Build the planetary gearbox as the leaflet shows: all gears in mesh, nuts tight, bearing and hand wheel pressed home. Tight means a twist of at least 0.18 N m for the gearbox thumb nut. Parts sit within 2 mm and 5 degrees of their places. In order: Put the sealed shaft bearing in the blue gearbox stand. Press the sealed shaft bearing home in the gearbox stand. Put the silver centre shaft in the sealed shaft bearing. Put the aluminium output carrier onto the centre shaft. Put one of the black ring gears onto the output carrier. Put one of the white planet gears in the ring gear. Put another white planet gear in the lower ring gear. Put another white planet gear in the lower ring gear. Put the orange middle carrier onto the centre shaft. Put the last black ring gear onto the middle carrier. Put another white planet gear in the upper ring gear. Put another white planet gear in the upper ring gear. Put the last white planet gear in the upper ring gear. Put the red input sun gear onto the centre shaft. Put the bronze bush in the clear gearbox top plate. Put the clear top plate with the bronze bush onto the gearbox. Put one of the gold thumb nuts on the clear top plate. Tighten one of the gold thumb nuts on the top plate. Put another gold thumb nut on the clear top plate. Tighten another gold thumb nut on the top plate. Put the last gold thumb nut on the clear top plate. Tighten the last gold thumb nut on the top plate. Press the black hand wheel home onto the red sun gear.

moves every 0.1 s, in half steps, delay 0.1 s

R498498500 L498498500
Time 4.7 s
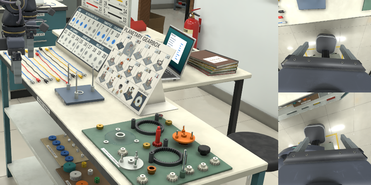C522 R413621565500600500533500406110e348542524 L403627646500600500534500406110e330544665

B503498501
B509493504
R500500500 L500500500 B518486508
B527479511
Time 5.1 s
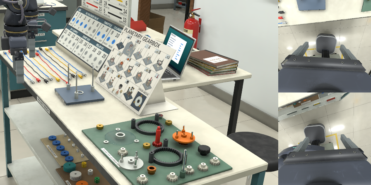C522 R415621565500600500534500406110e351542524 L405627646500600500534500406110e332544664

B536473515
B542469518
B547466520
B551463521
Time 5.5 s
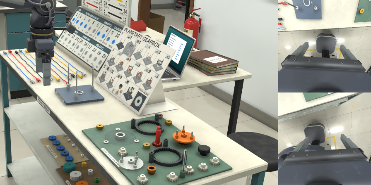C522 R436621564500600500538500408110e371542520 L422627645500600500539500408110e346544660

B552461521
B553460522
B551463521
B547466520
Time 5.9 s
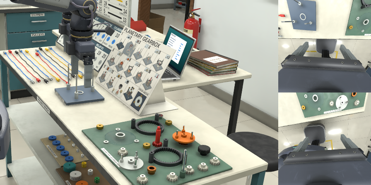C522 R466621565500600500544500410110e403542517 L446627645499600500545500411110e369544655

B543469518
B536473515
B529478512
B519485508
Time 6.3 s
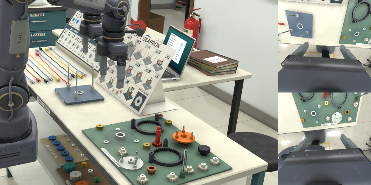C522 R488621567500600500549500413110e429542516 L464627646499600500549500413110e387544652

B509493504
hold
hold
hold
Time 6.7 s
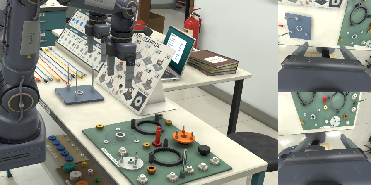C522 R491621568500600500550500413110e436542516 L467627646500600500550500414110e392544651

hold
hold
hold
L497500501
L503502514505500493500
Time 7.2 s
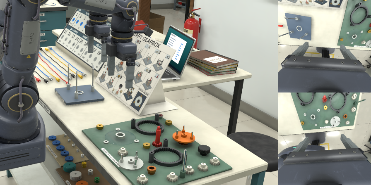C522 R492621568500600500550500413110e436542516 L467627647499600500550500414110e393544651

L510506530509502488500
L514508542512502481500
L518512552513502477500
L519510557516502476500
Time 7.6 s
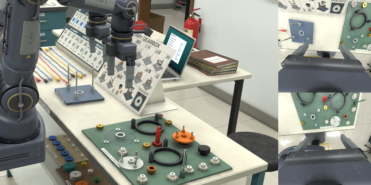C522 R492621568500600500550500413110e436542516 L469629652508600505549501413110e391544652

L518508559517502474500
L518510559517502474500
L517510560516504476500
L519510561516504476500
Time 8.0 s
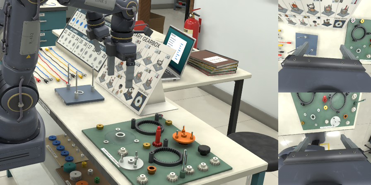C522 R492621568500600500550500413110e436542516 L474631665526595516548502413110e387543653

L518510559517502474500
L519510557517502474500
L519508557516502476500
L516508553515502478500
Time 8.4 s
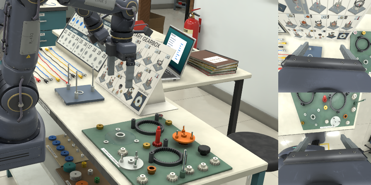C522 R492621568500600500550500413110e436542516 L478634678543586527547504412110e386543654

L516506547513502477500
L510504534511502483500
L506500524506500490500
L503498510504500495500
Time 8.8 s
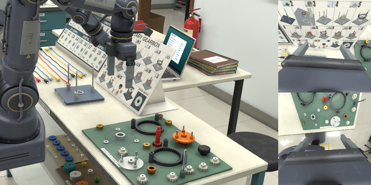C522 R492621568500600500550500413110e436542516 L482636688556576534546505411110e389543653

hold
hold
hold
hold
hold
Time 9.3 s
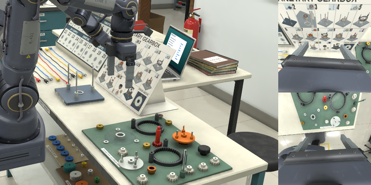C522 R492621568500600500550500413110e436542516 L482635689557574535546506412110e390543652

L496498500
hold
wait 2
L486502514495504502491
L473506530490506505477
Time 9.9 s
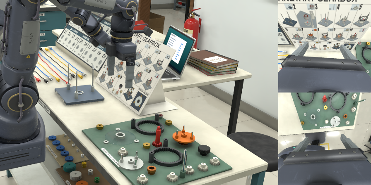C522 R492621568500600500550500413110e436542516 L482635690557574535546506412110e389543652

L459506549484508507500
L453508555481512510462e452522567
L452508556481514510500e458522557
L453508555481514510463
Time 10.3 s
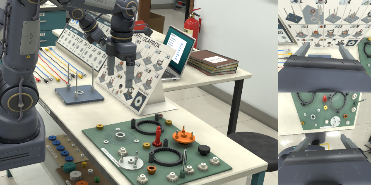C522 R492621568500600500550500413110e436542516 L475637699554581523541499409094e380547665

L450508556481514510500
L450508556479514509477
L451512554481514510500
L450516551481514510485
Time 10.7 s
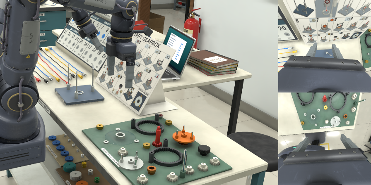C522 R492621568500600500550500413110e436542516 L464639711550587505531487406043e374552675

L451524547481514510500
L453530544479512509491
L457538533477512508500
L458546524476512506491
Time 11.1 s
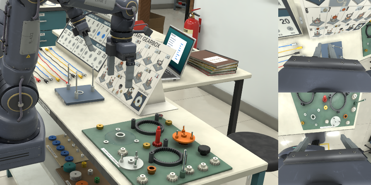C522 R492621568500600500550500413110e436542516 L454644722543589487523475406020e373559685

L460556519474512505500
L462560515474514505496
L468558511477512504500
L470556510479510505495
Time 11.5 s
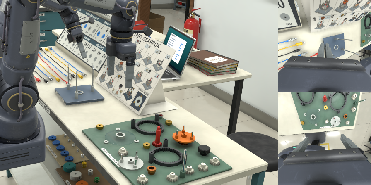C522 R492621568500600500550500413110e436542516 L446656726537586466515458410004e374571695

L476542508483508504500
L483526504488506502500
L491512501
hold
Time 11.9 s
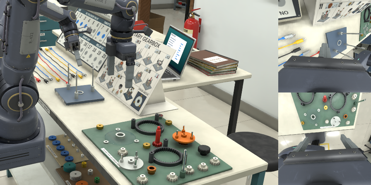C522 R492621568500600500550500413110e436542516 L441666729533582453511447416000e376583702

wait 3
L501498498
hold
L501496498
hold
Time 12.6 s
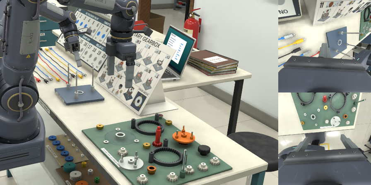C522 R492621568500600500550500413110e436542516 L441666729533582452511447416000e377583702

hold
hold
R508504507500492500497
R516510519500484500490
R524514533500478500500
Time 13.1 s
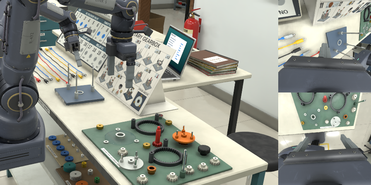C522 R492621569500600500552500414110e437542517 L441666729533582453511447416000e377583702

R529514541500472500489
R530518544500470500500
R529520541503470499495
R529518541503470499500
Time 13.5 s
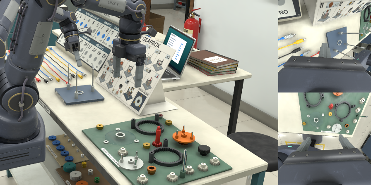C522 R498625577500600499567500426096e447544522 L441666729533582453511447416000e377583702

R531516542501470498495 L499498497
R531518542500470500500
R529522541500470500495
R527520541501470498500
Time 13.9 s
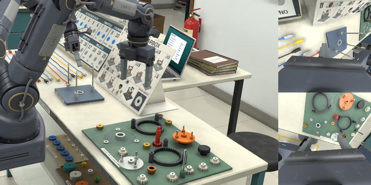C522 R505629587500600500583500444086e458547529 L441666729533582453511447416000e377583702

R527520541501470498495
R530520540500470500500
R530518540502470501495
R530516540503472499500
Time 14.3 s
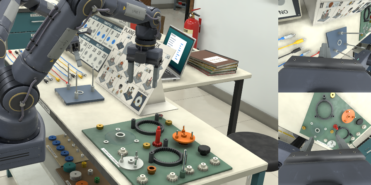C522 R512634596500600499593500464076e467552536 L441666729533582453511447416000e376583702

R531516542501470498495
R531518542500470500500
R529518541500470500495
R529522541501470498500
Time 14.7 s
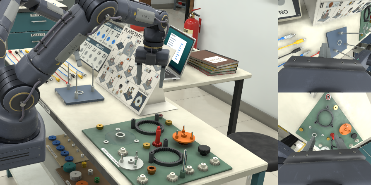C522 R518638606500600500599500485066e475558544 L441666729533582453511447416000e376583702

R526526543501470498496
R524528542500470500500
R526532543502470501495
R524534542503472499500
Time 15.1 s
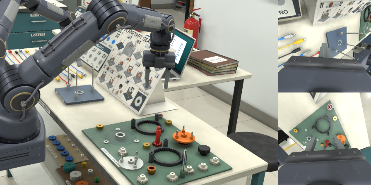C522 R524643616500600499600500509057e482566552 L441666729533582453511447416000e376583702

R523536546501470498496
R520538547501470498500
R521540545501470498497
R520540542500472500500
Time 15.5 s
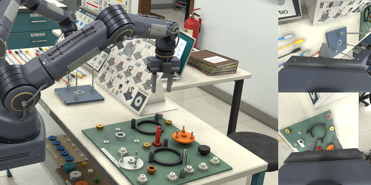C522 R530651626500600500595500530048e487576562 L441666729533582453511447416000e376583702

R518536537500476500500
R511528528503482499500
R506516517503488499500
R502506507
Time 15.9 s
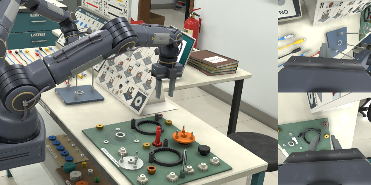C522 R533659634500600500588500547045e489586571 L441666729533582452511447416000e376583702

R500502500500498500503
R499500497
hold
R499498497501500498495
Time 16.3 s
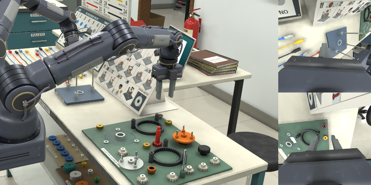C522 R534661635499600500587500550049e489587572 L441666729533582452511447416000e376583702

hold
hold
R499498497500500500505
hold
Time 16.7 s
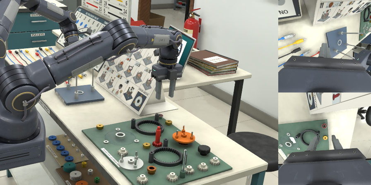C522 R534660635500600500587500550044e489587572 L441666729533582452511447416000e376583702

R499500497
R497510501
R496522505
R494532510
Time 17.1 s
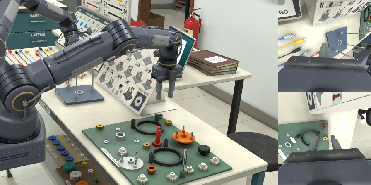C522 R534662636500600500587500550043e489588572 L441666729533582452511447416000e376583702

R492538514
R490542515
R490542513
R494544510
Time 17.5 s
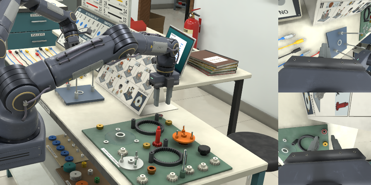C522 R532671640500600500587500550043e490592576 L441666729533582452511447416000e376583702

R495544507
R497544503501500503500
R498538499
R499528497500500500500
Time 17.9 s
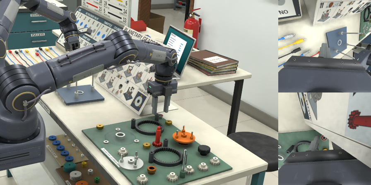C522 R531681641499600500587501550043e490597578 L441666729533582452511447416000e376583702

R496518499e504516500 L499498497
hold
hold
hold
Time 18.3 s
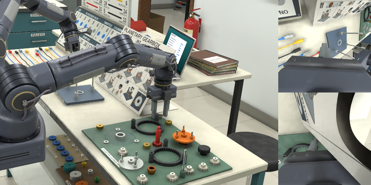C522 R531684642499600500587501550043e491600579 L441666729533582452511447416000e376583702

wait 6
R498498495
hold
R500498496
hold
hold
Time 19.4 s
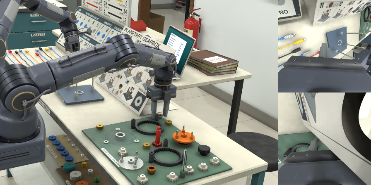C522 R531684641499600500587501550043e491600578 L441666729533582452511447416000e376583702

R499496497
R498496495500500500460
R498496495500500500460
R499498497500500500460
hold
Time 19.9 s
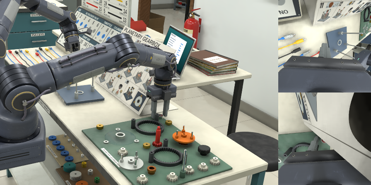C522 R531684641499600500587501550043e491600578 L441666729533582452511447416000e376583702

R499498497502500501460
hold
hold
hold
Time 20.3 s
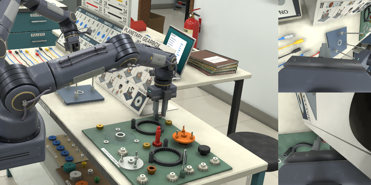C522 R531684641499600500587501550027e492600578 L441666729533582452511447416000e376583702

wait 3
R500476496
R500452496
R494432493501502498500
R482424491500506500500
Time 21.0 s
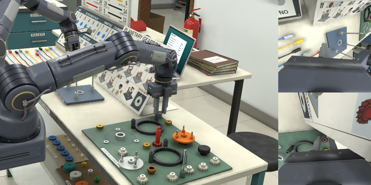C522 R531679641499600500587501550027e491597577 L441666729533582452511447416000e376583702

R463422490500514500500
R447432492500522500500
R440436494498526499500
R438438495498528499500
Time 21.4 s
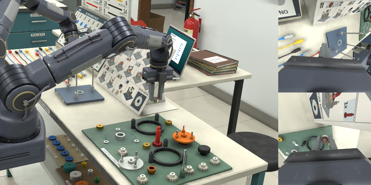C522 R524663639500600501591500541027e488583572 L441666729533582452511447416000e376583702

R437440497500528500500
R437444497500528500500
R441458503499528502500
R444472510499530502500
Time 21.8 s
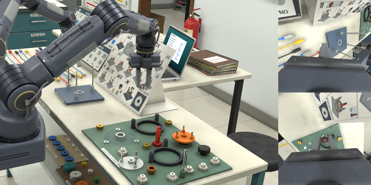C522 R511651639501600500598499521027e481571569 L441666729533582452511447416000e376583702

R451486520500530500500
R453492527502530501500
R454496529502530501500
R453498531500532500500
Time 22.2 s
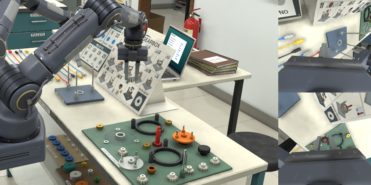C522 R500647643500600500600500499027e476567571 L441666729533582452511447416000e377583702

R452498530500532500500
R452498529500530500500e483504526
R450498528500532500500
R452496530500532500500
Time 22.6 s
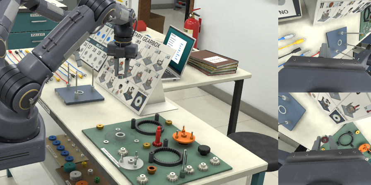C522 R489647651500600500597500475027e471566577 L441666729533582452511447416000e376583702

R451496532502532501500
R453498531502530501500
R454496529500530500500
R456494530500532500500
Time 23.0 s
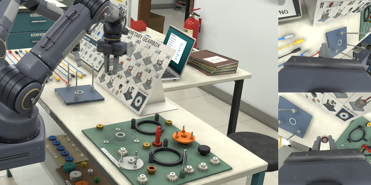C522 R479646658500600500588500453027e466566583 L441666729533582452511447416000e376583702

R455496532500530500500
R453498531500530500500
R454498529501532498500
R453498527502532501500
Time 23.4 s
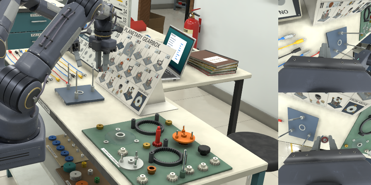C522 R469646665500600499575499433027e460567590 L441666729533582452511447416000e376583702

R455496527502532501500
R457496528500532500500
R453496531500530500500
R454498536502528501500
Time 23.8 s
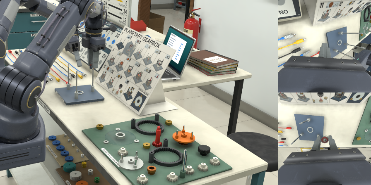C522 R460646672500600499556500417027e453568596 L441666729533582452511447416000e376583702

R456502545502518501500
R457508556
R462522552
R474540539
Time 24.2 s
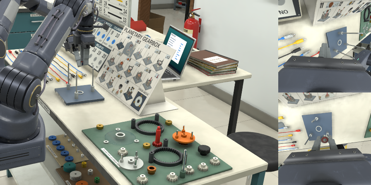C522 R450646683500600500544500410027e446574605 L441666729533582453511447416000e377583702

R487562523
R494578509
R499580502
R499574497
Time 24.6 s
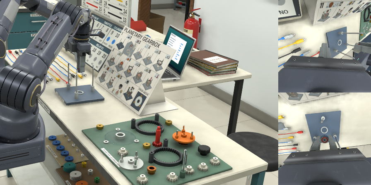C522 R447659689500600500544500410027e443583612 L441666729533582452511447416000e377583702

R500556496
R500534496
R499516497
hold
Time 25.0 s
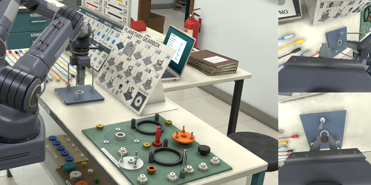C522 R447672689500600500544500410027e444588614 L441666729533582452511447416000e377583702

hold
hold
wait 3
R498502499
R496510499
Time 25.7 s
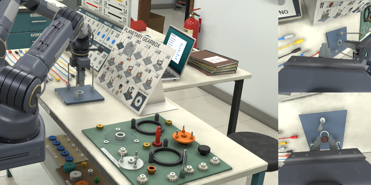C522 R446673689500600500544500410027e444589614 L441666729533582452511447416000e377583702

R496516499
R497520497
R499520497
R501518496
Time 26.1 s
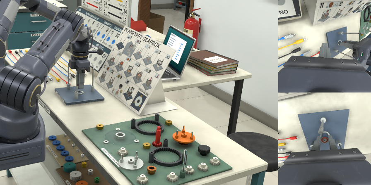C522 R446676689500600500544500410027e444590615 L441666729533582452511447416000e377583702

R501512498
R499508497
R499502497
hold
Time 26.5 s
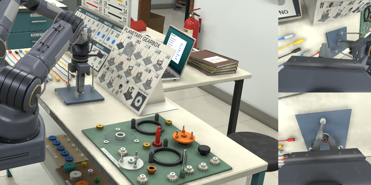C522 R446680689500600500544500410027e444592615 L441666729533582452511447416000e377583702

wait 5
R499500497
R500502496
R498502495
R497502497
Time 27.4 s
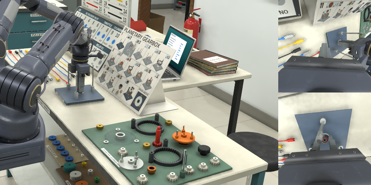C522 R446680689500600500544500410027e444592615 L441666729533582452511447416000e377583702

R499502497
R499502497
R500502496
R499502497
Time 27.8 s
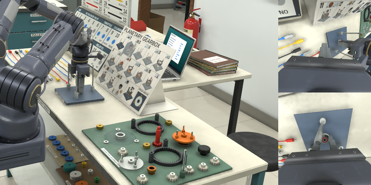C522 R446681689500600500544500410027e444593616 L441666729533582452511447416000e377583702

R499502497
R499504497e503512503
R497504497e506510502
hold
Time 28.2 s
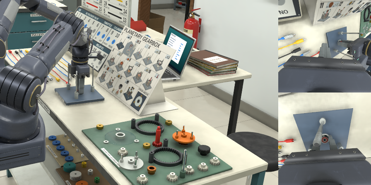C522 R446682689500600500544500410027e444593616 L441666729533582452511447416000e376583702

R499498497 L499498497
hold
hold
hold
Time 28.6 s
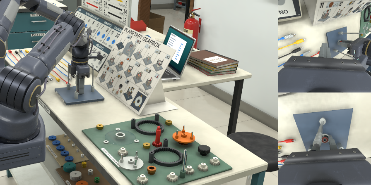C522 R446682689500600500544500410027e445593616 L441666729533582452511447416000e376583702

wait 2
R498500495
R498506495
R497512497498500499500
R497518497
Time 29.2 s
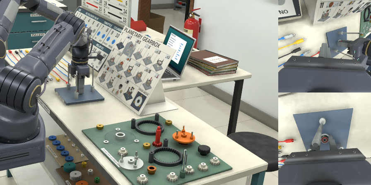C522 R446682689500600500544500410027e445593615 L441666729533582452511447416000e376583702

R497524497
R500528496
R500530496
R500532496
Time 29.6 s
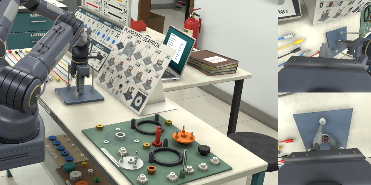C522 R446682689500600500544500410027e444594616 L441666728533582453511447416000e377583702

R498534495
hold
hold
R498532495500500500500
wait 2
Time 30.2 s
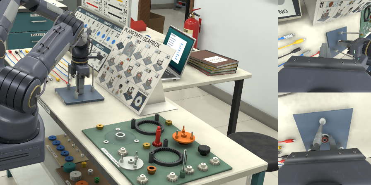C522 R446682689500600500544500410027e444594616 L441666729533582453511447416000e377583702

R498534495
hold
hold
hold
R498532495
R498530495
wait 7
R498524495
R498520495
R498516495
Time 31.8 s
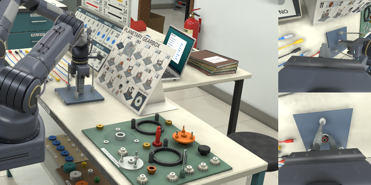C522 R446682689500600500544500410027e444594616 L441666729533582452511447416000e377583702

R498512495
R498508495
hold
R497506497
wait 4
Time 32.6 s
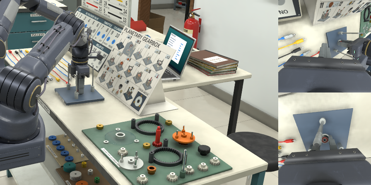C522 R446682689500600500544500410027e444594616 L441666729533582452511447416000e376583702

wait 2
R498502495
R498498495
R498496495
R499494497
hold
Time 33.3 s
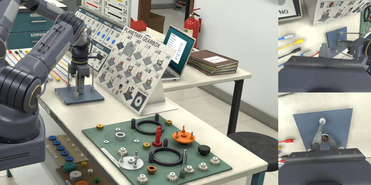C522 R446682689500600500544500410027e444593615 L441666729533582452511447416000e376583702

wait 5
R500498496
hold
hold
hold
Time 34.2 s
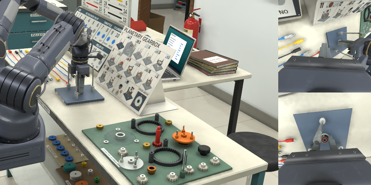C522 R446681689500600500544500410027e444593615 L441666729533582452511447416000e376583702

R499494497
R499490497
R499488497
R499492497
hold
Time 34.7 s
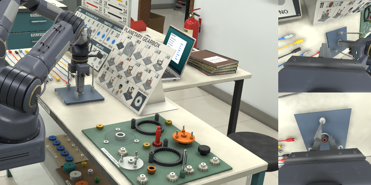C522 R446680689500600500544500410027e444592615 L441666729533582452511447416000e376583702

R500502496
R500506496
R500508496
R499506497
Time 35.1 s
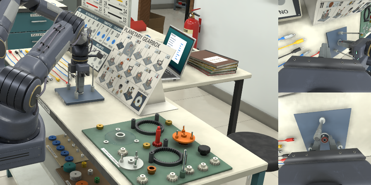C522 R446680689500600500544500410027e444592615 L441666729533582452511447416000e376583702

R499504497
R499504497
R499504497
hold
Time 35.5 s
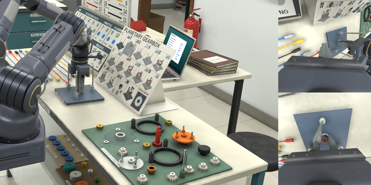C522 R446681689500600500544500410027e444593615 L441666729533582452511447416000e376583702

hold
hold
hold
R498498495500500500514
R498498495500500500509
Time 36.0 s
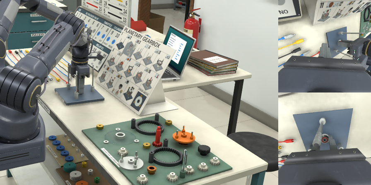C522 R446682689500600500544500410027e444593616 L441666729533582452511447416000e376583702

hold
hold
hold
hold
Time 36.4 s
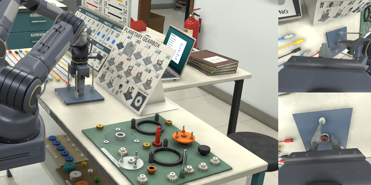C522 R446682689500600500544500410036e444593615 L441666729533582452511447416000e376583702

hold
R501494498
R501488498
R499484497
R499486497
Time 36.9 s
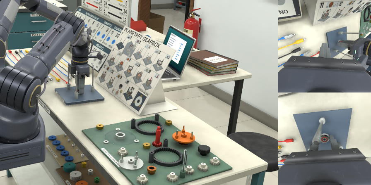C522 R446681689500600500544500410036e444593615 L441666729533582452511447416000e376583702

R499490497
hold
hold
R499498497500500500464
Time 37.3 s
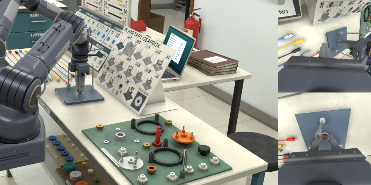C522 R446679689500600500544500410036e444592615 L441666729533582452511447416000e376583702

hold
hold
hold
hold
hold
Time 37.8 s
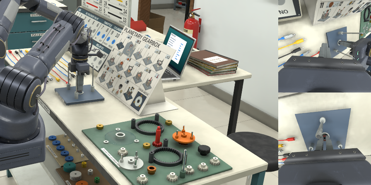C522 R446679689500600500544500410001e444592615 L441666729533582452511447416000e376583702

hold
hold
R499498497500500500538
hold
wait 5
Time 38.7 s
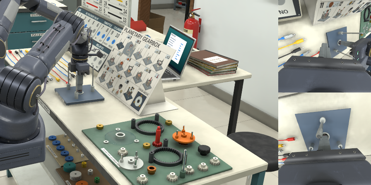C522 R446679689500600499544500410000e444592615 L441666729533582452511447416000e376583702

hold
hold
hold
R500502496
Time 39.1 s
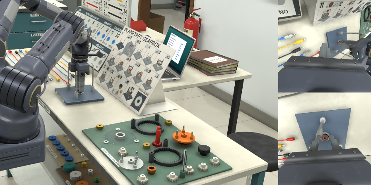C522 R446679689500600499544500410038e444592615 L441666729533582452511447416000e376583702

R500506496
R500508496
R499508497
R499508497
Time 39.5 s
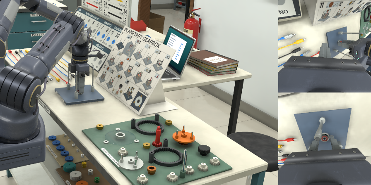C522 R446680689500600500544500410038e444592615 L441666729533582452511447416000e376583702

hold
hold
R499498497500500500462
hold
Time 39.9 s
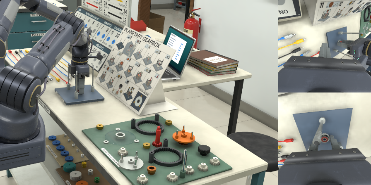C522 R446681689500600499544500410038e444593616 L441666729533582452511447416000e376583702

hold
hold
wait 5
R499496497
R499492497
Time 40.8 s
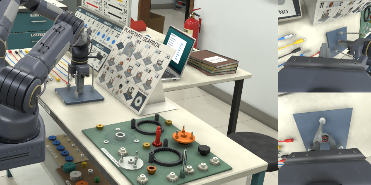C522 R446681689500600499544499410027e444593616 L441666729533582452511447416000e376583702

R499490497
R499490497
hold
hold
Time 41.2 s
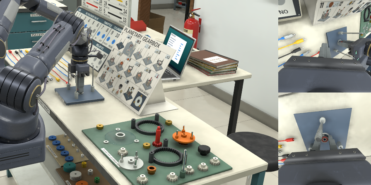C522 R446680689500600499544499410027e444592615 L441666729533582452511447416000e376583702

hold
R501498498
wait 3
R499500497
R499504497
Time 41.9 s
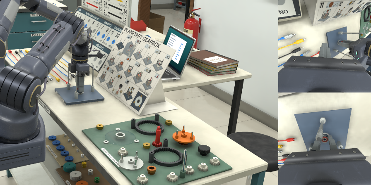C522 R446680689500600499544499410027e444592615 L441666729533582452511447416000e376583702

R499504497
R501504496
R501504496
R500504496
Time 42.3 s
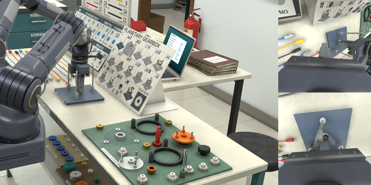C522 R446681689500600499544499410027e444593616 L441666729533582452511447416000e376583702

hold
R499502497
hold
hold
hold
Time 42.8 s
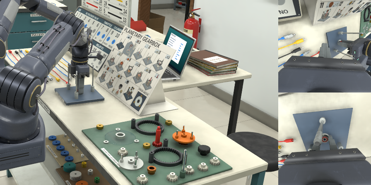C522 R446681689500600499544499410027e444593616 L441666729533582452511447416000e376583702

R501504498
R501510498
R501516498
R501522498
R501528498
R500530496
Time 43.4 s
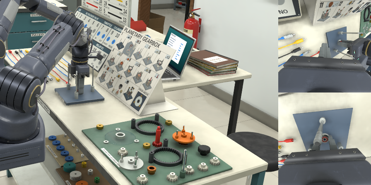C522 R446682689500600499544500410027e444594616 L441666729533582453511447416000e377583702

R500534496
R500536496
hold
R500538496
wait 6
R500536496
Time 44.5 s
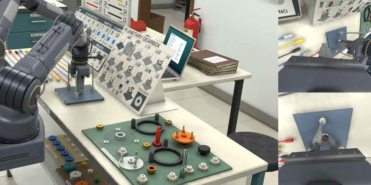C522 R446682689500600500544500410027e444594616 L441666728533582453511447416000e377583702

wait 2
R500532496
R500526496
R500520496
R500514496
R500508496
R500504496
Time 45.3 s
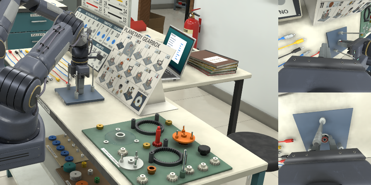C522 R446682689500600500544500410027e444594616 L441666729533582452511447416000e377583702

hold
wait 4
R500498496
R500496496
R500494496
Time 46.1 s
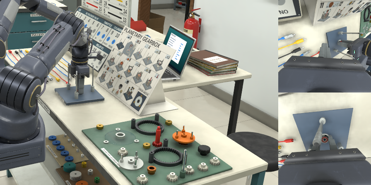C522 R446682689500600500544500410027e444593616 L441666729533582452511447416000e376583702

hold
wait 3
R499496497
R499490497
R499488497
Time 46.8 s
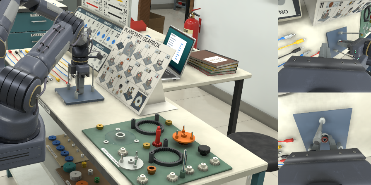C522 R446681689500600499544499410027e444593616 L441666729533582452511447416000e376583702

R499492497
R499498497
R499502497
R499506497
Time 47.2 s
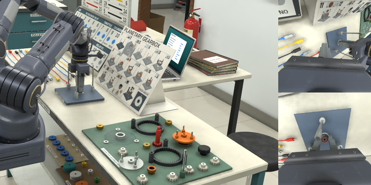C522 R446680689500600499544499410027e444592615 L441666729533582452511447416000e376583702

R499508497
R501506498
R501504498
R500502496
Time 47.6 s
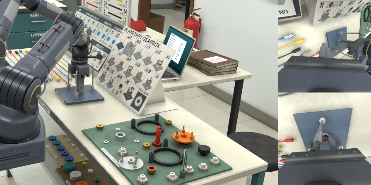C522 R446681689500600499544499410027e444593616 L441666729533582452511447416000e376583702

hold
hold
R499502497
hold
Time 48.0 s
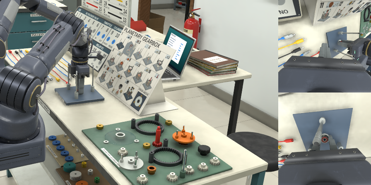C522 R446682689500600500544500410027e444593616 L441666729533582452511447416000e376583702

hold
hold
R500500496500500500515
R500500496500500500511
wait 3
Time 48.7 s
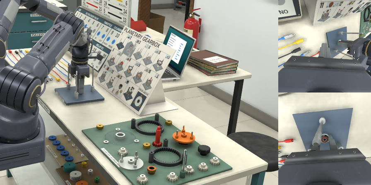C522 R446682689500600500544500410027e444593616 L441666729533582452511447416000e376583702

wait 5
R498496499
R498492499
R499488497
R499484497
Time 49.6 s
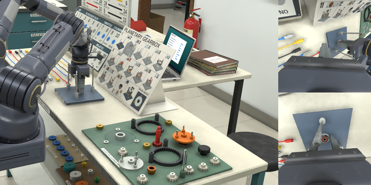C522 R446681689500600499544499410038e444593616 L441666729533582452511447416000e376583702

R499486497
R498492499
hold
R499498497
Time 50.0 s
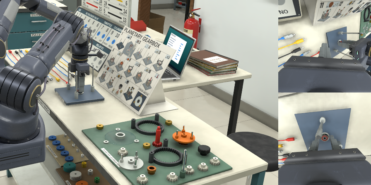C522 R446679689500600499544499410038e444592615 L441666729533582452511447416000e376583702

R499498497500500500462
hold
hold
hold
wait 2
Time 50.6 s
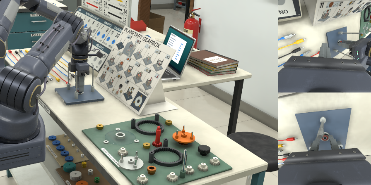C522 R446679689500600499544499410026e444592615 L441666729533582452511447416000e376583702

hold
hold
hold
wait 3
R500502496
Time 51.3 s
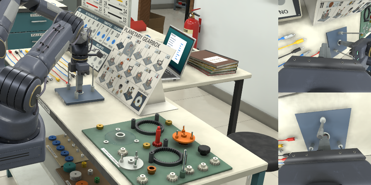C522 R446679689500600499544499410000e444592615 L441666729533582452511447416000e376583702

R500510496
R501516498
R501518498
R501524498
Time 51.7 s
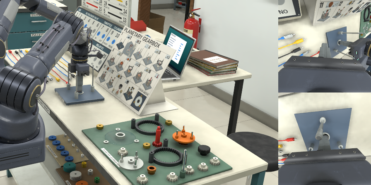C522 R446680689500600500544500410000e444592616 L441666728533582453511447416000e376583702

R499530497500500500500
R499536497
R499540497
R499542497
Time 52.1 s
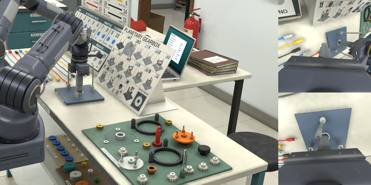C522 R446680689500600500544500410000e444593616 L441666728533582453511447416000e377583702

hold
hold
R500544496
hold
hold
R499542497
hold
hold
R499544497
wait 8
R501534496
R501524496
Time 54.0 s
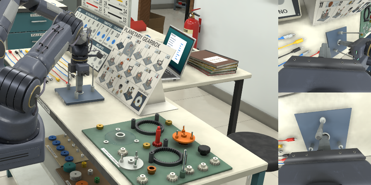C522 R446680689500600500544500410000e444593616 L441666728533582453511447416000e377583702

R501514496
R501504496
R501498498
R501492498501500498538
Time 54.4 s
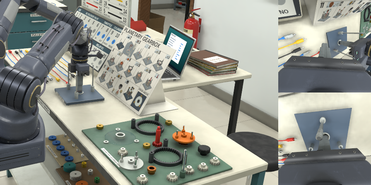C522 R446680689500600499544499410000e444593616 L441666729533582452511447416000e377583702

R499490497
R497492497
hold
hold
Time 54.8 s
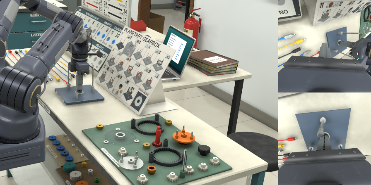C522 R446679689501600499544499410009e443592615 L441666729533582452511447416000e376583702

R499504497
R499508497
R501510498
R501510498
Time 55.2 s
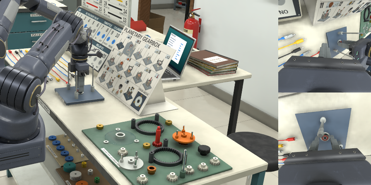C522 R445679689501600499544499410038e443592616 L441666729533582452511447416000e376583702

hold
R500502496
hold
hold
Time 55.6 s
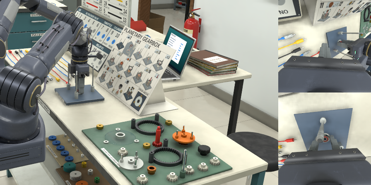C522 R446681689500600499544499410038e443593616 L441666729533582452511447416000e376583702

hold
hold
hold
hold
hold
R499500497
R499500497500500500496
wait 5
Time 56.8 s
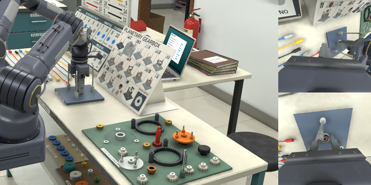C522 R446681689500600499544499410038e443593616 L441666729533582452511447416000e376583702

hold
R500500496502500501496
hold
R499498497500500500496
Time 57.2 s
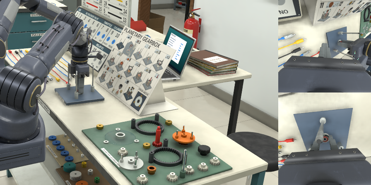C522 R446681689500600500544500410030e444593616 L441666729533582452511447416000e376583702

hold
R499498497500500500496
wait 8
R499496497
R499494497
hold
hold
hold
hold
hold
hold
hold
R499496497500500500514
R499496497500500500511
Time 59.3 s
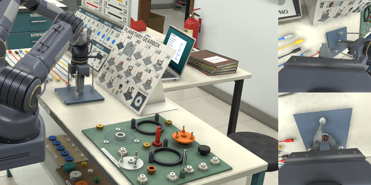C522 R446681689500600500544499410027e444593616 L441666729533582452511447416000e376583702

hold
hold
hold
R500498496
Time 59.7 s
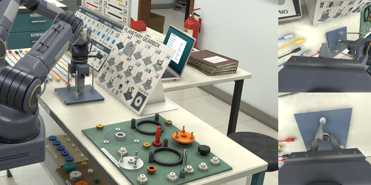C522 R446681689500600500544500410038e444593616 L441666729533582452511447416000e376583702

R500476496
R498450495
R497424497
R497410497
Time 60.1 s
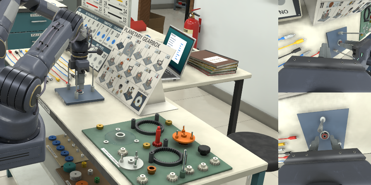C522 R446674689500600500544499410038e443590615 L441666729533582452511447416000e376583702

R498404499
R500404496
R505416487
R516430476
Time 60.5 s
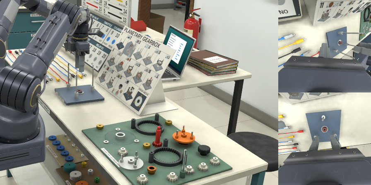C522 R446654688500600500544500410038e442582611 L441666729533582452511447416000e376583702

R529456453
R541480434
R549492425
R553496420
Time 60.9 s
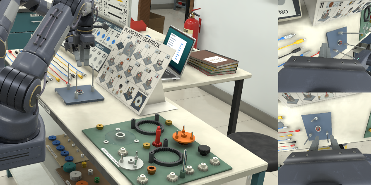C522 R453646678500600500544500410038e446572603 L441666729533582452511447416000e377583702

R551500419e542462437
R550502416
R549502418
R551502419
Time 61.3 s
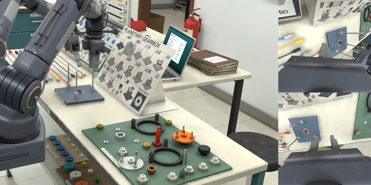C522 R464646661500600500544500410038e454562589 L441666729533582452511447416000e376583702

R547502418
R546500417
R547498418
R551498415
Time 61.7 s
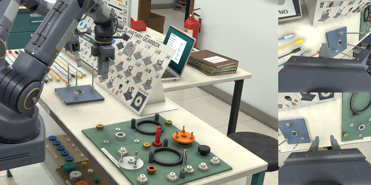C522 R475647643500600500544500410038e459556575 L441666729533582452511447416000e376583702

R547500418
R550502416
R549502418
R550502416
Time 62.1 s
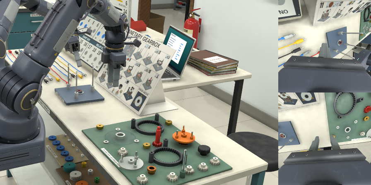C522 R486647626500600500544500410038e462552562 L441666729533582452511447416000e376583702

R551502419
R550502421
R550502421
R554504418
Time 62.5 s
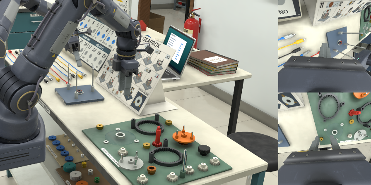C522 R497648609500600500544500410038e463550550 L441666729533582452511447416000e376583702

R554502418
R552502417
R549500418
R547500418
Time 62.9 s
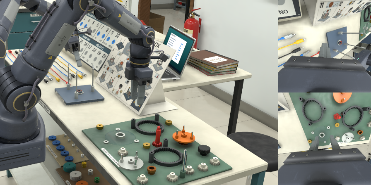C522 R508649591500600500544500410038e464550541 L441666729533582452511447416000e376583702

R550498416
R554500418
R553500420
R552498417
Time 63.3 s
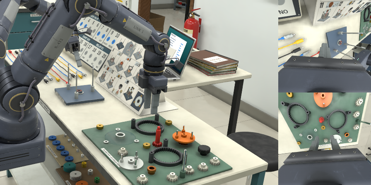C522 R520649574500600500544500410038e464551534 L441666729533582452511447416000e376583702

R549498420
R551500419
R552500422
R554500422e524524477
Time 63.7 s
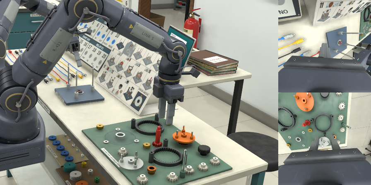C522 R531649557500600500544500410038e467553529 L441666729533582452511447416000e376583702

R550502423
R546508426
R535528443
R524548460
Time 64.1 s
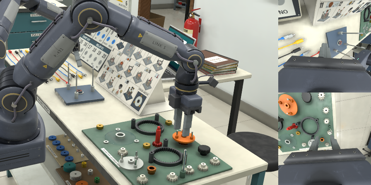C522 R542650541500600500544500410038e472558525 L441666729533582453511447416000e376583702

R514564475
R505570487
R498558495
R495538496
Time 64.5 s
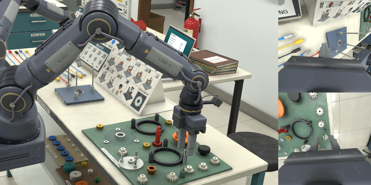C522 R545664536500600500544500410038e478564524 L441666729533582453511447416000e376583702

R496518499
hold
hold
hold
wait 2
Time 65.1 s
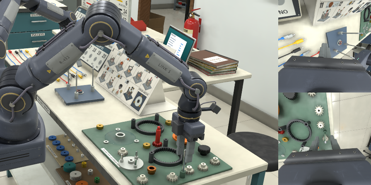C522 R544668536500600499544499410038e480566524 L441666729533582453511447416000e376583702

hold
hold
R499498497500500500482
R500498496500500500462
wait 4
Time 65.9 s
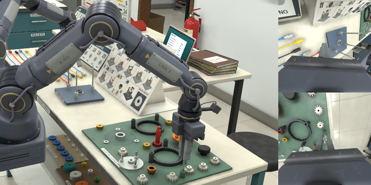C522 R544668536500600499544499410008e480566524 L441666729533582453511447416000e376583702

hold
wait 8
R497492501
R497484501
R499474502
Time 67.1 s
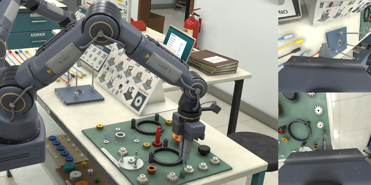C522 R544667536500600499544499410007e480565524 L441666729533582453511447416000e376583702

R499468502
R497462501
R497458501
R494452504
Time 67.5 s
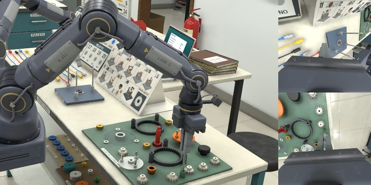C522 R544661536500600499544499410007e477563524 L441666729533582453511447416000e376583702

R489448511
R482442523
R476442534
R467458551
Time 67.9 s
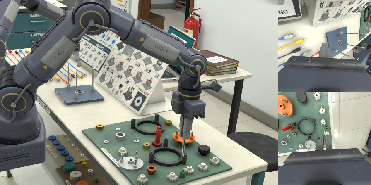C522 R543650539500600500544499410007e472558524 L441666729533582453511447416000e376583702

R460478564
R457494571
R455500577
R454500579
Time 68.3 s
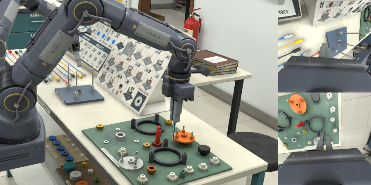C522 R535644552500600499544499410007e467554527 L441666729533582453511447416000e376583702

R454500579
R452498578
R454498574
R454498574
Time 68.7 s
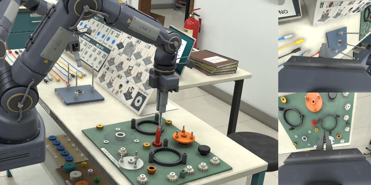C522 R525645570500600499544499410007e465551532 L441666729533582452511447416000e376583702

R454498574
R453498576
R453498576
R455500577502500501500
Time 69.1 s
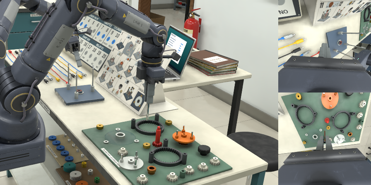C522 R515644586500600499544499410007e464550538 L441666729533582452511447416000e376583702

R456500575
R458500574
R457496578
R455496577
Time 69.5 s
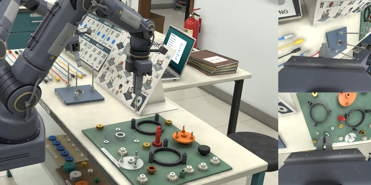C522 R506644603500600500544500410007e464551546 L441666729533582452511447416000e376583702

R456498575
R457500571
R456500575e504514551
R457500576e503516553
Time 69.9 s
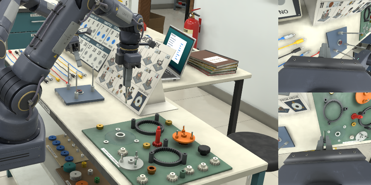C522 R496644621500600499544500410007e464552557 L441666729533582452511447416000e376583702

R457500578e499518558
R456502573
R454502572
R456500575
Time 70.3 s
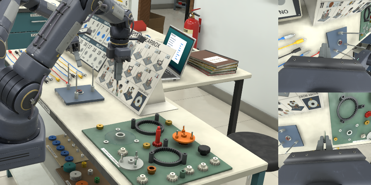C522 R487645637500600499544500410007e464556568 L441666729533582452511447416000e376583702

R457498576
R457498578
R456500573
R456500575
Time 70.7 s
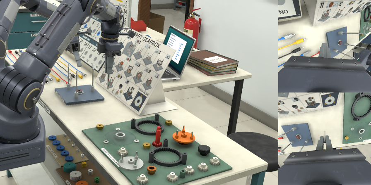C522 R477645655500600499544500410007e460561582 L441666729533582452511447416000e376583702

R454502574
R451504571
R448506566
R443512557
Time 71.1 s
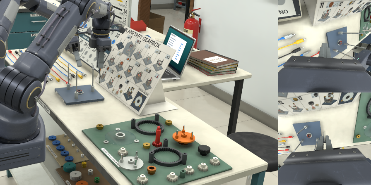C522 R467646671500600499544499410007e454569596 L441666729533582452511447416000e376583702

R438520549
R433524545
R431526544
R447534535
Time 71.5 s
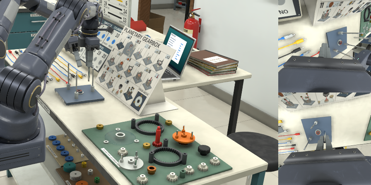C522 R454650683500600499544499410007e447577606 L441666729533582452511447416000e376583702

R468542522
R484540509
R494530500
R499516497
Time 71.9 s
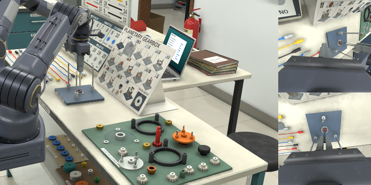C522 R446658689500600500544500410007e442584612 L441666729533582452511447416000e376583702

hold
R500498496
hold
hold
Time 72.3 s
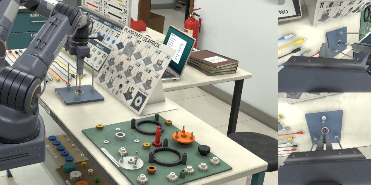C522 R446661689500600500544500410007e442584612 L441666729533582452511447416000e376583702

R499498497
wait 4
R500498496
hold
hold
hold
R498498495
R497498490
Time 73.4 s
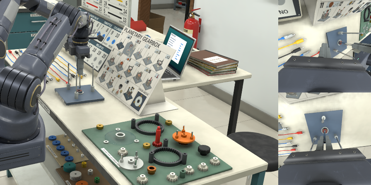C522 R446661689500600500544500410007e442584612 L441666729533582452511447416000e376583702

R497500490
R498502495
R497504497
R500504496
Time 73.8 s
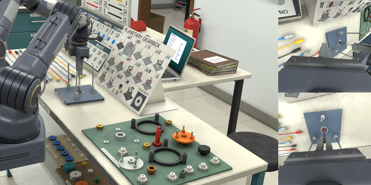C522 R445661688500600500544500410007e442583611 L441666729533582452511447416000e376583702

R500504496
R500504496
R499506497
R499506497
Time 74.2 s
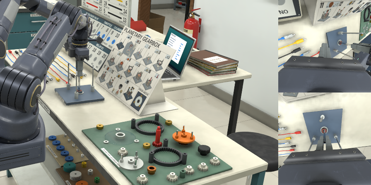C522 R445663688500600500544500410007e442583612 L441666729533582452511447416000e376583702

R499506497
R498508495
R498508495
R498508493
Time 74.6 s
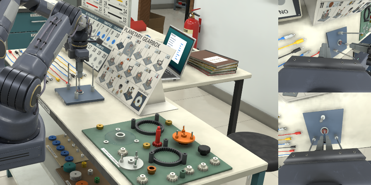C522 R445664688500600501544501410007e442583612 L441666729533582452511447416000e376583702

R498506493
R500504494
R500504496
R498504495
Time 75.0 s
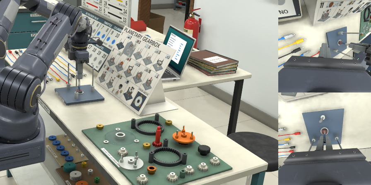C522 R445666688500600501544501410007e443584612 L441666729533582452511447416000e376583702

R498504495
R498504493
R498506493
R500498496
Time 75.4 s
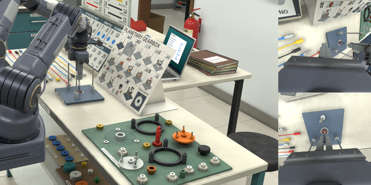C522 R445666688500600501544501410007e442584612 L441666729533582452511447416000e376583702

hold
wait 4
R498500495
R498502495
R498506495
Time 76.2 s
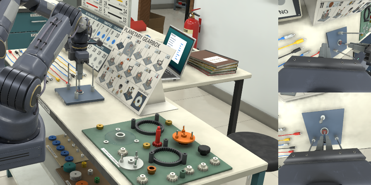C522 R445666688500600501544500410007e442584612 L441666729533582452511447416000e376583702

hold
R498508495
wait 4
R498504493
R498502493498500499523
R498500495
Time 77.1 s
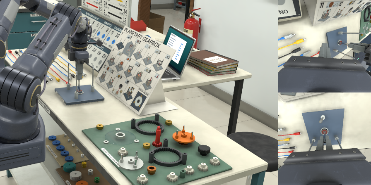C522 R445666688500600501544501410007e442584612 L441666729533582452511447416000e377583702

hold
hold
hold
hold
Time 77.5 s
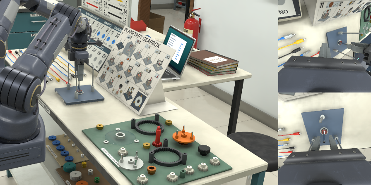C522 R445666688501600500544500410030e442584612 L441666729533582452511447416000e376583702

hold
hold
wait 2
R500496496
R500476496
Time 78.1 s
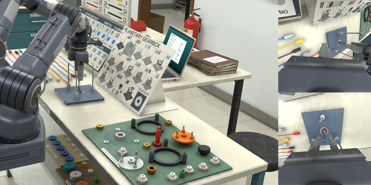C522 R445666688500600500544499410030e442584612 L441666729533582452511447416000e376583702

R500450496
R501426496
R504418491
R508432473500498500500
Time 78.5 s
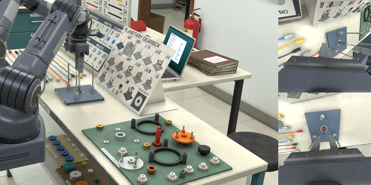C522 R445655688501600500544500410030e441581611 L441666729533582452511447416000e376583702

R515454452499494502500
R526478435500492500500
R533494421500490500500
R534502413500490500500
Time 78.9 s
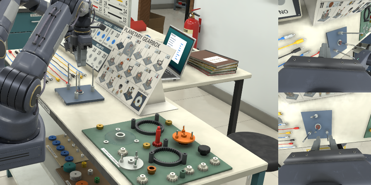C522 R450647677500600500548500412030e445570602 L441666729533582452511447416000e376583702

R534502413500490500500
R537502411500490500500
R537502411498490499500
R536502413498490499500
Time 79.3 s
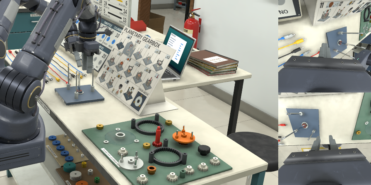C522 R457648658500600500555500416030e451559587 L441666729533582452511447416000e376583702

R534504413499490502500
R536504413499492502500
R539504412500492500500e523482436
R539504412500490500500e519484435
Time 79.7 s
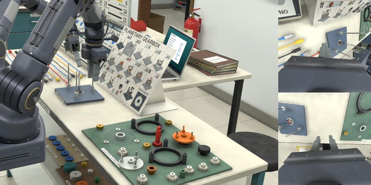C522 R465649640500600500561500420030e456553573 L441666729533582452511447416000e376583702

R538504410498490499500e513484434
R539500412498490499500
R538498414500490500500
R538500414500490500500
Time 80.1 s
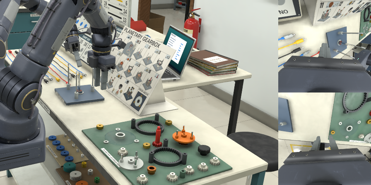C522 R474649621500600500567500425030e459549558 L441666729533582452511447416000e376583702

R535502415500490500500
R534502413500490500500
R535504411498490499500
R534504413498490499500
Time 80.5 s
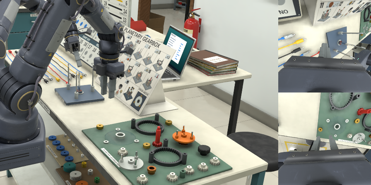C522 R482650603500600500572500431030e458547544 L441666729533582452511447416000e376583702

R534504414500490500500
R535504411500490500500
R537504411500490500500
R537506411498490499500
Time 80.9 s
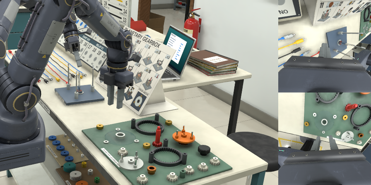C522 R490651584500600500577500436030e455546533 L441666729533582452511447416000e376583702

R538506410498490499500
R537508411500490500500
R536510413500492500500
R533522421500494500500
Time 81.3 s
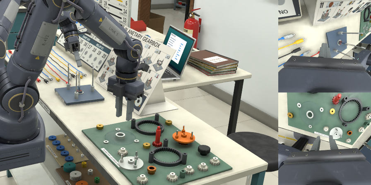C522 R498653565500600500582500442030e452545525 L441666729533582452511447416000e377583702

R528536434
R525556447
R519570462
R510574480
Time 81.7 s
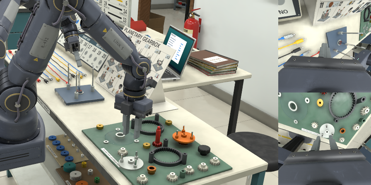C522 R504663552499600500583501444030e456547523 L441666729533582452511447416000e377583702

R503572493
R499558497
R499538497
R499518497
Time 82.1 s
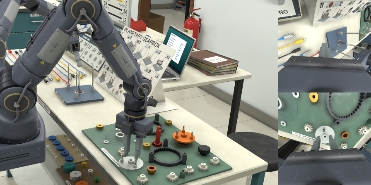C522 R505677551499600500583500444030e467553526 L441666729533582452511447416000e376583702

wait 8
R498500499
hold
hold
hold
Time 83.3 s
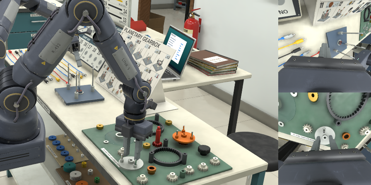C522 R505678551500600500583500444030e468554527 L441666729533582452511447416000e376583702

R500504500500498500500
R502508501
R502512501500498500500
R501516498
R499516497
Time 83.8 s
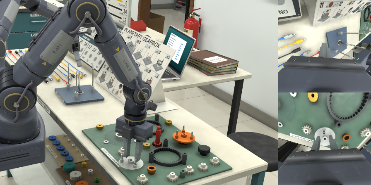C522 R505680551500600500584500445030e470555528 L441666729533582452511447416000e376583702

R499514497
R498508499
R500504500
hold
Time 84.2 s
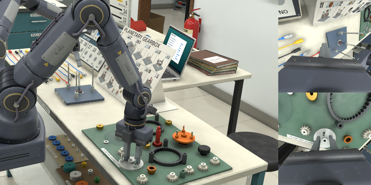C522 R505683551500600500584500445030e472557529 L441666729533582452511447416000e376583702

hold
R498502499500500500470
hold
hold
hold
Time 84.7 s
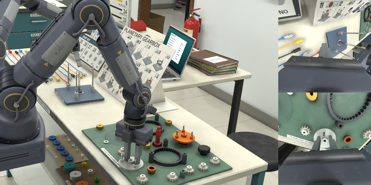C522 R505683551500600500584500445021e472557529 L441666729533582452511447416000e377583702

hold
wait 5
R498492499
R498480499
R500462500
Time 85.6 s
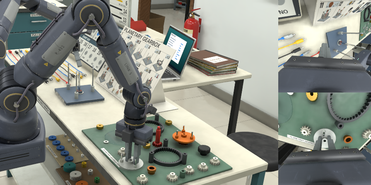C522 R505683551500600500584500445019e472557529 L441666729533582452511447416000e376583702

R500446500
R499440502
R496442505
R493436512
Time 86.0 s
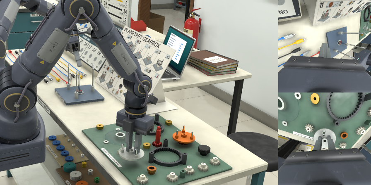C522 R505673552500600500584500445019e465552526 L441666729533582452511447416000e376583702

R489430522
R482444540500504500500
R477464558500508500500
R470482570500510500500
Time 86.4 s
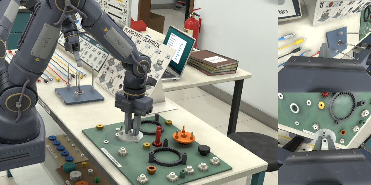C522 R503659557500600500583500444019e456547524 L441666729533582452511447416000e376583702

R465488579500512500500
R464490580500512500500
R463488582502512501500
R464488580502512501500
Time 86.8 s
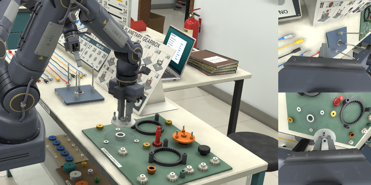C522 R496656574500600499578499437019e456546530 L441666729533582452511447416000e377583702

R467490579502510501500
R469490580500510500500
R468490582500512500500
R469492580500512500500
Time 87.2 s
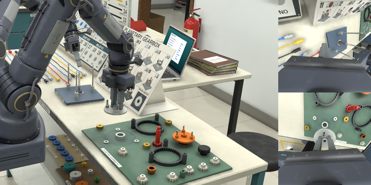C522 R489654592500600499572500431019e458547539 L441666729533582453511447416000e376583702

R469492580503510499500
R469490580503510499500
R468488582502512501500
R467488579500512500500
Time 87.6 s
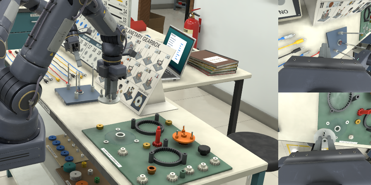C522 R482652610501600500566499425019e459548550 L441666729533582453511447416000e376583702

R466490581500512500500
R465490579502510501500e501516556
R465488579502510501500e500518556
R464486580500512500500
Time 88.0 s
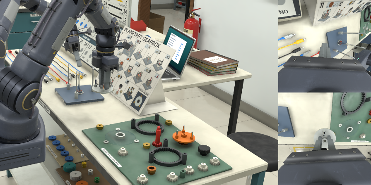C522 R475650628500600499559499419019e459551563 L441666729533582452511447416000e376583702

R464486580500512500500
R465488583503512499500
R467488584503510499500
R466488581500510500500
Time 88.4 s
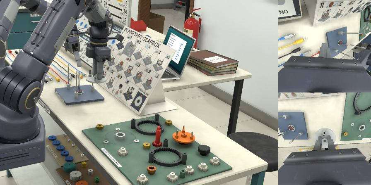C522 R468648647500600499552499414019e456555576 L441666729533582452511447416000e376583702

R465490579500510500500
R463492578502508501500
R459494576502506501500
R456496573
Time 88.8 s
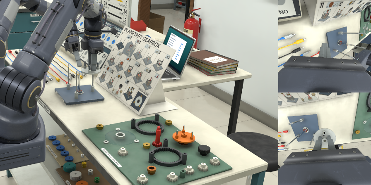C522 R460646665500600499545499411019e451562591 L441666729533582452511447416000e376583702

R456498573
R457502571
R458508567
R471526547
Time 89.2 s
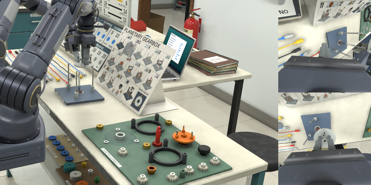C522 R451646681500600499544499410019e444573604 L441666729533582453511447416000e376583702

R484542524
R493540506
R498532499
R500516496
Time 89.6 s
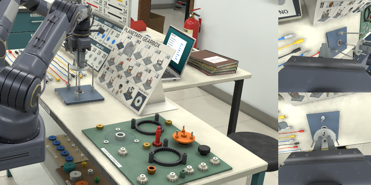C522 R447653689500600499544500410019e441581611 L441666729533582452511447416000e376583702

hold
hold
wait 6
R500496496
hold
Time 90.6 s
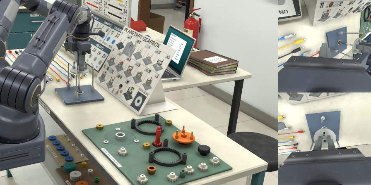C522 R447656689500600500544500410019e441582611 L441666729533582452511447416000e376583702

hold
hold
R499500497
R500500500
R499502502
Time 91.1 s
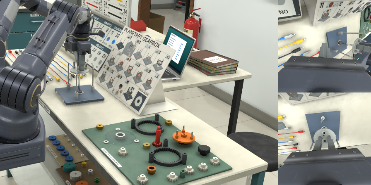C522 R447656689500600500544500410019e441582611 L441666729533582452511447416000e376583702

R500502500
R499504497
R500504496
R500504496
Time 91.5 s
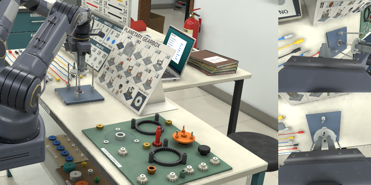C522 R447657689500600500544500410019e441583612 L441666729533582452511447416000e376583702

R501504498
R501504498
R499506497
R499506497
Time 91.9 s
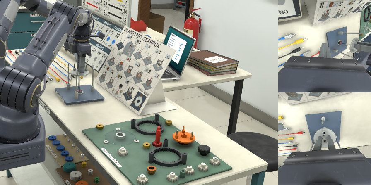C522 R447658689500600500544500410019e441583612 L441666729533582452511447416000e376583702

R499508497
R499510497
R499510497
R500510496
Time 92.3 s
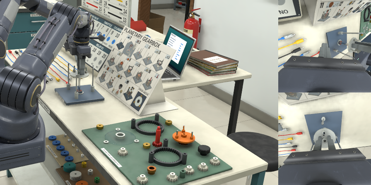C522 R447661689500600500544500410019e441584612 L441666729533582452511447416000e376583702

R500510496
R499510497
R499510497
R499510497
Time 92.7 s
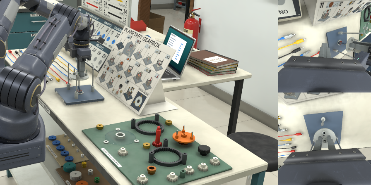C522 R447663689500600500544500410019e441585613 L441666729533582452511447416000e376583702

R499508497
R499508497
R499508497
R500508496
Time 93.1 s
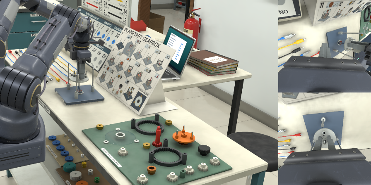C522 R447666689500600500544500410019e441586613 L441666729533582452511447416000e376583702

R501508496
R501510498
R499510497
R497510497
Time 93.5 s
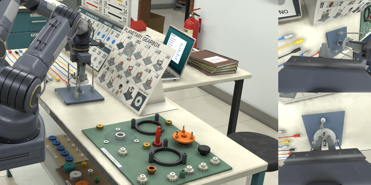C522 R447668689500600500544500410019e442587614 L441666729533582452511447416000e376583702

R497508497
R499508497
R499508497
R500508496
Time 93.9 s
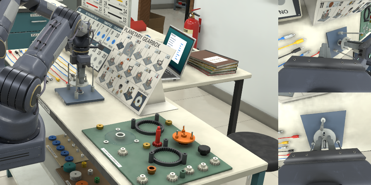C522 R447671689500600500544500410019e442588614 L441666729533582452511447416000e376583702

R500508496
R499510497
R499510497
R500508496
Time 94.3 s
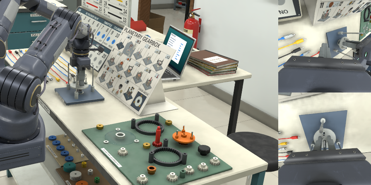C522 R447673689500600500544500410019e442589615 L441666729533582452511447416000e376583702

R500508496
R499510497
R499510497
R499510497
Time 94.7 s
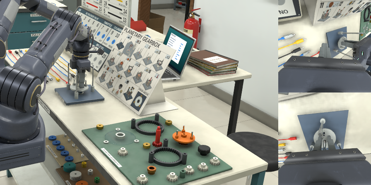C522 R447676689500600500544500410019e442590615 L441666729533582452511447416000e376583702

R499508497
R499506497
R499502497
R500502496
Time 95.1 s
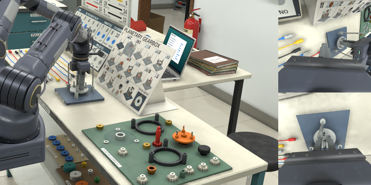C522 R447678689500600500544500410019e442591615 L441666729533582452511447416000e376583702

R501504496
hold
R499498497
hold
hold
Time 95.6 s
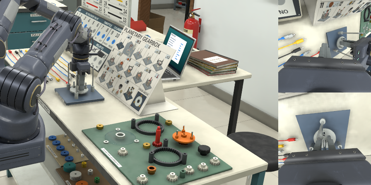C522 R447678689500600500544500410019e442591616 L441666729533582452511447416000e376583702

hold
hold
hold
R499498497500500500514
R499498497500500500509
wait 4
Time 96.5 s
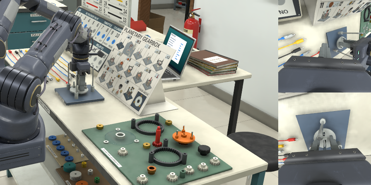C522 R446678689500600500544500410030e442591616 L441666729533582452511447416000e376583702

hold
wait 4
R500480496
R498456495
R497430497
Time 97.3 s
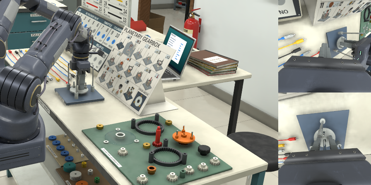C522 R447676689500600500544500410028e442590615 L441666729533582452511447416000e376583702

R497416497
R499406497
R501406496
R511422489500496500500
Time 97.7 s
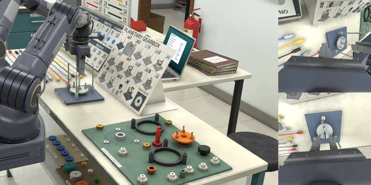C522 R446657689500600500544500410028e441583612 L441666729533582452511447416000e376583702

R524444477500490500500
R543468457500482500500
R557490443500476500500
R566502436500472500500
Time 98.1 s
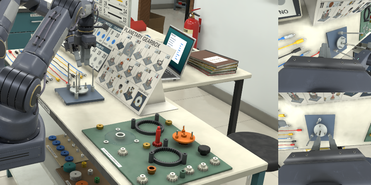C522 R453647683500600500553500415028e444576607 L441666729533582452511447416000e376583702

R571506435500470500500
R571506435500472500500
R571506435500472500500
R569506435500472500500
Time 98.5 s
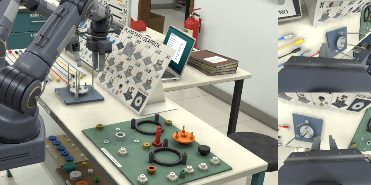C522 R469649669500600500570500429028e454569596 L441666729533582452511447416000e376583702

R564506435498472499500
R564506435498472499500
R566506436500472500500
R568506432500472500500
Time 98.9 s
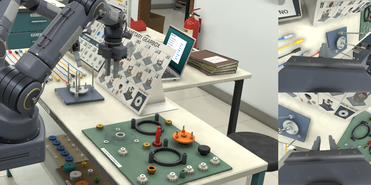C522 R483651656500600500584500446028e463565586 L441666729533582452511447416000e376583702

R565504433501472498500
R567504434501472498500
R569506435500472500500e540508453
R571506435500472500500
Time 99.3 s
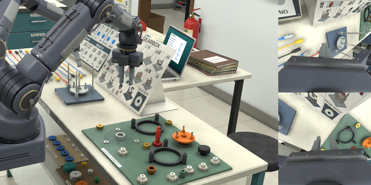C522 R498652642500600500594500465028e470564575 L441666729533582452511447416000e376583702

R571506435500472500500
R570506437500472500500
R570508437500472500500
R570510437498472499500
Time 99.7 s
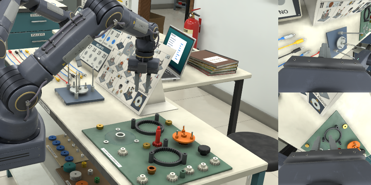C522 R514654628500600500599500486028e477566565 L441666729533582452511447416000e376583702

R566512442498472499500
R563528454500478500500
R555546470500488500500
R541566482
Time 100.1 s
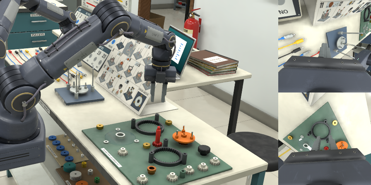C522 R528659617499600500600501503028e484570559 L441666729533582452511447416000e376583702

R527580491
R514584497501500498500
R505578498
R500560496
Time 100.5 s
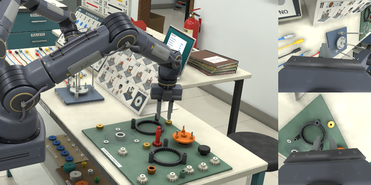C522 R533676616500600499600500505028e489580561 L441666729533582452511447416000e376583702

R498542495
R497522497
R499506497
hold
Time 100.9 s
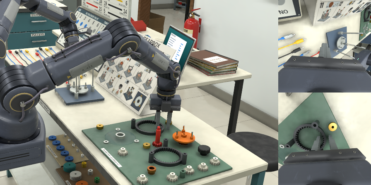C522 R533684616500600500600500505028e492585563 L441666729533582452511447416000e376583702

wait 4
R498500499500500500494
R497500501500500500472
R498500499
hold
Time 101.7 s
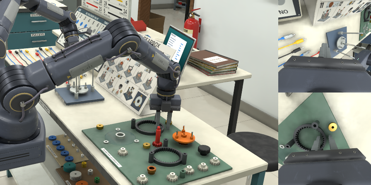C522 R533684616500600500600500505028e491585563 L441666729533582452511447416000e376583702

hold
hold
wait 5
R499490497
R498478499
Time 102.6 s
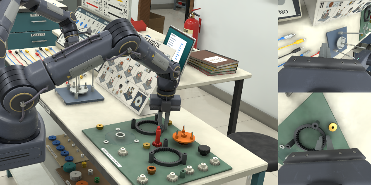C522 R533684616500600499600500505011e492585563 L441666729533582452511447416000e376583702

R498460499
R496448499
R492446499
R489448500
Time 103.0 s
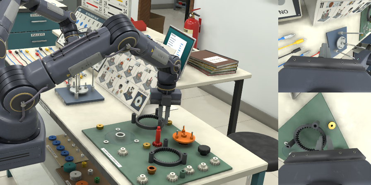C522 R533677616500600500600500505011e490581562 L441666729533582452511447416000e376583702

R484440502
R476428508
R463434518502506501500
R452456524500512500500
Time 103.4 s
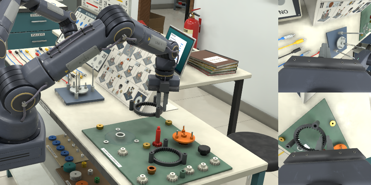C522 R529663617501600500600499505011e485573560 L441666729533582452511447416000e376583702

R442470533500516500500
R436478542499520502500
R435480545499522502500e480488524
R438482544500520500500
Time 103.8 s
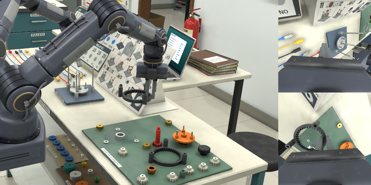C522 R517656625500600500600500493011e480567563 L441666729533582452511447416000e376583702

R436482542502520501500
R431480544502520501500
R433480545500520500500
R435482545500520500500
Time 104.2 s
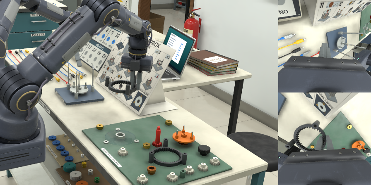C522 R503652635500600500597500477011e474564568 L441666729533582452511447416000e376583702

R436482543499520502500
R434482543502520501500
R436482543502520501500
R438482544500520500500
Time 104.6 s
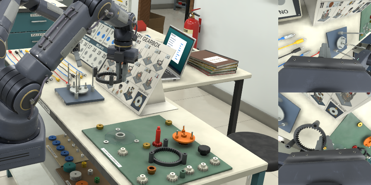C522 R489649645500600500593500463011e468562575 L441666729533582452511447416000e376583702

R439484545500520500500
R438486544502520501500
R440488549502516501500
R445492553500510500500
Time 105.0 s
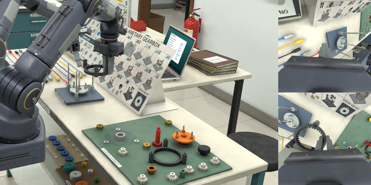C522 R476646656500600500586500449011e461561582 L441666729533582452511447416000e376583702

R449496559
R451498565502502501500
R455498564
R455500564
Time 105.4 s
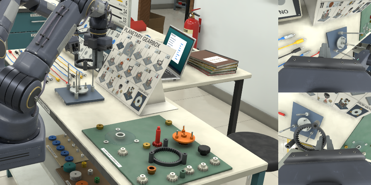C522 R465645669500600500583500444011e454566593 L441666729533582452511447416000e376583702

R462506554
R468512543
R483518521
R494522504
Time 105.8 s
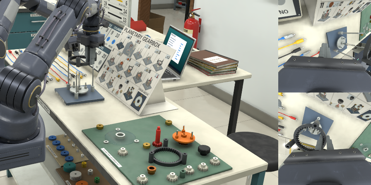C522 R457646682500600500583500444011e448574604 L441666729533582452511447416000e376583702

R501514496
R501504496500500500500
hold
R499498497
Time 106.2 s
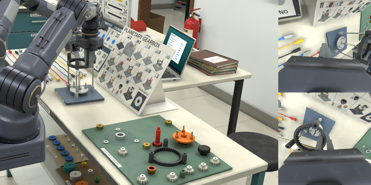C522 R456650682500600500583500444011e448576605 L441666729533582452511447416000e376583702

hold
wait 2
R497498497
R495500496
hold
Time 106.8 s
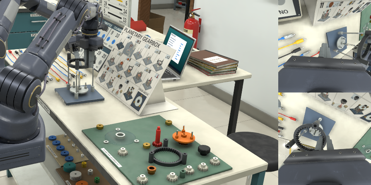C522 R456650682500600500583500444011e448576605 L441666729533582452511447416000e376583702

R500502496
R500504496
R500504496
R499504497
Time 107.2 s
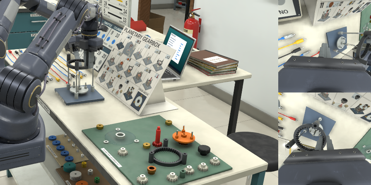C522 R456651682500600500583500444011e448576605 L441666729533582452511447416000e376583702

R499504497
R499504497
R500504496
R500506496
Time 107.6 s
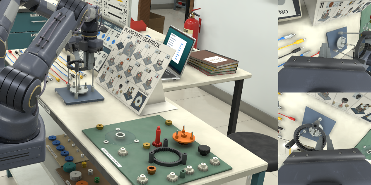C522 R455652682500600500583500444011e448576605 L441666729533582452511447416000e376583702

R500506496
R497508497
R497510497
R499510497
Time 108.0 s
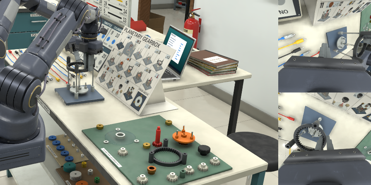C522 R455654682500600500583500444011e449577605 L441666729533582452511447416000e376583702

R499510497
R499510497
R499510497
R501508498
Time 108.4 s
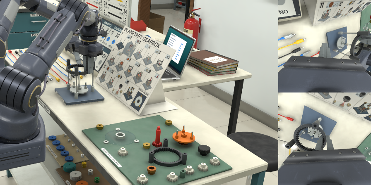C522 R455657682500600500583500444011e449578606 L441666729533582452511447416000e376583702

R501508498
R501508498
R499508497
R499508497
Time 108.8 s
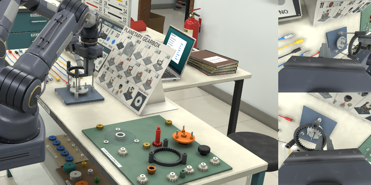C522 R456659682500600500583500445011e449579606 L441666729533582452511447416000e376583702

R500510496
R500510496
R500510496
R501510498
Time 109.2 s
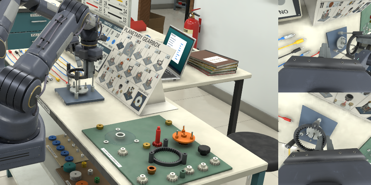C522 R456661682500600500583500444011e449579607 L441666729533582452511447416000e376583702

R501510498
R500508496
R500508496
R499508497
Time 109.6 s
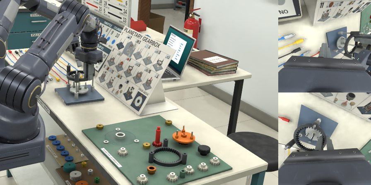C522 R456664682500600500583500445011e449580607 L441666729533582452511447416000e376583702

R499510497
R499510497
R499510497
R499508497
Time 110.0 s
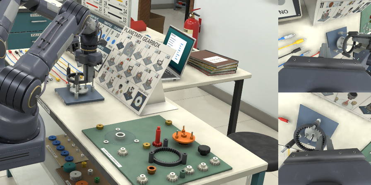C522 R455667682500600500583500444011e450581608 L441666729533582452511447416000e376583702

R499510497
R499510497
R500510496
R500508496
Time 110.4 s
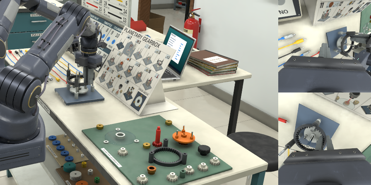C522 R455669682500600500583500444011e450582608 L441666729533582452511447416000e376583702

R499510497
R499510497
R499508497
R499508497
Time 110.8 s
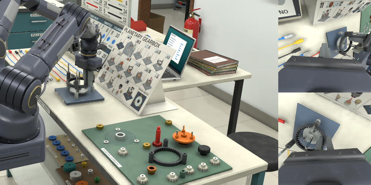C522 R455671682500600500583500444011e450583609 L441666729533582452511447416000e376583702

R499510497
R499510497
R499508497
R499506497
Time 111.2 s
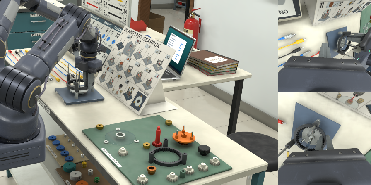C522 R455674682500600500583500444011e450584609 L441666729533582452511447416000e376583702

R499506497
R499506497
R501504498
R501504498
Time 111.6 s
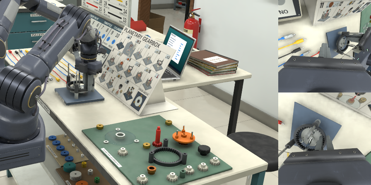C522 R455676682500600500583500444011e450585610 L441666729533582452511447416000e376583702

R499508497
R499498497
hold
hold
hold
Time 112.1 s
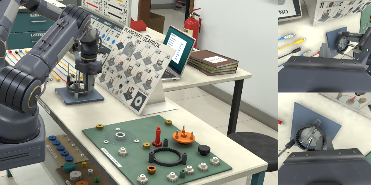C522 R455676682500600500583500444011e450585610 L441666729533582452511447416000e376583702

hold
hold
R499498497500500500514
R499498497500500500513
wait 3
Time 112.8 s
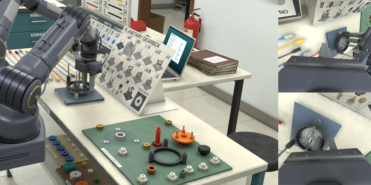C522 R455676682500600499583500444025e450585610 L441666729533582452511447416000e376583702

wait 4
R501480498
R502456501
R500430500
R499412497
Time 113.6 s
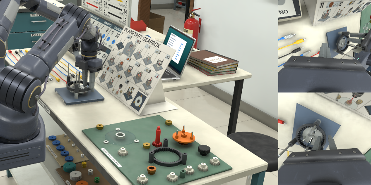C522 R456671683500600500583500444024e450584609 L441666729533582452511447416000e376583702

R501408496
R503414493500500500506
R509436471500496500500
R519460447500494500500
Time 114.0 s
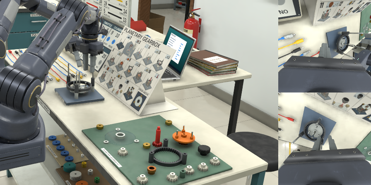C522 R456652682500600500583500444024e448576605 L441666729533582452511447416000e376583702

R527482425500492500500
R530496413500492500500
R529502408500490500500
R529504408500490500500
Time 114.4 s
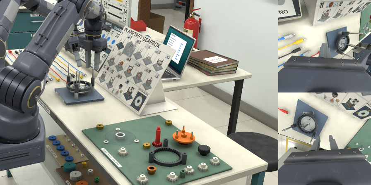C522 R461647668500600500586500449030e453565593 L441666729533582452511447416000e376583702

R528504406500490500500
R528502406498490499500
R530502407498492499500
R530504408499492502500
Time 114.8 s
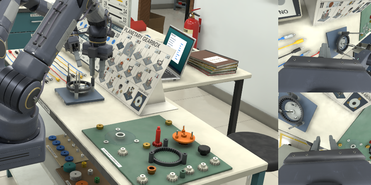C522 R468649648501600500590500456030e458556577 L441666729533582452511447416000e376583702

R533506405499490502500
R535506404500490500500
R535506406500490500500
R532506407498490499500
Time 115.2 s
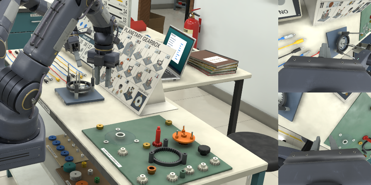C522 R475650628500600500593500462030e460551562 L441666729533582452511447416000e376583702

R531504409498492499500
R531502409500492500500
R533504405500490500500
R532504407500490500500
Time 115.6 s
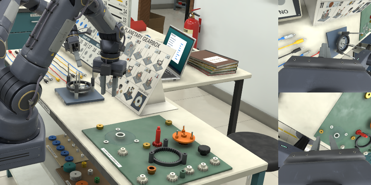C522 R482651609500600500595500469030e460548547 L441666729533582452511447416000e376583702

R531504409500490500500
R529504408498490499500
R529506408498492499500
R531510415500492500500
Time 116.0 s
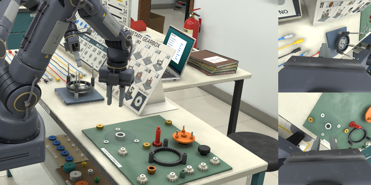C522 R489652589500600500597500477030e457546535 L441666729533582452511447416000e376583702

R529526421500494500500
R524544428
R518564443500498500500
R515576456
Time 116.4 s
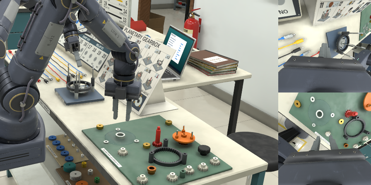C522 R495658572500600500598500481030e457547529 L441666729533582452511447416000e376583702

R507584472
R501582487
R499564497
R498544499
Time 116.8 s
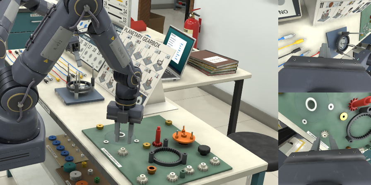C522 R497676566500600500598500481030e467553533 L441666729533582452511447416000e377583702

R500522500
hold
hold
R499498497
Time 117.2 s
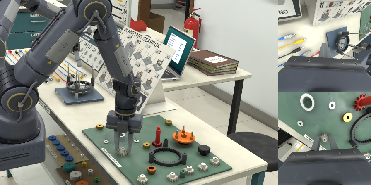C522 R498682566500600500598500481030e472556536 L441666729533582452511447416000e376583702

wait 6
R498500499
hold
hold
R500498500500500500470
hold
R499498497
hold
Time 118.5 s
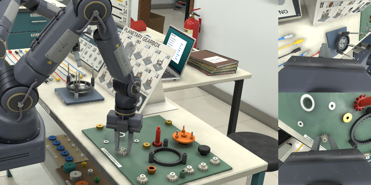C522 R498682567500600500598500481026e472556536 L441666729533582452511447416000e376583702

R499498497
hold
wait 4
R499490497
R499478497
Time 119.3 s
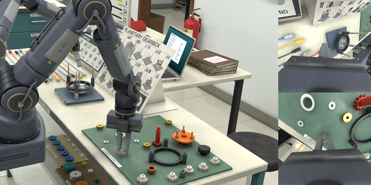C522 R498681566500600500598500481015e471555536 L441666729533582452511447416000e376583702

R498460499
R497448501
R497442503
R494442509
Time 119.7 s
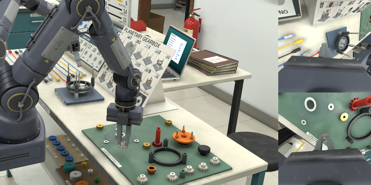C522 R497674567500600500598500481015e466552532 L441666729533582452511447416000e376583702

R494432515
R490426524
R479440541500496500500
R470460561500492500500
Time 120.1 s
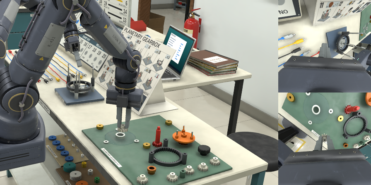C522 R496659570500600500598500481015e457547528 L441666729533582452511447416000e376583702

R466478575500490500500
R462486586500490500500
R459490587500488500500
R461490583500488500500
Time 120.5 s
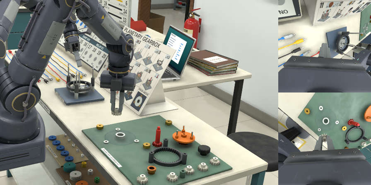C522 R489653586500600500599499488015e456546533 L441666729533582453511447416000e377583702

R460490581502490501500
R455488581502490501500
R456488584500488500500
R462488582500488500500
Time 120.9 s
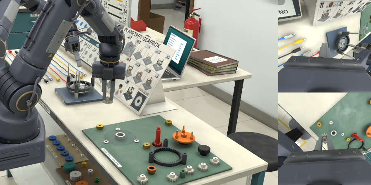C522 R480651605500600500600500496015e459547544 L441666729533582452511447416000e376583702

R463490584502488501500e514516557
R464490580502490501500e514518557
R463490584502490501500
R463490582500490500500
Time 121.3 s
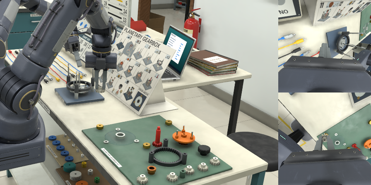C522 R472649623500600500600500505015e462550556 L441666729533582453511447416000e376583702

R461490583500488500500
R462488582502488501500
R459488578503490499500
R456490579503490499500
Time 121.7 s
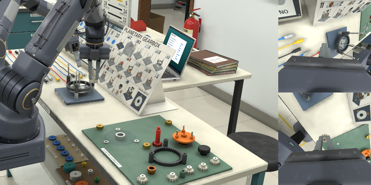C522 R464647642500600499599500513015e461555571 L441666729533582452511447416000e376583702

R457492582500492500500
R460494585500494500500
R459496587
R461500583
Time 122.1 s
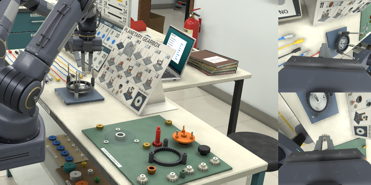C522 R455645660500600499598500519015e456561586 L441666729533582453511447416000e376583702

R462504580
R465512572
R474536550
R486560525
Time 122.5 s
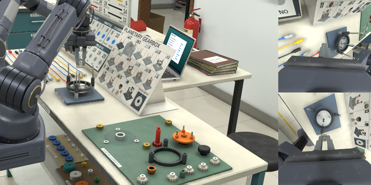C522 R447646678500600499598500519015e449572602 L441666729533582453511447416000e376583702

R495574507
R499572497
R500560496
R499536497
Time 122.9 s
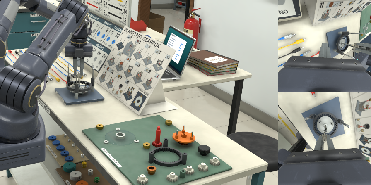C522 R445661682500600499598500519015e448579607 L441666729533582452511447416000e376583702

R500516496
hold
R501498498
hold
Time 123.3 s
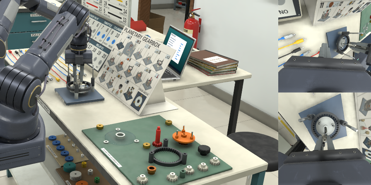C522 R445666682500600500598500519015e449581608 L441666729533582452511447416000e376583702

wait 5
R500498496
hold
hold
hold
R498498495
R496498494
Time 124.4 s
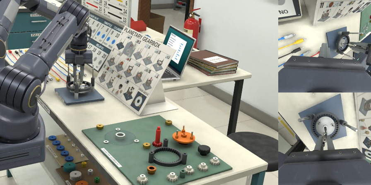C522 R445666682500600500598500519015e449581608 L441666729533582452511447416000e376583702

R495500496
R497502497
R499504497
R501504498
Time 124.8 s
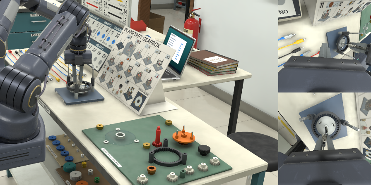C522 R444667681500600500598500519015e449580608 L441666729533582452511447416000e376583702

R501504498
R499504497
R499506497
R499508497
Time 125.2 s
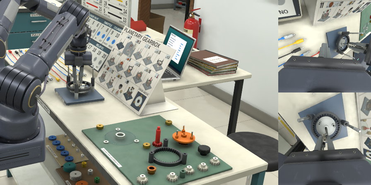C522 R444668682500600500598500519015e449581608 L441666729533582452511447416000e376583702

R500508496
R500508496
R500506496
R500504496
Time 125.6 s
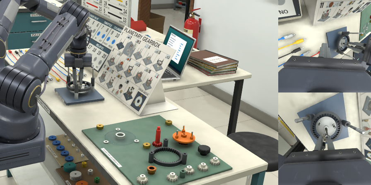C522 R444670681500600500598500519015e449582608 L441666729533582452511447416000e376583702

R500506496
R499498497
hold
hold
hold
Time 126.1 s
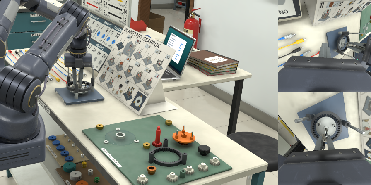C522 R444670682500600500598500519015e449582609 L441666729533582452511447416000e376583702

hold
hold
R500498496
R500500496500496500500
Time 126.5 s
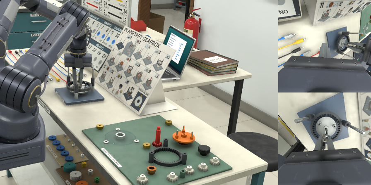C522 R444670681500600500598500519015e449582609 L441666729533582452511447416000e376583702

hold
R501500498500502500500
R501500498500508500500
R499502497500504500500
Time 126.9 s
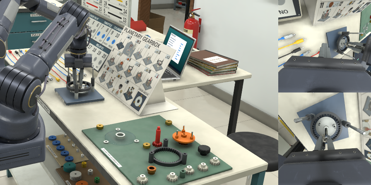C522 R444671681500600500598500519015e449582609 L441666729533582452511447416000e376583702

R500502496500498500500
R500504496500496500500
R499504497
R499506497
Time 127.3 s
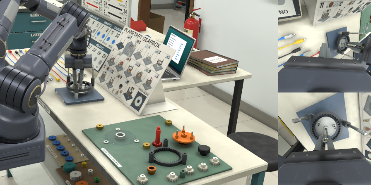C522 R444672681500600500598500520015e449582609 L441666729533582452511447416000e376583702

R499506497
R501506498
R501506498
hold
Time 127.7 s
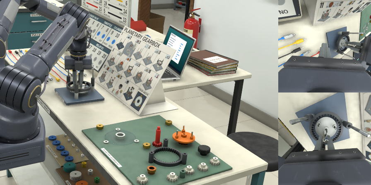C522 R445673681500600500598500520015e449583609 L441666729533582452511447416000e376583702

hold
R500498496
R500496496500500500514
R500496496500500500507
hold
R499496497
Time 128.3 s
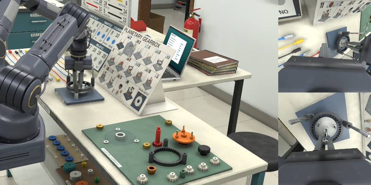C522 R445673681500600500598500520017e449583609 L441666729533582452511447416000e376583702

hold
hold
hold
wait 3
R499494497
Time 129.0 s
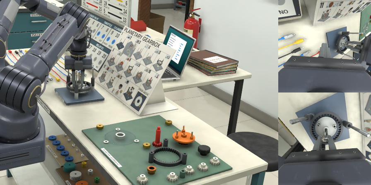C522 R444673681500600499598500520022e449583609 L441666729533582452511447416000e376583702

R499474497
R499448497
R499424497
R501412496500500500508
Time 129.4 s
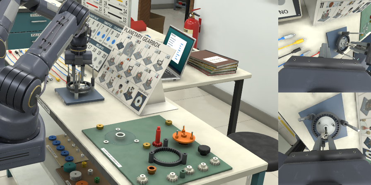C522 R445665681500600500598500520022e449581608 L441666729533582452511447416000e376583702

R504414491
R505424481500502500500
R513448460500514500500
R523476440500526500500
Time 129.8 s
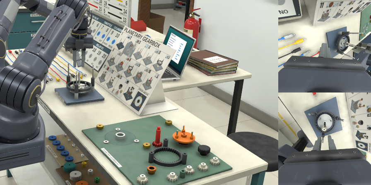C522 R446648679500600500598500518027e448573603 L441666729533582452511447416000e376583702

R534492425500532500500
R536500420500532500500
R537502416500532500500
R535502415500532500500
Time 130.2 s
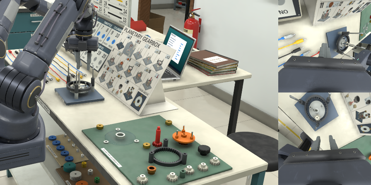C522 R453647663500600500600500494030e452562591 L441666729533582452511447416000e376583702

R536502413500532500500
R537502411500532500500
R536502413500530500500
R536502413497532501500
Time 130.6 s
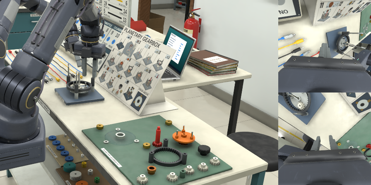C522 R461648645500600501596500471030e455554576 L441666729533582452511447416000e376583702

R536502413497532501500
R534504414500532500500
R534504413500532500500
R535504415500532500500
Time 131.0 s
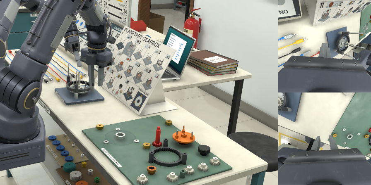C522 R469649627500600500586500448030e455548563 L441666729533582452511447416000e376583702

R536504413500532500500
R535502415500530500500
R539502412498532499500
R539502417498532499500
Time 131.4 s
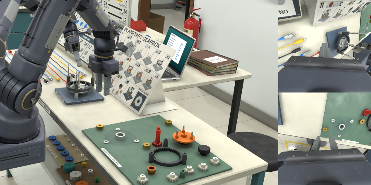C522 R477650608500600500571500429030e454545550 L441666729533582452511447416000e377583702

R539502417500532500500
R537502416500532500500
R538504414500532500500
R538504414500532500500
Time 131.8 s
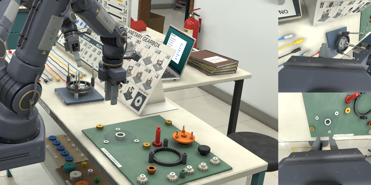C522 R486650590500600500552500414030e452544539 L441666729533582452511447416000e377583702

R537502416498530499500
R536502413498532499500
R536502413500532500500
R536504413500532500500
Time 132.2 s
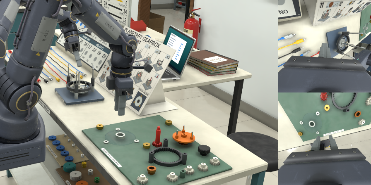C522 R494651572500600500530500405030e450543531 L441666729533582452511447416000e377583702

R535504415500532500500
R534504419498532499500
R535502417498532499500
R535500417500530500500
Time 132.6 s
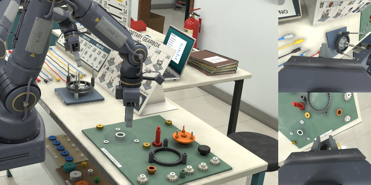C522 R502652554500600500506500400030e448543526 L441666729533582452511447416000e377583702

R535504417500532500500
R534510419499530497500
R532530424498520499500
R528550434500510500500
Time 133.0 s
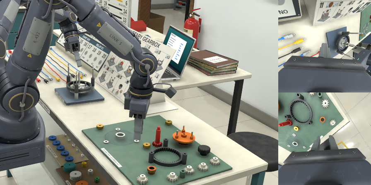C522 R510654537500600500484500401030e450544524 L441666729533582452511447416000e377583702

R523570447
R515578461
R509578478
R503572493
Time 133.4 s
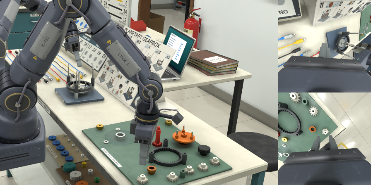C522 R514669527499600500481500402030e462550526 L441666729533582453511447416000e377583702

R501558498
R501538498
R499516497
hold
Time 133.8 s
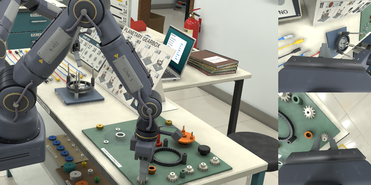C522 R515681526500600500482500402030e471556527 L441666729533582453511447416000e377583702

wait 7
R498500499
hold
hold
R500500500
hold
hold
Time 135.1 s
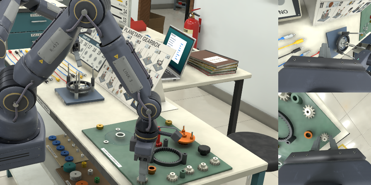C522 R515681526500600500482500402030e471556527 L441666729533582452511447416000e377583702

R498502499
R498504499500500500470
hold
hold
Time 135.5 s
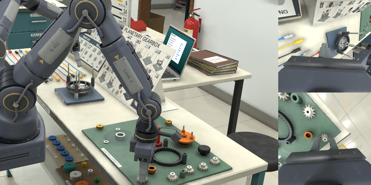C522 R515681527500600500482500402028e472557527 L441666729533582452511447416000e377583702

hold
hold
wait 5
R498490499
R498478499
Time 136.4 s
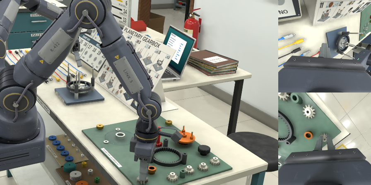C522 R515681527500600500482500402015e472557527 L441666729533582452511447416000e377583702

R499462497
R498450499
R497444503
R494442510
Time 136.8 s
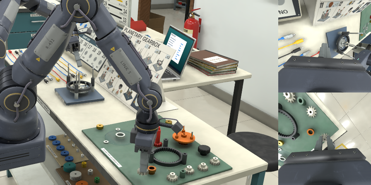C522 R514673527500600500482500402015e467553527 L441666729533582452511447416000e376583702

R489430517
R485422526
R476438544
R469464563500502500500
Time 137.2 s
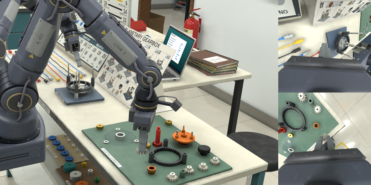C522 R512657532500600500481500402015e455547525 L441666729533582452511447416000e377583702

R463484578
R460490585500502500500
R460492585502504501500
R458494585
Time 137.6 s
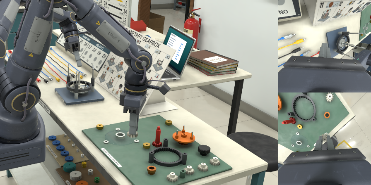C522 R504654549500600499480499402015e449544526 L441666729533582452511447416000e377583702

R460494581500502500500
R460492585500502500500
R460492585
R461492583502502501500
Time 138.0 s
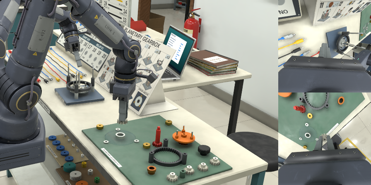C522 R496652568500600499478499403015e448543530 L441666729533582452511447416000e377583702

R460492585502504501500
R463492584
R462490586
R459490589502502501500
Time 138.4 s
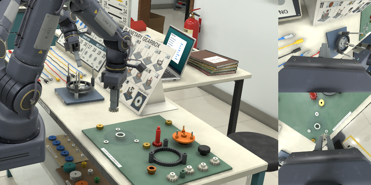C522 R487651587500600499476499403015e449543537 L441666729533582453511447416000e377583702

R460492590500504500500
R461492588
R461490588502502501500
R460490585502502501500
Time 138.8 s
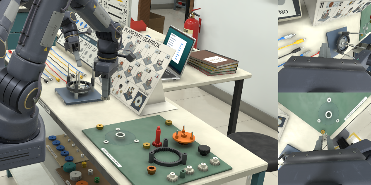C522 R479649607500600499474499403015e450543549 L441666729533582452511447416000e376583702

R457490586502502501500
R461492583
R463492584500502500500
R463492584500504500500
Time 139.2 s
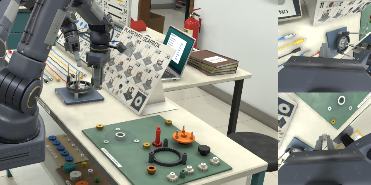C522 R470647626500600499473499404015e448545562 L441666729533582453511447416000e376583702

R462492586
R461492583503502499500e492524559
R459492583503502499500
R459492583
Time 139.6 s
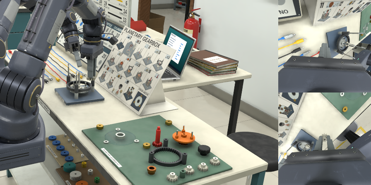C522 R462646645500600499470499405015e446550576 L441666729533582452511447416000e376583702

R460492579502502501500
R460494579500504500500
R460496581
R461498583
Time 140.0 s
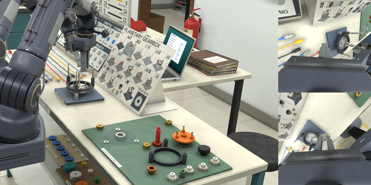C522 R453644663500600499468499405015e442557589 L441666729533582453511447416000e376583702

R460498585
R459500583
R460504579
R464512574
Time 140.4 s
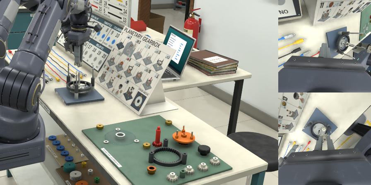C522 R445645682500600499468499405015e436569604 L441666729533582452511447416000e376583702

R474538554
R486562529
R496574509
R500572500
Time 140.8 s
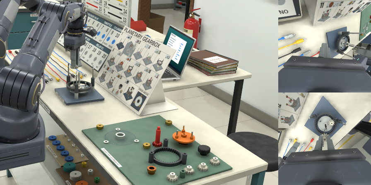C522 R440655692500600499468499405015e432584615 L441666729533582452511447416000e376583702

R501556496
R501538496
R500518496
R499504497
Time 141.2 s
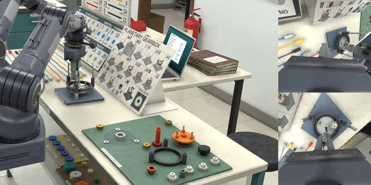C522 R440666692500600499468499405015e433588616 L441666729533582452511447416000e376583702

R499498497
hold
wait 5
R500498496
hold
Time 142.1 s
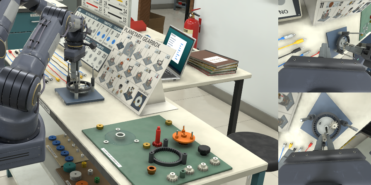C522 R440666692500600499468499405015e433588616 L441666729533582452511447416000e376583702

R500496496
hold
hold
hold
R497500497502502501500
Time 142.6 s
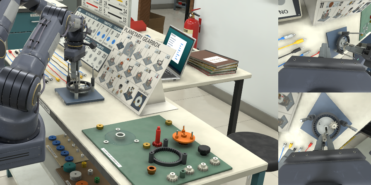C522 R440666692500600499468499405015e433587616 L441666729533582452511447416000e376583702

R494502498
R496502499
R499502497
R500504496
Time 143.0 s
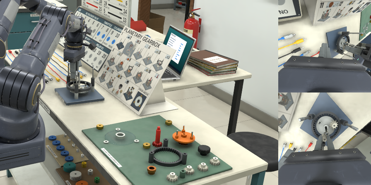C522 R440667692500600500467500405015e433587616 L441666729533582452511447416000e376583702

R499504497
R499504497
R499506497
R500506496
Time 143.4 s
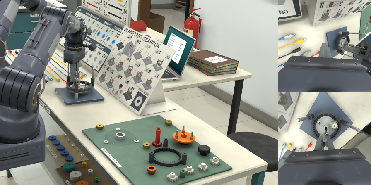C522 R439668692500600500467500405015e433588616 L441666729533582452511447416000e376583702

R498506495
R498506495
R500506496
hold
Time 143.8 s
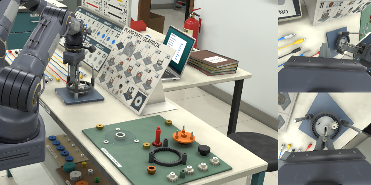C522 R439670692500600500467500405015e433588616 L441666729533582452511447416000e376583702

R501502498500498500500
R499502497500500500500
R499502497500504500500
R499502497
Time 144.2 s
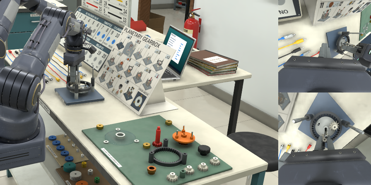C522 R440671692500600500467500406015e433589617 L441666729533582452511447416000e376583702

R499504497500500500500
R499506497
R499506497
R499504497
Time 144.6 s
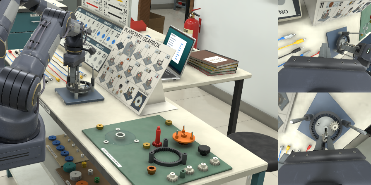C522 R439672692500600500467499406015e433589617 L441666729533582452511447416000e376583702

R500502496
hold
hold
hold
R499500497500498500515
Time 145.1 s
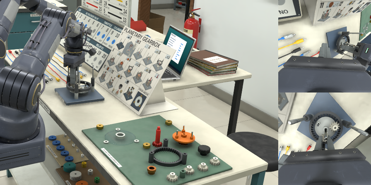C522 R439673692500600500467500406015e433590617 L441666729533582452511447416000e376583702

R499500497500498500507
hold
hold
hold
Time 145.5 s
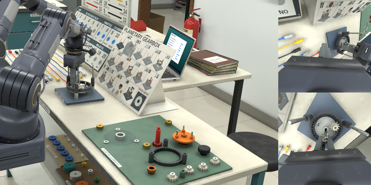C522 R439673692500600500467499405023e433590617 L441666729533582452511447416000e376583702

hold
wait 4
R501484498
R501460496
R500436496
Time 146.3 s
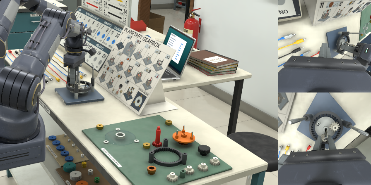C522 R440672692500600499467499405022e433590617 L441666729533582452511447416000e376583702

R499416497
R500410494500500500508
R503414486
R514432469500498500500
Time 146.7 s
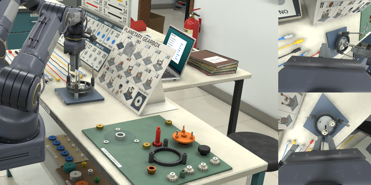C522 R440656692500600500467500405022e432583614 L441666729533582452511447416000e376583702

R529460447500492500500
R543486429500486500500
R549498420500484500500
R550504416500486500500e540448441
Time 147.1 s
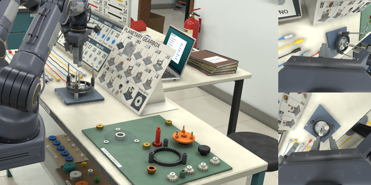C522 R446646682500600500473500404030e436571606 L441666729533582452511447416000e377583702

R548504416498486499500e540456443
R547504418498486499500
R548502416500486500500
R549502414500486500500
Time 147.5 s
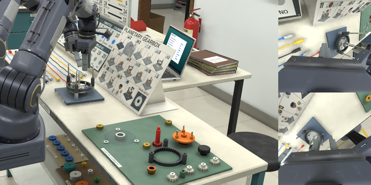C522 R456648665500600500483500401030e444560592 L441666729533582452511447416000e376583702

R546498415500486500500
R546498417500486500500
R546500417500486500500
R548502416498484499500
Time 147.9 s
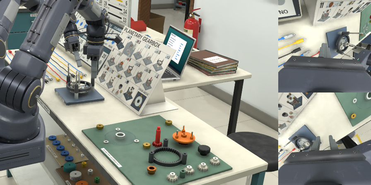C522 R467648647500600500494500400030e450553579 L441666729533582452511447416000e376583702

R549500418498486499500
R550500416500486500500
R549502414500486500500
R548502416498486499500
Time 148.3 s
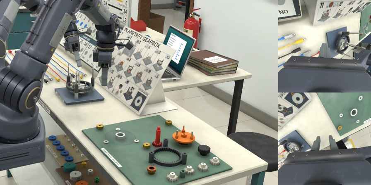C522 R477648629500600500505500400030e455549565 L441666729533582452511447416000e376583702

R548500416500486500500
R546500417500486500500
R551502413500486500500
R553502413500486500500
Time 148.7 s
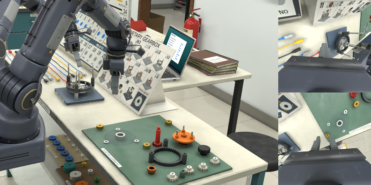C522 R488649612500600500516500401030e457547553 L441666729533582452511447416000e376583702

R551502415498486499500
R548502416498486499500
R551502415500484500500
R547502418500486500500
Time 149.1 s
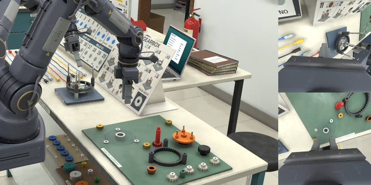C522 R499650593500600500527500404030e458547543 L441666729533582452511447416000e376583702

R545502419500486500500
R546502417500486500500
R546502417498486499500
R548504416498486499500
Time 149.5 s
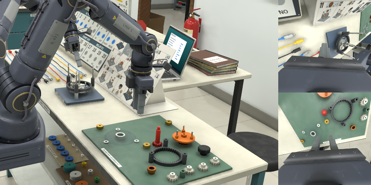C522 R509650576500600500537500407030e459547535 L441666729533582452511447416000e376583702

R549504418501486498500
R549506420501486498500
R549506418500486500500
R550508416500486500500
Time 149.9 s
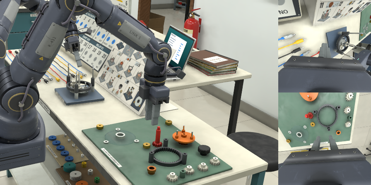C522 R520651558500600500547500412030e461549529 L441666729533582452511447416000e377583702

R549512418500486500500
R543524422498488499500
R538542431
R530558445501498498500
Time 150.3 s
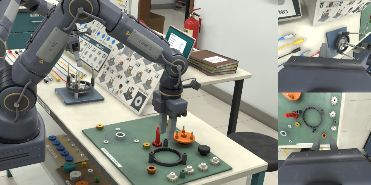C522 R531655541500600500556500417030e467553526 L441666729533582452511447416000e376583702

R522572459
R515578474
R506580485498500499500
R500566494
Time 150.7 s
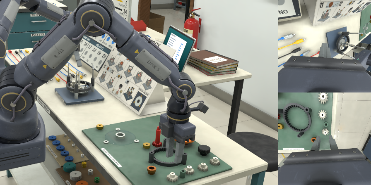C522 R536670532500600500557500418030e476561524 L441666729533582453511447416000e376583702

R498548499
R497528501
hold
hold
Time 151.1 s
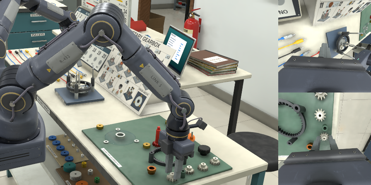C522 R537681532500600500557500418030e482567525 L441666729533582453511447416000e376583702

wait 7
R498500499
hold
hold
hold
R500500500
R501500503500500500470
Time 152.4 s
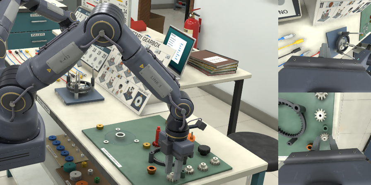C522 R536681532500600499557500418030e482567525 L441666729533582453511447416000e376583702

R501500503
hold
hold
hold
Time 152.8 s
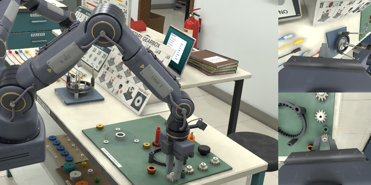C522 R537682532500600499557499418020e482567525 L441666729533582452511447416000e376583702

hold
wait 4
R498490499
R500476500
R501458498
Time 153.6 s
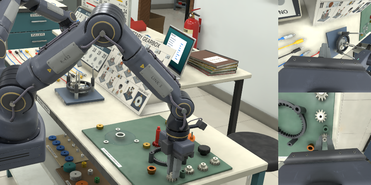C522 R537681532500600499557499418015e482567525 L441666729533582453511447416000e376583702

R501446498
R497440503
R494440510
R490432515
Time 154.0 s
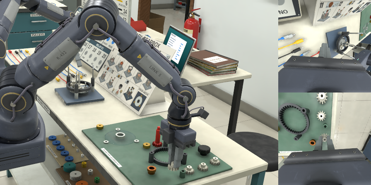C522 R537671533500600500557499418015e477562525 L441666729533582453511447416000e376583702

R487426523
R476442540
R466466560502498501500
R460482575
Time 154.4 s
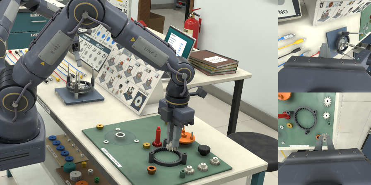C522 R534657538500600499557499418015e469555526 L441666729533582453511447416000e376583702

R455488581500498500500
R454490583500498500500
R451490586500498500500
R452492584
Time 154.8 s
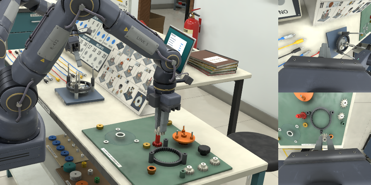C522 R525654555500600500558499418015e465551530 L441666729533582452511447416000e377583702

R454492583502498501500
R457492582
R457494582500498500500
R455494581500496500500
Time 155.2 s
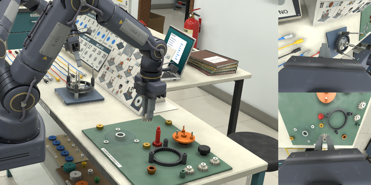C522 R515652574500600500559500419015e462549535 L441666729533582452511447416000e376583702

R453490582
R453490581
R454490585502498501500
R454492585
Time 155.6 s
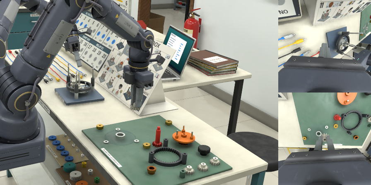C522 R505650592500600499560499420015e462549543 L441666729533582453511447416000e376583702

R453494582500498500500e507508543
R454494579500498500500e504510545
R453492581502498501500
R451490582502498501500
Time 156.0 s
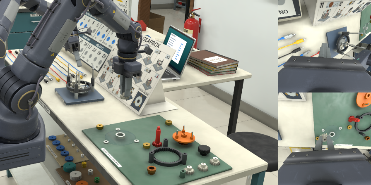C522 R495649611500600499561499421015e462550552 L441666729533582453511447416000e376583702

R451488580500498500500
R454488579500498500500
R456490579502498501500
R458492580502498501500
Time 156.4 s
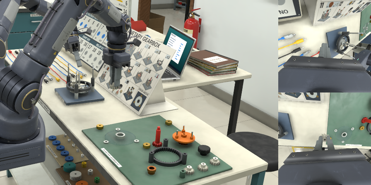C522 R485647629500600499563499422015e460552564 L441666729533582452511447416000e376583702

R457492582
R458492580500498500500
R458490580501496498500
R457490582
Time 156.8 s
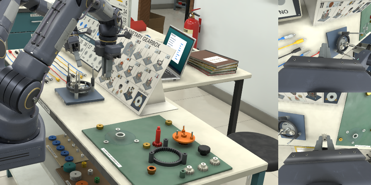C522 R476645647500600499564500423015e458556577 L441666729533582452511447416000e376583702

R457492582502498501500
R455494581
R455498581
R453500581
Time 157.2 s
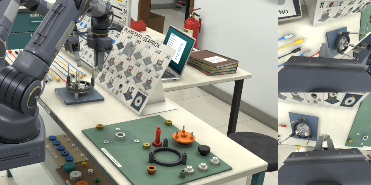C522 R467644666500600500565500424015e453563591 L441666729533582452511447416000e376583702

R455502577
R455506577
R458514574
R472536549
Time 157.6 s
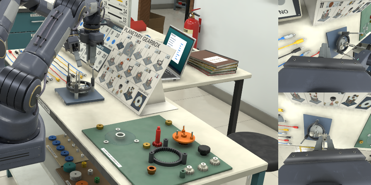C522 R457645684500600499565500424015e445576606 L441666729533582453511447416000e376583702

R483562528
R494574509
R501574498
R501560496
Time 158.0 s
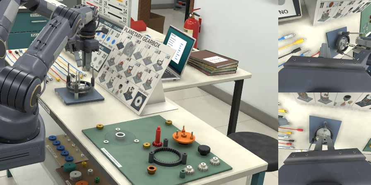C522 R452657692500600500565500424015e442588614 L441666729533582452511447416000e376583702

R499540497
R499518497
hold
hold
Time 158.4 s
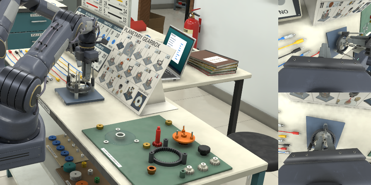C522 R452666692500600500565500424015e443591615 L441666729533582452511447416000e376583702

hold
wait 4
R500498496
hold
R500498496
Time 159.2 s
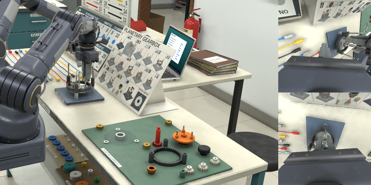C522 R453666692500600500565500424015e443591615 L441666729533582452511447416000e376583702

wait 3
R496500499500502500500
R496502500
hold
R499502497
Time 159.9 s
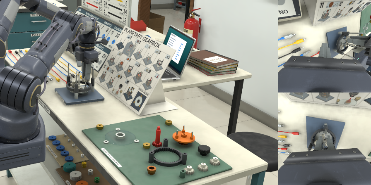C522 R452667692500600500564500423015e443591615 L441666729533582452511447416000e376583702

R499504497
R499504497
R500504496
R500506496
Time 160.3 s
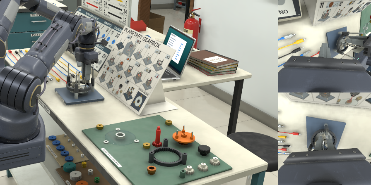C522 R452668692500600500564500423015e443592616 L441666729533582452511447416000e376583702

R499506497
R499506497
R499506497
R499504497
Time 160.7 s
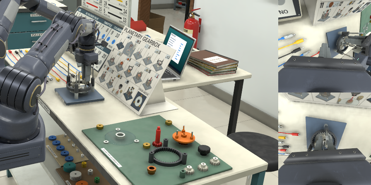C522 R452669692500600500564500423015e443592616 L441666729533582452511447416000e376583702

R499502497500498500500
R500502496
R500500496500504500500
R500500496
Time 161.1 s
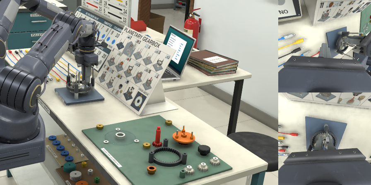C522 R452670692500600500565500424015e443593616 L441666729533582452511447416000e376583702

R499502497500500500500
R499506497
R499506497
R499506497
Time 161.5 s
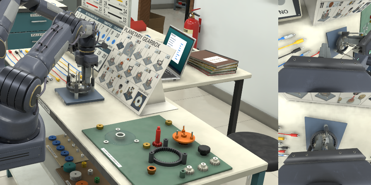C522 R452671692500600499564500423015e443594616 L441666729533582452511447416000e376583702

R499504497
hold
hold
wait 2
R500500496501500498514
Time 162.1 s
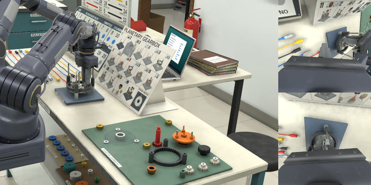C522 R452672692500600499564500423015e443594616 L441666729533582452511447416000e376583702

R500500496501500498507
R499498497
hold
hold
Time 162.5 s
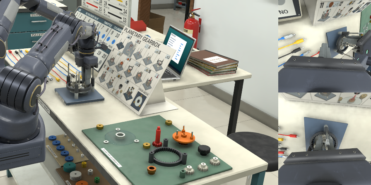C522 R452673692501600500564499423021e443594616 L441666729533582452511447416000e376583702

hold
hold
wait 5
R500484496
R500462496
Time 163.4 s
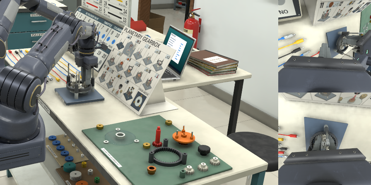C522 R452672692501600500564499423022e443594616 L441666729533582452511447416000e376583702

R499436497
R499418497
R502412494500500500508
R507414488
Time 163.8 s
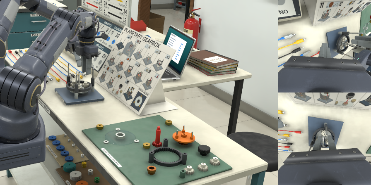C522 R452658692501600500564500423022e442589615 L441666729533582452511447416000e376583702

R521436474500494500500
R539464455500488500500
R556484440499484502500
R564494431500482500500
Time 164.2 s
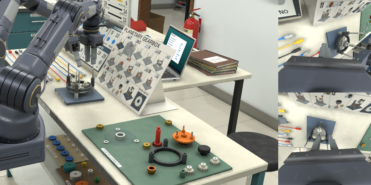C522 R458647686500600500568500427030e444581610 L441666729533582452511447416000e376583702

R565502427500482500500e554460444
R565502429500482500500
R566502429500482500500
R567500428500482500500
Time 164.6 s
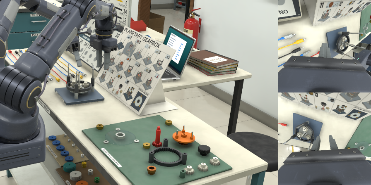C522 R473647671500600500578500437030e455571597 L441666729533582452511447416000e376583702

R566500425500482500500
R563500428500482500500
R563500428498482499500
R565498429498482499500
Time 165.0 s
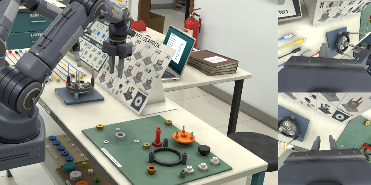C522 R487648656500600500586500449030e464565585 L441666729533582452511447416000e376583702

R564498431500482500500
R566500429500482500500
R566500429500482500500
R564502431500482500500
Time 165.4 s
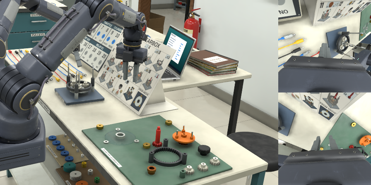C522 R502648641500600500592500461030e470563574 L441666729533582452511447416000e376583702

R563504432500482500500
R564504431500482500500
R566502429500482500500
R566500429498482499500
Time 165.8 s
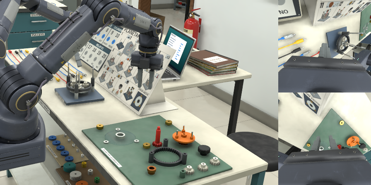C522 R516649626500600500597500474030e475563564 L441666729533582452511447416000e376583702

R566502429499482497500
R565504433501482498500
R562506434500482500500
R560508434500484500500
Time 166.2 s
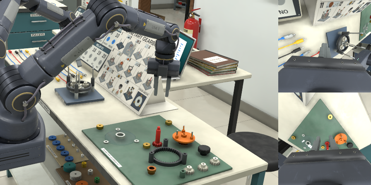C522 R530650612500600500599500488030e480565556 L441666729533582452511447416000e376583702

R559516433500488500500
R559526433500492500500
R555542438
R546554449
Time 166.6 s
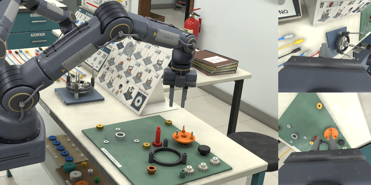C522 R543654598500600500600500496030e485570550 L441666729533582452511447416000e376583702

R534564462
R519572479
R507564494
R501548498
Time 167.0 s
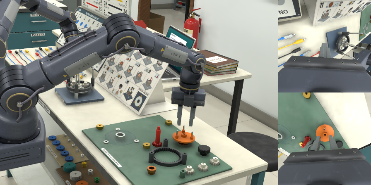C522 R550669591500600500600500496030e491578549 L441666729533582452511447416000e376583702

R501528498
hold
hold
hold
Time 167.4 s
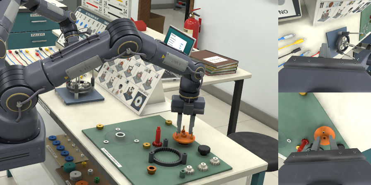C522 R550674591500600500600500496030e493582550 L441666729533582452511447416000e376583702

R498498499
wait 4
R498502499
R497506501
R497512501
R498514499
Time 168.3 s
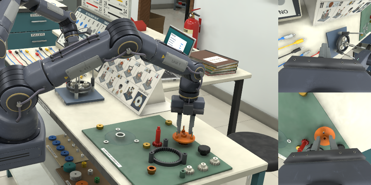C522 R550675592500600500600500496030e493582550 L441666729533582452511447416000e376583702

R499510497
R501504498
R500502500
hold
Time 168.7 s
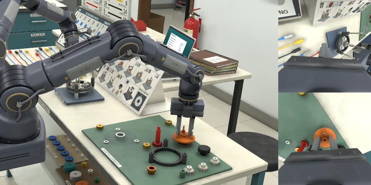C522 R550677592500600500600500496030e493583550 L441666729533582452511447416000e376583702

hold
R499498497500500500470
hold
hold
hold
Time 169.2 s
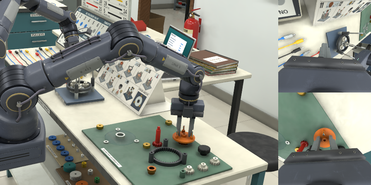C522 R550677592500600500600500496028e494583550 L441666729533582452511447416000e376583702

hold
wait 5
R499490497
R499478497
R498460499
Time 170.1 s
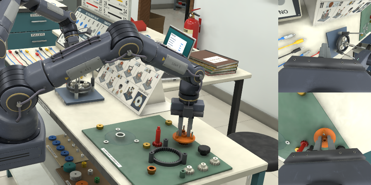C522 R550677592500600500600500496019e493583550 L441666729533582452511447416000e376583702

R496448499
R493442502
R490442505
R486432509
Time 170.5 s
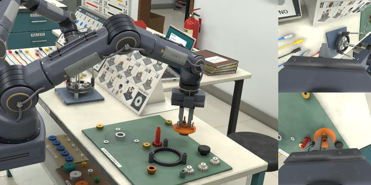C522 R550667592500600500600500496019e491578549 L441666729533582452511447416000e376583702

R479422515
R465432525500506500500
R454456536500514500500e480474507
R442474548500520500500
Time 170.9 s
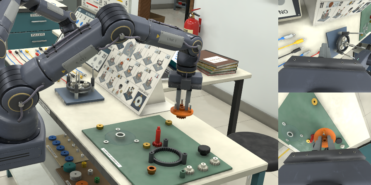C522 R545652596500600500600500494019e486570549 L441666729533582452511447416000e376583702

R435486556500524500500
R431490561500524500500
R433490562500524500500
R432488559502524501500
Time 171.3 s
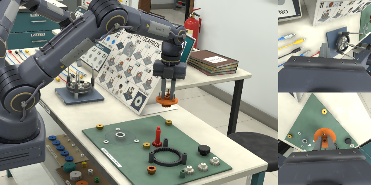C522 R532648608501600500598499478019e480565554 L441666729533582452511447416000e376583702

R428488558502526501500
R433490555500524500500
R432492559500524500500
R432492559499524502500
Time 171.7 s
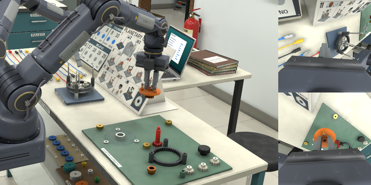C522 R517646621501600500592499460019e475561560 L441666729533582452511447416000e376583702

R433492555502524501500
R433492555502524501500
R431492557500526500500
R432490557500524500500
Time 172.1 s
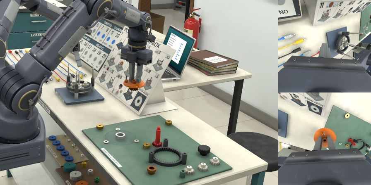C522 R503645634500600500583500444019e469559568 L441666729533582452511447416000e376583702

R432490557500524500500
R432490557502524501500
R432492557502524501500
R432490559500524500500
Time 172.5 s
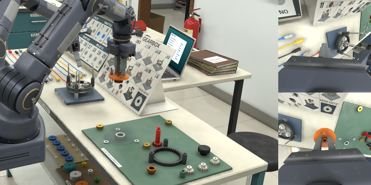C522 R488643647500600500571500429019e462559577 L441666729533582452511447416000e376583702

R432488557500524500500
R435488556502524501500
R437490557502524501500
R436494559500516500500
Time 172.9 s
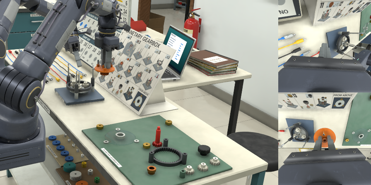C522 R473641661500600500556500417019e455561587 L441666729533582452511447416000e376583702

R435496562500510500500
R436500565
R438504564
R441504563
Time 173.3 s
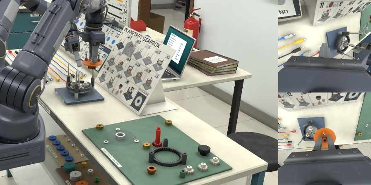C522 R459641675500600499549500413019e447567598 L441666729533582452511447416000e376583702

R445506558
R458522541
R473540526
R490540509
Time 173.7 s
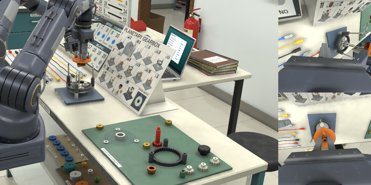C522 R448644688500600499549499413019e439578609 L441666729533582452511447416000e376583702

R496532499
R500514496
hold
hold
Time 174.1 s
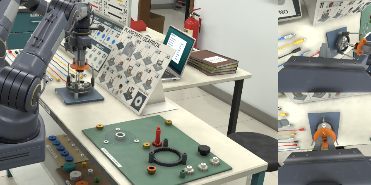C522 R447651689500600500549500413019e439580611 L441666729533582452511447416000e376583702

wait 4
R499500497
R498500499
hold
R497500497
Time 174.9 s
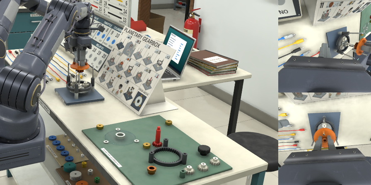C522 R447651689500600500549500413019e439581611 L441666729533582452511447416000e376583702

R497502497
R499504497
R499504497
R499504497
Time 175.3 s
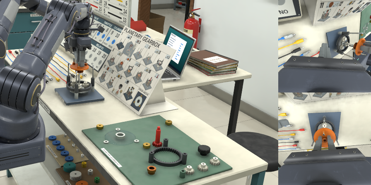C522 R446652689500600500549500413019e439581611 L441666729533582452511447416000e376583702

R499504497
R500506496
R500508496
R500508496
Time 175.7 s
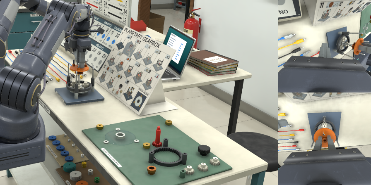C522 R446653689500600500549500413019e439581612 L441666729533582452511447416000e376583702

R499508497
R499508497
R499510497
R499510497
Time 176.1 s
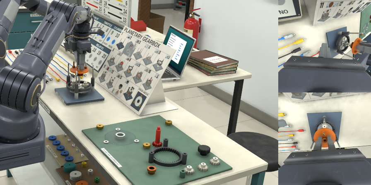C522 R446655689500600500549500413019e439582612 L441666729533582452511447416000e376583702

R501508498
R501508498
R499508497
R498510495
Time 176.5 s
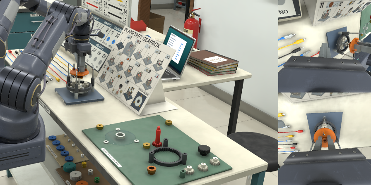C522 R446658690500600500549500413019e439583613 L441666729533582452511447416000e376583702

R500510496
R501510496
R499510497
R497508497
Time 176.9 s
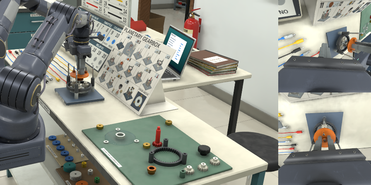C522 R446661689500600500549500413019e440583613 L441666729533582452511447416000e376583702

R497508497
R499508497
R500510496
R500508496
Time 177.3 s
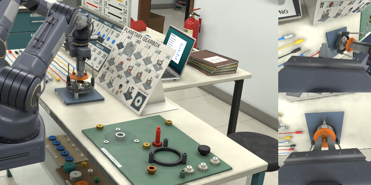C522 R446663690500600500549500413019e440584613 L441666729533582452511447416000e376583702

R500506496
R499504497
R501504498
R501502498500496500500
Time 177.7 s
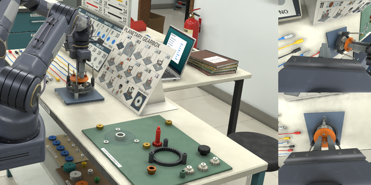C522 R446665689500600500549500413019e440585613 L441666729533582452511447416000e376583702

R499502497500498500500
R499502497501506498500
R499502497
R499502497
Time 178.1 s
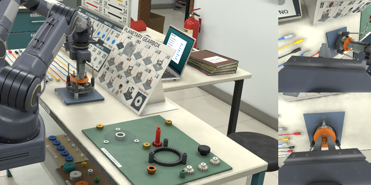C522 R446666689500600500548499412019e440585614 L441666729533582452511447416000e376583702

R499504497500498500500
R499506497
R499506497
R499506497
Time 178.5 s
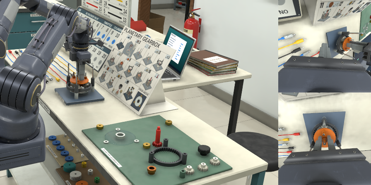C522 R446667690500600499548499412019e439586614 L441666729533582452511447416000e376583702

R500504496
R500504496
R499504497
R499504497
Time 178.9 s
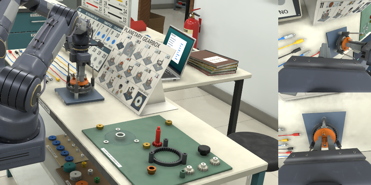C522 R446668689500600499548499412019e440586614 L441666729533582452511447416000e376583702

hold
hold
R501500498
R501498498500500500515
R501498498500500500509
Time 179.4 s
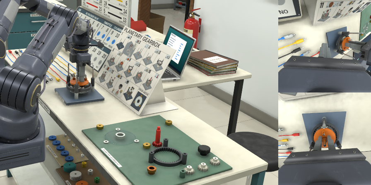C522 R446669690500600499548499412019e440587614 L441666729533582452511447416000e376583702

hold
hold
hold
hold
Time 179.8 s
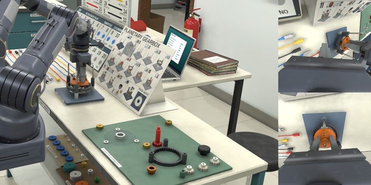C522 R447669690500600499548499412028e440587614 L441666729533582452511447416000e376583702

hold
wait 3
R498494495
R498474495
R497452497
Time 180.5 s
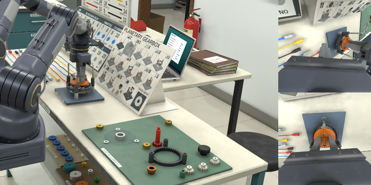C522 R446668689500600499548499412028e440587614 L441666729533582452511447416000e376583702

R497428497
R498412493
R507422481
R519442467500504500500e520462471
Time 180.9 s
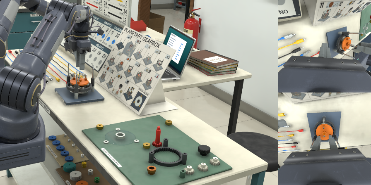C522 R446652689500600500548500412028e439581612 L441666729533582452511447416000e376583702

R535468445500506500500
R546488428500508500500
R547500418500508500500
R547502418500508500500
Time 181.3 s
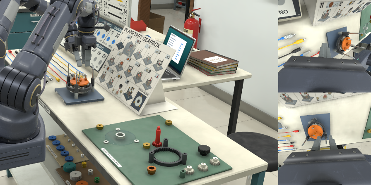C522 R454647677500600500544500410028e444570602 L441666729533582452511447416000e377583702

R549502418500510500500
R547500419500510500500
R549502418500508500500
R551502419500508500500
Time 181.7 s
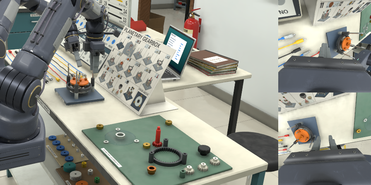C522 R465647659500600500538500408028e450560589 L441666729533582452511447416000e376583702

R551500419500508500500
R550498421500508500500
R550500421497508501500
R549502418497508501500
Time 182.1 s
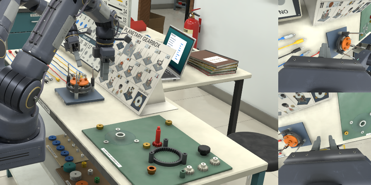C522 R476648642500600500532500405028e455554576 L441666729533582452511447416000e376583702

R547504418500510500500
R547504419501510498500
R549502418500508500500
R552500417500508500500
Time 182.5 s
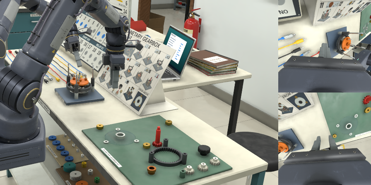C522 R487649625500600500526500403028e458550565 L441666729533582452511447416000e376583702

R552502417500508500500
R550504416498508499500
R549504418498508499500
R549504418500510500500
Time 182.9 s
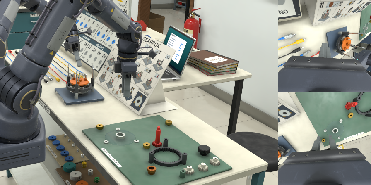C522 R498650608500600500520500402028e460549554 L441666729533582452511447416000e376583702

R547504419500510500500
R547504419500508500500
R549504420500508500500
R551502419500508500500
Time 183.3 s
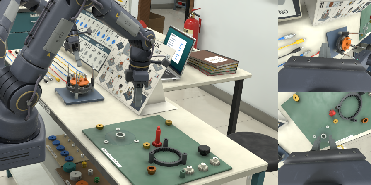C522 R509651590500600500513500401028e461548546 L441666729533582452511447416000e376583702

R549504420500508500500
R549506418500510500500
R549502418499510497500
R549500420499508497500
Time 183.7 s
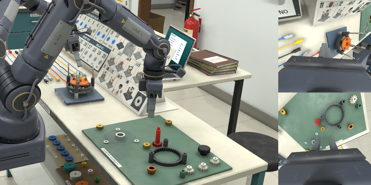C522 R520652573500600500507500400028e464550539 L441666729533582452511447416000e376583702

R545510423500506500500
R542524431500506500500
R540544436
R534560447
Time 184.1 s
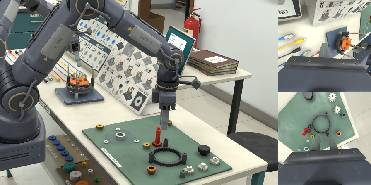C522 R530655557500600500502500400028e467552535 L441666729533582452511447416000e376583702

R522572461500500500500
R511576477
R507578488
R504576495
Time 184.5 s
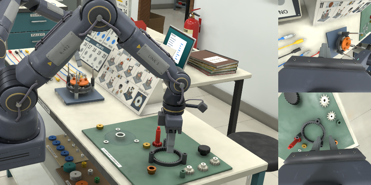C522 R534672550500600500502500400028e477560535 L441666729533582453511447416000e376583702

R500560500
R497538501
R497518501
hold
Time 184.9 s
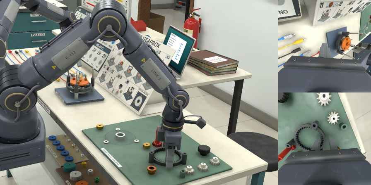C522 R535683550500600500502500400028e483566537 L441666729533582453511447416000e376583702

hold
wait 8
R499502504
R498504506500500500472
hold
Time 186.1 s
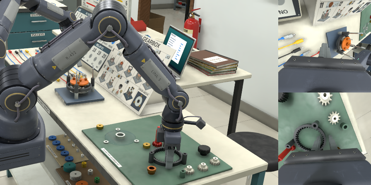C522 R535684551500600500502500400028e483567537 L441666729533582452511447416000e376583702

hold
hold
hold
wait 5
R498490499
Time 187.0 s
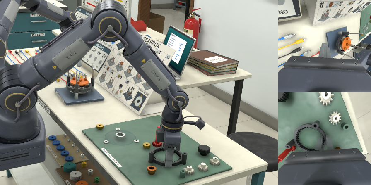C522 R535684551500600500502500400011e484567538 L441666729533582452511447416000e376583702

R500478500
R500460500
R501448498
R499444497
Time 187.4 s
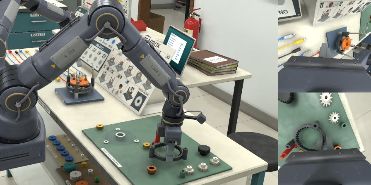C522 R535678551500600500502500400011e482565537 L441666729533582452511447416000e376583702

R498442499
R498430499
R500418500
R493422508500498500500
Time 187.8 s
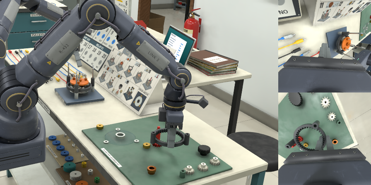C522 R535664551500600500502500400011e475559535 L441666729533582452511447416000e376583702

R483436521500494500500
R471458542500488500500
R459476561500484500500
R455490570499482502500
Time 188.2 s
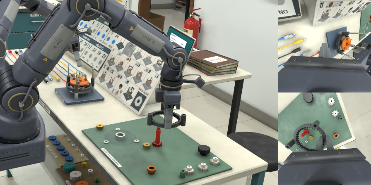C522 R530652558501600499508499400011e468553535 L441666729533582452511447416000e376583702

R453492576502480501500
R453494576502480501500
R453494570500480500500
R452492573500480500500
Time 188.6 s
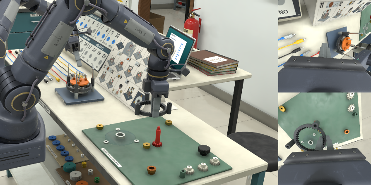C522 R521651575500600499523499403011e465550538 L441666729533582452511447416000e377583702

R452492573502482501500
R453492572502480501500
R453492572502480501500
R455494570500480500500
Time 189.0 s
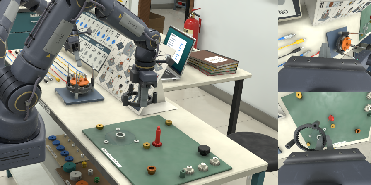C522 R510649591500600500537500407011e462549543 L441666729533582452511447416000e376583702

R456494569500482500500
R455492570502482501500
R451492575502480501500e504508534
R452492573500480500500
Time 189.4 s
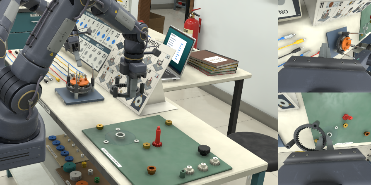C522 R501648607500600500550500413011e462549550 L441666729533582452511447416000e376583702

R454492572500480500500
R454494572502480501500
R452494573502480501500
R451492571502482501500
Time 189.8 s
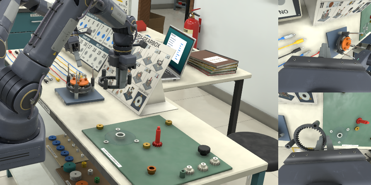C522 R490647624500600500563500422011e462551559 L441666729533582452511447416000e376583702

R450492573502480501500
R453492570500480500500
R455490570500480500500
R454492572502480501500
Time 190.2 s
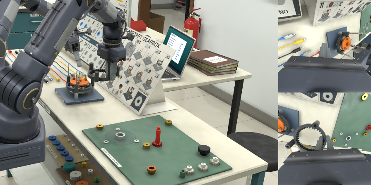C522 R480645640500600499573500432011e460554570 L441666729533582452511447416000e376583702

R454494572502482501500
R453494576501482498500
R455496577501486498500
R456498573502492501500
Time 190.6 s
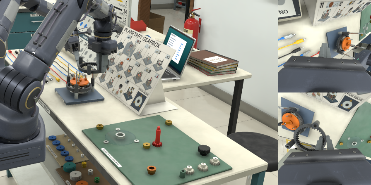C522 R470644657501600499582499443011e457559582 L441666729533582452511447416000e376583702

R456498573
R456500573
R456502573
R463508563
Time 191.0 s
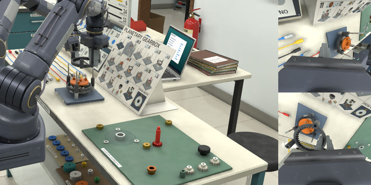C522 R461645673500600500583500445011e452566595 L441666729533582452511447416000e376583702

R471512547
R484520524
R494522504
R499516497
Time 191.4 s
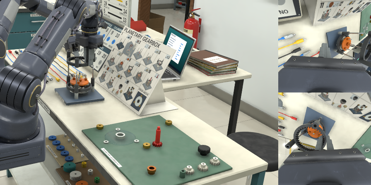C522 R455648682500600500583500445011e447575605 L441666729533582452511447416000e376583702

R500504496
hold
hold
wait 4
R500500496
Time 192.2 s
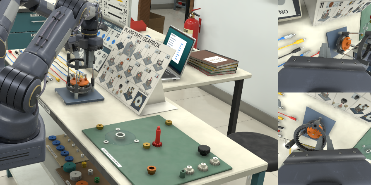C522 R456650682500600500583500445011e447575605 L441666729533582452511447416000e376583702

R500502496
R500502496
R499504497
R499504497
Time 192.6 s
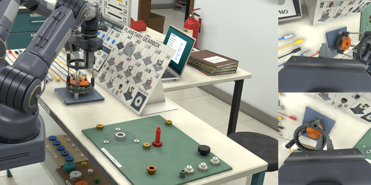C522 R456650682500600500583500445011e448575605 L441666729533582452511447416000e376583702

R500504496
R500504496
R499506497
R497508497
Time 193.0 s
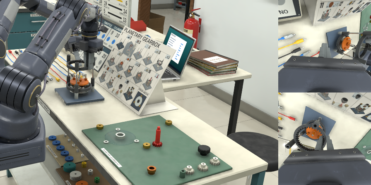C522 R456652682500600500583500445011e448575605 L441666729533582452511447416000e376583702

R500508496
R500508496
R500510494
R500510494
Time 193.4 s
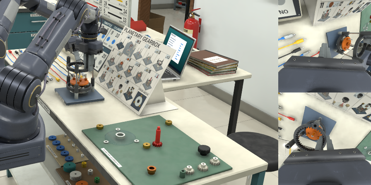C522 R455654682500600501583500445011e448576605 L441666729533582452511447416000e376583702

R500510494498500499500
R500510496
R500510496
R500510496
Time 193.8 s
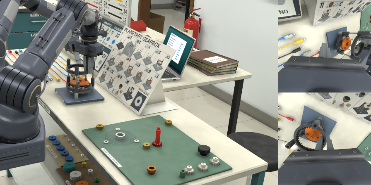C522 R455656682500600500583500445011e448577606 L441666729533582452511447416000e376583702

R500510496
R500512496
R500512496
R500510496
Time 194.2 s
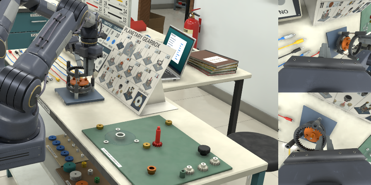C522 R455659682500600500583500445011e448578606 L441666729533582452511447416000e376583702

R500508496
R500510496
R500510496
R500510496
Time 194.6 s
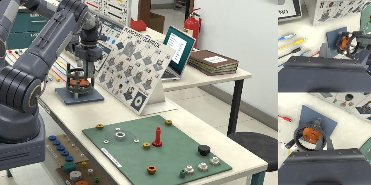C522 R455662682500600500583500445011e448579607 L441666729533582452511447416000e376583702

R500510496
R500512496
R500510496
R500508496
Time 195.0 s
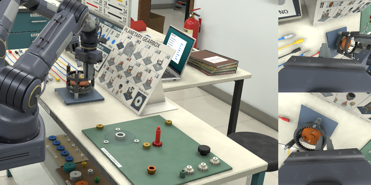C522 R455664682500600500583500445011e449579607 L441666729533582452511447416000e376583702

R500506496
R500506496
R500506496
R500506496
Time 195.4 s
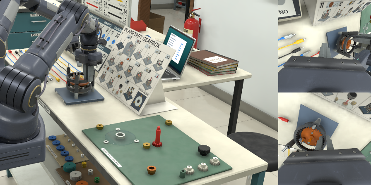C522 R455666682500600500583500445011e449580608 L441666729533582452511447416000e376583702

R500504496
R500504496
hold
R499498497
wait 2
R500498496
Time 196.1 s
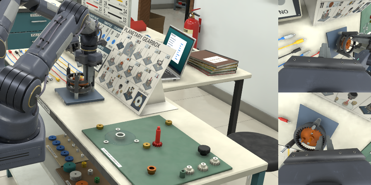C522 R455666682500600500583500445011e449581608 L441666729533582452511447416000e376583702

hold
hold
R500498496500500500514
R500498496500500500512
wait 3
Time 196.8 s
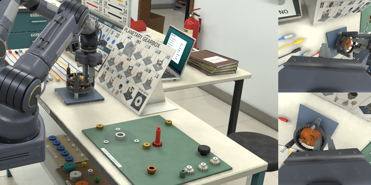C522 R456666682500600500583500445024e449580608 L441666729533582452511447416000e376583702

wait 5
R499496497
R501478498
R501452498
R500428496
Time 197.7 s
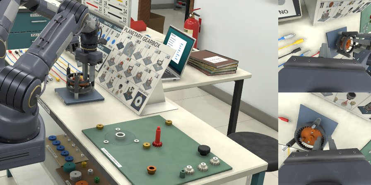C522 R456663682500600500583500445023e449580607 L441666729533582452511447416000e376583702

R502420490500500500507
R511430477500498500500
R524450462
R535476443500496500500
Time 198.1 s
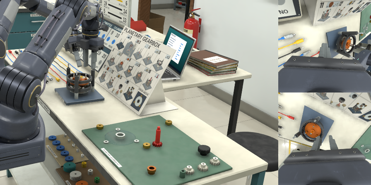C522 R458648679500600500584500445030e448573603 L441666729533582452511447416000e376583702

R543496429500494500500
R551504419500494500500
R553504420500496500500
R552502422500496500500
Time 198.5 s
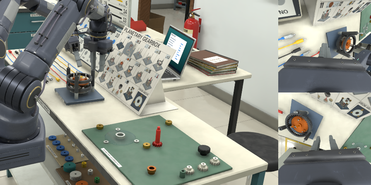C522 R468647664500600500586500448030e454564591 L441666729533582452511447416000e376583702

R552502422498494499500
R552502422498494499500
R552504424500496500500
R554504422500496500500
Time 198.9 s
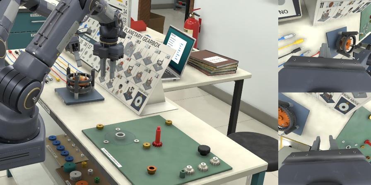C522 R479648647501600500588500452030e460558579 L441666729533582452511447416000e376583702

R553502420500494500500
R554502418500494500500
R552502422500496500500
R552502424500496500500
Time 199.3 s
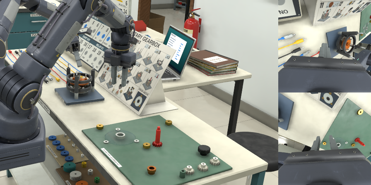C522 R491649630500600500589500455030e464555566 L441666729533582452511447416000e376583702

R552502422500494500500
R550502421500494500500
R549500420498496499500
R549498418498496499500
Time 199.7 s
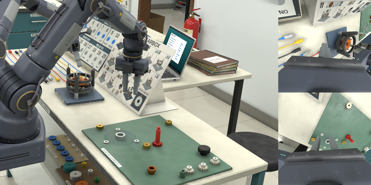C522 R502650614500600500591500459030e467554555 L441666729533582452511447416000e376583702

R549500420500494500500
R549504418500494500500
R549504418500496500500
R552504424500496500500
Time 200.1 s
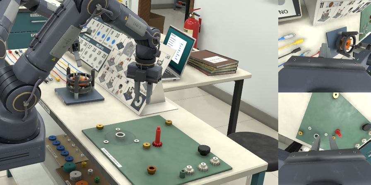C522 R513650597500600500593500463030e468553545 L441666729533582452511447416000e376583702

R553502424500494500500
R553502424500494500500
R552504422498496499500
R551504425498496499500
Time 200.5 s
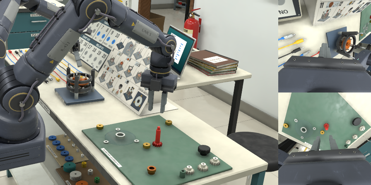C522 R525651580500600500594500466030e471554538 L441666729533582452511447416000e376583702

R551504425500494500500
R550504423500494500500
R551504419500496500500
R550506423501496498500
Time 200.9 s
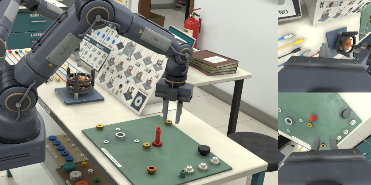C522 R536652564500600500595500470030e474557533 L441666729533582452511447416000e376583702

R551512425501494498500
R545530434
R537550444
R526564456
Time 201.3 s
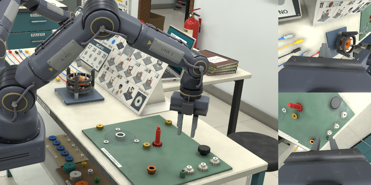C522 R547657549500600500596500473030e479563528 L441666729533582453511447416000e376583702

R520576465
R512580479
R506576491
R501558498
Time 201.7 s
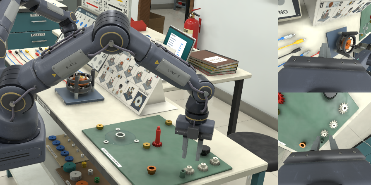C522 R551674543500600500596500473030e486572527 L441666729533582453511447416000e376583702

R498538499
R498518499
hold
hold
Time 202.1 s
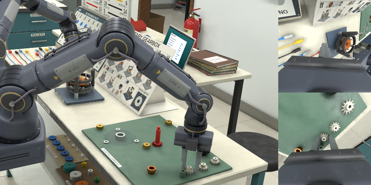C522 R551682543500600500596500473030e489576527 L441666729533582453511447416000e376583702

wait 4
R497498501
R495498502500500500469
hold
hold
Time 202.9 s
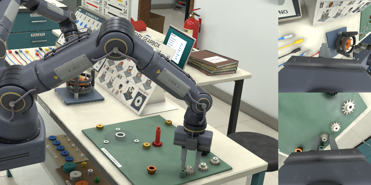C522 R550681543500600500596500473030e489576527 L441666729533582453511447416000e376583702

R498500499
hold
hold
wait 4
R498490499
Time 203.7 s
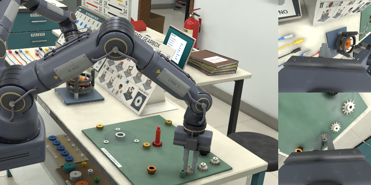C522 R550681543500600500596500473015e489576527 L441666729533582453511447416000e376583702

R498478499
R500460500
R498446499
R497442503
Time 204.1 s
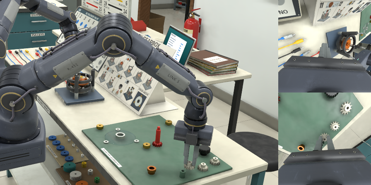C522 R550675544500600500596500473015e488574527 L441666729533582453511447416000e376583702

R493444506
R489432511
R482424519
R469438535500498500500
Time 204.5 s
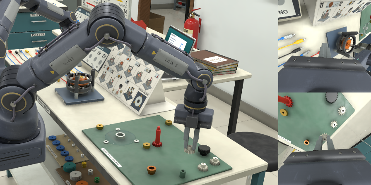C522 R549662546500600500596500473015e482567527 L441666729533582452511447416000e376583702

R456458552500494500500
R449478564500494500500
R447486569500494500500
R445490573499492502500e486484514
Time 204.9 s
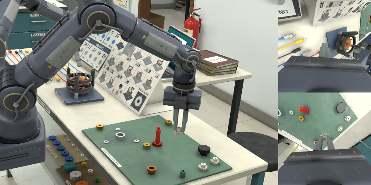C522 R539654558501600500597499476015e476560529 L441666729533582452511447416000e376583702

R444492572499492502500
R442494572502494501500
R441492574502494501500
R444492572500492500500
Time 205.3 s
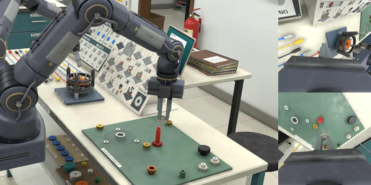C522 R527652574500600500598500481015e472556533 L441666729533582452511447416000e376583702

R444492572500492500500
R444492572500494500500
R446492571500494500500
R444494571502492501500
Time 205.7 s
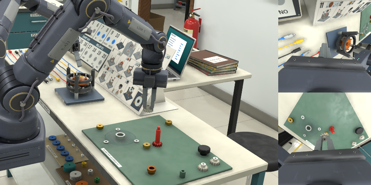C522 R515651590501600499599499487015e469553538 L441666729533582452511447416000e376583702

R440494571502492501500
R440492571500492500500
R444492572500492500500
R443490574502494501500
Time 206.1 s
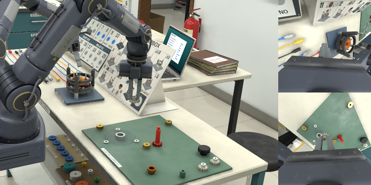C522 R503649606501600500600499493015e468552546 L441666729533582452511447416000e376583702

R444492572502494501500
R444492571500492500500
R444490571500492500500
R445488569502494501500
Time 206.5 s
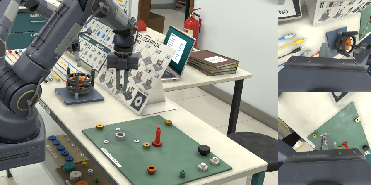C522 R491648622500600500600500498015e467553555 L441666729533582452511447416000e376583702

R448488568502494501500
R447490569500492500500
R444492572500492500500
R442494572502494501500
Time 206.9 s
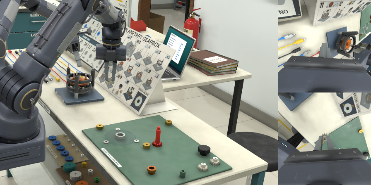C522 R479646638500600500600500503015e464555566 L441666729533582452511447416000e376583702

R443494570502494501500
R445492569500492500500
R444492571500492500500
R442494572
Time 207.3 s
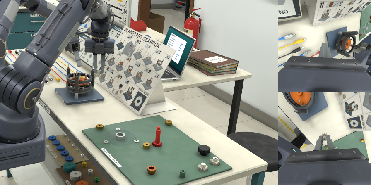C522 R467644654500600499600500509015e460558579 L441666729533582452511447416000e376583702

R442496572503498499500
R444498571
R444502571
R448508566
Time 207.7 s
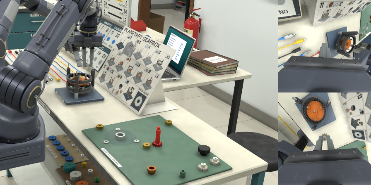C522 R455644670500600500599500510015e454564592 L441666729533582452511447416000e376583702

R454516557
R468536537
R482554519
R494550504
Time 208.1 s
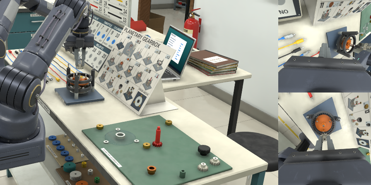C522 R446650681500600500600500510015e447573603 L441666729533582452511447416000e376583702

R498536499
R499518497
hold
hold
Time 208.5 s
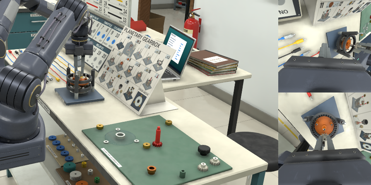C522 R446657682500600500599500510015e447576606 L441666729533582452511447416000e376583702

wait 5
R498500495
R496500494
R495502496
R497502497
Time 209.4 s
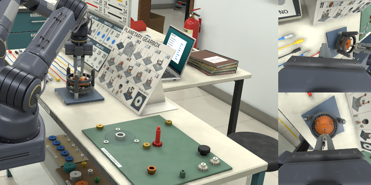C522 R445657681500600500599500510015e447576605 L441666729533582452511447416000e376583702

R500504496
R501504496
R501504498500500500500
R499504497
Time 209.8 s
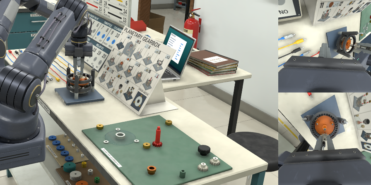C522 R445658681500600500599500510015e447576606 L441666729533582452511447416000e376583702

R500504496
R500506496
R501506498
R499504497500498500500
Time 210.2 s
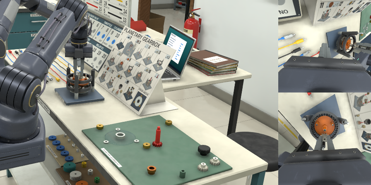C522 R445660681500600500599500510015e448576606 L441666729533582452511447416000e376583702

R500502496500496500500
R500500496500498500500
R499500497500504500500
R499502497500506500500
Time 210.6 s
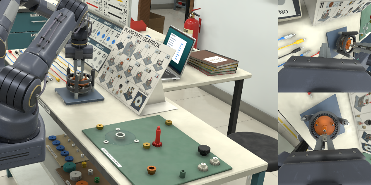C522 R445660681500600500599500511015e448577606 L441666729533582452511447416000e376583702

R499504497500500500500
R499506497
R499506497
R500506496
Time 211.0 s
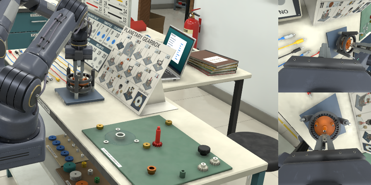C522 R445662681500600500599500510015e448577607 L441666729533582452511447416000e376583702

R500504496
hold
R501500498
hold
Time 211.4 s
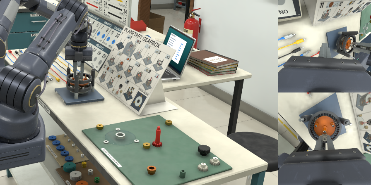C522 R445663681500600500599500510015e448578607 L441666729533582452511447416000e376583702

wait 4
R500498496
hold
hold
R500498496500500500514
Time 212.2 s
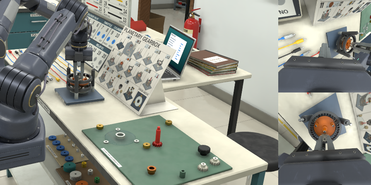C522 R445663681500600500599500510015e448578607 L441666729533582452511447416000e376583702

R500498496500500500507
hold
hold
hold
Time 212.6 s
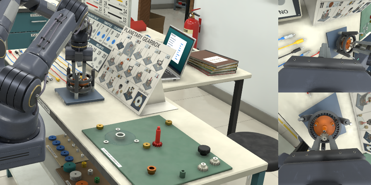C522 R445663681500600500599500510025e448578607 L441666729533582452511447416000e376583702

R499498497
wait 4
R499494497
R499474497
R500450496
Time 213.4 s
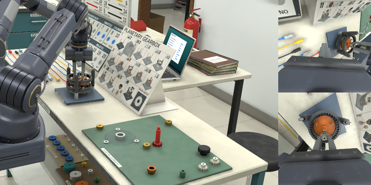C522 R445662681500600500599500510022e448578606 L441666729533582452511447416000e376583702

R504432491
R511428483500500500508
R528450468500506500500
R546474449500514500500
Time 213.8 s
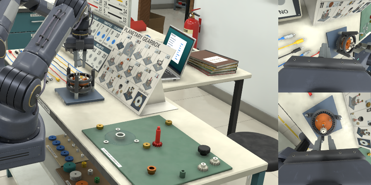C522 R447648679500600500600500510022e448572603 L441666729533582452511447416000e376583702

R558490435500518500500e539470449
R561496427500518500500
R562500425500518500500
R560502425500518500500
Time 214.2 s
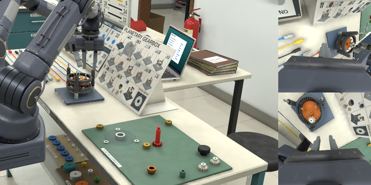C522 R460647665500600500600500497030e455565591 L441666729533582452511447416000e376583702

R560504425498518499500
R562502425498518499500
R563502426500518500500
R566502425500518500500
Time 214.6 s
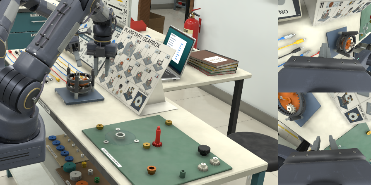C522 R473648649501600500599499483030e460559579 L441666729533582452511447416000e376583702

R564502424500516500500
R561502427500516500500
R559502426500518500500
R559502426500518500500
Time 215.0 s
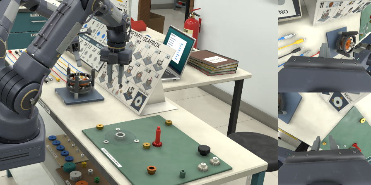C522 R487648634500600500596500471030e464556567 L441666729533582452511447416000e376583702

R560502429500518500500
R559504431500518500500
R562504430498518499500
R563502428498516499500
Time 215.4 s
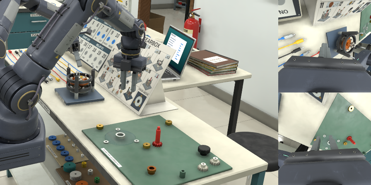C522 R500649619500600500591500458030e467554558 L441666729533582452511447416000e376583702

R561500427500518500500
R562502425500518500500
R561502427500518500500
R565502427500518500500
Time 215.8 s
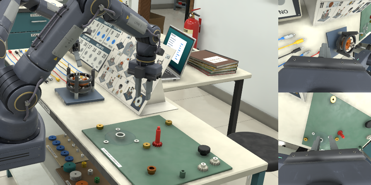C522 R514650603500600500584500446030e469554551 L441666729533582452511447416000e376583702

R563504426500516500500
R562506423500516500500
R562506425500518500500
R562506425501518498500
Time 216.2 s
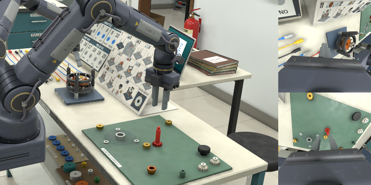C522 R528651588500600500577500436030e473556544 L441666729533582452511447416000e376583702

R562506425499518497500
R562504423500518500500
R562502425500518500500
R563504426500518500500
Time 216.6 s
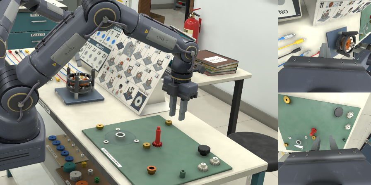C522 R542652572500600500567500426030e477560540 L441666729533582452511447416000e376583702

R563506428500516500500
R562514430501516498500
R555530438499512497500
R546548447
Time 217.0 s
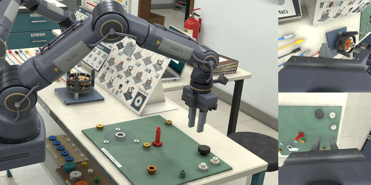C522 R556655557500600500557500418030e484567537 L441666729533582453511447416000e376583702

R536566458
R523576468
R511578483
R502576494
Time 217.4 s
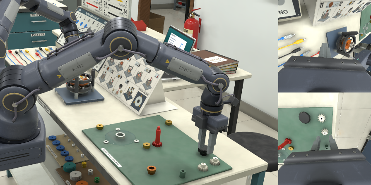C522 R563670549500600500557500418030e491578535 L441666729533582453511447416000e376583702

R500558500
R498538499
R496518499
hold
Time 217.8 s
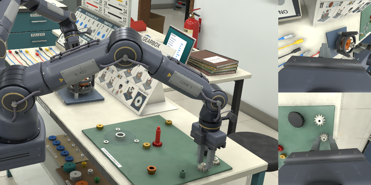C522 R563681549500600500557499418030e495584536 L441666729533582453511447416000e376583702

R499498497
hold
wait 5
R497498501
hold
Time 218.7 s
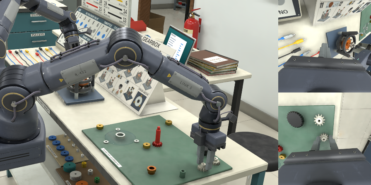C522 R563681548500600499557499418030e495585536 L441666729533582453511447416000e376583702

hold
hold
R497500501
R497498503500500500470
R497498503
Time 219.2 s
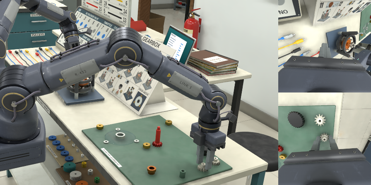C522 R563681549500600500557499418030e495584536 L441666729533582453511447416000e376583702

hold
hold
hold
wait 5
R498488499
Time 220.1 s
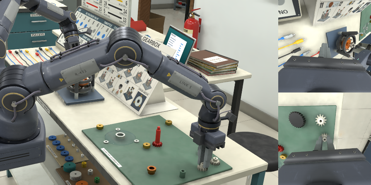C522 R562681549500600499557499418015e495584536 L441666729533582453511447416000e376583702

R498476499
R498460499
R497448501
R494442504
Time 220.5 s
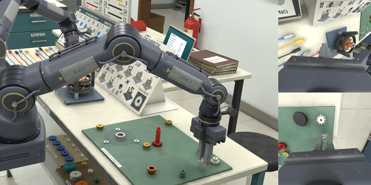C522 R562675549500600499557499418015e493582536 L441666729533582452511447416000e376583702

R493440506
R487430510
R480426518502502501500
R467440534502506501500
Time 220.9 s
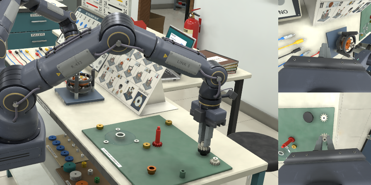C522 R561661552501600500557499418015e489575536 L441666729533582452511447416000e376583702

R454460551499512502500
R445478564499516502500
R440488571500518500500
R439492573500518500500
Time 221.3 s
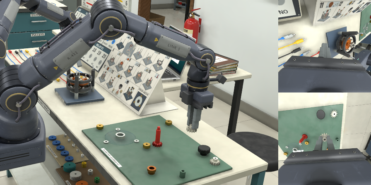C522 R550654564500600500548500412015e483566539 L441666729533582452511447416000e376583702

R439494573500518500500
R437494572500518500500e477478521
R435494571502518501500
R437492568502516501500
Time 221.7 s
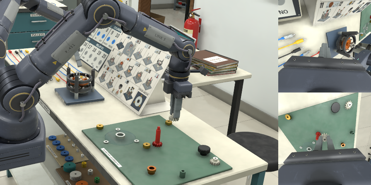C522 R537652580500600499536499407015e476559544 L441666729533582452511447416000e376583702

R436492569500518500500
R437494568500518500500
R436492569502518501500
R439490568502516501500
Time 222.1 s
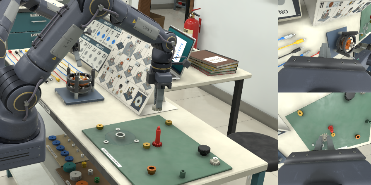C522 R524651595500600499523499403015e471555550 L441666729533582452511447416000e376583702

R440490566500516500500
R437492568500518500500
R436492569502518501500
R436492569501518503500
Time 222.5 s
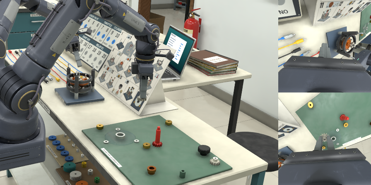C522 R510649610501600500510499401015e465553557 L441666729533582452511447416000e376583702

R436492569499518502500
R440494566500516500500
R438494566503516499500
R438492566502518501500
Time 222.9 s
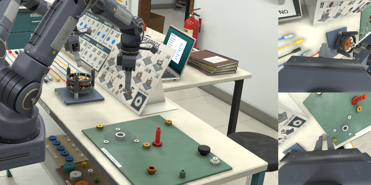C522 R497648626500600499497499400015e460552566 L441666729533582452511447416000e376583702

R437492568500518500500
R434494569500516500500
R437494568502516501500
R438494570502518501500
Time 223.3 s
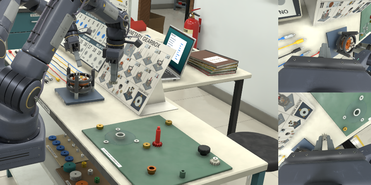C522 R483647641500600499484499401015e454553576 L441666729533582452511447416000e376583702

R438494570500518500500
R439494568500516500500
R439494568502518501500
R437492568502518501500
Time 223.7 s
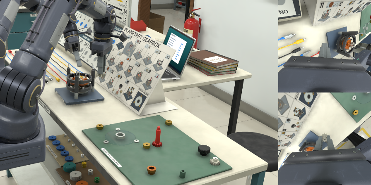C522 R470646657500600499471499404015e447557587 L441666729533582452511447416000e376583702

R436490569500516500500
R438492570501512498500
R441496569503508499500
R441498569502504501500
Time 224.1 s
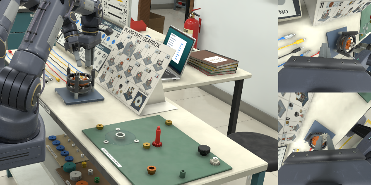C522 R456644673500600499460500408015e440563598 L441666729533582452511447416000e376583702

R439498568
R440504565
R445514558
R463536539
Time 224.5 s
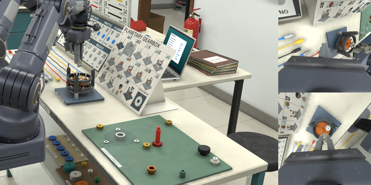C522 R443645688500600500459500409015e433575609 L441666729533582452511447416000e376583702

R483554517
R495548502
R499536497
R501516498
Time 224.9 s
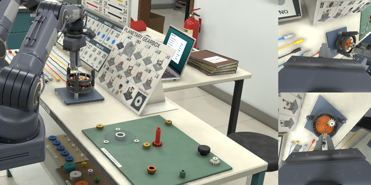C522 R440655692500600500459500409015e430583615 L441666729533582452511447416000e377583702

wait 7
R500498496
hold
R500498496
R500498496
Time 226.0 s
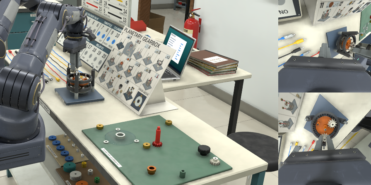C522 R440657692500600500459500409015e430584615 L441666729533582452511447416000e376583702

hold
hold
R497498497500502500500
R496500494500504500500
R496502494500504500500
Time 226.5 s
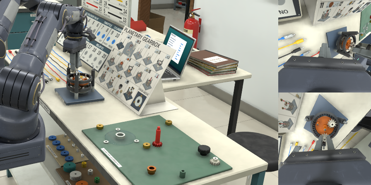C522 R440657692500600500458500409015e430584615 L441666729533582452511447416000e376583702

hold
R499502497500502500500
R500504496
R500506496
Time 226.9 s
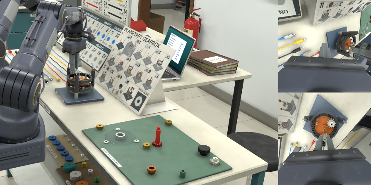C522 R439657692500600500457500410015e430583615 L441666729533582452511447416000e376583702

R501506498
R499506497
R499506497
R500506496
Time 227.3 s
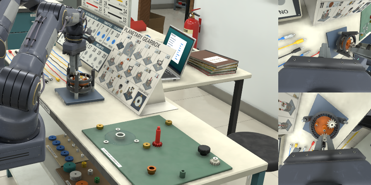C522 R439659692500600500457500410015e430584615 L441666729533582452511447416000e376583702

R500506496
R499504497500498500500
R499502497500496500500
R499502497500498500500
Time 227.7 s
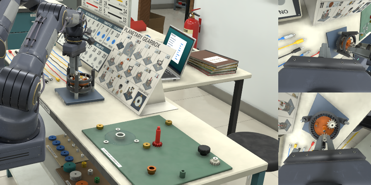C522 R439661692500600499457499410015e430584615 L441666729533582452511447416000e376583702

R500502496500504500500
R500504496500506500500
R501504498501502498500
R499504497501498498500
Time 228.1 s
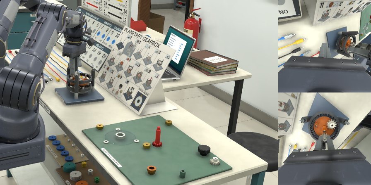C522 R439662692500600499456499410015e430585615 L441666729533582452511447416000e376583702

R499504497
R499504497
R499504497
hold
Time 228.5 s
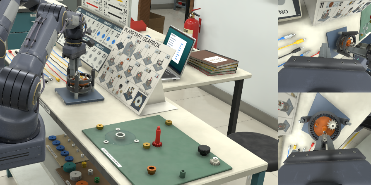C522 R439663692500600500457500410015e430585616 L441666729533582452511447416000e376583702

R500500496
hold
hold
R499498497500500500515
R499498497500500500507
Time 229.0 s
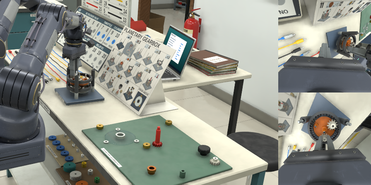C522 R439663692500600500457500410015e430585616 L441666729533582452511447416000e376583702

hold
hold
hold
hold
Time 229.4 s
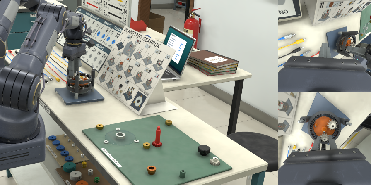C522 R439663692500600499457500410022e430585616 L441666729533582452511447416000e376583702

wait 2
R499494497
R501474498
R501448496
R504430491
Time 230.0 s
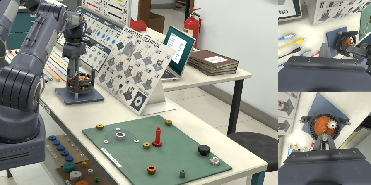C522 R439661692500600500457500410022e430585616 L441666729533582452511447416000e376583702

R509428482500498500508
R528444466500494500500
R546470449500488500500
R560490435500484500500
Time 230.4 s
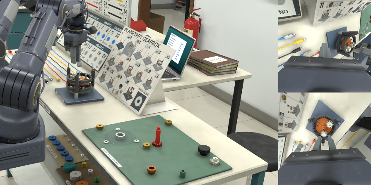C522 R442647689500600500458500409022e431577611 L441666729533582452511447416000e376583702

R564498431499484502500
R566500431500484500500
R567502434500484500500
R568502430500484500500
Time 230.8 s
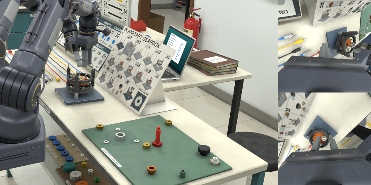C522 R456647675500600500470500405030e439566601 L441666729533582452511447416000e377583702

R570502426500484500500
R570502425500484500500e545478451
R569502428500484500500e544484455
R568502430498484499500e541488456
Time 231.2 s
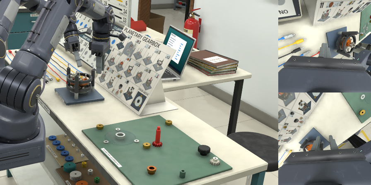C522 R471647660500600500482500402030e448560590 L441666729533582452511447416000e376583702

R563504432498484499500e535490460
R566504429500484500500
R566504429500484500500
R566504431500484500500
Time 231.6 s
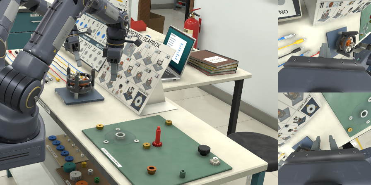C522 R486649645500600500494500400030e456557580 L441666729533582452511447416000e376583702

R566504431500484500500
R569502428500484500500
R569502428500484500500
R568502430500484500500
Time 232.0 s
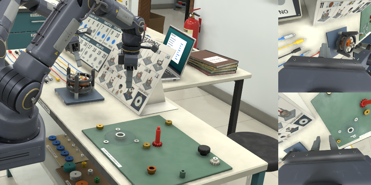C522 R501650630500600500506500400030e463556570 L441666729533582452511447416000e376583702

R568502432499484497500
R568500432499484497500
R569498428500484500500
R566500429500486500500
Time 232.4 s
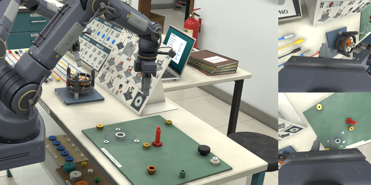C522 R516650616500600500519500402030e469557562 L441666729533582452511447416000e376583702

R563504432500486500500
R564504435500484500500
R567504434500484500500
R570502431500484500500
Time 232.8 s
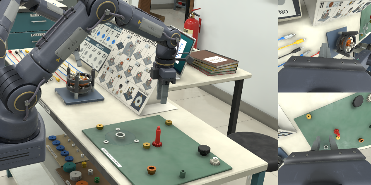C522 R531651601500600500530500405030e475560556 L441666729533582452511447416000e376583702

R569502428500484500500
R568502430501484498500
R568502432501484498500
R566502431498484499500
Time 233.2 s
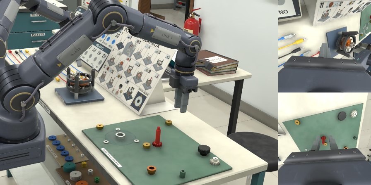C522 R546651586500600500542500409030e482566550 L441666729533582452511447416000e376583702

R565502433498484499500
R560506434501484498500
R558512435501486498500
R553530437500490500500
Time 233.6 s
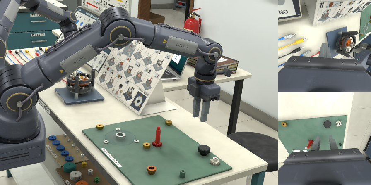C522 R561652572500600500553500415030e489574546 L441666729533582452511447416000e376583702

R547548445
R538564459
R526574472
R515582484
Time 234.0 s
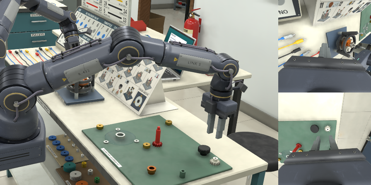C522 R571662561499600500557500418030e496587543 L441666729533582453511447416000e376583702

R507578494
R501560498
R499540497
R499518497
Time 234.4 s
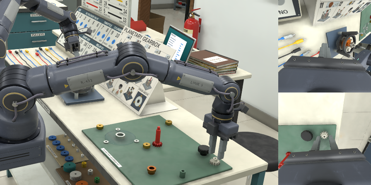C522 R573679559499600500557500418030e500597543 L441666729533582453511447416000e376583702

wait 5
R498498499
hold
hold
hold
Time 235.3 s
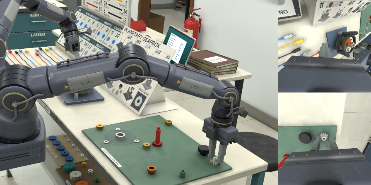C522 R574681559500600500556500417030e500598543 L441666729533582452511447416000e376583702

hold
R497498501
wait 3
R497500501
R499502504500500500470
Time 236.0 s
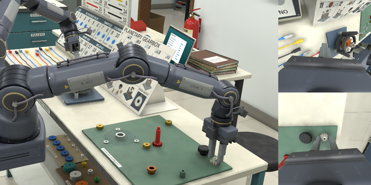C522 R573681559500600500556500417030e500598543 L441666729533582452511447416000e376583702

R499502502
hold
hold
hold
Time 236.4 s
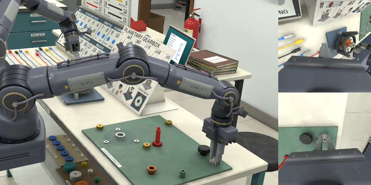C522 R574681559500600500557500417015e500599544 L441666729533582452511447416000e376583702

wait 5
R498488499
R498476499
R498460499
R496450500
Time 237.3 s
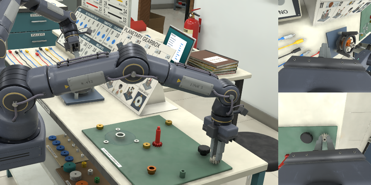C522 R574679560500600500556500417015e500598544 L441666729533582452511447416000e376583702

R494442504
R491438507
R485430511
R477422519
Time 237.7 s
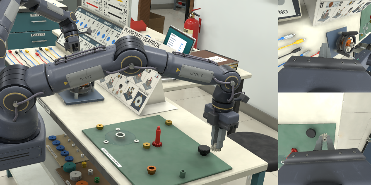C522 R573667561500600500557500418015e498591544 L441666729533582452511447416000e376583702

R464438537
R450464551
R441480563
R434488569
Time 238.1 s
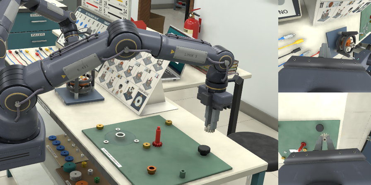C522 R566655568500600500557500418015e492580546 L441666729533582452511447416000e376583702

R432492570
R429492571
R432494570
R437496568
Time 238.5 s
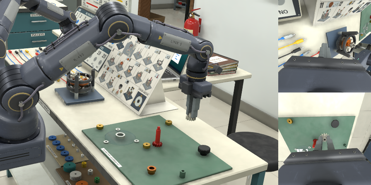C522 R552653584500600500556500417015e485569550 L441666729533582452511447416000e376583702

R440494566500502500500
R435490567
R433490566e479484520
R436490565
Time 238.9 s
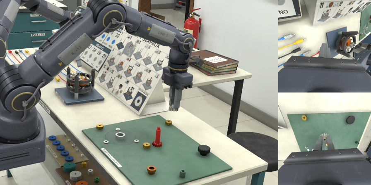C522 R538652599500600499556499417015e479564555 L441666729533582452511447416000e376583702

R438490564
R437490568
R438492566
R435492567502500501500
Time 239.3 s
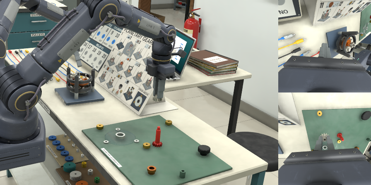C522 R524650614500600499556499417015e474561561 L441666729533582452511447416000e376583702

R434492569
R434492571
R435492567500502500500
R437492568
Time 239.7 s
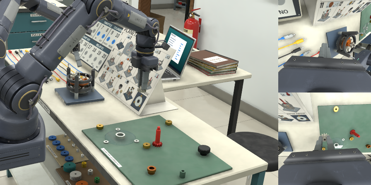C522 R510649629500600500556500417015e469560569 L441666729533582452511447416000e376583702

R432490568
R431490567
R432490568
R435490567
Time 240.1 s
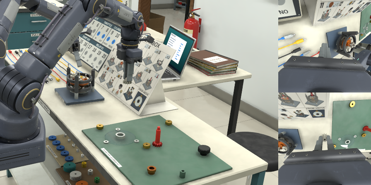C522 R496647644500600499555499416015e464560578 L441666729533582452511447416000e376583702

R436490565
R436490565502502501500
R435492567
R435494567
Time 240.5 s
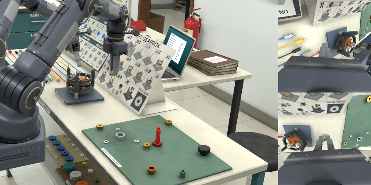C522 R482645660500600500554500416015e458563588 L441666729533582452511447416000e376583702

R434494569
R437494568
R434498569
R435504567
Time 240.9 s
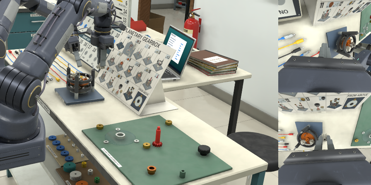C522 R468644675500600500554500416015e450570599 L441666729533582452511447416000e376583702

R438508564
R444514560
R461534539
R479552515
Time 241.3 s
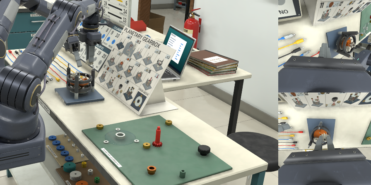C522 R455646690500600500554500416015e442583612 L441666729533582452511447416000e376583702

R493550502
R499536497
R499520497
hold
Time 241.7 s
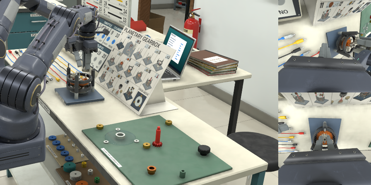C522 R452656692500600500554500416015e441587614 L441666729533582452511447416000e376583702

hold
hold
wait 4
R500498496
R500498494
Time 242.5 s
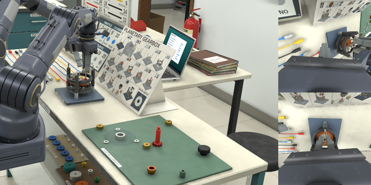C522 R452657692500600500554500416015e441588615 L441666729533582452511447416000e376583702

hold
hold
hold
R501498498500502500500
R500500500500504500500
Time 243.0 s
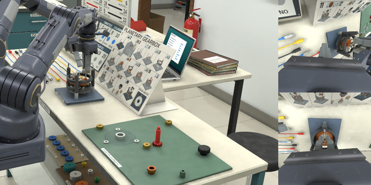C522 R452657692500600500554500416015e441587614 L441666729533582452511447416000e376583702

R499502502
R498502499500502500500
R499502497
R500502496
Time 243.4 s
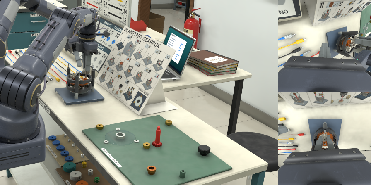C522 R452657693500600500552500415015e441589615 L441666729533582452511447416000e376583702

R500504496
R500506496
R500506496
R499506497
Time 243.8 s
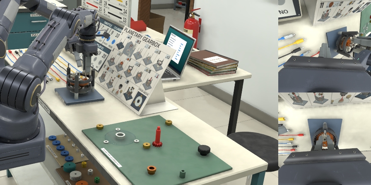C522 R452659693500600500552500415015e441589615 L441666729533582452511447416000e376583702

R499506497
R500506496
R500504496
R499502497501498498500
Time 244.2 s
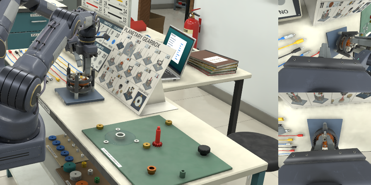C522 R452660692500600500552500415015e441589615 L441666729533582452511447416000e376583702

R499502497
R499502497500502500500
R499502497500504500500
R499504497
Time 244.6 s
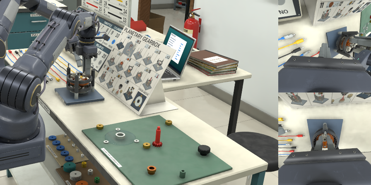C522 R452661693500600500552500414015e441590615 L441666729533582452511447416000e376583702

R499504497500498500500
R500504496
R500502496
R499502497
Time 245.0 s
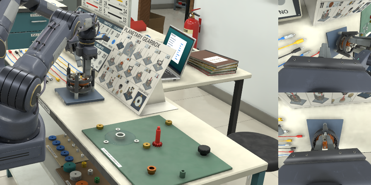C522 R452662693500600499552499415015e441590616 L441666729533582452511447416000e376583702

R501502498
hold
hold
hold
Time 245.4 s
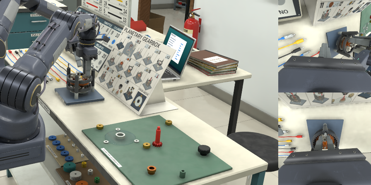C522 R452663693500600499552499415015e441591616 L441666729533582452511447416000e376583702

R500498496500500500515
R500498496500500500507
hold
hold
R497498497
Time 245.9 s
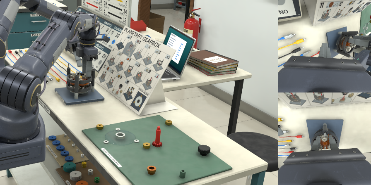C522 R453663693500600499552499415027e441591616 L441666729533582452511447416000e376583702

hold
hold
hold
R500486496
R501462496
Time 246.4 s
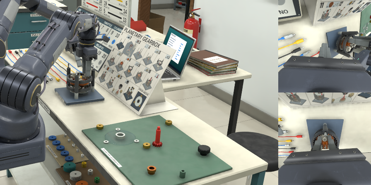C522 R452663693500600499552499415022e441591616 L441666729533582452511447416000e376583702

R501440496
R502426490
R511434477500500500512
R526458455
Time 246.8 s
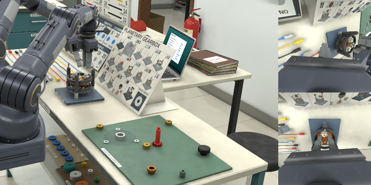C522 R453652692500600499552499415022e440587614 L441666729533582452511447416000e376583702

R539482438
R547496430
R553500426
R555502421
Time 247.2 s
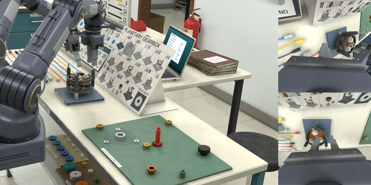C522 R460647681500600500552500415034e446574605 L441666729533582452511447416000e376583702

R551502419
R549502418
R551500419e534468440
R552500424500500500500
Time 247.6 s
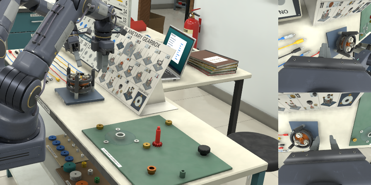C522 R472647664500600500552500415034e453563592 L441666729533582452511447416000e376583702

R554502422
R552504422
R553504420
R552502424
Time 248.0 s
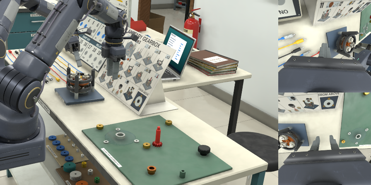C522 R484648648500600500552500415034e459558579 L441666729533582452511447416000e376583702

R552502422
R554502418
R552502422
R552504424
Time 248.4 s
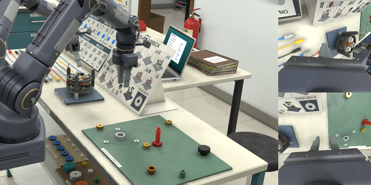C522 R495649631500600500552500415034e463555568 L441666729533582452511447416000e376583702

R551506425
R552504424
R553502420
R553502420
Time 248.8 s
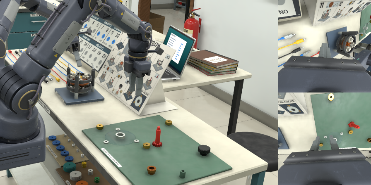C522 R507650615500600500552500415034e466554559 L441666729533582452511447416000e376583702

R550504423
R547506424
R545514423
R542528431
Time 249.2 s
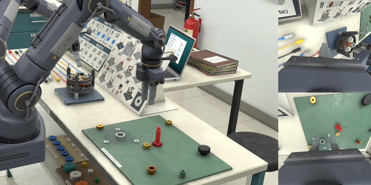C522 R518651598500600500552500415034e469554550 L441666729533582452511447416000e376583702

R536548441
R530562456
R520572471
R510574487
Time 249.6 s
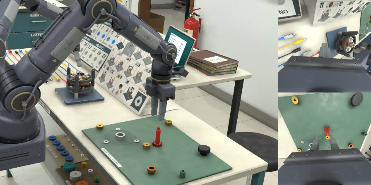C522 R526661586500600500552500415034e474558547 L441666729533582452511447416000e376583702

R502564494
R501546496
R500526496
R499510497
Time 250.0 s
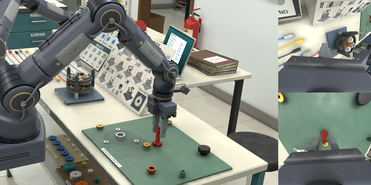C522 R528675584500600499552500415034e480564549 L441666729533582452511447416000e376583702

hold
hold
hold
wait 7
R497500501
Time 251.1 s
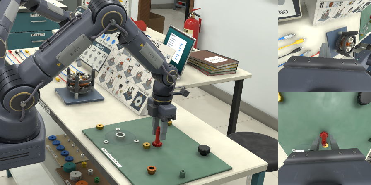C522 R528676584500600500552500415034e481564550 L441666729533582452511447416000e376583702

R497500503500500500466
hold
hold
hold
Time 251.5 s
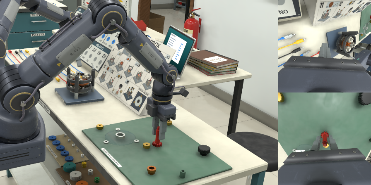C522 R527676585500600499552500415022e481565550 L441666729533582452511447416000e376583702

hold
hold
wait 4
R499488497
R499476497
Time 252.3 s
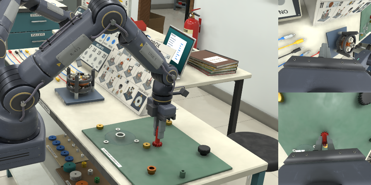C522 R527676585500600499552500415015e481565550 L441666729533582452511447416000e376583702

R499460497
R496448499
R492442503
R487440510
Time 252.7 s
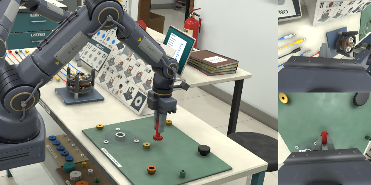C522 R527669585500600500552500415015e478561548 L441666729533582452511447416000e376583702

R482432519
R476430527
R464444542500498500500
R454468557500496500500
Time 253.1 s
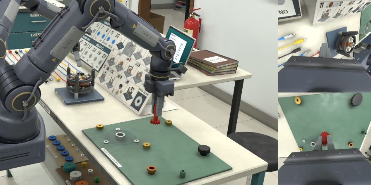C522 R524655589500600500552500415015e471555547 L441666729533582452511447416000e376583702

R447482569500494500500
R442488576500494500500
R444490572502496501500
R443490570502496501500
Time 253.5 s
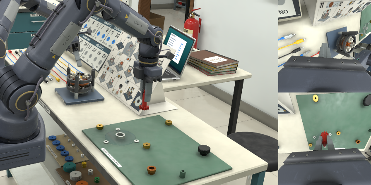C522 R513650604500600499555499417015e467553552 L441666729533582452511447416000e376583702

R441490569500494500500
R440488571500494500500
R444488571502494501500
R444486571
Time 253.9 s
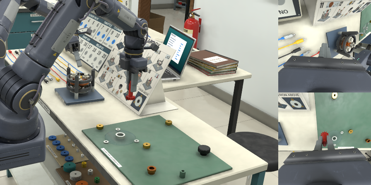C522 R500648619500600499558499419015e463552560 L441666729533582452511447416000e376583702

R442486572500496500500
R442488572500494500500
R441490569500494500500
R440488571502494501500
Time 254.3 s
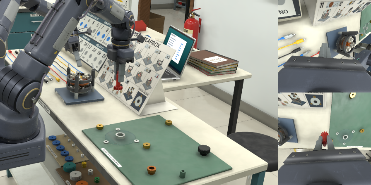C522 R488645635500600499561499421015e460553569 L441666729533582452511447416000e376583702

R438488575502494501500
R440488575
R441486574500496500500
R442484572500494500500
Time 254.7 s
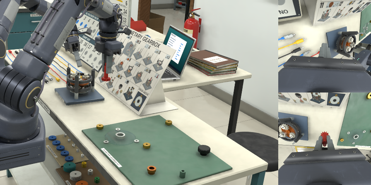C522 R475643652500600500564500423015e455556580 L441666729533582452511447416000e376583702

R442486572
R441490574503496499500
R441496574
R439500573
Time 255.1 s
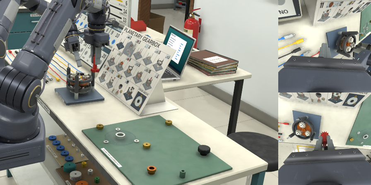C522 R462640668500600500567500425015e449562593 L441666729533582452511447416000e376583702

R440500571
R444502566
R455518553
R472536534
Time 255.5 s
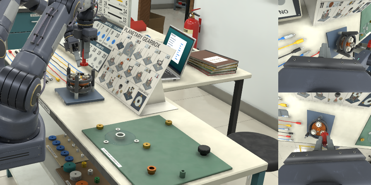C522 R450640684500600500567500426015e441573606 L441666729533582452511447416000e376583702

R488540515
R497530501
R500518496
hold
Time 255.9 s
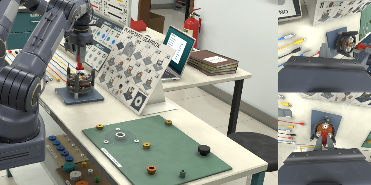C522 R446648689500600500567500426015e439579611 L441666729533582452511447416000e377583702

hold
hold
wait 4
R499500497
R499502497
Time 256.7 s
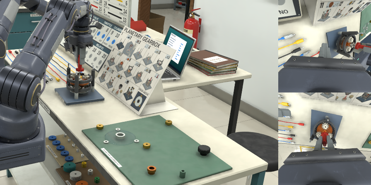C522 R446649689500600500567500426015e439579611 L441666729533582452511447416000e376583702

R499502497
R499504497
R499504497
R500504496
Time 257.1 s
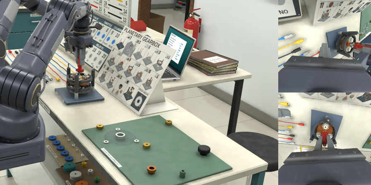C522 R446650689500600500567500426015e439580611 L441666729533582452511447416000e376583702

R500504496
R500504496
R500504496
R500506496
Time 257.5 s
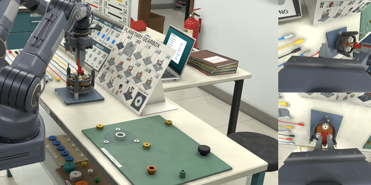C522 R446651689500600500567500426015e439580611 L441666729533582452511447416000e376583702

R500508496
R500508496
R500506496
R500506496
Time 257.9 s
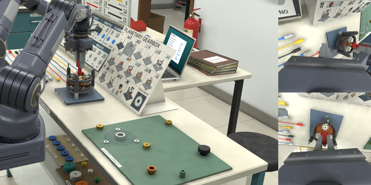C522 R446653689500600500567500426015e439580611 L441666729533582452511447416000e376583702

R499506497
R499506497
R499506497
R499504497
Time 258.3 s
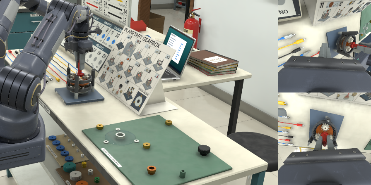C522 R446655689500600500567500426015e439581611 L441666729533582452511447416000e376583702

R501504498500498500500
hold
R500502496500504500500
R500502496500506500500
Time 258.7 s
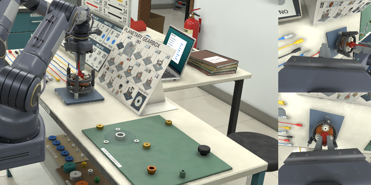C522 R446656689500600500567500426015e439581612 L441666729533582452511447416000e376583702

R499504497500500500500
R499504497
R499504497
R499504497
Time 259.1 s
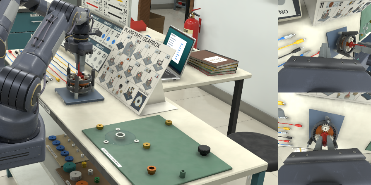C522 R446657689500600500567500425015e439582612 L441666729533582452511447416000e376583702

R500504496
R500502496
R499502497
hold
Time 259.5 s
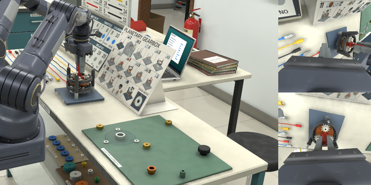C522 R446658689500600500566500425015e440582612 L441666729533582452511447416000e376583702

hold
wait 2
R498498495
R496498494
hold
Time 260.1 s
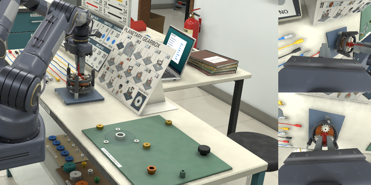C522 R446658689500600500566500425015e440582612 L441666729533582452511447416000e376583702

hold
R499500497
hold
R499500497
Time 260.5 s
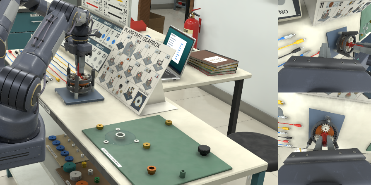C522 R446658689500600500566500425015e439582612 L441666729533582452511447416000e376583702

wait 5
R499500497500500500515
R499498497
hold
hold
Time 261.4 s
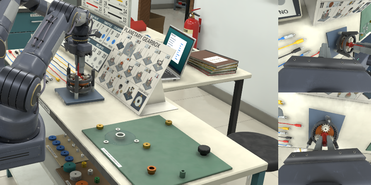C522 R446658689500600499567499425015e439582612 L441666729533582452511447416000e377583702

hold
R499494497
R501474496
R501450496500500500514
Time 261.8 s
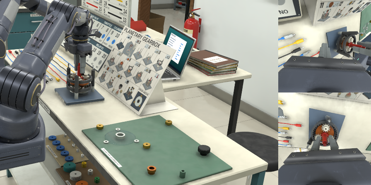C522 R445658689500600499567499425030e439582612 L441666729533582452511447416000e376583702

R503430493
R507426483
R519452458500504500500e521456463
R533482431500510500500
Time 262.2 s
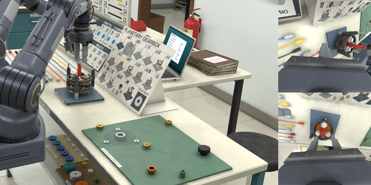C522 R447644687500600500566500425044e439577609 L441666729533582452511447416000e376583702

R542498415500512500500
R541504411500510500500
R541506413500510500500
R543504414500512500500
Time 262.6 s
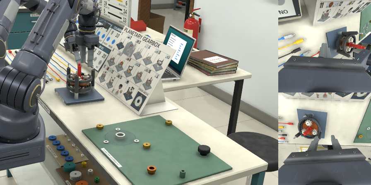C522 R456644669500600500560500420044e446564596 L441666729533582452511447416000e377583702

R544504414500510500500
R546506415500510500500
R546506411500510500500
R541504411498510499500
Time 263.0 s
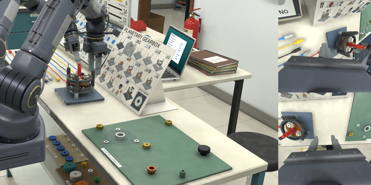C522 R466646651500600500553500415044e451555582 L441666729533582452511447416000e376583702

R541504413498510499500
R541504411500512500500
R540506408500512500500
R540506410500510500500
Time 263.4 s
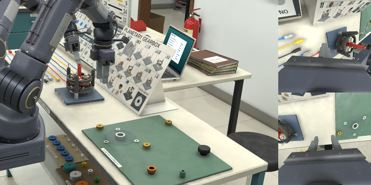C522 R475647632500600500546500411044e454549568 L441666729533582452511447416000e376583702

R540504415499510502500
R543504414499510502500
R540504410498510499500
R540504410498512499500
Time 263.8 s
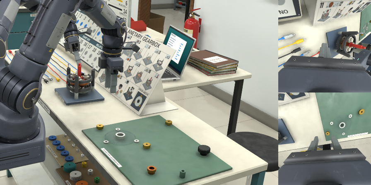C522 R484648614500600500540500408044e455546556 L441666729533582452511447416000e377583702

R540502415500510500500
R543504414500510500500
R544506414500510500500
R544506416500512500500
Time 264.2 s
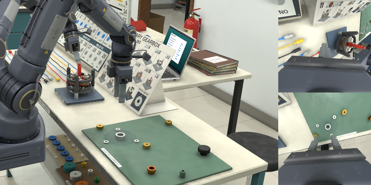C522 R493649595500600500532500405044e455545545 L441666729533582452511447416000e377583702

R546506415498512499500
R546506415498510499500
R546506415500510500500
R542506415501510498500
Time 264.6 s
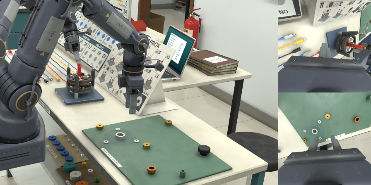C522 R503651577500600500524500403044e455545537 L441666729533582452511447416000e377583702

R541506413501510498500
R541506413500510500500
R541508411500512500500
R537514416498510499500
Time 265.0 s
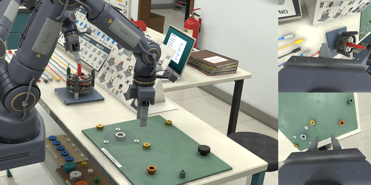C522 R512652559500600500517500401044e456546531 L441666729533582452511447416000e377583702

R534534425
R530556434500502500500
R525570447
R519574458
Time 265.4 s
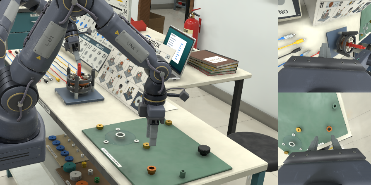C522 R520662543499600500513500401044e462549529 L441666729533582452511447416000e377583702

R512576475
R504574491
R498558499
R497538501
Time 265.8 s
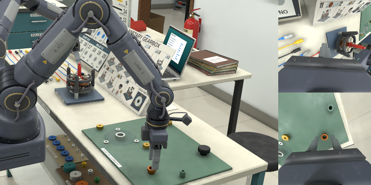C522 R522678539499600500513500401044e473557531 L441666729533582453511447416000e376583702

R497518501
hold
hold
hold
hold
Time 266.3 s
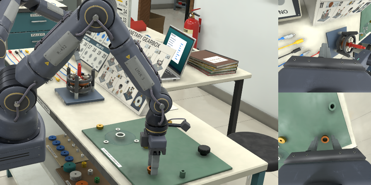C522 R522682539500600500513500401044e476560532 L441666729533582452511447416000e376583702

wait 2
R499500497
R498502495500500500460
R497502497500500500460
R498500499500500500460
R498498499
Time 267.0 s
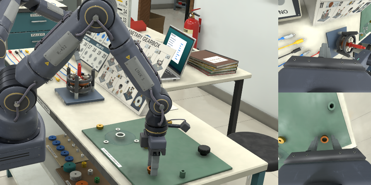C522 R522682539500600500513500401044e476560531 L441666729533582452511447416000e376583702

hold
R499498497500500500466
hold
hold
hold
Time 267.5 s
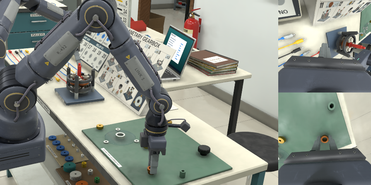C522 R522682539500600500513500401026e476560531 L441666729533582452511447416000e376583702

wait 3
R498490499
R498478499
R494466504
R490458513
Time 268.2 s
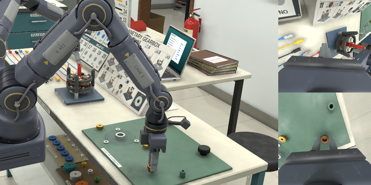C522 R521679539500600500513500401026e475558531 L441666729533582452511447416000e376583702

R482458534500506500500
R473464552500512500500
R468478565500516500500
R467492569500518500500
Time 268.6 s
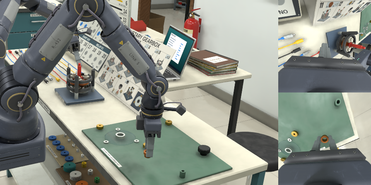C522 R517671548500600500507500400026e469553533 L441666729533582453511447416000e376583702

R465498572500520500500
R463498573500522500500
R460498575502522501500
R459500576502522501500
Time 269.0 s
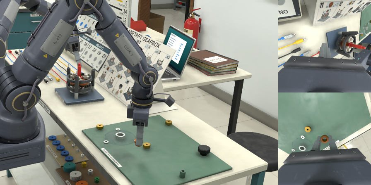C522 R510671564500600499491499400026e466551541 L441666729533582453511447416000e377583702

R462500575500522500500
R464498576500522500500
R462498575502520501500
R463500572502520501500
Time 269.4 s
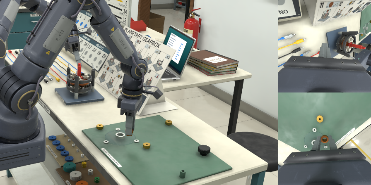C522 R502671581500600499475499403026e463550551 L441666729533582452511447416000e377583702

R469516557500516500500
R479530543500510500500
R488532525
R493526512
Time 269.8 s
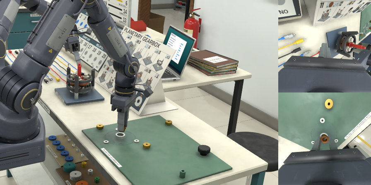C522 R496675592500600499466499406026e461551562 L441666729533582452511447416000e376583702

R497514503
hold
hold
R499498497
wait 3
R497500497
R496500494
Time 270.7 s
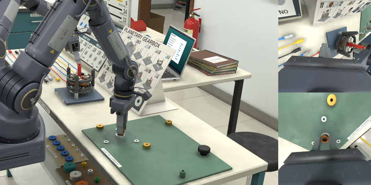C522 R495678594500600499466499406026e463553565 L441666729533582452511447416000e376583702

R496500494
hold
R499500497
hold
R499502497
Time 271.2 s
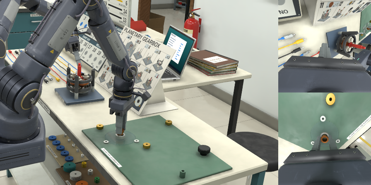C522 R495678593500600499466499406026e463553565 L441666729533582452511447416000e376583702

R500504496
hold
R499502497
R499504497
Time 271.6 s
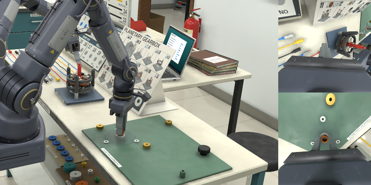C522 R495679593500600500466499406026e463554565 L441666729533582452511447416000e376583702

R499506497
R499506497
R499504497
R499504497
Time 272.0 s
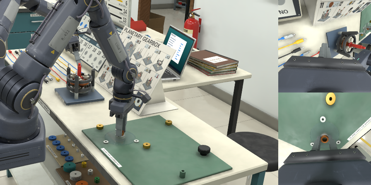C522 R495680593500600499466499406026e464554566 L441666729533582452511447416000e376583702

hold
R499502497
R499504497
hold
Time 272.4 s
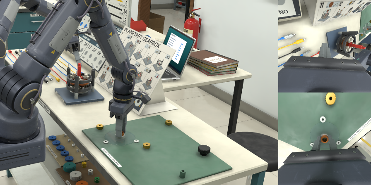C522 R495681593500600500466499406026e464555566 L441666729533582452511447416000e376583702

R499498497
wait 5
R499502497
hold
R499504497
R499506497
R499508497
hold
hold
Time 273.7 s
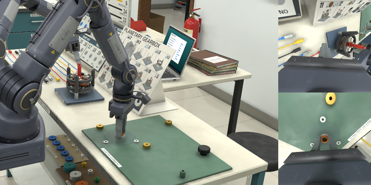C522 R495681593500600500466500406026e464555566 L441666729533582452511447416000e377583702

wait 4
R499510497
R499516497
R499522497
R499524497
R499526497
hold
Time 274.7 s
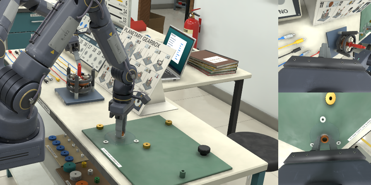C522 R495681593500600500466500406026e465555566 L441666729533582452511447416000e377583702

R499528497
hold
hold
R499526497
hold
hold
R499528497
hold
hold
R499526497
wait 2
R499522497
R497516497
R497510497
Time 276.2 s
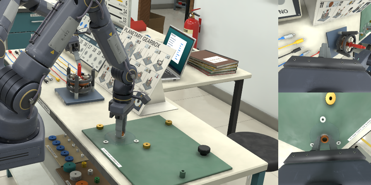C522 R495681593500600500466500406026e465555566 L441666729533582452511447416000e377583702

R497504497500500500520
R497502497
hold
hold
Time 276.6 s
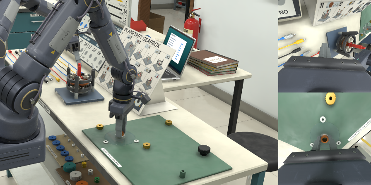C522 R495681593500600500466500406026e464555566 L441666729533582452511447416000e377583702

R498502499
hold
hold
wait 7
R499504497
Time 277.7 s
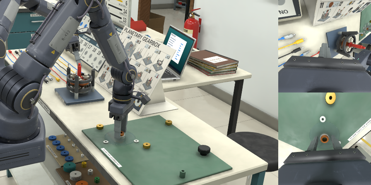C522 R494681593500600500466500406046e464555566 L441666729533582452511447416000e376583702

R501508496
R501510498
R501508498
hold
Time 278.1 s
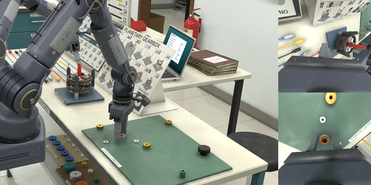C522 R495683593500600500466499406046e465556567 L441666729533582452511447416000e376583702

R499500497
R499500497500500500460
R499500497500500500460
R499500497500500500460
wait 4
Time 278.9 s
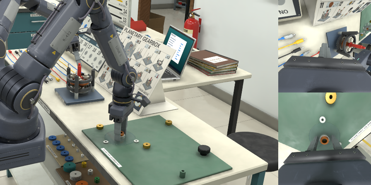C522 R495683593500600499466499406046e465556567 L441666729533582452511447416000e376583702

R501498498500500500460
R501498498500500500490
R499500497500500500490
R499500497500500500490
hold
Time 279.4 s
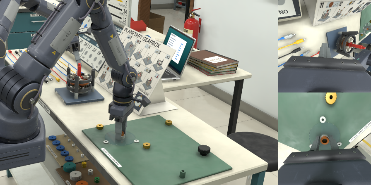C522 R495683593500600499466499406033e465556567 L441666729533582452511447416000e376583702

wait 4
R499492497
R498482499
R500466500
R500452500
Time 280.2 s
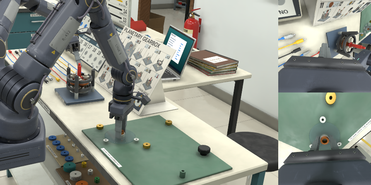C522 R495681593499600499466499406033e464555567 L441666729533582452511447416000e376583702

R497448503
R495446507
R493436512
R489424522500498500500
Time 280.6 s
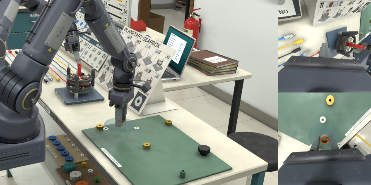C522 R494669594500600499466499406033e459550562 L441666729533582452511447416000e376583702

R480432535500492500500
R475448548500482500500
R468464560500474500500
R464474565502470501500
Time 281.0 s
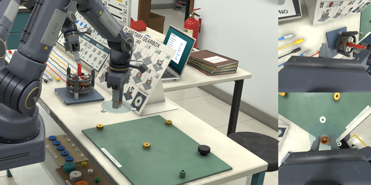C522 R490656603500600499475499403033e452545559 L441666729533582452511447416000e376583702

R460478570502468501500
R460480570500470500500
R461478571500468500500
R462478569502468501500
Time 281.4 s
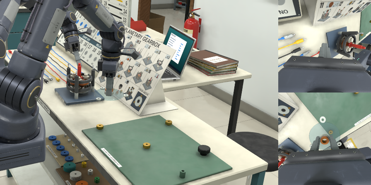C522 R481652619500600499498499400033e449546564 L441666729533582452511447416000e377583702

R462478569502468501500
R462480569500470500500
R461480571500468500500
R462480569502468501500
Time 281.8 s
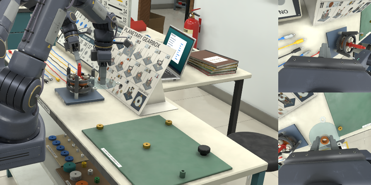C522 R473647635500600499522499402033e447548571 L441666729533582452511447416000e376583702

R462480569502470501500
R461482571502472501500
R461488573500480500500
R463494573500490500500
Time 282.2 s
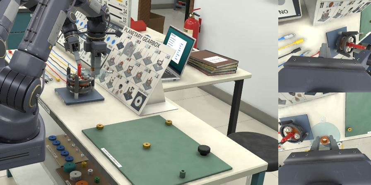C522 R465644651499600499542500409033e446552580 L441666729533582452511447416000e376583702

R462496575
R459498576
R460500575
R460500575
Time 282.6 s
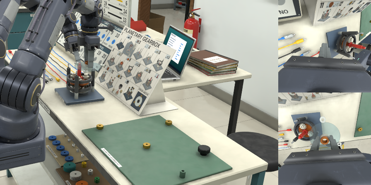C522 R456643668499600499545499411033e442559593 L441666729533582452511447416000e376583702

R461500573
R460500568503500499500
R467506558
R475512546
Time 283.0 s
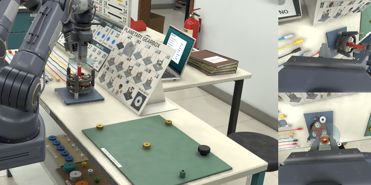C522 R448644684500600499545499411033e437571606 L441666729533582452511447416000e376583702

R486520525
R495524507
R501514498
hold
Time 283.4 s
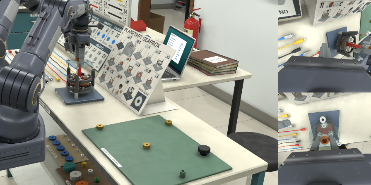C522 R445648689500600500545500411033e435579611 L441666729533582452511447416000e376583702

R499498497
hold
hold
R500498496
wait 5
R500498496
hold
R498500493
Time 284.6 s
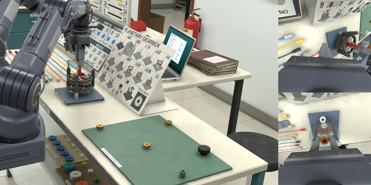C522 R446649689500600500545500411033e435579611 L441666729533582452511447416000e376583702

R498502495
R499502497
R499504497
R500504496
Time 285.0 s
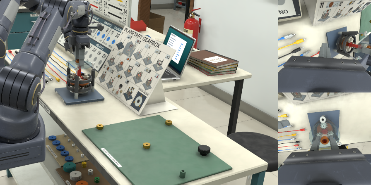C522 R445649689500600500545500411033e435578611 L441666729533582452511447416000e376583702

R500504496
R500502496
R499502497
R499502497
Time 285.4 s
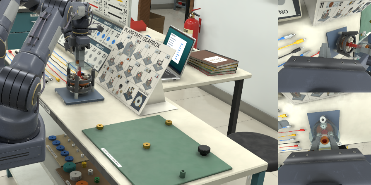C522 R445651689500600500545500411033e435579611 L441666729533582452511447416000e376583702

R500502496
R500502496
R500502496
R500506496
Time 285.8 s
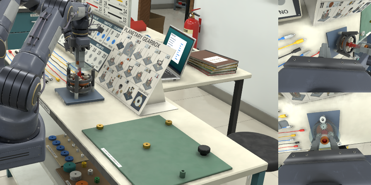C522 R446652689500600500544500410033e435579611 L441666729533582452511447416000e376583702

R500508496
R500508496
R499506497
R500506496
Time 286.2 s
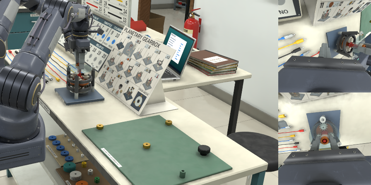C522 R446654689500600500544500410033e436579611 L441666729533582452511447416000e376583702

R498506495
R498504495
R498504495
R498504495
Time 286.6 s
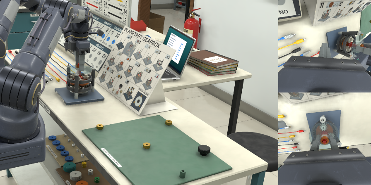C522 R446655689500600500544500410033e436579612 L441666729533582452511447416000e376583702

R498504495
R498502495
R498502495
hold
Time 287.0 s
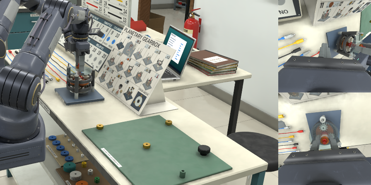C522 R446656689500600500544500410033e436580612 L441666729533582452511447416000e376583702

hold
hold
R499498497500500500500
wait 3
R500498496500500500515
R500498496500500500511
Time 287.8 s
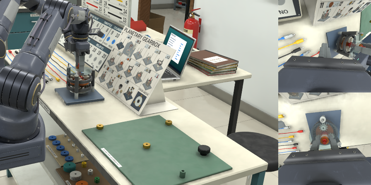C522 R446656689500600500544500410033e435580612 L441666729533582452511447416000e376583702

hold
R499498497
hold
hold
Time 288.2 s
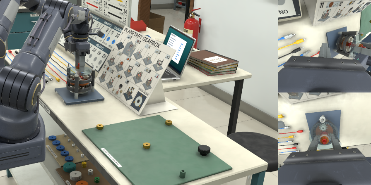C522 R446656688500600500544500410044e436580612 L441666729533582452511447416000e376583702

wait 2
R499490497
R497470497
R497454490500498500503
R502448477
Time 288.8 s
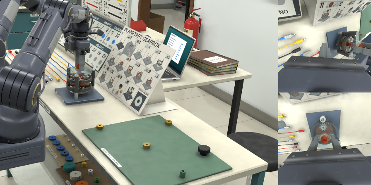C522 R445654689500600500544500410044e435579612 L441666729533582452511447416000e376583702

R512460458500496500500
R524486432500494500495
R533506416500492500500
R534514408500492500500
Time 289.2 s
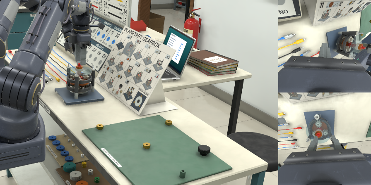C522 R448646680500600500547500412047e437569604 L441666729533582452511447416000e376583702

R532514412500492500500
R534512413500492500500
R534508414500492500500
R532508414500492500500
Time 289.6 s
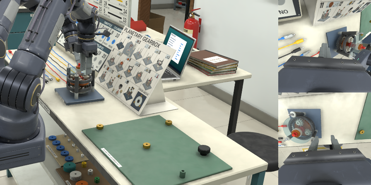C522 R456650661500600500553500415042e443558591 L441666729533582452511447416000e377583702

R531510411498492499500
R531512411498492499500
R532514412500492500500
R534514414499492502500
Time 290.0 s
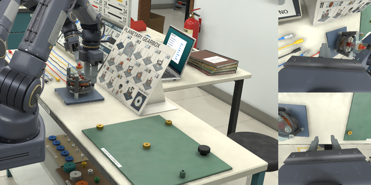C522 R463652643500600500558500418042e447551578 L441666729533582452511447416000e377583702

R533514416499492502500
R530516417500492500500
R526524424
R524542432498498499500
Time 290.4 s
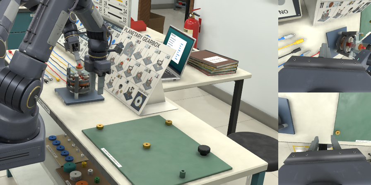C522 R470656625499600500563501422042e451548566 L441666729533582452511447416000e377583702

R524558439
R518570449
R510576463
R502576479
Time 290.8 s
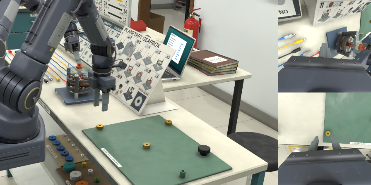C522 R475668612500600499564500423042e456549565 L441666729533582452511447416000e377583702

R497568490
R499548497
R499530497
R501512498
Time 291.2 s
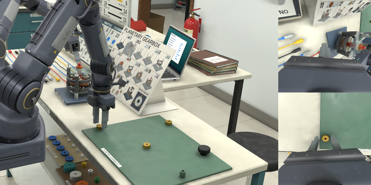C522 R475682610500600499564500423042e461556573 L441666729533582452511447416000e376583702

hold
hold
hold
R499500497
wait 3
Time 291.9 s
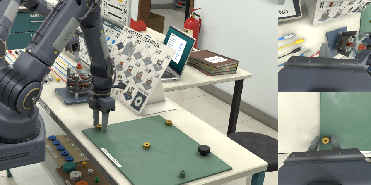C522 R475684610500600499563500423042e461557575 L441666729533582452511447416000e376583702

R500496494
R499496491500500500460
R499498491500500500460
R500498496502500501460
hold
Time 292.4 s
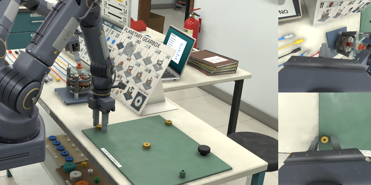C522 R475684609500600499564500423042e461556574 L441666729533582452511447416000e376583702

R498498499500500500472
hold
hold
hold
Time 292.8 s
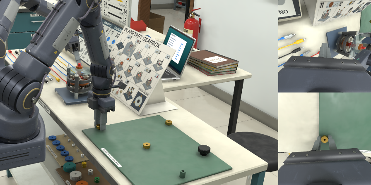C522 R475684609499600499564500423025e461556573 L441666729533582452511447416000e376583702

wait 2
R501490496
R501478498
R497462501
R496448505
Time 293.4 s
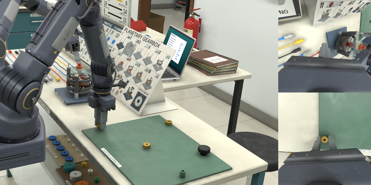C522 R475682609499600499563500423025e461555572 L441666729533582452511447416000e376583702

R495432507
R493424512
R486432531500498500500
R477446549500496500500
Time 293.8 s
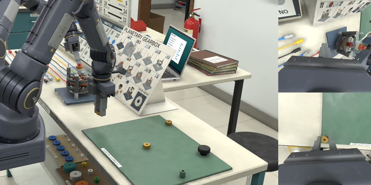C522 R474668611500600500564500423025e455549564 L441666729533582452511447416000e376583702

R469458563500496500500
R465464568500496500500
R465466568500496500500
R466464570500496500500
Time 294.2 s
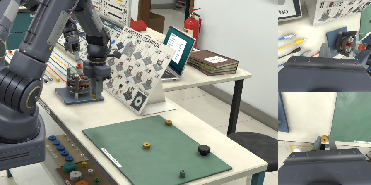C522 R468658624500600499566500425025e451548567 L441666729533582452511447416000e377583702

R465466572500496500500
R463466572502496501500
R461466573502494501500
R461468573
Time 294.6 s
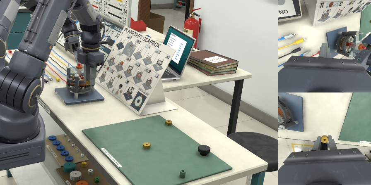C522 R461651640500600499568500427025e447550575 L441666729533582452511447416000e377583702

R461476571501496498500
R463482573
R461490577
R461496577
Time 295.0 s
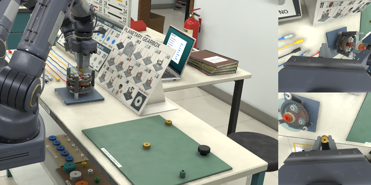C522 R452645657500600499570499429025e443554586 L441666729533582452511447416000e377583702

R466504566502500501500
R472512554
R486520529
R495522507
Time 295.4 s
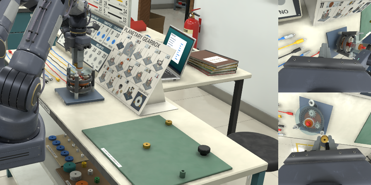C522 R445646672500600499570500429025e439562597 L441666729533582452511447416000e376583702

R499514497
hold
R501500498
hold
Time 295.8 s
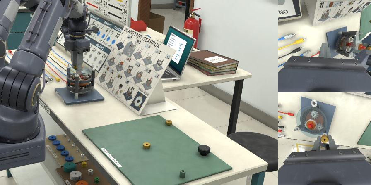C522 R444650673500600500570500429025e439564599 L441666729533582452511447416000e377583702

hold
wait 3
R500500496
R499502497
R499504497
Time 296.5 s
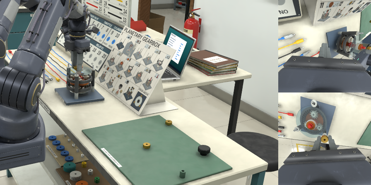C522 R444650673500600500570500429025e439564599 L441666729533582452511447416000e376583702

R499504497
R501502498
R501502498
hold
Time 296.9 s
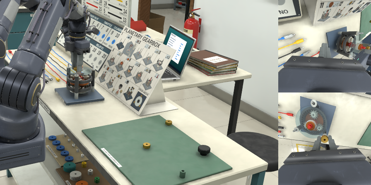C522 R445651673500600500570500429025e439564599 L441666729533582452511447416000e377583702

R499502497
hold
R499502497
R499502497
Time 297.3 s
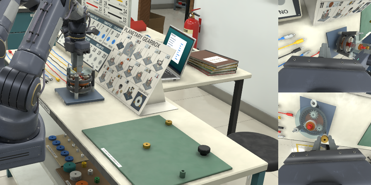C522 R445652673500600500570500429025e439565600 L441666729533582452511447416000e376583702

R499502497
R499502497
R500502496
R500502496
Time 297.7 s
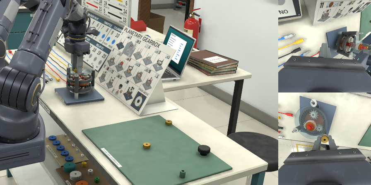C522 R444653673500600500570500429025e439565600 L441666729533582452511447416000e377583702

R499502497
R499504497
hold
hold
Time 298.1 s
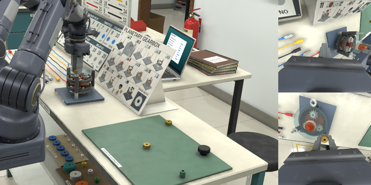C522 R444654673500600500570500429025e439565600 L441666729533582452511447416000e376583702

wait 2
R499500497
R499502497
R500504496
R501502496
R501502498
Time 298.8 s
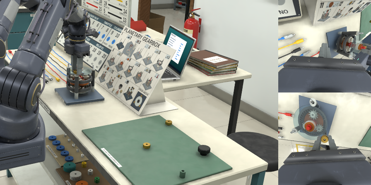C522 R444654673500600500570500429025e439565600 L441666729533582452511447416000e376583702

hold
R501502498
R499504497
R499498497
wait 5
R501498498500500500506
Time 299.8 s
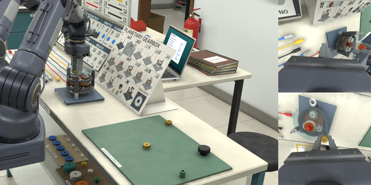C522 R444655673500600499570500429025e439566601 L441666729533582452511447416000e377583702

hold
hold
hold
hold
R499498497
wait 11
R499498497500504500500
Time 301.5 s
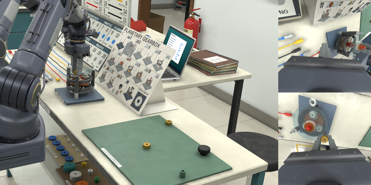C522 R444655673500600499570500429025e439566601 L441666729533582452511447416000e377583702

R499498497500514500500
R499498497500524500500
R499498497500530500500
R499498497500532500500
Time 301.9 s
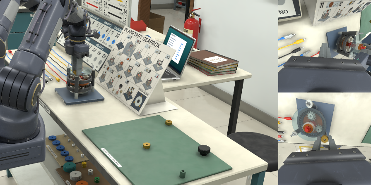C522 R444655673500600499561500420025e438565601 L441666729533582452511447416000e376583702

R499498497500532500500
R499498497500530500500
R499498497500530500500
R499498497500530500500
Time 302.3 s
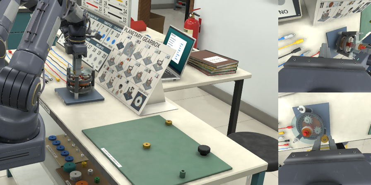C522 R445655673499600500540500408025e436565601 L441666729533582452511447416000e377583702

R499498497501530498500
R499498497501532498500
R499498497500530500500
R499498497500530500500
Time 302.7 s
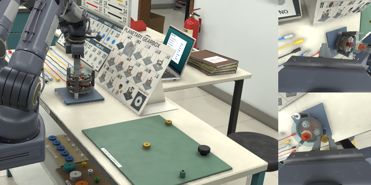C522 R445655673500600500518500402025e434565601 L441666729533582452511447416000e377583702

R499498497500530500500
R499498497500532500500
R499498497500532500500
R499498497500532500500
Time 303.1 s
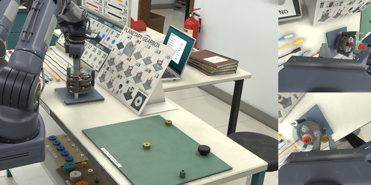C522 R445655673500600500495500400025e432565602 L441666729533582452511447416000e377583702

R499498497500530500500
R499498497500526500500
R499498497500516500500
hold
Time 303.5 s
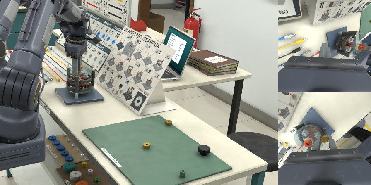C522 R445655673500600500474500403025e430565602 L441666729533582452511447416000e377583702

hold
R499498497500506500500
R499498497500528500500
R499498497500550500500
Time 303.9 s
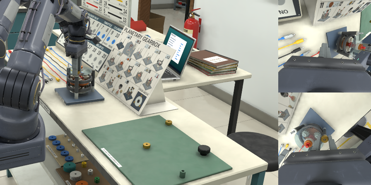C522 R445655673500600500469500405025e430565602 L441666729533582452511447416000e377583702

R499498497500560500500
R499498497500562500500
R499498497500562500500
R499498497500562500500
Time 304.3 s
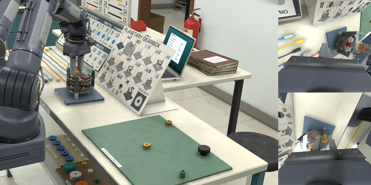C522 R445655673500600500431500428025e426565603 L441666729533582452511447416000e377583702

R499498497500562500500
R499498497500562500500
R499498497500560500500
R499498497500562500500
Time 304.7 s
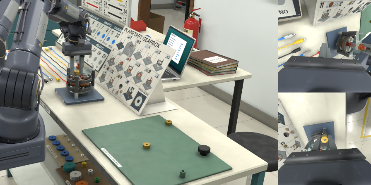C522 R445655673500600500406500466025e422565604 L441666729533582452511447416000e377583702

R499498497500562500500
R499498497500556500500
R499498497500532500500
hold
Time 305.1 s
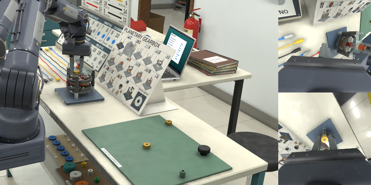C522 R445655673500600500400500508025e418566604 L441666729533582452511447416000e377583702

hold
R499498497500500500515
hold
hold
hold
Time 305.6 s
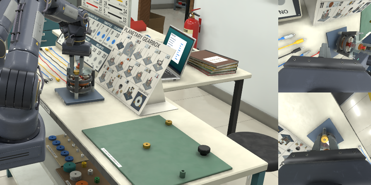C522 R445655673500600500400500510026e418567605 L441666729533582452511447416000e377583702

hold
hold
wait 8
R499498497500494500500
R499498497500472500500
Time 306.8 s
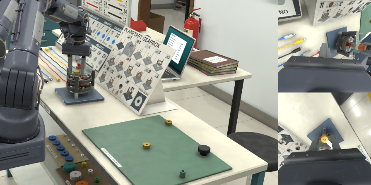C522 R445655673500600500400500510040e418567605 L441666729533582452511447416000e377583702

R501498498500450500500
R501500496502440501500
R500500496502440501500
R499498497500438500500
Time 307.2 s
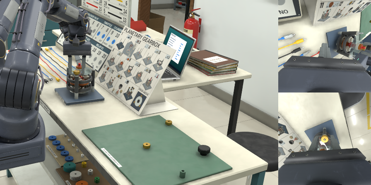C522 R445655673499600500402499478040e421566604 L441666729533582452511447416000e377583702

R499496497500438500500
R499498497500438500500
R499498497502438501500
R499498497502440501500
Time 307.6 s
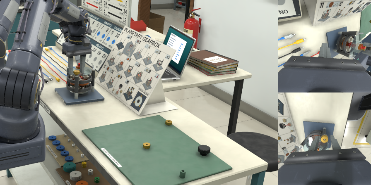C522 R445655673500600500423499436040e425565603 L441666729533582452511447416000e377583702

R499498497500438500500
R499498497500440500500
R499498497500440500500
R499498497500438500500
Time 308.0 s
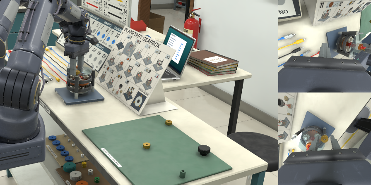C522 R444655673499600500459500409040e429565602 L441666729533582452511447416000e377583702

R499500497500438500500
R499500497500438500500
R501498498502438501500
R499498497502440501500
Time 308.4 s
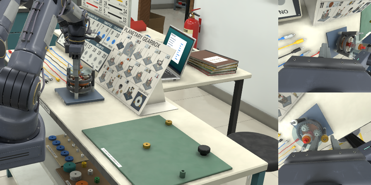C522 R444655673500600499505499400040e433565602 L441666729533582452511447416000e377583702

R500498496500438500500
R500498496500440500500
R501498498500440500500
R501500498500438500500
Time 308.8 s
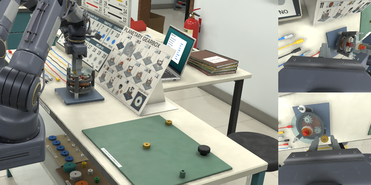C522 R444655673499600500549500413040e437565601 L441666729533582452511447416000e377583702

R499500497500438500500
R500498496500440500500
R500498496500438500500
R499498497500438500500
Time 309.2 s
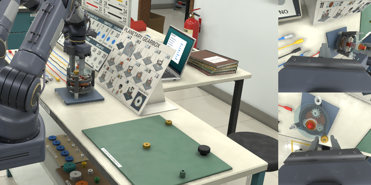C522 R444655673500600499583500444040e441566600 L441666729533582452511447416000e376583702

R499498497500438500500
R497498497502446501500
R499500497502468501500
R499498497500490500500
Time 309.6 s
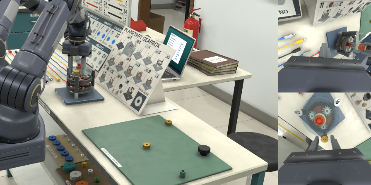C522 R444655673500600499599500486040e444567600 L441666729533582452511447416000e376583702

R499498497
hold
hold
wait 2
R499498497500500500496
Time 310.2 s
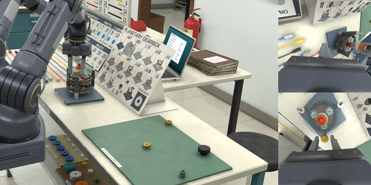C522 R444655673500600499599500490040e444567600 L441666729533582452511447416000e376583702

hold
hold
hold
R499498497500500500496
hold
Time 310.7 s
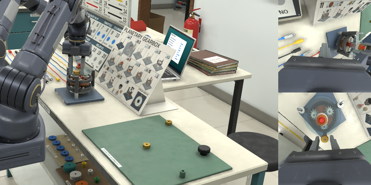C522 R444655673500600499599500490032e444567600 L441666729533582452511447416000e376583702

R499500497500500500496
hold
R500498496502500501496
hold
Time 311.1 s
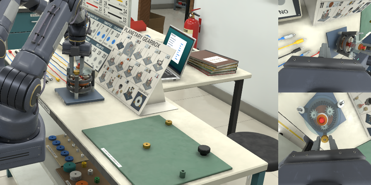C522 R444655673500600499599500490026e444567600 L441666729533582452511447416000e376583702

R499498497500500500496
hold
hold
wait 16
R499498497501506498500
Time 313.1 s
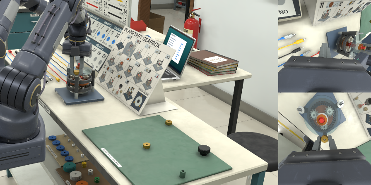C522 R444655673499600499599501490025e445567600 L441666729533582452511447416000e376583702

R499498497501536498500
R499498497500566500500
R499498497500578500500
R499498497500578500500
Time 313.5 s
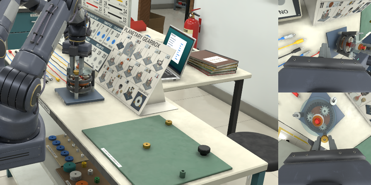C522 R444655673500600499594500465025e442567600 L441666729533582452511447416000e376583702

R499498497500578500500
R499498497500578500500
R499498497500578500500
R499498497500580500500
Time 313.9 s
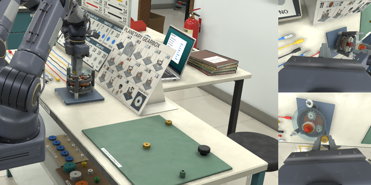C522 R444655673499600500558500419025e438565601 L441666729533582452511447416000e376583702

R500498496500580500500
R500498496500580500500
R500498496500578500500
R499498497498578499500
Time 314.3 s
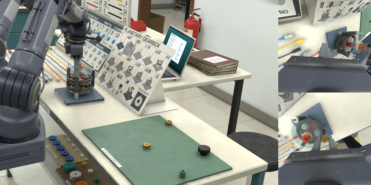C522 R445655673499600500501500400025e433565601 L441666729533582452511447416000e376583702

R499498497498578499500
R499498497500578500500
R499498497500578500500
R500498496501580498500
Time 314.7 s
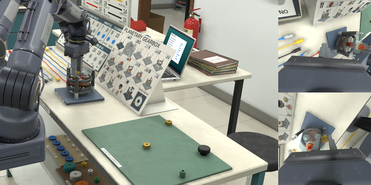C522 R445655673499600500446499416025e428565603 L441666729533582452511447416000e376583702

R500498496501578498500
R500498496498580499500
R499498497498580499500
R499498497500580500500
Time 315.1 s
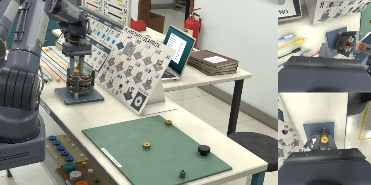C522 R445655673499600500408500461025e422565604 L441666729533582452511447416000e376583702

R499498497500570500500
R499498497500544500500
hold
hold
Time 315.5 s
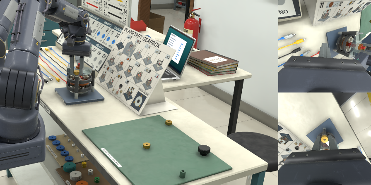C522 R445655673499600500400499509025e418567605 L441666729533582452511447416000e377583702

R499498497500500500515
R499498497500500500514
hold
hold
hold
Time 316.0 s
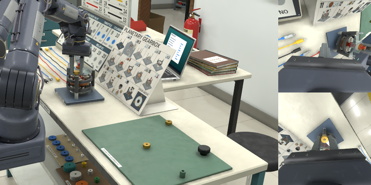C522 R444655673499600500401499510034e418567605 L441666729533582452511447416000e377583702

hold
hold
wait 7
R499498497500494500500
R499498497500472500500
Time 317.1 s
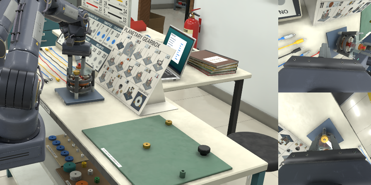C522 R444655673499600500400499509039e418567605 L441666729533582452511447416000e377583702

R501498496500450500500
R501500496502440501500
R499500497502438501500
R499498497500438500500
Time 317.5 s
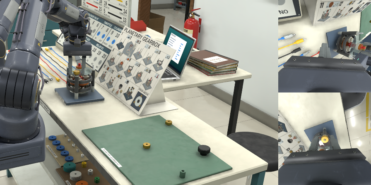C522 R445655673499600500404499472039e421566604 L441666729533582452511447416000e377583702

R499496497500440500500
R499498497500438500500
R499498497502438501500
R499498497502440501500
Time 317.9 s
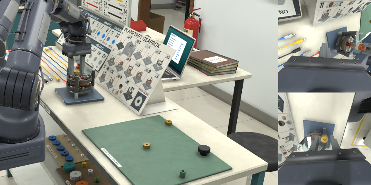C522 R445655673499600499426499432039e425565603 L441666729533582452511447416000e377583702

R499498497500438500500
R499500497500438500500
R499498497500440500500
R499498497500440500500
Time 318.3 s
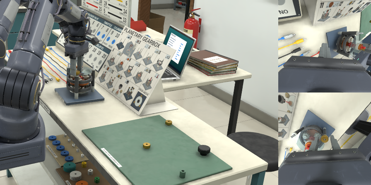C522 R444655673499600500465499406039e429565602 L441666729533582452511447416000e377583702

R501498498500438500500
R500498496500438500500
R500498496502438501500
R499500497502438501500
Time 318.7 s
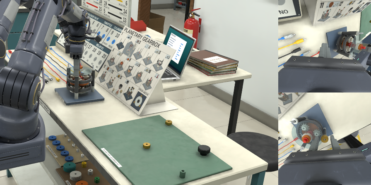C522 R444655673500600499511499401039e433565602 L441666729533582452511447416000e377583702

R499500497500440500500
R499498497500440500500
R500498496500440500500
R500498496500440500500
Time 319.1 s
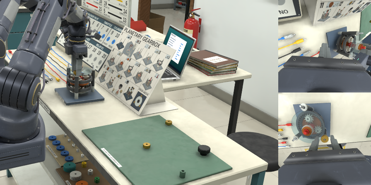C522 R444655673500600500554500416039e437565601 L441666729533582452511447416000e377583702

R499498497500440500500
R501498498500438500500
R501500498500438500500
R499500497500440500500
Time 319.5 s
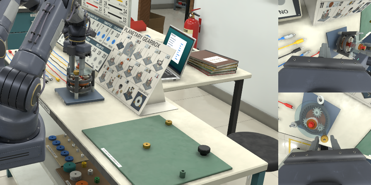C522 R444655673500600499586500449039e440566600 L441666729533582452511447416000e376583702

R497498497500440500500
R497498497502444501500
R499498497502466501500
R501498498500490500500
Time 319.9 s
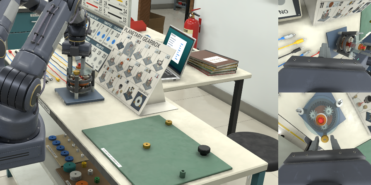C522 R444655673500600500599500489039e444567600 L441666729533582452511447416000e376583702

hold
hold
R500498496
hold
hold
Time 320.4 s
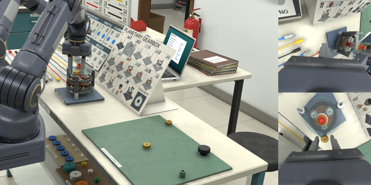C522 R444655673500600499600500490039e444567600 L441666729533582452511447416000e376583702

R499500497500500500496
hold
hold
hold
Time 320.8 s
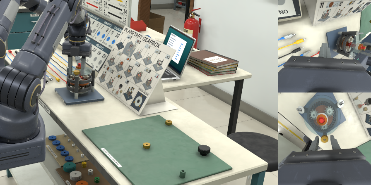C522 R444655673500600499600500490039e444567600 L441666729533582452511447416000e376583702

hold
R501498498500500500496
hold
R499498497500500500496
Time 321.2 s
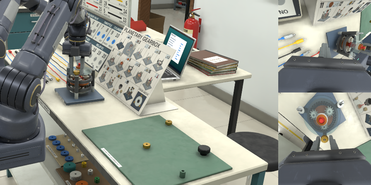C522 R444655673500600499600500490031e444567600 L441666729533582452511447416000e376583702

hold
R499498497500500500496
hold
R500498496503500499496
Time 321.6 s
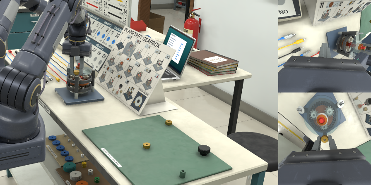C522 R444655673500600499600500490025e444567600 L441666729533582452511447416000e376583702

hold
R500498496500500500500
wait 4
R499498497
hold
hold
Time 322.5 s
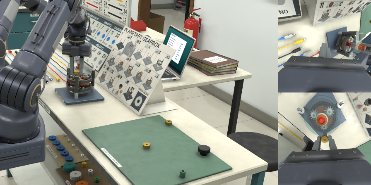C522 R444655673500600500600500490025e444567600 L441666729533582452511447416000e376583702

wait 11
R499498497500508500500
R499498497500536500500
R499498497500564500500
R499498497500578500500
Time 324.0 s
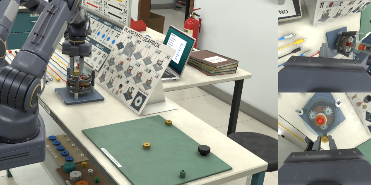C522 R444655673500600500598500479025e443567600 L441666729533582452511447416000e376583702

R499498497500580500500
R499498497500580500500
R499498497500580500500
R499498497500580500500
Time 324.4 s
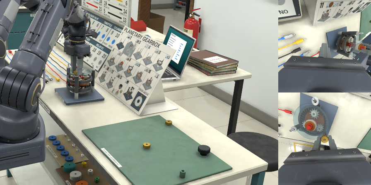C522 R444655673500600500569500428025e439566601 L441666729533582452511447416000e377583702

R499498497500578500500
R499498497500578500500
R499498497500580500500
R499498497498578499500
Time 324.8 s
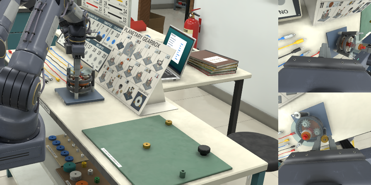C522 R445655673499600500516500401025e434565601 L441666729533582452511447416000e377583702

R499498497498580499500
R500498496500580500500
R500498496501578498500
R500498496501578498500
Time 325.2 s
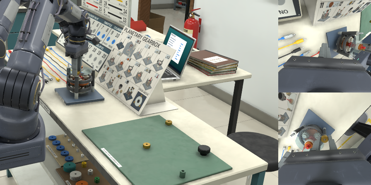C522 R445655673499600499458499409025e429565602 L441666729533582452511447416000e377583702

R499498497500578500500
R499498497500580500500
R499498497500580500500
R499498497500578500500
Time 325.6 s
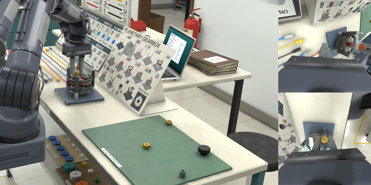C522 R445655673499600500414499449025e423565603 L441666729533582452511447416000e376583702

R499498497500580500500
R500498496500572500500
R500498496500544500500
hold
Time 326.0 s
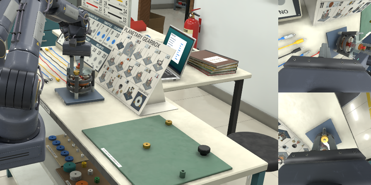C522 R445655673499600500400499503025e419566604 L441666729533582452511447416000e377583702

hold
R499498497500500500514
hold
hold
hold
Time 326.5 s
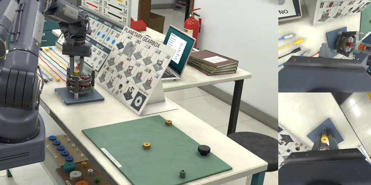C522 R445655673499600500401499510025e418567605 L441666729533582452511447416000e377583702

hold
hold
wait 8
R500498496500494500500
R500498496500472500500
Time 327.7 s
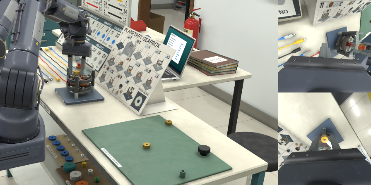C522 R444655673499600500400499510039e418567605 L441666729533582452511447416000e377583702

R499498497500450500500
R501498498502440501500
R501498498502438501500
R499498497500438500500
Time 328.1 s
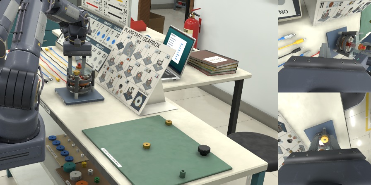C522 R445655673499600500404499473039e421566604 L441666729533582452511447416000e377583702

R499498497500438500500
R499500497500438500500
R499500497502440501500
R499498497502440501500
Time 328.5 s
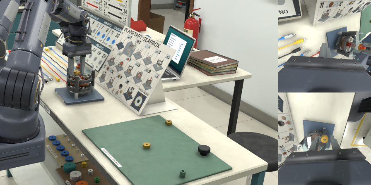C522 R445655673499600500426499432039e425565603 L441666729533582452511447416000e377583702

R500498496500438500500
R499498497500438500500
R499498497500438500500
R500498496500440500500
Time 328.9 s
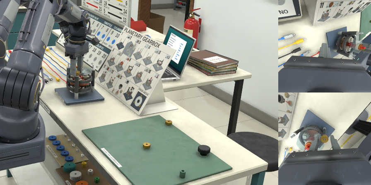C522 R444655673499600499465499406039e429565602 L441666729533582452511447416000e377583702

R500498496500440500500
R499498497500440500500
R501498498500440500500
R499498497502440501500
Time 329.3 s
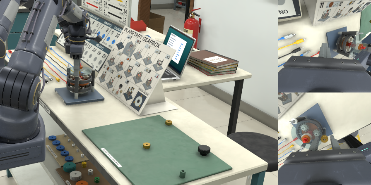C522 R445655673499600499510499401039e433565602 L441666729533582452511447416000e377583702

R499498497502440501500
R499500497500438500500
R499500497500438500500
R499500497500438500500
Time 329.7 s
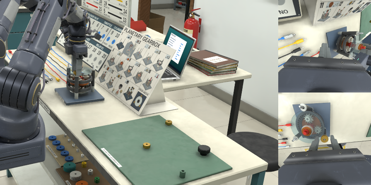C522 R444655673499600499554499416039e437565601 L441666729533582452511447416000e377583702

R499498497500440500500
R499498497500438500500
R501498498500438500500
R499498497500438500500
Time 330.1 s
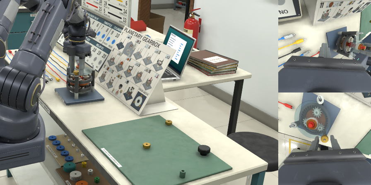C522 R444655673500600499586499449039e440566601 L441666729533582452511447416000e376583702

R500498496500440500500
R500498496500446500500
R501498498502468501500
R499500497502488501500
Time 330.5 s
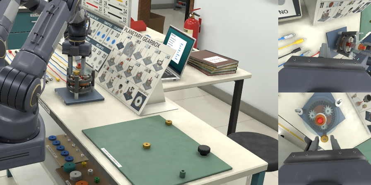C522 R444655673500600499599500488039e443567600 L441666729533582452511447416000e376583702

hold
R499498497
hold
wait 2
R499498497500500500496
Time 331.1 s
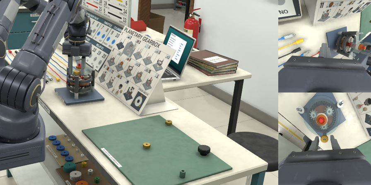C522 R444655673500600499599500490039e444567600 L441666729533582452511447416000e376583702

hold
hold
hold
R499500497500500500496
hold
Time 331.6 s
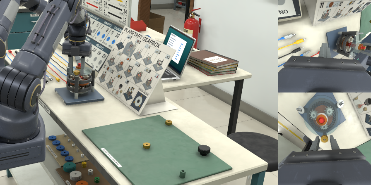C522 R444655673500600499600500490031e444567600 L441666729533582452511447416000e376583702

R499498497500500500496
hold
R499498497500500500496
hold
R501498498500500500496
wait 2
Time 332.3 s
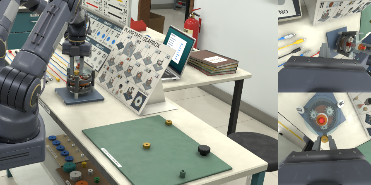C522 R444655673500600499600500490025e444567600 L441666729533582452511447416000e376583702

hold
hold
hold
hold
R499498497
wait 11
R500498496501508498500
R500498496501536498500
R500498496500564500500
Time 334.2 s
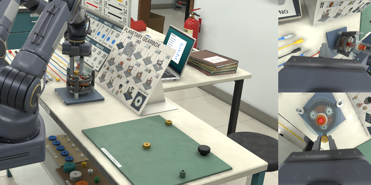C522 R444655673500600499599499485025e444567600 L441666729533582452511447416000e376583702

R500498496500578500500
R499498497500580500500
R499498497500578500500
R499498497500578500500
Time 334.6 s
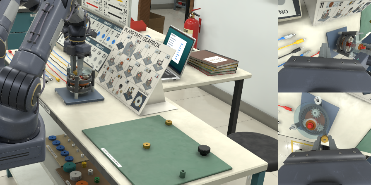C522 R444655673500600499574500433025e440566601 L441666729533582452511447416000e376583702

R499498497500580500500
R499498497500578500500
R499498497500580500500
R499498497498582499500
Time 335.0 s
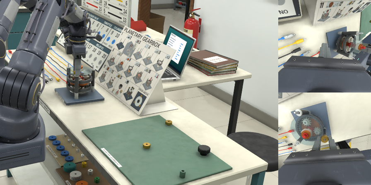C522 R445655673499600499524500403025e435565601 L441666729533582452511447416000e376583702

R500498496498580499500
R499498497500580500500
R499498497500580500500
R499498497501580498500
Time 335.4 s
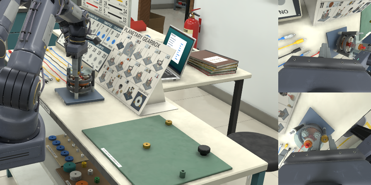C522 R445655673498600499465499406025e430565602 L441666729533582452511447416000e377583702

R499498497501578498500
R499498497500580500500
R499498497500580500500
R499498497500580500500
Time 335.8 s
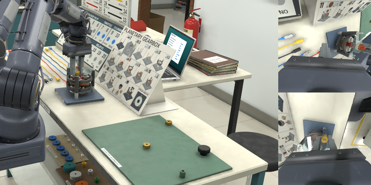C522 R445655673499600500418499442025e425565603 L441666729533582452511447416000e377583702

R499498497500580500500
R499498497500580500500
R499498497500570500500
R499498497500542500500
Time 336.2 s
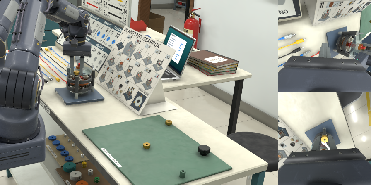C522 R445655673499600501400499498025e420566604 L441666729533582452511447416000e377583702

hold
hold
R499498497500500500514
hold
hold
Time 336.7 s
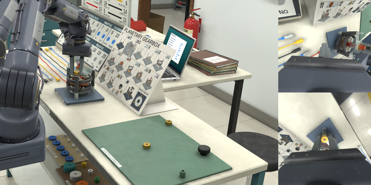C522 R445655673499600501401499510025e418566604 L441666729533582452511447416000e377583702

hold
hold
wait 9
R499498497500494500500
R499498497500472500500
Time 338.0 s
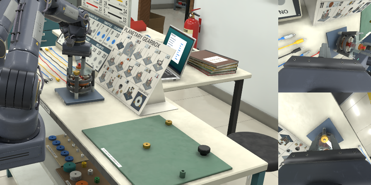C522 R444655673499600501401499510039e418566605 L441666729533582452511447416000e377583702

R501498498500450500500
R501498496502440501500
R500500496502438501500
R497498497500438500500
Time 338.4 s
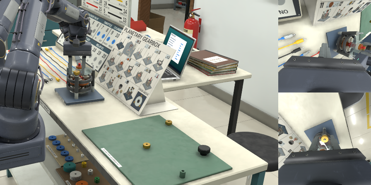C522 R445655673498600500402499479039e421566604 L441666729533582452511447416000e377583702

R499498497500440500500
R499498497500440500500
R500498496500438500500
R499498497502438501500
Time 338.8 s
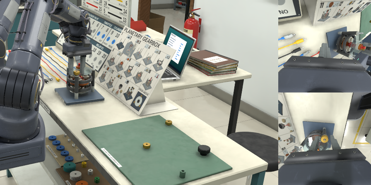C522 R445655673498600500422499437039e425565603 L441666729533582452511447416000e377583702

R499500497502438501500
R501500496500438500500
R499498497500438500500
R499496497500438500500
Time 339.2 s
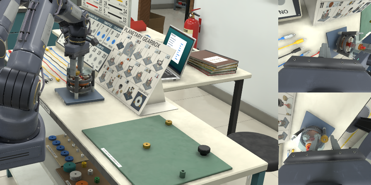C522 R445655673498600499459499409039e429565602 L441666729533582452511447416000e377583702

R499498497500440500500
R499498497500440500500
R499498497500440500500
R499498497502438501500
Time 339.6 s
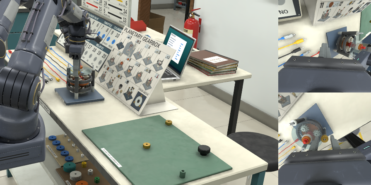C522 R444655673499600498504499400039e433565602 L441666729533582452511447416000e377583702

R500500496502438501500
R501500496500438500500
R499498497500438500500
R499498497500438500500
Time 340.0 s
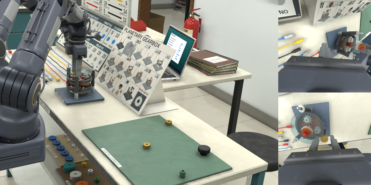C522 R444655673499600499549499413039e437566601 L441666729533582452511447416000e377583702

R499498497500440500500
R499498497500440500500
R499500497500438500500
R499498497500438500500
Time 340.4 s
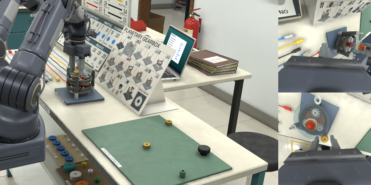C522 R444655673500600498582499443039e440566601 L441666729533582452511447416000e376583702

R501498496500440500500
R501498496502444501500
R499498497502468501500
R499498497500488500500
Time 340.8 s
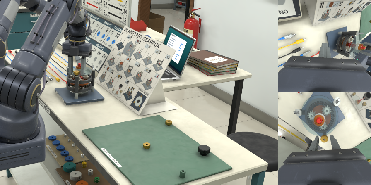C522 R444655673500600499599500485039e444567600 L441666729533582452511447416000e376583702

hold
R499500497
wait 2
R499498497
hold
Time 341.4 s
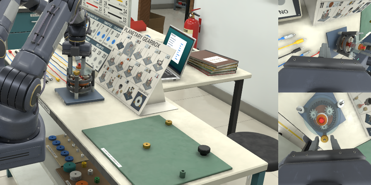C522 R444655673500600498600500490039e444567600 L441666729533582452511447416000e376583702

hold
R499498497500500500496
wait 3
R499498497500500500496
hold
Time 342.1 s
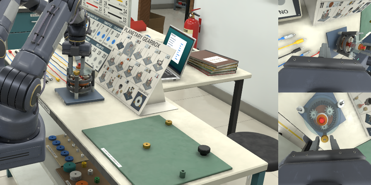C522 R444655673500600498600500490031e444568600 L441666729533582452511447416000e376583702

R499498497500500500496
hold
R501500496503500499496
hold
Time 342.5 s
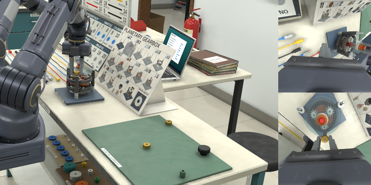C522 R444655673500600498600500490026e444568601 L441666729533582452511447416000e376583702

R499500497500500500496
hold
hold
hold
hold
R499498497
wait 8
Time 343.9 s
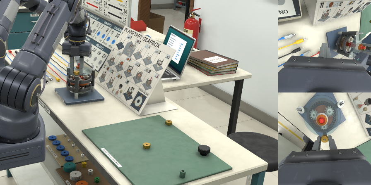C522 R444655673500600499600500490025e444567600 L441666729533582452511447416000e376583702

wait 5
R499498497500508500500
R499498497500538500500
R499498497500566500500
R499498497500576500500
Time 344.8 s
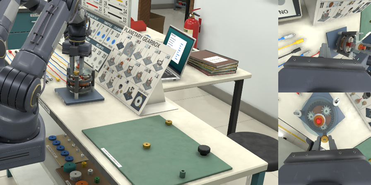C522 R444655673500600498596500472025e443567600 L441666729533582452511447416000e376583702

R499498497500580500500
R499498497500580500500
R499498497500580500500
R499498497500578500500
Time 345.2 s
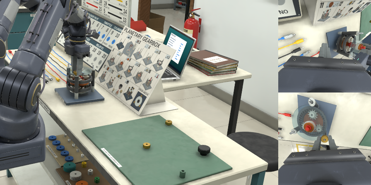C522 R444655673499600499564500423025e439566601 L441666729533582452511447416000e376583702

R499498497498580499500
R499498497498580499500
R499498497501580498500
R499498497501580498500
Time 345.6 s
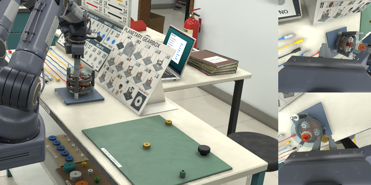C522 R445655673498600499508499400025e434566602 L441666729533582452511447416000e377583702

R499498497500578500500
R499498497500580500500
R499498497500578500500
R499498497500580500500
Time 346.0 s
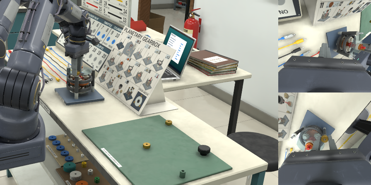C522 R445655673498600500451499413025e429565603 L441666729533582452511447416000e377583702

R499498497500580500500
R499498497500580500500
R499498497500580500500
R499498497500578500500
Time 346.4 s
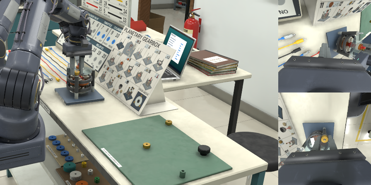C522 R445655673498600501410499456025e424565603 L441666729533582452511447416000e377583702

R499498497498578499500
R499498497498572499500
R499498497500544500500
hold
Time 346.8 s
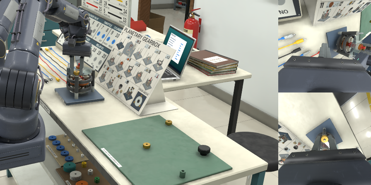C522 R445655673499600500400499507025e419566604 L441666729533582452511447416000e377583702

hold
R499498497500500500514
hold
hold
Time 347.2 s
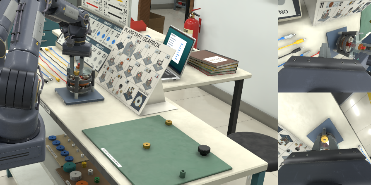C522 R445655673499600501401499510026e418567605 L441666729533582452511447416000e377583702

hold
hold
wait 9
R499498497500494500500
R499498497500472500500
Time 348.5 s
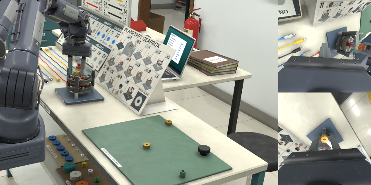C522 R444655673499600501401499510039e418567605 L441666729533582452511447416000e377583702

R501498496500450500500
R501500496502440501500
R499500497502438501500
R497498497500438500500
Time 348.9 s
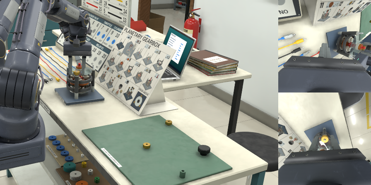C522 R445655673498600500402498479039e421566604 L441666729533582452511447416000e377583702

R499496497500438500500
R499498497500440500500
R499498497500438500500
R499498497502440501500
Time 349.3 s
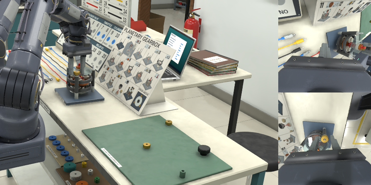C522 R445655673498600499423498437039e425565603 L441666729533582452511447416000e377583702

R499498497502438501500
R501500496500438500500
R499498497500438500500
R499498497500440500500
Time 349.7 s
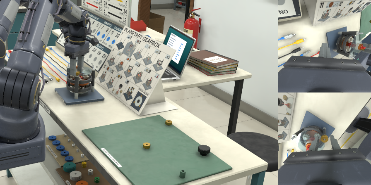C522 R445655673498600499460499408039e429565603 L441666729533582452511447416000e377583702

R499498497500440500500
R499498497500440500500
R500498496502438501500
R500498496502438501500
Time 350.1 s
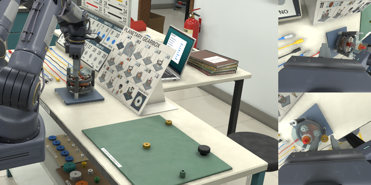C522 R444655673499600498504498400039e433566602 L441666729533582452511447416000e377583702

R501498498500440500500
R501500498500438500500
R499500497500438500500
R500498496500438500500
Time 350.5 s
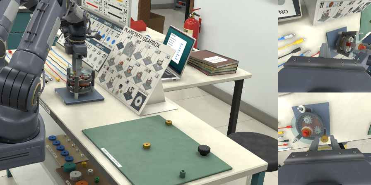C522 R444655673499600499549499413039e437566601 L441666729533582452511447416000e377583702

R499498497500440500500
R499498497500440500500
R499500497500440500500
R499498497500438500500
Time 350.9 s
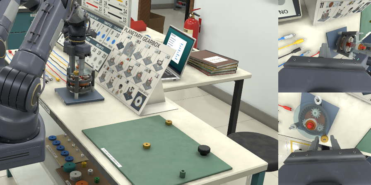C522 R444655673500600498583499444039e440566601 L441666729533582452511447416000e376583702

R500498496500440500500
R500498496502446501500
R499498497502466501500
hold
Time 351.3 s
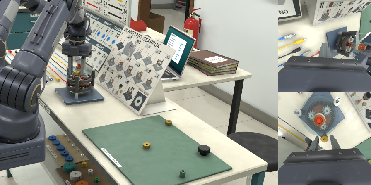C522 R444655673501600499599499485039e443567600 L441666729533582452511447416000e376583702

hold
hold
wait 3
R501500498500500500496
hold
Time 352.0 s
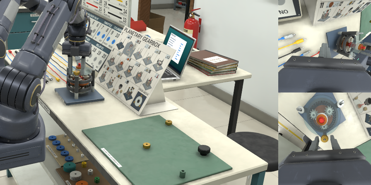C522 R444655673500600499599500490039e444567600 L441666729533582452511447416000e376583702

hold
R499498497500500500496
hold
R499498497501500498496
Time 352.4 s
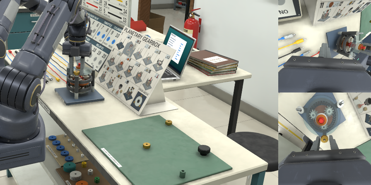C522 R444655673500600499599500490031e444567600 L441666729533582452511447416000e376583702

hold
R500498496500500500496
hold
R500498496500500500496
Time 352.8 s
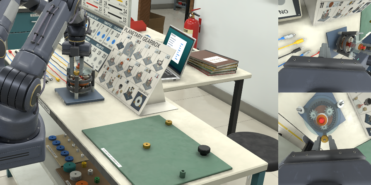C522 R444655673501600499599499490026e444567600 L441666729533582452511447416000e376583702

hold
hold
hold
hold
hold
R499498497
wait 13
R501498498500508500500
R501498498500536500500
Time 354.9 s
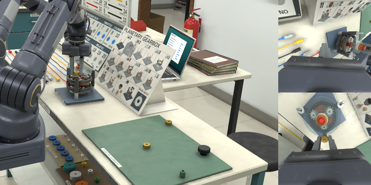C522 R444655673501600499599499489025e444567600 L441666729533582452511447416000e376583702

R501498498500564500500
R499498497500576500500
R499498497500580500500
R499498497500582500500
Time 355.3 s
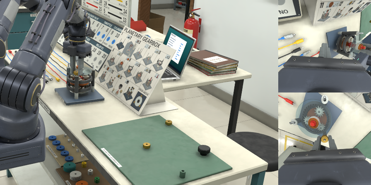C522 R444655673500600498584499445025e441567601 L441666729533582452511447416000e376583702

R500498496501578498500
R500498496501580498500
R500498496500580500500
R499498497500578500500
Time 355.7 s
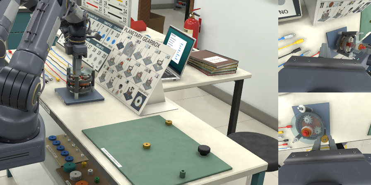C522 R445655673499600499538499408025e436566601 L441666729533582452511447416000e377583702

R499498497498580499500
R499498497498580499500
R499498497500578500500
R499498497500578500500
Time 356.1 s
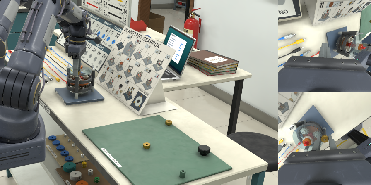C522 R445655673498600499479498402025e431565602 L441666729533582452511447416000e377583702

R499498497500578500500
R499498497500580500500
R499498497500580500500
R499498497500578500500
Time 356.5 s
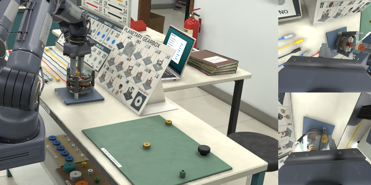C522 R445655673498600500428498431025e427565603 L441666729533582452511447416000e377583702

R499498497498580499500
R499498497498580499500
R499498497501580498500
R499498497501572498500
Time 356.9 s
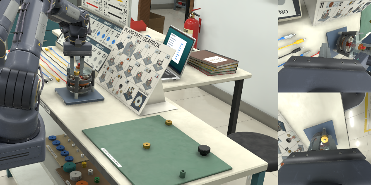C522 R445655673498600500401498483025e421566604 L441666729533582452511447416000e377583702

R499498497500542500500
R499498497500514500500
hold
hold
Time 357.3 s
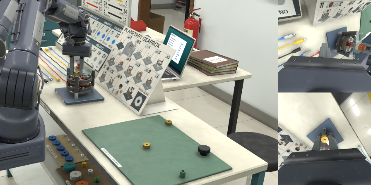C522 R445655673499600501401499511025e418567605 L441666729533582452511447416000e377583702

R499498497500498500514
hold
hold
hold
hold
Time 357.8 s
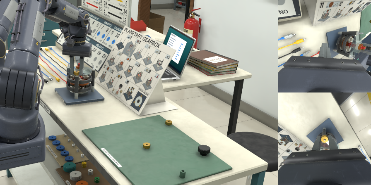C522 R445655673499600501400499510025e418567605 L441666729533582452511447416000e377583702

hold
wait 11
R500498496500500500496
hold
hold
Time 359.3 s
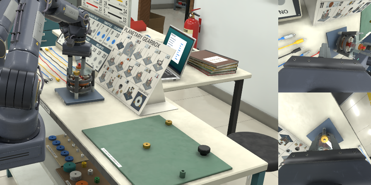C522 R444655673499600500400498510039e418567605 L441666729533582452511447416000e377583702

hold
R499500497500500500496
hold
R499498497500500500496
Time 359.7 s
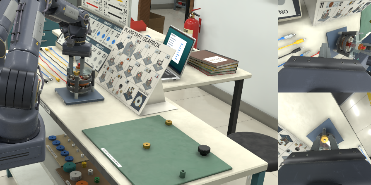C522 R444655672499600500400498510031e418567605 L441666729533582452511447416000e377583702

hold
R501498498502500501496
hold
R499498497501500498496
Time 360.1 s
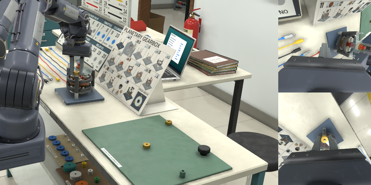C522 R445655673498600501400498510026e418567605 L441666729533582452511447416000e377583702

hold
R499498497500500500500
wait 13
R499498497500500500515
hold
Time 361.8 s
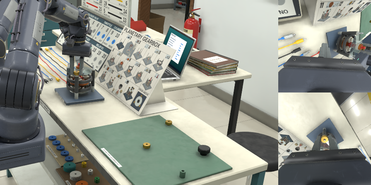C522 R445655673499600501400499510025e418566605 L441666729533582452511447416000e377583702

hold
hold
hold
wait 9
R499498497500494500500
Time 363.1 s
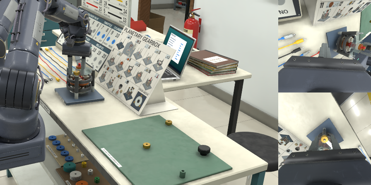C522 R444655673499600500400499510040e418567605 L441666729533582452511447416000e377583702

R499498497500472500500
R501498496503450499500
R501498496503440499500
R499498497500438500500
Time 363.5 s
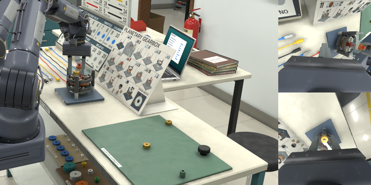C522 R445655673499600501401499490040e420566604 L441666729533582452511447416000e377583702

R498498499500438500500
R499500497500440500500
R500498496502438501500
R499498497502438501500
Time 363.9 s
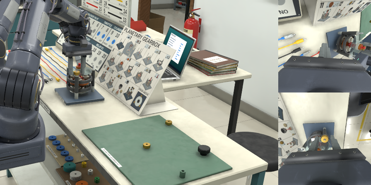C522 R445655673499600500416499446040e424565603 L441666729533582452511447416000e377583702

R499498497501438498500
R499498497501440498500
R500498496502440501500
R500498496502438501500
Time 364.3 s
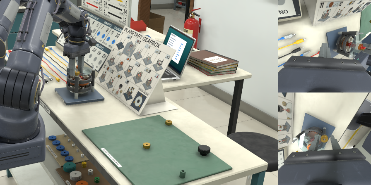C522 R444655673499600501449500414040e428565602 L441666729533582452511447416000e377583702

R499498497501438498500
R501500498501440498500
R499500497500440500500
R499498497500440500500
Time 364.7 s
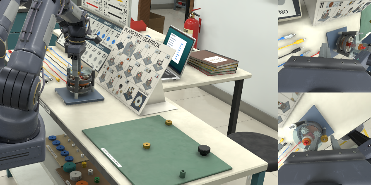C522 R445655673499600501493501400040e432564601 L441666729533582452511447416000e377583702

R498498499502438501500
R499498497502438501500
R500498496501440498500
R499498497501438498500
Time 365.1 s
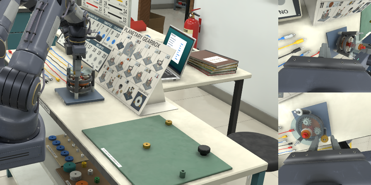C522 R444655673499600501538502408040e436565600 L441666729533582452511447416000e377583702

R499498497500438500500
R499498497500440500500
R500498496500438500500
R500498496503440499500
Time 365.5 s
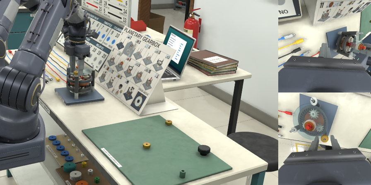C522 R444655673499600501576501435040e440565600 L441666729533582452511447416000e376583702

R501500498503440499500
R499500497500440500500
R499498497500444500500
R499498497500466500500
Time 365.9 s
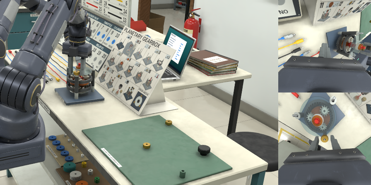C522 R444655673499600501597501476040e444566599 L441666729533582452511447416000e376583702

R499498497
hold
hold
hold
hold
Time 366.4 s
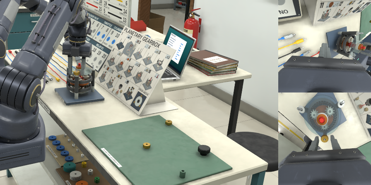C522 R444655673499600500600501491040e445567599 L441666729533582452511447416000e376583702

hold
R499498497500500500496
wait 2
R500498496503500499506
R500498496503500499506
R499498497500500500506
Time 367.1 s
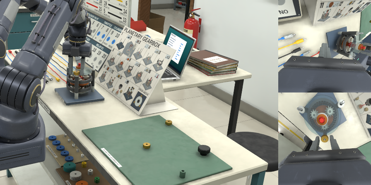C522 R444655673499600501600501491035e445567599 L441666729533582452511447416000e376583702

R499500497500500500506
R499500497500500500506
R499498497500500500506
R499498497500500500506
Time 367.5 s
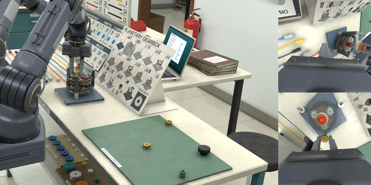C522 R444655673499600501600501491027e445567599 L441666729533582452511447416000e376583702

R499498497500500500506
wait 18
R499498497500504500500
R499498497500514500500
R499498497500526500500
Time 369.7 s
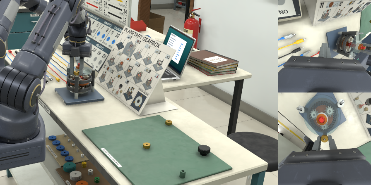C522 R444655673499600501599501489025e445567599 L441666729533582452511447416000e376583702

R499498497500530500500
R499498497500530500500
R499498497500530500500
R499498497500532500500
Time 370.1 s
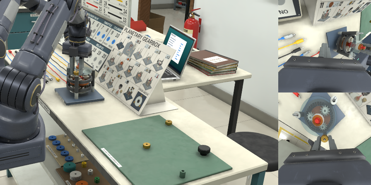C522 R444655673499600501595501470025e443566599 L441666729533582452511447416000e376583702

R499498497500532500500
R499498497500530500500
R499498497500530500500
R499498497500530500500
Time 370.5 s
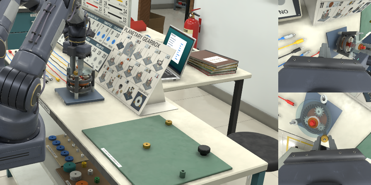C522 R444655673499600501585501448025e441566600 L441666729533582452511447416000e377583702

R499498497500532500500
R499498497500532500500
R499498497500532500500
R499498497499532502500
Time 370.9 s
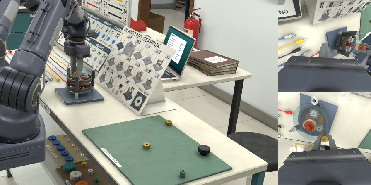C522 R444655673499600501571501430025e439565600 L441666729533582452511447416000e377583702

R499498497499530502500
R499498497500530500500
R499498497500532500500
R499498497500528500500
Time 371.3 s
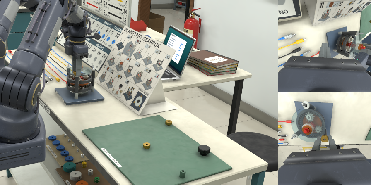C522 R444655673499600501553501415025e437565600 L441666729533582452511447416000e376583702

R499498497500516500506
hold
hold
hold
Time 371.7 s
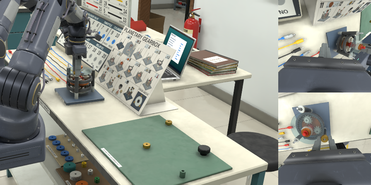C522 R444655673499600500542501409025e436565601 L441666729533582452511447416000e376583702

hold
R499498497502508501500
R499498497502534501500
R499498497500562500500
R499498497500574500500
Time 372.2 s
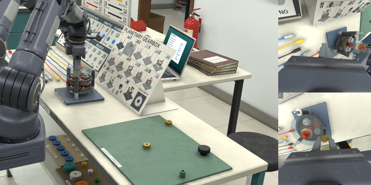C522 R444655673499600501526501403025e435565601 L441666729533582452511447416000e376583702

R501498498500576500500
R501498498499574502500
R501498498499574502500
R499498497500576500500
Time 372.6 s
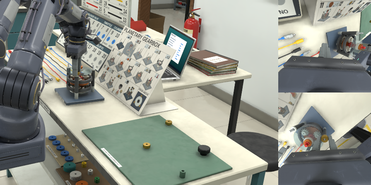C522 R445655673499600500471500404026e430565602 L441666729533582452511447416000e376583702

R499498497500576500500
R501500498500574500500
R501500496498574499500
R501498498498574499500
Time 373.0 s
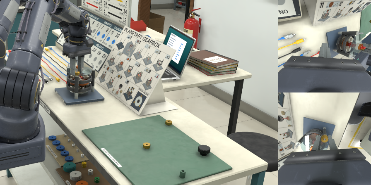C522 R445655673499600501424499434025e426565603 L441666729533582452511447416000e377583702

R499498497500574500500
R500498496500576500500
R500498496499574502500
R499498497500568500500
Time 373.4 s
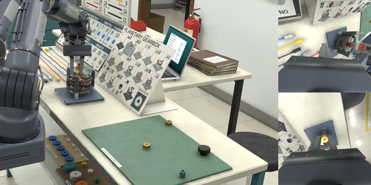C522 R445655673499600501401499484026e421566604 L441666729533582452511447416000e377583702

R499498497500542500500
hold
R500500496500502500500
hold
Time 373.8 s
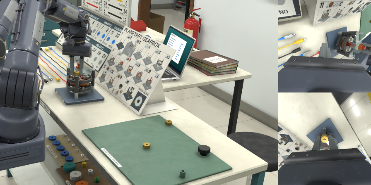C522 R445655673499600501400499509025e418567605 L441666729533582452511447416000e377583702

R499498497500500500515
hold
hold
hold
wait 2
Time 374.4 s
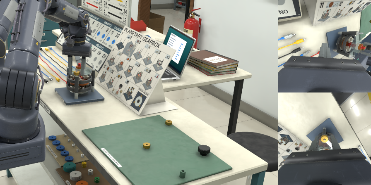C522 R444655673499600501400499509040e418567605 L441666729533582452511447416000e377583702

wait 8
R499498497500494500500
R500498496500472500500
R500498496503450499500
R501500498503440499500
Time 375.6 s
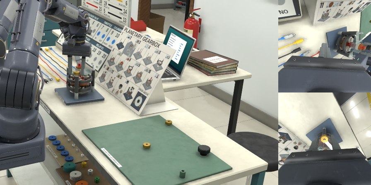C522 R444655673499600500400499500040e419566604 L441666729533582452511447416000e377583702

R501498498500436500500
R499498497500438500500
R499498497500438500500
R499498497500440500500
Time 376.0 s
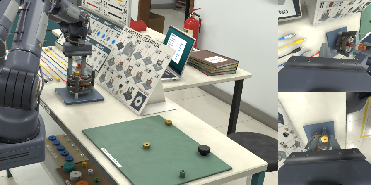C522 R445655673499600501410499456040e423565603 L441666729533582452511447416000e377583702

R500498496502440501500
R500498496503438499500
R499498497501438498500
R499498497500440500500
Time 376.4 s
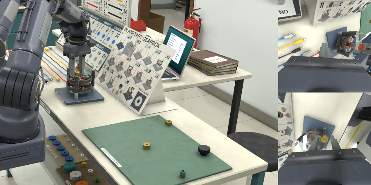C522 R445655673499600501440500420040e427564602 L441666729533582452511447416000e377583702

R499500497502440501500
R499498497502438501500
R499498497501438498500
R501498498501440498500
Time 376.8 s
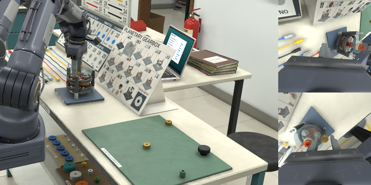C522 R445655673498600501482501402040e431564601 L441666729533582452511447416000e377583702

R499500497500438500500
R499498497500440500500
R499498497502440501500
R499498497502440501500
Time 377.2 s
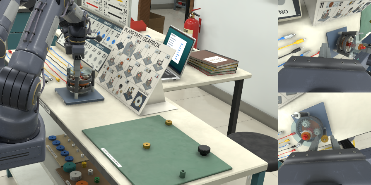C522 R444655673499600500528501404040e435565601 L441666729533582452511447416000e377583702

R500498496501438498500
R500498496501440498500
R499498497500440500500
R499498497500438500500
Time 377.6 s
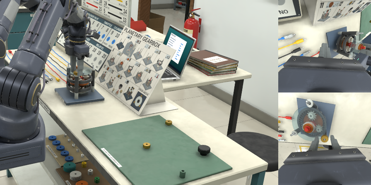C522 R444655673499600501568501427040e439565600 L441666729533582452511447416000e376583702

R499500497502438501500
R500500496502440501500
R501498496501440498500
R499498497501446498500
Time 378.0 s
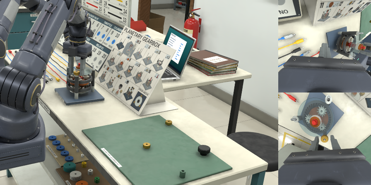C522 R444655673498600501594502466040e443566600 L441666729533582452511447416000e376583702

R498498499500466500500
hold
hold
hold
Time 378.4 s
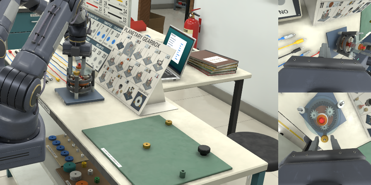C522 R444655673499600500600501491040e445567600 L441666729533582452511447416000e376583702

hold
hold
hold
R500498496500500500496
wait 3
R499498497503500499496
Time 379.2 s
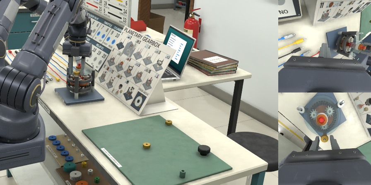C522 R444655673499600500600501490036e445567600 L441666729533582452511447416000e376583702

hold
R499498497500500500496
hold
R499500497500500500496
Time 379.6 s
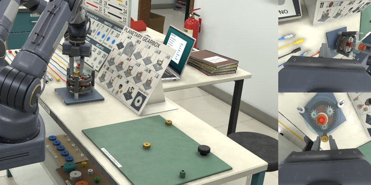C522 R444655673499600500600501490028e445567599 L441666729533582452511447416000e376583702

hold
R499498497500500500496
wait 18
R499498497500508500500
R499498497500536500500
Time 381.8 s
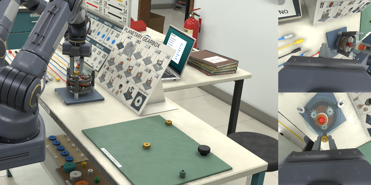C522 R444655673499600500600501491025e445567599 L441666729533582452511447416000e376583702

R499500497500566500500
R497500497499574502500
R497498497499556502500
R499498497500536500500
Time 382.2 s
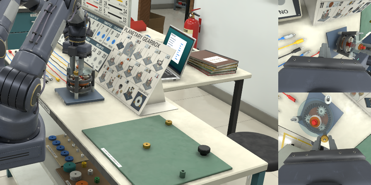C522 R444655673499600500588501453025e442566600 L441666729533582452511447416000e376583702

R499498497502528501500
R499498497502528501500
R499498497500526500500
R499498497500526500500
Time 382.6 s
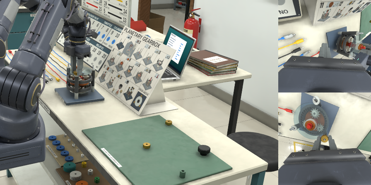C522 R444655673499600501575501433025e440565600 L441666729533582452511447416000e376583702

R499498497499528502500
R499498497499526502500
R499498497500532500500
R499498497500552500500
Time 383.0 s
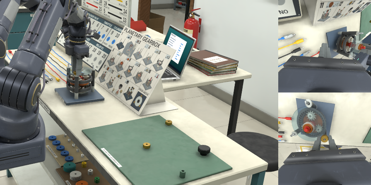C522 R444655673499600500560501420025e438565600 L441666729533582452511447416000e376583702

R499498497500570500500
R501498498500572500500
R499498497500556500500
R499500497502538501500
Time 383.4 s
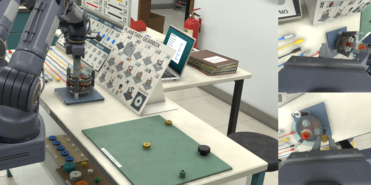C522 R444655673499600500520500402026e434565601 L441666729533582452511447416000e376583702

R499500497500530500500
R499500497500526500500
R499498497500526500500
R501498496500526500500
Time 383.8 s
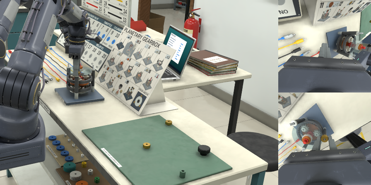C522 R444655673499600501495501400025e432565601 L441666729533582452511447416000e377583702

R501498496500526500500
R499498497500528500500
R499498497500534500500
R499500497500552500500
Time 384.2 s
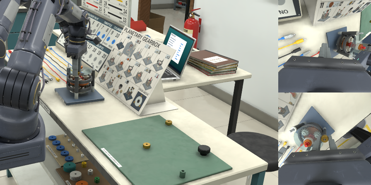C522 R445655673499600501475500403026e430565602 L441666729533582452511447416000e377583702

R501500498500570500500
R499498497500576500500
R499498497500580500500
R499498497500580500500
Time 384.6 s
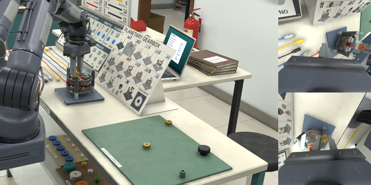C522 R445655673499600500434500425026e426565603 L441666729533582452511447416000e377583702

R499498497500482500500
hold
hold
hold
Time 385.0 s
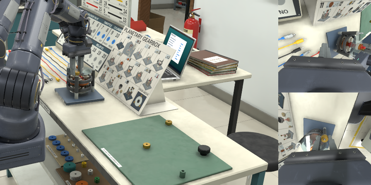C522 R444655673499600501428500431025e425565603 L441666729533582452511447416000e377583702

hold
R499498497500500500515
hold
hold
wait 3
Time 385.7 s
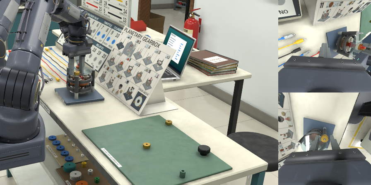C522 R444655673499600501428500430040e425565603 L441666729533582452511447416000e377583702

hold
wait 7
R499498497500494500500
R500498496500472500500
R501498496503450499500
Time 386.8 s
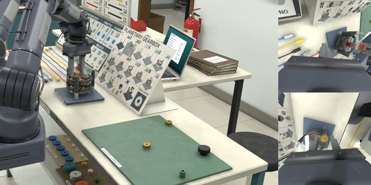C522 R444655673499600500431499427040e425565603 L441666729533582452511447416000e377583702

R501498496503440499500
R501498498500438500500
R499500497500438500500
R499500497500444500500
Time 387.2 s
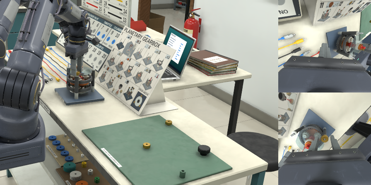C522 R445655673499600500469500405040e429565602 L441666729533582452511447416000e377583702

R499498497500466500500
hold
hold
hold
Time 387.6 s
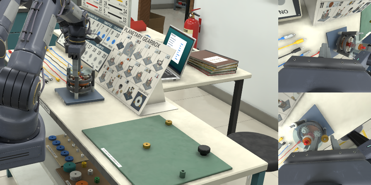C522 R444655673499600500490500400040e431565602 L441666729533582452511447416000e377583702

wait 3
R501498496502500501460
hold
R499498497
hold
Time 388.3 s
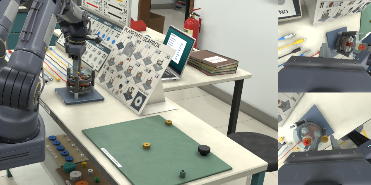C522 R445655673499600501490501401033e432564601 L441666729533582452511447416000e377583702

hold
hold
hold
hold
R499498497
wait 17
R499498497501502498500
R499498497500510500500
R499498497500518500500
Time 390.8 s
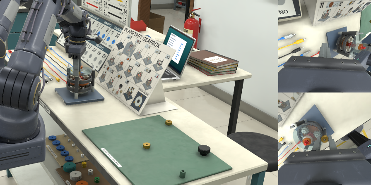C522 R445655673499600501490501401025e432564601 L441666729533582452511447416000e376583702

R499498497500522500500
R499498497500518500500
R499498497500512500500
R499498497500508500500
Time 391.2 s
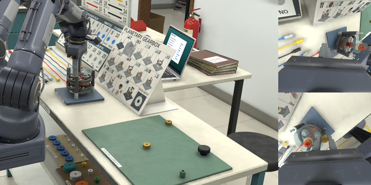C522 R445655673499600501477500403025e430564602 L441666729533582452511447416000e376583702

R499498497500508500500
R499498497500510500500
R499498497500510500500
R499498497500498500500
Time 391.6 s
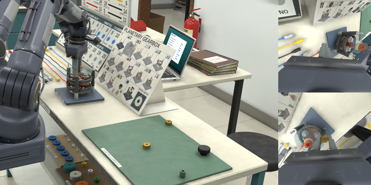C522 R445655673499600501472500404025e430564602 L441666729533582452511447416000e377583702

hold
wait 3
R499498497500498500515
hold
hold
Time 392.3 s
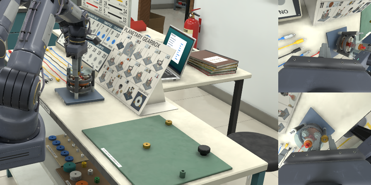C522 R445655673499600500473500404024e430565602 L441666729533582452511447416000e377583702

hold
hold
hold
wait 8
R501474498
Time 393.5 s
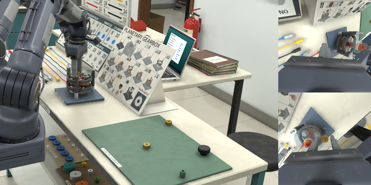C522 R445655673499600500474500404039e430565602 L441666729533582452511447416000e377583702

R501452496500500500505
R512446481500496500500
R525460463500492500500
R542480443500486500500
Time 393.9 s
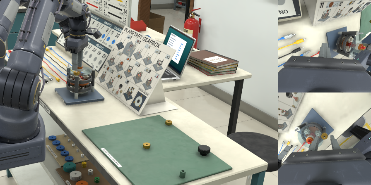C522 R446648672499600500475500403039e430562599 L441666729533582452511447416000e377583702

R552500428500482500500
R556508423500480500500
R555508425501480498500
R555510425501480498500
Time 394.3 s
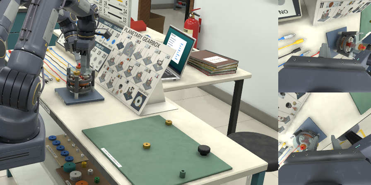C522 R456646658499600501487500401044e437554589 L441666729533582452511447416000e377583702

R557510421500480500500
R556508423500482500503
R555506425498482499500
R553506426498480499500
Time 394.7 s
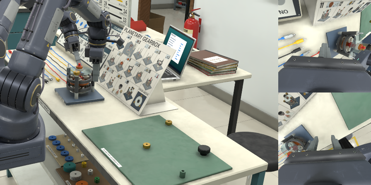C522 R469649642499600501502501400044e444550578 L441666729533582452511447416000e377583702

R556510423500480500494
R554510422500482500500
R556508423499482497500
R553506424499480497504
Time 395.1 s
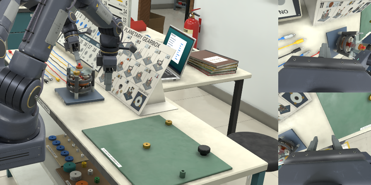C522 R481651626499600501517501401047e450548568 L441666729533582452511447416000e376583702

R556508423500480500500
R557508421500480500500
R557510421500480500500
R556508423500480500500
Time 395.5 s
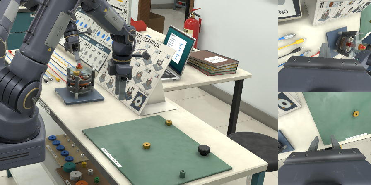C522 R493653610500600500531500405041e456547558 L441666729533582452511447416000e376583702

R557510426498482499500
R557512426499482497500
R557518426501482498500
R552536432
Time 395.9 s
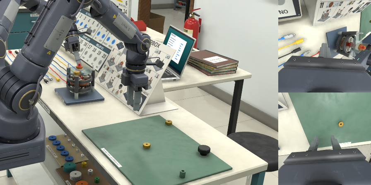C522 R506655594500600500545500411041e461548550 L441666729533582452511447416000e376583702

R543554444
R535566454
R529572464
R516576481
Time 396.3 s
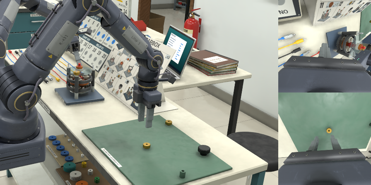C522 R516666582500600500549500413041e469553548 L441666729533582452511447416000e376583702

R505574493
R498556499
R499536497
R499518497
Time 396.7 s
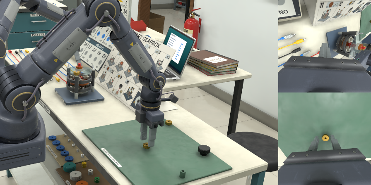C522 R518681579500600500549500413041e477561552 L441666729533582452511447416000e376583702

hold
hold
R499498497500498500500
hold
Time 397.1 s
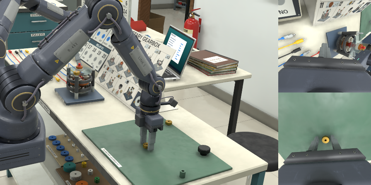C522 R518684579500600500549500413041e478562553 L441666729533582452511447416000e376583702

R499498497500500500500
hold
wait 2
R500500496
R500500494500500500460
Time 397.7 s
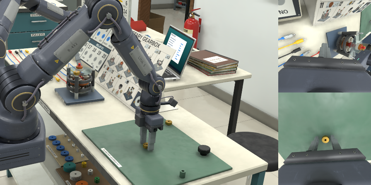C522 R518684579500600500549500413041e478562553 L441666729533582452511447416000e376583702

R500500494500500500460
R499500497500500500460
R499500497500500500461
hold
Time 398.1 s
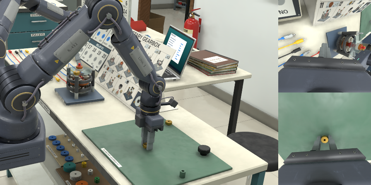C522 R518684578500600500549500413025e478562552 L441666729533582452511447416000e376583702

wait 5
R499490497
R499478497
R498464499
R495452502
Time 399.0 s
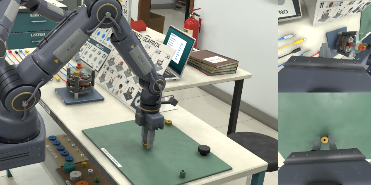C522 R518682578500600500549500413024e477561552 L441666729533582452511447416000e376583702

R491436507
R487424512
R478434528500496500500
R467456545500492500500
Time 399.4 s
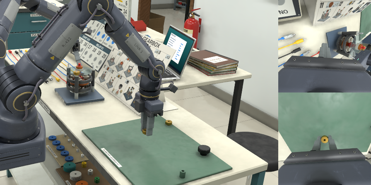C522 R516669580500600500549500413024e470554548 L441666729533582452511447416000e376583702

R458474559500488500500
R450480566500486500500
R447484569500486500500
R450484568502486501500
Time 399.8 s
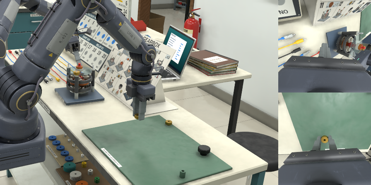C522 R508662592501600500556500417024e464551551 L441666729533582452511447416000e376583702

R452484567502486501500
R453482565502486501500
R450482566500486500500
R450482566500486500500
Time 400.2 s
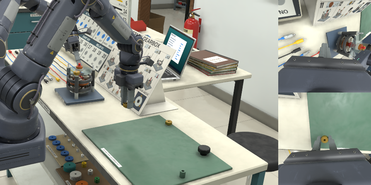C522 R497658607500600500564500423024e461550557 L441666729533582452511447416000e377583702

R450482566500486500500
R450482566502486501500
R450484566502486501500
R450484566500486500500
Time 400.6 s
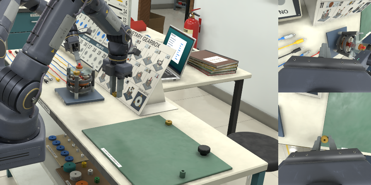C522 R487655622500600500572500431024e458550564 L441666729533582452511447416000e376583702

R448484566500486500500
R448482566502484501500
R451482565502486501500
R450482566500486500500
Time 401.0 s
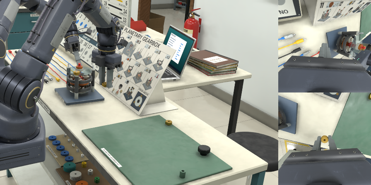C522 R476651637500600500579500439024e454552573 L441666729533582452511447416000e376583702

R450482568500486500500
R450482568500486500500
R450482566503486499500
R451484565503486499500
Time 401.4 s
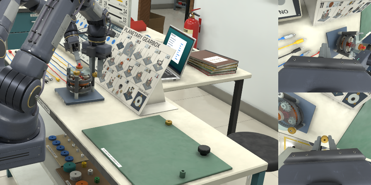C522 R465648653500600500585500448024e450555583 L441666729533582452511447416000e376583702

R450484568500488500500
R448488572500490500500
R451492569
R450496568
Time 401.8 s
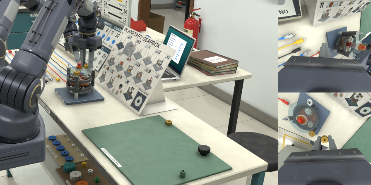C522 R454645668500600500590500456024e445561593 L441666729533582452511447416000e376583702

R448498566
R446498567
R448498568
R450500562
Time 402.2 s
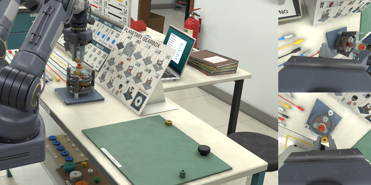C522 R443644683500600500590500456024e438571606 L441666729533582453511447416000e376583702

R455506555
R465512544
R482520525
R495524507
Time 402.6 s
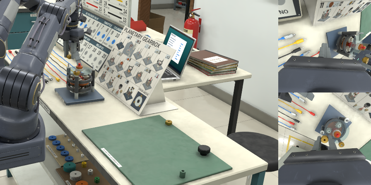C522 R433646696500600500590500456024e430587617 L441666729533582452511447416000e376583702

R501514498
hold
hold
hold
hold
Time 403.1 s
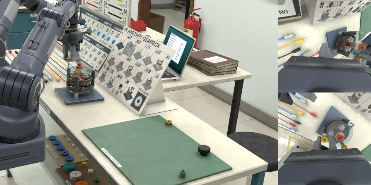C522 R433649697500600500590500456024e429590618 L441666729533582452511447416000e377583702

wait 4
R498498493
hold
hold
R500498496500498500500
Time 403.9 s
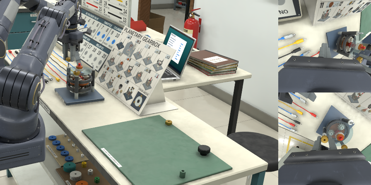C522 R433649697500600500590500456024e429589618 L441666729533582452511447416000e377583702

hold
hold
R497500497
hold
R495502496
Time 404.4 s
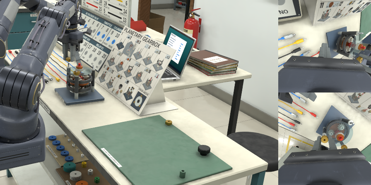C522 R433649697500600500590500457024e429590618 L441666729533582452511447416000e377583702

R498502495
R500502496
R499504497
R499506497
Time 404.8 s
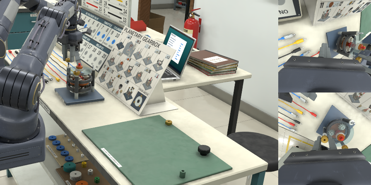C522 R432650697500600500590500457024e429590618 L441666729533582452511447416000e377583702

R499504497
R500504496
R500504496
R500504496
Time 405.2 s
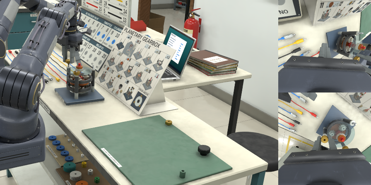C522 R432651697500600500590500457024e429590618 L441666729533582452511447416000e377583702

R500506496
R500506496
R500506496
R500504496
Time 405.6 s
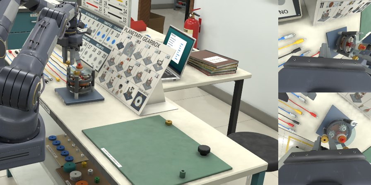C522 R432653697500600500590500457024e430590618 L441666729533582452511447416000e377583702

R500504496
hold
R500500496
R500500496
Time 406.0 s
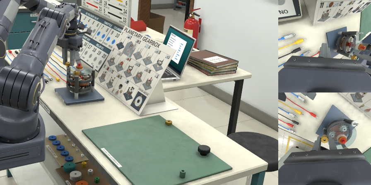C522 R432654697500600500590500457024e430590618 L441666729533582452511447416000e377583702

R500502496
R500502496
R500502496
R500498496
hold
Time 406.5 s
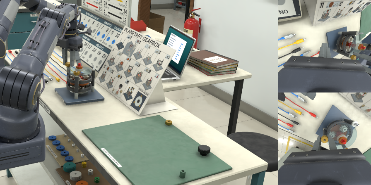C522 R432655697500600501590500457024e430590618 L441666729533582452511447416000e376583702

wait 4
R500498496500500500506
hold
hold
hold
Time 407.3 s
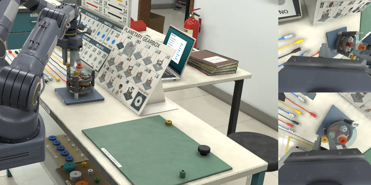C522 R432655697500600500590500457025e430591618 L441666729533582452511447416000e377583702

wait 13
R500498494500508500500
R500498494500520500500
R500498496500528500500
R498498495500530500500
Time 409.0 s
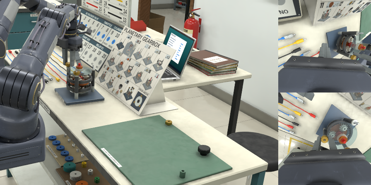C522 R432655697500600500587500451025e430590618 L441666729533582452511447416000e377583702

R498498495500532500500
R498498495500532500500
R500498496500532500500
R500498496500530500500
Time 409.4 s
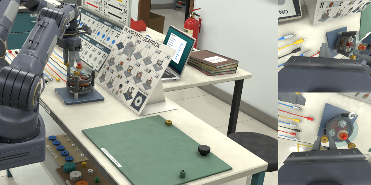C522 R432655697500600500573500432025e429590618 L441666729533582452511447416000e377583702

R500498496500530500500
R499498497500530500500
R499498497500532500500
R499498497500530500500
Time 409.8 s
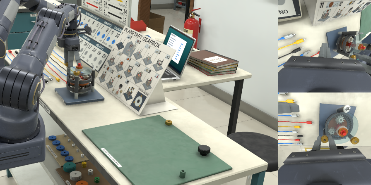C522 R433655697500600500556500417025e429591618 L441666729533582452511447416000e376583702

R500498496500530500500
R500498496502530501500
R498498495500530500500
R498498495500532500500
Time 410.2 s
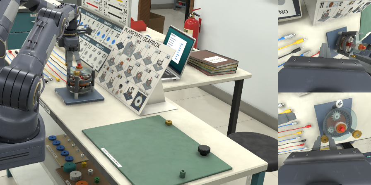C522 R433655697500600500535500406025e428590618 L441666729533582452511447416000e377583702

R498498495500530500500
R500498496500530500500
R500498496500524500500
hold
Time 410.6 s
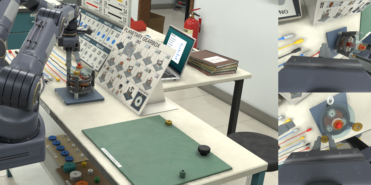C522 R433655697500600500513500401025e428590618 L441666729533582452511447416000e377583702

hold
hold
R500498496500516500500
R500498496502546501500
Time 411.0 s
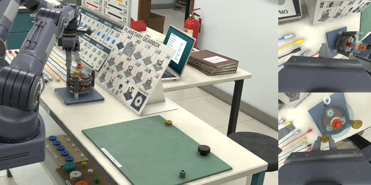C522 R433655697500600500508500400025e428590618 L441666729533582452511447416000e376583702

R500498496502566501500
R500498496500572500500
R500498496500572500500
R499498497500570500500
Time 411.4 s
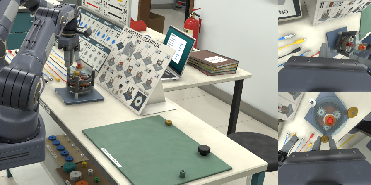C522 R433655697500600500465500406025e427590618 L441666729533582452511447416000e376583702

R499498497500570500500
R499498497500572500500
R497498497500574500500
R497498497502558501500
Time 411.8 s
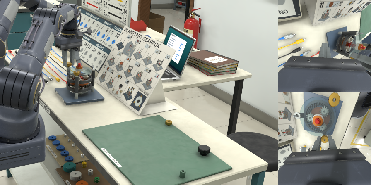C522 R433655697500600500423500437025e426590618 L441666729533582452511447416000e377583702

R499498497502528501500
hold
hold
R500498496500500500514
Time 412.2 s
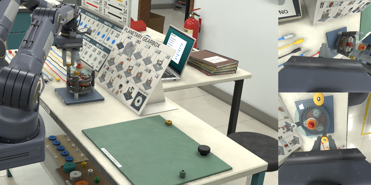C522 R433655697500600500409500459025e425589618 L441666729533582452511447416000e377583702

hold
hold
hold
hold
hold
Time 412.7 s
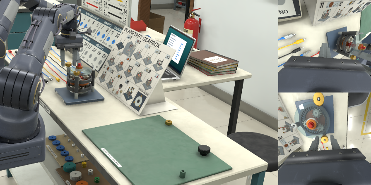C522 R433655696500600500409500459039e425589618 L441666729533582452511447416000e376583702

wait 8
R499498497500486500500
R499498497500462500500
R499500497500444500500
R497500497500438500500
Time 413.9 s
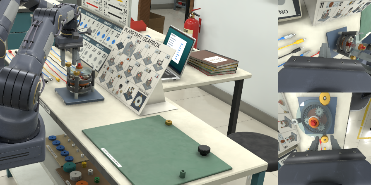C522 R433655697500600500418500443039e426590618 L441666729533582452511447416000e377583702

R498498495500438500500
R500498496500438500500
R500498496500438500500
R500500496500440500500
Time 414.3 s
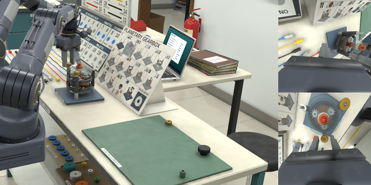C522 R433655697500600500452499412039e426590618 L441666729533582452511447416000e377583702

R500498496500438500500
R500498496500438500500
R499498497501438498500
R499498497502438501500
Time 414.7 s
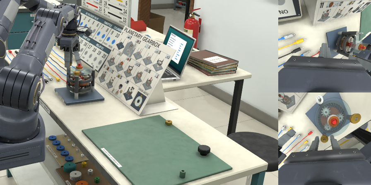C522 R432655697500600499497499400039e427590618 L441666729533582452511447416000e377583702

R498498495500440500500
R500498496500440500500
R499498497500438500500
R500500496500438500500
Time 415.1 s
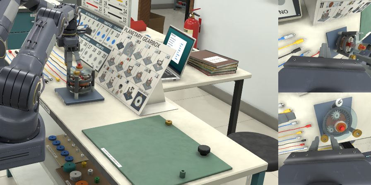C522 R432655697500600500542500409039e428590618 L441666729533582452511447416000e377583702

R498500495500438500500
R500498496501440498500
R499498497501438498500
R499498497500438500500
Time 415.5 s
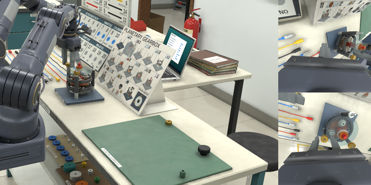C522 R432655697501600500578499438039e429590618 L441666729533582452511447416000e377583702

R499498497500438500500
R500498496500438500500
R500498496500438500500
R501498496500440500500
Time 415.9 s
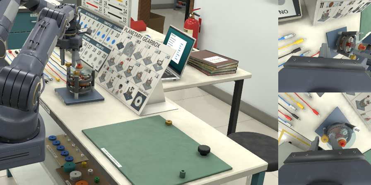C522 R432655697501600500598499480039e429590618 L441666729533582452511447416000e377583702

R500498496500438500500
R500498496500438500500
R499498497501438498500
R499498497500452500500
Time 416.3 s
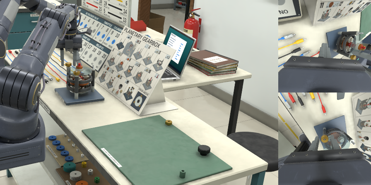C522 R432655697501600500597499526039e431590618 L441666729533582452511447416000e377583702

R500498496500478500500
hold
hold
hold
hold
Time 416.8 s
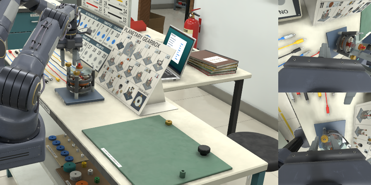C522 R432655697501600500591499541039e431591618 L441666729533582452511447416000e377583702

hold
hold
R499498497500498500496
hold
R500500496
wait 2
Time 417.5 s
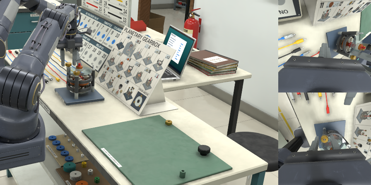C522 R432655697501600500591499541039e431591618 L441666729533582452511447416000e377583702

R500498496502502501496
hold
R499496497500500500496
R499498497
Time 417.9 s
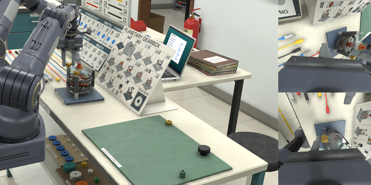C522 R432655697500600501591499541031e431590618 L441666729533582452511447416000e377583702

R499500497500500500496
R500498496
R500498496501500498496
hold
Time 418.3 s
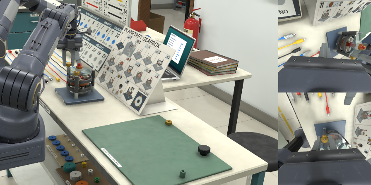C522 R432655697500600500591500541025e431591618 L441666729533582452511447416000e377583702

hold
hold
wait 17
R499498497500518500500
R501498498500550500500
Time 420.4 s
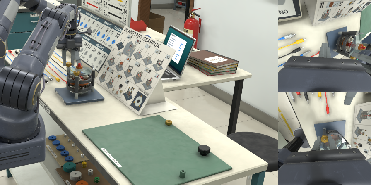C522 R432655697501600500592499540025e431590618 L441666729533582452511447416000e376583702

R501498498502572501500
R500498496502578501500
R500498496502580501500
R500498496500580500500
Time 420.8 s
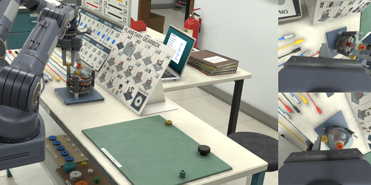C522 R432655697501600500599499489025e430590618 L441666729533582452511447416000e377583702

R500498496500582500500
R500498496500580500500
R500498496500578500500
R500498496502578501500
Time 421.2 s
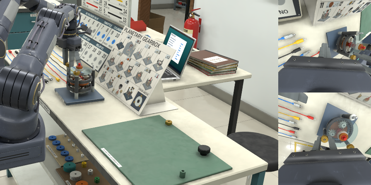C522 R432655697501600500575499434025e429590618 L441666729533582452511447416000e377583702

R500498496502578501500
R500498496500582500500
R500498496500580500500
R499498497500578500500
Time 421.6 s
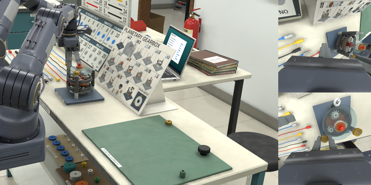C522 R432655697500600500525500403025e428590618 L441666729533582452511447416000e377583702

R499498497500580500500
R499498497502580501500
R500498496502578501500
R500498496502580501500
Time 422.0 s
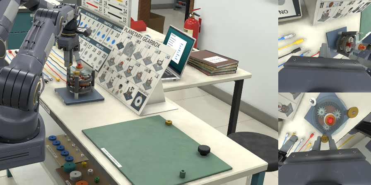C522 R433655697500600500466500406025e427591618 L441666729533582452511447416000e377583702

R500498496500578500500
R498498495500580500500
R498498495500578500500
R498498495500562500500
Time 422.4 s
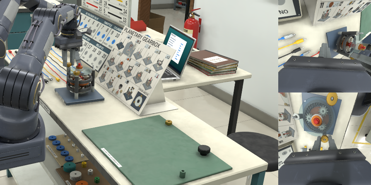C522 R433655697500600500419500441025e426590618 L441666729533582452511447416000e377583702

R500498496500532500500
hold
hold
R500498496500500500515
R500498496500500500514
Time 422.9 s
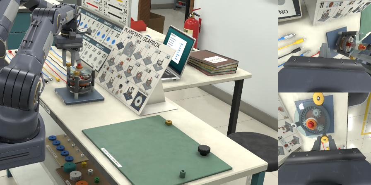C522 R433655697500600500409500459025e425590618 L441666729533582452511447416000e376583702

hold
hold
hold
hold
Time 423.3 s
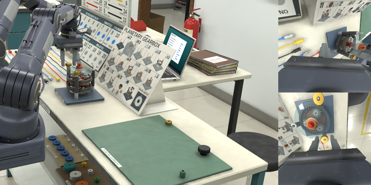C522 R433655697500600500409500459039e425590618 L441666729533582452511447416000e377583702

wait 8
R499498497500486500500
R499498497500462500500
R500500496500444500500
R500500496500440500500
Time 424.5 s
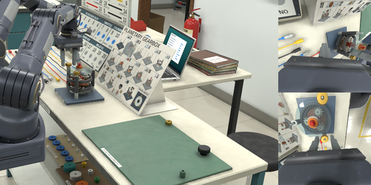C522 R433655697500600500415500448039e425590619 L441666729533582452511447416000e377583702

R500498496500438500500
R498498495500438500500
R498498495501438498500
R499498497500438500500
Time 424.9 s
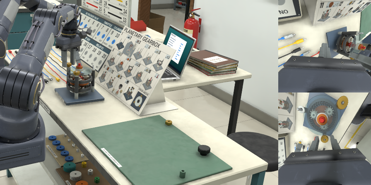C522 R433655697500600499447499415039e426590618 L441666729533582452511447416000e377583702

R499498497500438500500
R500500496500438500500
R500498496502438501500
R500498496500438500500
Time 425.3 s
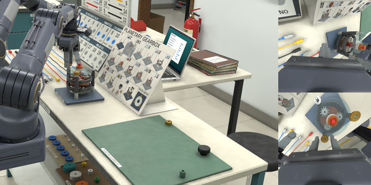C522 R432655697500600500491500400039e427590618 L441666729533582452511447416000e377583702

R500498496500440500500
R499498497500438500500
R501498496501438498500
R500498496501438498500
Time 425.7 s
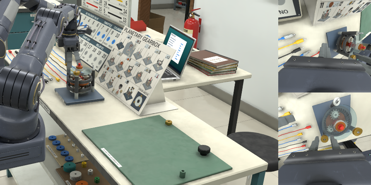C522 R432655697500600500537500407039e428590618 L441666729533582452511447416000e377583702

R500498496500440500500
R499498497500440500500
R499498497500438500500
R500498496500438500500
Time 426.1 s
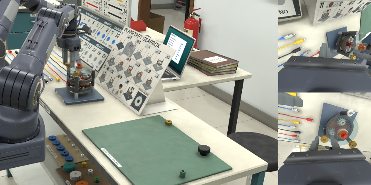C522 R432655697501600500574500433039e428590618 L441666729533582452511447416000e377583702

R500498496500440500500
R500498496500440500500
R500498496500438500500
R498500495500438500500
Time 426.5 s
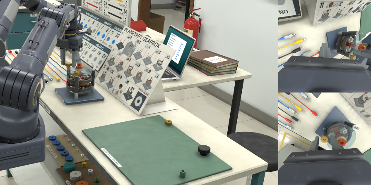C522 R432655697501600500596500473039e429590618 L441666729533582452511447416000e377583702

R499498497501438498500
R499498497501438498500
R500498496500438500500
R500498496500452500500
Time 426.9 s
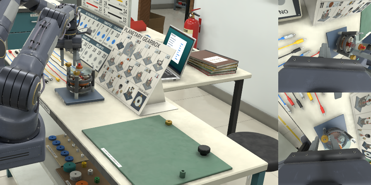C522 R432655697501600500598499520039e430590618 L441666729533582452511447416000e377583702

R499498497500476500500
hold
hold
hold
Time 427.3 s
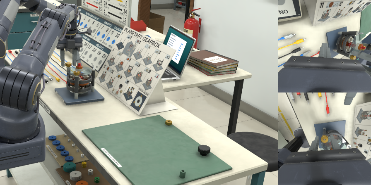C522 R432655697501600500591499541039e431591618 L441666729533582452511447416000e377583702

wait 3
R500498496500500500496
hold
hold
R500498496502500501496
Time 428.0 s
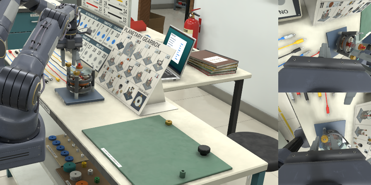C522 R432655697501600500591499541035e431591618 L441666729533582452511447416000e377583702

hold
R499498497500500500496
hold
R499500497500500500496
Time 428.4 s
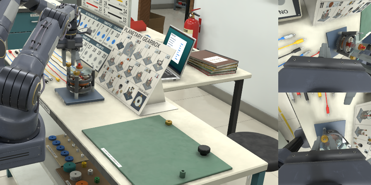C522 R432655697500600500591499541027e431590618 L441666729533582452511447416000e377583702

R500498496
R500498496500500500496
hold
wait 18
R500498496500518500500
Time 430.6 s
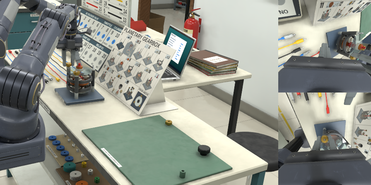C522 R432655697500600500591499541025e431591618 L441666729533582452511447416000e377583702

R500498496500550500500
R500498496500572500500
R500498496500578500500
R500498496500578500500
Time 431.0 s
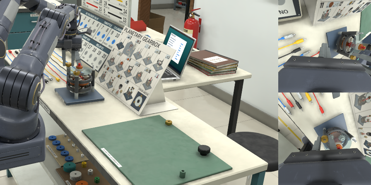C522 R432655697501600500600499503025e430591618 L441666729533582452511447416000e377583702

R500498496500580500500
R500498496500580500500
R500498496500580500500
R500498494500580500500
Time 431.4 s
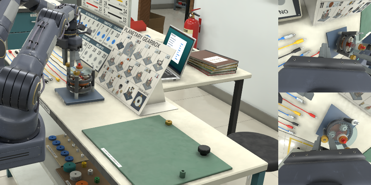C522 R432655697501600500584499446025e429591618 L441666729533582452511447416000e377583702

R500498494500580500500
R500498496500580500500
R500498496500578500500
R500498496502578501500
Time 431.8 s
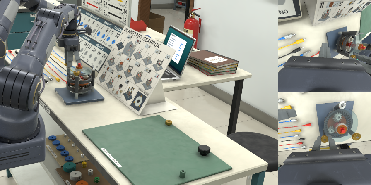C522 R433655697500600499539499408025e428591618 L441666729533582452511447416000e377583702

R500498496502580501500
R500498496500580500500
R500498496500578500500
R499498497500580500500
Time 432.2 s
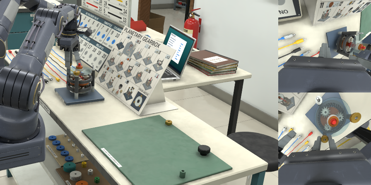C522 R433655697500600500481500402025e427590618 L441666729533582452511447416000e377583702

R497498497500580500500
R497498497500580500500
R497498497500580500500
R497498497500578500500
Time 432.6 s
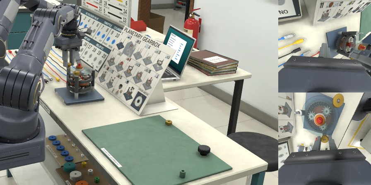C522 R433655697500600500429499430025e426590619 L441666729533582452511447416000e377583702

R499498497502562501500
R499498497502530501500
hold
hold
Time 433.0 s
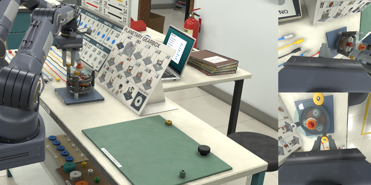C522 R433655697499600500408499460025e425590618 L441666729533582452511447416000e377583702

R500498496500500500514
hold
hold
hold
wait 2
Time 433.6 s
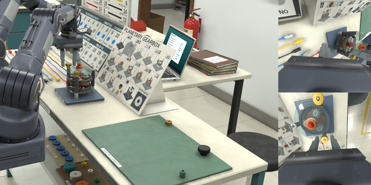C522 R433655697499600500408499460039e425590618 L441666729533582452511447416000e376583702

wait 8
R499498497500486500500
R499498497500462500500
R499500497500444500500
R498500495500438500500
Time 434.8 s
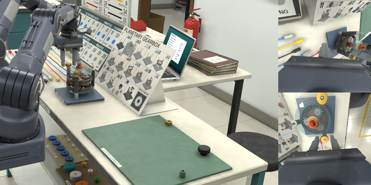C522 R433655697499600500414499448039e425590619 L441666729533582452511447416000e377583702

R498498495500438500500
R500498496500440500500
R500498496500438500500
R500498496500438500500
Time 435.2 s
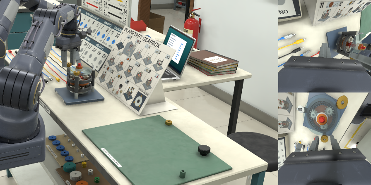C522 R432655697499600499447499415039e426591619 L441666729533582452511447416000e377583702

R500498496500438500500
R500500496501440498500
R499498497501440498500
R497498497500438500500
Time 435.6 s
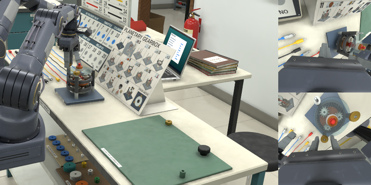C522 R433655697500600499490499400039e427590618 L441666729533582452511447416000e377583702

R500500496500438500500
R500498496500438500500
R500498496500440500500
R500498496500440500500
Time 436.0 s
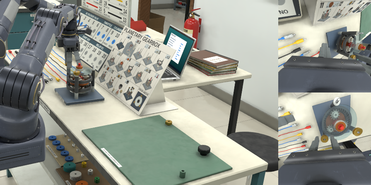C522 R432655697501600500537499407039e427590618 L441666729533582452511447416000e377583702

R499498497500440500500
R501498498500438500500
R500498496500438500500
R500498496500438500500
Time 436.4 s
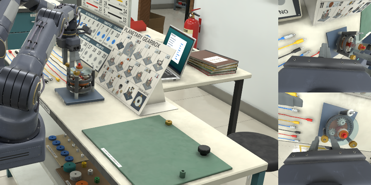C522 R432655697501600500574499433039e428591618 L441666729533582452511447416000e377583702

R500498496500438500500
R498500495500440500500
R500498496501440498500
R499498497501440498500
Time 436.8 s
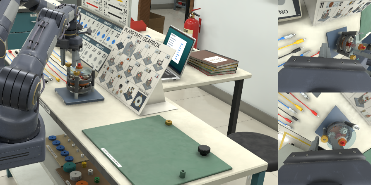C522 R432655697501600500596499474039e429590618 L441666729533582452511447416000e377583702

R499498497500438500500
R500498496500438500500
R500498496500440500500
R499498497500452500500
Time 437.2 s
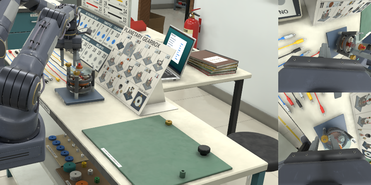C522 R432655697501600500598499520039e430590618 L441666729533582452511447416000e377583702

R501498498500476500500
hold
hold
hold
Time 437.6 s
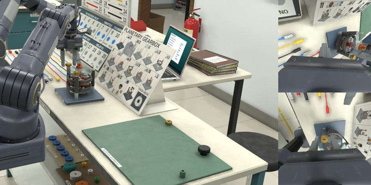C522 R432655697501600500591499541039e430591618 L441666729533582452511447416000e377583702

hold
hold
hold
R498498495500500500496
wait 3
R499498497502500501496
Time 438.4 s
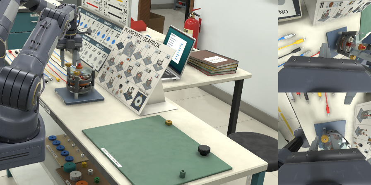C522 R432655697501600500591499541036e430590618 L441666729533582452511447416000e377583702

R499500497502500501496
R500498496500500500496
R500498496500500500496
R499498497500500500496
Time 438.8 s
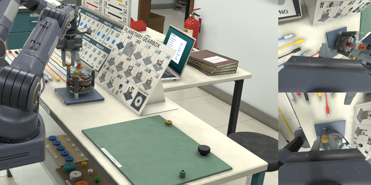C522 R432655697501600501591499541028e431590618 L441666729533582452511447416000e377583702

R499498497500500500496
R499498497501500498496
hold
hold
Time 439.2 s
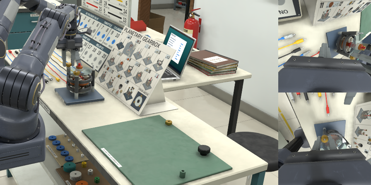C522 R432655697501600500591499541025e430591618 L441666729533582452511447416000e377583702

hold
R500498496
hold
hold
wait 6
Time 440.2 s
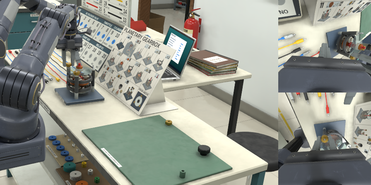C522 R432655697501600501591499541025e430590618 L441666729533582452511447416000e376583702

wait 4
R499498497
hold
hold
R499498497500506500500
R499498497500534500500
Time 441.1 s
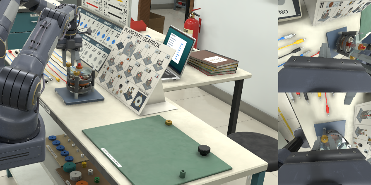C522 R432655697501600500592499540025e430590618 L441666729533582452511447416000e377583702

R500498496502564501500
R500498496502578501500
R500498496500580500500
R500498496500582500500
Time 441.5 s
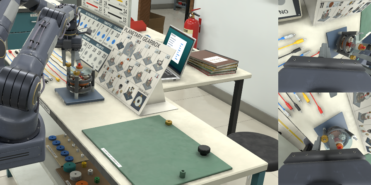C522 R432655697501600500600499495025e430590618 L441666729533582452511447416000e377583702

R500498496502580501500
R500498496502580501500
R500498496499578502500
R499498497499580502500
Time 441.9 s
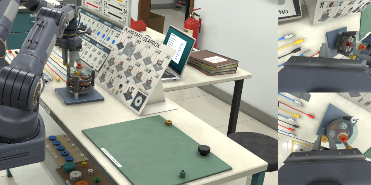C522 R432655697501600500579499439025e428590618 L441666729533582452511447416000e376583702

R499498497500578500500
R499498497502580501500
R499498497502580501500
R500498496500578500500
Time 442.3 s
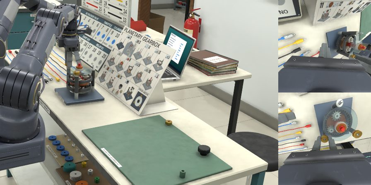C522 R432655697500600500531500405025e427591618 L441666729533582452511447416000e377583702

R500498496500578500500
R500498496500578500500
R500498496500580500500
R500498496500580500500
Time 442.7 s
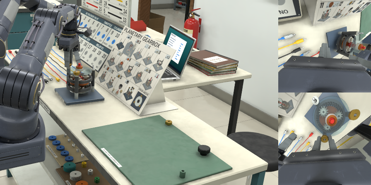C522 R432655697500600500473500404025e426590618 L441666729533582452511447416000e377583702

R500498496500580500500
R500498496500578500500
R500498496500580500500
R500498496500574500500
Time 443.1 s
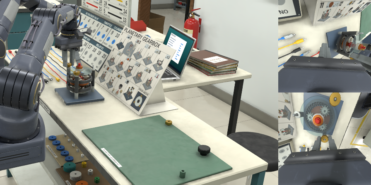C522 R433655697500600500423500436025e425590618 L441666729533582452511447416000e377583702

R500498496500546500500
hold
R500498496500502500500
hold
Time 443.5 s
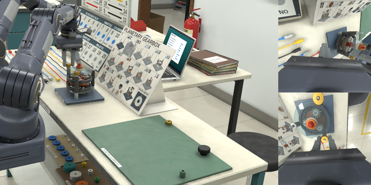C522 R433655697500600500409500460025e425590618 L441666729533582452511447416000e377583702

R500498496500500500515
R500498496500500500514
hold
hold
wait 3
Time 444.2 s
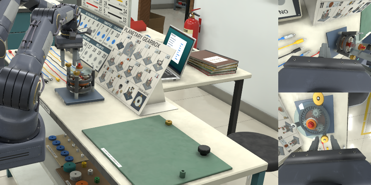C522 R433655697500600500409500460039e425590618 L441666729533582452511447416000e377583702

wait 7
R499498497500486500500
R499498497500462500500
R500500496500444500500
R500500496500438500500
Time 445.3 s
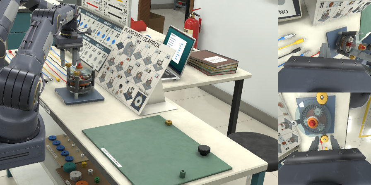C522 R433655697500600500414500448039e425590619 L441666729533582452511447416000e377583702

R500498496500438500500
R498498495500440500500
R498498495500438500500
R500498496500438500500
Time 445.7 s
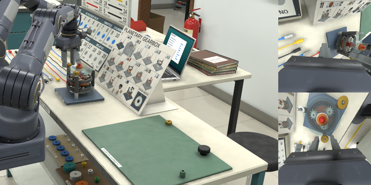C522 R433655697500600500447499415039e426590619 L441666729533582452511447416000e377583702

R500498496501440498500
R500498496500438500500
R499498497500438500500
R501500498500440500500
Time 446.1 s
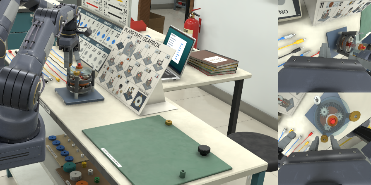C522 R432655697500600499491499400039e426590618 L441666729533582452511447416000e377583702

R500500496500440500500
R500498496500438500500
R500496496502438501500
R500498496500438500500
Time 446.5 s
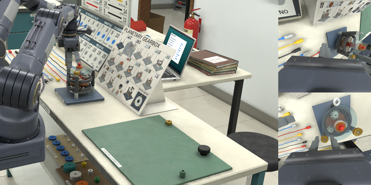C522 R432655697500600499536499407039e427591619 L441666729533582452511447416000e377583702

R500498496500438500500
R497500497500438500500
R500498496501440498500
R500498496501440498500
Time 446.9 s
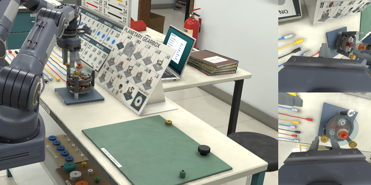C522 R432655697500600500575500433039e428591618 L441666729533582452511447416000e377583702

R500498496500438500500
R499498497500438500500
R497498497500438500500
R500498496500440500500
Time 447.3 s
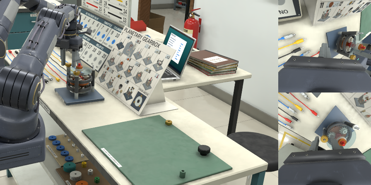C522 R432655697501600500597499474039e429590618 L441666729533582452511447416000e377583702

R500498496500440500500
R499498497500438500500
R499498497500438500500
R500498496500454500500
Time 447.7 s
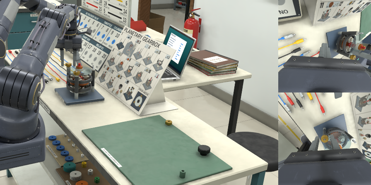C522 R432655697501600500598499520039e430591618 L441666729533582452511447416000e377583702

R500500496501478498500
R500498496
hold
hold
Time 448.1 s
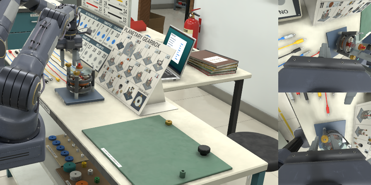C522 R432655697501600500591499541039e430590618 L441666729533582452511447416000e377583702

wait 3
R500500496500500500496
hold
hold
R499498497502500501496
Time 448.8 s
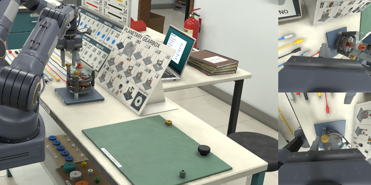C522 R432655697501600500592499540035e430590618 L441666729533582452511447416000e377583702

hold
R500498496500500500496
hold
R500498496500500500496
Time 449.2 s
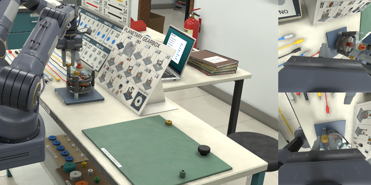C522 R432655697501600500592499540027e430590618 L441666729533582452511447416000e377583702

hold
R499498497500500500496
hold
hold
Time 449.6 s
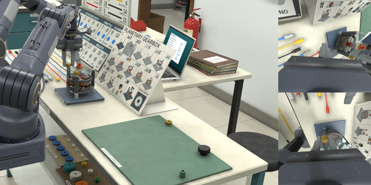C522 R432655697501600500592499540025e430590618 L441666729533582452511447416000e377583702

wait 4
R500498496
hold
hold
hold
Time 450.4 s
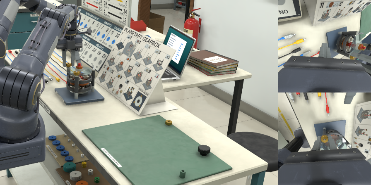C522 R432655697501600500592499540025e430590618 L441666729533582452511447416000e377583702

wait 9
R500498496500518500500
R500498496500548500500
R500498496502572501500
R500498496502580501500
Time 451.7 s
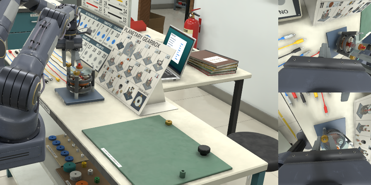C522 R432655697501600500597499525025e430590618 L441666729533582452511447416000e376583702

R500498496500580500500
R500498496500578500500
R500498496500578500500
R499498497500580500500
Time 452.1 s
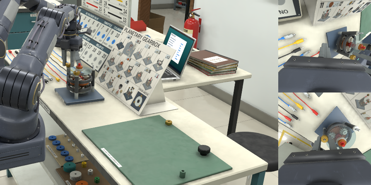C522 R432655697501600500594499466025e429590618 L441666729533582452511447416000e377583702

R499498497500580500500
R499498497500580500500
R500498496502580501500
R500498496502580501500
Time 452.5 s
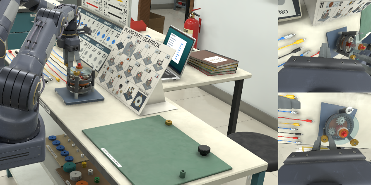C522 R432655697500600499559499419025e427591618 L441666729533582452511447416000e377583702

R500498496500580500500
R499498497500578500500
R499498497500578500500
R499498497500580500500
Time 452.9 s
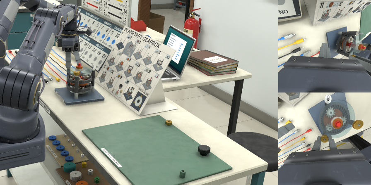C522 R432655697500600500503500400025e426590618 L441666729533582452511447416000e377583702

R498498495500578500500
R498498495500580500500
R498498495500580500500
R498498495502580501500
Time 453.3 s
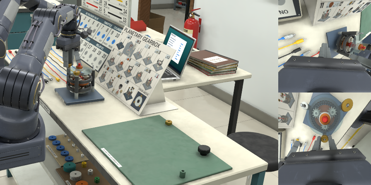C522 R432655697500600500446500416025e425590618 L441666729533582452511447416000e377583702

R500498496502580501500
R500498496500562500500
R500498496500530500500
hold
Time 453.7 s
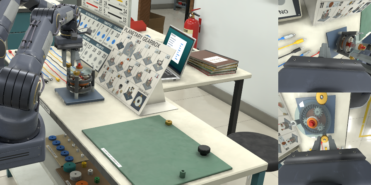C522 R432655697500600501410500456025e424590618 L441666729533582452511447416000e376583702

hold
R500498496500500500514
hold
hold
hold
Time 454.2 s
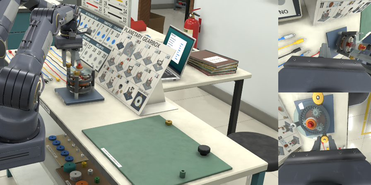C522 R432655697500600501408500460026e424590618 L441666729533582452511447416000e376583702

hold
hold
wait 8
R499498497500486500500
R499498497500462500500
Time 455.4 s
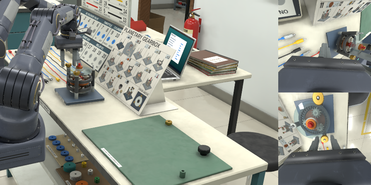C522 R433655697500600500408500460039e424590618 L441666729533582452511447416000e377583702

R500500496500444500500
R500500496500440500500
R500498496500438500500
R500498496500438500500
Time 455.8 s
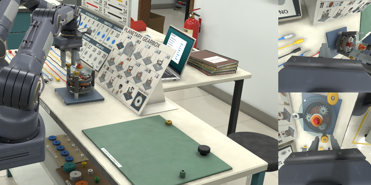C522 R433656697500600500429500430039e425590619 L441666729533582452511447416000e377583702

R500498496500438500500
R498498495500440500500
R498498495500438500500
R500498496502438501500
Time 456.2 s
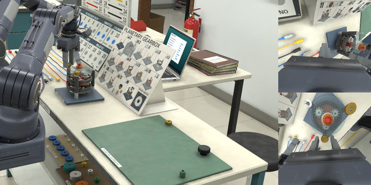C522 R432655697500600500468500405039e426590619 L441666729533582452511447416000e377583702

R499498497502438501500
R499498497501438498500
R500498496501440498500
R500498496500438500500
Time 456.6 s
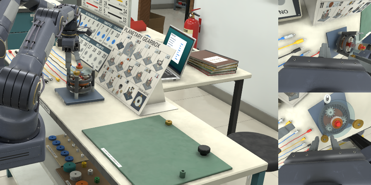C522 R432655697500600500514500401039e427590618 L441666729533582452511447416000e377583702

R501498496500438500500
R500500496500438500500
R500498496500438500500
R500498496500438500500
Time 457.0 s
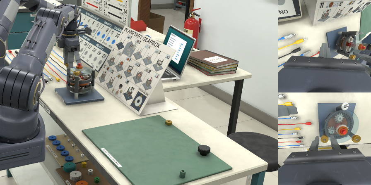C522 R432656697500600500557500418039e428590618 L441666729533582452511447416000e377583702

R499498497500438500500
R499498497501440498500
R500498496501440498500
R498498495500438500500
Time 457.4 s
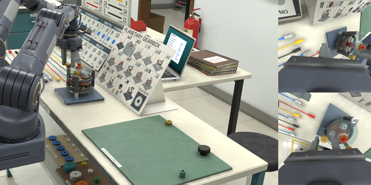C522 R432655697500600500588500452039e429591618 L441666729533582452511447416000e377583702

R499498497500438500500
R499498497500438500500
R500500496500438500500
R498500495500438500500
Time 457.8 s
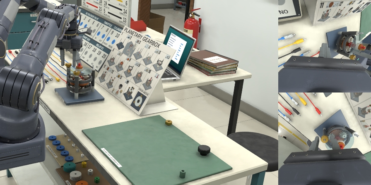C522 R432655697500600500600500496039e429591618 L441666729533582452511447416000e377583702

R500498496501440498500
R500498496501452498500
R500498496500478500500
R501498496500494500500
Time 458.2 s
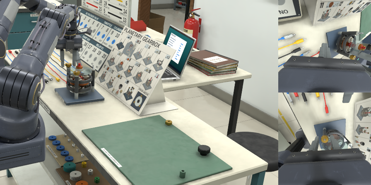C522 R432656697501600500592499538039e430590618 L441666729533582452511447416000e377583702

hold
hold
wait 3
R499498497500500500496
hold
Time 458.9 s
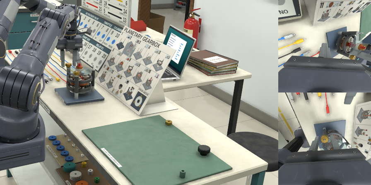C522 R432655697501600500591499541039e430591618 L441666729533582452511447416000e377583702

hold
R498498495500500500496
hold
R500498496500500500496
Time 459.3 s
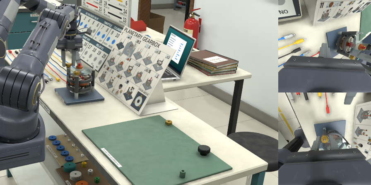C522 R432655697501600500591499541031e430591618 L441666729533582452511447416000e377583702

hold
R500500496500500500496
hold
R500500496502500501496
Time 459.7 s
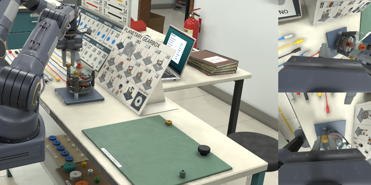C522 R432655697501600500591499541025e430591618 L441666729533582452511447416000e377583702

hold
hold
hold
R499498497
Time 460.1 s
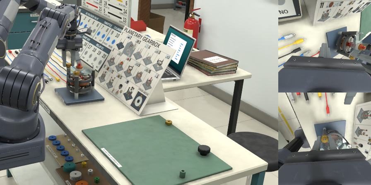C522 R432655697500600501591500541025e430590618 L441666729533582452511447416000e376583702

hold
hold
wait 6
R500498496
hold
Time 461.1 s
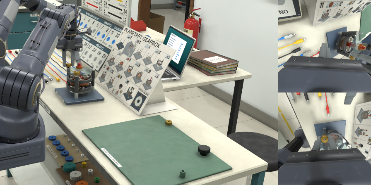C522 R432655697500600500591500541025e430591618 L441666729533582452511447416000e377583702

hold
hold
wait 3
R500498496500518500500
R500498496500550500500
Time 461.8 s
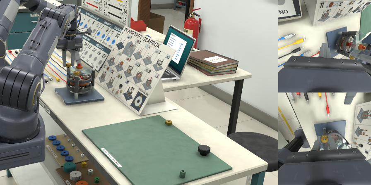C522 R432655697500600500592500539025e430590618 L441666729533582452511447416000e376583702

R500498496500572500500
R500498496500578500500
R500498496500580500500
R500498496500580500500
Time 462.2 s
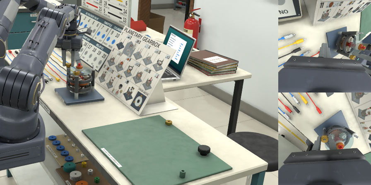C522 R432655697500600500599500488025e429590618 L441666729533582452511447416000e376583702

R500498496500580500500
R500498496500580500500
R500498496500580500500
R499498497500578500500
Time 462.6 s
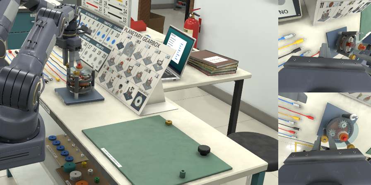C522 R432655697500600500575500434025e428590618 L441666729533582452511447416000e377583702

R499498497502580501500
R499498497502580501500
R498498495500580500500
R498498495500580500500
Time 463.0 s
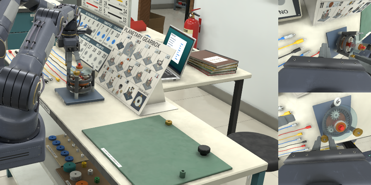C522 R432655697500600500524500403025e427590618 L441666729533582452511447416000e377583702

R498498495502578501500
R500498496502580501500
R500498496500580500500
R499498497500580500500
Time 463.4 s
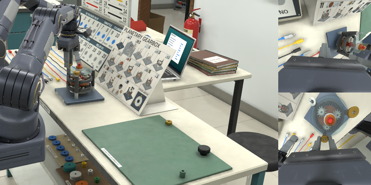C522 R432655697500600500466500406025e426589618 L441666729533582452511447416000e377583702

R499498497500580500500
R499498497502580501500
R499498497502580501500
R500498496500562500500
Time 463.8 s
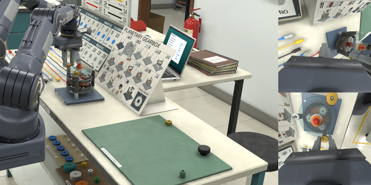C522 R433655697500600501419500442025e425590618 L441666729533582452511447416000e377583702

R500498496500528500500
R500498496500508500500
hold
hold
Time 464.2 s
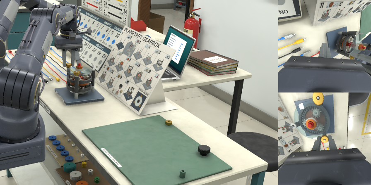C522 R433655697500600501408500460025e424590618 L441666729533582452511447416000e377583702

R499498497500500500515
R499498497500500500514
hold
hold
hold
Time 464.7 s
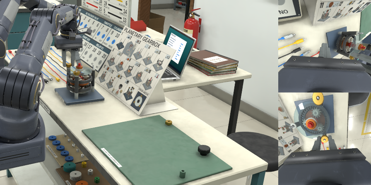C522 R433655697500600500408500460025e424590618 L441666729533582452511447416000e377583702

hold
hold
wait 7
R500498496502500501496
hold
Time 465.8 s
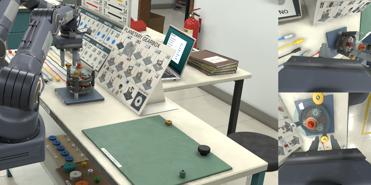C522 R432655697500600500408500460039e424590619 L441666729533582452511447416000e377583702

R498498495500500500500
R498498495500500500496
hold
R499498497500500500496
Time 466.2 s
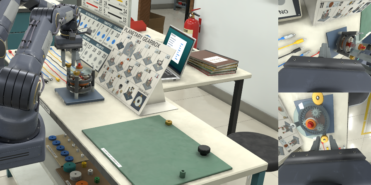C522 R432655697500600501408500460031e424589618 L441666729533582452511447416000e377583702

hold
R500498496500500500496
hold
R500498496500500500496
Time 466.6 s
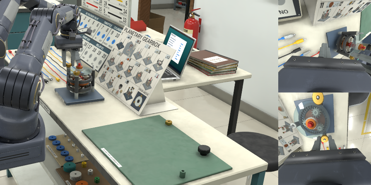C522 R432655697500600501408500460025e424589618 L441666729533582452511447416000e377583702

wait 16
R500498496500500500515
R500498496500500500514
hold
hold
hold
hold
hold
hold
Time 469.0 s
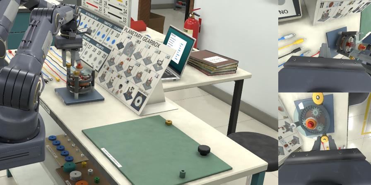C522 R432655697500600501408500460025e424590618 L441666729533582452511447416000e377583702

hold
hold
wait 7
R499498497500486500500
R499498497500462500500
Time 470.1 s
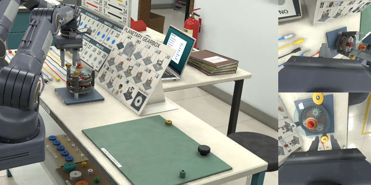C522 R432655697500600501408500460039e424590618 L441666729533582452511447416000e377583702

R500500496500444500500
R500500496501438498500
R499498497503438499500
R499496497500438500500
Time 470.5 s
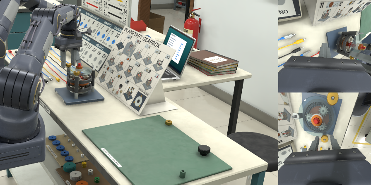C522 R433656697500600500429500430039e425590618 L441666729533582452511447416000e377583702

R500498496500440500500
R500500496500440500500
R498498495500438500500
R498498495500438500500
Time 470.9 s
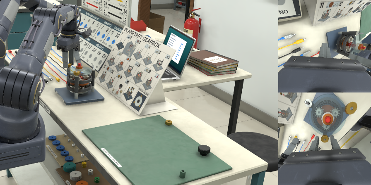C522 R432656697500600501468500405039e426590618 L441666729533582452511447416000e377583702

R499498497501438498500
R499498497501440498500
R500498496500440500500
R500498496500438500500
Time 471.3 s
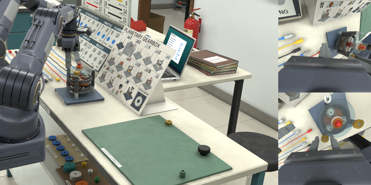C522 R432656697500600501514501401039e426590618 L441666729533582452511447416000e377583702

R501498496500438500500
R500498496500440500500
R500498496500440500500
R500498496500440500500
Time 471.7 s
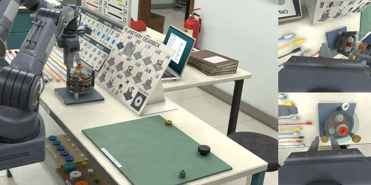C522 R432655697500600500557500418039e428590618 L441666729533582452511447416000e377583702

R499498497500438500500
R499500497501438498500
R500500496501438498500
R498498495500438500500
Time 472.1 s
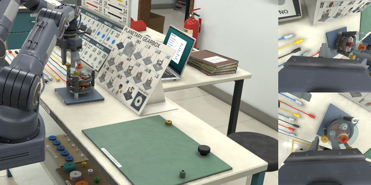C522 R432655697500600500588500452039e428591618 L441666729533582452511447416000e377583702

R500498496500440500500
R499498497500440500500
R500498496500438500500
R500498496500438500500
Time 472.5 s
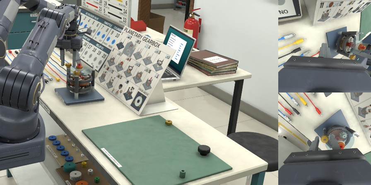C522 R432655697500600500600500496039e429591618 L441666729533582452511447416000e377583702

R500498496501440498500
R500500496501454498500
R498498495502478501500
R500498496
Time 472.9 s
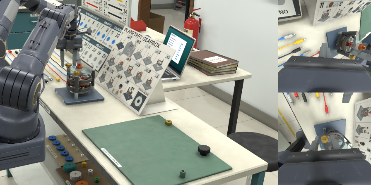C522 R432655697501600500593499538039e430591618 L441666729533582452511447416000e377583702

R501498498500500500500
hold
hold
hold
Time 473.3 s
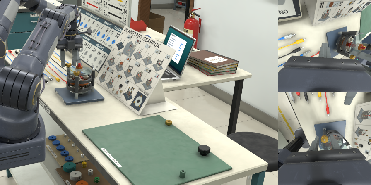C522 R432656697500600500592500540039e430591618 L441666729533582452511447416000e377583702

hold
R500498496500500500496
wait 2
R500498496500500500496
hold
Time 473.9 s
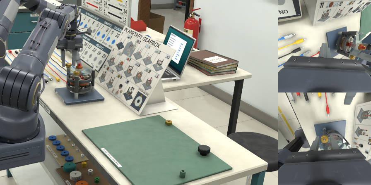C522 R432655697500600500592500540035e430591618 L441666729533582452511447416000e377583702

R500498496500500500496
hold
R497500497502500501496
hold
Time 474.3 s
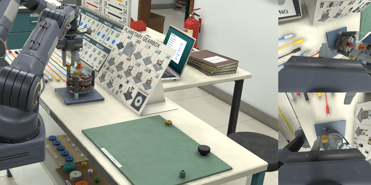C522 R432655697500600500592500540027e430591618 L441666729533582452511447416000e377583702

R499500497500500500496
hold
R499498497
hold
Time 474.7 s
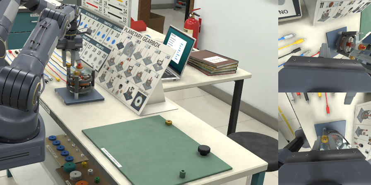C522 R432655697500600500592500540025e430591618 L441666729533582452511447416000e377583702

hold
hold
R500498496
hold
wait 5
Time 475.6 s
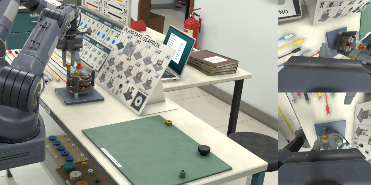C522 R432655697500600500592500540025e430591618 L441666729533582452511447416000e376583702

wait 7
R500498496500506500500
R500498496500520500500
R500498496500528500500
R500498496500530500500
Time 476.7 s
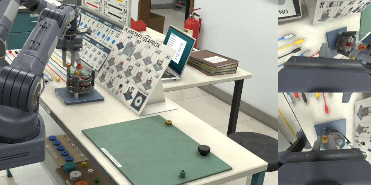C522 R432655697500600500595500531025e430591618 L441666729533582452511447416000e376583702

R500498496500530500500
R500498496500532500500
R500498496500532500500
R500498496500530500500
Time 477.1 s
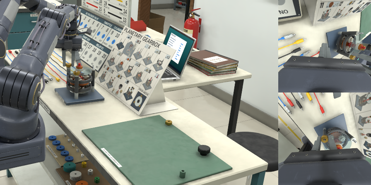C522 R432655697500600500600500508025e430590618 L441666729533582452511447416000e377583702

R500498496500530500500
R500498496500530500500
R500498496500532500500
R500498496500530500500
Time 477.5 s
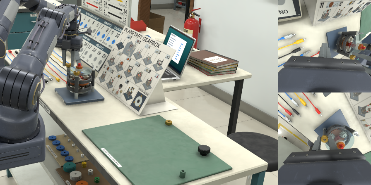C522 R432655697500600500599500486025e429590618 L441666729533582452511447416000e377583702

R498498495500532500500
R498498495500532500500
R498498495500532500500
R499498497502530501500
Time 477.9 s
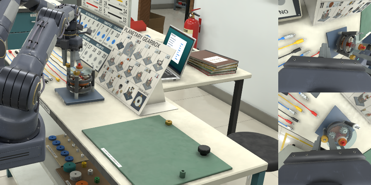C522 R432655697500600500593500463025e429590618 L441666729533582452511447416000e377583702

R499498497502530501500
R499498497500532500500
R499498497500524500500
R499498497500512500500
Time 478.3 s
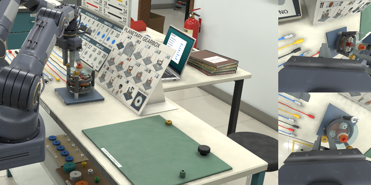C522 R432655697500600500582500443025e428590618 L441666729533582452511447416000e376583702

hold
hold
R497498497502506501500
R497498497502530501500
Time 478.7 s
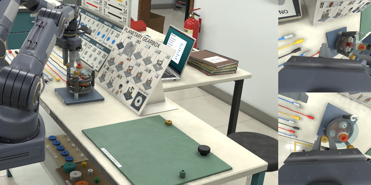C522 R432655697500600500580500440025e428591618 L441666729533582452511447416000e377583702

R498498495500558500500
R498498495499572502500
R499498497501576503500
R501498498502576501500
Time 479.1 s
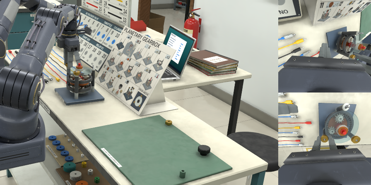C522 R432655697500600500549500413025e427590618 L441666729533582452511447416000e377583702

R499498497500574500500
R499498497500574500500
R500498496502576501500
R499498497502576501500
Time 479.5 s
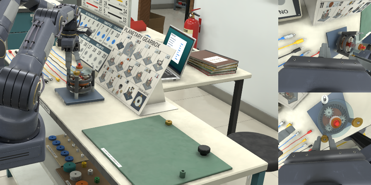C522 R433655697500600500495500400026e426590618 L441666729533582452511447416000e376583702

R499498497500576500500
R500498496500574500500
R500500496502576501500
R500500496502576501500
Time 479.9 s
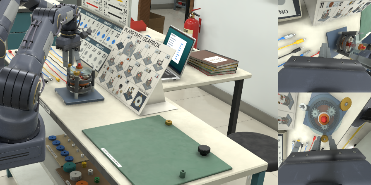C522 R432655697500600501443500418026e425590618 L441666729533582452511447416000e376583702

R500498496500574500500
R500498496500570500500
R500498496500544500500
R500498496500516500500
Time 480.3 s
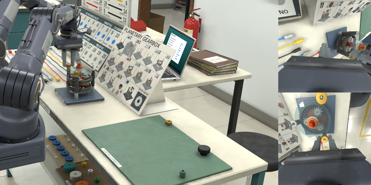C522 R433655697500600501410500457025e424589618 L441666729533582452511447416000e376583702

hold
hold
R500498496500500500515
R500498496500500500514
hold
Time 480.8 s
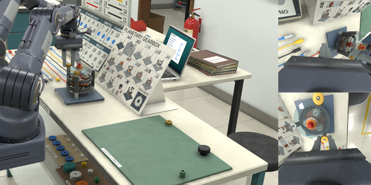C522 R433655697500600501409500459025e424589618 L441666729533582452511447416000e377583702

hold
hold
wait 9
R499498497500486500500
R499498497500462500500
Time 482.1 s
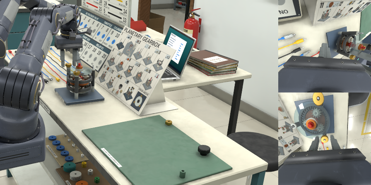C522 R433655697500600501409500458039e424589618 L441666729533582452511447416000e377583702

R499500497500444500500
R499498497501438498500
R500498496503438499500
R500498496502438501500
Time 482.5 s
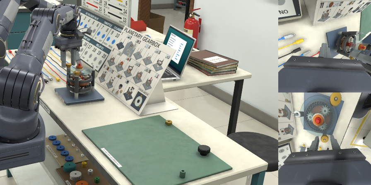C522 R432655697500600501433501425039e425590618 L441666729533582452511447416000e377583702

R500498496500440500500
R499498497500440500500
R499498497500438500500
R500500496501438498500
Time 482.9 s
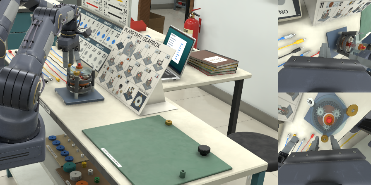C522 R432655697499600501474501403039e426589618 L441666729533582452511447416000e377583702

R498498495501438498500
R498496495500440500500
R499498497500440500500
R499500497500440500500
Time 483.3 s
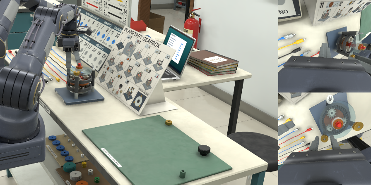C522 R432655697500600501520501402039e427589618 L441666729533582452511447416000e377583702

R500500496500438500500
R500498496501438498500
R500498496501438498500
R499498497500438500500
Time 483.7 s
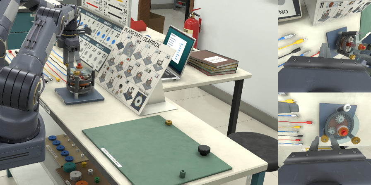C522 R432655697500600501562501421039e428589618 L441666729533582452511447416000e377583702

R500498496500440500500
R500498496500440500500
R500498496501438498500
R500500496501438498500
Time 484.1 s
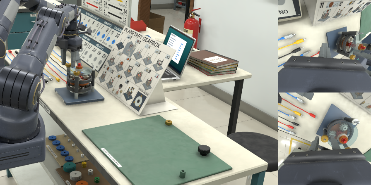C522 R432655697500600501590501457039e429590618 L441666729533582452511447416000e377583702

R499498497500438500500
R499498497500438500500
R500500496500440500500
R500498496501440498500
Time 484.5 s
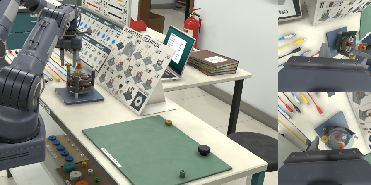C522 R432655697500600501600500503039e430590618 L441666729533582452511447416000e377583702

R500498496501438498500
R499498497500452500500
hold
R499498497500494500500
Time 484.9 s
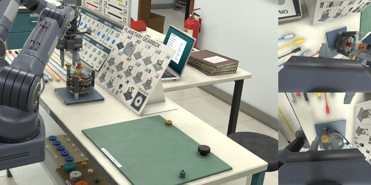C522 R432656697500600500592500540039e430590618 L441666729533582452511447416000e377583702

hold
R500498496
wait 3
R500498496500502500496
hold
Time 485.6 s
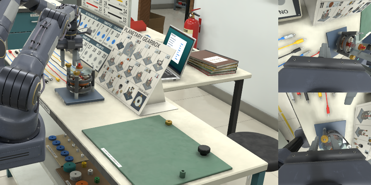C522 R432655697500600500591500541039e430591618 L441666729533582452511447416000e377583702

hold
R499498497502500501506
R499498497502500501506
R500498496500500500506
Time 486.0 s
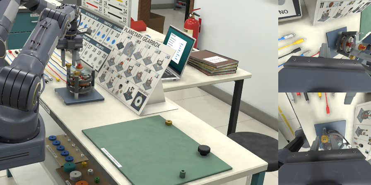C522 R432655697500600501592500540034e431590618 L441666729533582452511447416000e377583702

R500498496500500500506
R499498497501500498506
R499498497500500500506
R500498496500500500506
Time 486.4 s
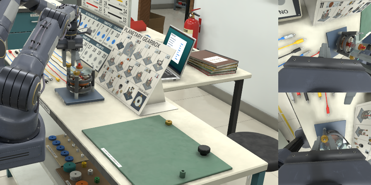C522 R432655697500600501592500540026e431590618 L441666729533582452511447416000e377583702

R500498496500500500506
hold
hold
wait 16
R500498496500518500500
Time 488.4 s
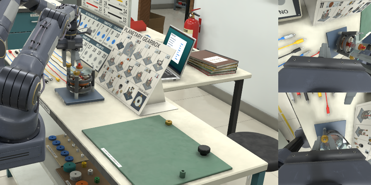C522 R432655697500600500592500540025e430591618 L441666729533582452511447416000e377583702

R500498496500548500500
R499498497502572501500
R499498497502570501500
R499498497500548500500
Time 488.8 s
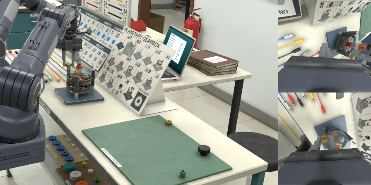C522 R432655697500600501599500511026e430590618 L441666729533582452511447416000e377583702

R500500496500532500500
R500500496500528500500
R500498496500528500500
R500498496500526500500
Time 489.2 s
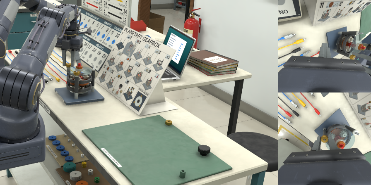C522 R432655697500600501598500482025e429590618 L441666729533582452511447416000e377583702

R499498497500526500500
R499498497500526500500
R499498497502526501500
R500498496502540501500
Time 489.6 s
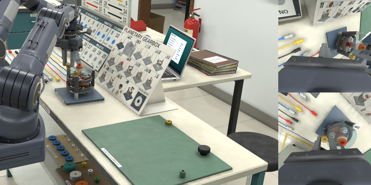C522 R432655697500600500593500463025e429590618 L441666729533582452511447416000e377583702

R498500495500562500500
R498500495500574500500
R500498496499566502500
R500498496499548502500
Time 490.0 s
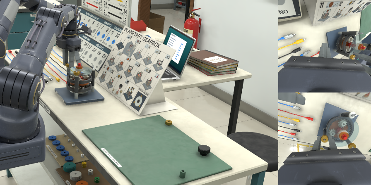C522 R432655697501600501571500429025e428589618 L441666729533582452511447416000e377583702

R499498497500532500500
R500498496502528501500
R500498496502528501500
R500498496500526500500
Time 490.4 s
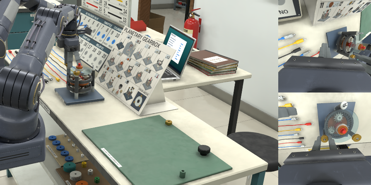C522 R432655697500600501547501412025e427589618 L441666729533582452511447416000e377583702

R501498496500526500500
R501498496500528500500
R500498496500528500500
R498498495500526500500
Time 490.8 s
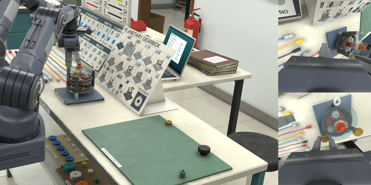C522 R432655697500600501529501404025e427589618 L441666729533582452511447416000e377583702

R500498496500526500500
R499498497500528500500
R500498496500528500500
R500498496500526500500
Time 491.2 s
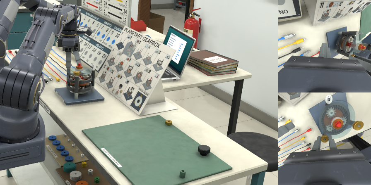C522 R432655697500600500509501400025e427589618 L441666729533582452511447416000e377583702

R500498496500526500500
R500498496500528500500
R497498497500528500500
R497498497500526500500
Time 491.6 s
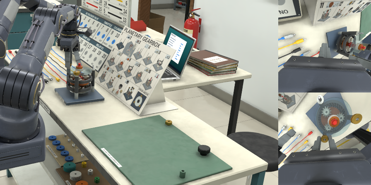C522 R432655697500600500489500401025e426589618 L441666729533582452511447416000e377583702

R499500497502538501500
R500500496502560501500
R500498496500576500500
R500498496500580500500
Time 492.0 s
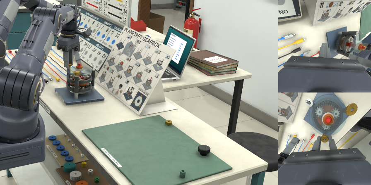C522 R432655697500600501459501409025e425589618 L441666729533582452511447416000e377583702

R500498496500580500500
R499498497500580500500
R499498497500562500500
R499498497500532500500
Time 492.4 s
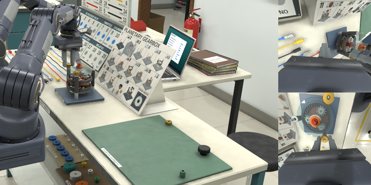C522 R432655697500600500415500447026e424590618 L441666729533582452511447416000e377583702

hold
hold
R500498496500500500515
R500498496500500500514
hold
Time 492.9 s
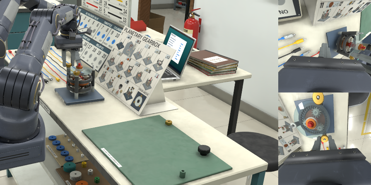C522 R432655697500600500409500459025e424590619 L441666729533582452511447416000e377583702

hold
hold
hold
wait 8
R499498497500486500500
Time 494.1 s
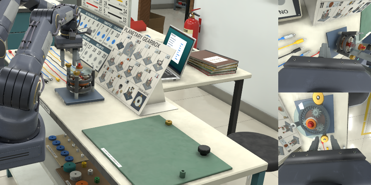C522 R432655697500600500409500459039e424590619 L441666729533582452511447416000e377583702

R499498497500462500500
R500500496500444500500
R500498494501440498500
R500498496501438498500
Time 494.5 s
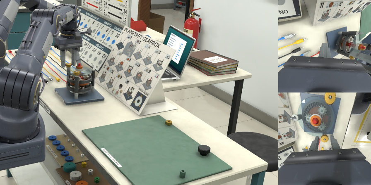C522 R432656697500600500425500434039e424591619 L441666729533582452511447416000e377583702

R500498496500438500500
R500498496500438500500
R500498496502438501500
R499498497500438500500
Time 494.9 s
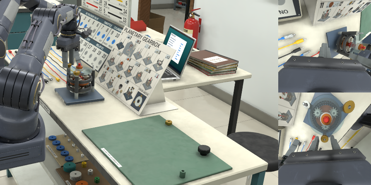C522 R432655697500600500463500407039e425590618 L441666729533582452511447416000e377583702

R499498497500438500500
R500498496500440500500
R498498495500440500500
R498498495501438498500
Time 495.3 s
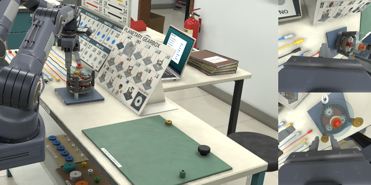C522 R432655697500600500508500400039e426590618 L441666729533582452511447416000e377583702

R500498496501438498500
R500498496500438500500
R501500496500438500500
R499498497500440500500
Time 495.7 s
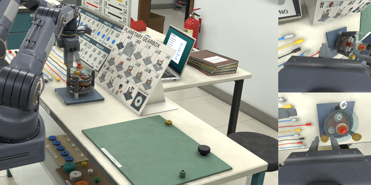C522 R432655697500600501552500415039e427589618 L441666729533582452511447416000e377583702

R499498497500438500500
R500498496500440500500
R500498496501438498500
R500498496501438498500
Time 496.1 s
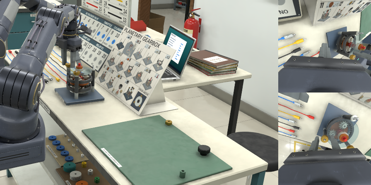C522 R432655697500600501585500447039e428590618 L441666729533582452511447416000e377583702

R497498497500438500500
R499498497500438500500
R500500496500438500500
R500500496500440500500
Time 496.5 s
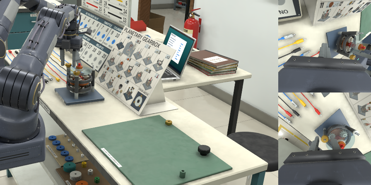C522 R432655697500600501600500491039e429590618 L441666729533582452511447416000e377583702

R499498497500440500500
R499498497501438498500
R500498496503452499500
R500498496502476501500
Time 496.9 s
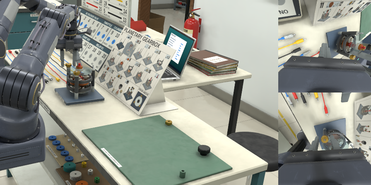C522 R432656697500600501593499536039e430590618 L441666729533582452511447416000e377583702

hold
hold
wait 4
R500498496500500500496
hold
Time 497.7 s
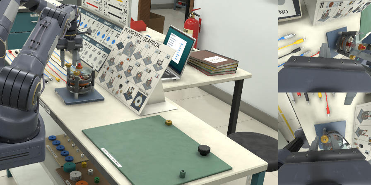C522 R432655697500600501591500541039e431590618 L441666729533582452511447416000e377583702

hold
R499498497500500500496
hold
R500498496500500500496
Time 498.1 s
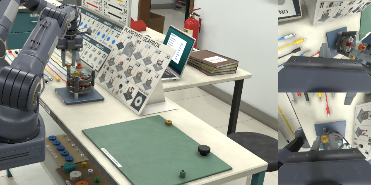C522 R432655697499600501591500541031e431590618 L441666729533582452511447416000e377583702

R500498496
R500498496500500500496
hold
R499498497500500500496
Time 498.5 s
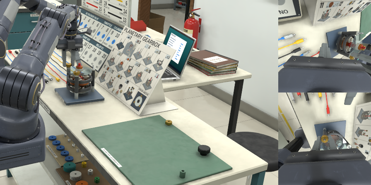C522 R432655697499600501591500541025e431590618 L441666729533582452511447416000e377583702

hold
hold
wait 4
R500498496
hold
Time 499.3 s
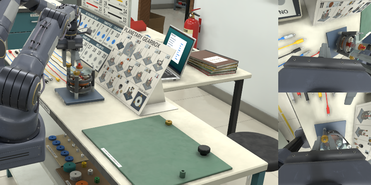C522 R432655697500600501591500541025e431590618 L441666729533582452511447416000e377583702

hold
hold
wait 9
R500498496501518498500
R500498496500550500500
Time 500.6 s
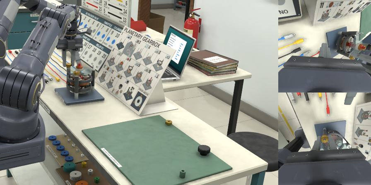C522 R432655697500600501592500540025e431590618 L441666729533582452511447416000e376583702

R499498497500574500500
R499498497500568500500
R499500497500546500500
R498500495502532501500
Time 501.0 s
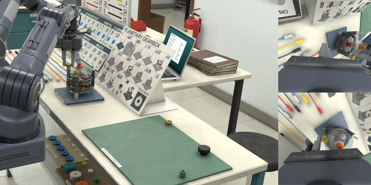C522 R432655697500600501600500495025e429590618 L441666729533582452511447416000e377583702

R498500495502528501500
R498498495500526500500
R499498497500526500500
R499498497500526500500
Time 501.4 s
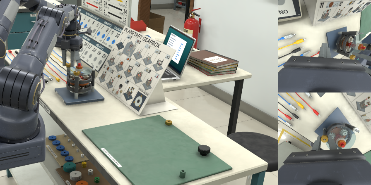C522 R432655697500600501597500474025e429589618 L441666729533582452511447416000e377583702

R500498496500526500500
R498498495500528500500
R498498495499540502500
R499498497501560503500
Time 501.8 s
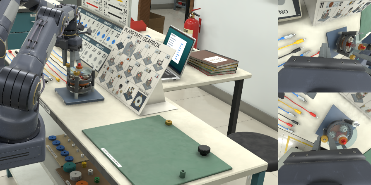C522 R432655697501600501589500455025e428589618 L441666729533582452511447416000e377583702

R499498497502576501500
R499498497500568500500
R499498497500548500500
R499498497500532500500
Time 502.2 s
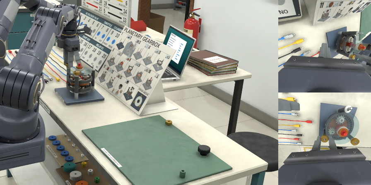C522 R432655697500600501558500419025e427589618 L441666729533582452511447416000e377583702

R500498496502528501500
R500498496502526501500
R500498496500526500500
R500498496500526500500
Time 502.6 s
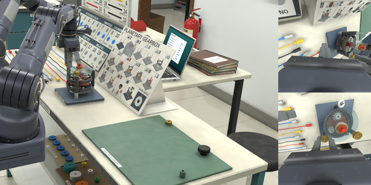C522 R432655697500600501540501408025e427589618 L441666729533582452511447416000e376583702

R500498496500526500500
R500498496500528500500
R501498496500528500500
R500498496500528500500
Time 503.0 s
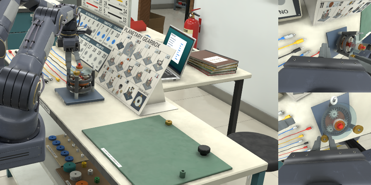C522 R432655697501600501521501402026e426589618 L441666729533582452511447416000e376583702

R500498496500528500500
R500498496500526500500
R500498496500526500500
R500498496500526500500
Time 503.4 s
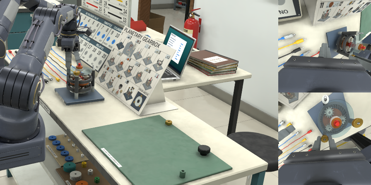C522 R433655697501600500501500400025e426589618 L441666729533582452511447416000e377583702

R498498495502528501500
R499498497502528501500
R500498496500528500500
R500498496500538500500
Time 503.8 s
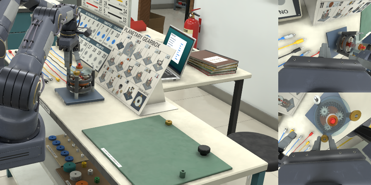C522 R432655697500600501482501402025e426589618 L441666729533582452511447416000e377583702

R499498497500560500500
R499498497500574500500
R499498497500580500500
R499500497502580501500
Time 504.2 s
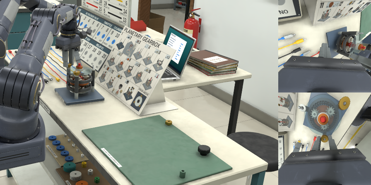C522 R432655697500600500440500420026e425590618 L441666729533582452511447416000e377583702

R500500496502580501500
R500500496500562500500
R499498497500530500500
hold
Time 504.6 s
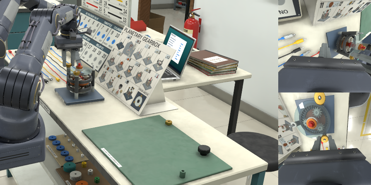C522 R433655697500600500409500459025e424590619 L441666729533582452511447416000e377583702

hold
R500498496500500500514
hold
hold
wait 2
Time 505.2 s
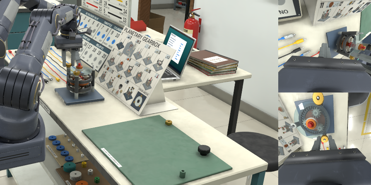C522 R433655697500600500408500460033e424590619 L441666729533582452511447416000e377583702

hold
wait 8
R499498497500486500500
R499498497500462500500
R500500496500444500500
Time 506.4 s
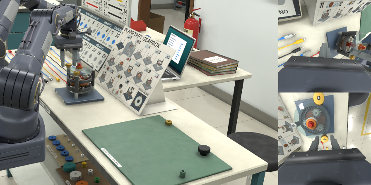C522 R432655697500600500410500456039e424591619 L441666729533582452511447416000e377583702

R500498496501438498500
R500498496501438498500
R500498496500438500500
R501498496500452500500
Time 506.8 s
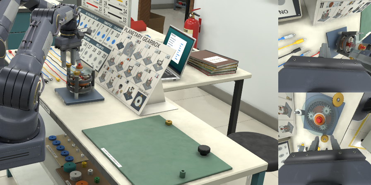C522 R432655697501600500438500422039e424590619 L441666729533582452511447416000e377583702

R499498497
hold
R500498496500500500500
R500498496
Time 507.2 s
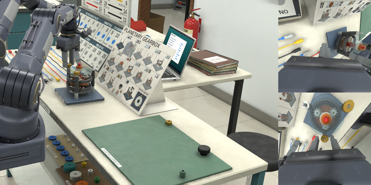C522 R432655697501600500456500410039e425590619 L441666729533582452511447416000e377583702

hold
hold
hold
R500500496502500501461
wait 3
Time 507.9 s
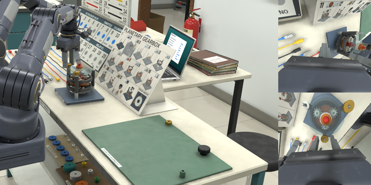C522 R433656697500600501456501410039e425589618 L441666729533582452511447416000e377583702

hold
hold
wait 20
R499498497500504500500
R499498497500514500500
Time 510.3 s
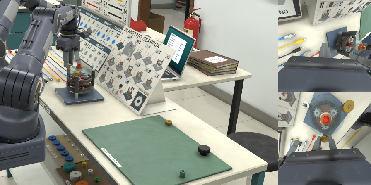C522 R432656697500600501456501410025e425589618 L441666729533582452511447416000e377583702

R500498496500520500500
R500498496500518500500
R500498496500514500500
R500498496500512500500
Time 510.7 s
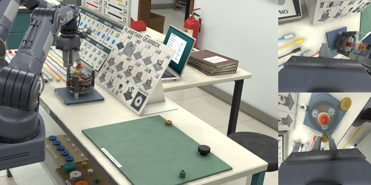C522 R433656697500600500447500415025e425590618 L441666729533582452511447416000e377583702

R500498496500510500500
R500498496500498500500
hold
hold
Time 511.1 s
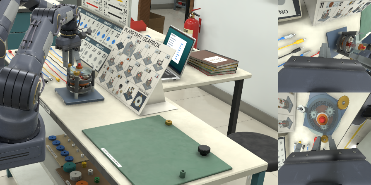C522 R433656697500600500444500417025e425590618 L441666729533582452511447416000e377583702

hold
hold
R499498497500498500515
hold
hold
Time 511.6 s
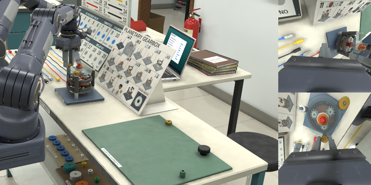C522 R433656697500600500445500416025e425590618 L441666729533582452511447416000e377583702

hold
hold
hold
hold
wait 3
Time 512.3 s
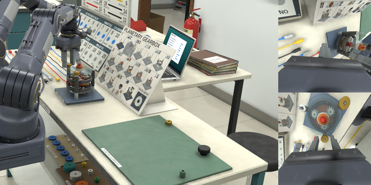C522 R433656697500600500445500416040e425590619 L441666729533582452511447416000e377583702

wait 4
R500476496
R502452494500500500505
R514444486500496500500
R532452474500490500500
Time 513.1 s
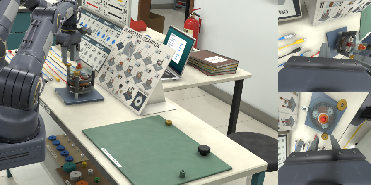C522 R433649697500600500446500416040e425589618 L441666729533582452511447416000e377583702

R553474458500482500500
R569492445500476500497
R578502438500474500500
R578502438500474500500
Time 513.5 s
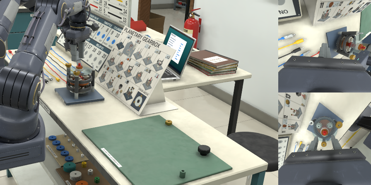C522 R446645688500600500458500409045e430578612 L441666729533582452511447416000e377583702

R575502439501474498507
R575502439501474498500
R575502441500474500500
R577502442500474500500
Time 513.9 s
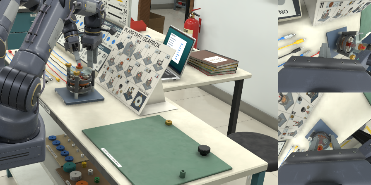C522 R462646675500600501477501403042e439568602 L441666729533582452511447416000e376583702

R575500441500474500500
R576500437498474499500
R573502440498474499500
R574504439500474500500
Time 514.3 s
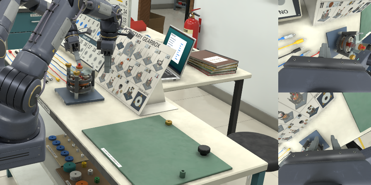C522 R479647663500600500497500400042e449563594 L441666729533582452511447416000e376583702

R574502437500474500500
R571500440500476500500
R572500438500474500500
R574502437500474500500
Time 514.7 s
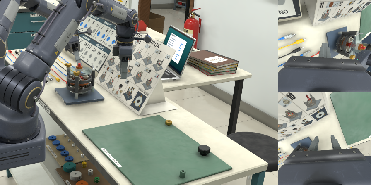C522 R495647650500600501516501401042e458562586 L441666729533582452511447416000e376583702

R576504444501474498500
R573508451501476498500
R577516457498478499500
R580526465498478499500
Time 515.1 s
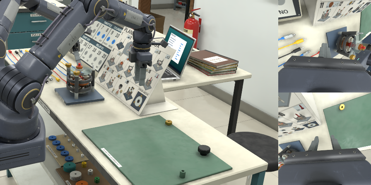C522 R511649639500600501535501406042e466563579 L441666729533582452511447416000e376583702

R581532469500478500500
R583536468501482498500
R576548465501490498500
R563560465
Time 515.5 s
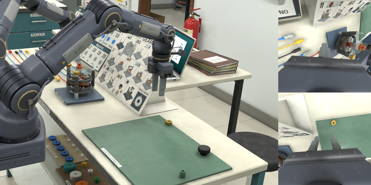C522 R529657632500600500548500412042e476572578 L441666729533582452511447416000e376583702

R551568468
R542574476
R523576485
R507576494
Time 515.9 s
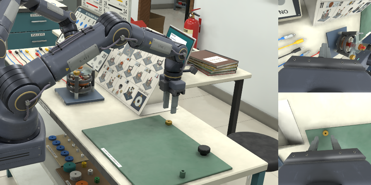C522 R540672627500600500549500413042e484583577 L441666729533582452511447416000e376583702

R496560499
R496538499
R499516497
hold
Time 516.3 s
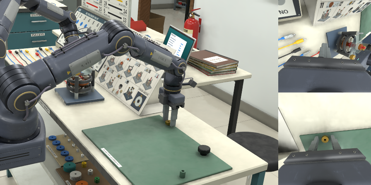C522 R540684627500600500549500413042e487589579 L441666729533582452511447416000e376583702

hold
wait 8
R498498495
R498498493500500500460
R498498495500500500460
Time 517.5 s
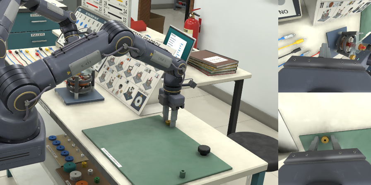C522 R540684627501600500549500413042e487589579 L441666729533582452511447416000e376583702

R497498497500500500460
R499498497
hold
R499498497500500500471
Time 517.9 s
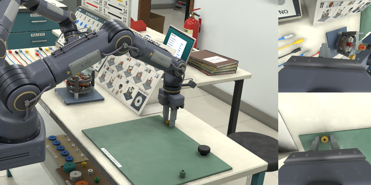C522 R540684626501600500549500413029e487589579 L441666729533582452511447416000e376583702

hold
hold
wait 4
R499490497
R498478495
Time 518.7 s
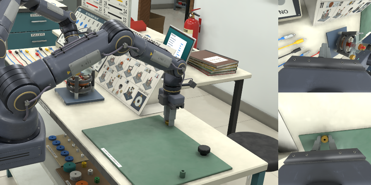C522 R540683626501600500549500413025e487589579 L441666729533582452511447416000e376583702

R494462493
R488450493
R482436491
R475426492500498500500
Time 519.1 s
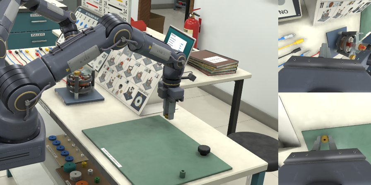C522 R538675625501600500549500413025e485584577 L441666729533582452511447416000e376583702

R457432500500492500500
R441448513499488502500
R433456523499486502500
R430460526500484500500
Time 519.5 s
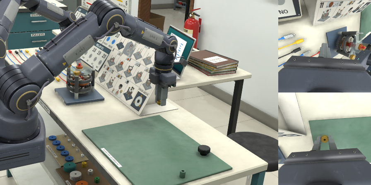C522 R528662627501600500554500416025e479572574 L441666729533582452511447416000e376583702

R430462524500484500500
R430460526500484500500
R429466532500486500500
R433474540499486502500
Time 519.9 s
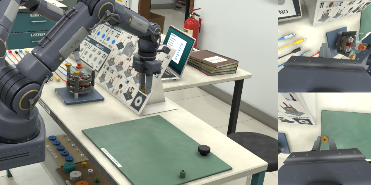C522 R513653634501600500564499423025e471564574 L441666729533582452511447416000e376583702

R438480549501486503500
R439486556502486501500
R442490561500488500500
R443492564500488500500
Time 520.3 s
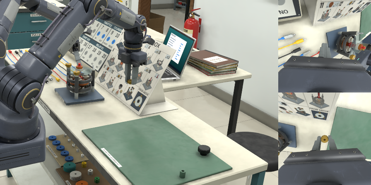C522 R499650645500600500571500430025e465562579 L441666729533582452511447416000e376583702

R441492563500488500500
R441492563502488501500
R442492561502488501500
R442494561500486500500
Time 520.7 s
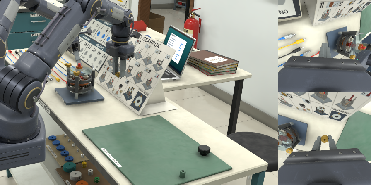C522 R487649659500600500577500437025e460565588 L441666729533582452511447416000e376583702

R441494563501486498500
R443494564501488498500
R444492562502488501500
R445492562502488501500
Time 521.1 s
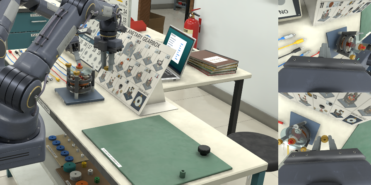C522 R474647674501600500583499444025e454570598 L441666729533582452511447416000e376583702

R448494566500492500500
R455498566500496500500
R466500553
R475500537
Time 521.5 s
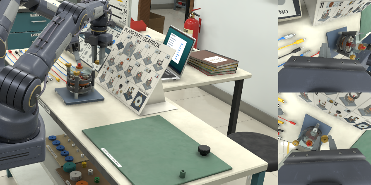C522 R464647688500600500586500449025e447582610 L441666729533582452511447416000e376583702

R481498531
R482502525
R487514512
R495514502
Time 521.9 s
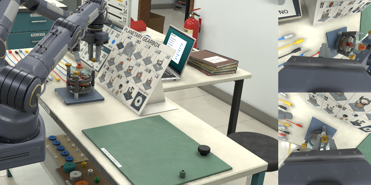C522 R460648695500600500586500449025e441599619 L441666729533582452511447416000e376583702

R499506497
hold
hold
hold
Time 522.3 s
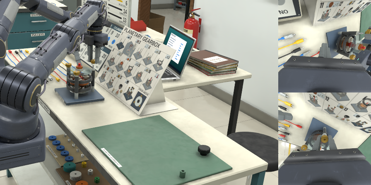C522 R459649696500600501586500449025e440604620 L441666729533582452511447416000e376583702

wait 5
R498498493e503488497
Re504484495
R498498493
Re500502500
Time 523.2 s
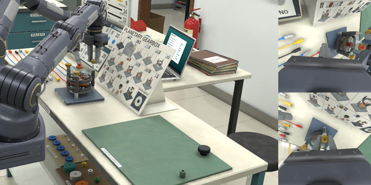C522 R459649696500600500586500449025e441602620 L441666729533582452511447416000e377582702

hold
hold
R496500494
hold
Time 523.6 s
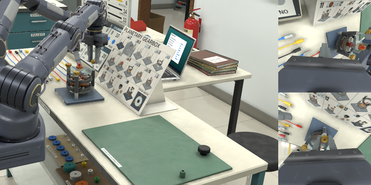C522 R459649696500600500586500449025e441602619 L441666729533582452511447416000e376583702

R496500494
R498502495
R498502495
R498504493
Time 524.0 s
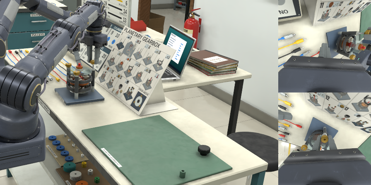C522 R459650696500600500586500449025e441600619 L441666729533582452511447416000e376583702

R498504493
R498504495
R498506495
R498506495
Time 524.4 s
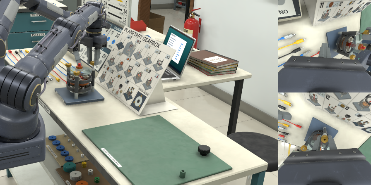C522 R459651696500600500586500449025e441598618 L441666729533582452511447416000e376583702

R498508495
R498498495
hold
hold
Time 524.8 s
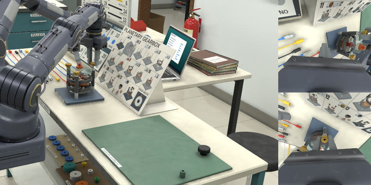C522 R459651696500600500586500449025e441598618 L441666729533582452511447416000e377583702

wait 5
R500498494
hold
R500500496
R500500496
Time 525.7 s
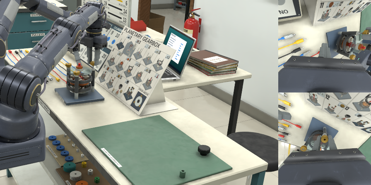C522 R459651696500600500586500449025e441598618 L441666729533582452511447416000e376583702

R500502496
R500502496
R500504496
R500504496
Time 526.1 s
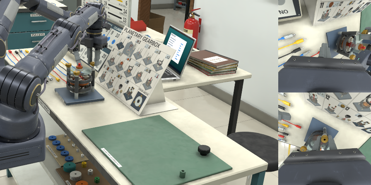C522 R459652696500600500586500449025e441599619 L441666729533582452511447416000e376583702

R498504495
R498504495
R498502493
R500504494
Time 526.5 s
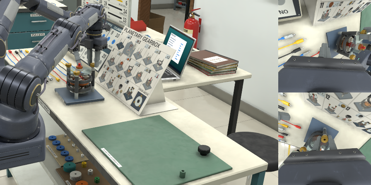C522 R459653696500600500586500449025e441599619 L441666729533582452511447416000e376583702

R500504496
hold
R500502496
hold
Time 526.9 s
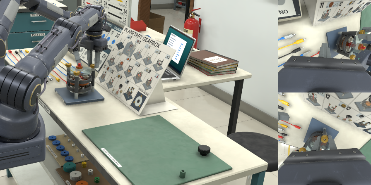C522 R459654696500600500586500449025e442599618 L441666729533582452511447416000e376583702

R500502494
R500498496
hold
hold
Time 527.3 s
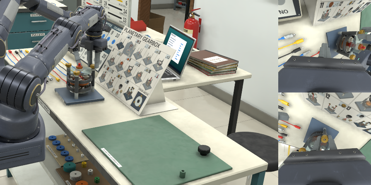C522 R459655696500600500586500449025e442599618 L441666729533582452511447416000e376583702

hold
hold
hold
R500498496500500500506
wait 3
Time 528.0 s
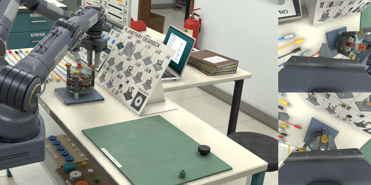C522 R459655696500600500586500449025e442599619 L441666729533582452511447416000e377583702

hold
hold
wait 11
R500498496501504498500
R500498496501516498500
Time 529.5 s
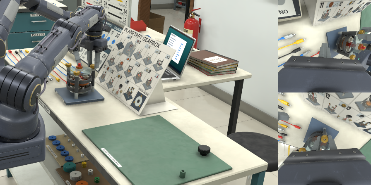C522 R459655696500600500586500449025e442599619 L441666729533582452511447416000e377583702

R500498496502528501500
R500498496502532501500
R500498496500530500500
R500498496500530500500
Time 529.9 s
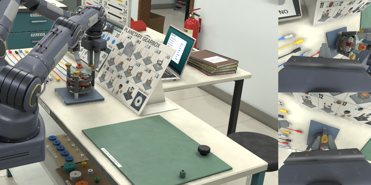C522 R459655696500600500574500433025e442598618 L441666729533582452511447416000e377583702

R500498496500532500500
R500498496500532500500
R500498496501530498500
R500498496503530499500
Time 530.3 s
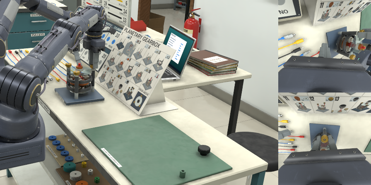C522 R459655696500600500557500417025e442600619 L441666729533582452511447416000e377583702

R500498496502530501500
R500498496500532500500
R500498496500532500500
R500498496500530500500
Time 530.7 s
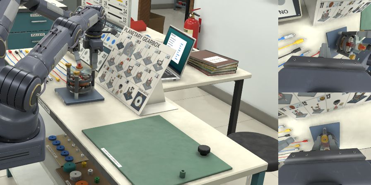C522 R459655696500600500536500407025e442598618 L441666729533582452511447416000e377583702

R500498496500530500500
R500498496500530500500
R500498496500530500500
R500498496503532499500
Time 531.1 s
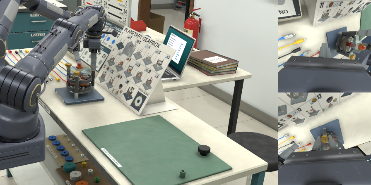C522 R459655696500600500514500401025e441599619 L441666729533582452511447416000e377583702

R500498496503526499500
R500498496500514500500
hold
hold
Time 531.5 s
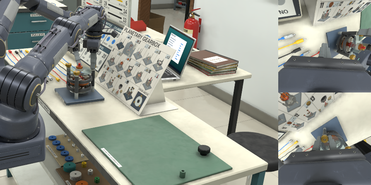C522 R459655696500600500499500400025e441598618 L441666729533582452511447416000e377583702

R500498496500502500500
R500498496500524500500
R500498496501552498500
R500498496501568498500
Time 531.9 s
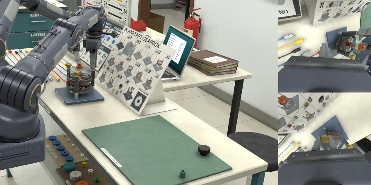C522 R459655695500600500486500401025e441599619 L441666729533582452511447416000e377583702

R498498495502574501500
R498498495502574501500
R500498496500572500500
R499498497500570500500
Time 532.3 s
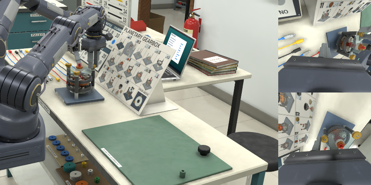C522 R459655695500600500437500422025e441597618 L441666729533582452511447416000e377583702

R499498497500572500500
R499498497502570501500
R499498497503548499500
R499498497501520498500
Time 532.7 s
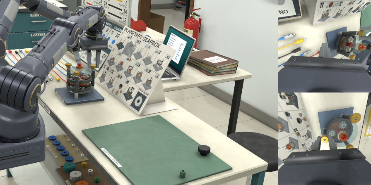C522 R459655695500600500407500463025e441598619 L441666729533582452511447416000e377583702

hold
hold
R500498496500500500515
hold
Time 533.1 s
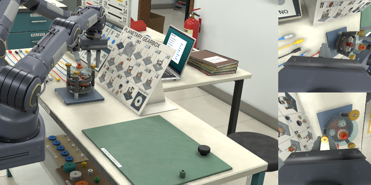C522 R459655695500600500405500468025e440598619 L441666729533582452511447416000e377583702

hold
hold
hold
hold
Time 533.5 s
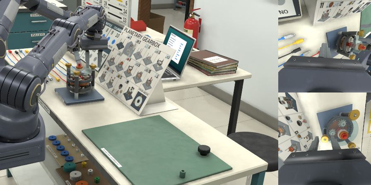C522 R460655695500600500405500468040e441599619 L441666729533582452511447416000e377583702

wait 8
R498498495500490500500
R498498495500466500500
R498500495500446500500
R498498495500440500500
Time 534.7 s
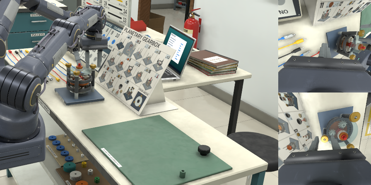C522 R459655695500600499410500457040e440599619 L441666729533582452511447416000e376583702

R500498496501438498500
R500498496501438498500
R498498495500438500500
R498500495500440500500
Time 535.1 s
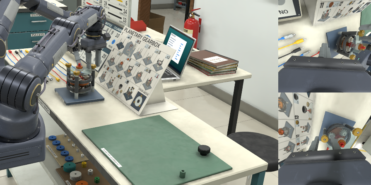C522 R459655695501600500438500421040e440598619 L441666729533582452511447416000e376583702

R500500496500440500500
R500498496500440500500
R500498496500438500500
R498498495500438500500
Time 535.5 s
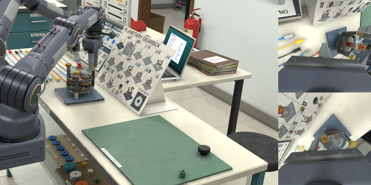C522 R459655696501600500479500402040e441598618 L441666729533582452511447416000e376583702

R498498493500438500500
R500498494500438500500
R500498496500438500500
R500500496500438500500
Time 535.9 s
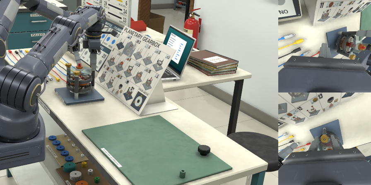C522 R459655695501600500526500403040e441597618 L441666729533582452511447416000e376583702

R500498496500438500500
R500498496500438500500
R499498497501438498500
R499498497501440498500
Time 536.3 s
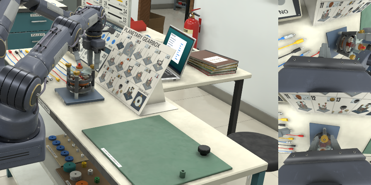C522 R459655696501600500567500426040e442597618 L441666729533582452511447416000e376583702

R498498495500440500500
R498500495500438500500
R500498496500438500500
R498498495500438500500
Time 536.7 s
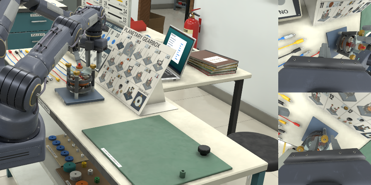C522 R459655696501600501593500463040e442597618 L441666729533582452511447416000e376583702

R498500495500438500500
R500498496500438500500
R500498496500440500500
R500498496501448498500
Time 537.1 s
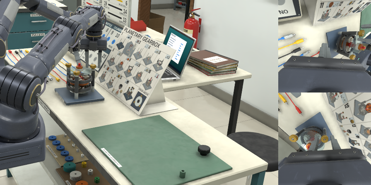C522 R459655696500600501600500509040e442597618 L441666729533582452511447416000e376583702

R498498495501472498500
R498498495
hold
hold
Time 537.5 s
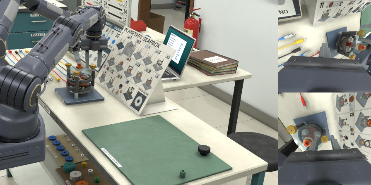C522 R459655696501600501595499532040e443597618 L441666729533582452511447416000e376583702

hold
hold
hold
R498498495500500500496
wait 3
R500498496500500500496
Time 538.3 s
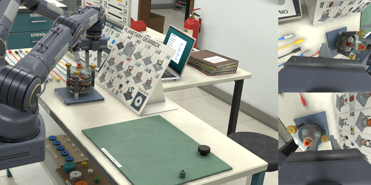C522 R459655695501600501595499532036e443597618 L441666729533582452511447416000e376583702

hold
R500500496502500501496
hold
R498498495500500500496
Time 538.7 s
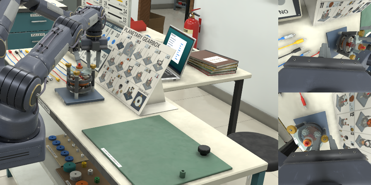C522 R459655695500600501595499532028e443596617 L441666729533582452511447416000e376583702

hold
R499498497500500500496
hold
hold
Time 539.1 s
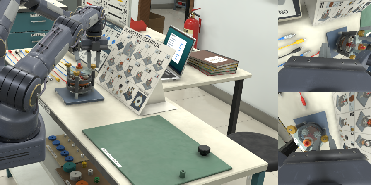C522 R459655695500600501595499532025e443597618 L441666729533582452511447416000e376583702

R498498495
hold
hold
hold
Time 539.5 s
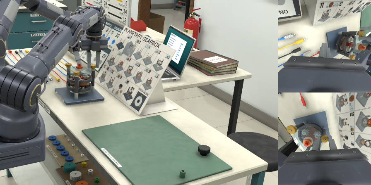C522 R459655695500600501595499532025e443596617 L441666729533582452511447416000e377583702

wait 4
R500498496
hold
hold
hold
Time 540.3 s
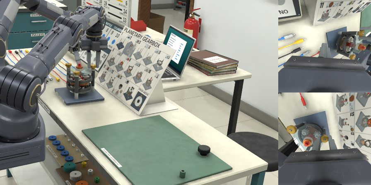C522 R459655695500600501595499532025e443596617 L441666729533582452511447416000e376583702

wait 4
R500498496500512500500
R500498496500542500500
R500498496500568500500
R498498495502578501500
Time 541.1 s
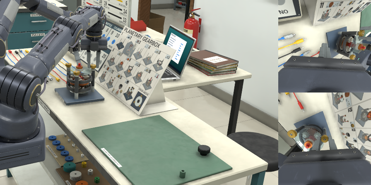C522 R459655695500600501599499512025e443597618 L441666729533582452511447416000e376583702

R498498495502582501500
R498498495500578500500
R498498495500578500500
R498498495500580500500
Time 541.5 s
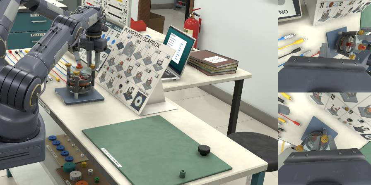C522 R459655695501600501589499454025e442596617 L441666729533582452511447416000e377583702

R500498496500580500500
R500498496500580500500
R499498497502578501500
R497498497502580501500
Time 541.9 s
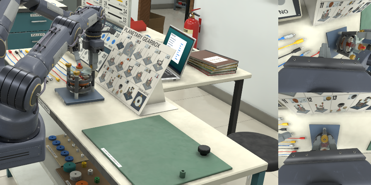C522 R459655696501600500547500412025e441597618 L441666729533582452511447416000e376583702

R497498497502580501500
R497498497502580501500
R499498497502580501500
R500498496500580500500
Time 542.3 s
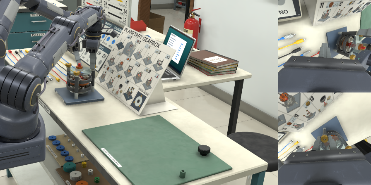C522 R459655696501600500489500401025e441597618 L441666729533582452511447416000e377583702

R500498496502580501500
R500498496502580501500
R500498496500578500500
R500498496500580500500
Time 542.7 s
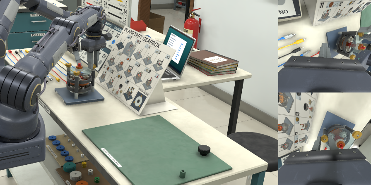C522 R459655695501600500435500424025e440598619 L441666729533582452511447416000e376583702

R498498495500580500500
R498498495502566501500
R498498495502538501500
hold
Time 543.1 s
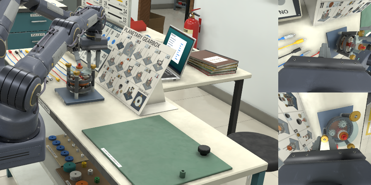C522 R459655695500600500406500466025e440599619 L441666729533582452511447416000e376583702

hold
R498498495500500500514
hold
hold
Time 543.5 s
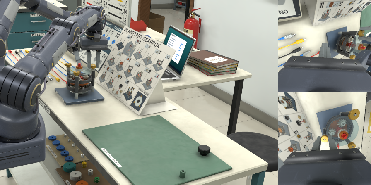C522 R459655695500600500405500468027e440598619 L441666729533582452511447416000e376583702

hold
hold
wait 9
R500498496500490500500
R500498496500466500500
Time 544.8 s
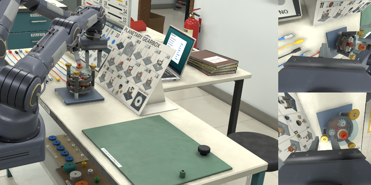C522 R459655695500600500405500468039e440598619 L441666729533582452511447416000e376583702

R500500496500446500500
R500498496500440500500
R500498494501438498500
R498498493501438498500
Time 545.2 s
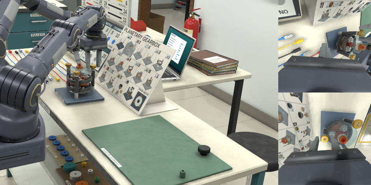C522 R459655696500600500421500438039e440600619 L441666729533582452511447416000e376583702

R498498493500438500500
R498500495500440500500
R500498496500438500500
R500496496500438500500
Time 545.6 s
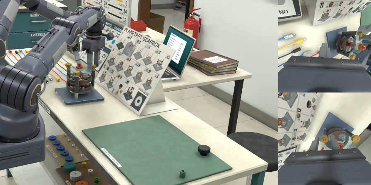C522 R459655695501600500457500409039e440598618 L441666729533582452511447416000e376583702

R500498494500438500500
R498500493500440500500
R498498495500438500500
R499498497500440500500
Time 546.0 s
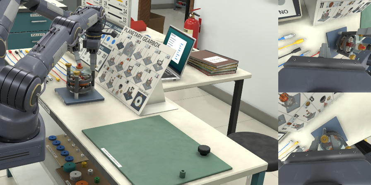C522 R459655695501600500503500400039e441597618 L441666729533582452511447416000e376583702

R500498496500440500500
R500500496500440500500
R498498495500440500500
R498500495500438500500
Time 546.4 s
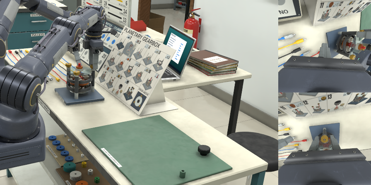C522 R459655696500600500547500412039e441598618 L441666729533582452511447416000e376583702

R498498495501438498500
R498498495501438498500
R498496495500438500500
R500498496500438500500
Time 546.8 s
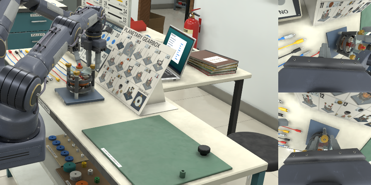C522 R459655696501600500582499442039e441597618 L441666729533582452511447416000e376583702

R500500496500440500500
R500498496500438500500
R500498496500440500500
R500498496500440500500
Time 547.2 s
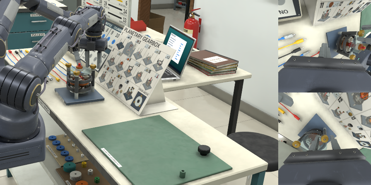C522 R459655695500600500599500485039e442597618 L441666729533582452511447416000e376583702

R498500495500438500500
R498500495500448500500
R500498496501470498500
R500498496
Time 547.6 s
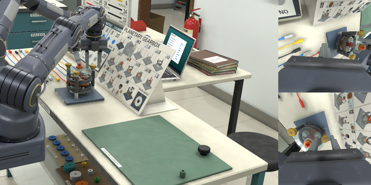C522 R459655695500600500596500528039e442598618 L441666729533582452511447416000e376583702

hold
hold
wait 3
R500498496500500500496
hold
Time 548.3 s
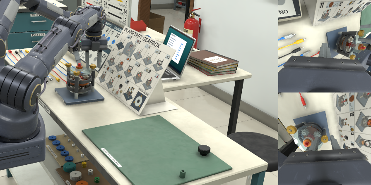C522 R459655695501600501595499532039e442597618 L441666729533582452511447416000e376583702

hold
hold
R498500495502500501496
hold
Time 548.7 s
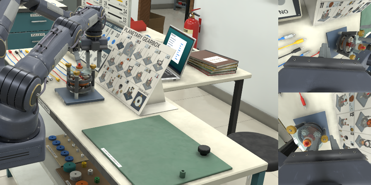C522 R459655696501600501595499532035e442598618 L441666729533582452511447416000e376583702

R500498496500500500496
hold
R498498495500500500496
hold
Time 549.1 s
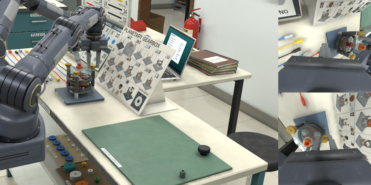C522 R459655696501600501595499532027e442598618 L441666729533582452511447416000e376583702

R500496496500500500496
hold
hold
hold
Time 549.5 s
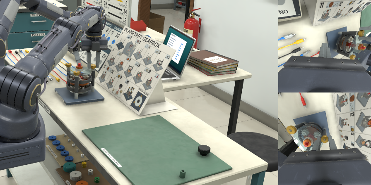C522 R459655696500600500595499532025e442598618 L441666729533582452511447416000e376583702

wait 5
R498496493
hold
hold
hold
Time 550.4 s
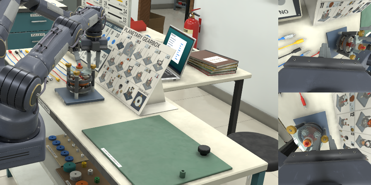C522 R459655696500600501595499532025e442597618 L441666729533582452511447416000e376583702

R498496495
hold
hold
hold
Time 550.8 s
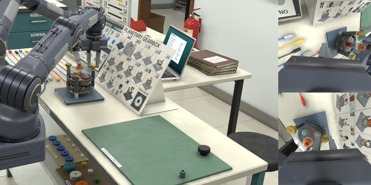C522 R459655696500600501595499532025e442598618 L441666729533582452511447416000e376582702

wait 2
R500496496500512500500
R500496496502544501500
R500496496502570501500
R500496496500578500500
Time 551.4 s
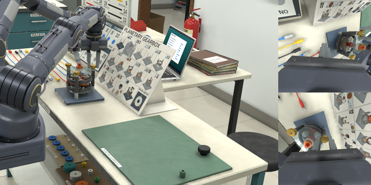C522 R459655696500600501598500518025e442598618 L441666729533582452511447416000e376583702

R500496494500580500500
R498496493500578500500
R498498493500578500500
R498498495500580500500
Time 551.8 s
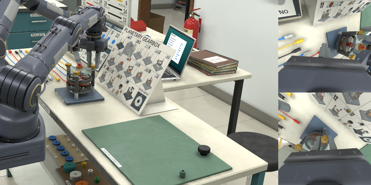C522 R459655696501600500592500460025e442597618 L441666729533582452511447416000e376583702

R498498495500580500500
R498498495502580501500
R498498495502580501500
R498498495500580500500
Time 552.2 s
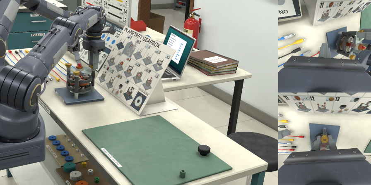C522 R459655696501600500553500415025e441597618 L441666729533582452511447416000e376583702

R498498495500580500500
R498498495500578500500
R498498495502580501500
R498498495502580501500
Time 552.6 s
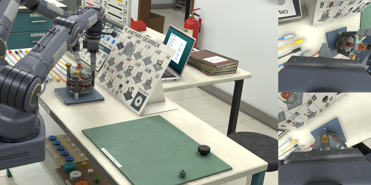C522 R459655696501600500496500400025e440598619 L441666729533582452511447416000e376583702

R498498495500578500500
R500498496500580500500
R500498496502580501500
R500498496502580501500
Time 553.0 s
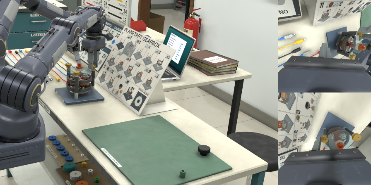C522 R459655695501600500441500419025e440598619 L441666729533582452511447416000e376583702

R500498496502580501500
R500498496500568500500
R500498496500536500500
hold
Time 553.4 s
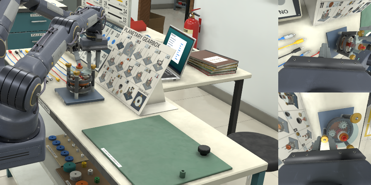C522 R459655695500600500407500464025e440598619 L441666729533582452511447416000e376583702

hold
R500498496500500500514
hold
hold
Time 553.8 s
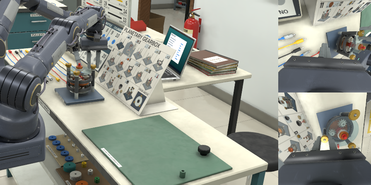C522 R459655695500600500405500468025e440598619 L441666729533582452511447416000e376583702

hold
hold
hold
hold
hold
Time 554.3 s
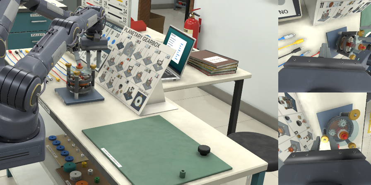C522 R460655695500600500405500468038e440599619 L441666729533582452511447416000e377583702

hold
hold
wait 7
R498498495500490500500
R498498495500466500500
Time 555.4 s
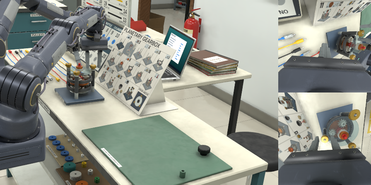C522 R459655695500600500405500467039e440599619 L441666729533582452511447416000e376583702

R498500495500446500500
R498500495500440500500
R500498496501440498500
R500498496501438498500
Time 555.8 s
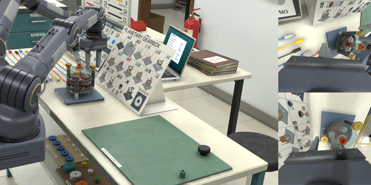C522 R459655695500600500425500434039e440599619 L441666729533582452511447416000e376583702

R498498495500438500500
R498498495500438500500
R500498496500438500500
R500498496500438500500
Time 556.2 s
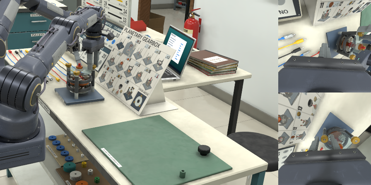C522 R459655695501600500463500407039e440597619 L441666729533582452511447416000e376583702

R500498494500438500500
R500498494500438500500
R500498496500438500500
R497498497500440500500
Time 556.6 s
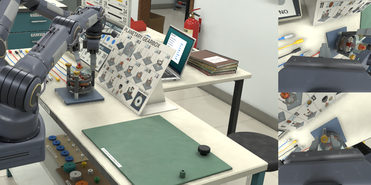C522 R459655695501600500509500400039e441597618 L441666729533582452511447416000e376583702

R497498497500440500500
R498498495500438500500
R500500496500438500500
R500498496500440500500
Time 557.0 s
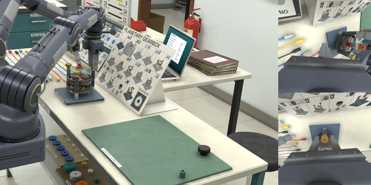C522 R459655696501600500552500415039e441597618 L441666729533582452511447416000e376583702

R500498496501440498500
R498498493501440498500
R498498495500438500500
R498498495500436500500
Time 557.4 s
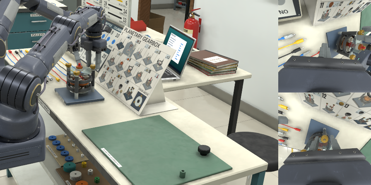C522 R459655695501600501585499447039e441596618 L441666729533582452511447416000e376583702

R500500496500438500500
R500498496500438500500
R498500495500440500500
R498498495500440500500
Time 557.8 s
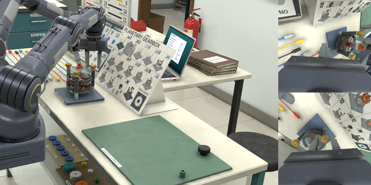C522 R459655696500600501600500491039e442597618 L441666729533582452511447416000e376583702

R500498496500438500500
R500500496500448500500
R500498496501474498500
hold
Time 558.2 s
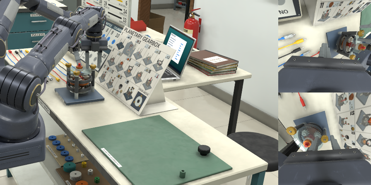C522 R459655695500600501595500531039e442597618 L441666729533582452511447416000e376583702

R498498495
hold
hold
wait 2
R498498495500500500496
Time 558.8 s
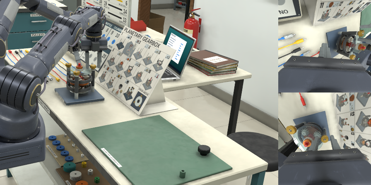C522 R459655695501600501595499532039e442596618 L441666729533582452511447416000e376583702

hold
hold
R500498496502500501496
hold
R500498496500500500496
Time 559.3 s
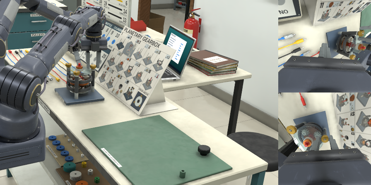C522 R459655695501600501595499532031e442596617 L441666729533582452511447416000e376583702

hold
R499500497500500500496
hold
R498498495500500500496
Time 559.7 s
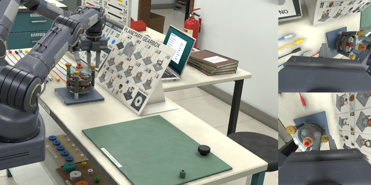C522 R459655695501600501595499532025e442597618 L441666729533582452511447416000e376583702

hold
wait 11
R500498496
hold
hold
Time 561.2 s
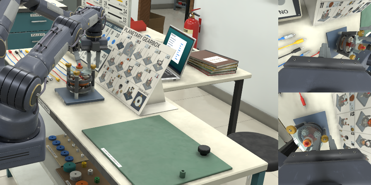C522 R459655695501600501595499532025e442597618 L441666729533582452511447416000e376583702

hold
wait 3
R500498496500512500500
R500498496502542501500
R500498496502568501500
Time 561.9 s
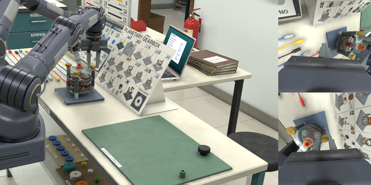C522 R459655695501600501597499524025e442597618 L441666729533582452511447416000e376583702

R500498496500578500500
R500498496500580500500
R500498496500580500500
R498498495502580501500
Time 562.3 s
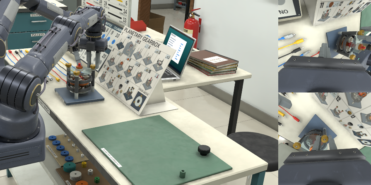C522 R459655695501600501594499467025e442597618 L441666729533582452511447416000e376583702

R498498495502578501500
R498498495500578500500
R498498495499580502500
R498498495500580500500
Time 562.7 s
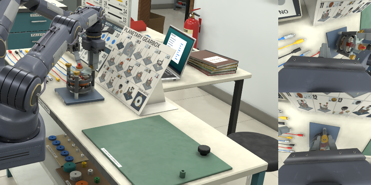C522 R459655696501600500559500420025e441596618 L441666729533582452511447416000e377583702

R498498495500580500500
R498498495502578501500
R498498495502580501500
R498498495500578500500
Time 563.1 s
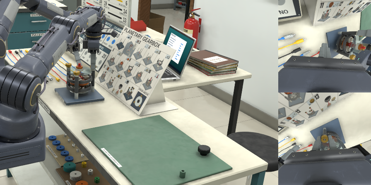C522 R459655696501600500504500400025e440596618 L441666729533582452511447416000e376583702

R499498497500580500500
R499498497502580501500
R500498496502578501500
R500498496502578501500
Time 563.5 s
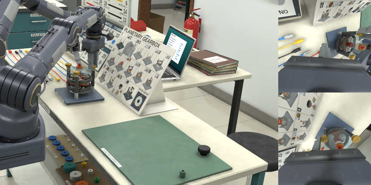C522 R459655695501600500447500415025e440598619 L441666729533582452511447416000e376583702

R498498495500580500500
R498498495500580500500
R498498495502568501500
R498498495502536501500
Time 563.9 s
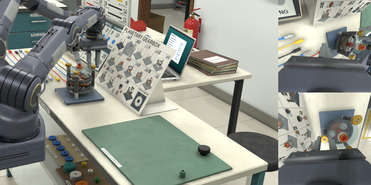C522 R459655695500600500409500459025e440599619 L441666729533582452511447416000e376583702

hold
hold
R498498495500500500515
hold
hold
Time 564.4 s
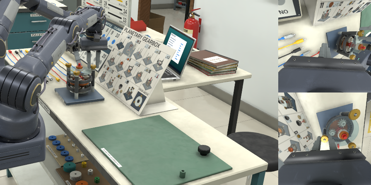C522 R459655695500600500405500468025e439598619 L441666729533582452511447416000e376583702

hold
hold
hold
hold
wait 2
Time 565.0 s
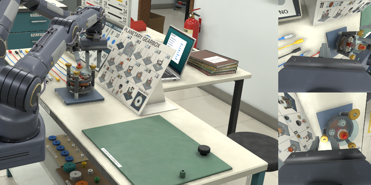C522 R459655695500600500405500468040e439598619 L441666729533582452511447416000e376583702

hold
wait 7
R500498496500490500500
R500498496500466500500
R500500496500446500500
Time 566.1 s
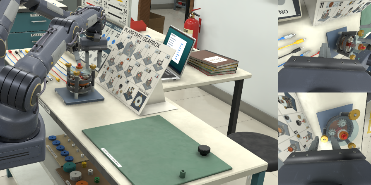C522 R459655695500600500406500466040e440598619 L441666729533582452511447416000e376583702

R500498496500440500500
R500498494500440500500
R498500493500438500500
R498498495501438498500
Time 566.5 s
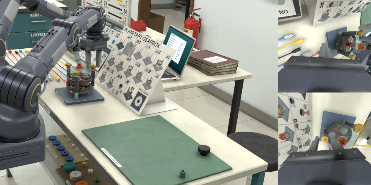C522 R460655695500600500429500430040e440599619 L441666729533582452511447416000e376583702

R498498495501438498500
R498498495500440500500
R500498496500440500500
R500498496500438500500
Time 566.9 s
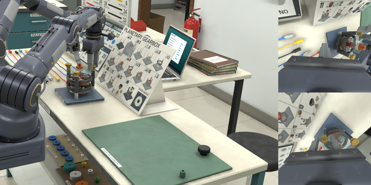C522 R459655695501600500468500405040e440597618 L441666729533582452511447416000e376583702

R500498496500438500500
R500498496500438500500
R498498495500440500500
R497498497500440500500
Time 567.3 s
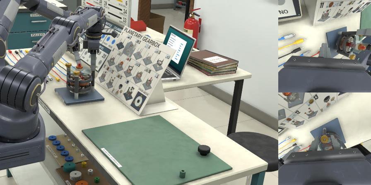C522 R459655696501600500514500401040e440597618 L441666729533582452511447416000e376583702

R497498497500438500500
R500500496500438500500
R500498494500438500500
R498498493500438500500
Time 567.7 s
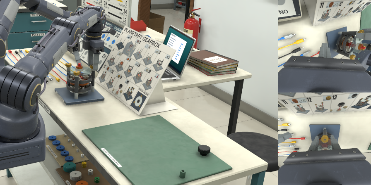C522 R459655696500600500557500418040e441598618 L441666729533582452511447416000e376583702

R498498495500438500500
R498498495500438500500
R500500496501438498500
R500498496501440498500
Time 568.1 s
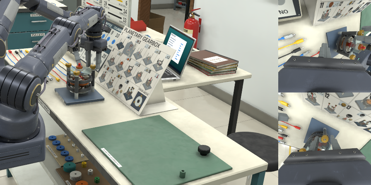C522 R459655696500600500588500452040e441598618 L441666729533582452511447416000e376583702

R498498495500440500500
R498498495500438500500
R500498496500438500500
R500498496500440500500
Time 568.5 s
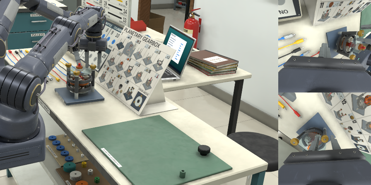C522 R459655695500600500600500497040e441597618 L441666729533582452511447416000e376583702

R500500496500448500500
R500498496500472500500
R500498496500492500500
hold
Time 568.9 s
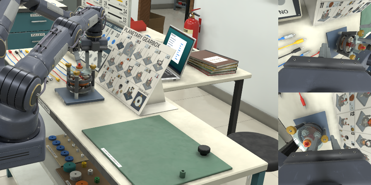C522 R459655696500600500595500531040e442598618 L441666729533582452511447416000e376583702

R498500495
hold
hold
hold
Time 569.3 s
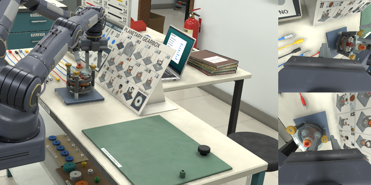C522 R459655696500600500595500532040e442599618 L441666729533582452511447416000e376583702

R498498495500500500496
hold
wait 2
R500498496502500501496
hold
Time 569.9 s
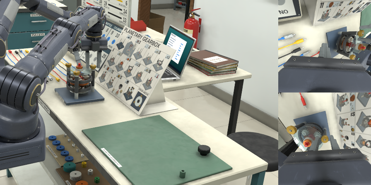C522 R459655696500600500595500532032e441599618 L441666729533582452511447416000e376583702

R500498494501500498496
hold
R498498495500500500496
hold
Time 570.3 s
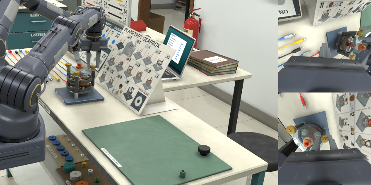C522 R459655695501600501595499532025e442597618 L441666729533582452511447416000e376583702

R498498495500500500496
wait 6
R500498496
hold
hold
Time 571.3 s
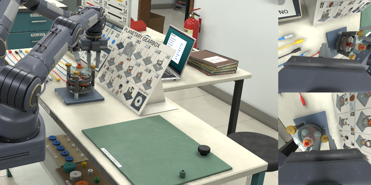C522 R459655695500600500595499532025e442597618 L441666729533582452511447416000e376583702

hold
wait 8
R500498496500512500500
R498498495502544501500
R498498495502568501500
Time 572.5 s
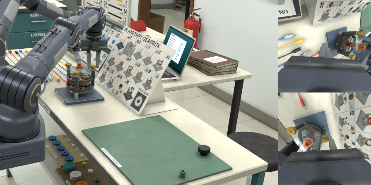C522 R459655695500600500597499524025e442598618 L441666729533582452511447416000e377583702

R498498495500578500500
R498498495500580500500
R498498495500580500500
R498498495499580502500
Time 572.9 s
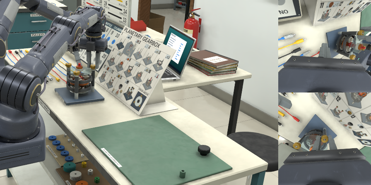C522 R459655695501600501594499467025e441596618 L441666729533582452511447416000e377583702

R498498495501578503500
R498498495502578501500
R498498495500580500500
R498498495500580500500
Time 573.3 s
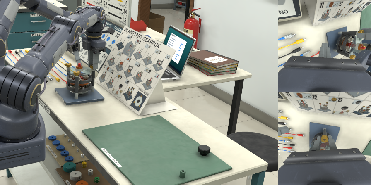C522 R459655696501600501559500419025e441596618 L441666729533582452511447416000e376583702

R498498495500578500500
R500498496502580501500
R500498496502580501500
R500498496500580500500
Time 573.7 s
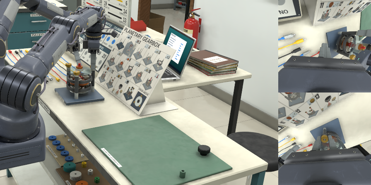C522 R459655696500600500503500400025e440597618 L441666729533582452511447416000e376583702

R498498495500578500500
R498498495502580501500
R498498495502580501500
R499498497500580500500
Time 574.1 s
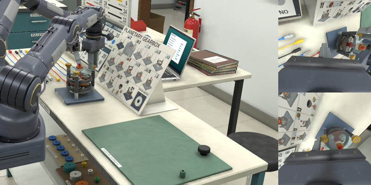C522 R459655695500600500447501415025e440597618 L441666729533582452511447416000e376583702

R499498497500580500500
R499498497502578501500
R500498496502566501500
R500498496502536501500
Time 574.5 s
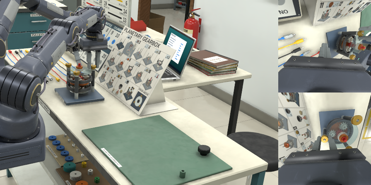C522 R459655695500600500409500459025e439598619 L441666729533582452511447416000e376583702

hold
R500498496500502500500
hold
hold
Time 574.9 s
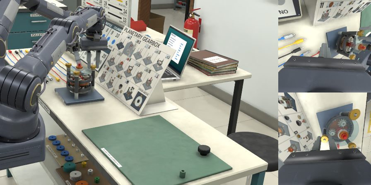C522 R459655695500600500405500468025e439598619 L441666729533582452511447416000e376583702

R500498496500500500515
hold
hold
hold
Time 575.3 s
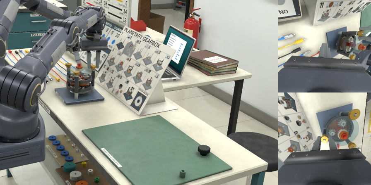C522 R459655695500600500405500469025e439599619 L441666729533582452511447416000e376583702

hold
hold
hold
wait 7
R498498495500490500500
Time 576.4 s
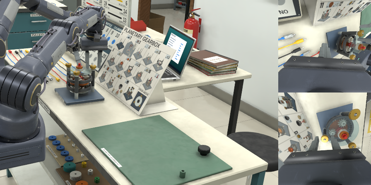C522 R459655695500600500405500468040e440599619 L441666729533582452511447416000e376583702

R498498495500466500500
R498500495500446500500
R498500495500440500500
R498498495500440500500
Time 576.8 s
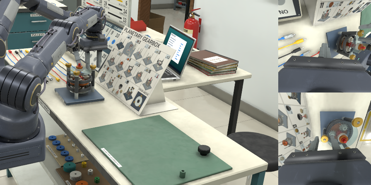C522 R459655695500600500418500443040e440599619 L441666729533582452511447416000e376583702

R500498494500438500500
R500498494503438499500
R500498496503438499500
R498498495500438500500
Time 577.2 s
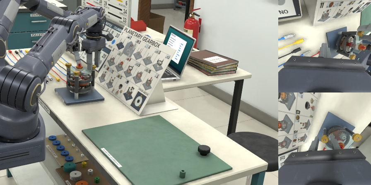C522 R459655695501600501452501412040e440597618 L441666729533582452511447416000e376583702

R498500495498438499500
R498498495500440500500
R497496497500438500500
R500498496500440500500
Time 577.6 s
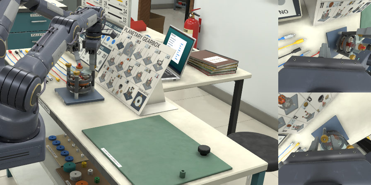C522 R459655696500600500497500400040e440597618 L441666729533582452511447416000e376583702

R500500496500440500500
R500498496500438500500
R498498495501438498500
R498500495501440498500
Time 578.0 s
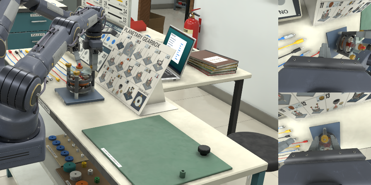C522 R459655696501600500542500409040e440598619 L441666729533582452511447416000e376583702

R498496495500440500500
R500498496500438500500
R500500496500438500500
R500498496500438500500
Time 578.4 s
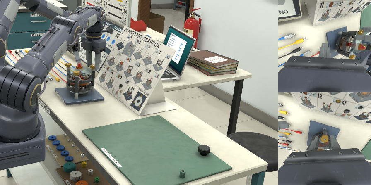C522 R459655696501600501578500438040e441597618 L441666729533582452511447416000e376583702

R498498495500438500500
R498498495500438500500
R500498496501438498500
R500500496501438498500
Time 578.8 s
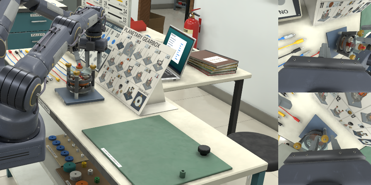C522 R459655696500600501598500479040e441597618 L441666729533582452511447416000e376583702

R498498495500438500500
R498498495500440500500
R500498496500448500500
R500498496500472500500
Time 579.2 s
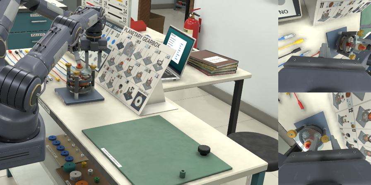C522 R459655695500600501597499524040e442596618 L441666729533582452511447416000e376583702

R500500496
hold
hold
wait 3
R500498496500500500496
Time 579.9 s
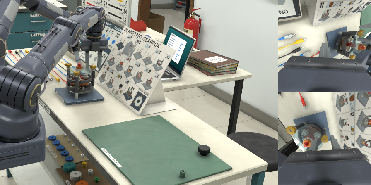C522 R459655695500600501595500531040e442597618 L441666729533582452511447416000e376583702

hold
hold
R498498495501500498496
hold
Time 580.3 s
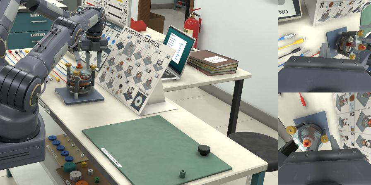C522 R459655695500600501595500532032e442598618 L441666729533582452511447416000e376583702

R498498495500500500496
hold
R500500496500500500496
hold
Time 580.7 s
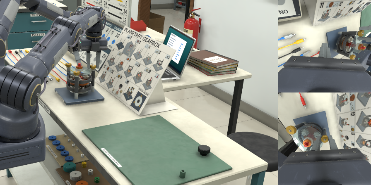C522 R459655695501600501595499532025e442597618 L441666729533582452511447416000e376583702

R500498496502500501496
hold
hold
hold
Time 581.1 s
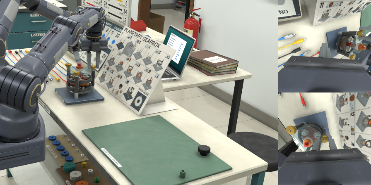C522 R459655695500600501595500532025e442597618 L441666729533582452511447416000e376583702

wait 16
R498498495500512500500
R498498495500542500500
R498498495500568500500
R498498495500578500500
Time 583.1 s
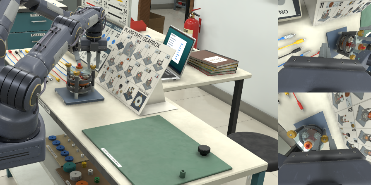C522 R459655695500600501599500511025e442596618 L441666729533582452511447416000e377583702

R498498495500580500500
R498498495500578500500
R498498495500580500500
R498498495500580500500
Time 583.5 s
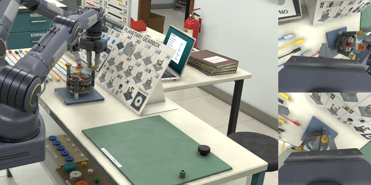C522 R459656696501600501589499454025e441596618 L441666729533582452511447416000e376583702

R498498495502582501500
R498498495502580501500
R498498495499580502500
R497498497499580502500
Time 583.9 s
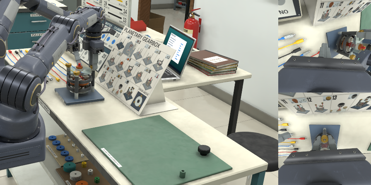C522 R459656696501600500547500412025e440596618 L441666729533582452511447416000e376583702

R497498497502580501500
R500498496502578501500
R500498496502578501500
R500498496502580501500
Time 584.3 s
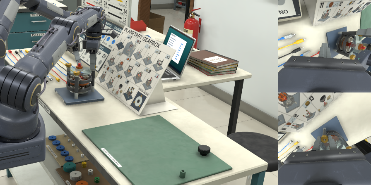C522 R459656696500600500489500401025e440598619 L441666729533582452511447416000e376583702

R500498496500582500500
R500498496500580500500
R500496496500578500500
R500498496500578500500
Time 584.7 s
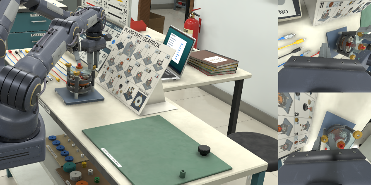C522 R459656695500600500434500425025e440598619 L441666729533582452511447416000e376583702

R500498496502578501500
R498498495502566501500
R498498495500538500500
hold
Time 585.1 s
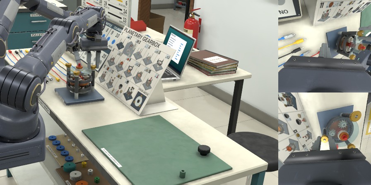C522 R459656695500600500406500467025e440598619 L441666729533582452511447416000e376583702

hold
R498496495501500498515
hold
hold
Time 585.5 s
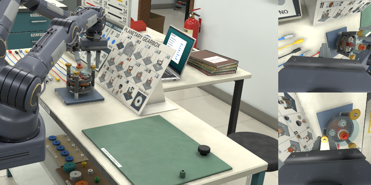C522 R459656695500600500405500469025e439598619 L441666729533582452511447416000e376583702

hold
hold
R500500494
hold
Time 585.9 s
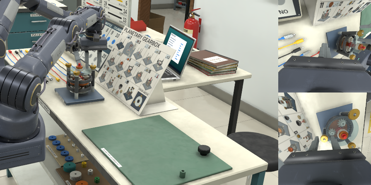C522 R459655695500600500405500468040e439598619 L441666729533582452511447416000e376583702

hold
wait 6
R500498496500500500496
hold
hold
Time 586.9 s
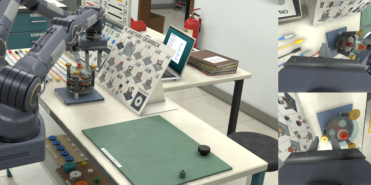C522 R459655695501600500405500468040e439598619 L441666729533582452511447416000e376583702

hold
R498500495502500501496
hold
R498496495500500500496
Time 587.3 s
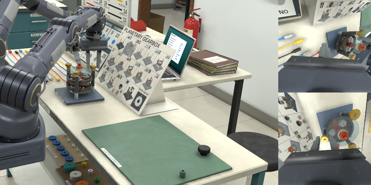C522 R459656695500600500405500469032e439597619 L441666729533582452511447416000e376583702

R500498496
R500500496500500500496
R500498496
R498498495500500500496
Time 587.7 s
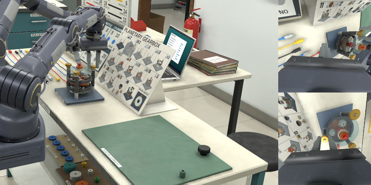C522 R459655695500600500405500468025e439598619 L441666729533582452511447416000e376583702

hold
hold
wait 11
R500498496
hold
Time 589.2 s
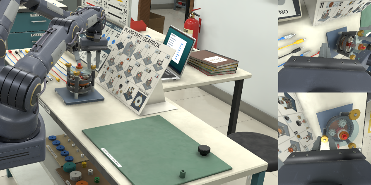C522 R459655695500600500405500469025e439598619 L441666729533582452511447416000e376583702

hold
R500498496500500500515
R500498496500500500514
hold
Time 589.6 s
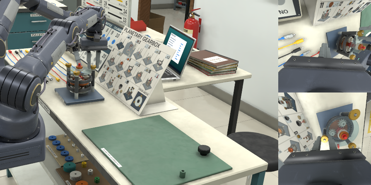C522 R459655695500600500405500469025e439599619 L441666729533582452511447416000e376583702

hold
hold
hold
hold
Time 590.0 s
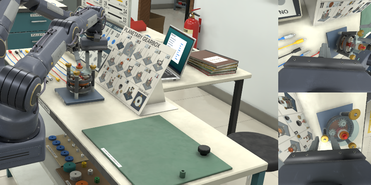C522 R459655695500600500405500469039e439599619 L441666729533582452511447416000e377583702

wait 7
R498500495500490500500
R498500495500466500500
R498498495500446500500
R498498495500440500500
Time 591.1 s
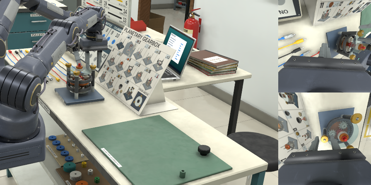C522 R459656695500600500412500453039e439599619 L441666729533582452511447416000e376583702

R498498495500440500500
R500498496502440501500
R500498494502438501500
R500498494500438500500
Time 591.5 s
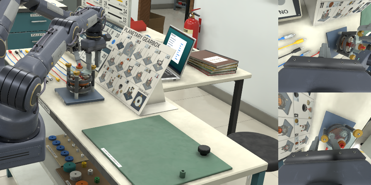C522 R459655695500600500442500418039e440598619 L441666729533582452511447416000e376583702

R498498495501440498500
R497498497500438500500
R497496497500438500500
R500500496500438500500
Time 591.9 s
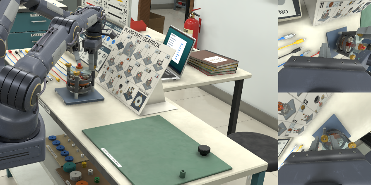C522 R459655696500600500485500401039e440597618 L441666729533582452511447416000e376583702

R500498496500438500500
R500500496500438500500
R498500495500438500500
R498498495500440500500
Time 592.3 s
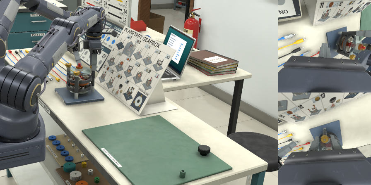C522 R459656696500600500531500405039e440598619 L441666729533582452511447416000e376583702

R500498494501438498500
R500498494500438500500
R498498495500440500500
R500500496500440500500
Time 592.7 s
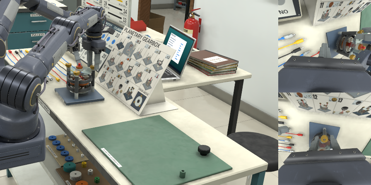C522 R459655696500600500571500429039e441597618 L441666729533582452511447416000e376583702

R498498495500438500500
R498498495500438500500
R498498495500438500500
R500498496500440500500
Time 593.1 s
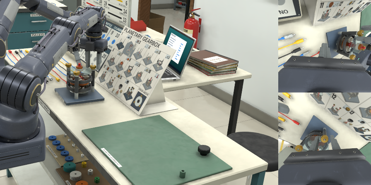C522 R459655695500600500595500468039e441598618 L441666729533582452511447416000e376583702

R500498496501438498500
R500500496501438498500
R497498497500438500500
R497498497500450500500
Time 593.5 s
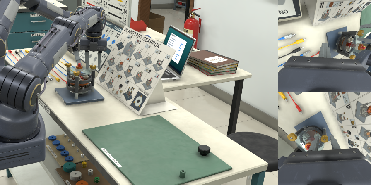C522 R459656695501600500599499514039e441597618 L441666729533582452511447416000e376583702

R498498495500474500500
R500498494500492500500
hold
hold
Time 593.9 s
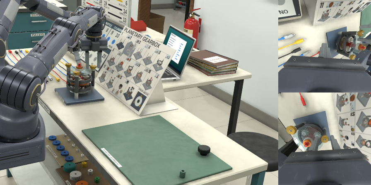C522 R459655695500600500595500532039e441598618 L441666729533582452511447416000e376583702

R498498495
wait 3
R500498496500500500496
hold
R498500495
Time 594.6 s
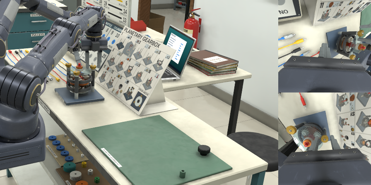C522 R459655695500600500595500532039e441599619 L441666729533582452511447416000e376583702

hold
R498498495502500501496
hold
R500498496500500500496
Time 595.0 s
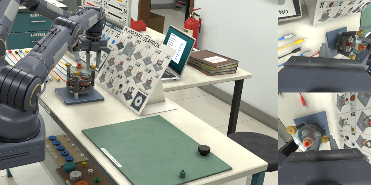C522 R459655695500600500595500532031e441598618 L441666729533582452511447416000e376583702

R500498496
R500498496500500500496
hold
R498498495500500500496
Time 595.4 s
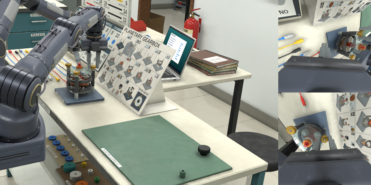C522 R459655695500600500595500532025e441598618 L441666729533582452511447416000e376583702

hold
hold
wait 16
R498498493500504500500
R498498493500516500500
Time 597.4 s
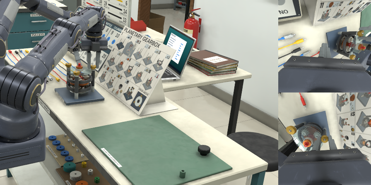C522 R459655695500600500595500531025e441599619 L441666729533582452511447416000e376583702

R500498494500528500500
R500498496500532500500
R500498496501532498500
R500498496501530498500
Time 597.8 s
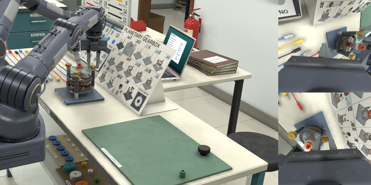C522 R459655696500600500599500512025e441599619 L441666729533582452511447416000e376583702

R500498496502530501500
R500498496502530501500
R500498496500532500500
R500498496500532500500
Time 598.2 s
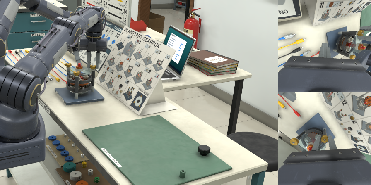C522 R459655696500600500599500489025e441598618 L441666729533582452511447416000e376583702

R500498496500532500500
R500498494500530500500
R500498494500530500500
R498498493500530500500
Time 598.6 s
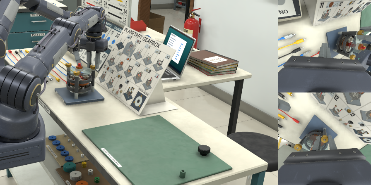C522 R459655696500600500594500466025e441598619 L441666729533582452511447416000e376583702

R498498493500532500500
R498498493500530500500
R498498495500530500500
R498498495500530500500
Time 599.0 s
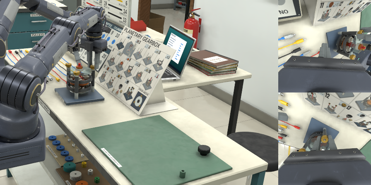C522 R459655696500600500584500446025e441598618 L441666729533582452511447416000e376583702

R498498495500526500500
hold
hold
R498498495500504500500
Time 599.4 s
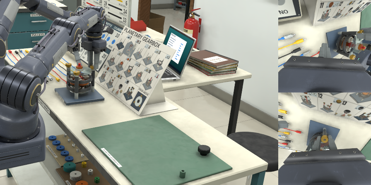C522 R459656696500600500575500434025e441598619 L441666729533582452511447416000e377583702

R500498496500526500500
R500498496500554500500
R500498496501570498500
R498498495503574499500
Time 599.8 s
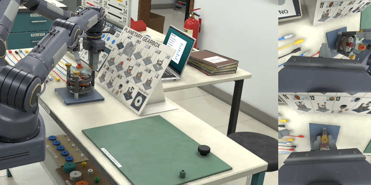C522 R459656696500600500555500416025e441599619 L441666729533582452511447416000e376583702

R498498495502576501500
R498498495500576500500
R500498496500574500500
R500498496500574500500
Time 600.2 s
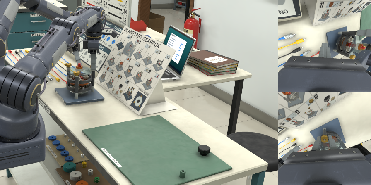C522 R459655696501600500502500400026e440598619 L441666729533582452511447416000e376583702

R498498495502574501500
R498498495502574501500
R498498495500576500500
R500498496500576500500
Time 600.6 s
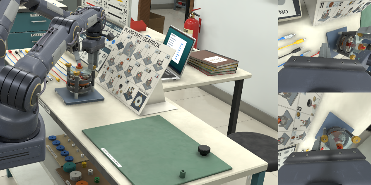C522 R459655695500600500449500414025e440597618 L441666729533582452511447416000e376583702

R500500496500576500500
R500500496500574500500
R498500495500572500500
R498500495501550498500
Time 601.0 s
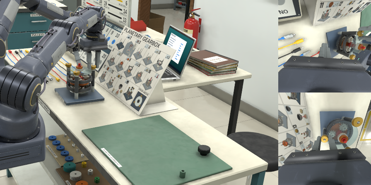C522 R459656695500600500411500454026e440599619 L441666729533582452511447416000e376583702

hold
R498498493500504500500
hold
R498498495500500500515
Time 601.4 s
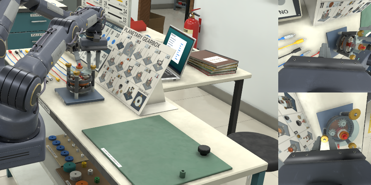C522 R459656695500600500405500469025e439598619 L441666729533582452511447416000e376583702

R498498495500500500514
hold
hold
hold
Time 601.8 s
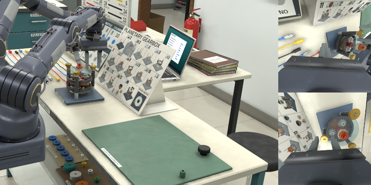C522 R459655695500600500405500469040e439598619 L441666729533582452511447416000e376583702

hold
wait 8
R500498496500490500500
R500498496500466500500
R500500496500446500500
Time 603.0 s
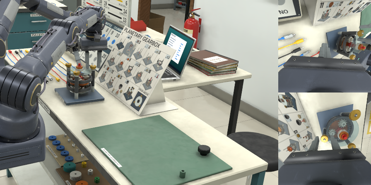C522 R459655695500600500407500463039e439599619 L441666729533582452511447416000e376583702

R500498496500440500500
R500498494500438500500
R498498493502438501500
R498498495502440501500
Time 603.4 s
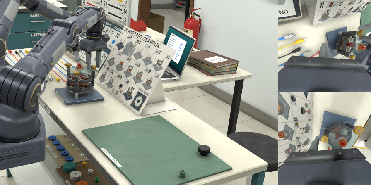C522 R460656695500600500433500426039e440599619 L441666729533582452511447416000e376583702

R499498497501440498500
R500498496501438498500
R498498495500436500500
R498498495500438500500
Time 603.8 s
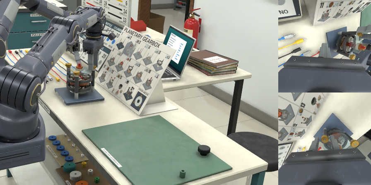C522 R459655696501600501474501404039e440597618 L441666729533582452511447416000e376583702

R500500496500440500500
R499498497500438500500
R498498495500438500500
R498498495500438500500
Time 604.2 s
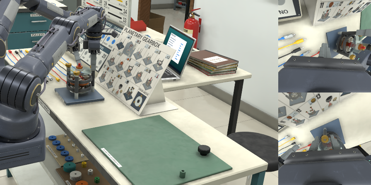C522 R459656696500600501519501402039e440598618 L441666729533582452511447416000e376583702

R500498496500438500500
R500500496500438500500
R498498495500440500500
R498498495501438498500
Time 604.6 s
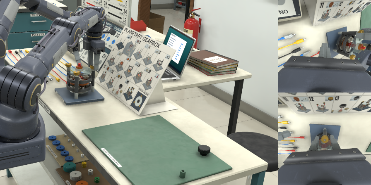C522 R459656696500600501562501421039e441598619 L441666729533582452511447416000e376583702

R500500496501438498500
R498498495500440500500
R498498495500438500500
R500498496500438500500
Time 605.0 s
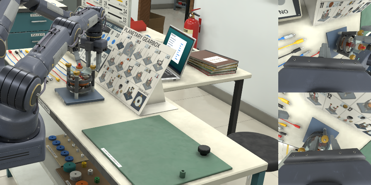C522 R459655696500600501590500457039e441598618 L441666729533582452511447416000e376583702

R500498494500440500500
R500500494500438500500
R498498495500440500500
R498498495500440500500
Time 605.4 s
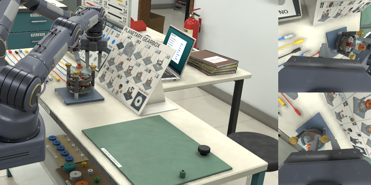C522 R459656696500600500600500502039e441598618 L441666729533582452511447416000e376583702

R498498495500448500500
R500500496501472498500
hold
R498498495500500500500
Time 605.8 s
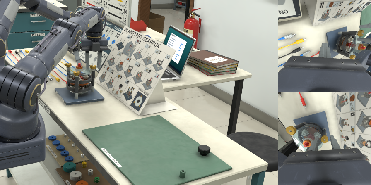C522 R459656696500600500595500532039e441599619 L441666729533582452511447416000e376583702

hold
hold
hold
hold
R500498496500500500496
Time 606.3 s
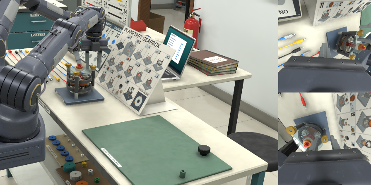C522 R459656696500600500595500531039e441599619 L441666729533582452511447416000e376583702

hold
hold
hold
R498498493500500500496
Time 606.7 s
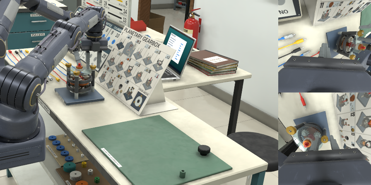C522 R459656696500600500595500532035e441600619 L441666729533582452511447416000e376583702

hold
R498498495502500501496
hold
R500498496501500498496
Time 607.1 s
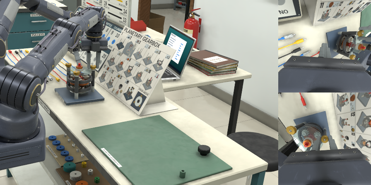C522 R459655696499600500595500532027e441599619 L441666729533582452511447416000e376583702

hold
R500498496500500500496
hold
hold
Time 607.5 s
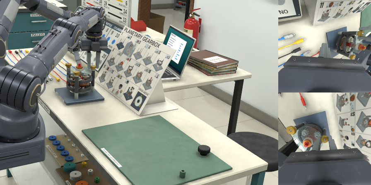C522 R459655696500600500595500532025e441599619 L441666729533582452511447416000e376583702

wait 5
R498498495
hold
hold
hold
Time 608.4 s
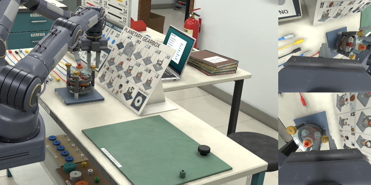C522 R459655696500600500595500532025e441599619 L441666729533582452511447416000e377583702

hold
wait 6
R498500495500512500500
R498500495500542500500
R498500495500570500500
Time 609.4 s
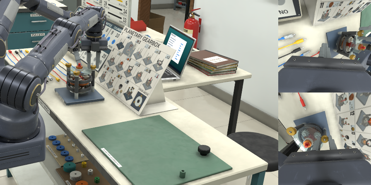C522 R459655696500600500597500524025e441599619 L441666729533582452511447416000e376583702

R498498493500580500500
R500498496500580500500
R500498496502580501500
R500498496502580501500
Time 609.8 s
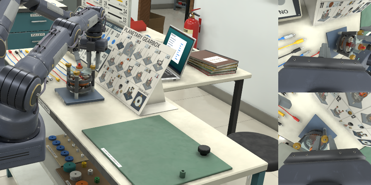C522 R459656696500600500594500467025e441599619 L441666729533582452511447416000e376583702

R498498495502580501500
R497498497500580500500
R499498497500582500500
R499498497502580501500
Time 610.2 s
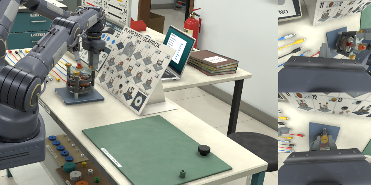C522 R459656696501600500560499420026e440598619 L441666729533582452511447416000e376583702

R498498495502580501500
R498498495500476500500
hold
hold
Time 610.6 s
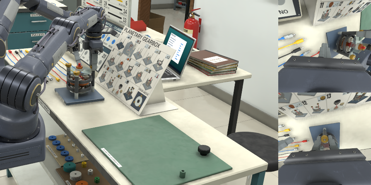C522 R459656696501600500548500412026e440598619 L441666729533582452511447416000e376583702

hold
hold
R500498496500500500515
R500498496500500500514
hold
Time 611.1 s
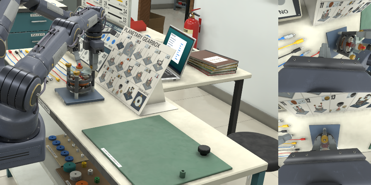C522 R459656696500600500550500413025e440599619 L441666729533582452511447416000e376583702

hold
hold
hold
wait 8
R498498495500490500500
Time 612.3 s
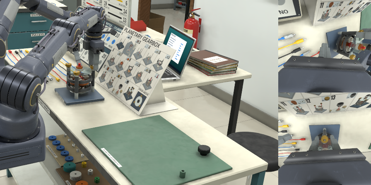C522 R459655696501600500550500413039e440599619 L441666729533582452511447416000e376583702

R498498495500466500500
R498500495500448500500
R498500493500440500500
R500498494500438500500
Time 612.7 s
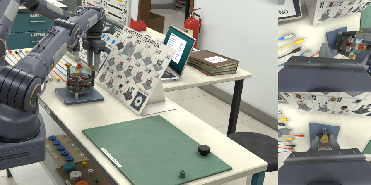C522 R459656696500600500567500426039e441599619 L441666729533582452511447416000e376583702

R500496496500436500500
R498500495500448500500
R498500495502472501500
hold
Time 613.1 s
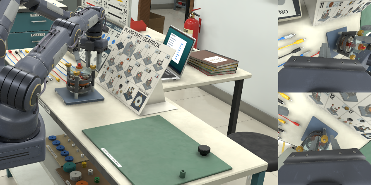C522 R459656696500600500593500463039e441599619 L441666729533582452511447416000e376583702

hold
R500498496
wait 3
R500498496501500498461
hold
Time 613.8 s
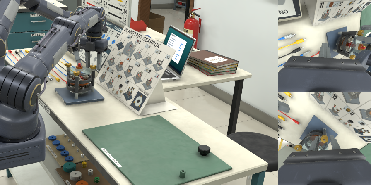C522 R459656695500600500594500466039e441597618 L441666729533582452511447416000e376583702

R498498495500500500500
hold
hold
hold
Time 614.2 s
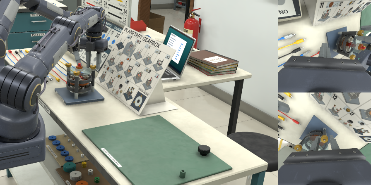C522 R459656695501600500594500466028e441597618 L441666729533582452511447416000e376583702

hold
hold
hold
hold
hold
hold
hold
hold
hold
hold
hold
R498498495
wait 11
R500498496500504500500
R500498496500512500500
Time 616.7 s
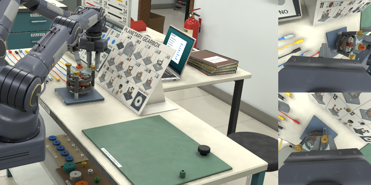C522 R459656696500600500594500466024e441597618 L441666729533582452511447416000e376583702

R500498496500520500500
R500498496500520500500
R500498496500516500500
R500498496501512498500
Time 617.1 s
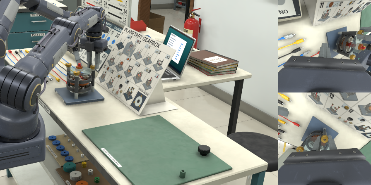C522 R459656696500600500590500456024e441598618 L441666729533582452511447416000e376583702

R498498495501510498500
R498498495500508500500
R498498495500508500500
R498498495500508500500
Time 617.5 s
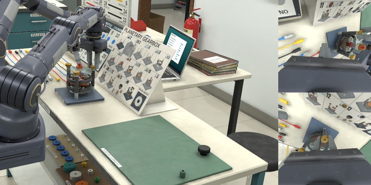C522 R459656696501600500587499450024e441598618 L441666729533582452511447416000e376583702

R498498495500508500500
R500498496502508501500
R500498496502510501500
R500498496500510500500
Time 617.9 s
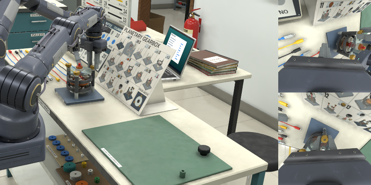C522 R459656696501600500584500446024e441597618 L441666729533582452511447416000e376583702

R500498496500508500500
R500498496500508500500
R498498495500508500500
R498498495500508500500
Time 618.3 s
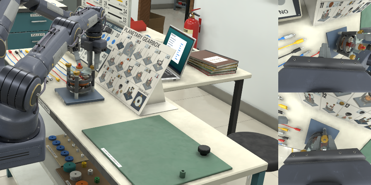C522 R459656696500600500581500441024e441598619 L441666729533582452511447416000e376583702

R498498495500510500500
R500498496500510500500
R500498496501510498500
R500498496501508498500
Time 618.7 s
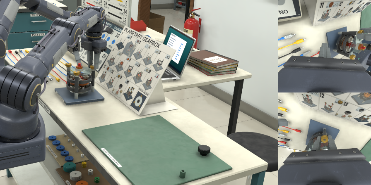C522 R459656696500600500578500437024e441599619 L441666729533582452511447416000e376583702

R498498495500508500500
R498498495500510500500
R498498495502510501500
R498498495500496500500
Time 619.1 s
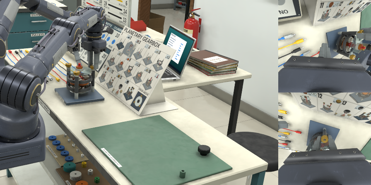C522 R459656696501600500574499433024e441598619 L441666729533582452511447416000e376583702

hold
R500498496
hold
hold
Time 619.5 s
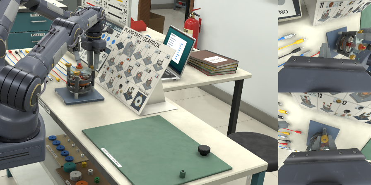C522 R459656696501600500575499434024e441599619 L441666729533582452511447416000e376583702

R500498496500500500515
hold
hold
hold
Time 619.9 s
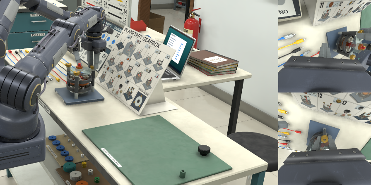C522 R459656696500600499575499434025e441599619 L441666729533582452511447416000e376583702

hold
hold
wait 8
R498484495
R498470495
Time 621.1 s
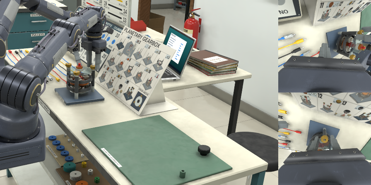C522 R459655696501600499575499434039e441599619 L441666729533582452511447416000e376583702

R498466495
R499472491500500500518
R511484477
R525492463500502500500
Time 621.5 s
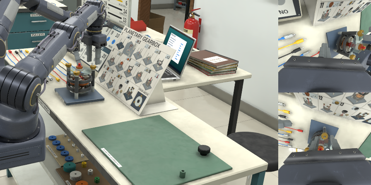C522 R459649695501600500575499434039e440602620 L441666729533582452511447416000e376583702

R539496444502504501500
R552500432502506501500
R559498426500506500500
R557498426500504500500
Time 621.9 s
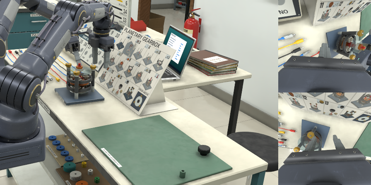C522 R469649683500600500573500431057e446581609 L441666729533582452511447416000e377583702

R558500424500506500500
R557500419500506500500
R559500422500506500500
R558496428500506500500
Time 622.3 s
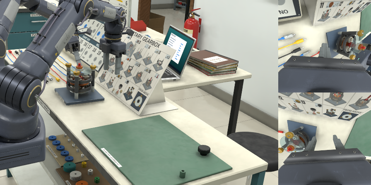C522 R482649667500600501570500428057e453569597 L441666729533582452511447416000e376583702

R559496426498506499500
R555498425498506499500
R555500427500506500500
R558502428500506500500
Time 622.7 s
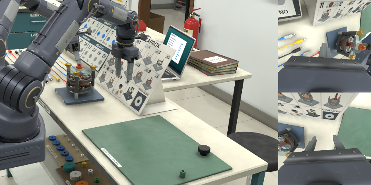C522 R495649652501600500567500425057e459563587 L441666729533582452511447416000e376583702

R561502427500506500500
R561500427500504500500
R561500427500504500500
R561504427500506500500
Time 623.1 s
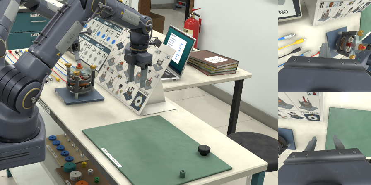C522 R508650636500600500564500423057e464561578 L441666729533582452511447416000e376583702

R562508430500506500500
R564510431500504500500
R564508431500504500500
R562506430500506500500
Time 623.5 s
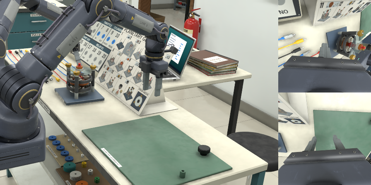C522 R522652622500600500561500421057e470561570 L441666729533582452511447416000e376583702

R562506430500506500500
R565508429500506500500
R564510431
R561510432500504500500
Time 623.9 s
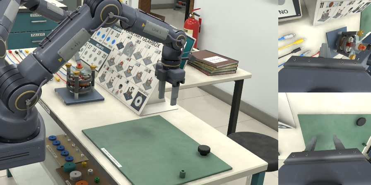C522 R536653607500600500557500418057e476564564 L441666729533582452511447416000e376583702

R561510432500506500500
R564508431501506498500
R560510434501504498500
R561512432498504499500
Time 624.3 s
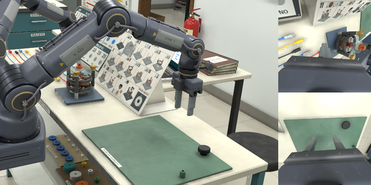C522 R550656592500600501555501416057e483569559 L441666729533582452511447416000e376583702

R557524436498504499500
R551540441
R545556445
R538564453
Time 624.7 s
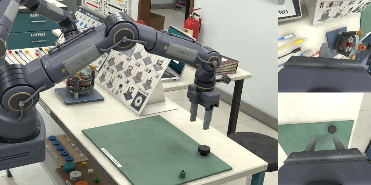C522 R562662579500600500553500415057e490578555 L441666729533582452511447416000e376583702

R525570469
R510570485
R502560494
R499540497
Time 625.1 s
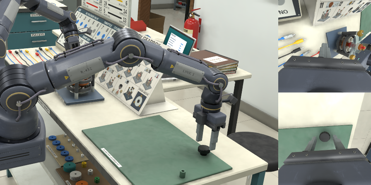C522 R567678574500600500553500415057e496589553 L441666729533582453511447416000e376583702

R499522497
hold
R498500499
hold
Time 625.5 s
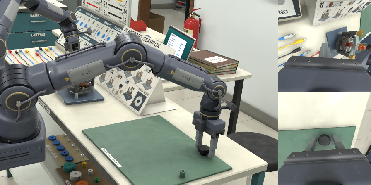C522 R567682573500600500553500415057e497592553 L441666729533582452511447416000e376583702

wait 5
R497498501
hold
hold
hold
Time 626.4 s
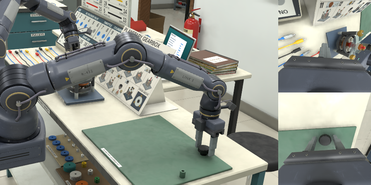C522 R567682574500600500553500415057e497592553 L441666729533582452511447416000e376583702

R496498499
R493498497502502501460
R495498496500502500460
R497498497500500500460
hold
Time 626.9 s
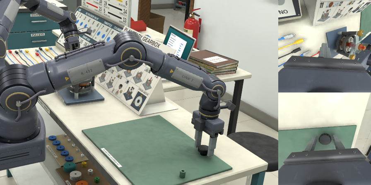C522 R566682574500600500552500415052e497591553 L441666729533582452511447416000e376583702

R499500497500500500460
R499500497500500500490
R499500497500500500490
R499500497500500500490
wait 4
R498490499
R498478499
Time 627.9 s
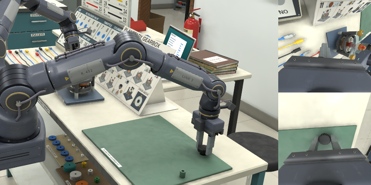C522 R566682574500600500552500415040e497591553 L441666729533582452511447416000e376583702

R495462502
R489448506
R485430511
R480420518
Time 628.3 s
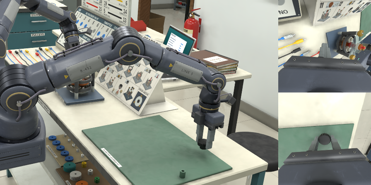C522 R565675574500600500552500415040e495586553 L441666729533582452511447416000e376583702

R464434531
R446456543
R438474555
R433480562500498500500
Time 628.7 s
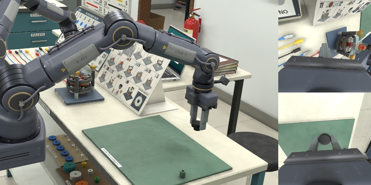C522 R558661581500600500552500415040e489575554 L441666729533582452511447416000e376583702

R431484565
R433484562
R429484565
R430482563
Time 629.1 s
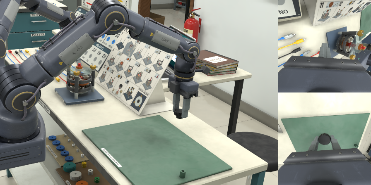C522 R543658595500600500553500415040e481567559 L441666729533582452511447416000e376583702

R430484563
R434484560502498501500
R433484562
R431482565
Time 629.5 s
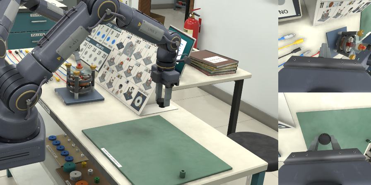C522 R528654609500600500553500416040e474561564 L441666729533582452511447416000e376583702

R429484565
R431486561
R433484562500498500500
R434484560
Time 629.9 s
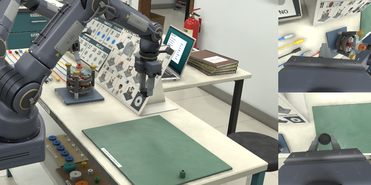C522 R513651624500600500554500416040e467558570 L441666729533582452511447416000e376583702

R433482562
R433482562
R429480565
R428480564
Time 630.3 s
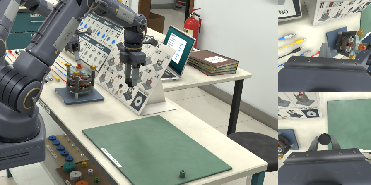C522 R499648638500600500554500416040e460557576 L441666729533582452511447416000e376583702

R431482561
R430484563502498501500
R430484563
R430482563
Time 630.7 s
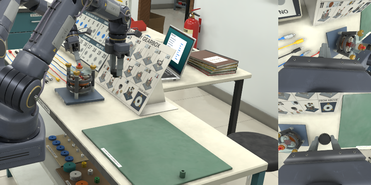C522 R484644652500600500555500416040e453558584 L441666729533582452511447416000e376583702

R430486563
R431494561
R428500564
R428500564
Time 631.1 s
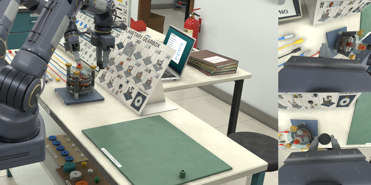C522 R469642666500600500555500417040e447561593 L441666729533582452511447416000e377583702

R429500565
R430498563
R436498554
R441500548
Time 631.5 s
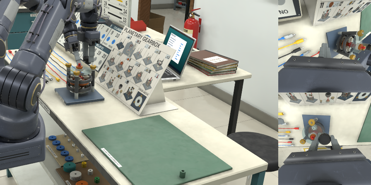C522 R454642681500600500555500417040e439569604 L441666729533582452511447416000e377583702

R463508528
R482516512
R497512503
hold
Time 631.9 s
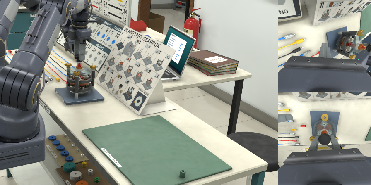C522 R445644688500600500555500417040e434576610 L441666729533582452511447416000e377583702

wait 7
R500498496
hold
hold
hold
hold
R501500496
R503500497
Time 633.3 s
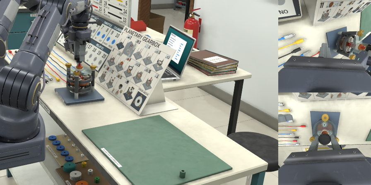C522 R445644688500600501555500417040e434576610 L441666729533582452511447416000e377583702

R501502496
R499502497
R499504497
hold
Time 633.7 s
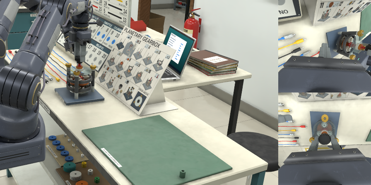C522 R446645688500600501555500417040e435576610 L441666729533582452511447416000e377583702

R501502496
R501502498
R499504497
hold
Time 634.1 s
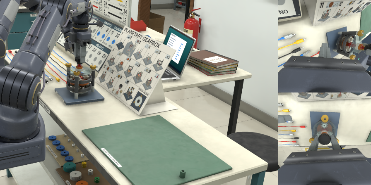C522 R446646689500600501555500417040e435577610 L441666729533582452511447416000e377583702

R499502497
R499502497
R501504498
hold
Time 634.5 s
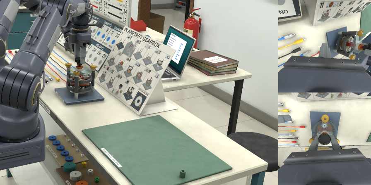C522 R446647689500600501555500417040e435577611 L441666729533582452511447416000e377583702

R500502496
R500504496
hold
R500502496
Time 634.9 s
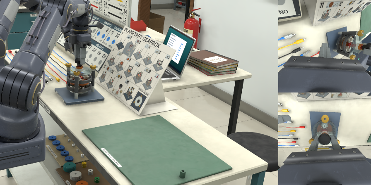C522 R446648689500600501555501417040e435577611 L441666729533582452511447416000e377583702

R500504496
R499504497
R499506497
R501498498
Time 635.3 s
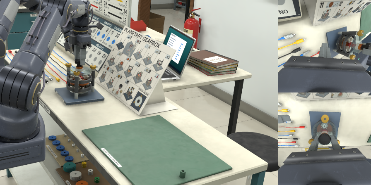C522 R446648689500600501555501417040e435577611 L441666729533582452511447416000e377583702

hold
hold
R500498496
hold
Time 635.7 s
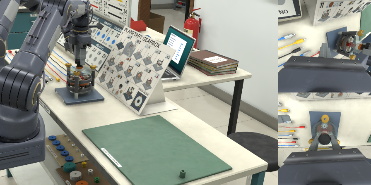C522 R446648689500600500555501417040e435577611 L441666729533582452511447416000e377583702

hold
hold
R501500498
R501506498
R500512496
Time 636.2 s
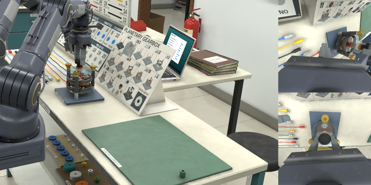C522 R446648689500600501555501417040e435577611 L441666729533582452511447416000e377583702

R500518496
R501524498
R501530498498500499500
R501536498
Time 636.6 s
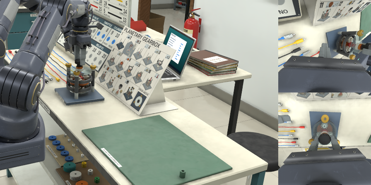C522 R446648689500600501555501417040e435577611 L441666729533582453511447416000e377583702

R500540496
R500544496
hold
R500544496
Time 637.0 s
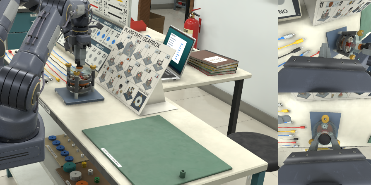C522 R446649689501600502555501417041e435578611 L441666728533582453511447416000e377583702

R500544496
R500544496
R500544494
R500544494
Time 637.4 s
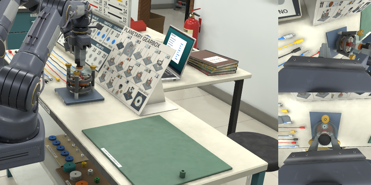C522 R446649689501600501555501417041e435578611 L441666729533582453511447416000e377583702

R500544494
R500544496
R500544496
R500544494
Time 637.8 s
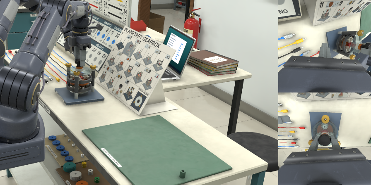C522 R446650689501600502555501417041e435578611 L441666729533582453511447416000e377583702

R500544494
R500544494
R500544494
R500544494
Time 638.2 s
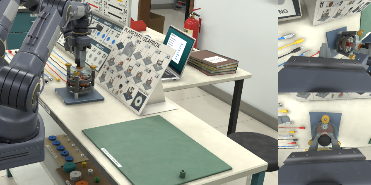C522 R446651689501600502555501417041e435578611 L441666729533582453511447416000e377583702

R500544494
R500546494
hold
hold
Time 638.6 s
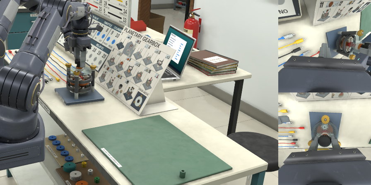C522 R446651689501600502555501417041e435578611 L441666729533582453511447416000e377583702

R500544494
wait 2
R500538494
R498534493
R498528493
R498522493
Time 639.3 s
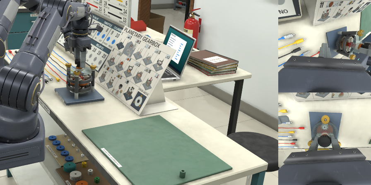C522 R446651689501600502555501417040e435578611 L441666729533582452511447416000e377583702

R498518493
R500514494
R498512493
R498510493
R498508495
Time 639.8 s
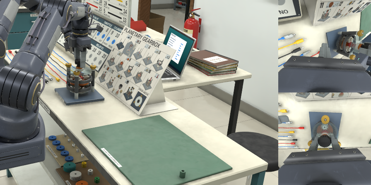C522 R446651689501600501555501417040e435578611 L441666729533582452511447416000e377583702

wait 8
R500504494
R500502494
R500500494
R500498496
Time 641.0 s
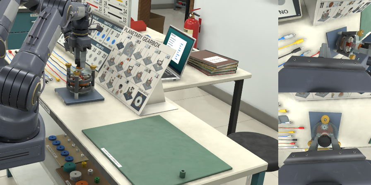C522 R446651689500600501555501417040e435578611 L441666729533582452511447416000e377583702

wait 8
R500498496
hold
hold
R500496496
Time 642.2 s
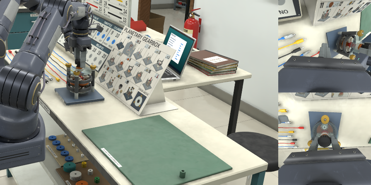C522 R446651689500600500555500417040e435578611 L441666729533582452511447416000e377583702

R500494496
hold
hold
hold
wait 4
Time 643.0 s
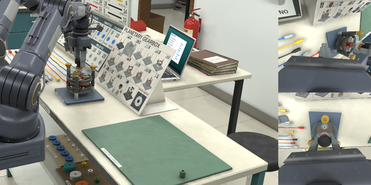C522 R446651689500600500555500417040e435578611 L441666729533582452511447416000e377583702

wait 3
R499500497
hold
R500502496
R500502496
R500502496
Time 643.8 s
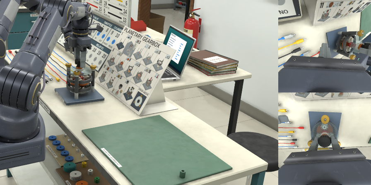C522 R446651689500600500555500417040e435578611 L441666729533582452511447416000e377583702

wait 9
R499502497500500500522
hold
hold
hold
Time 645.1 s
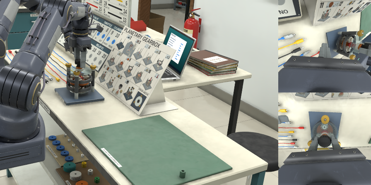C522 R446652689500600501555500417049e435578611 L441666729533582452511447416000e377583702

hold
hold
hold
R499494497
R500476496
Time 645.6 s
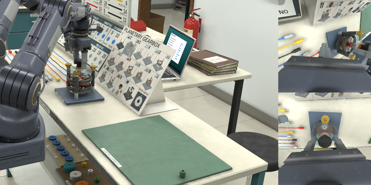C522 R446652689500600500555500417062e435578611 L441666729533582452511447416000e377583702

R498454495500500500507
R496440488
R494440476
R495448453
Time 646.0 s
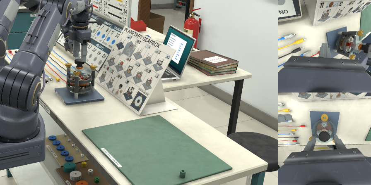C522 R445642687500600500555500417062e434576610 L441666729533582452511447416000e377583702

R493464431500500500512
R493476420
R493482414
R497490415
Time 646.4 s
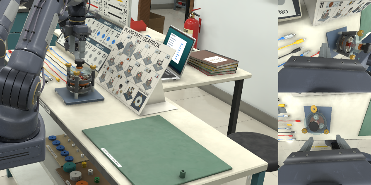C522 R444635673500600501555500417080e434561598 L441666729533582452511447416000e377583702

R497494415
R497496415
R497496415
R495496414
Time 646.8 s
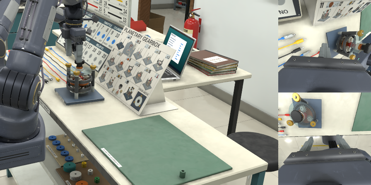C522 R444634655500600501555501417080e435549582 L441666729533582452511447416000e377583702

R494496416
R495496419
R498498428
R497498447
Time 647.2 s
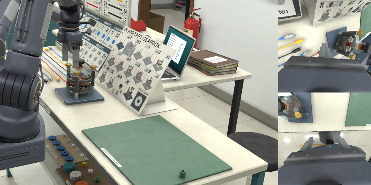C522 R443634638500600501555501417080e435542567 L441666729533582452511447416000e377583702

R498498463
R499498480
hold
hold
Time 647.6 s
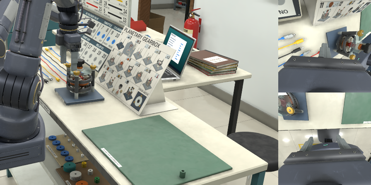C522 R443633631500600500555500417080e435540560 L441666729533582452511447416000e377583702

hold
R499498497
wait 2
L484482498500500500540
L468466498500500500540
L456452498500500500540
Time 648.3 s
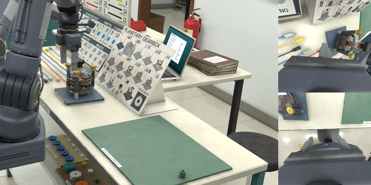C522 R443633631500600500555500417080e435540560 L439664729533582452511447416000e376582702

L448446497500500500540
L443442497500500500540
L441440496500500500535
L441440496
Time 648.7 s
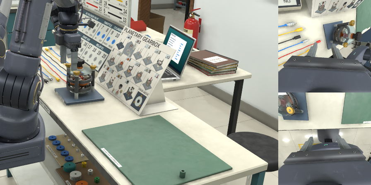C522 R442633631500600500555500417080e435540560 L427652729533582453511447416056e369574697

L446442496
L449444497
L456450498
L467462498
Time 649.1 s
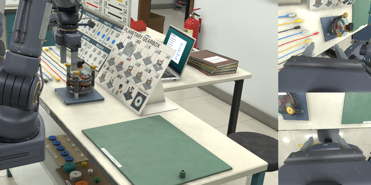C522 R442633631500600500555500417080e435540560 L416640729533582453511447416070e362566691

L475476497
L488488497
hold
hold
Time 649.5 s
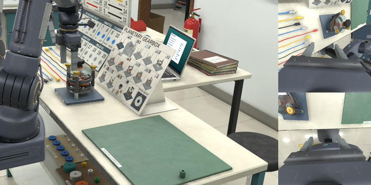C522 R443633631500600500555500417080e435540560 L412636729533582453511447416070e360564689

hold
hold
hold
hold
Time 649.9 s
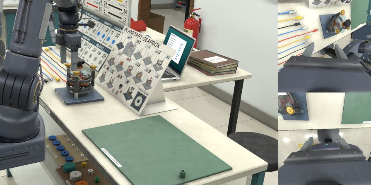C522 R443633631500600500555500417080e435540560 L412636729533582452511447416070e360564689

hold
hold
hold
hold
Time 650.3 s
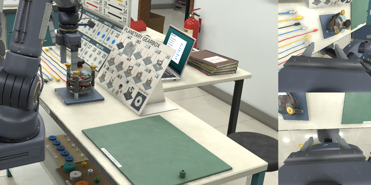C522 R442633631500600500555500417080e435540560 L412636729533582452511447416070e360564689

done
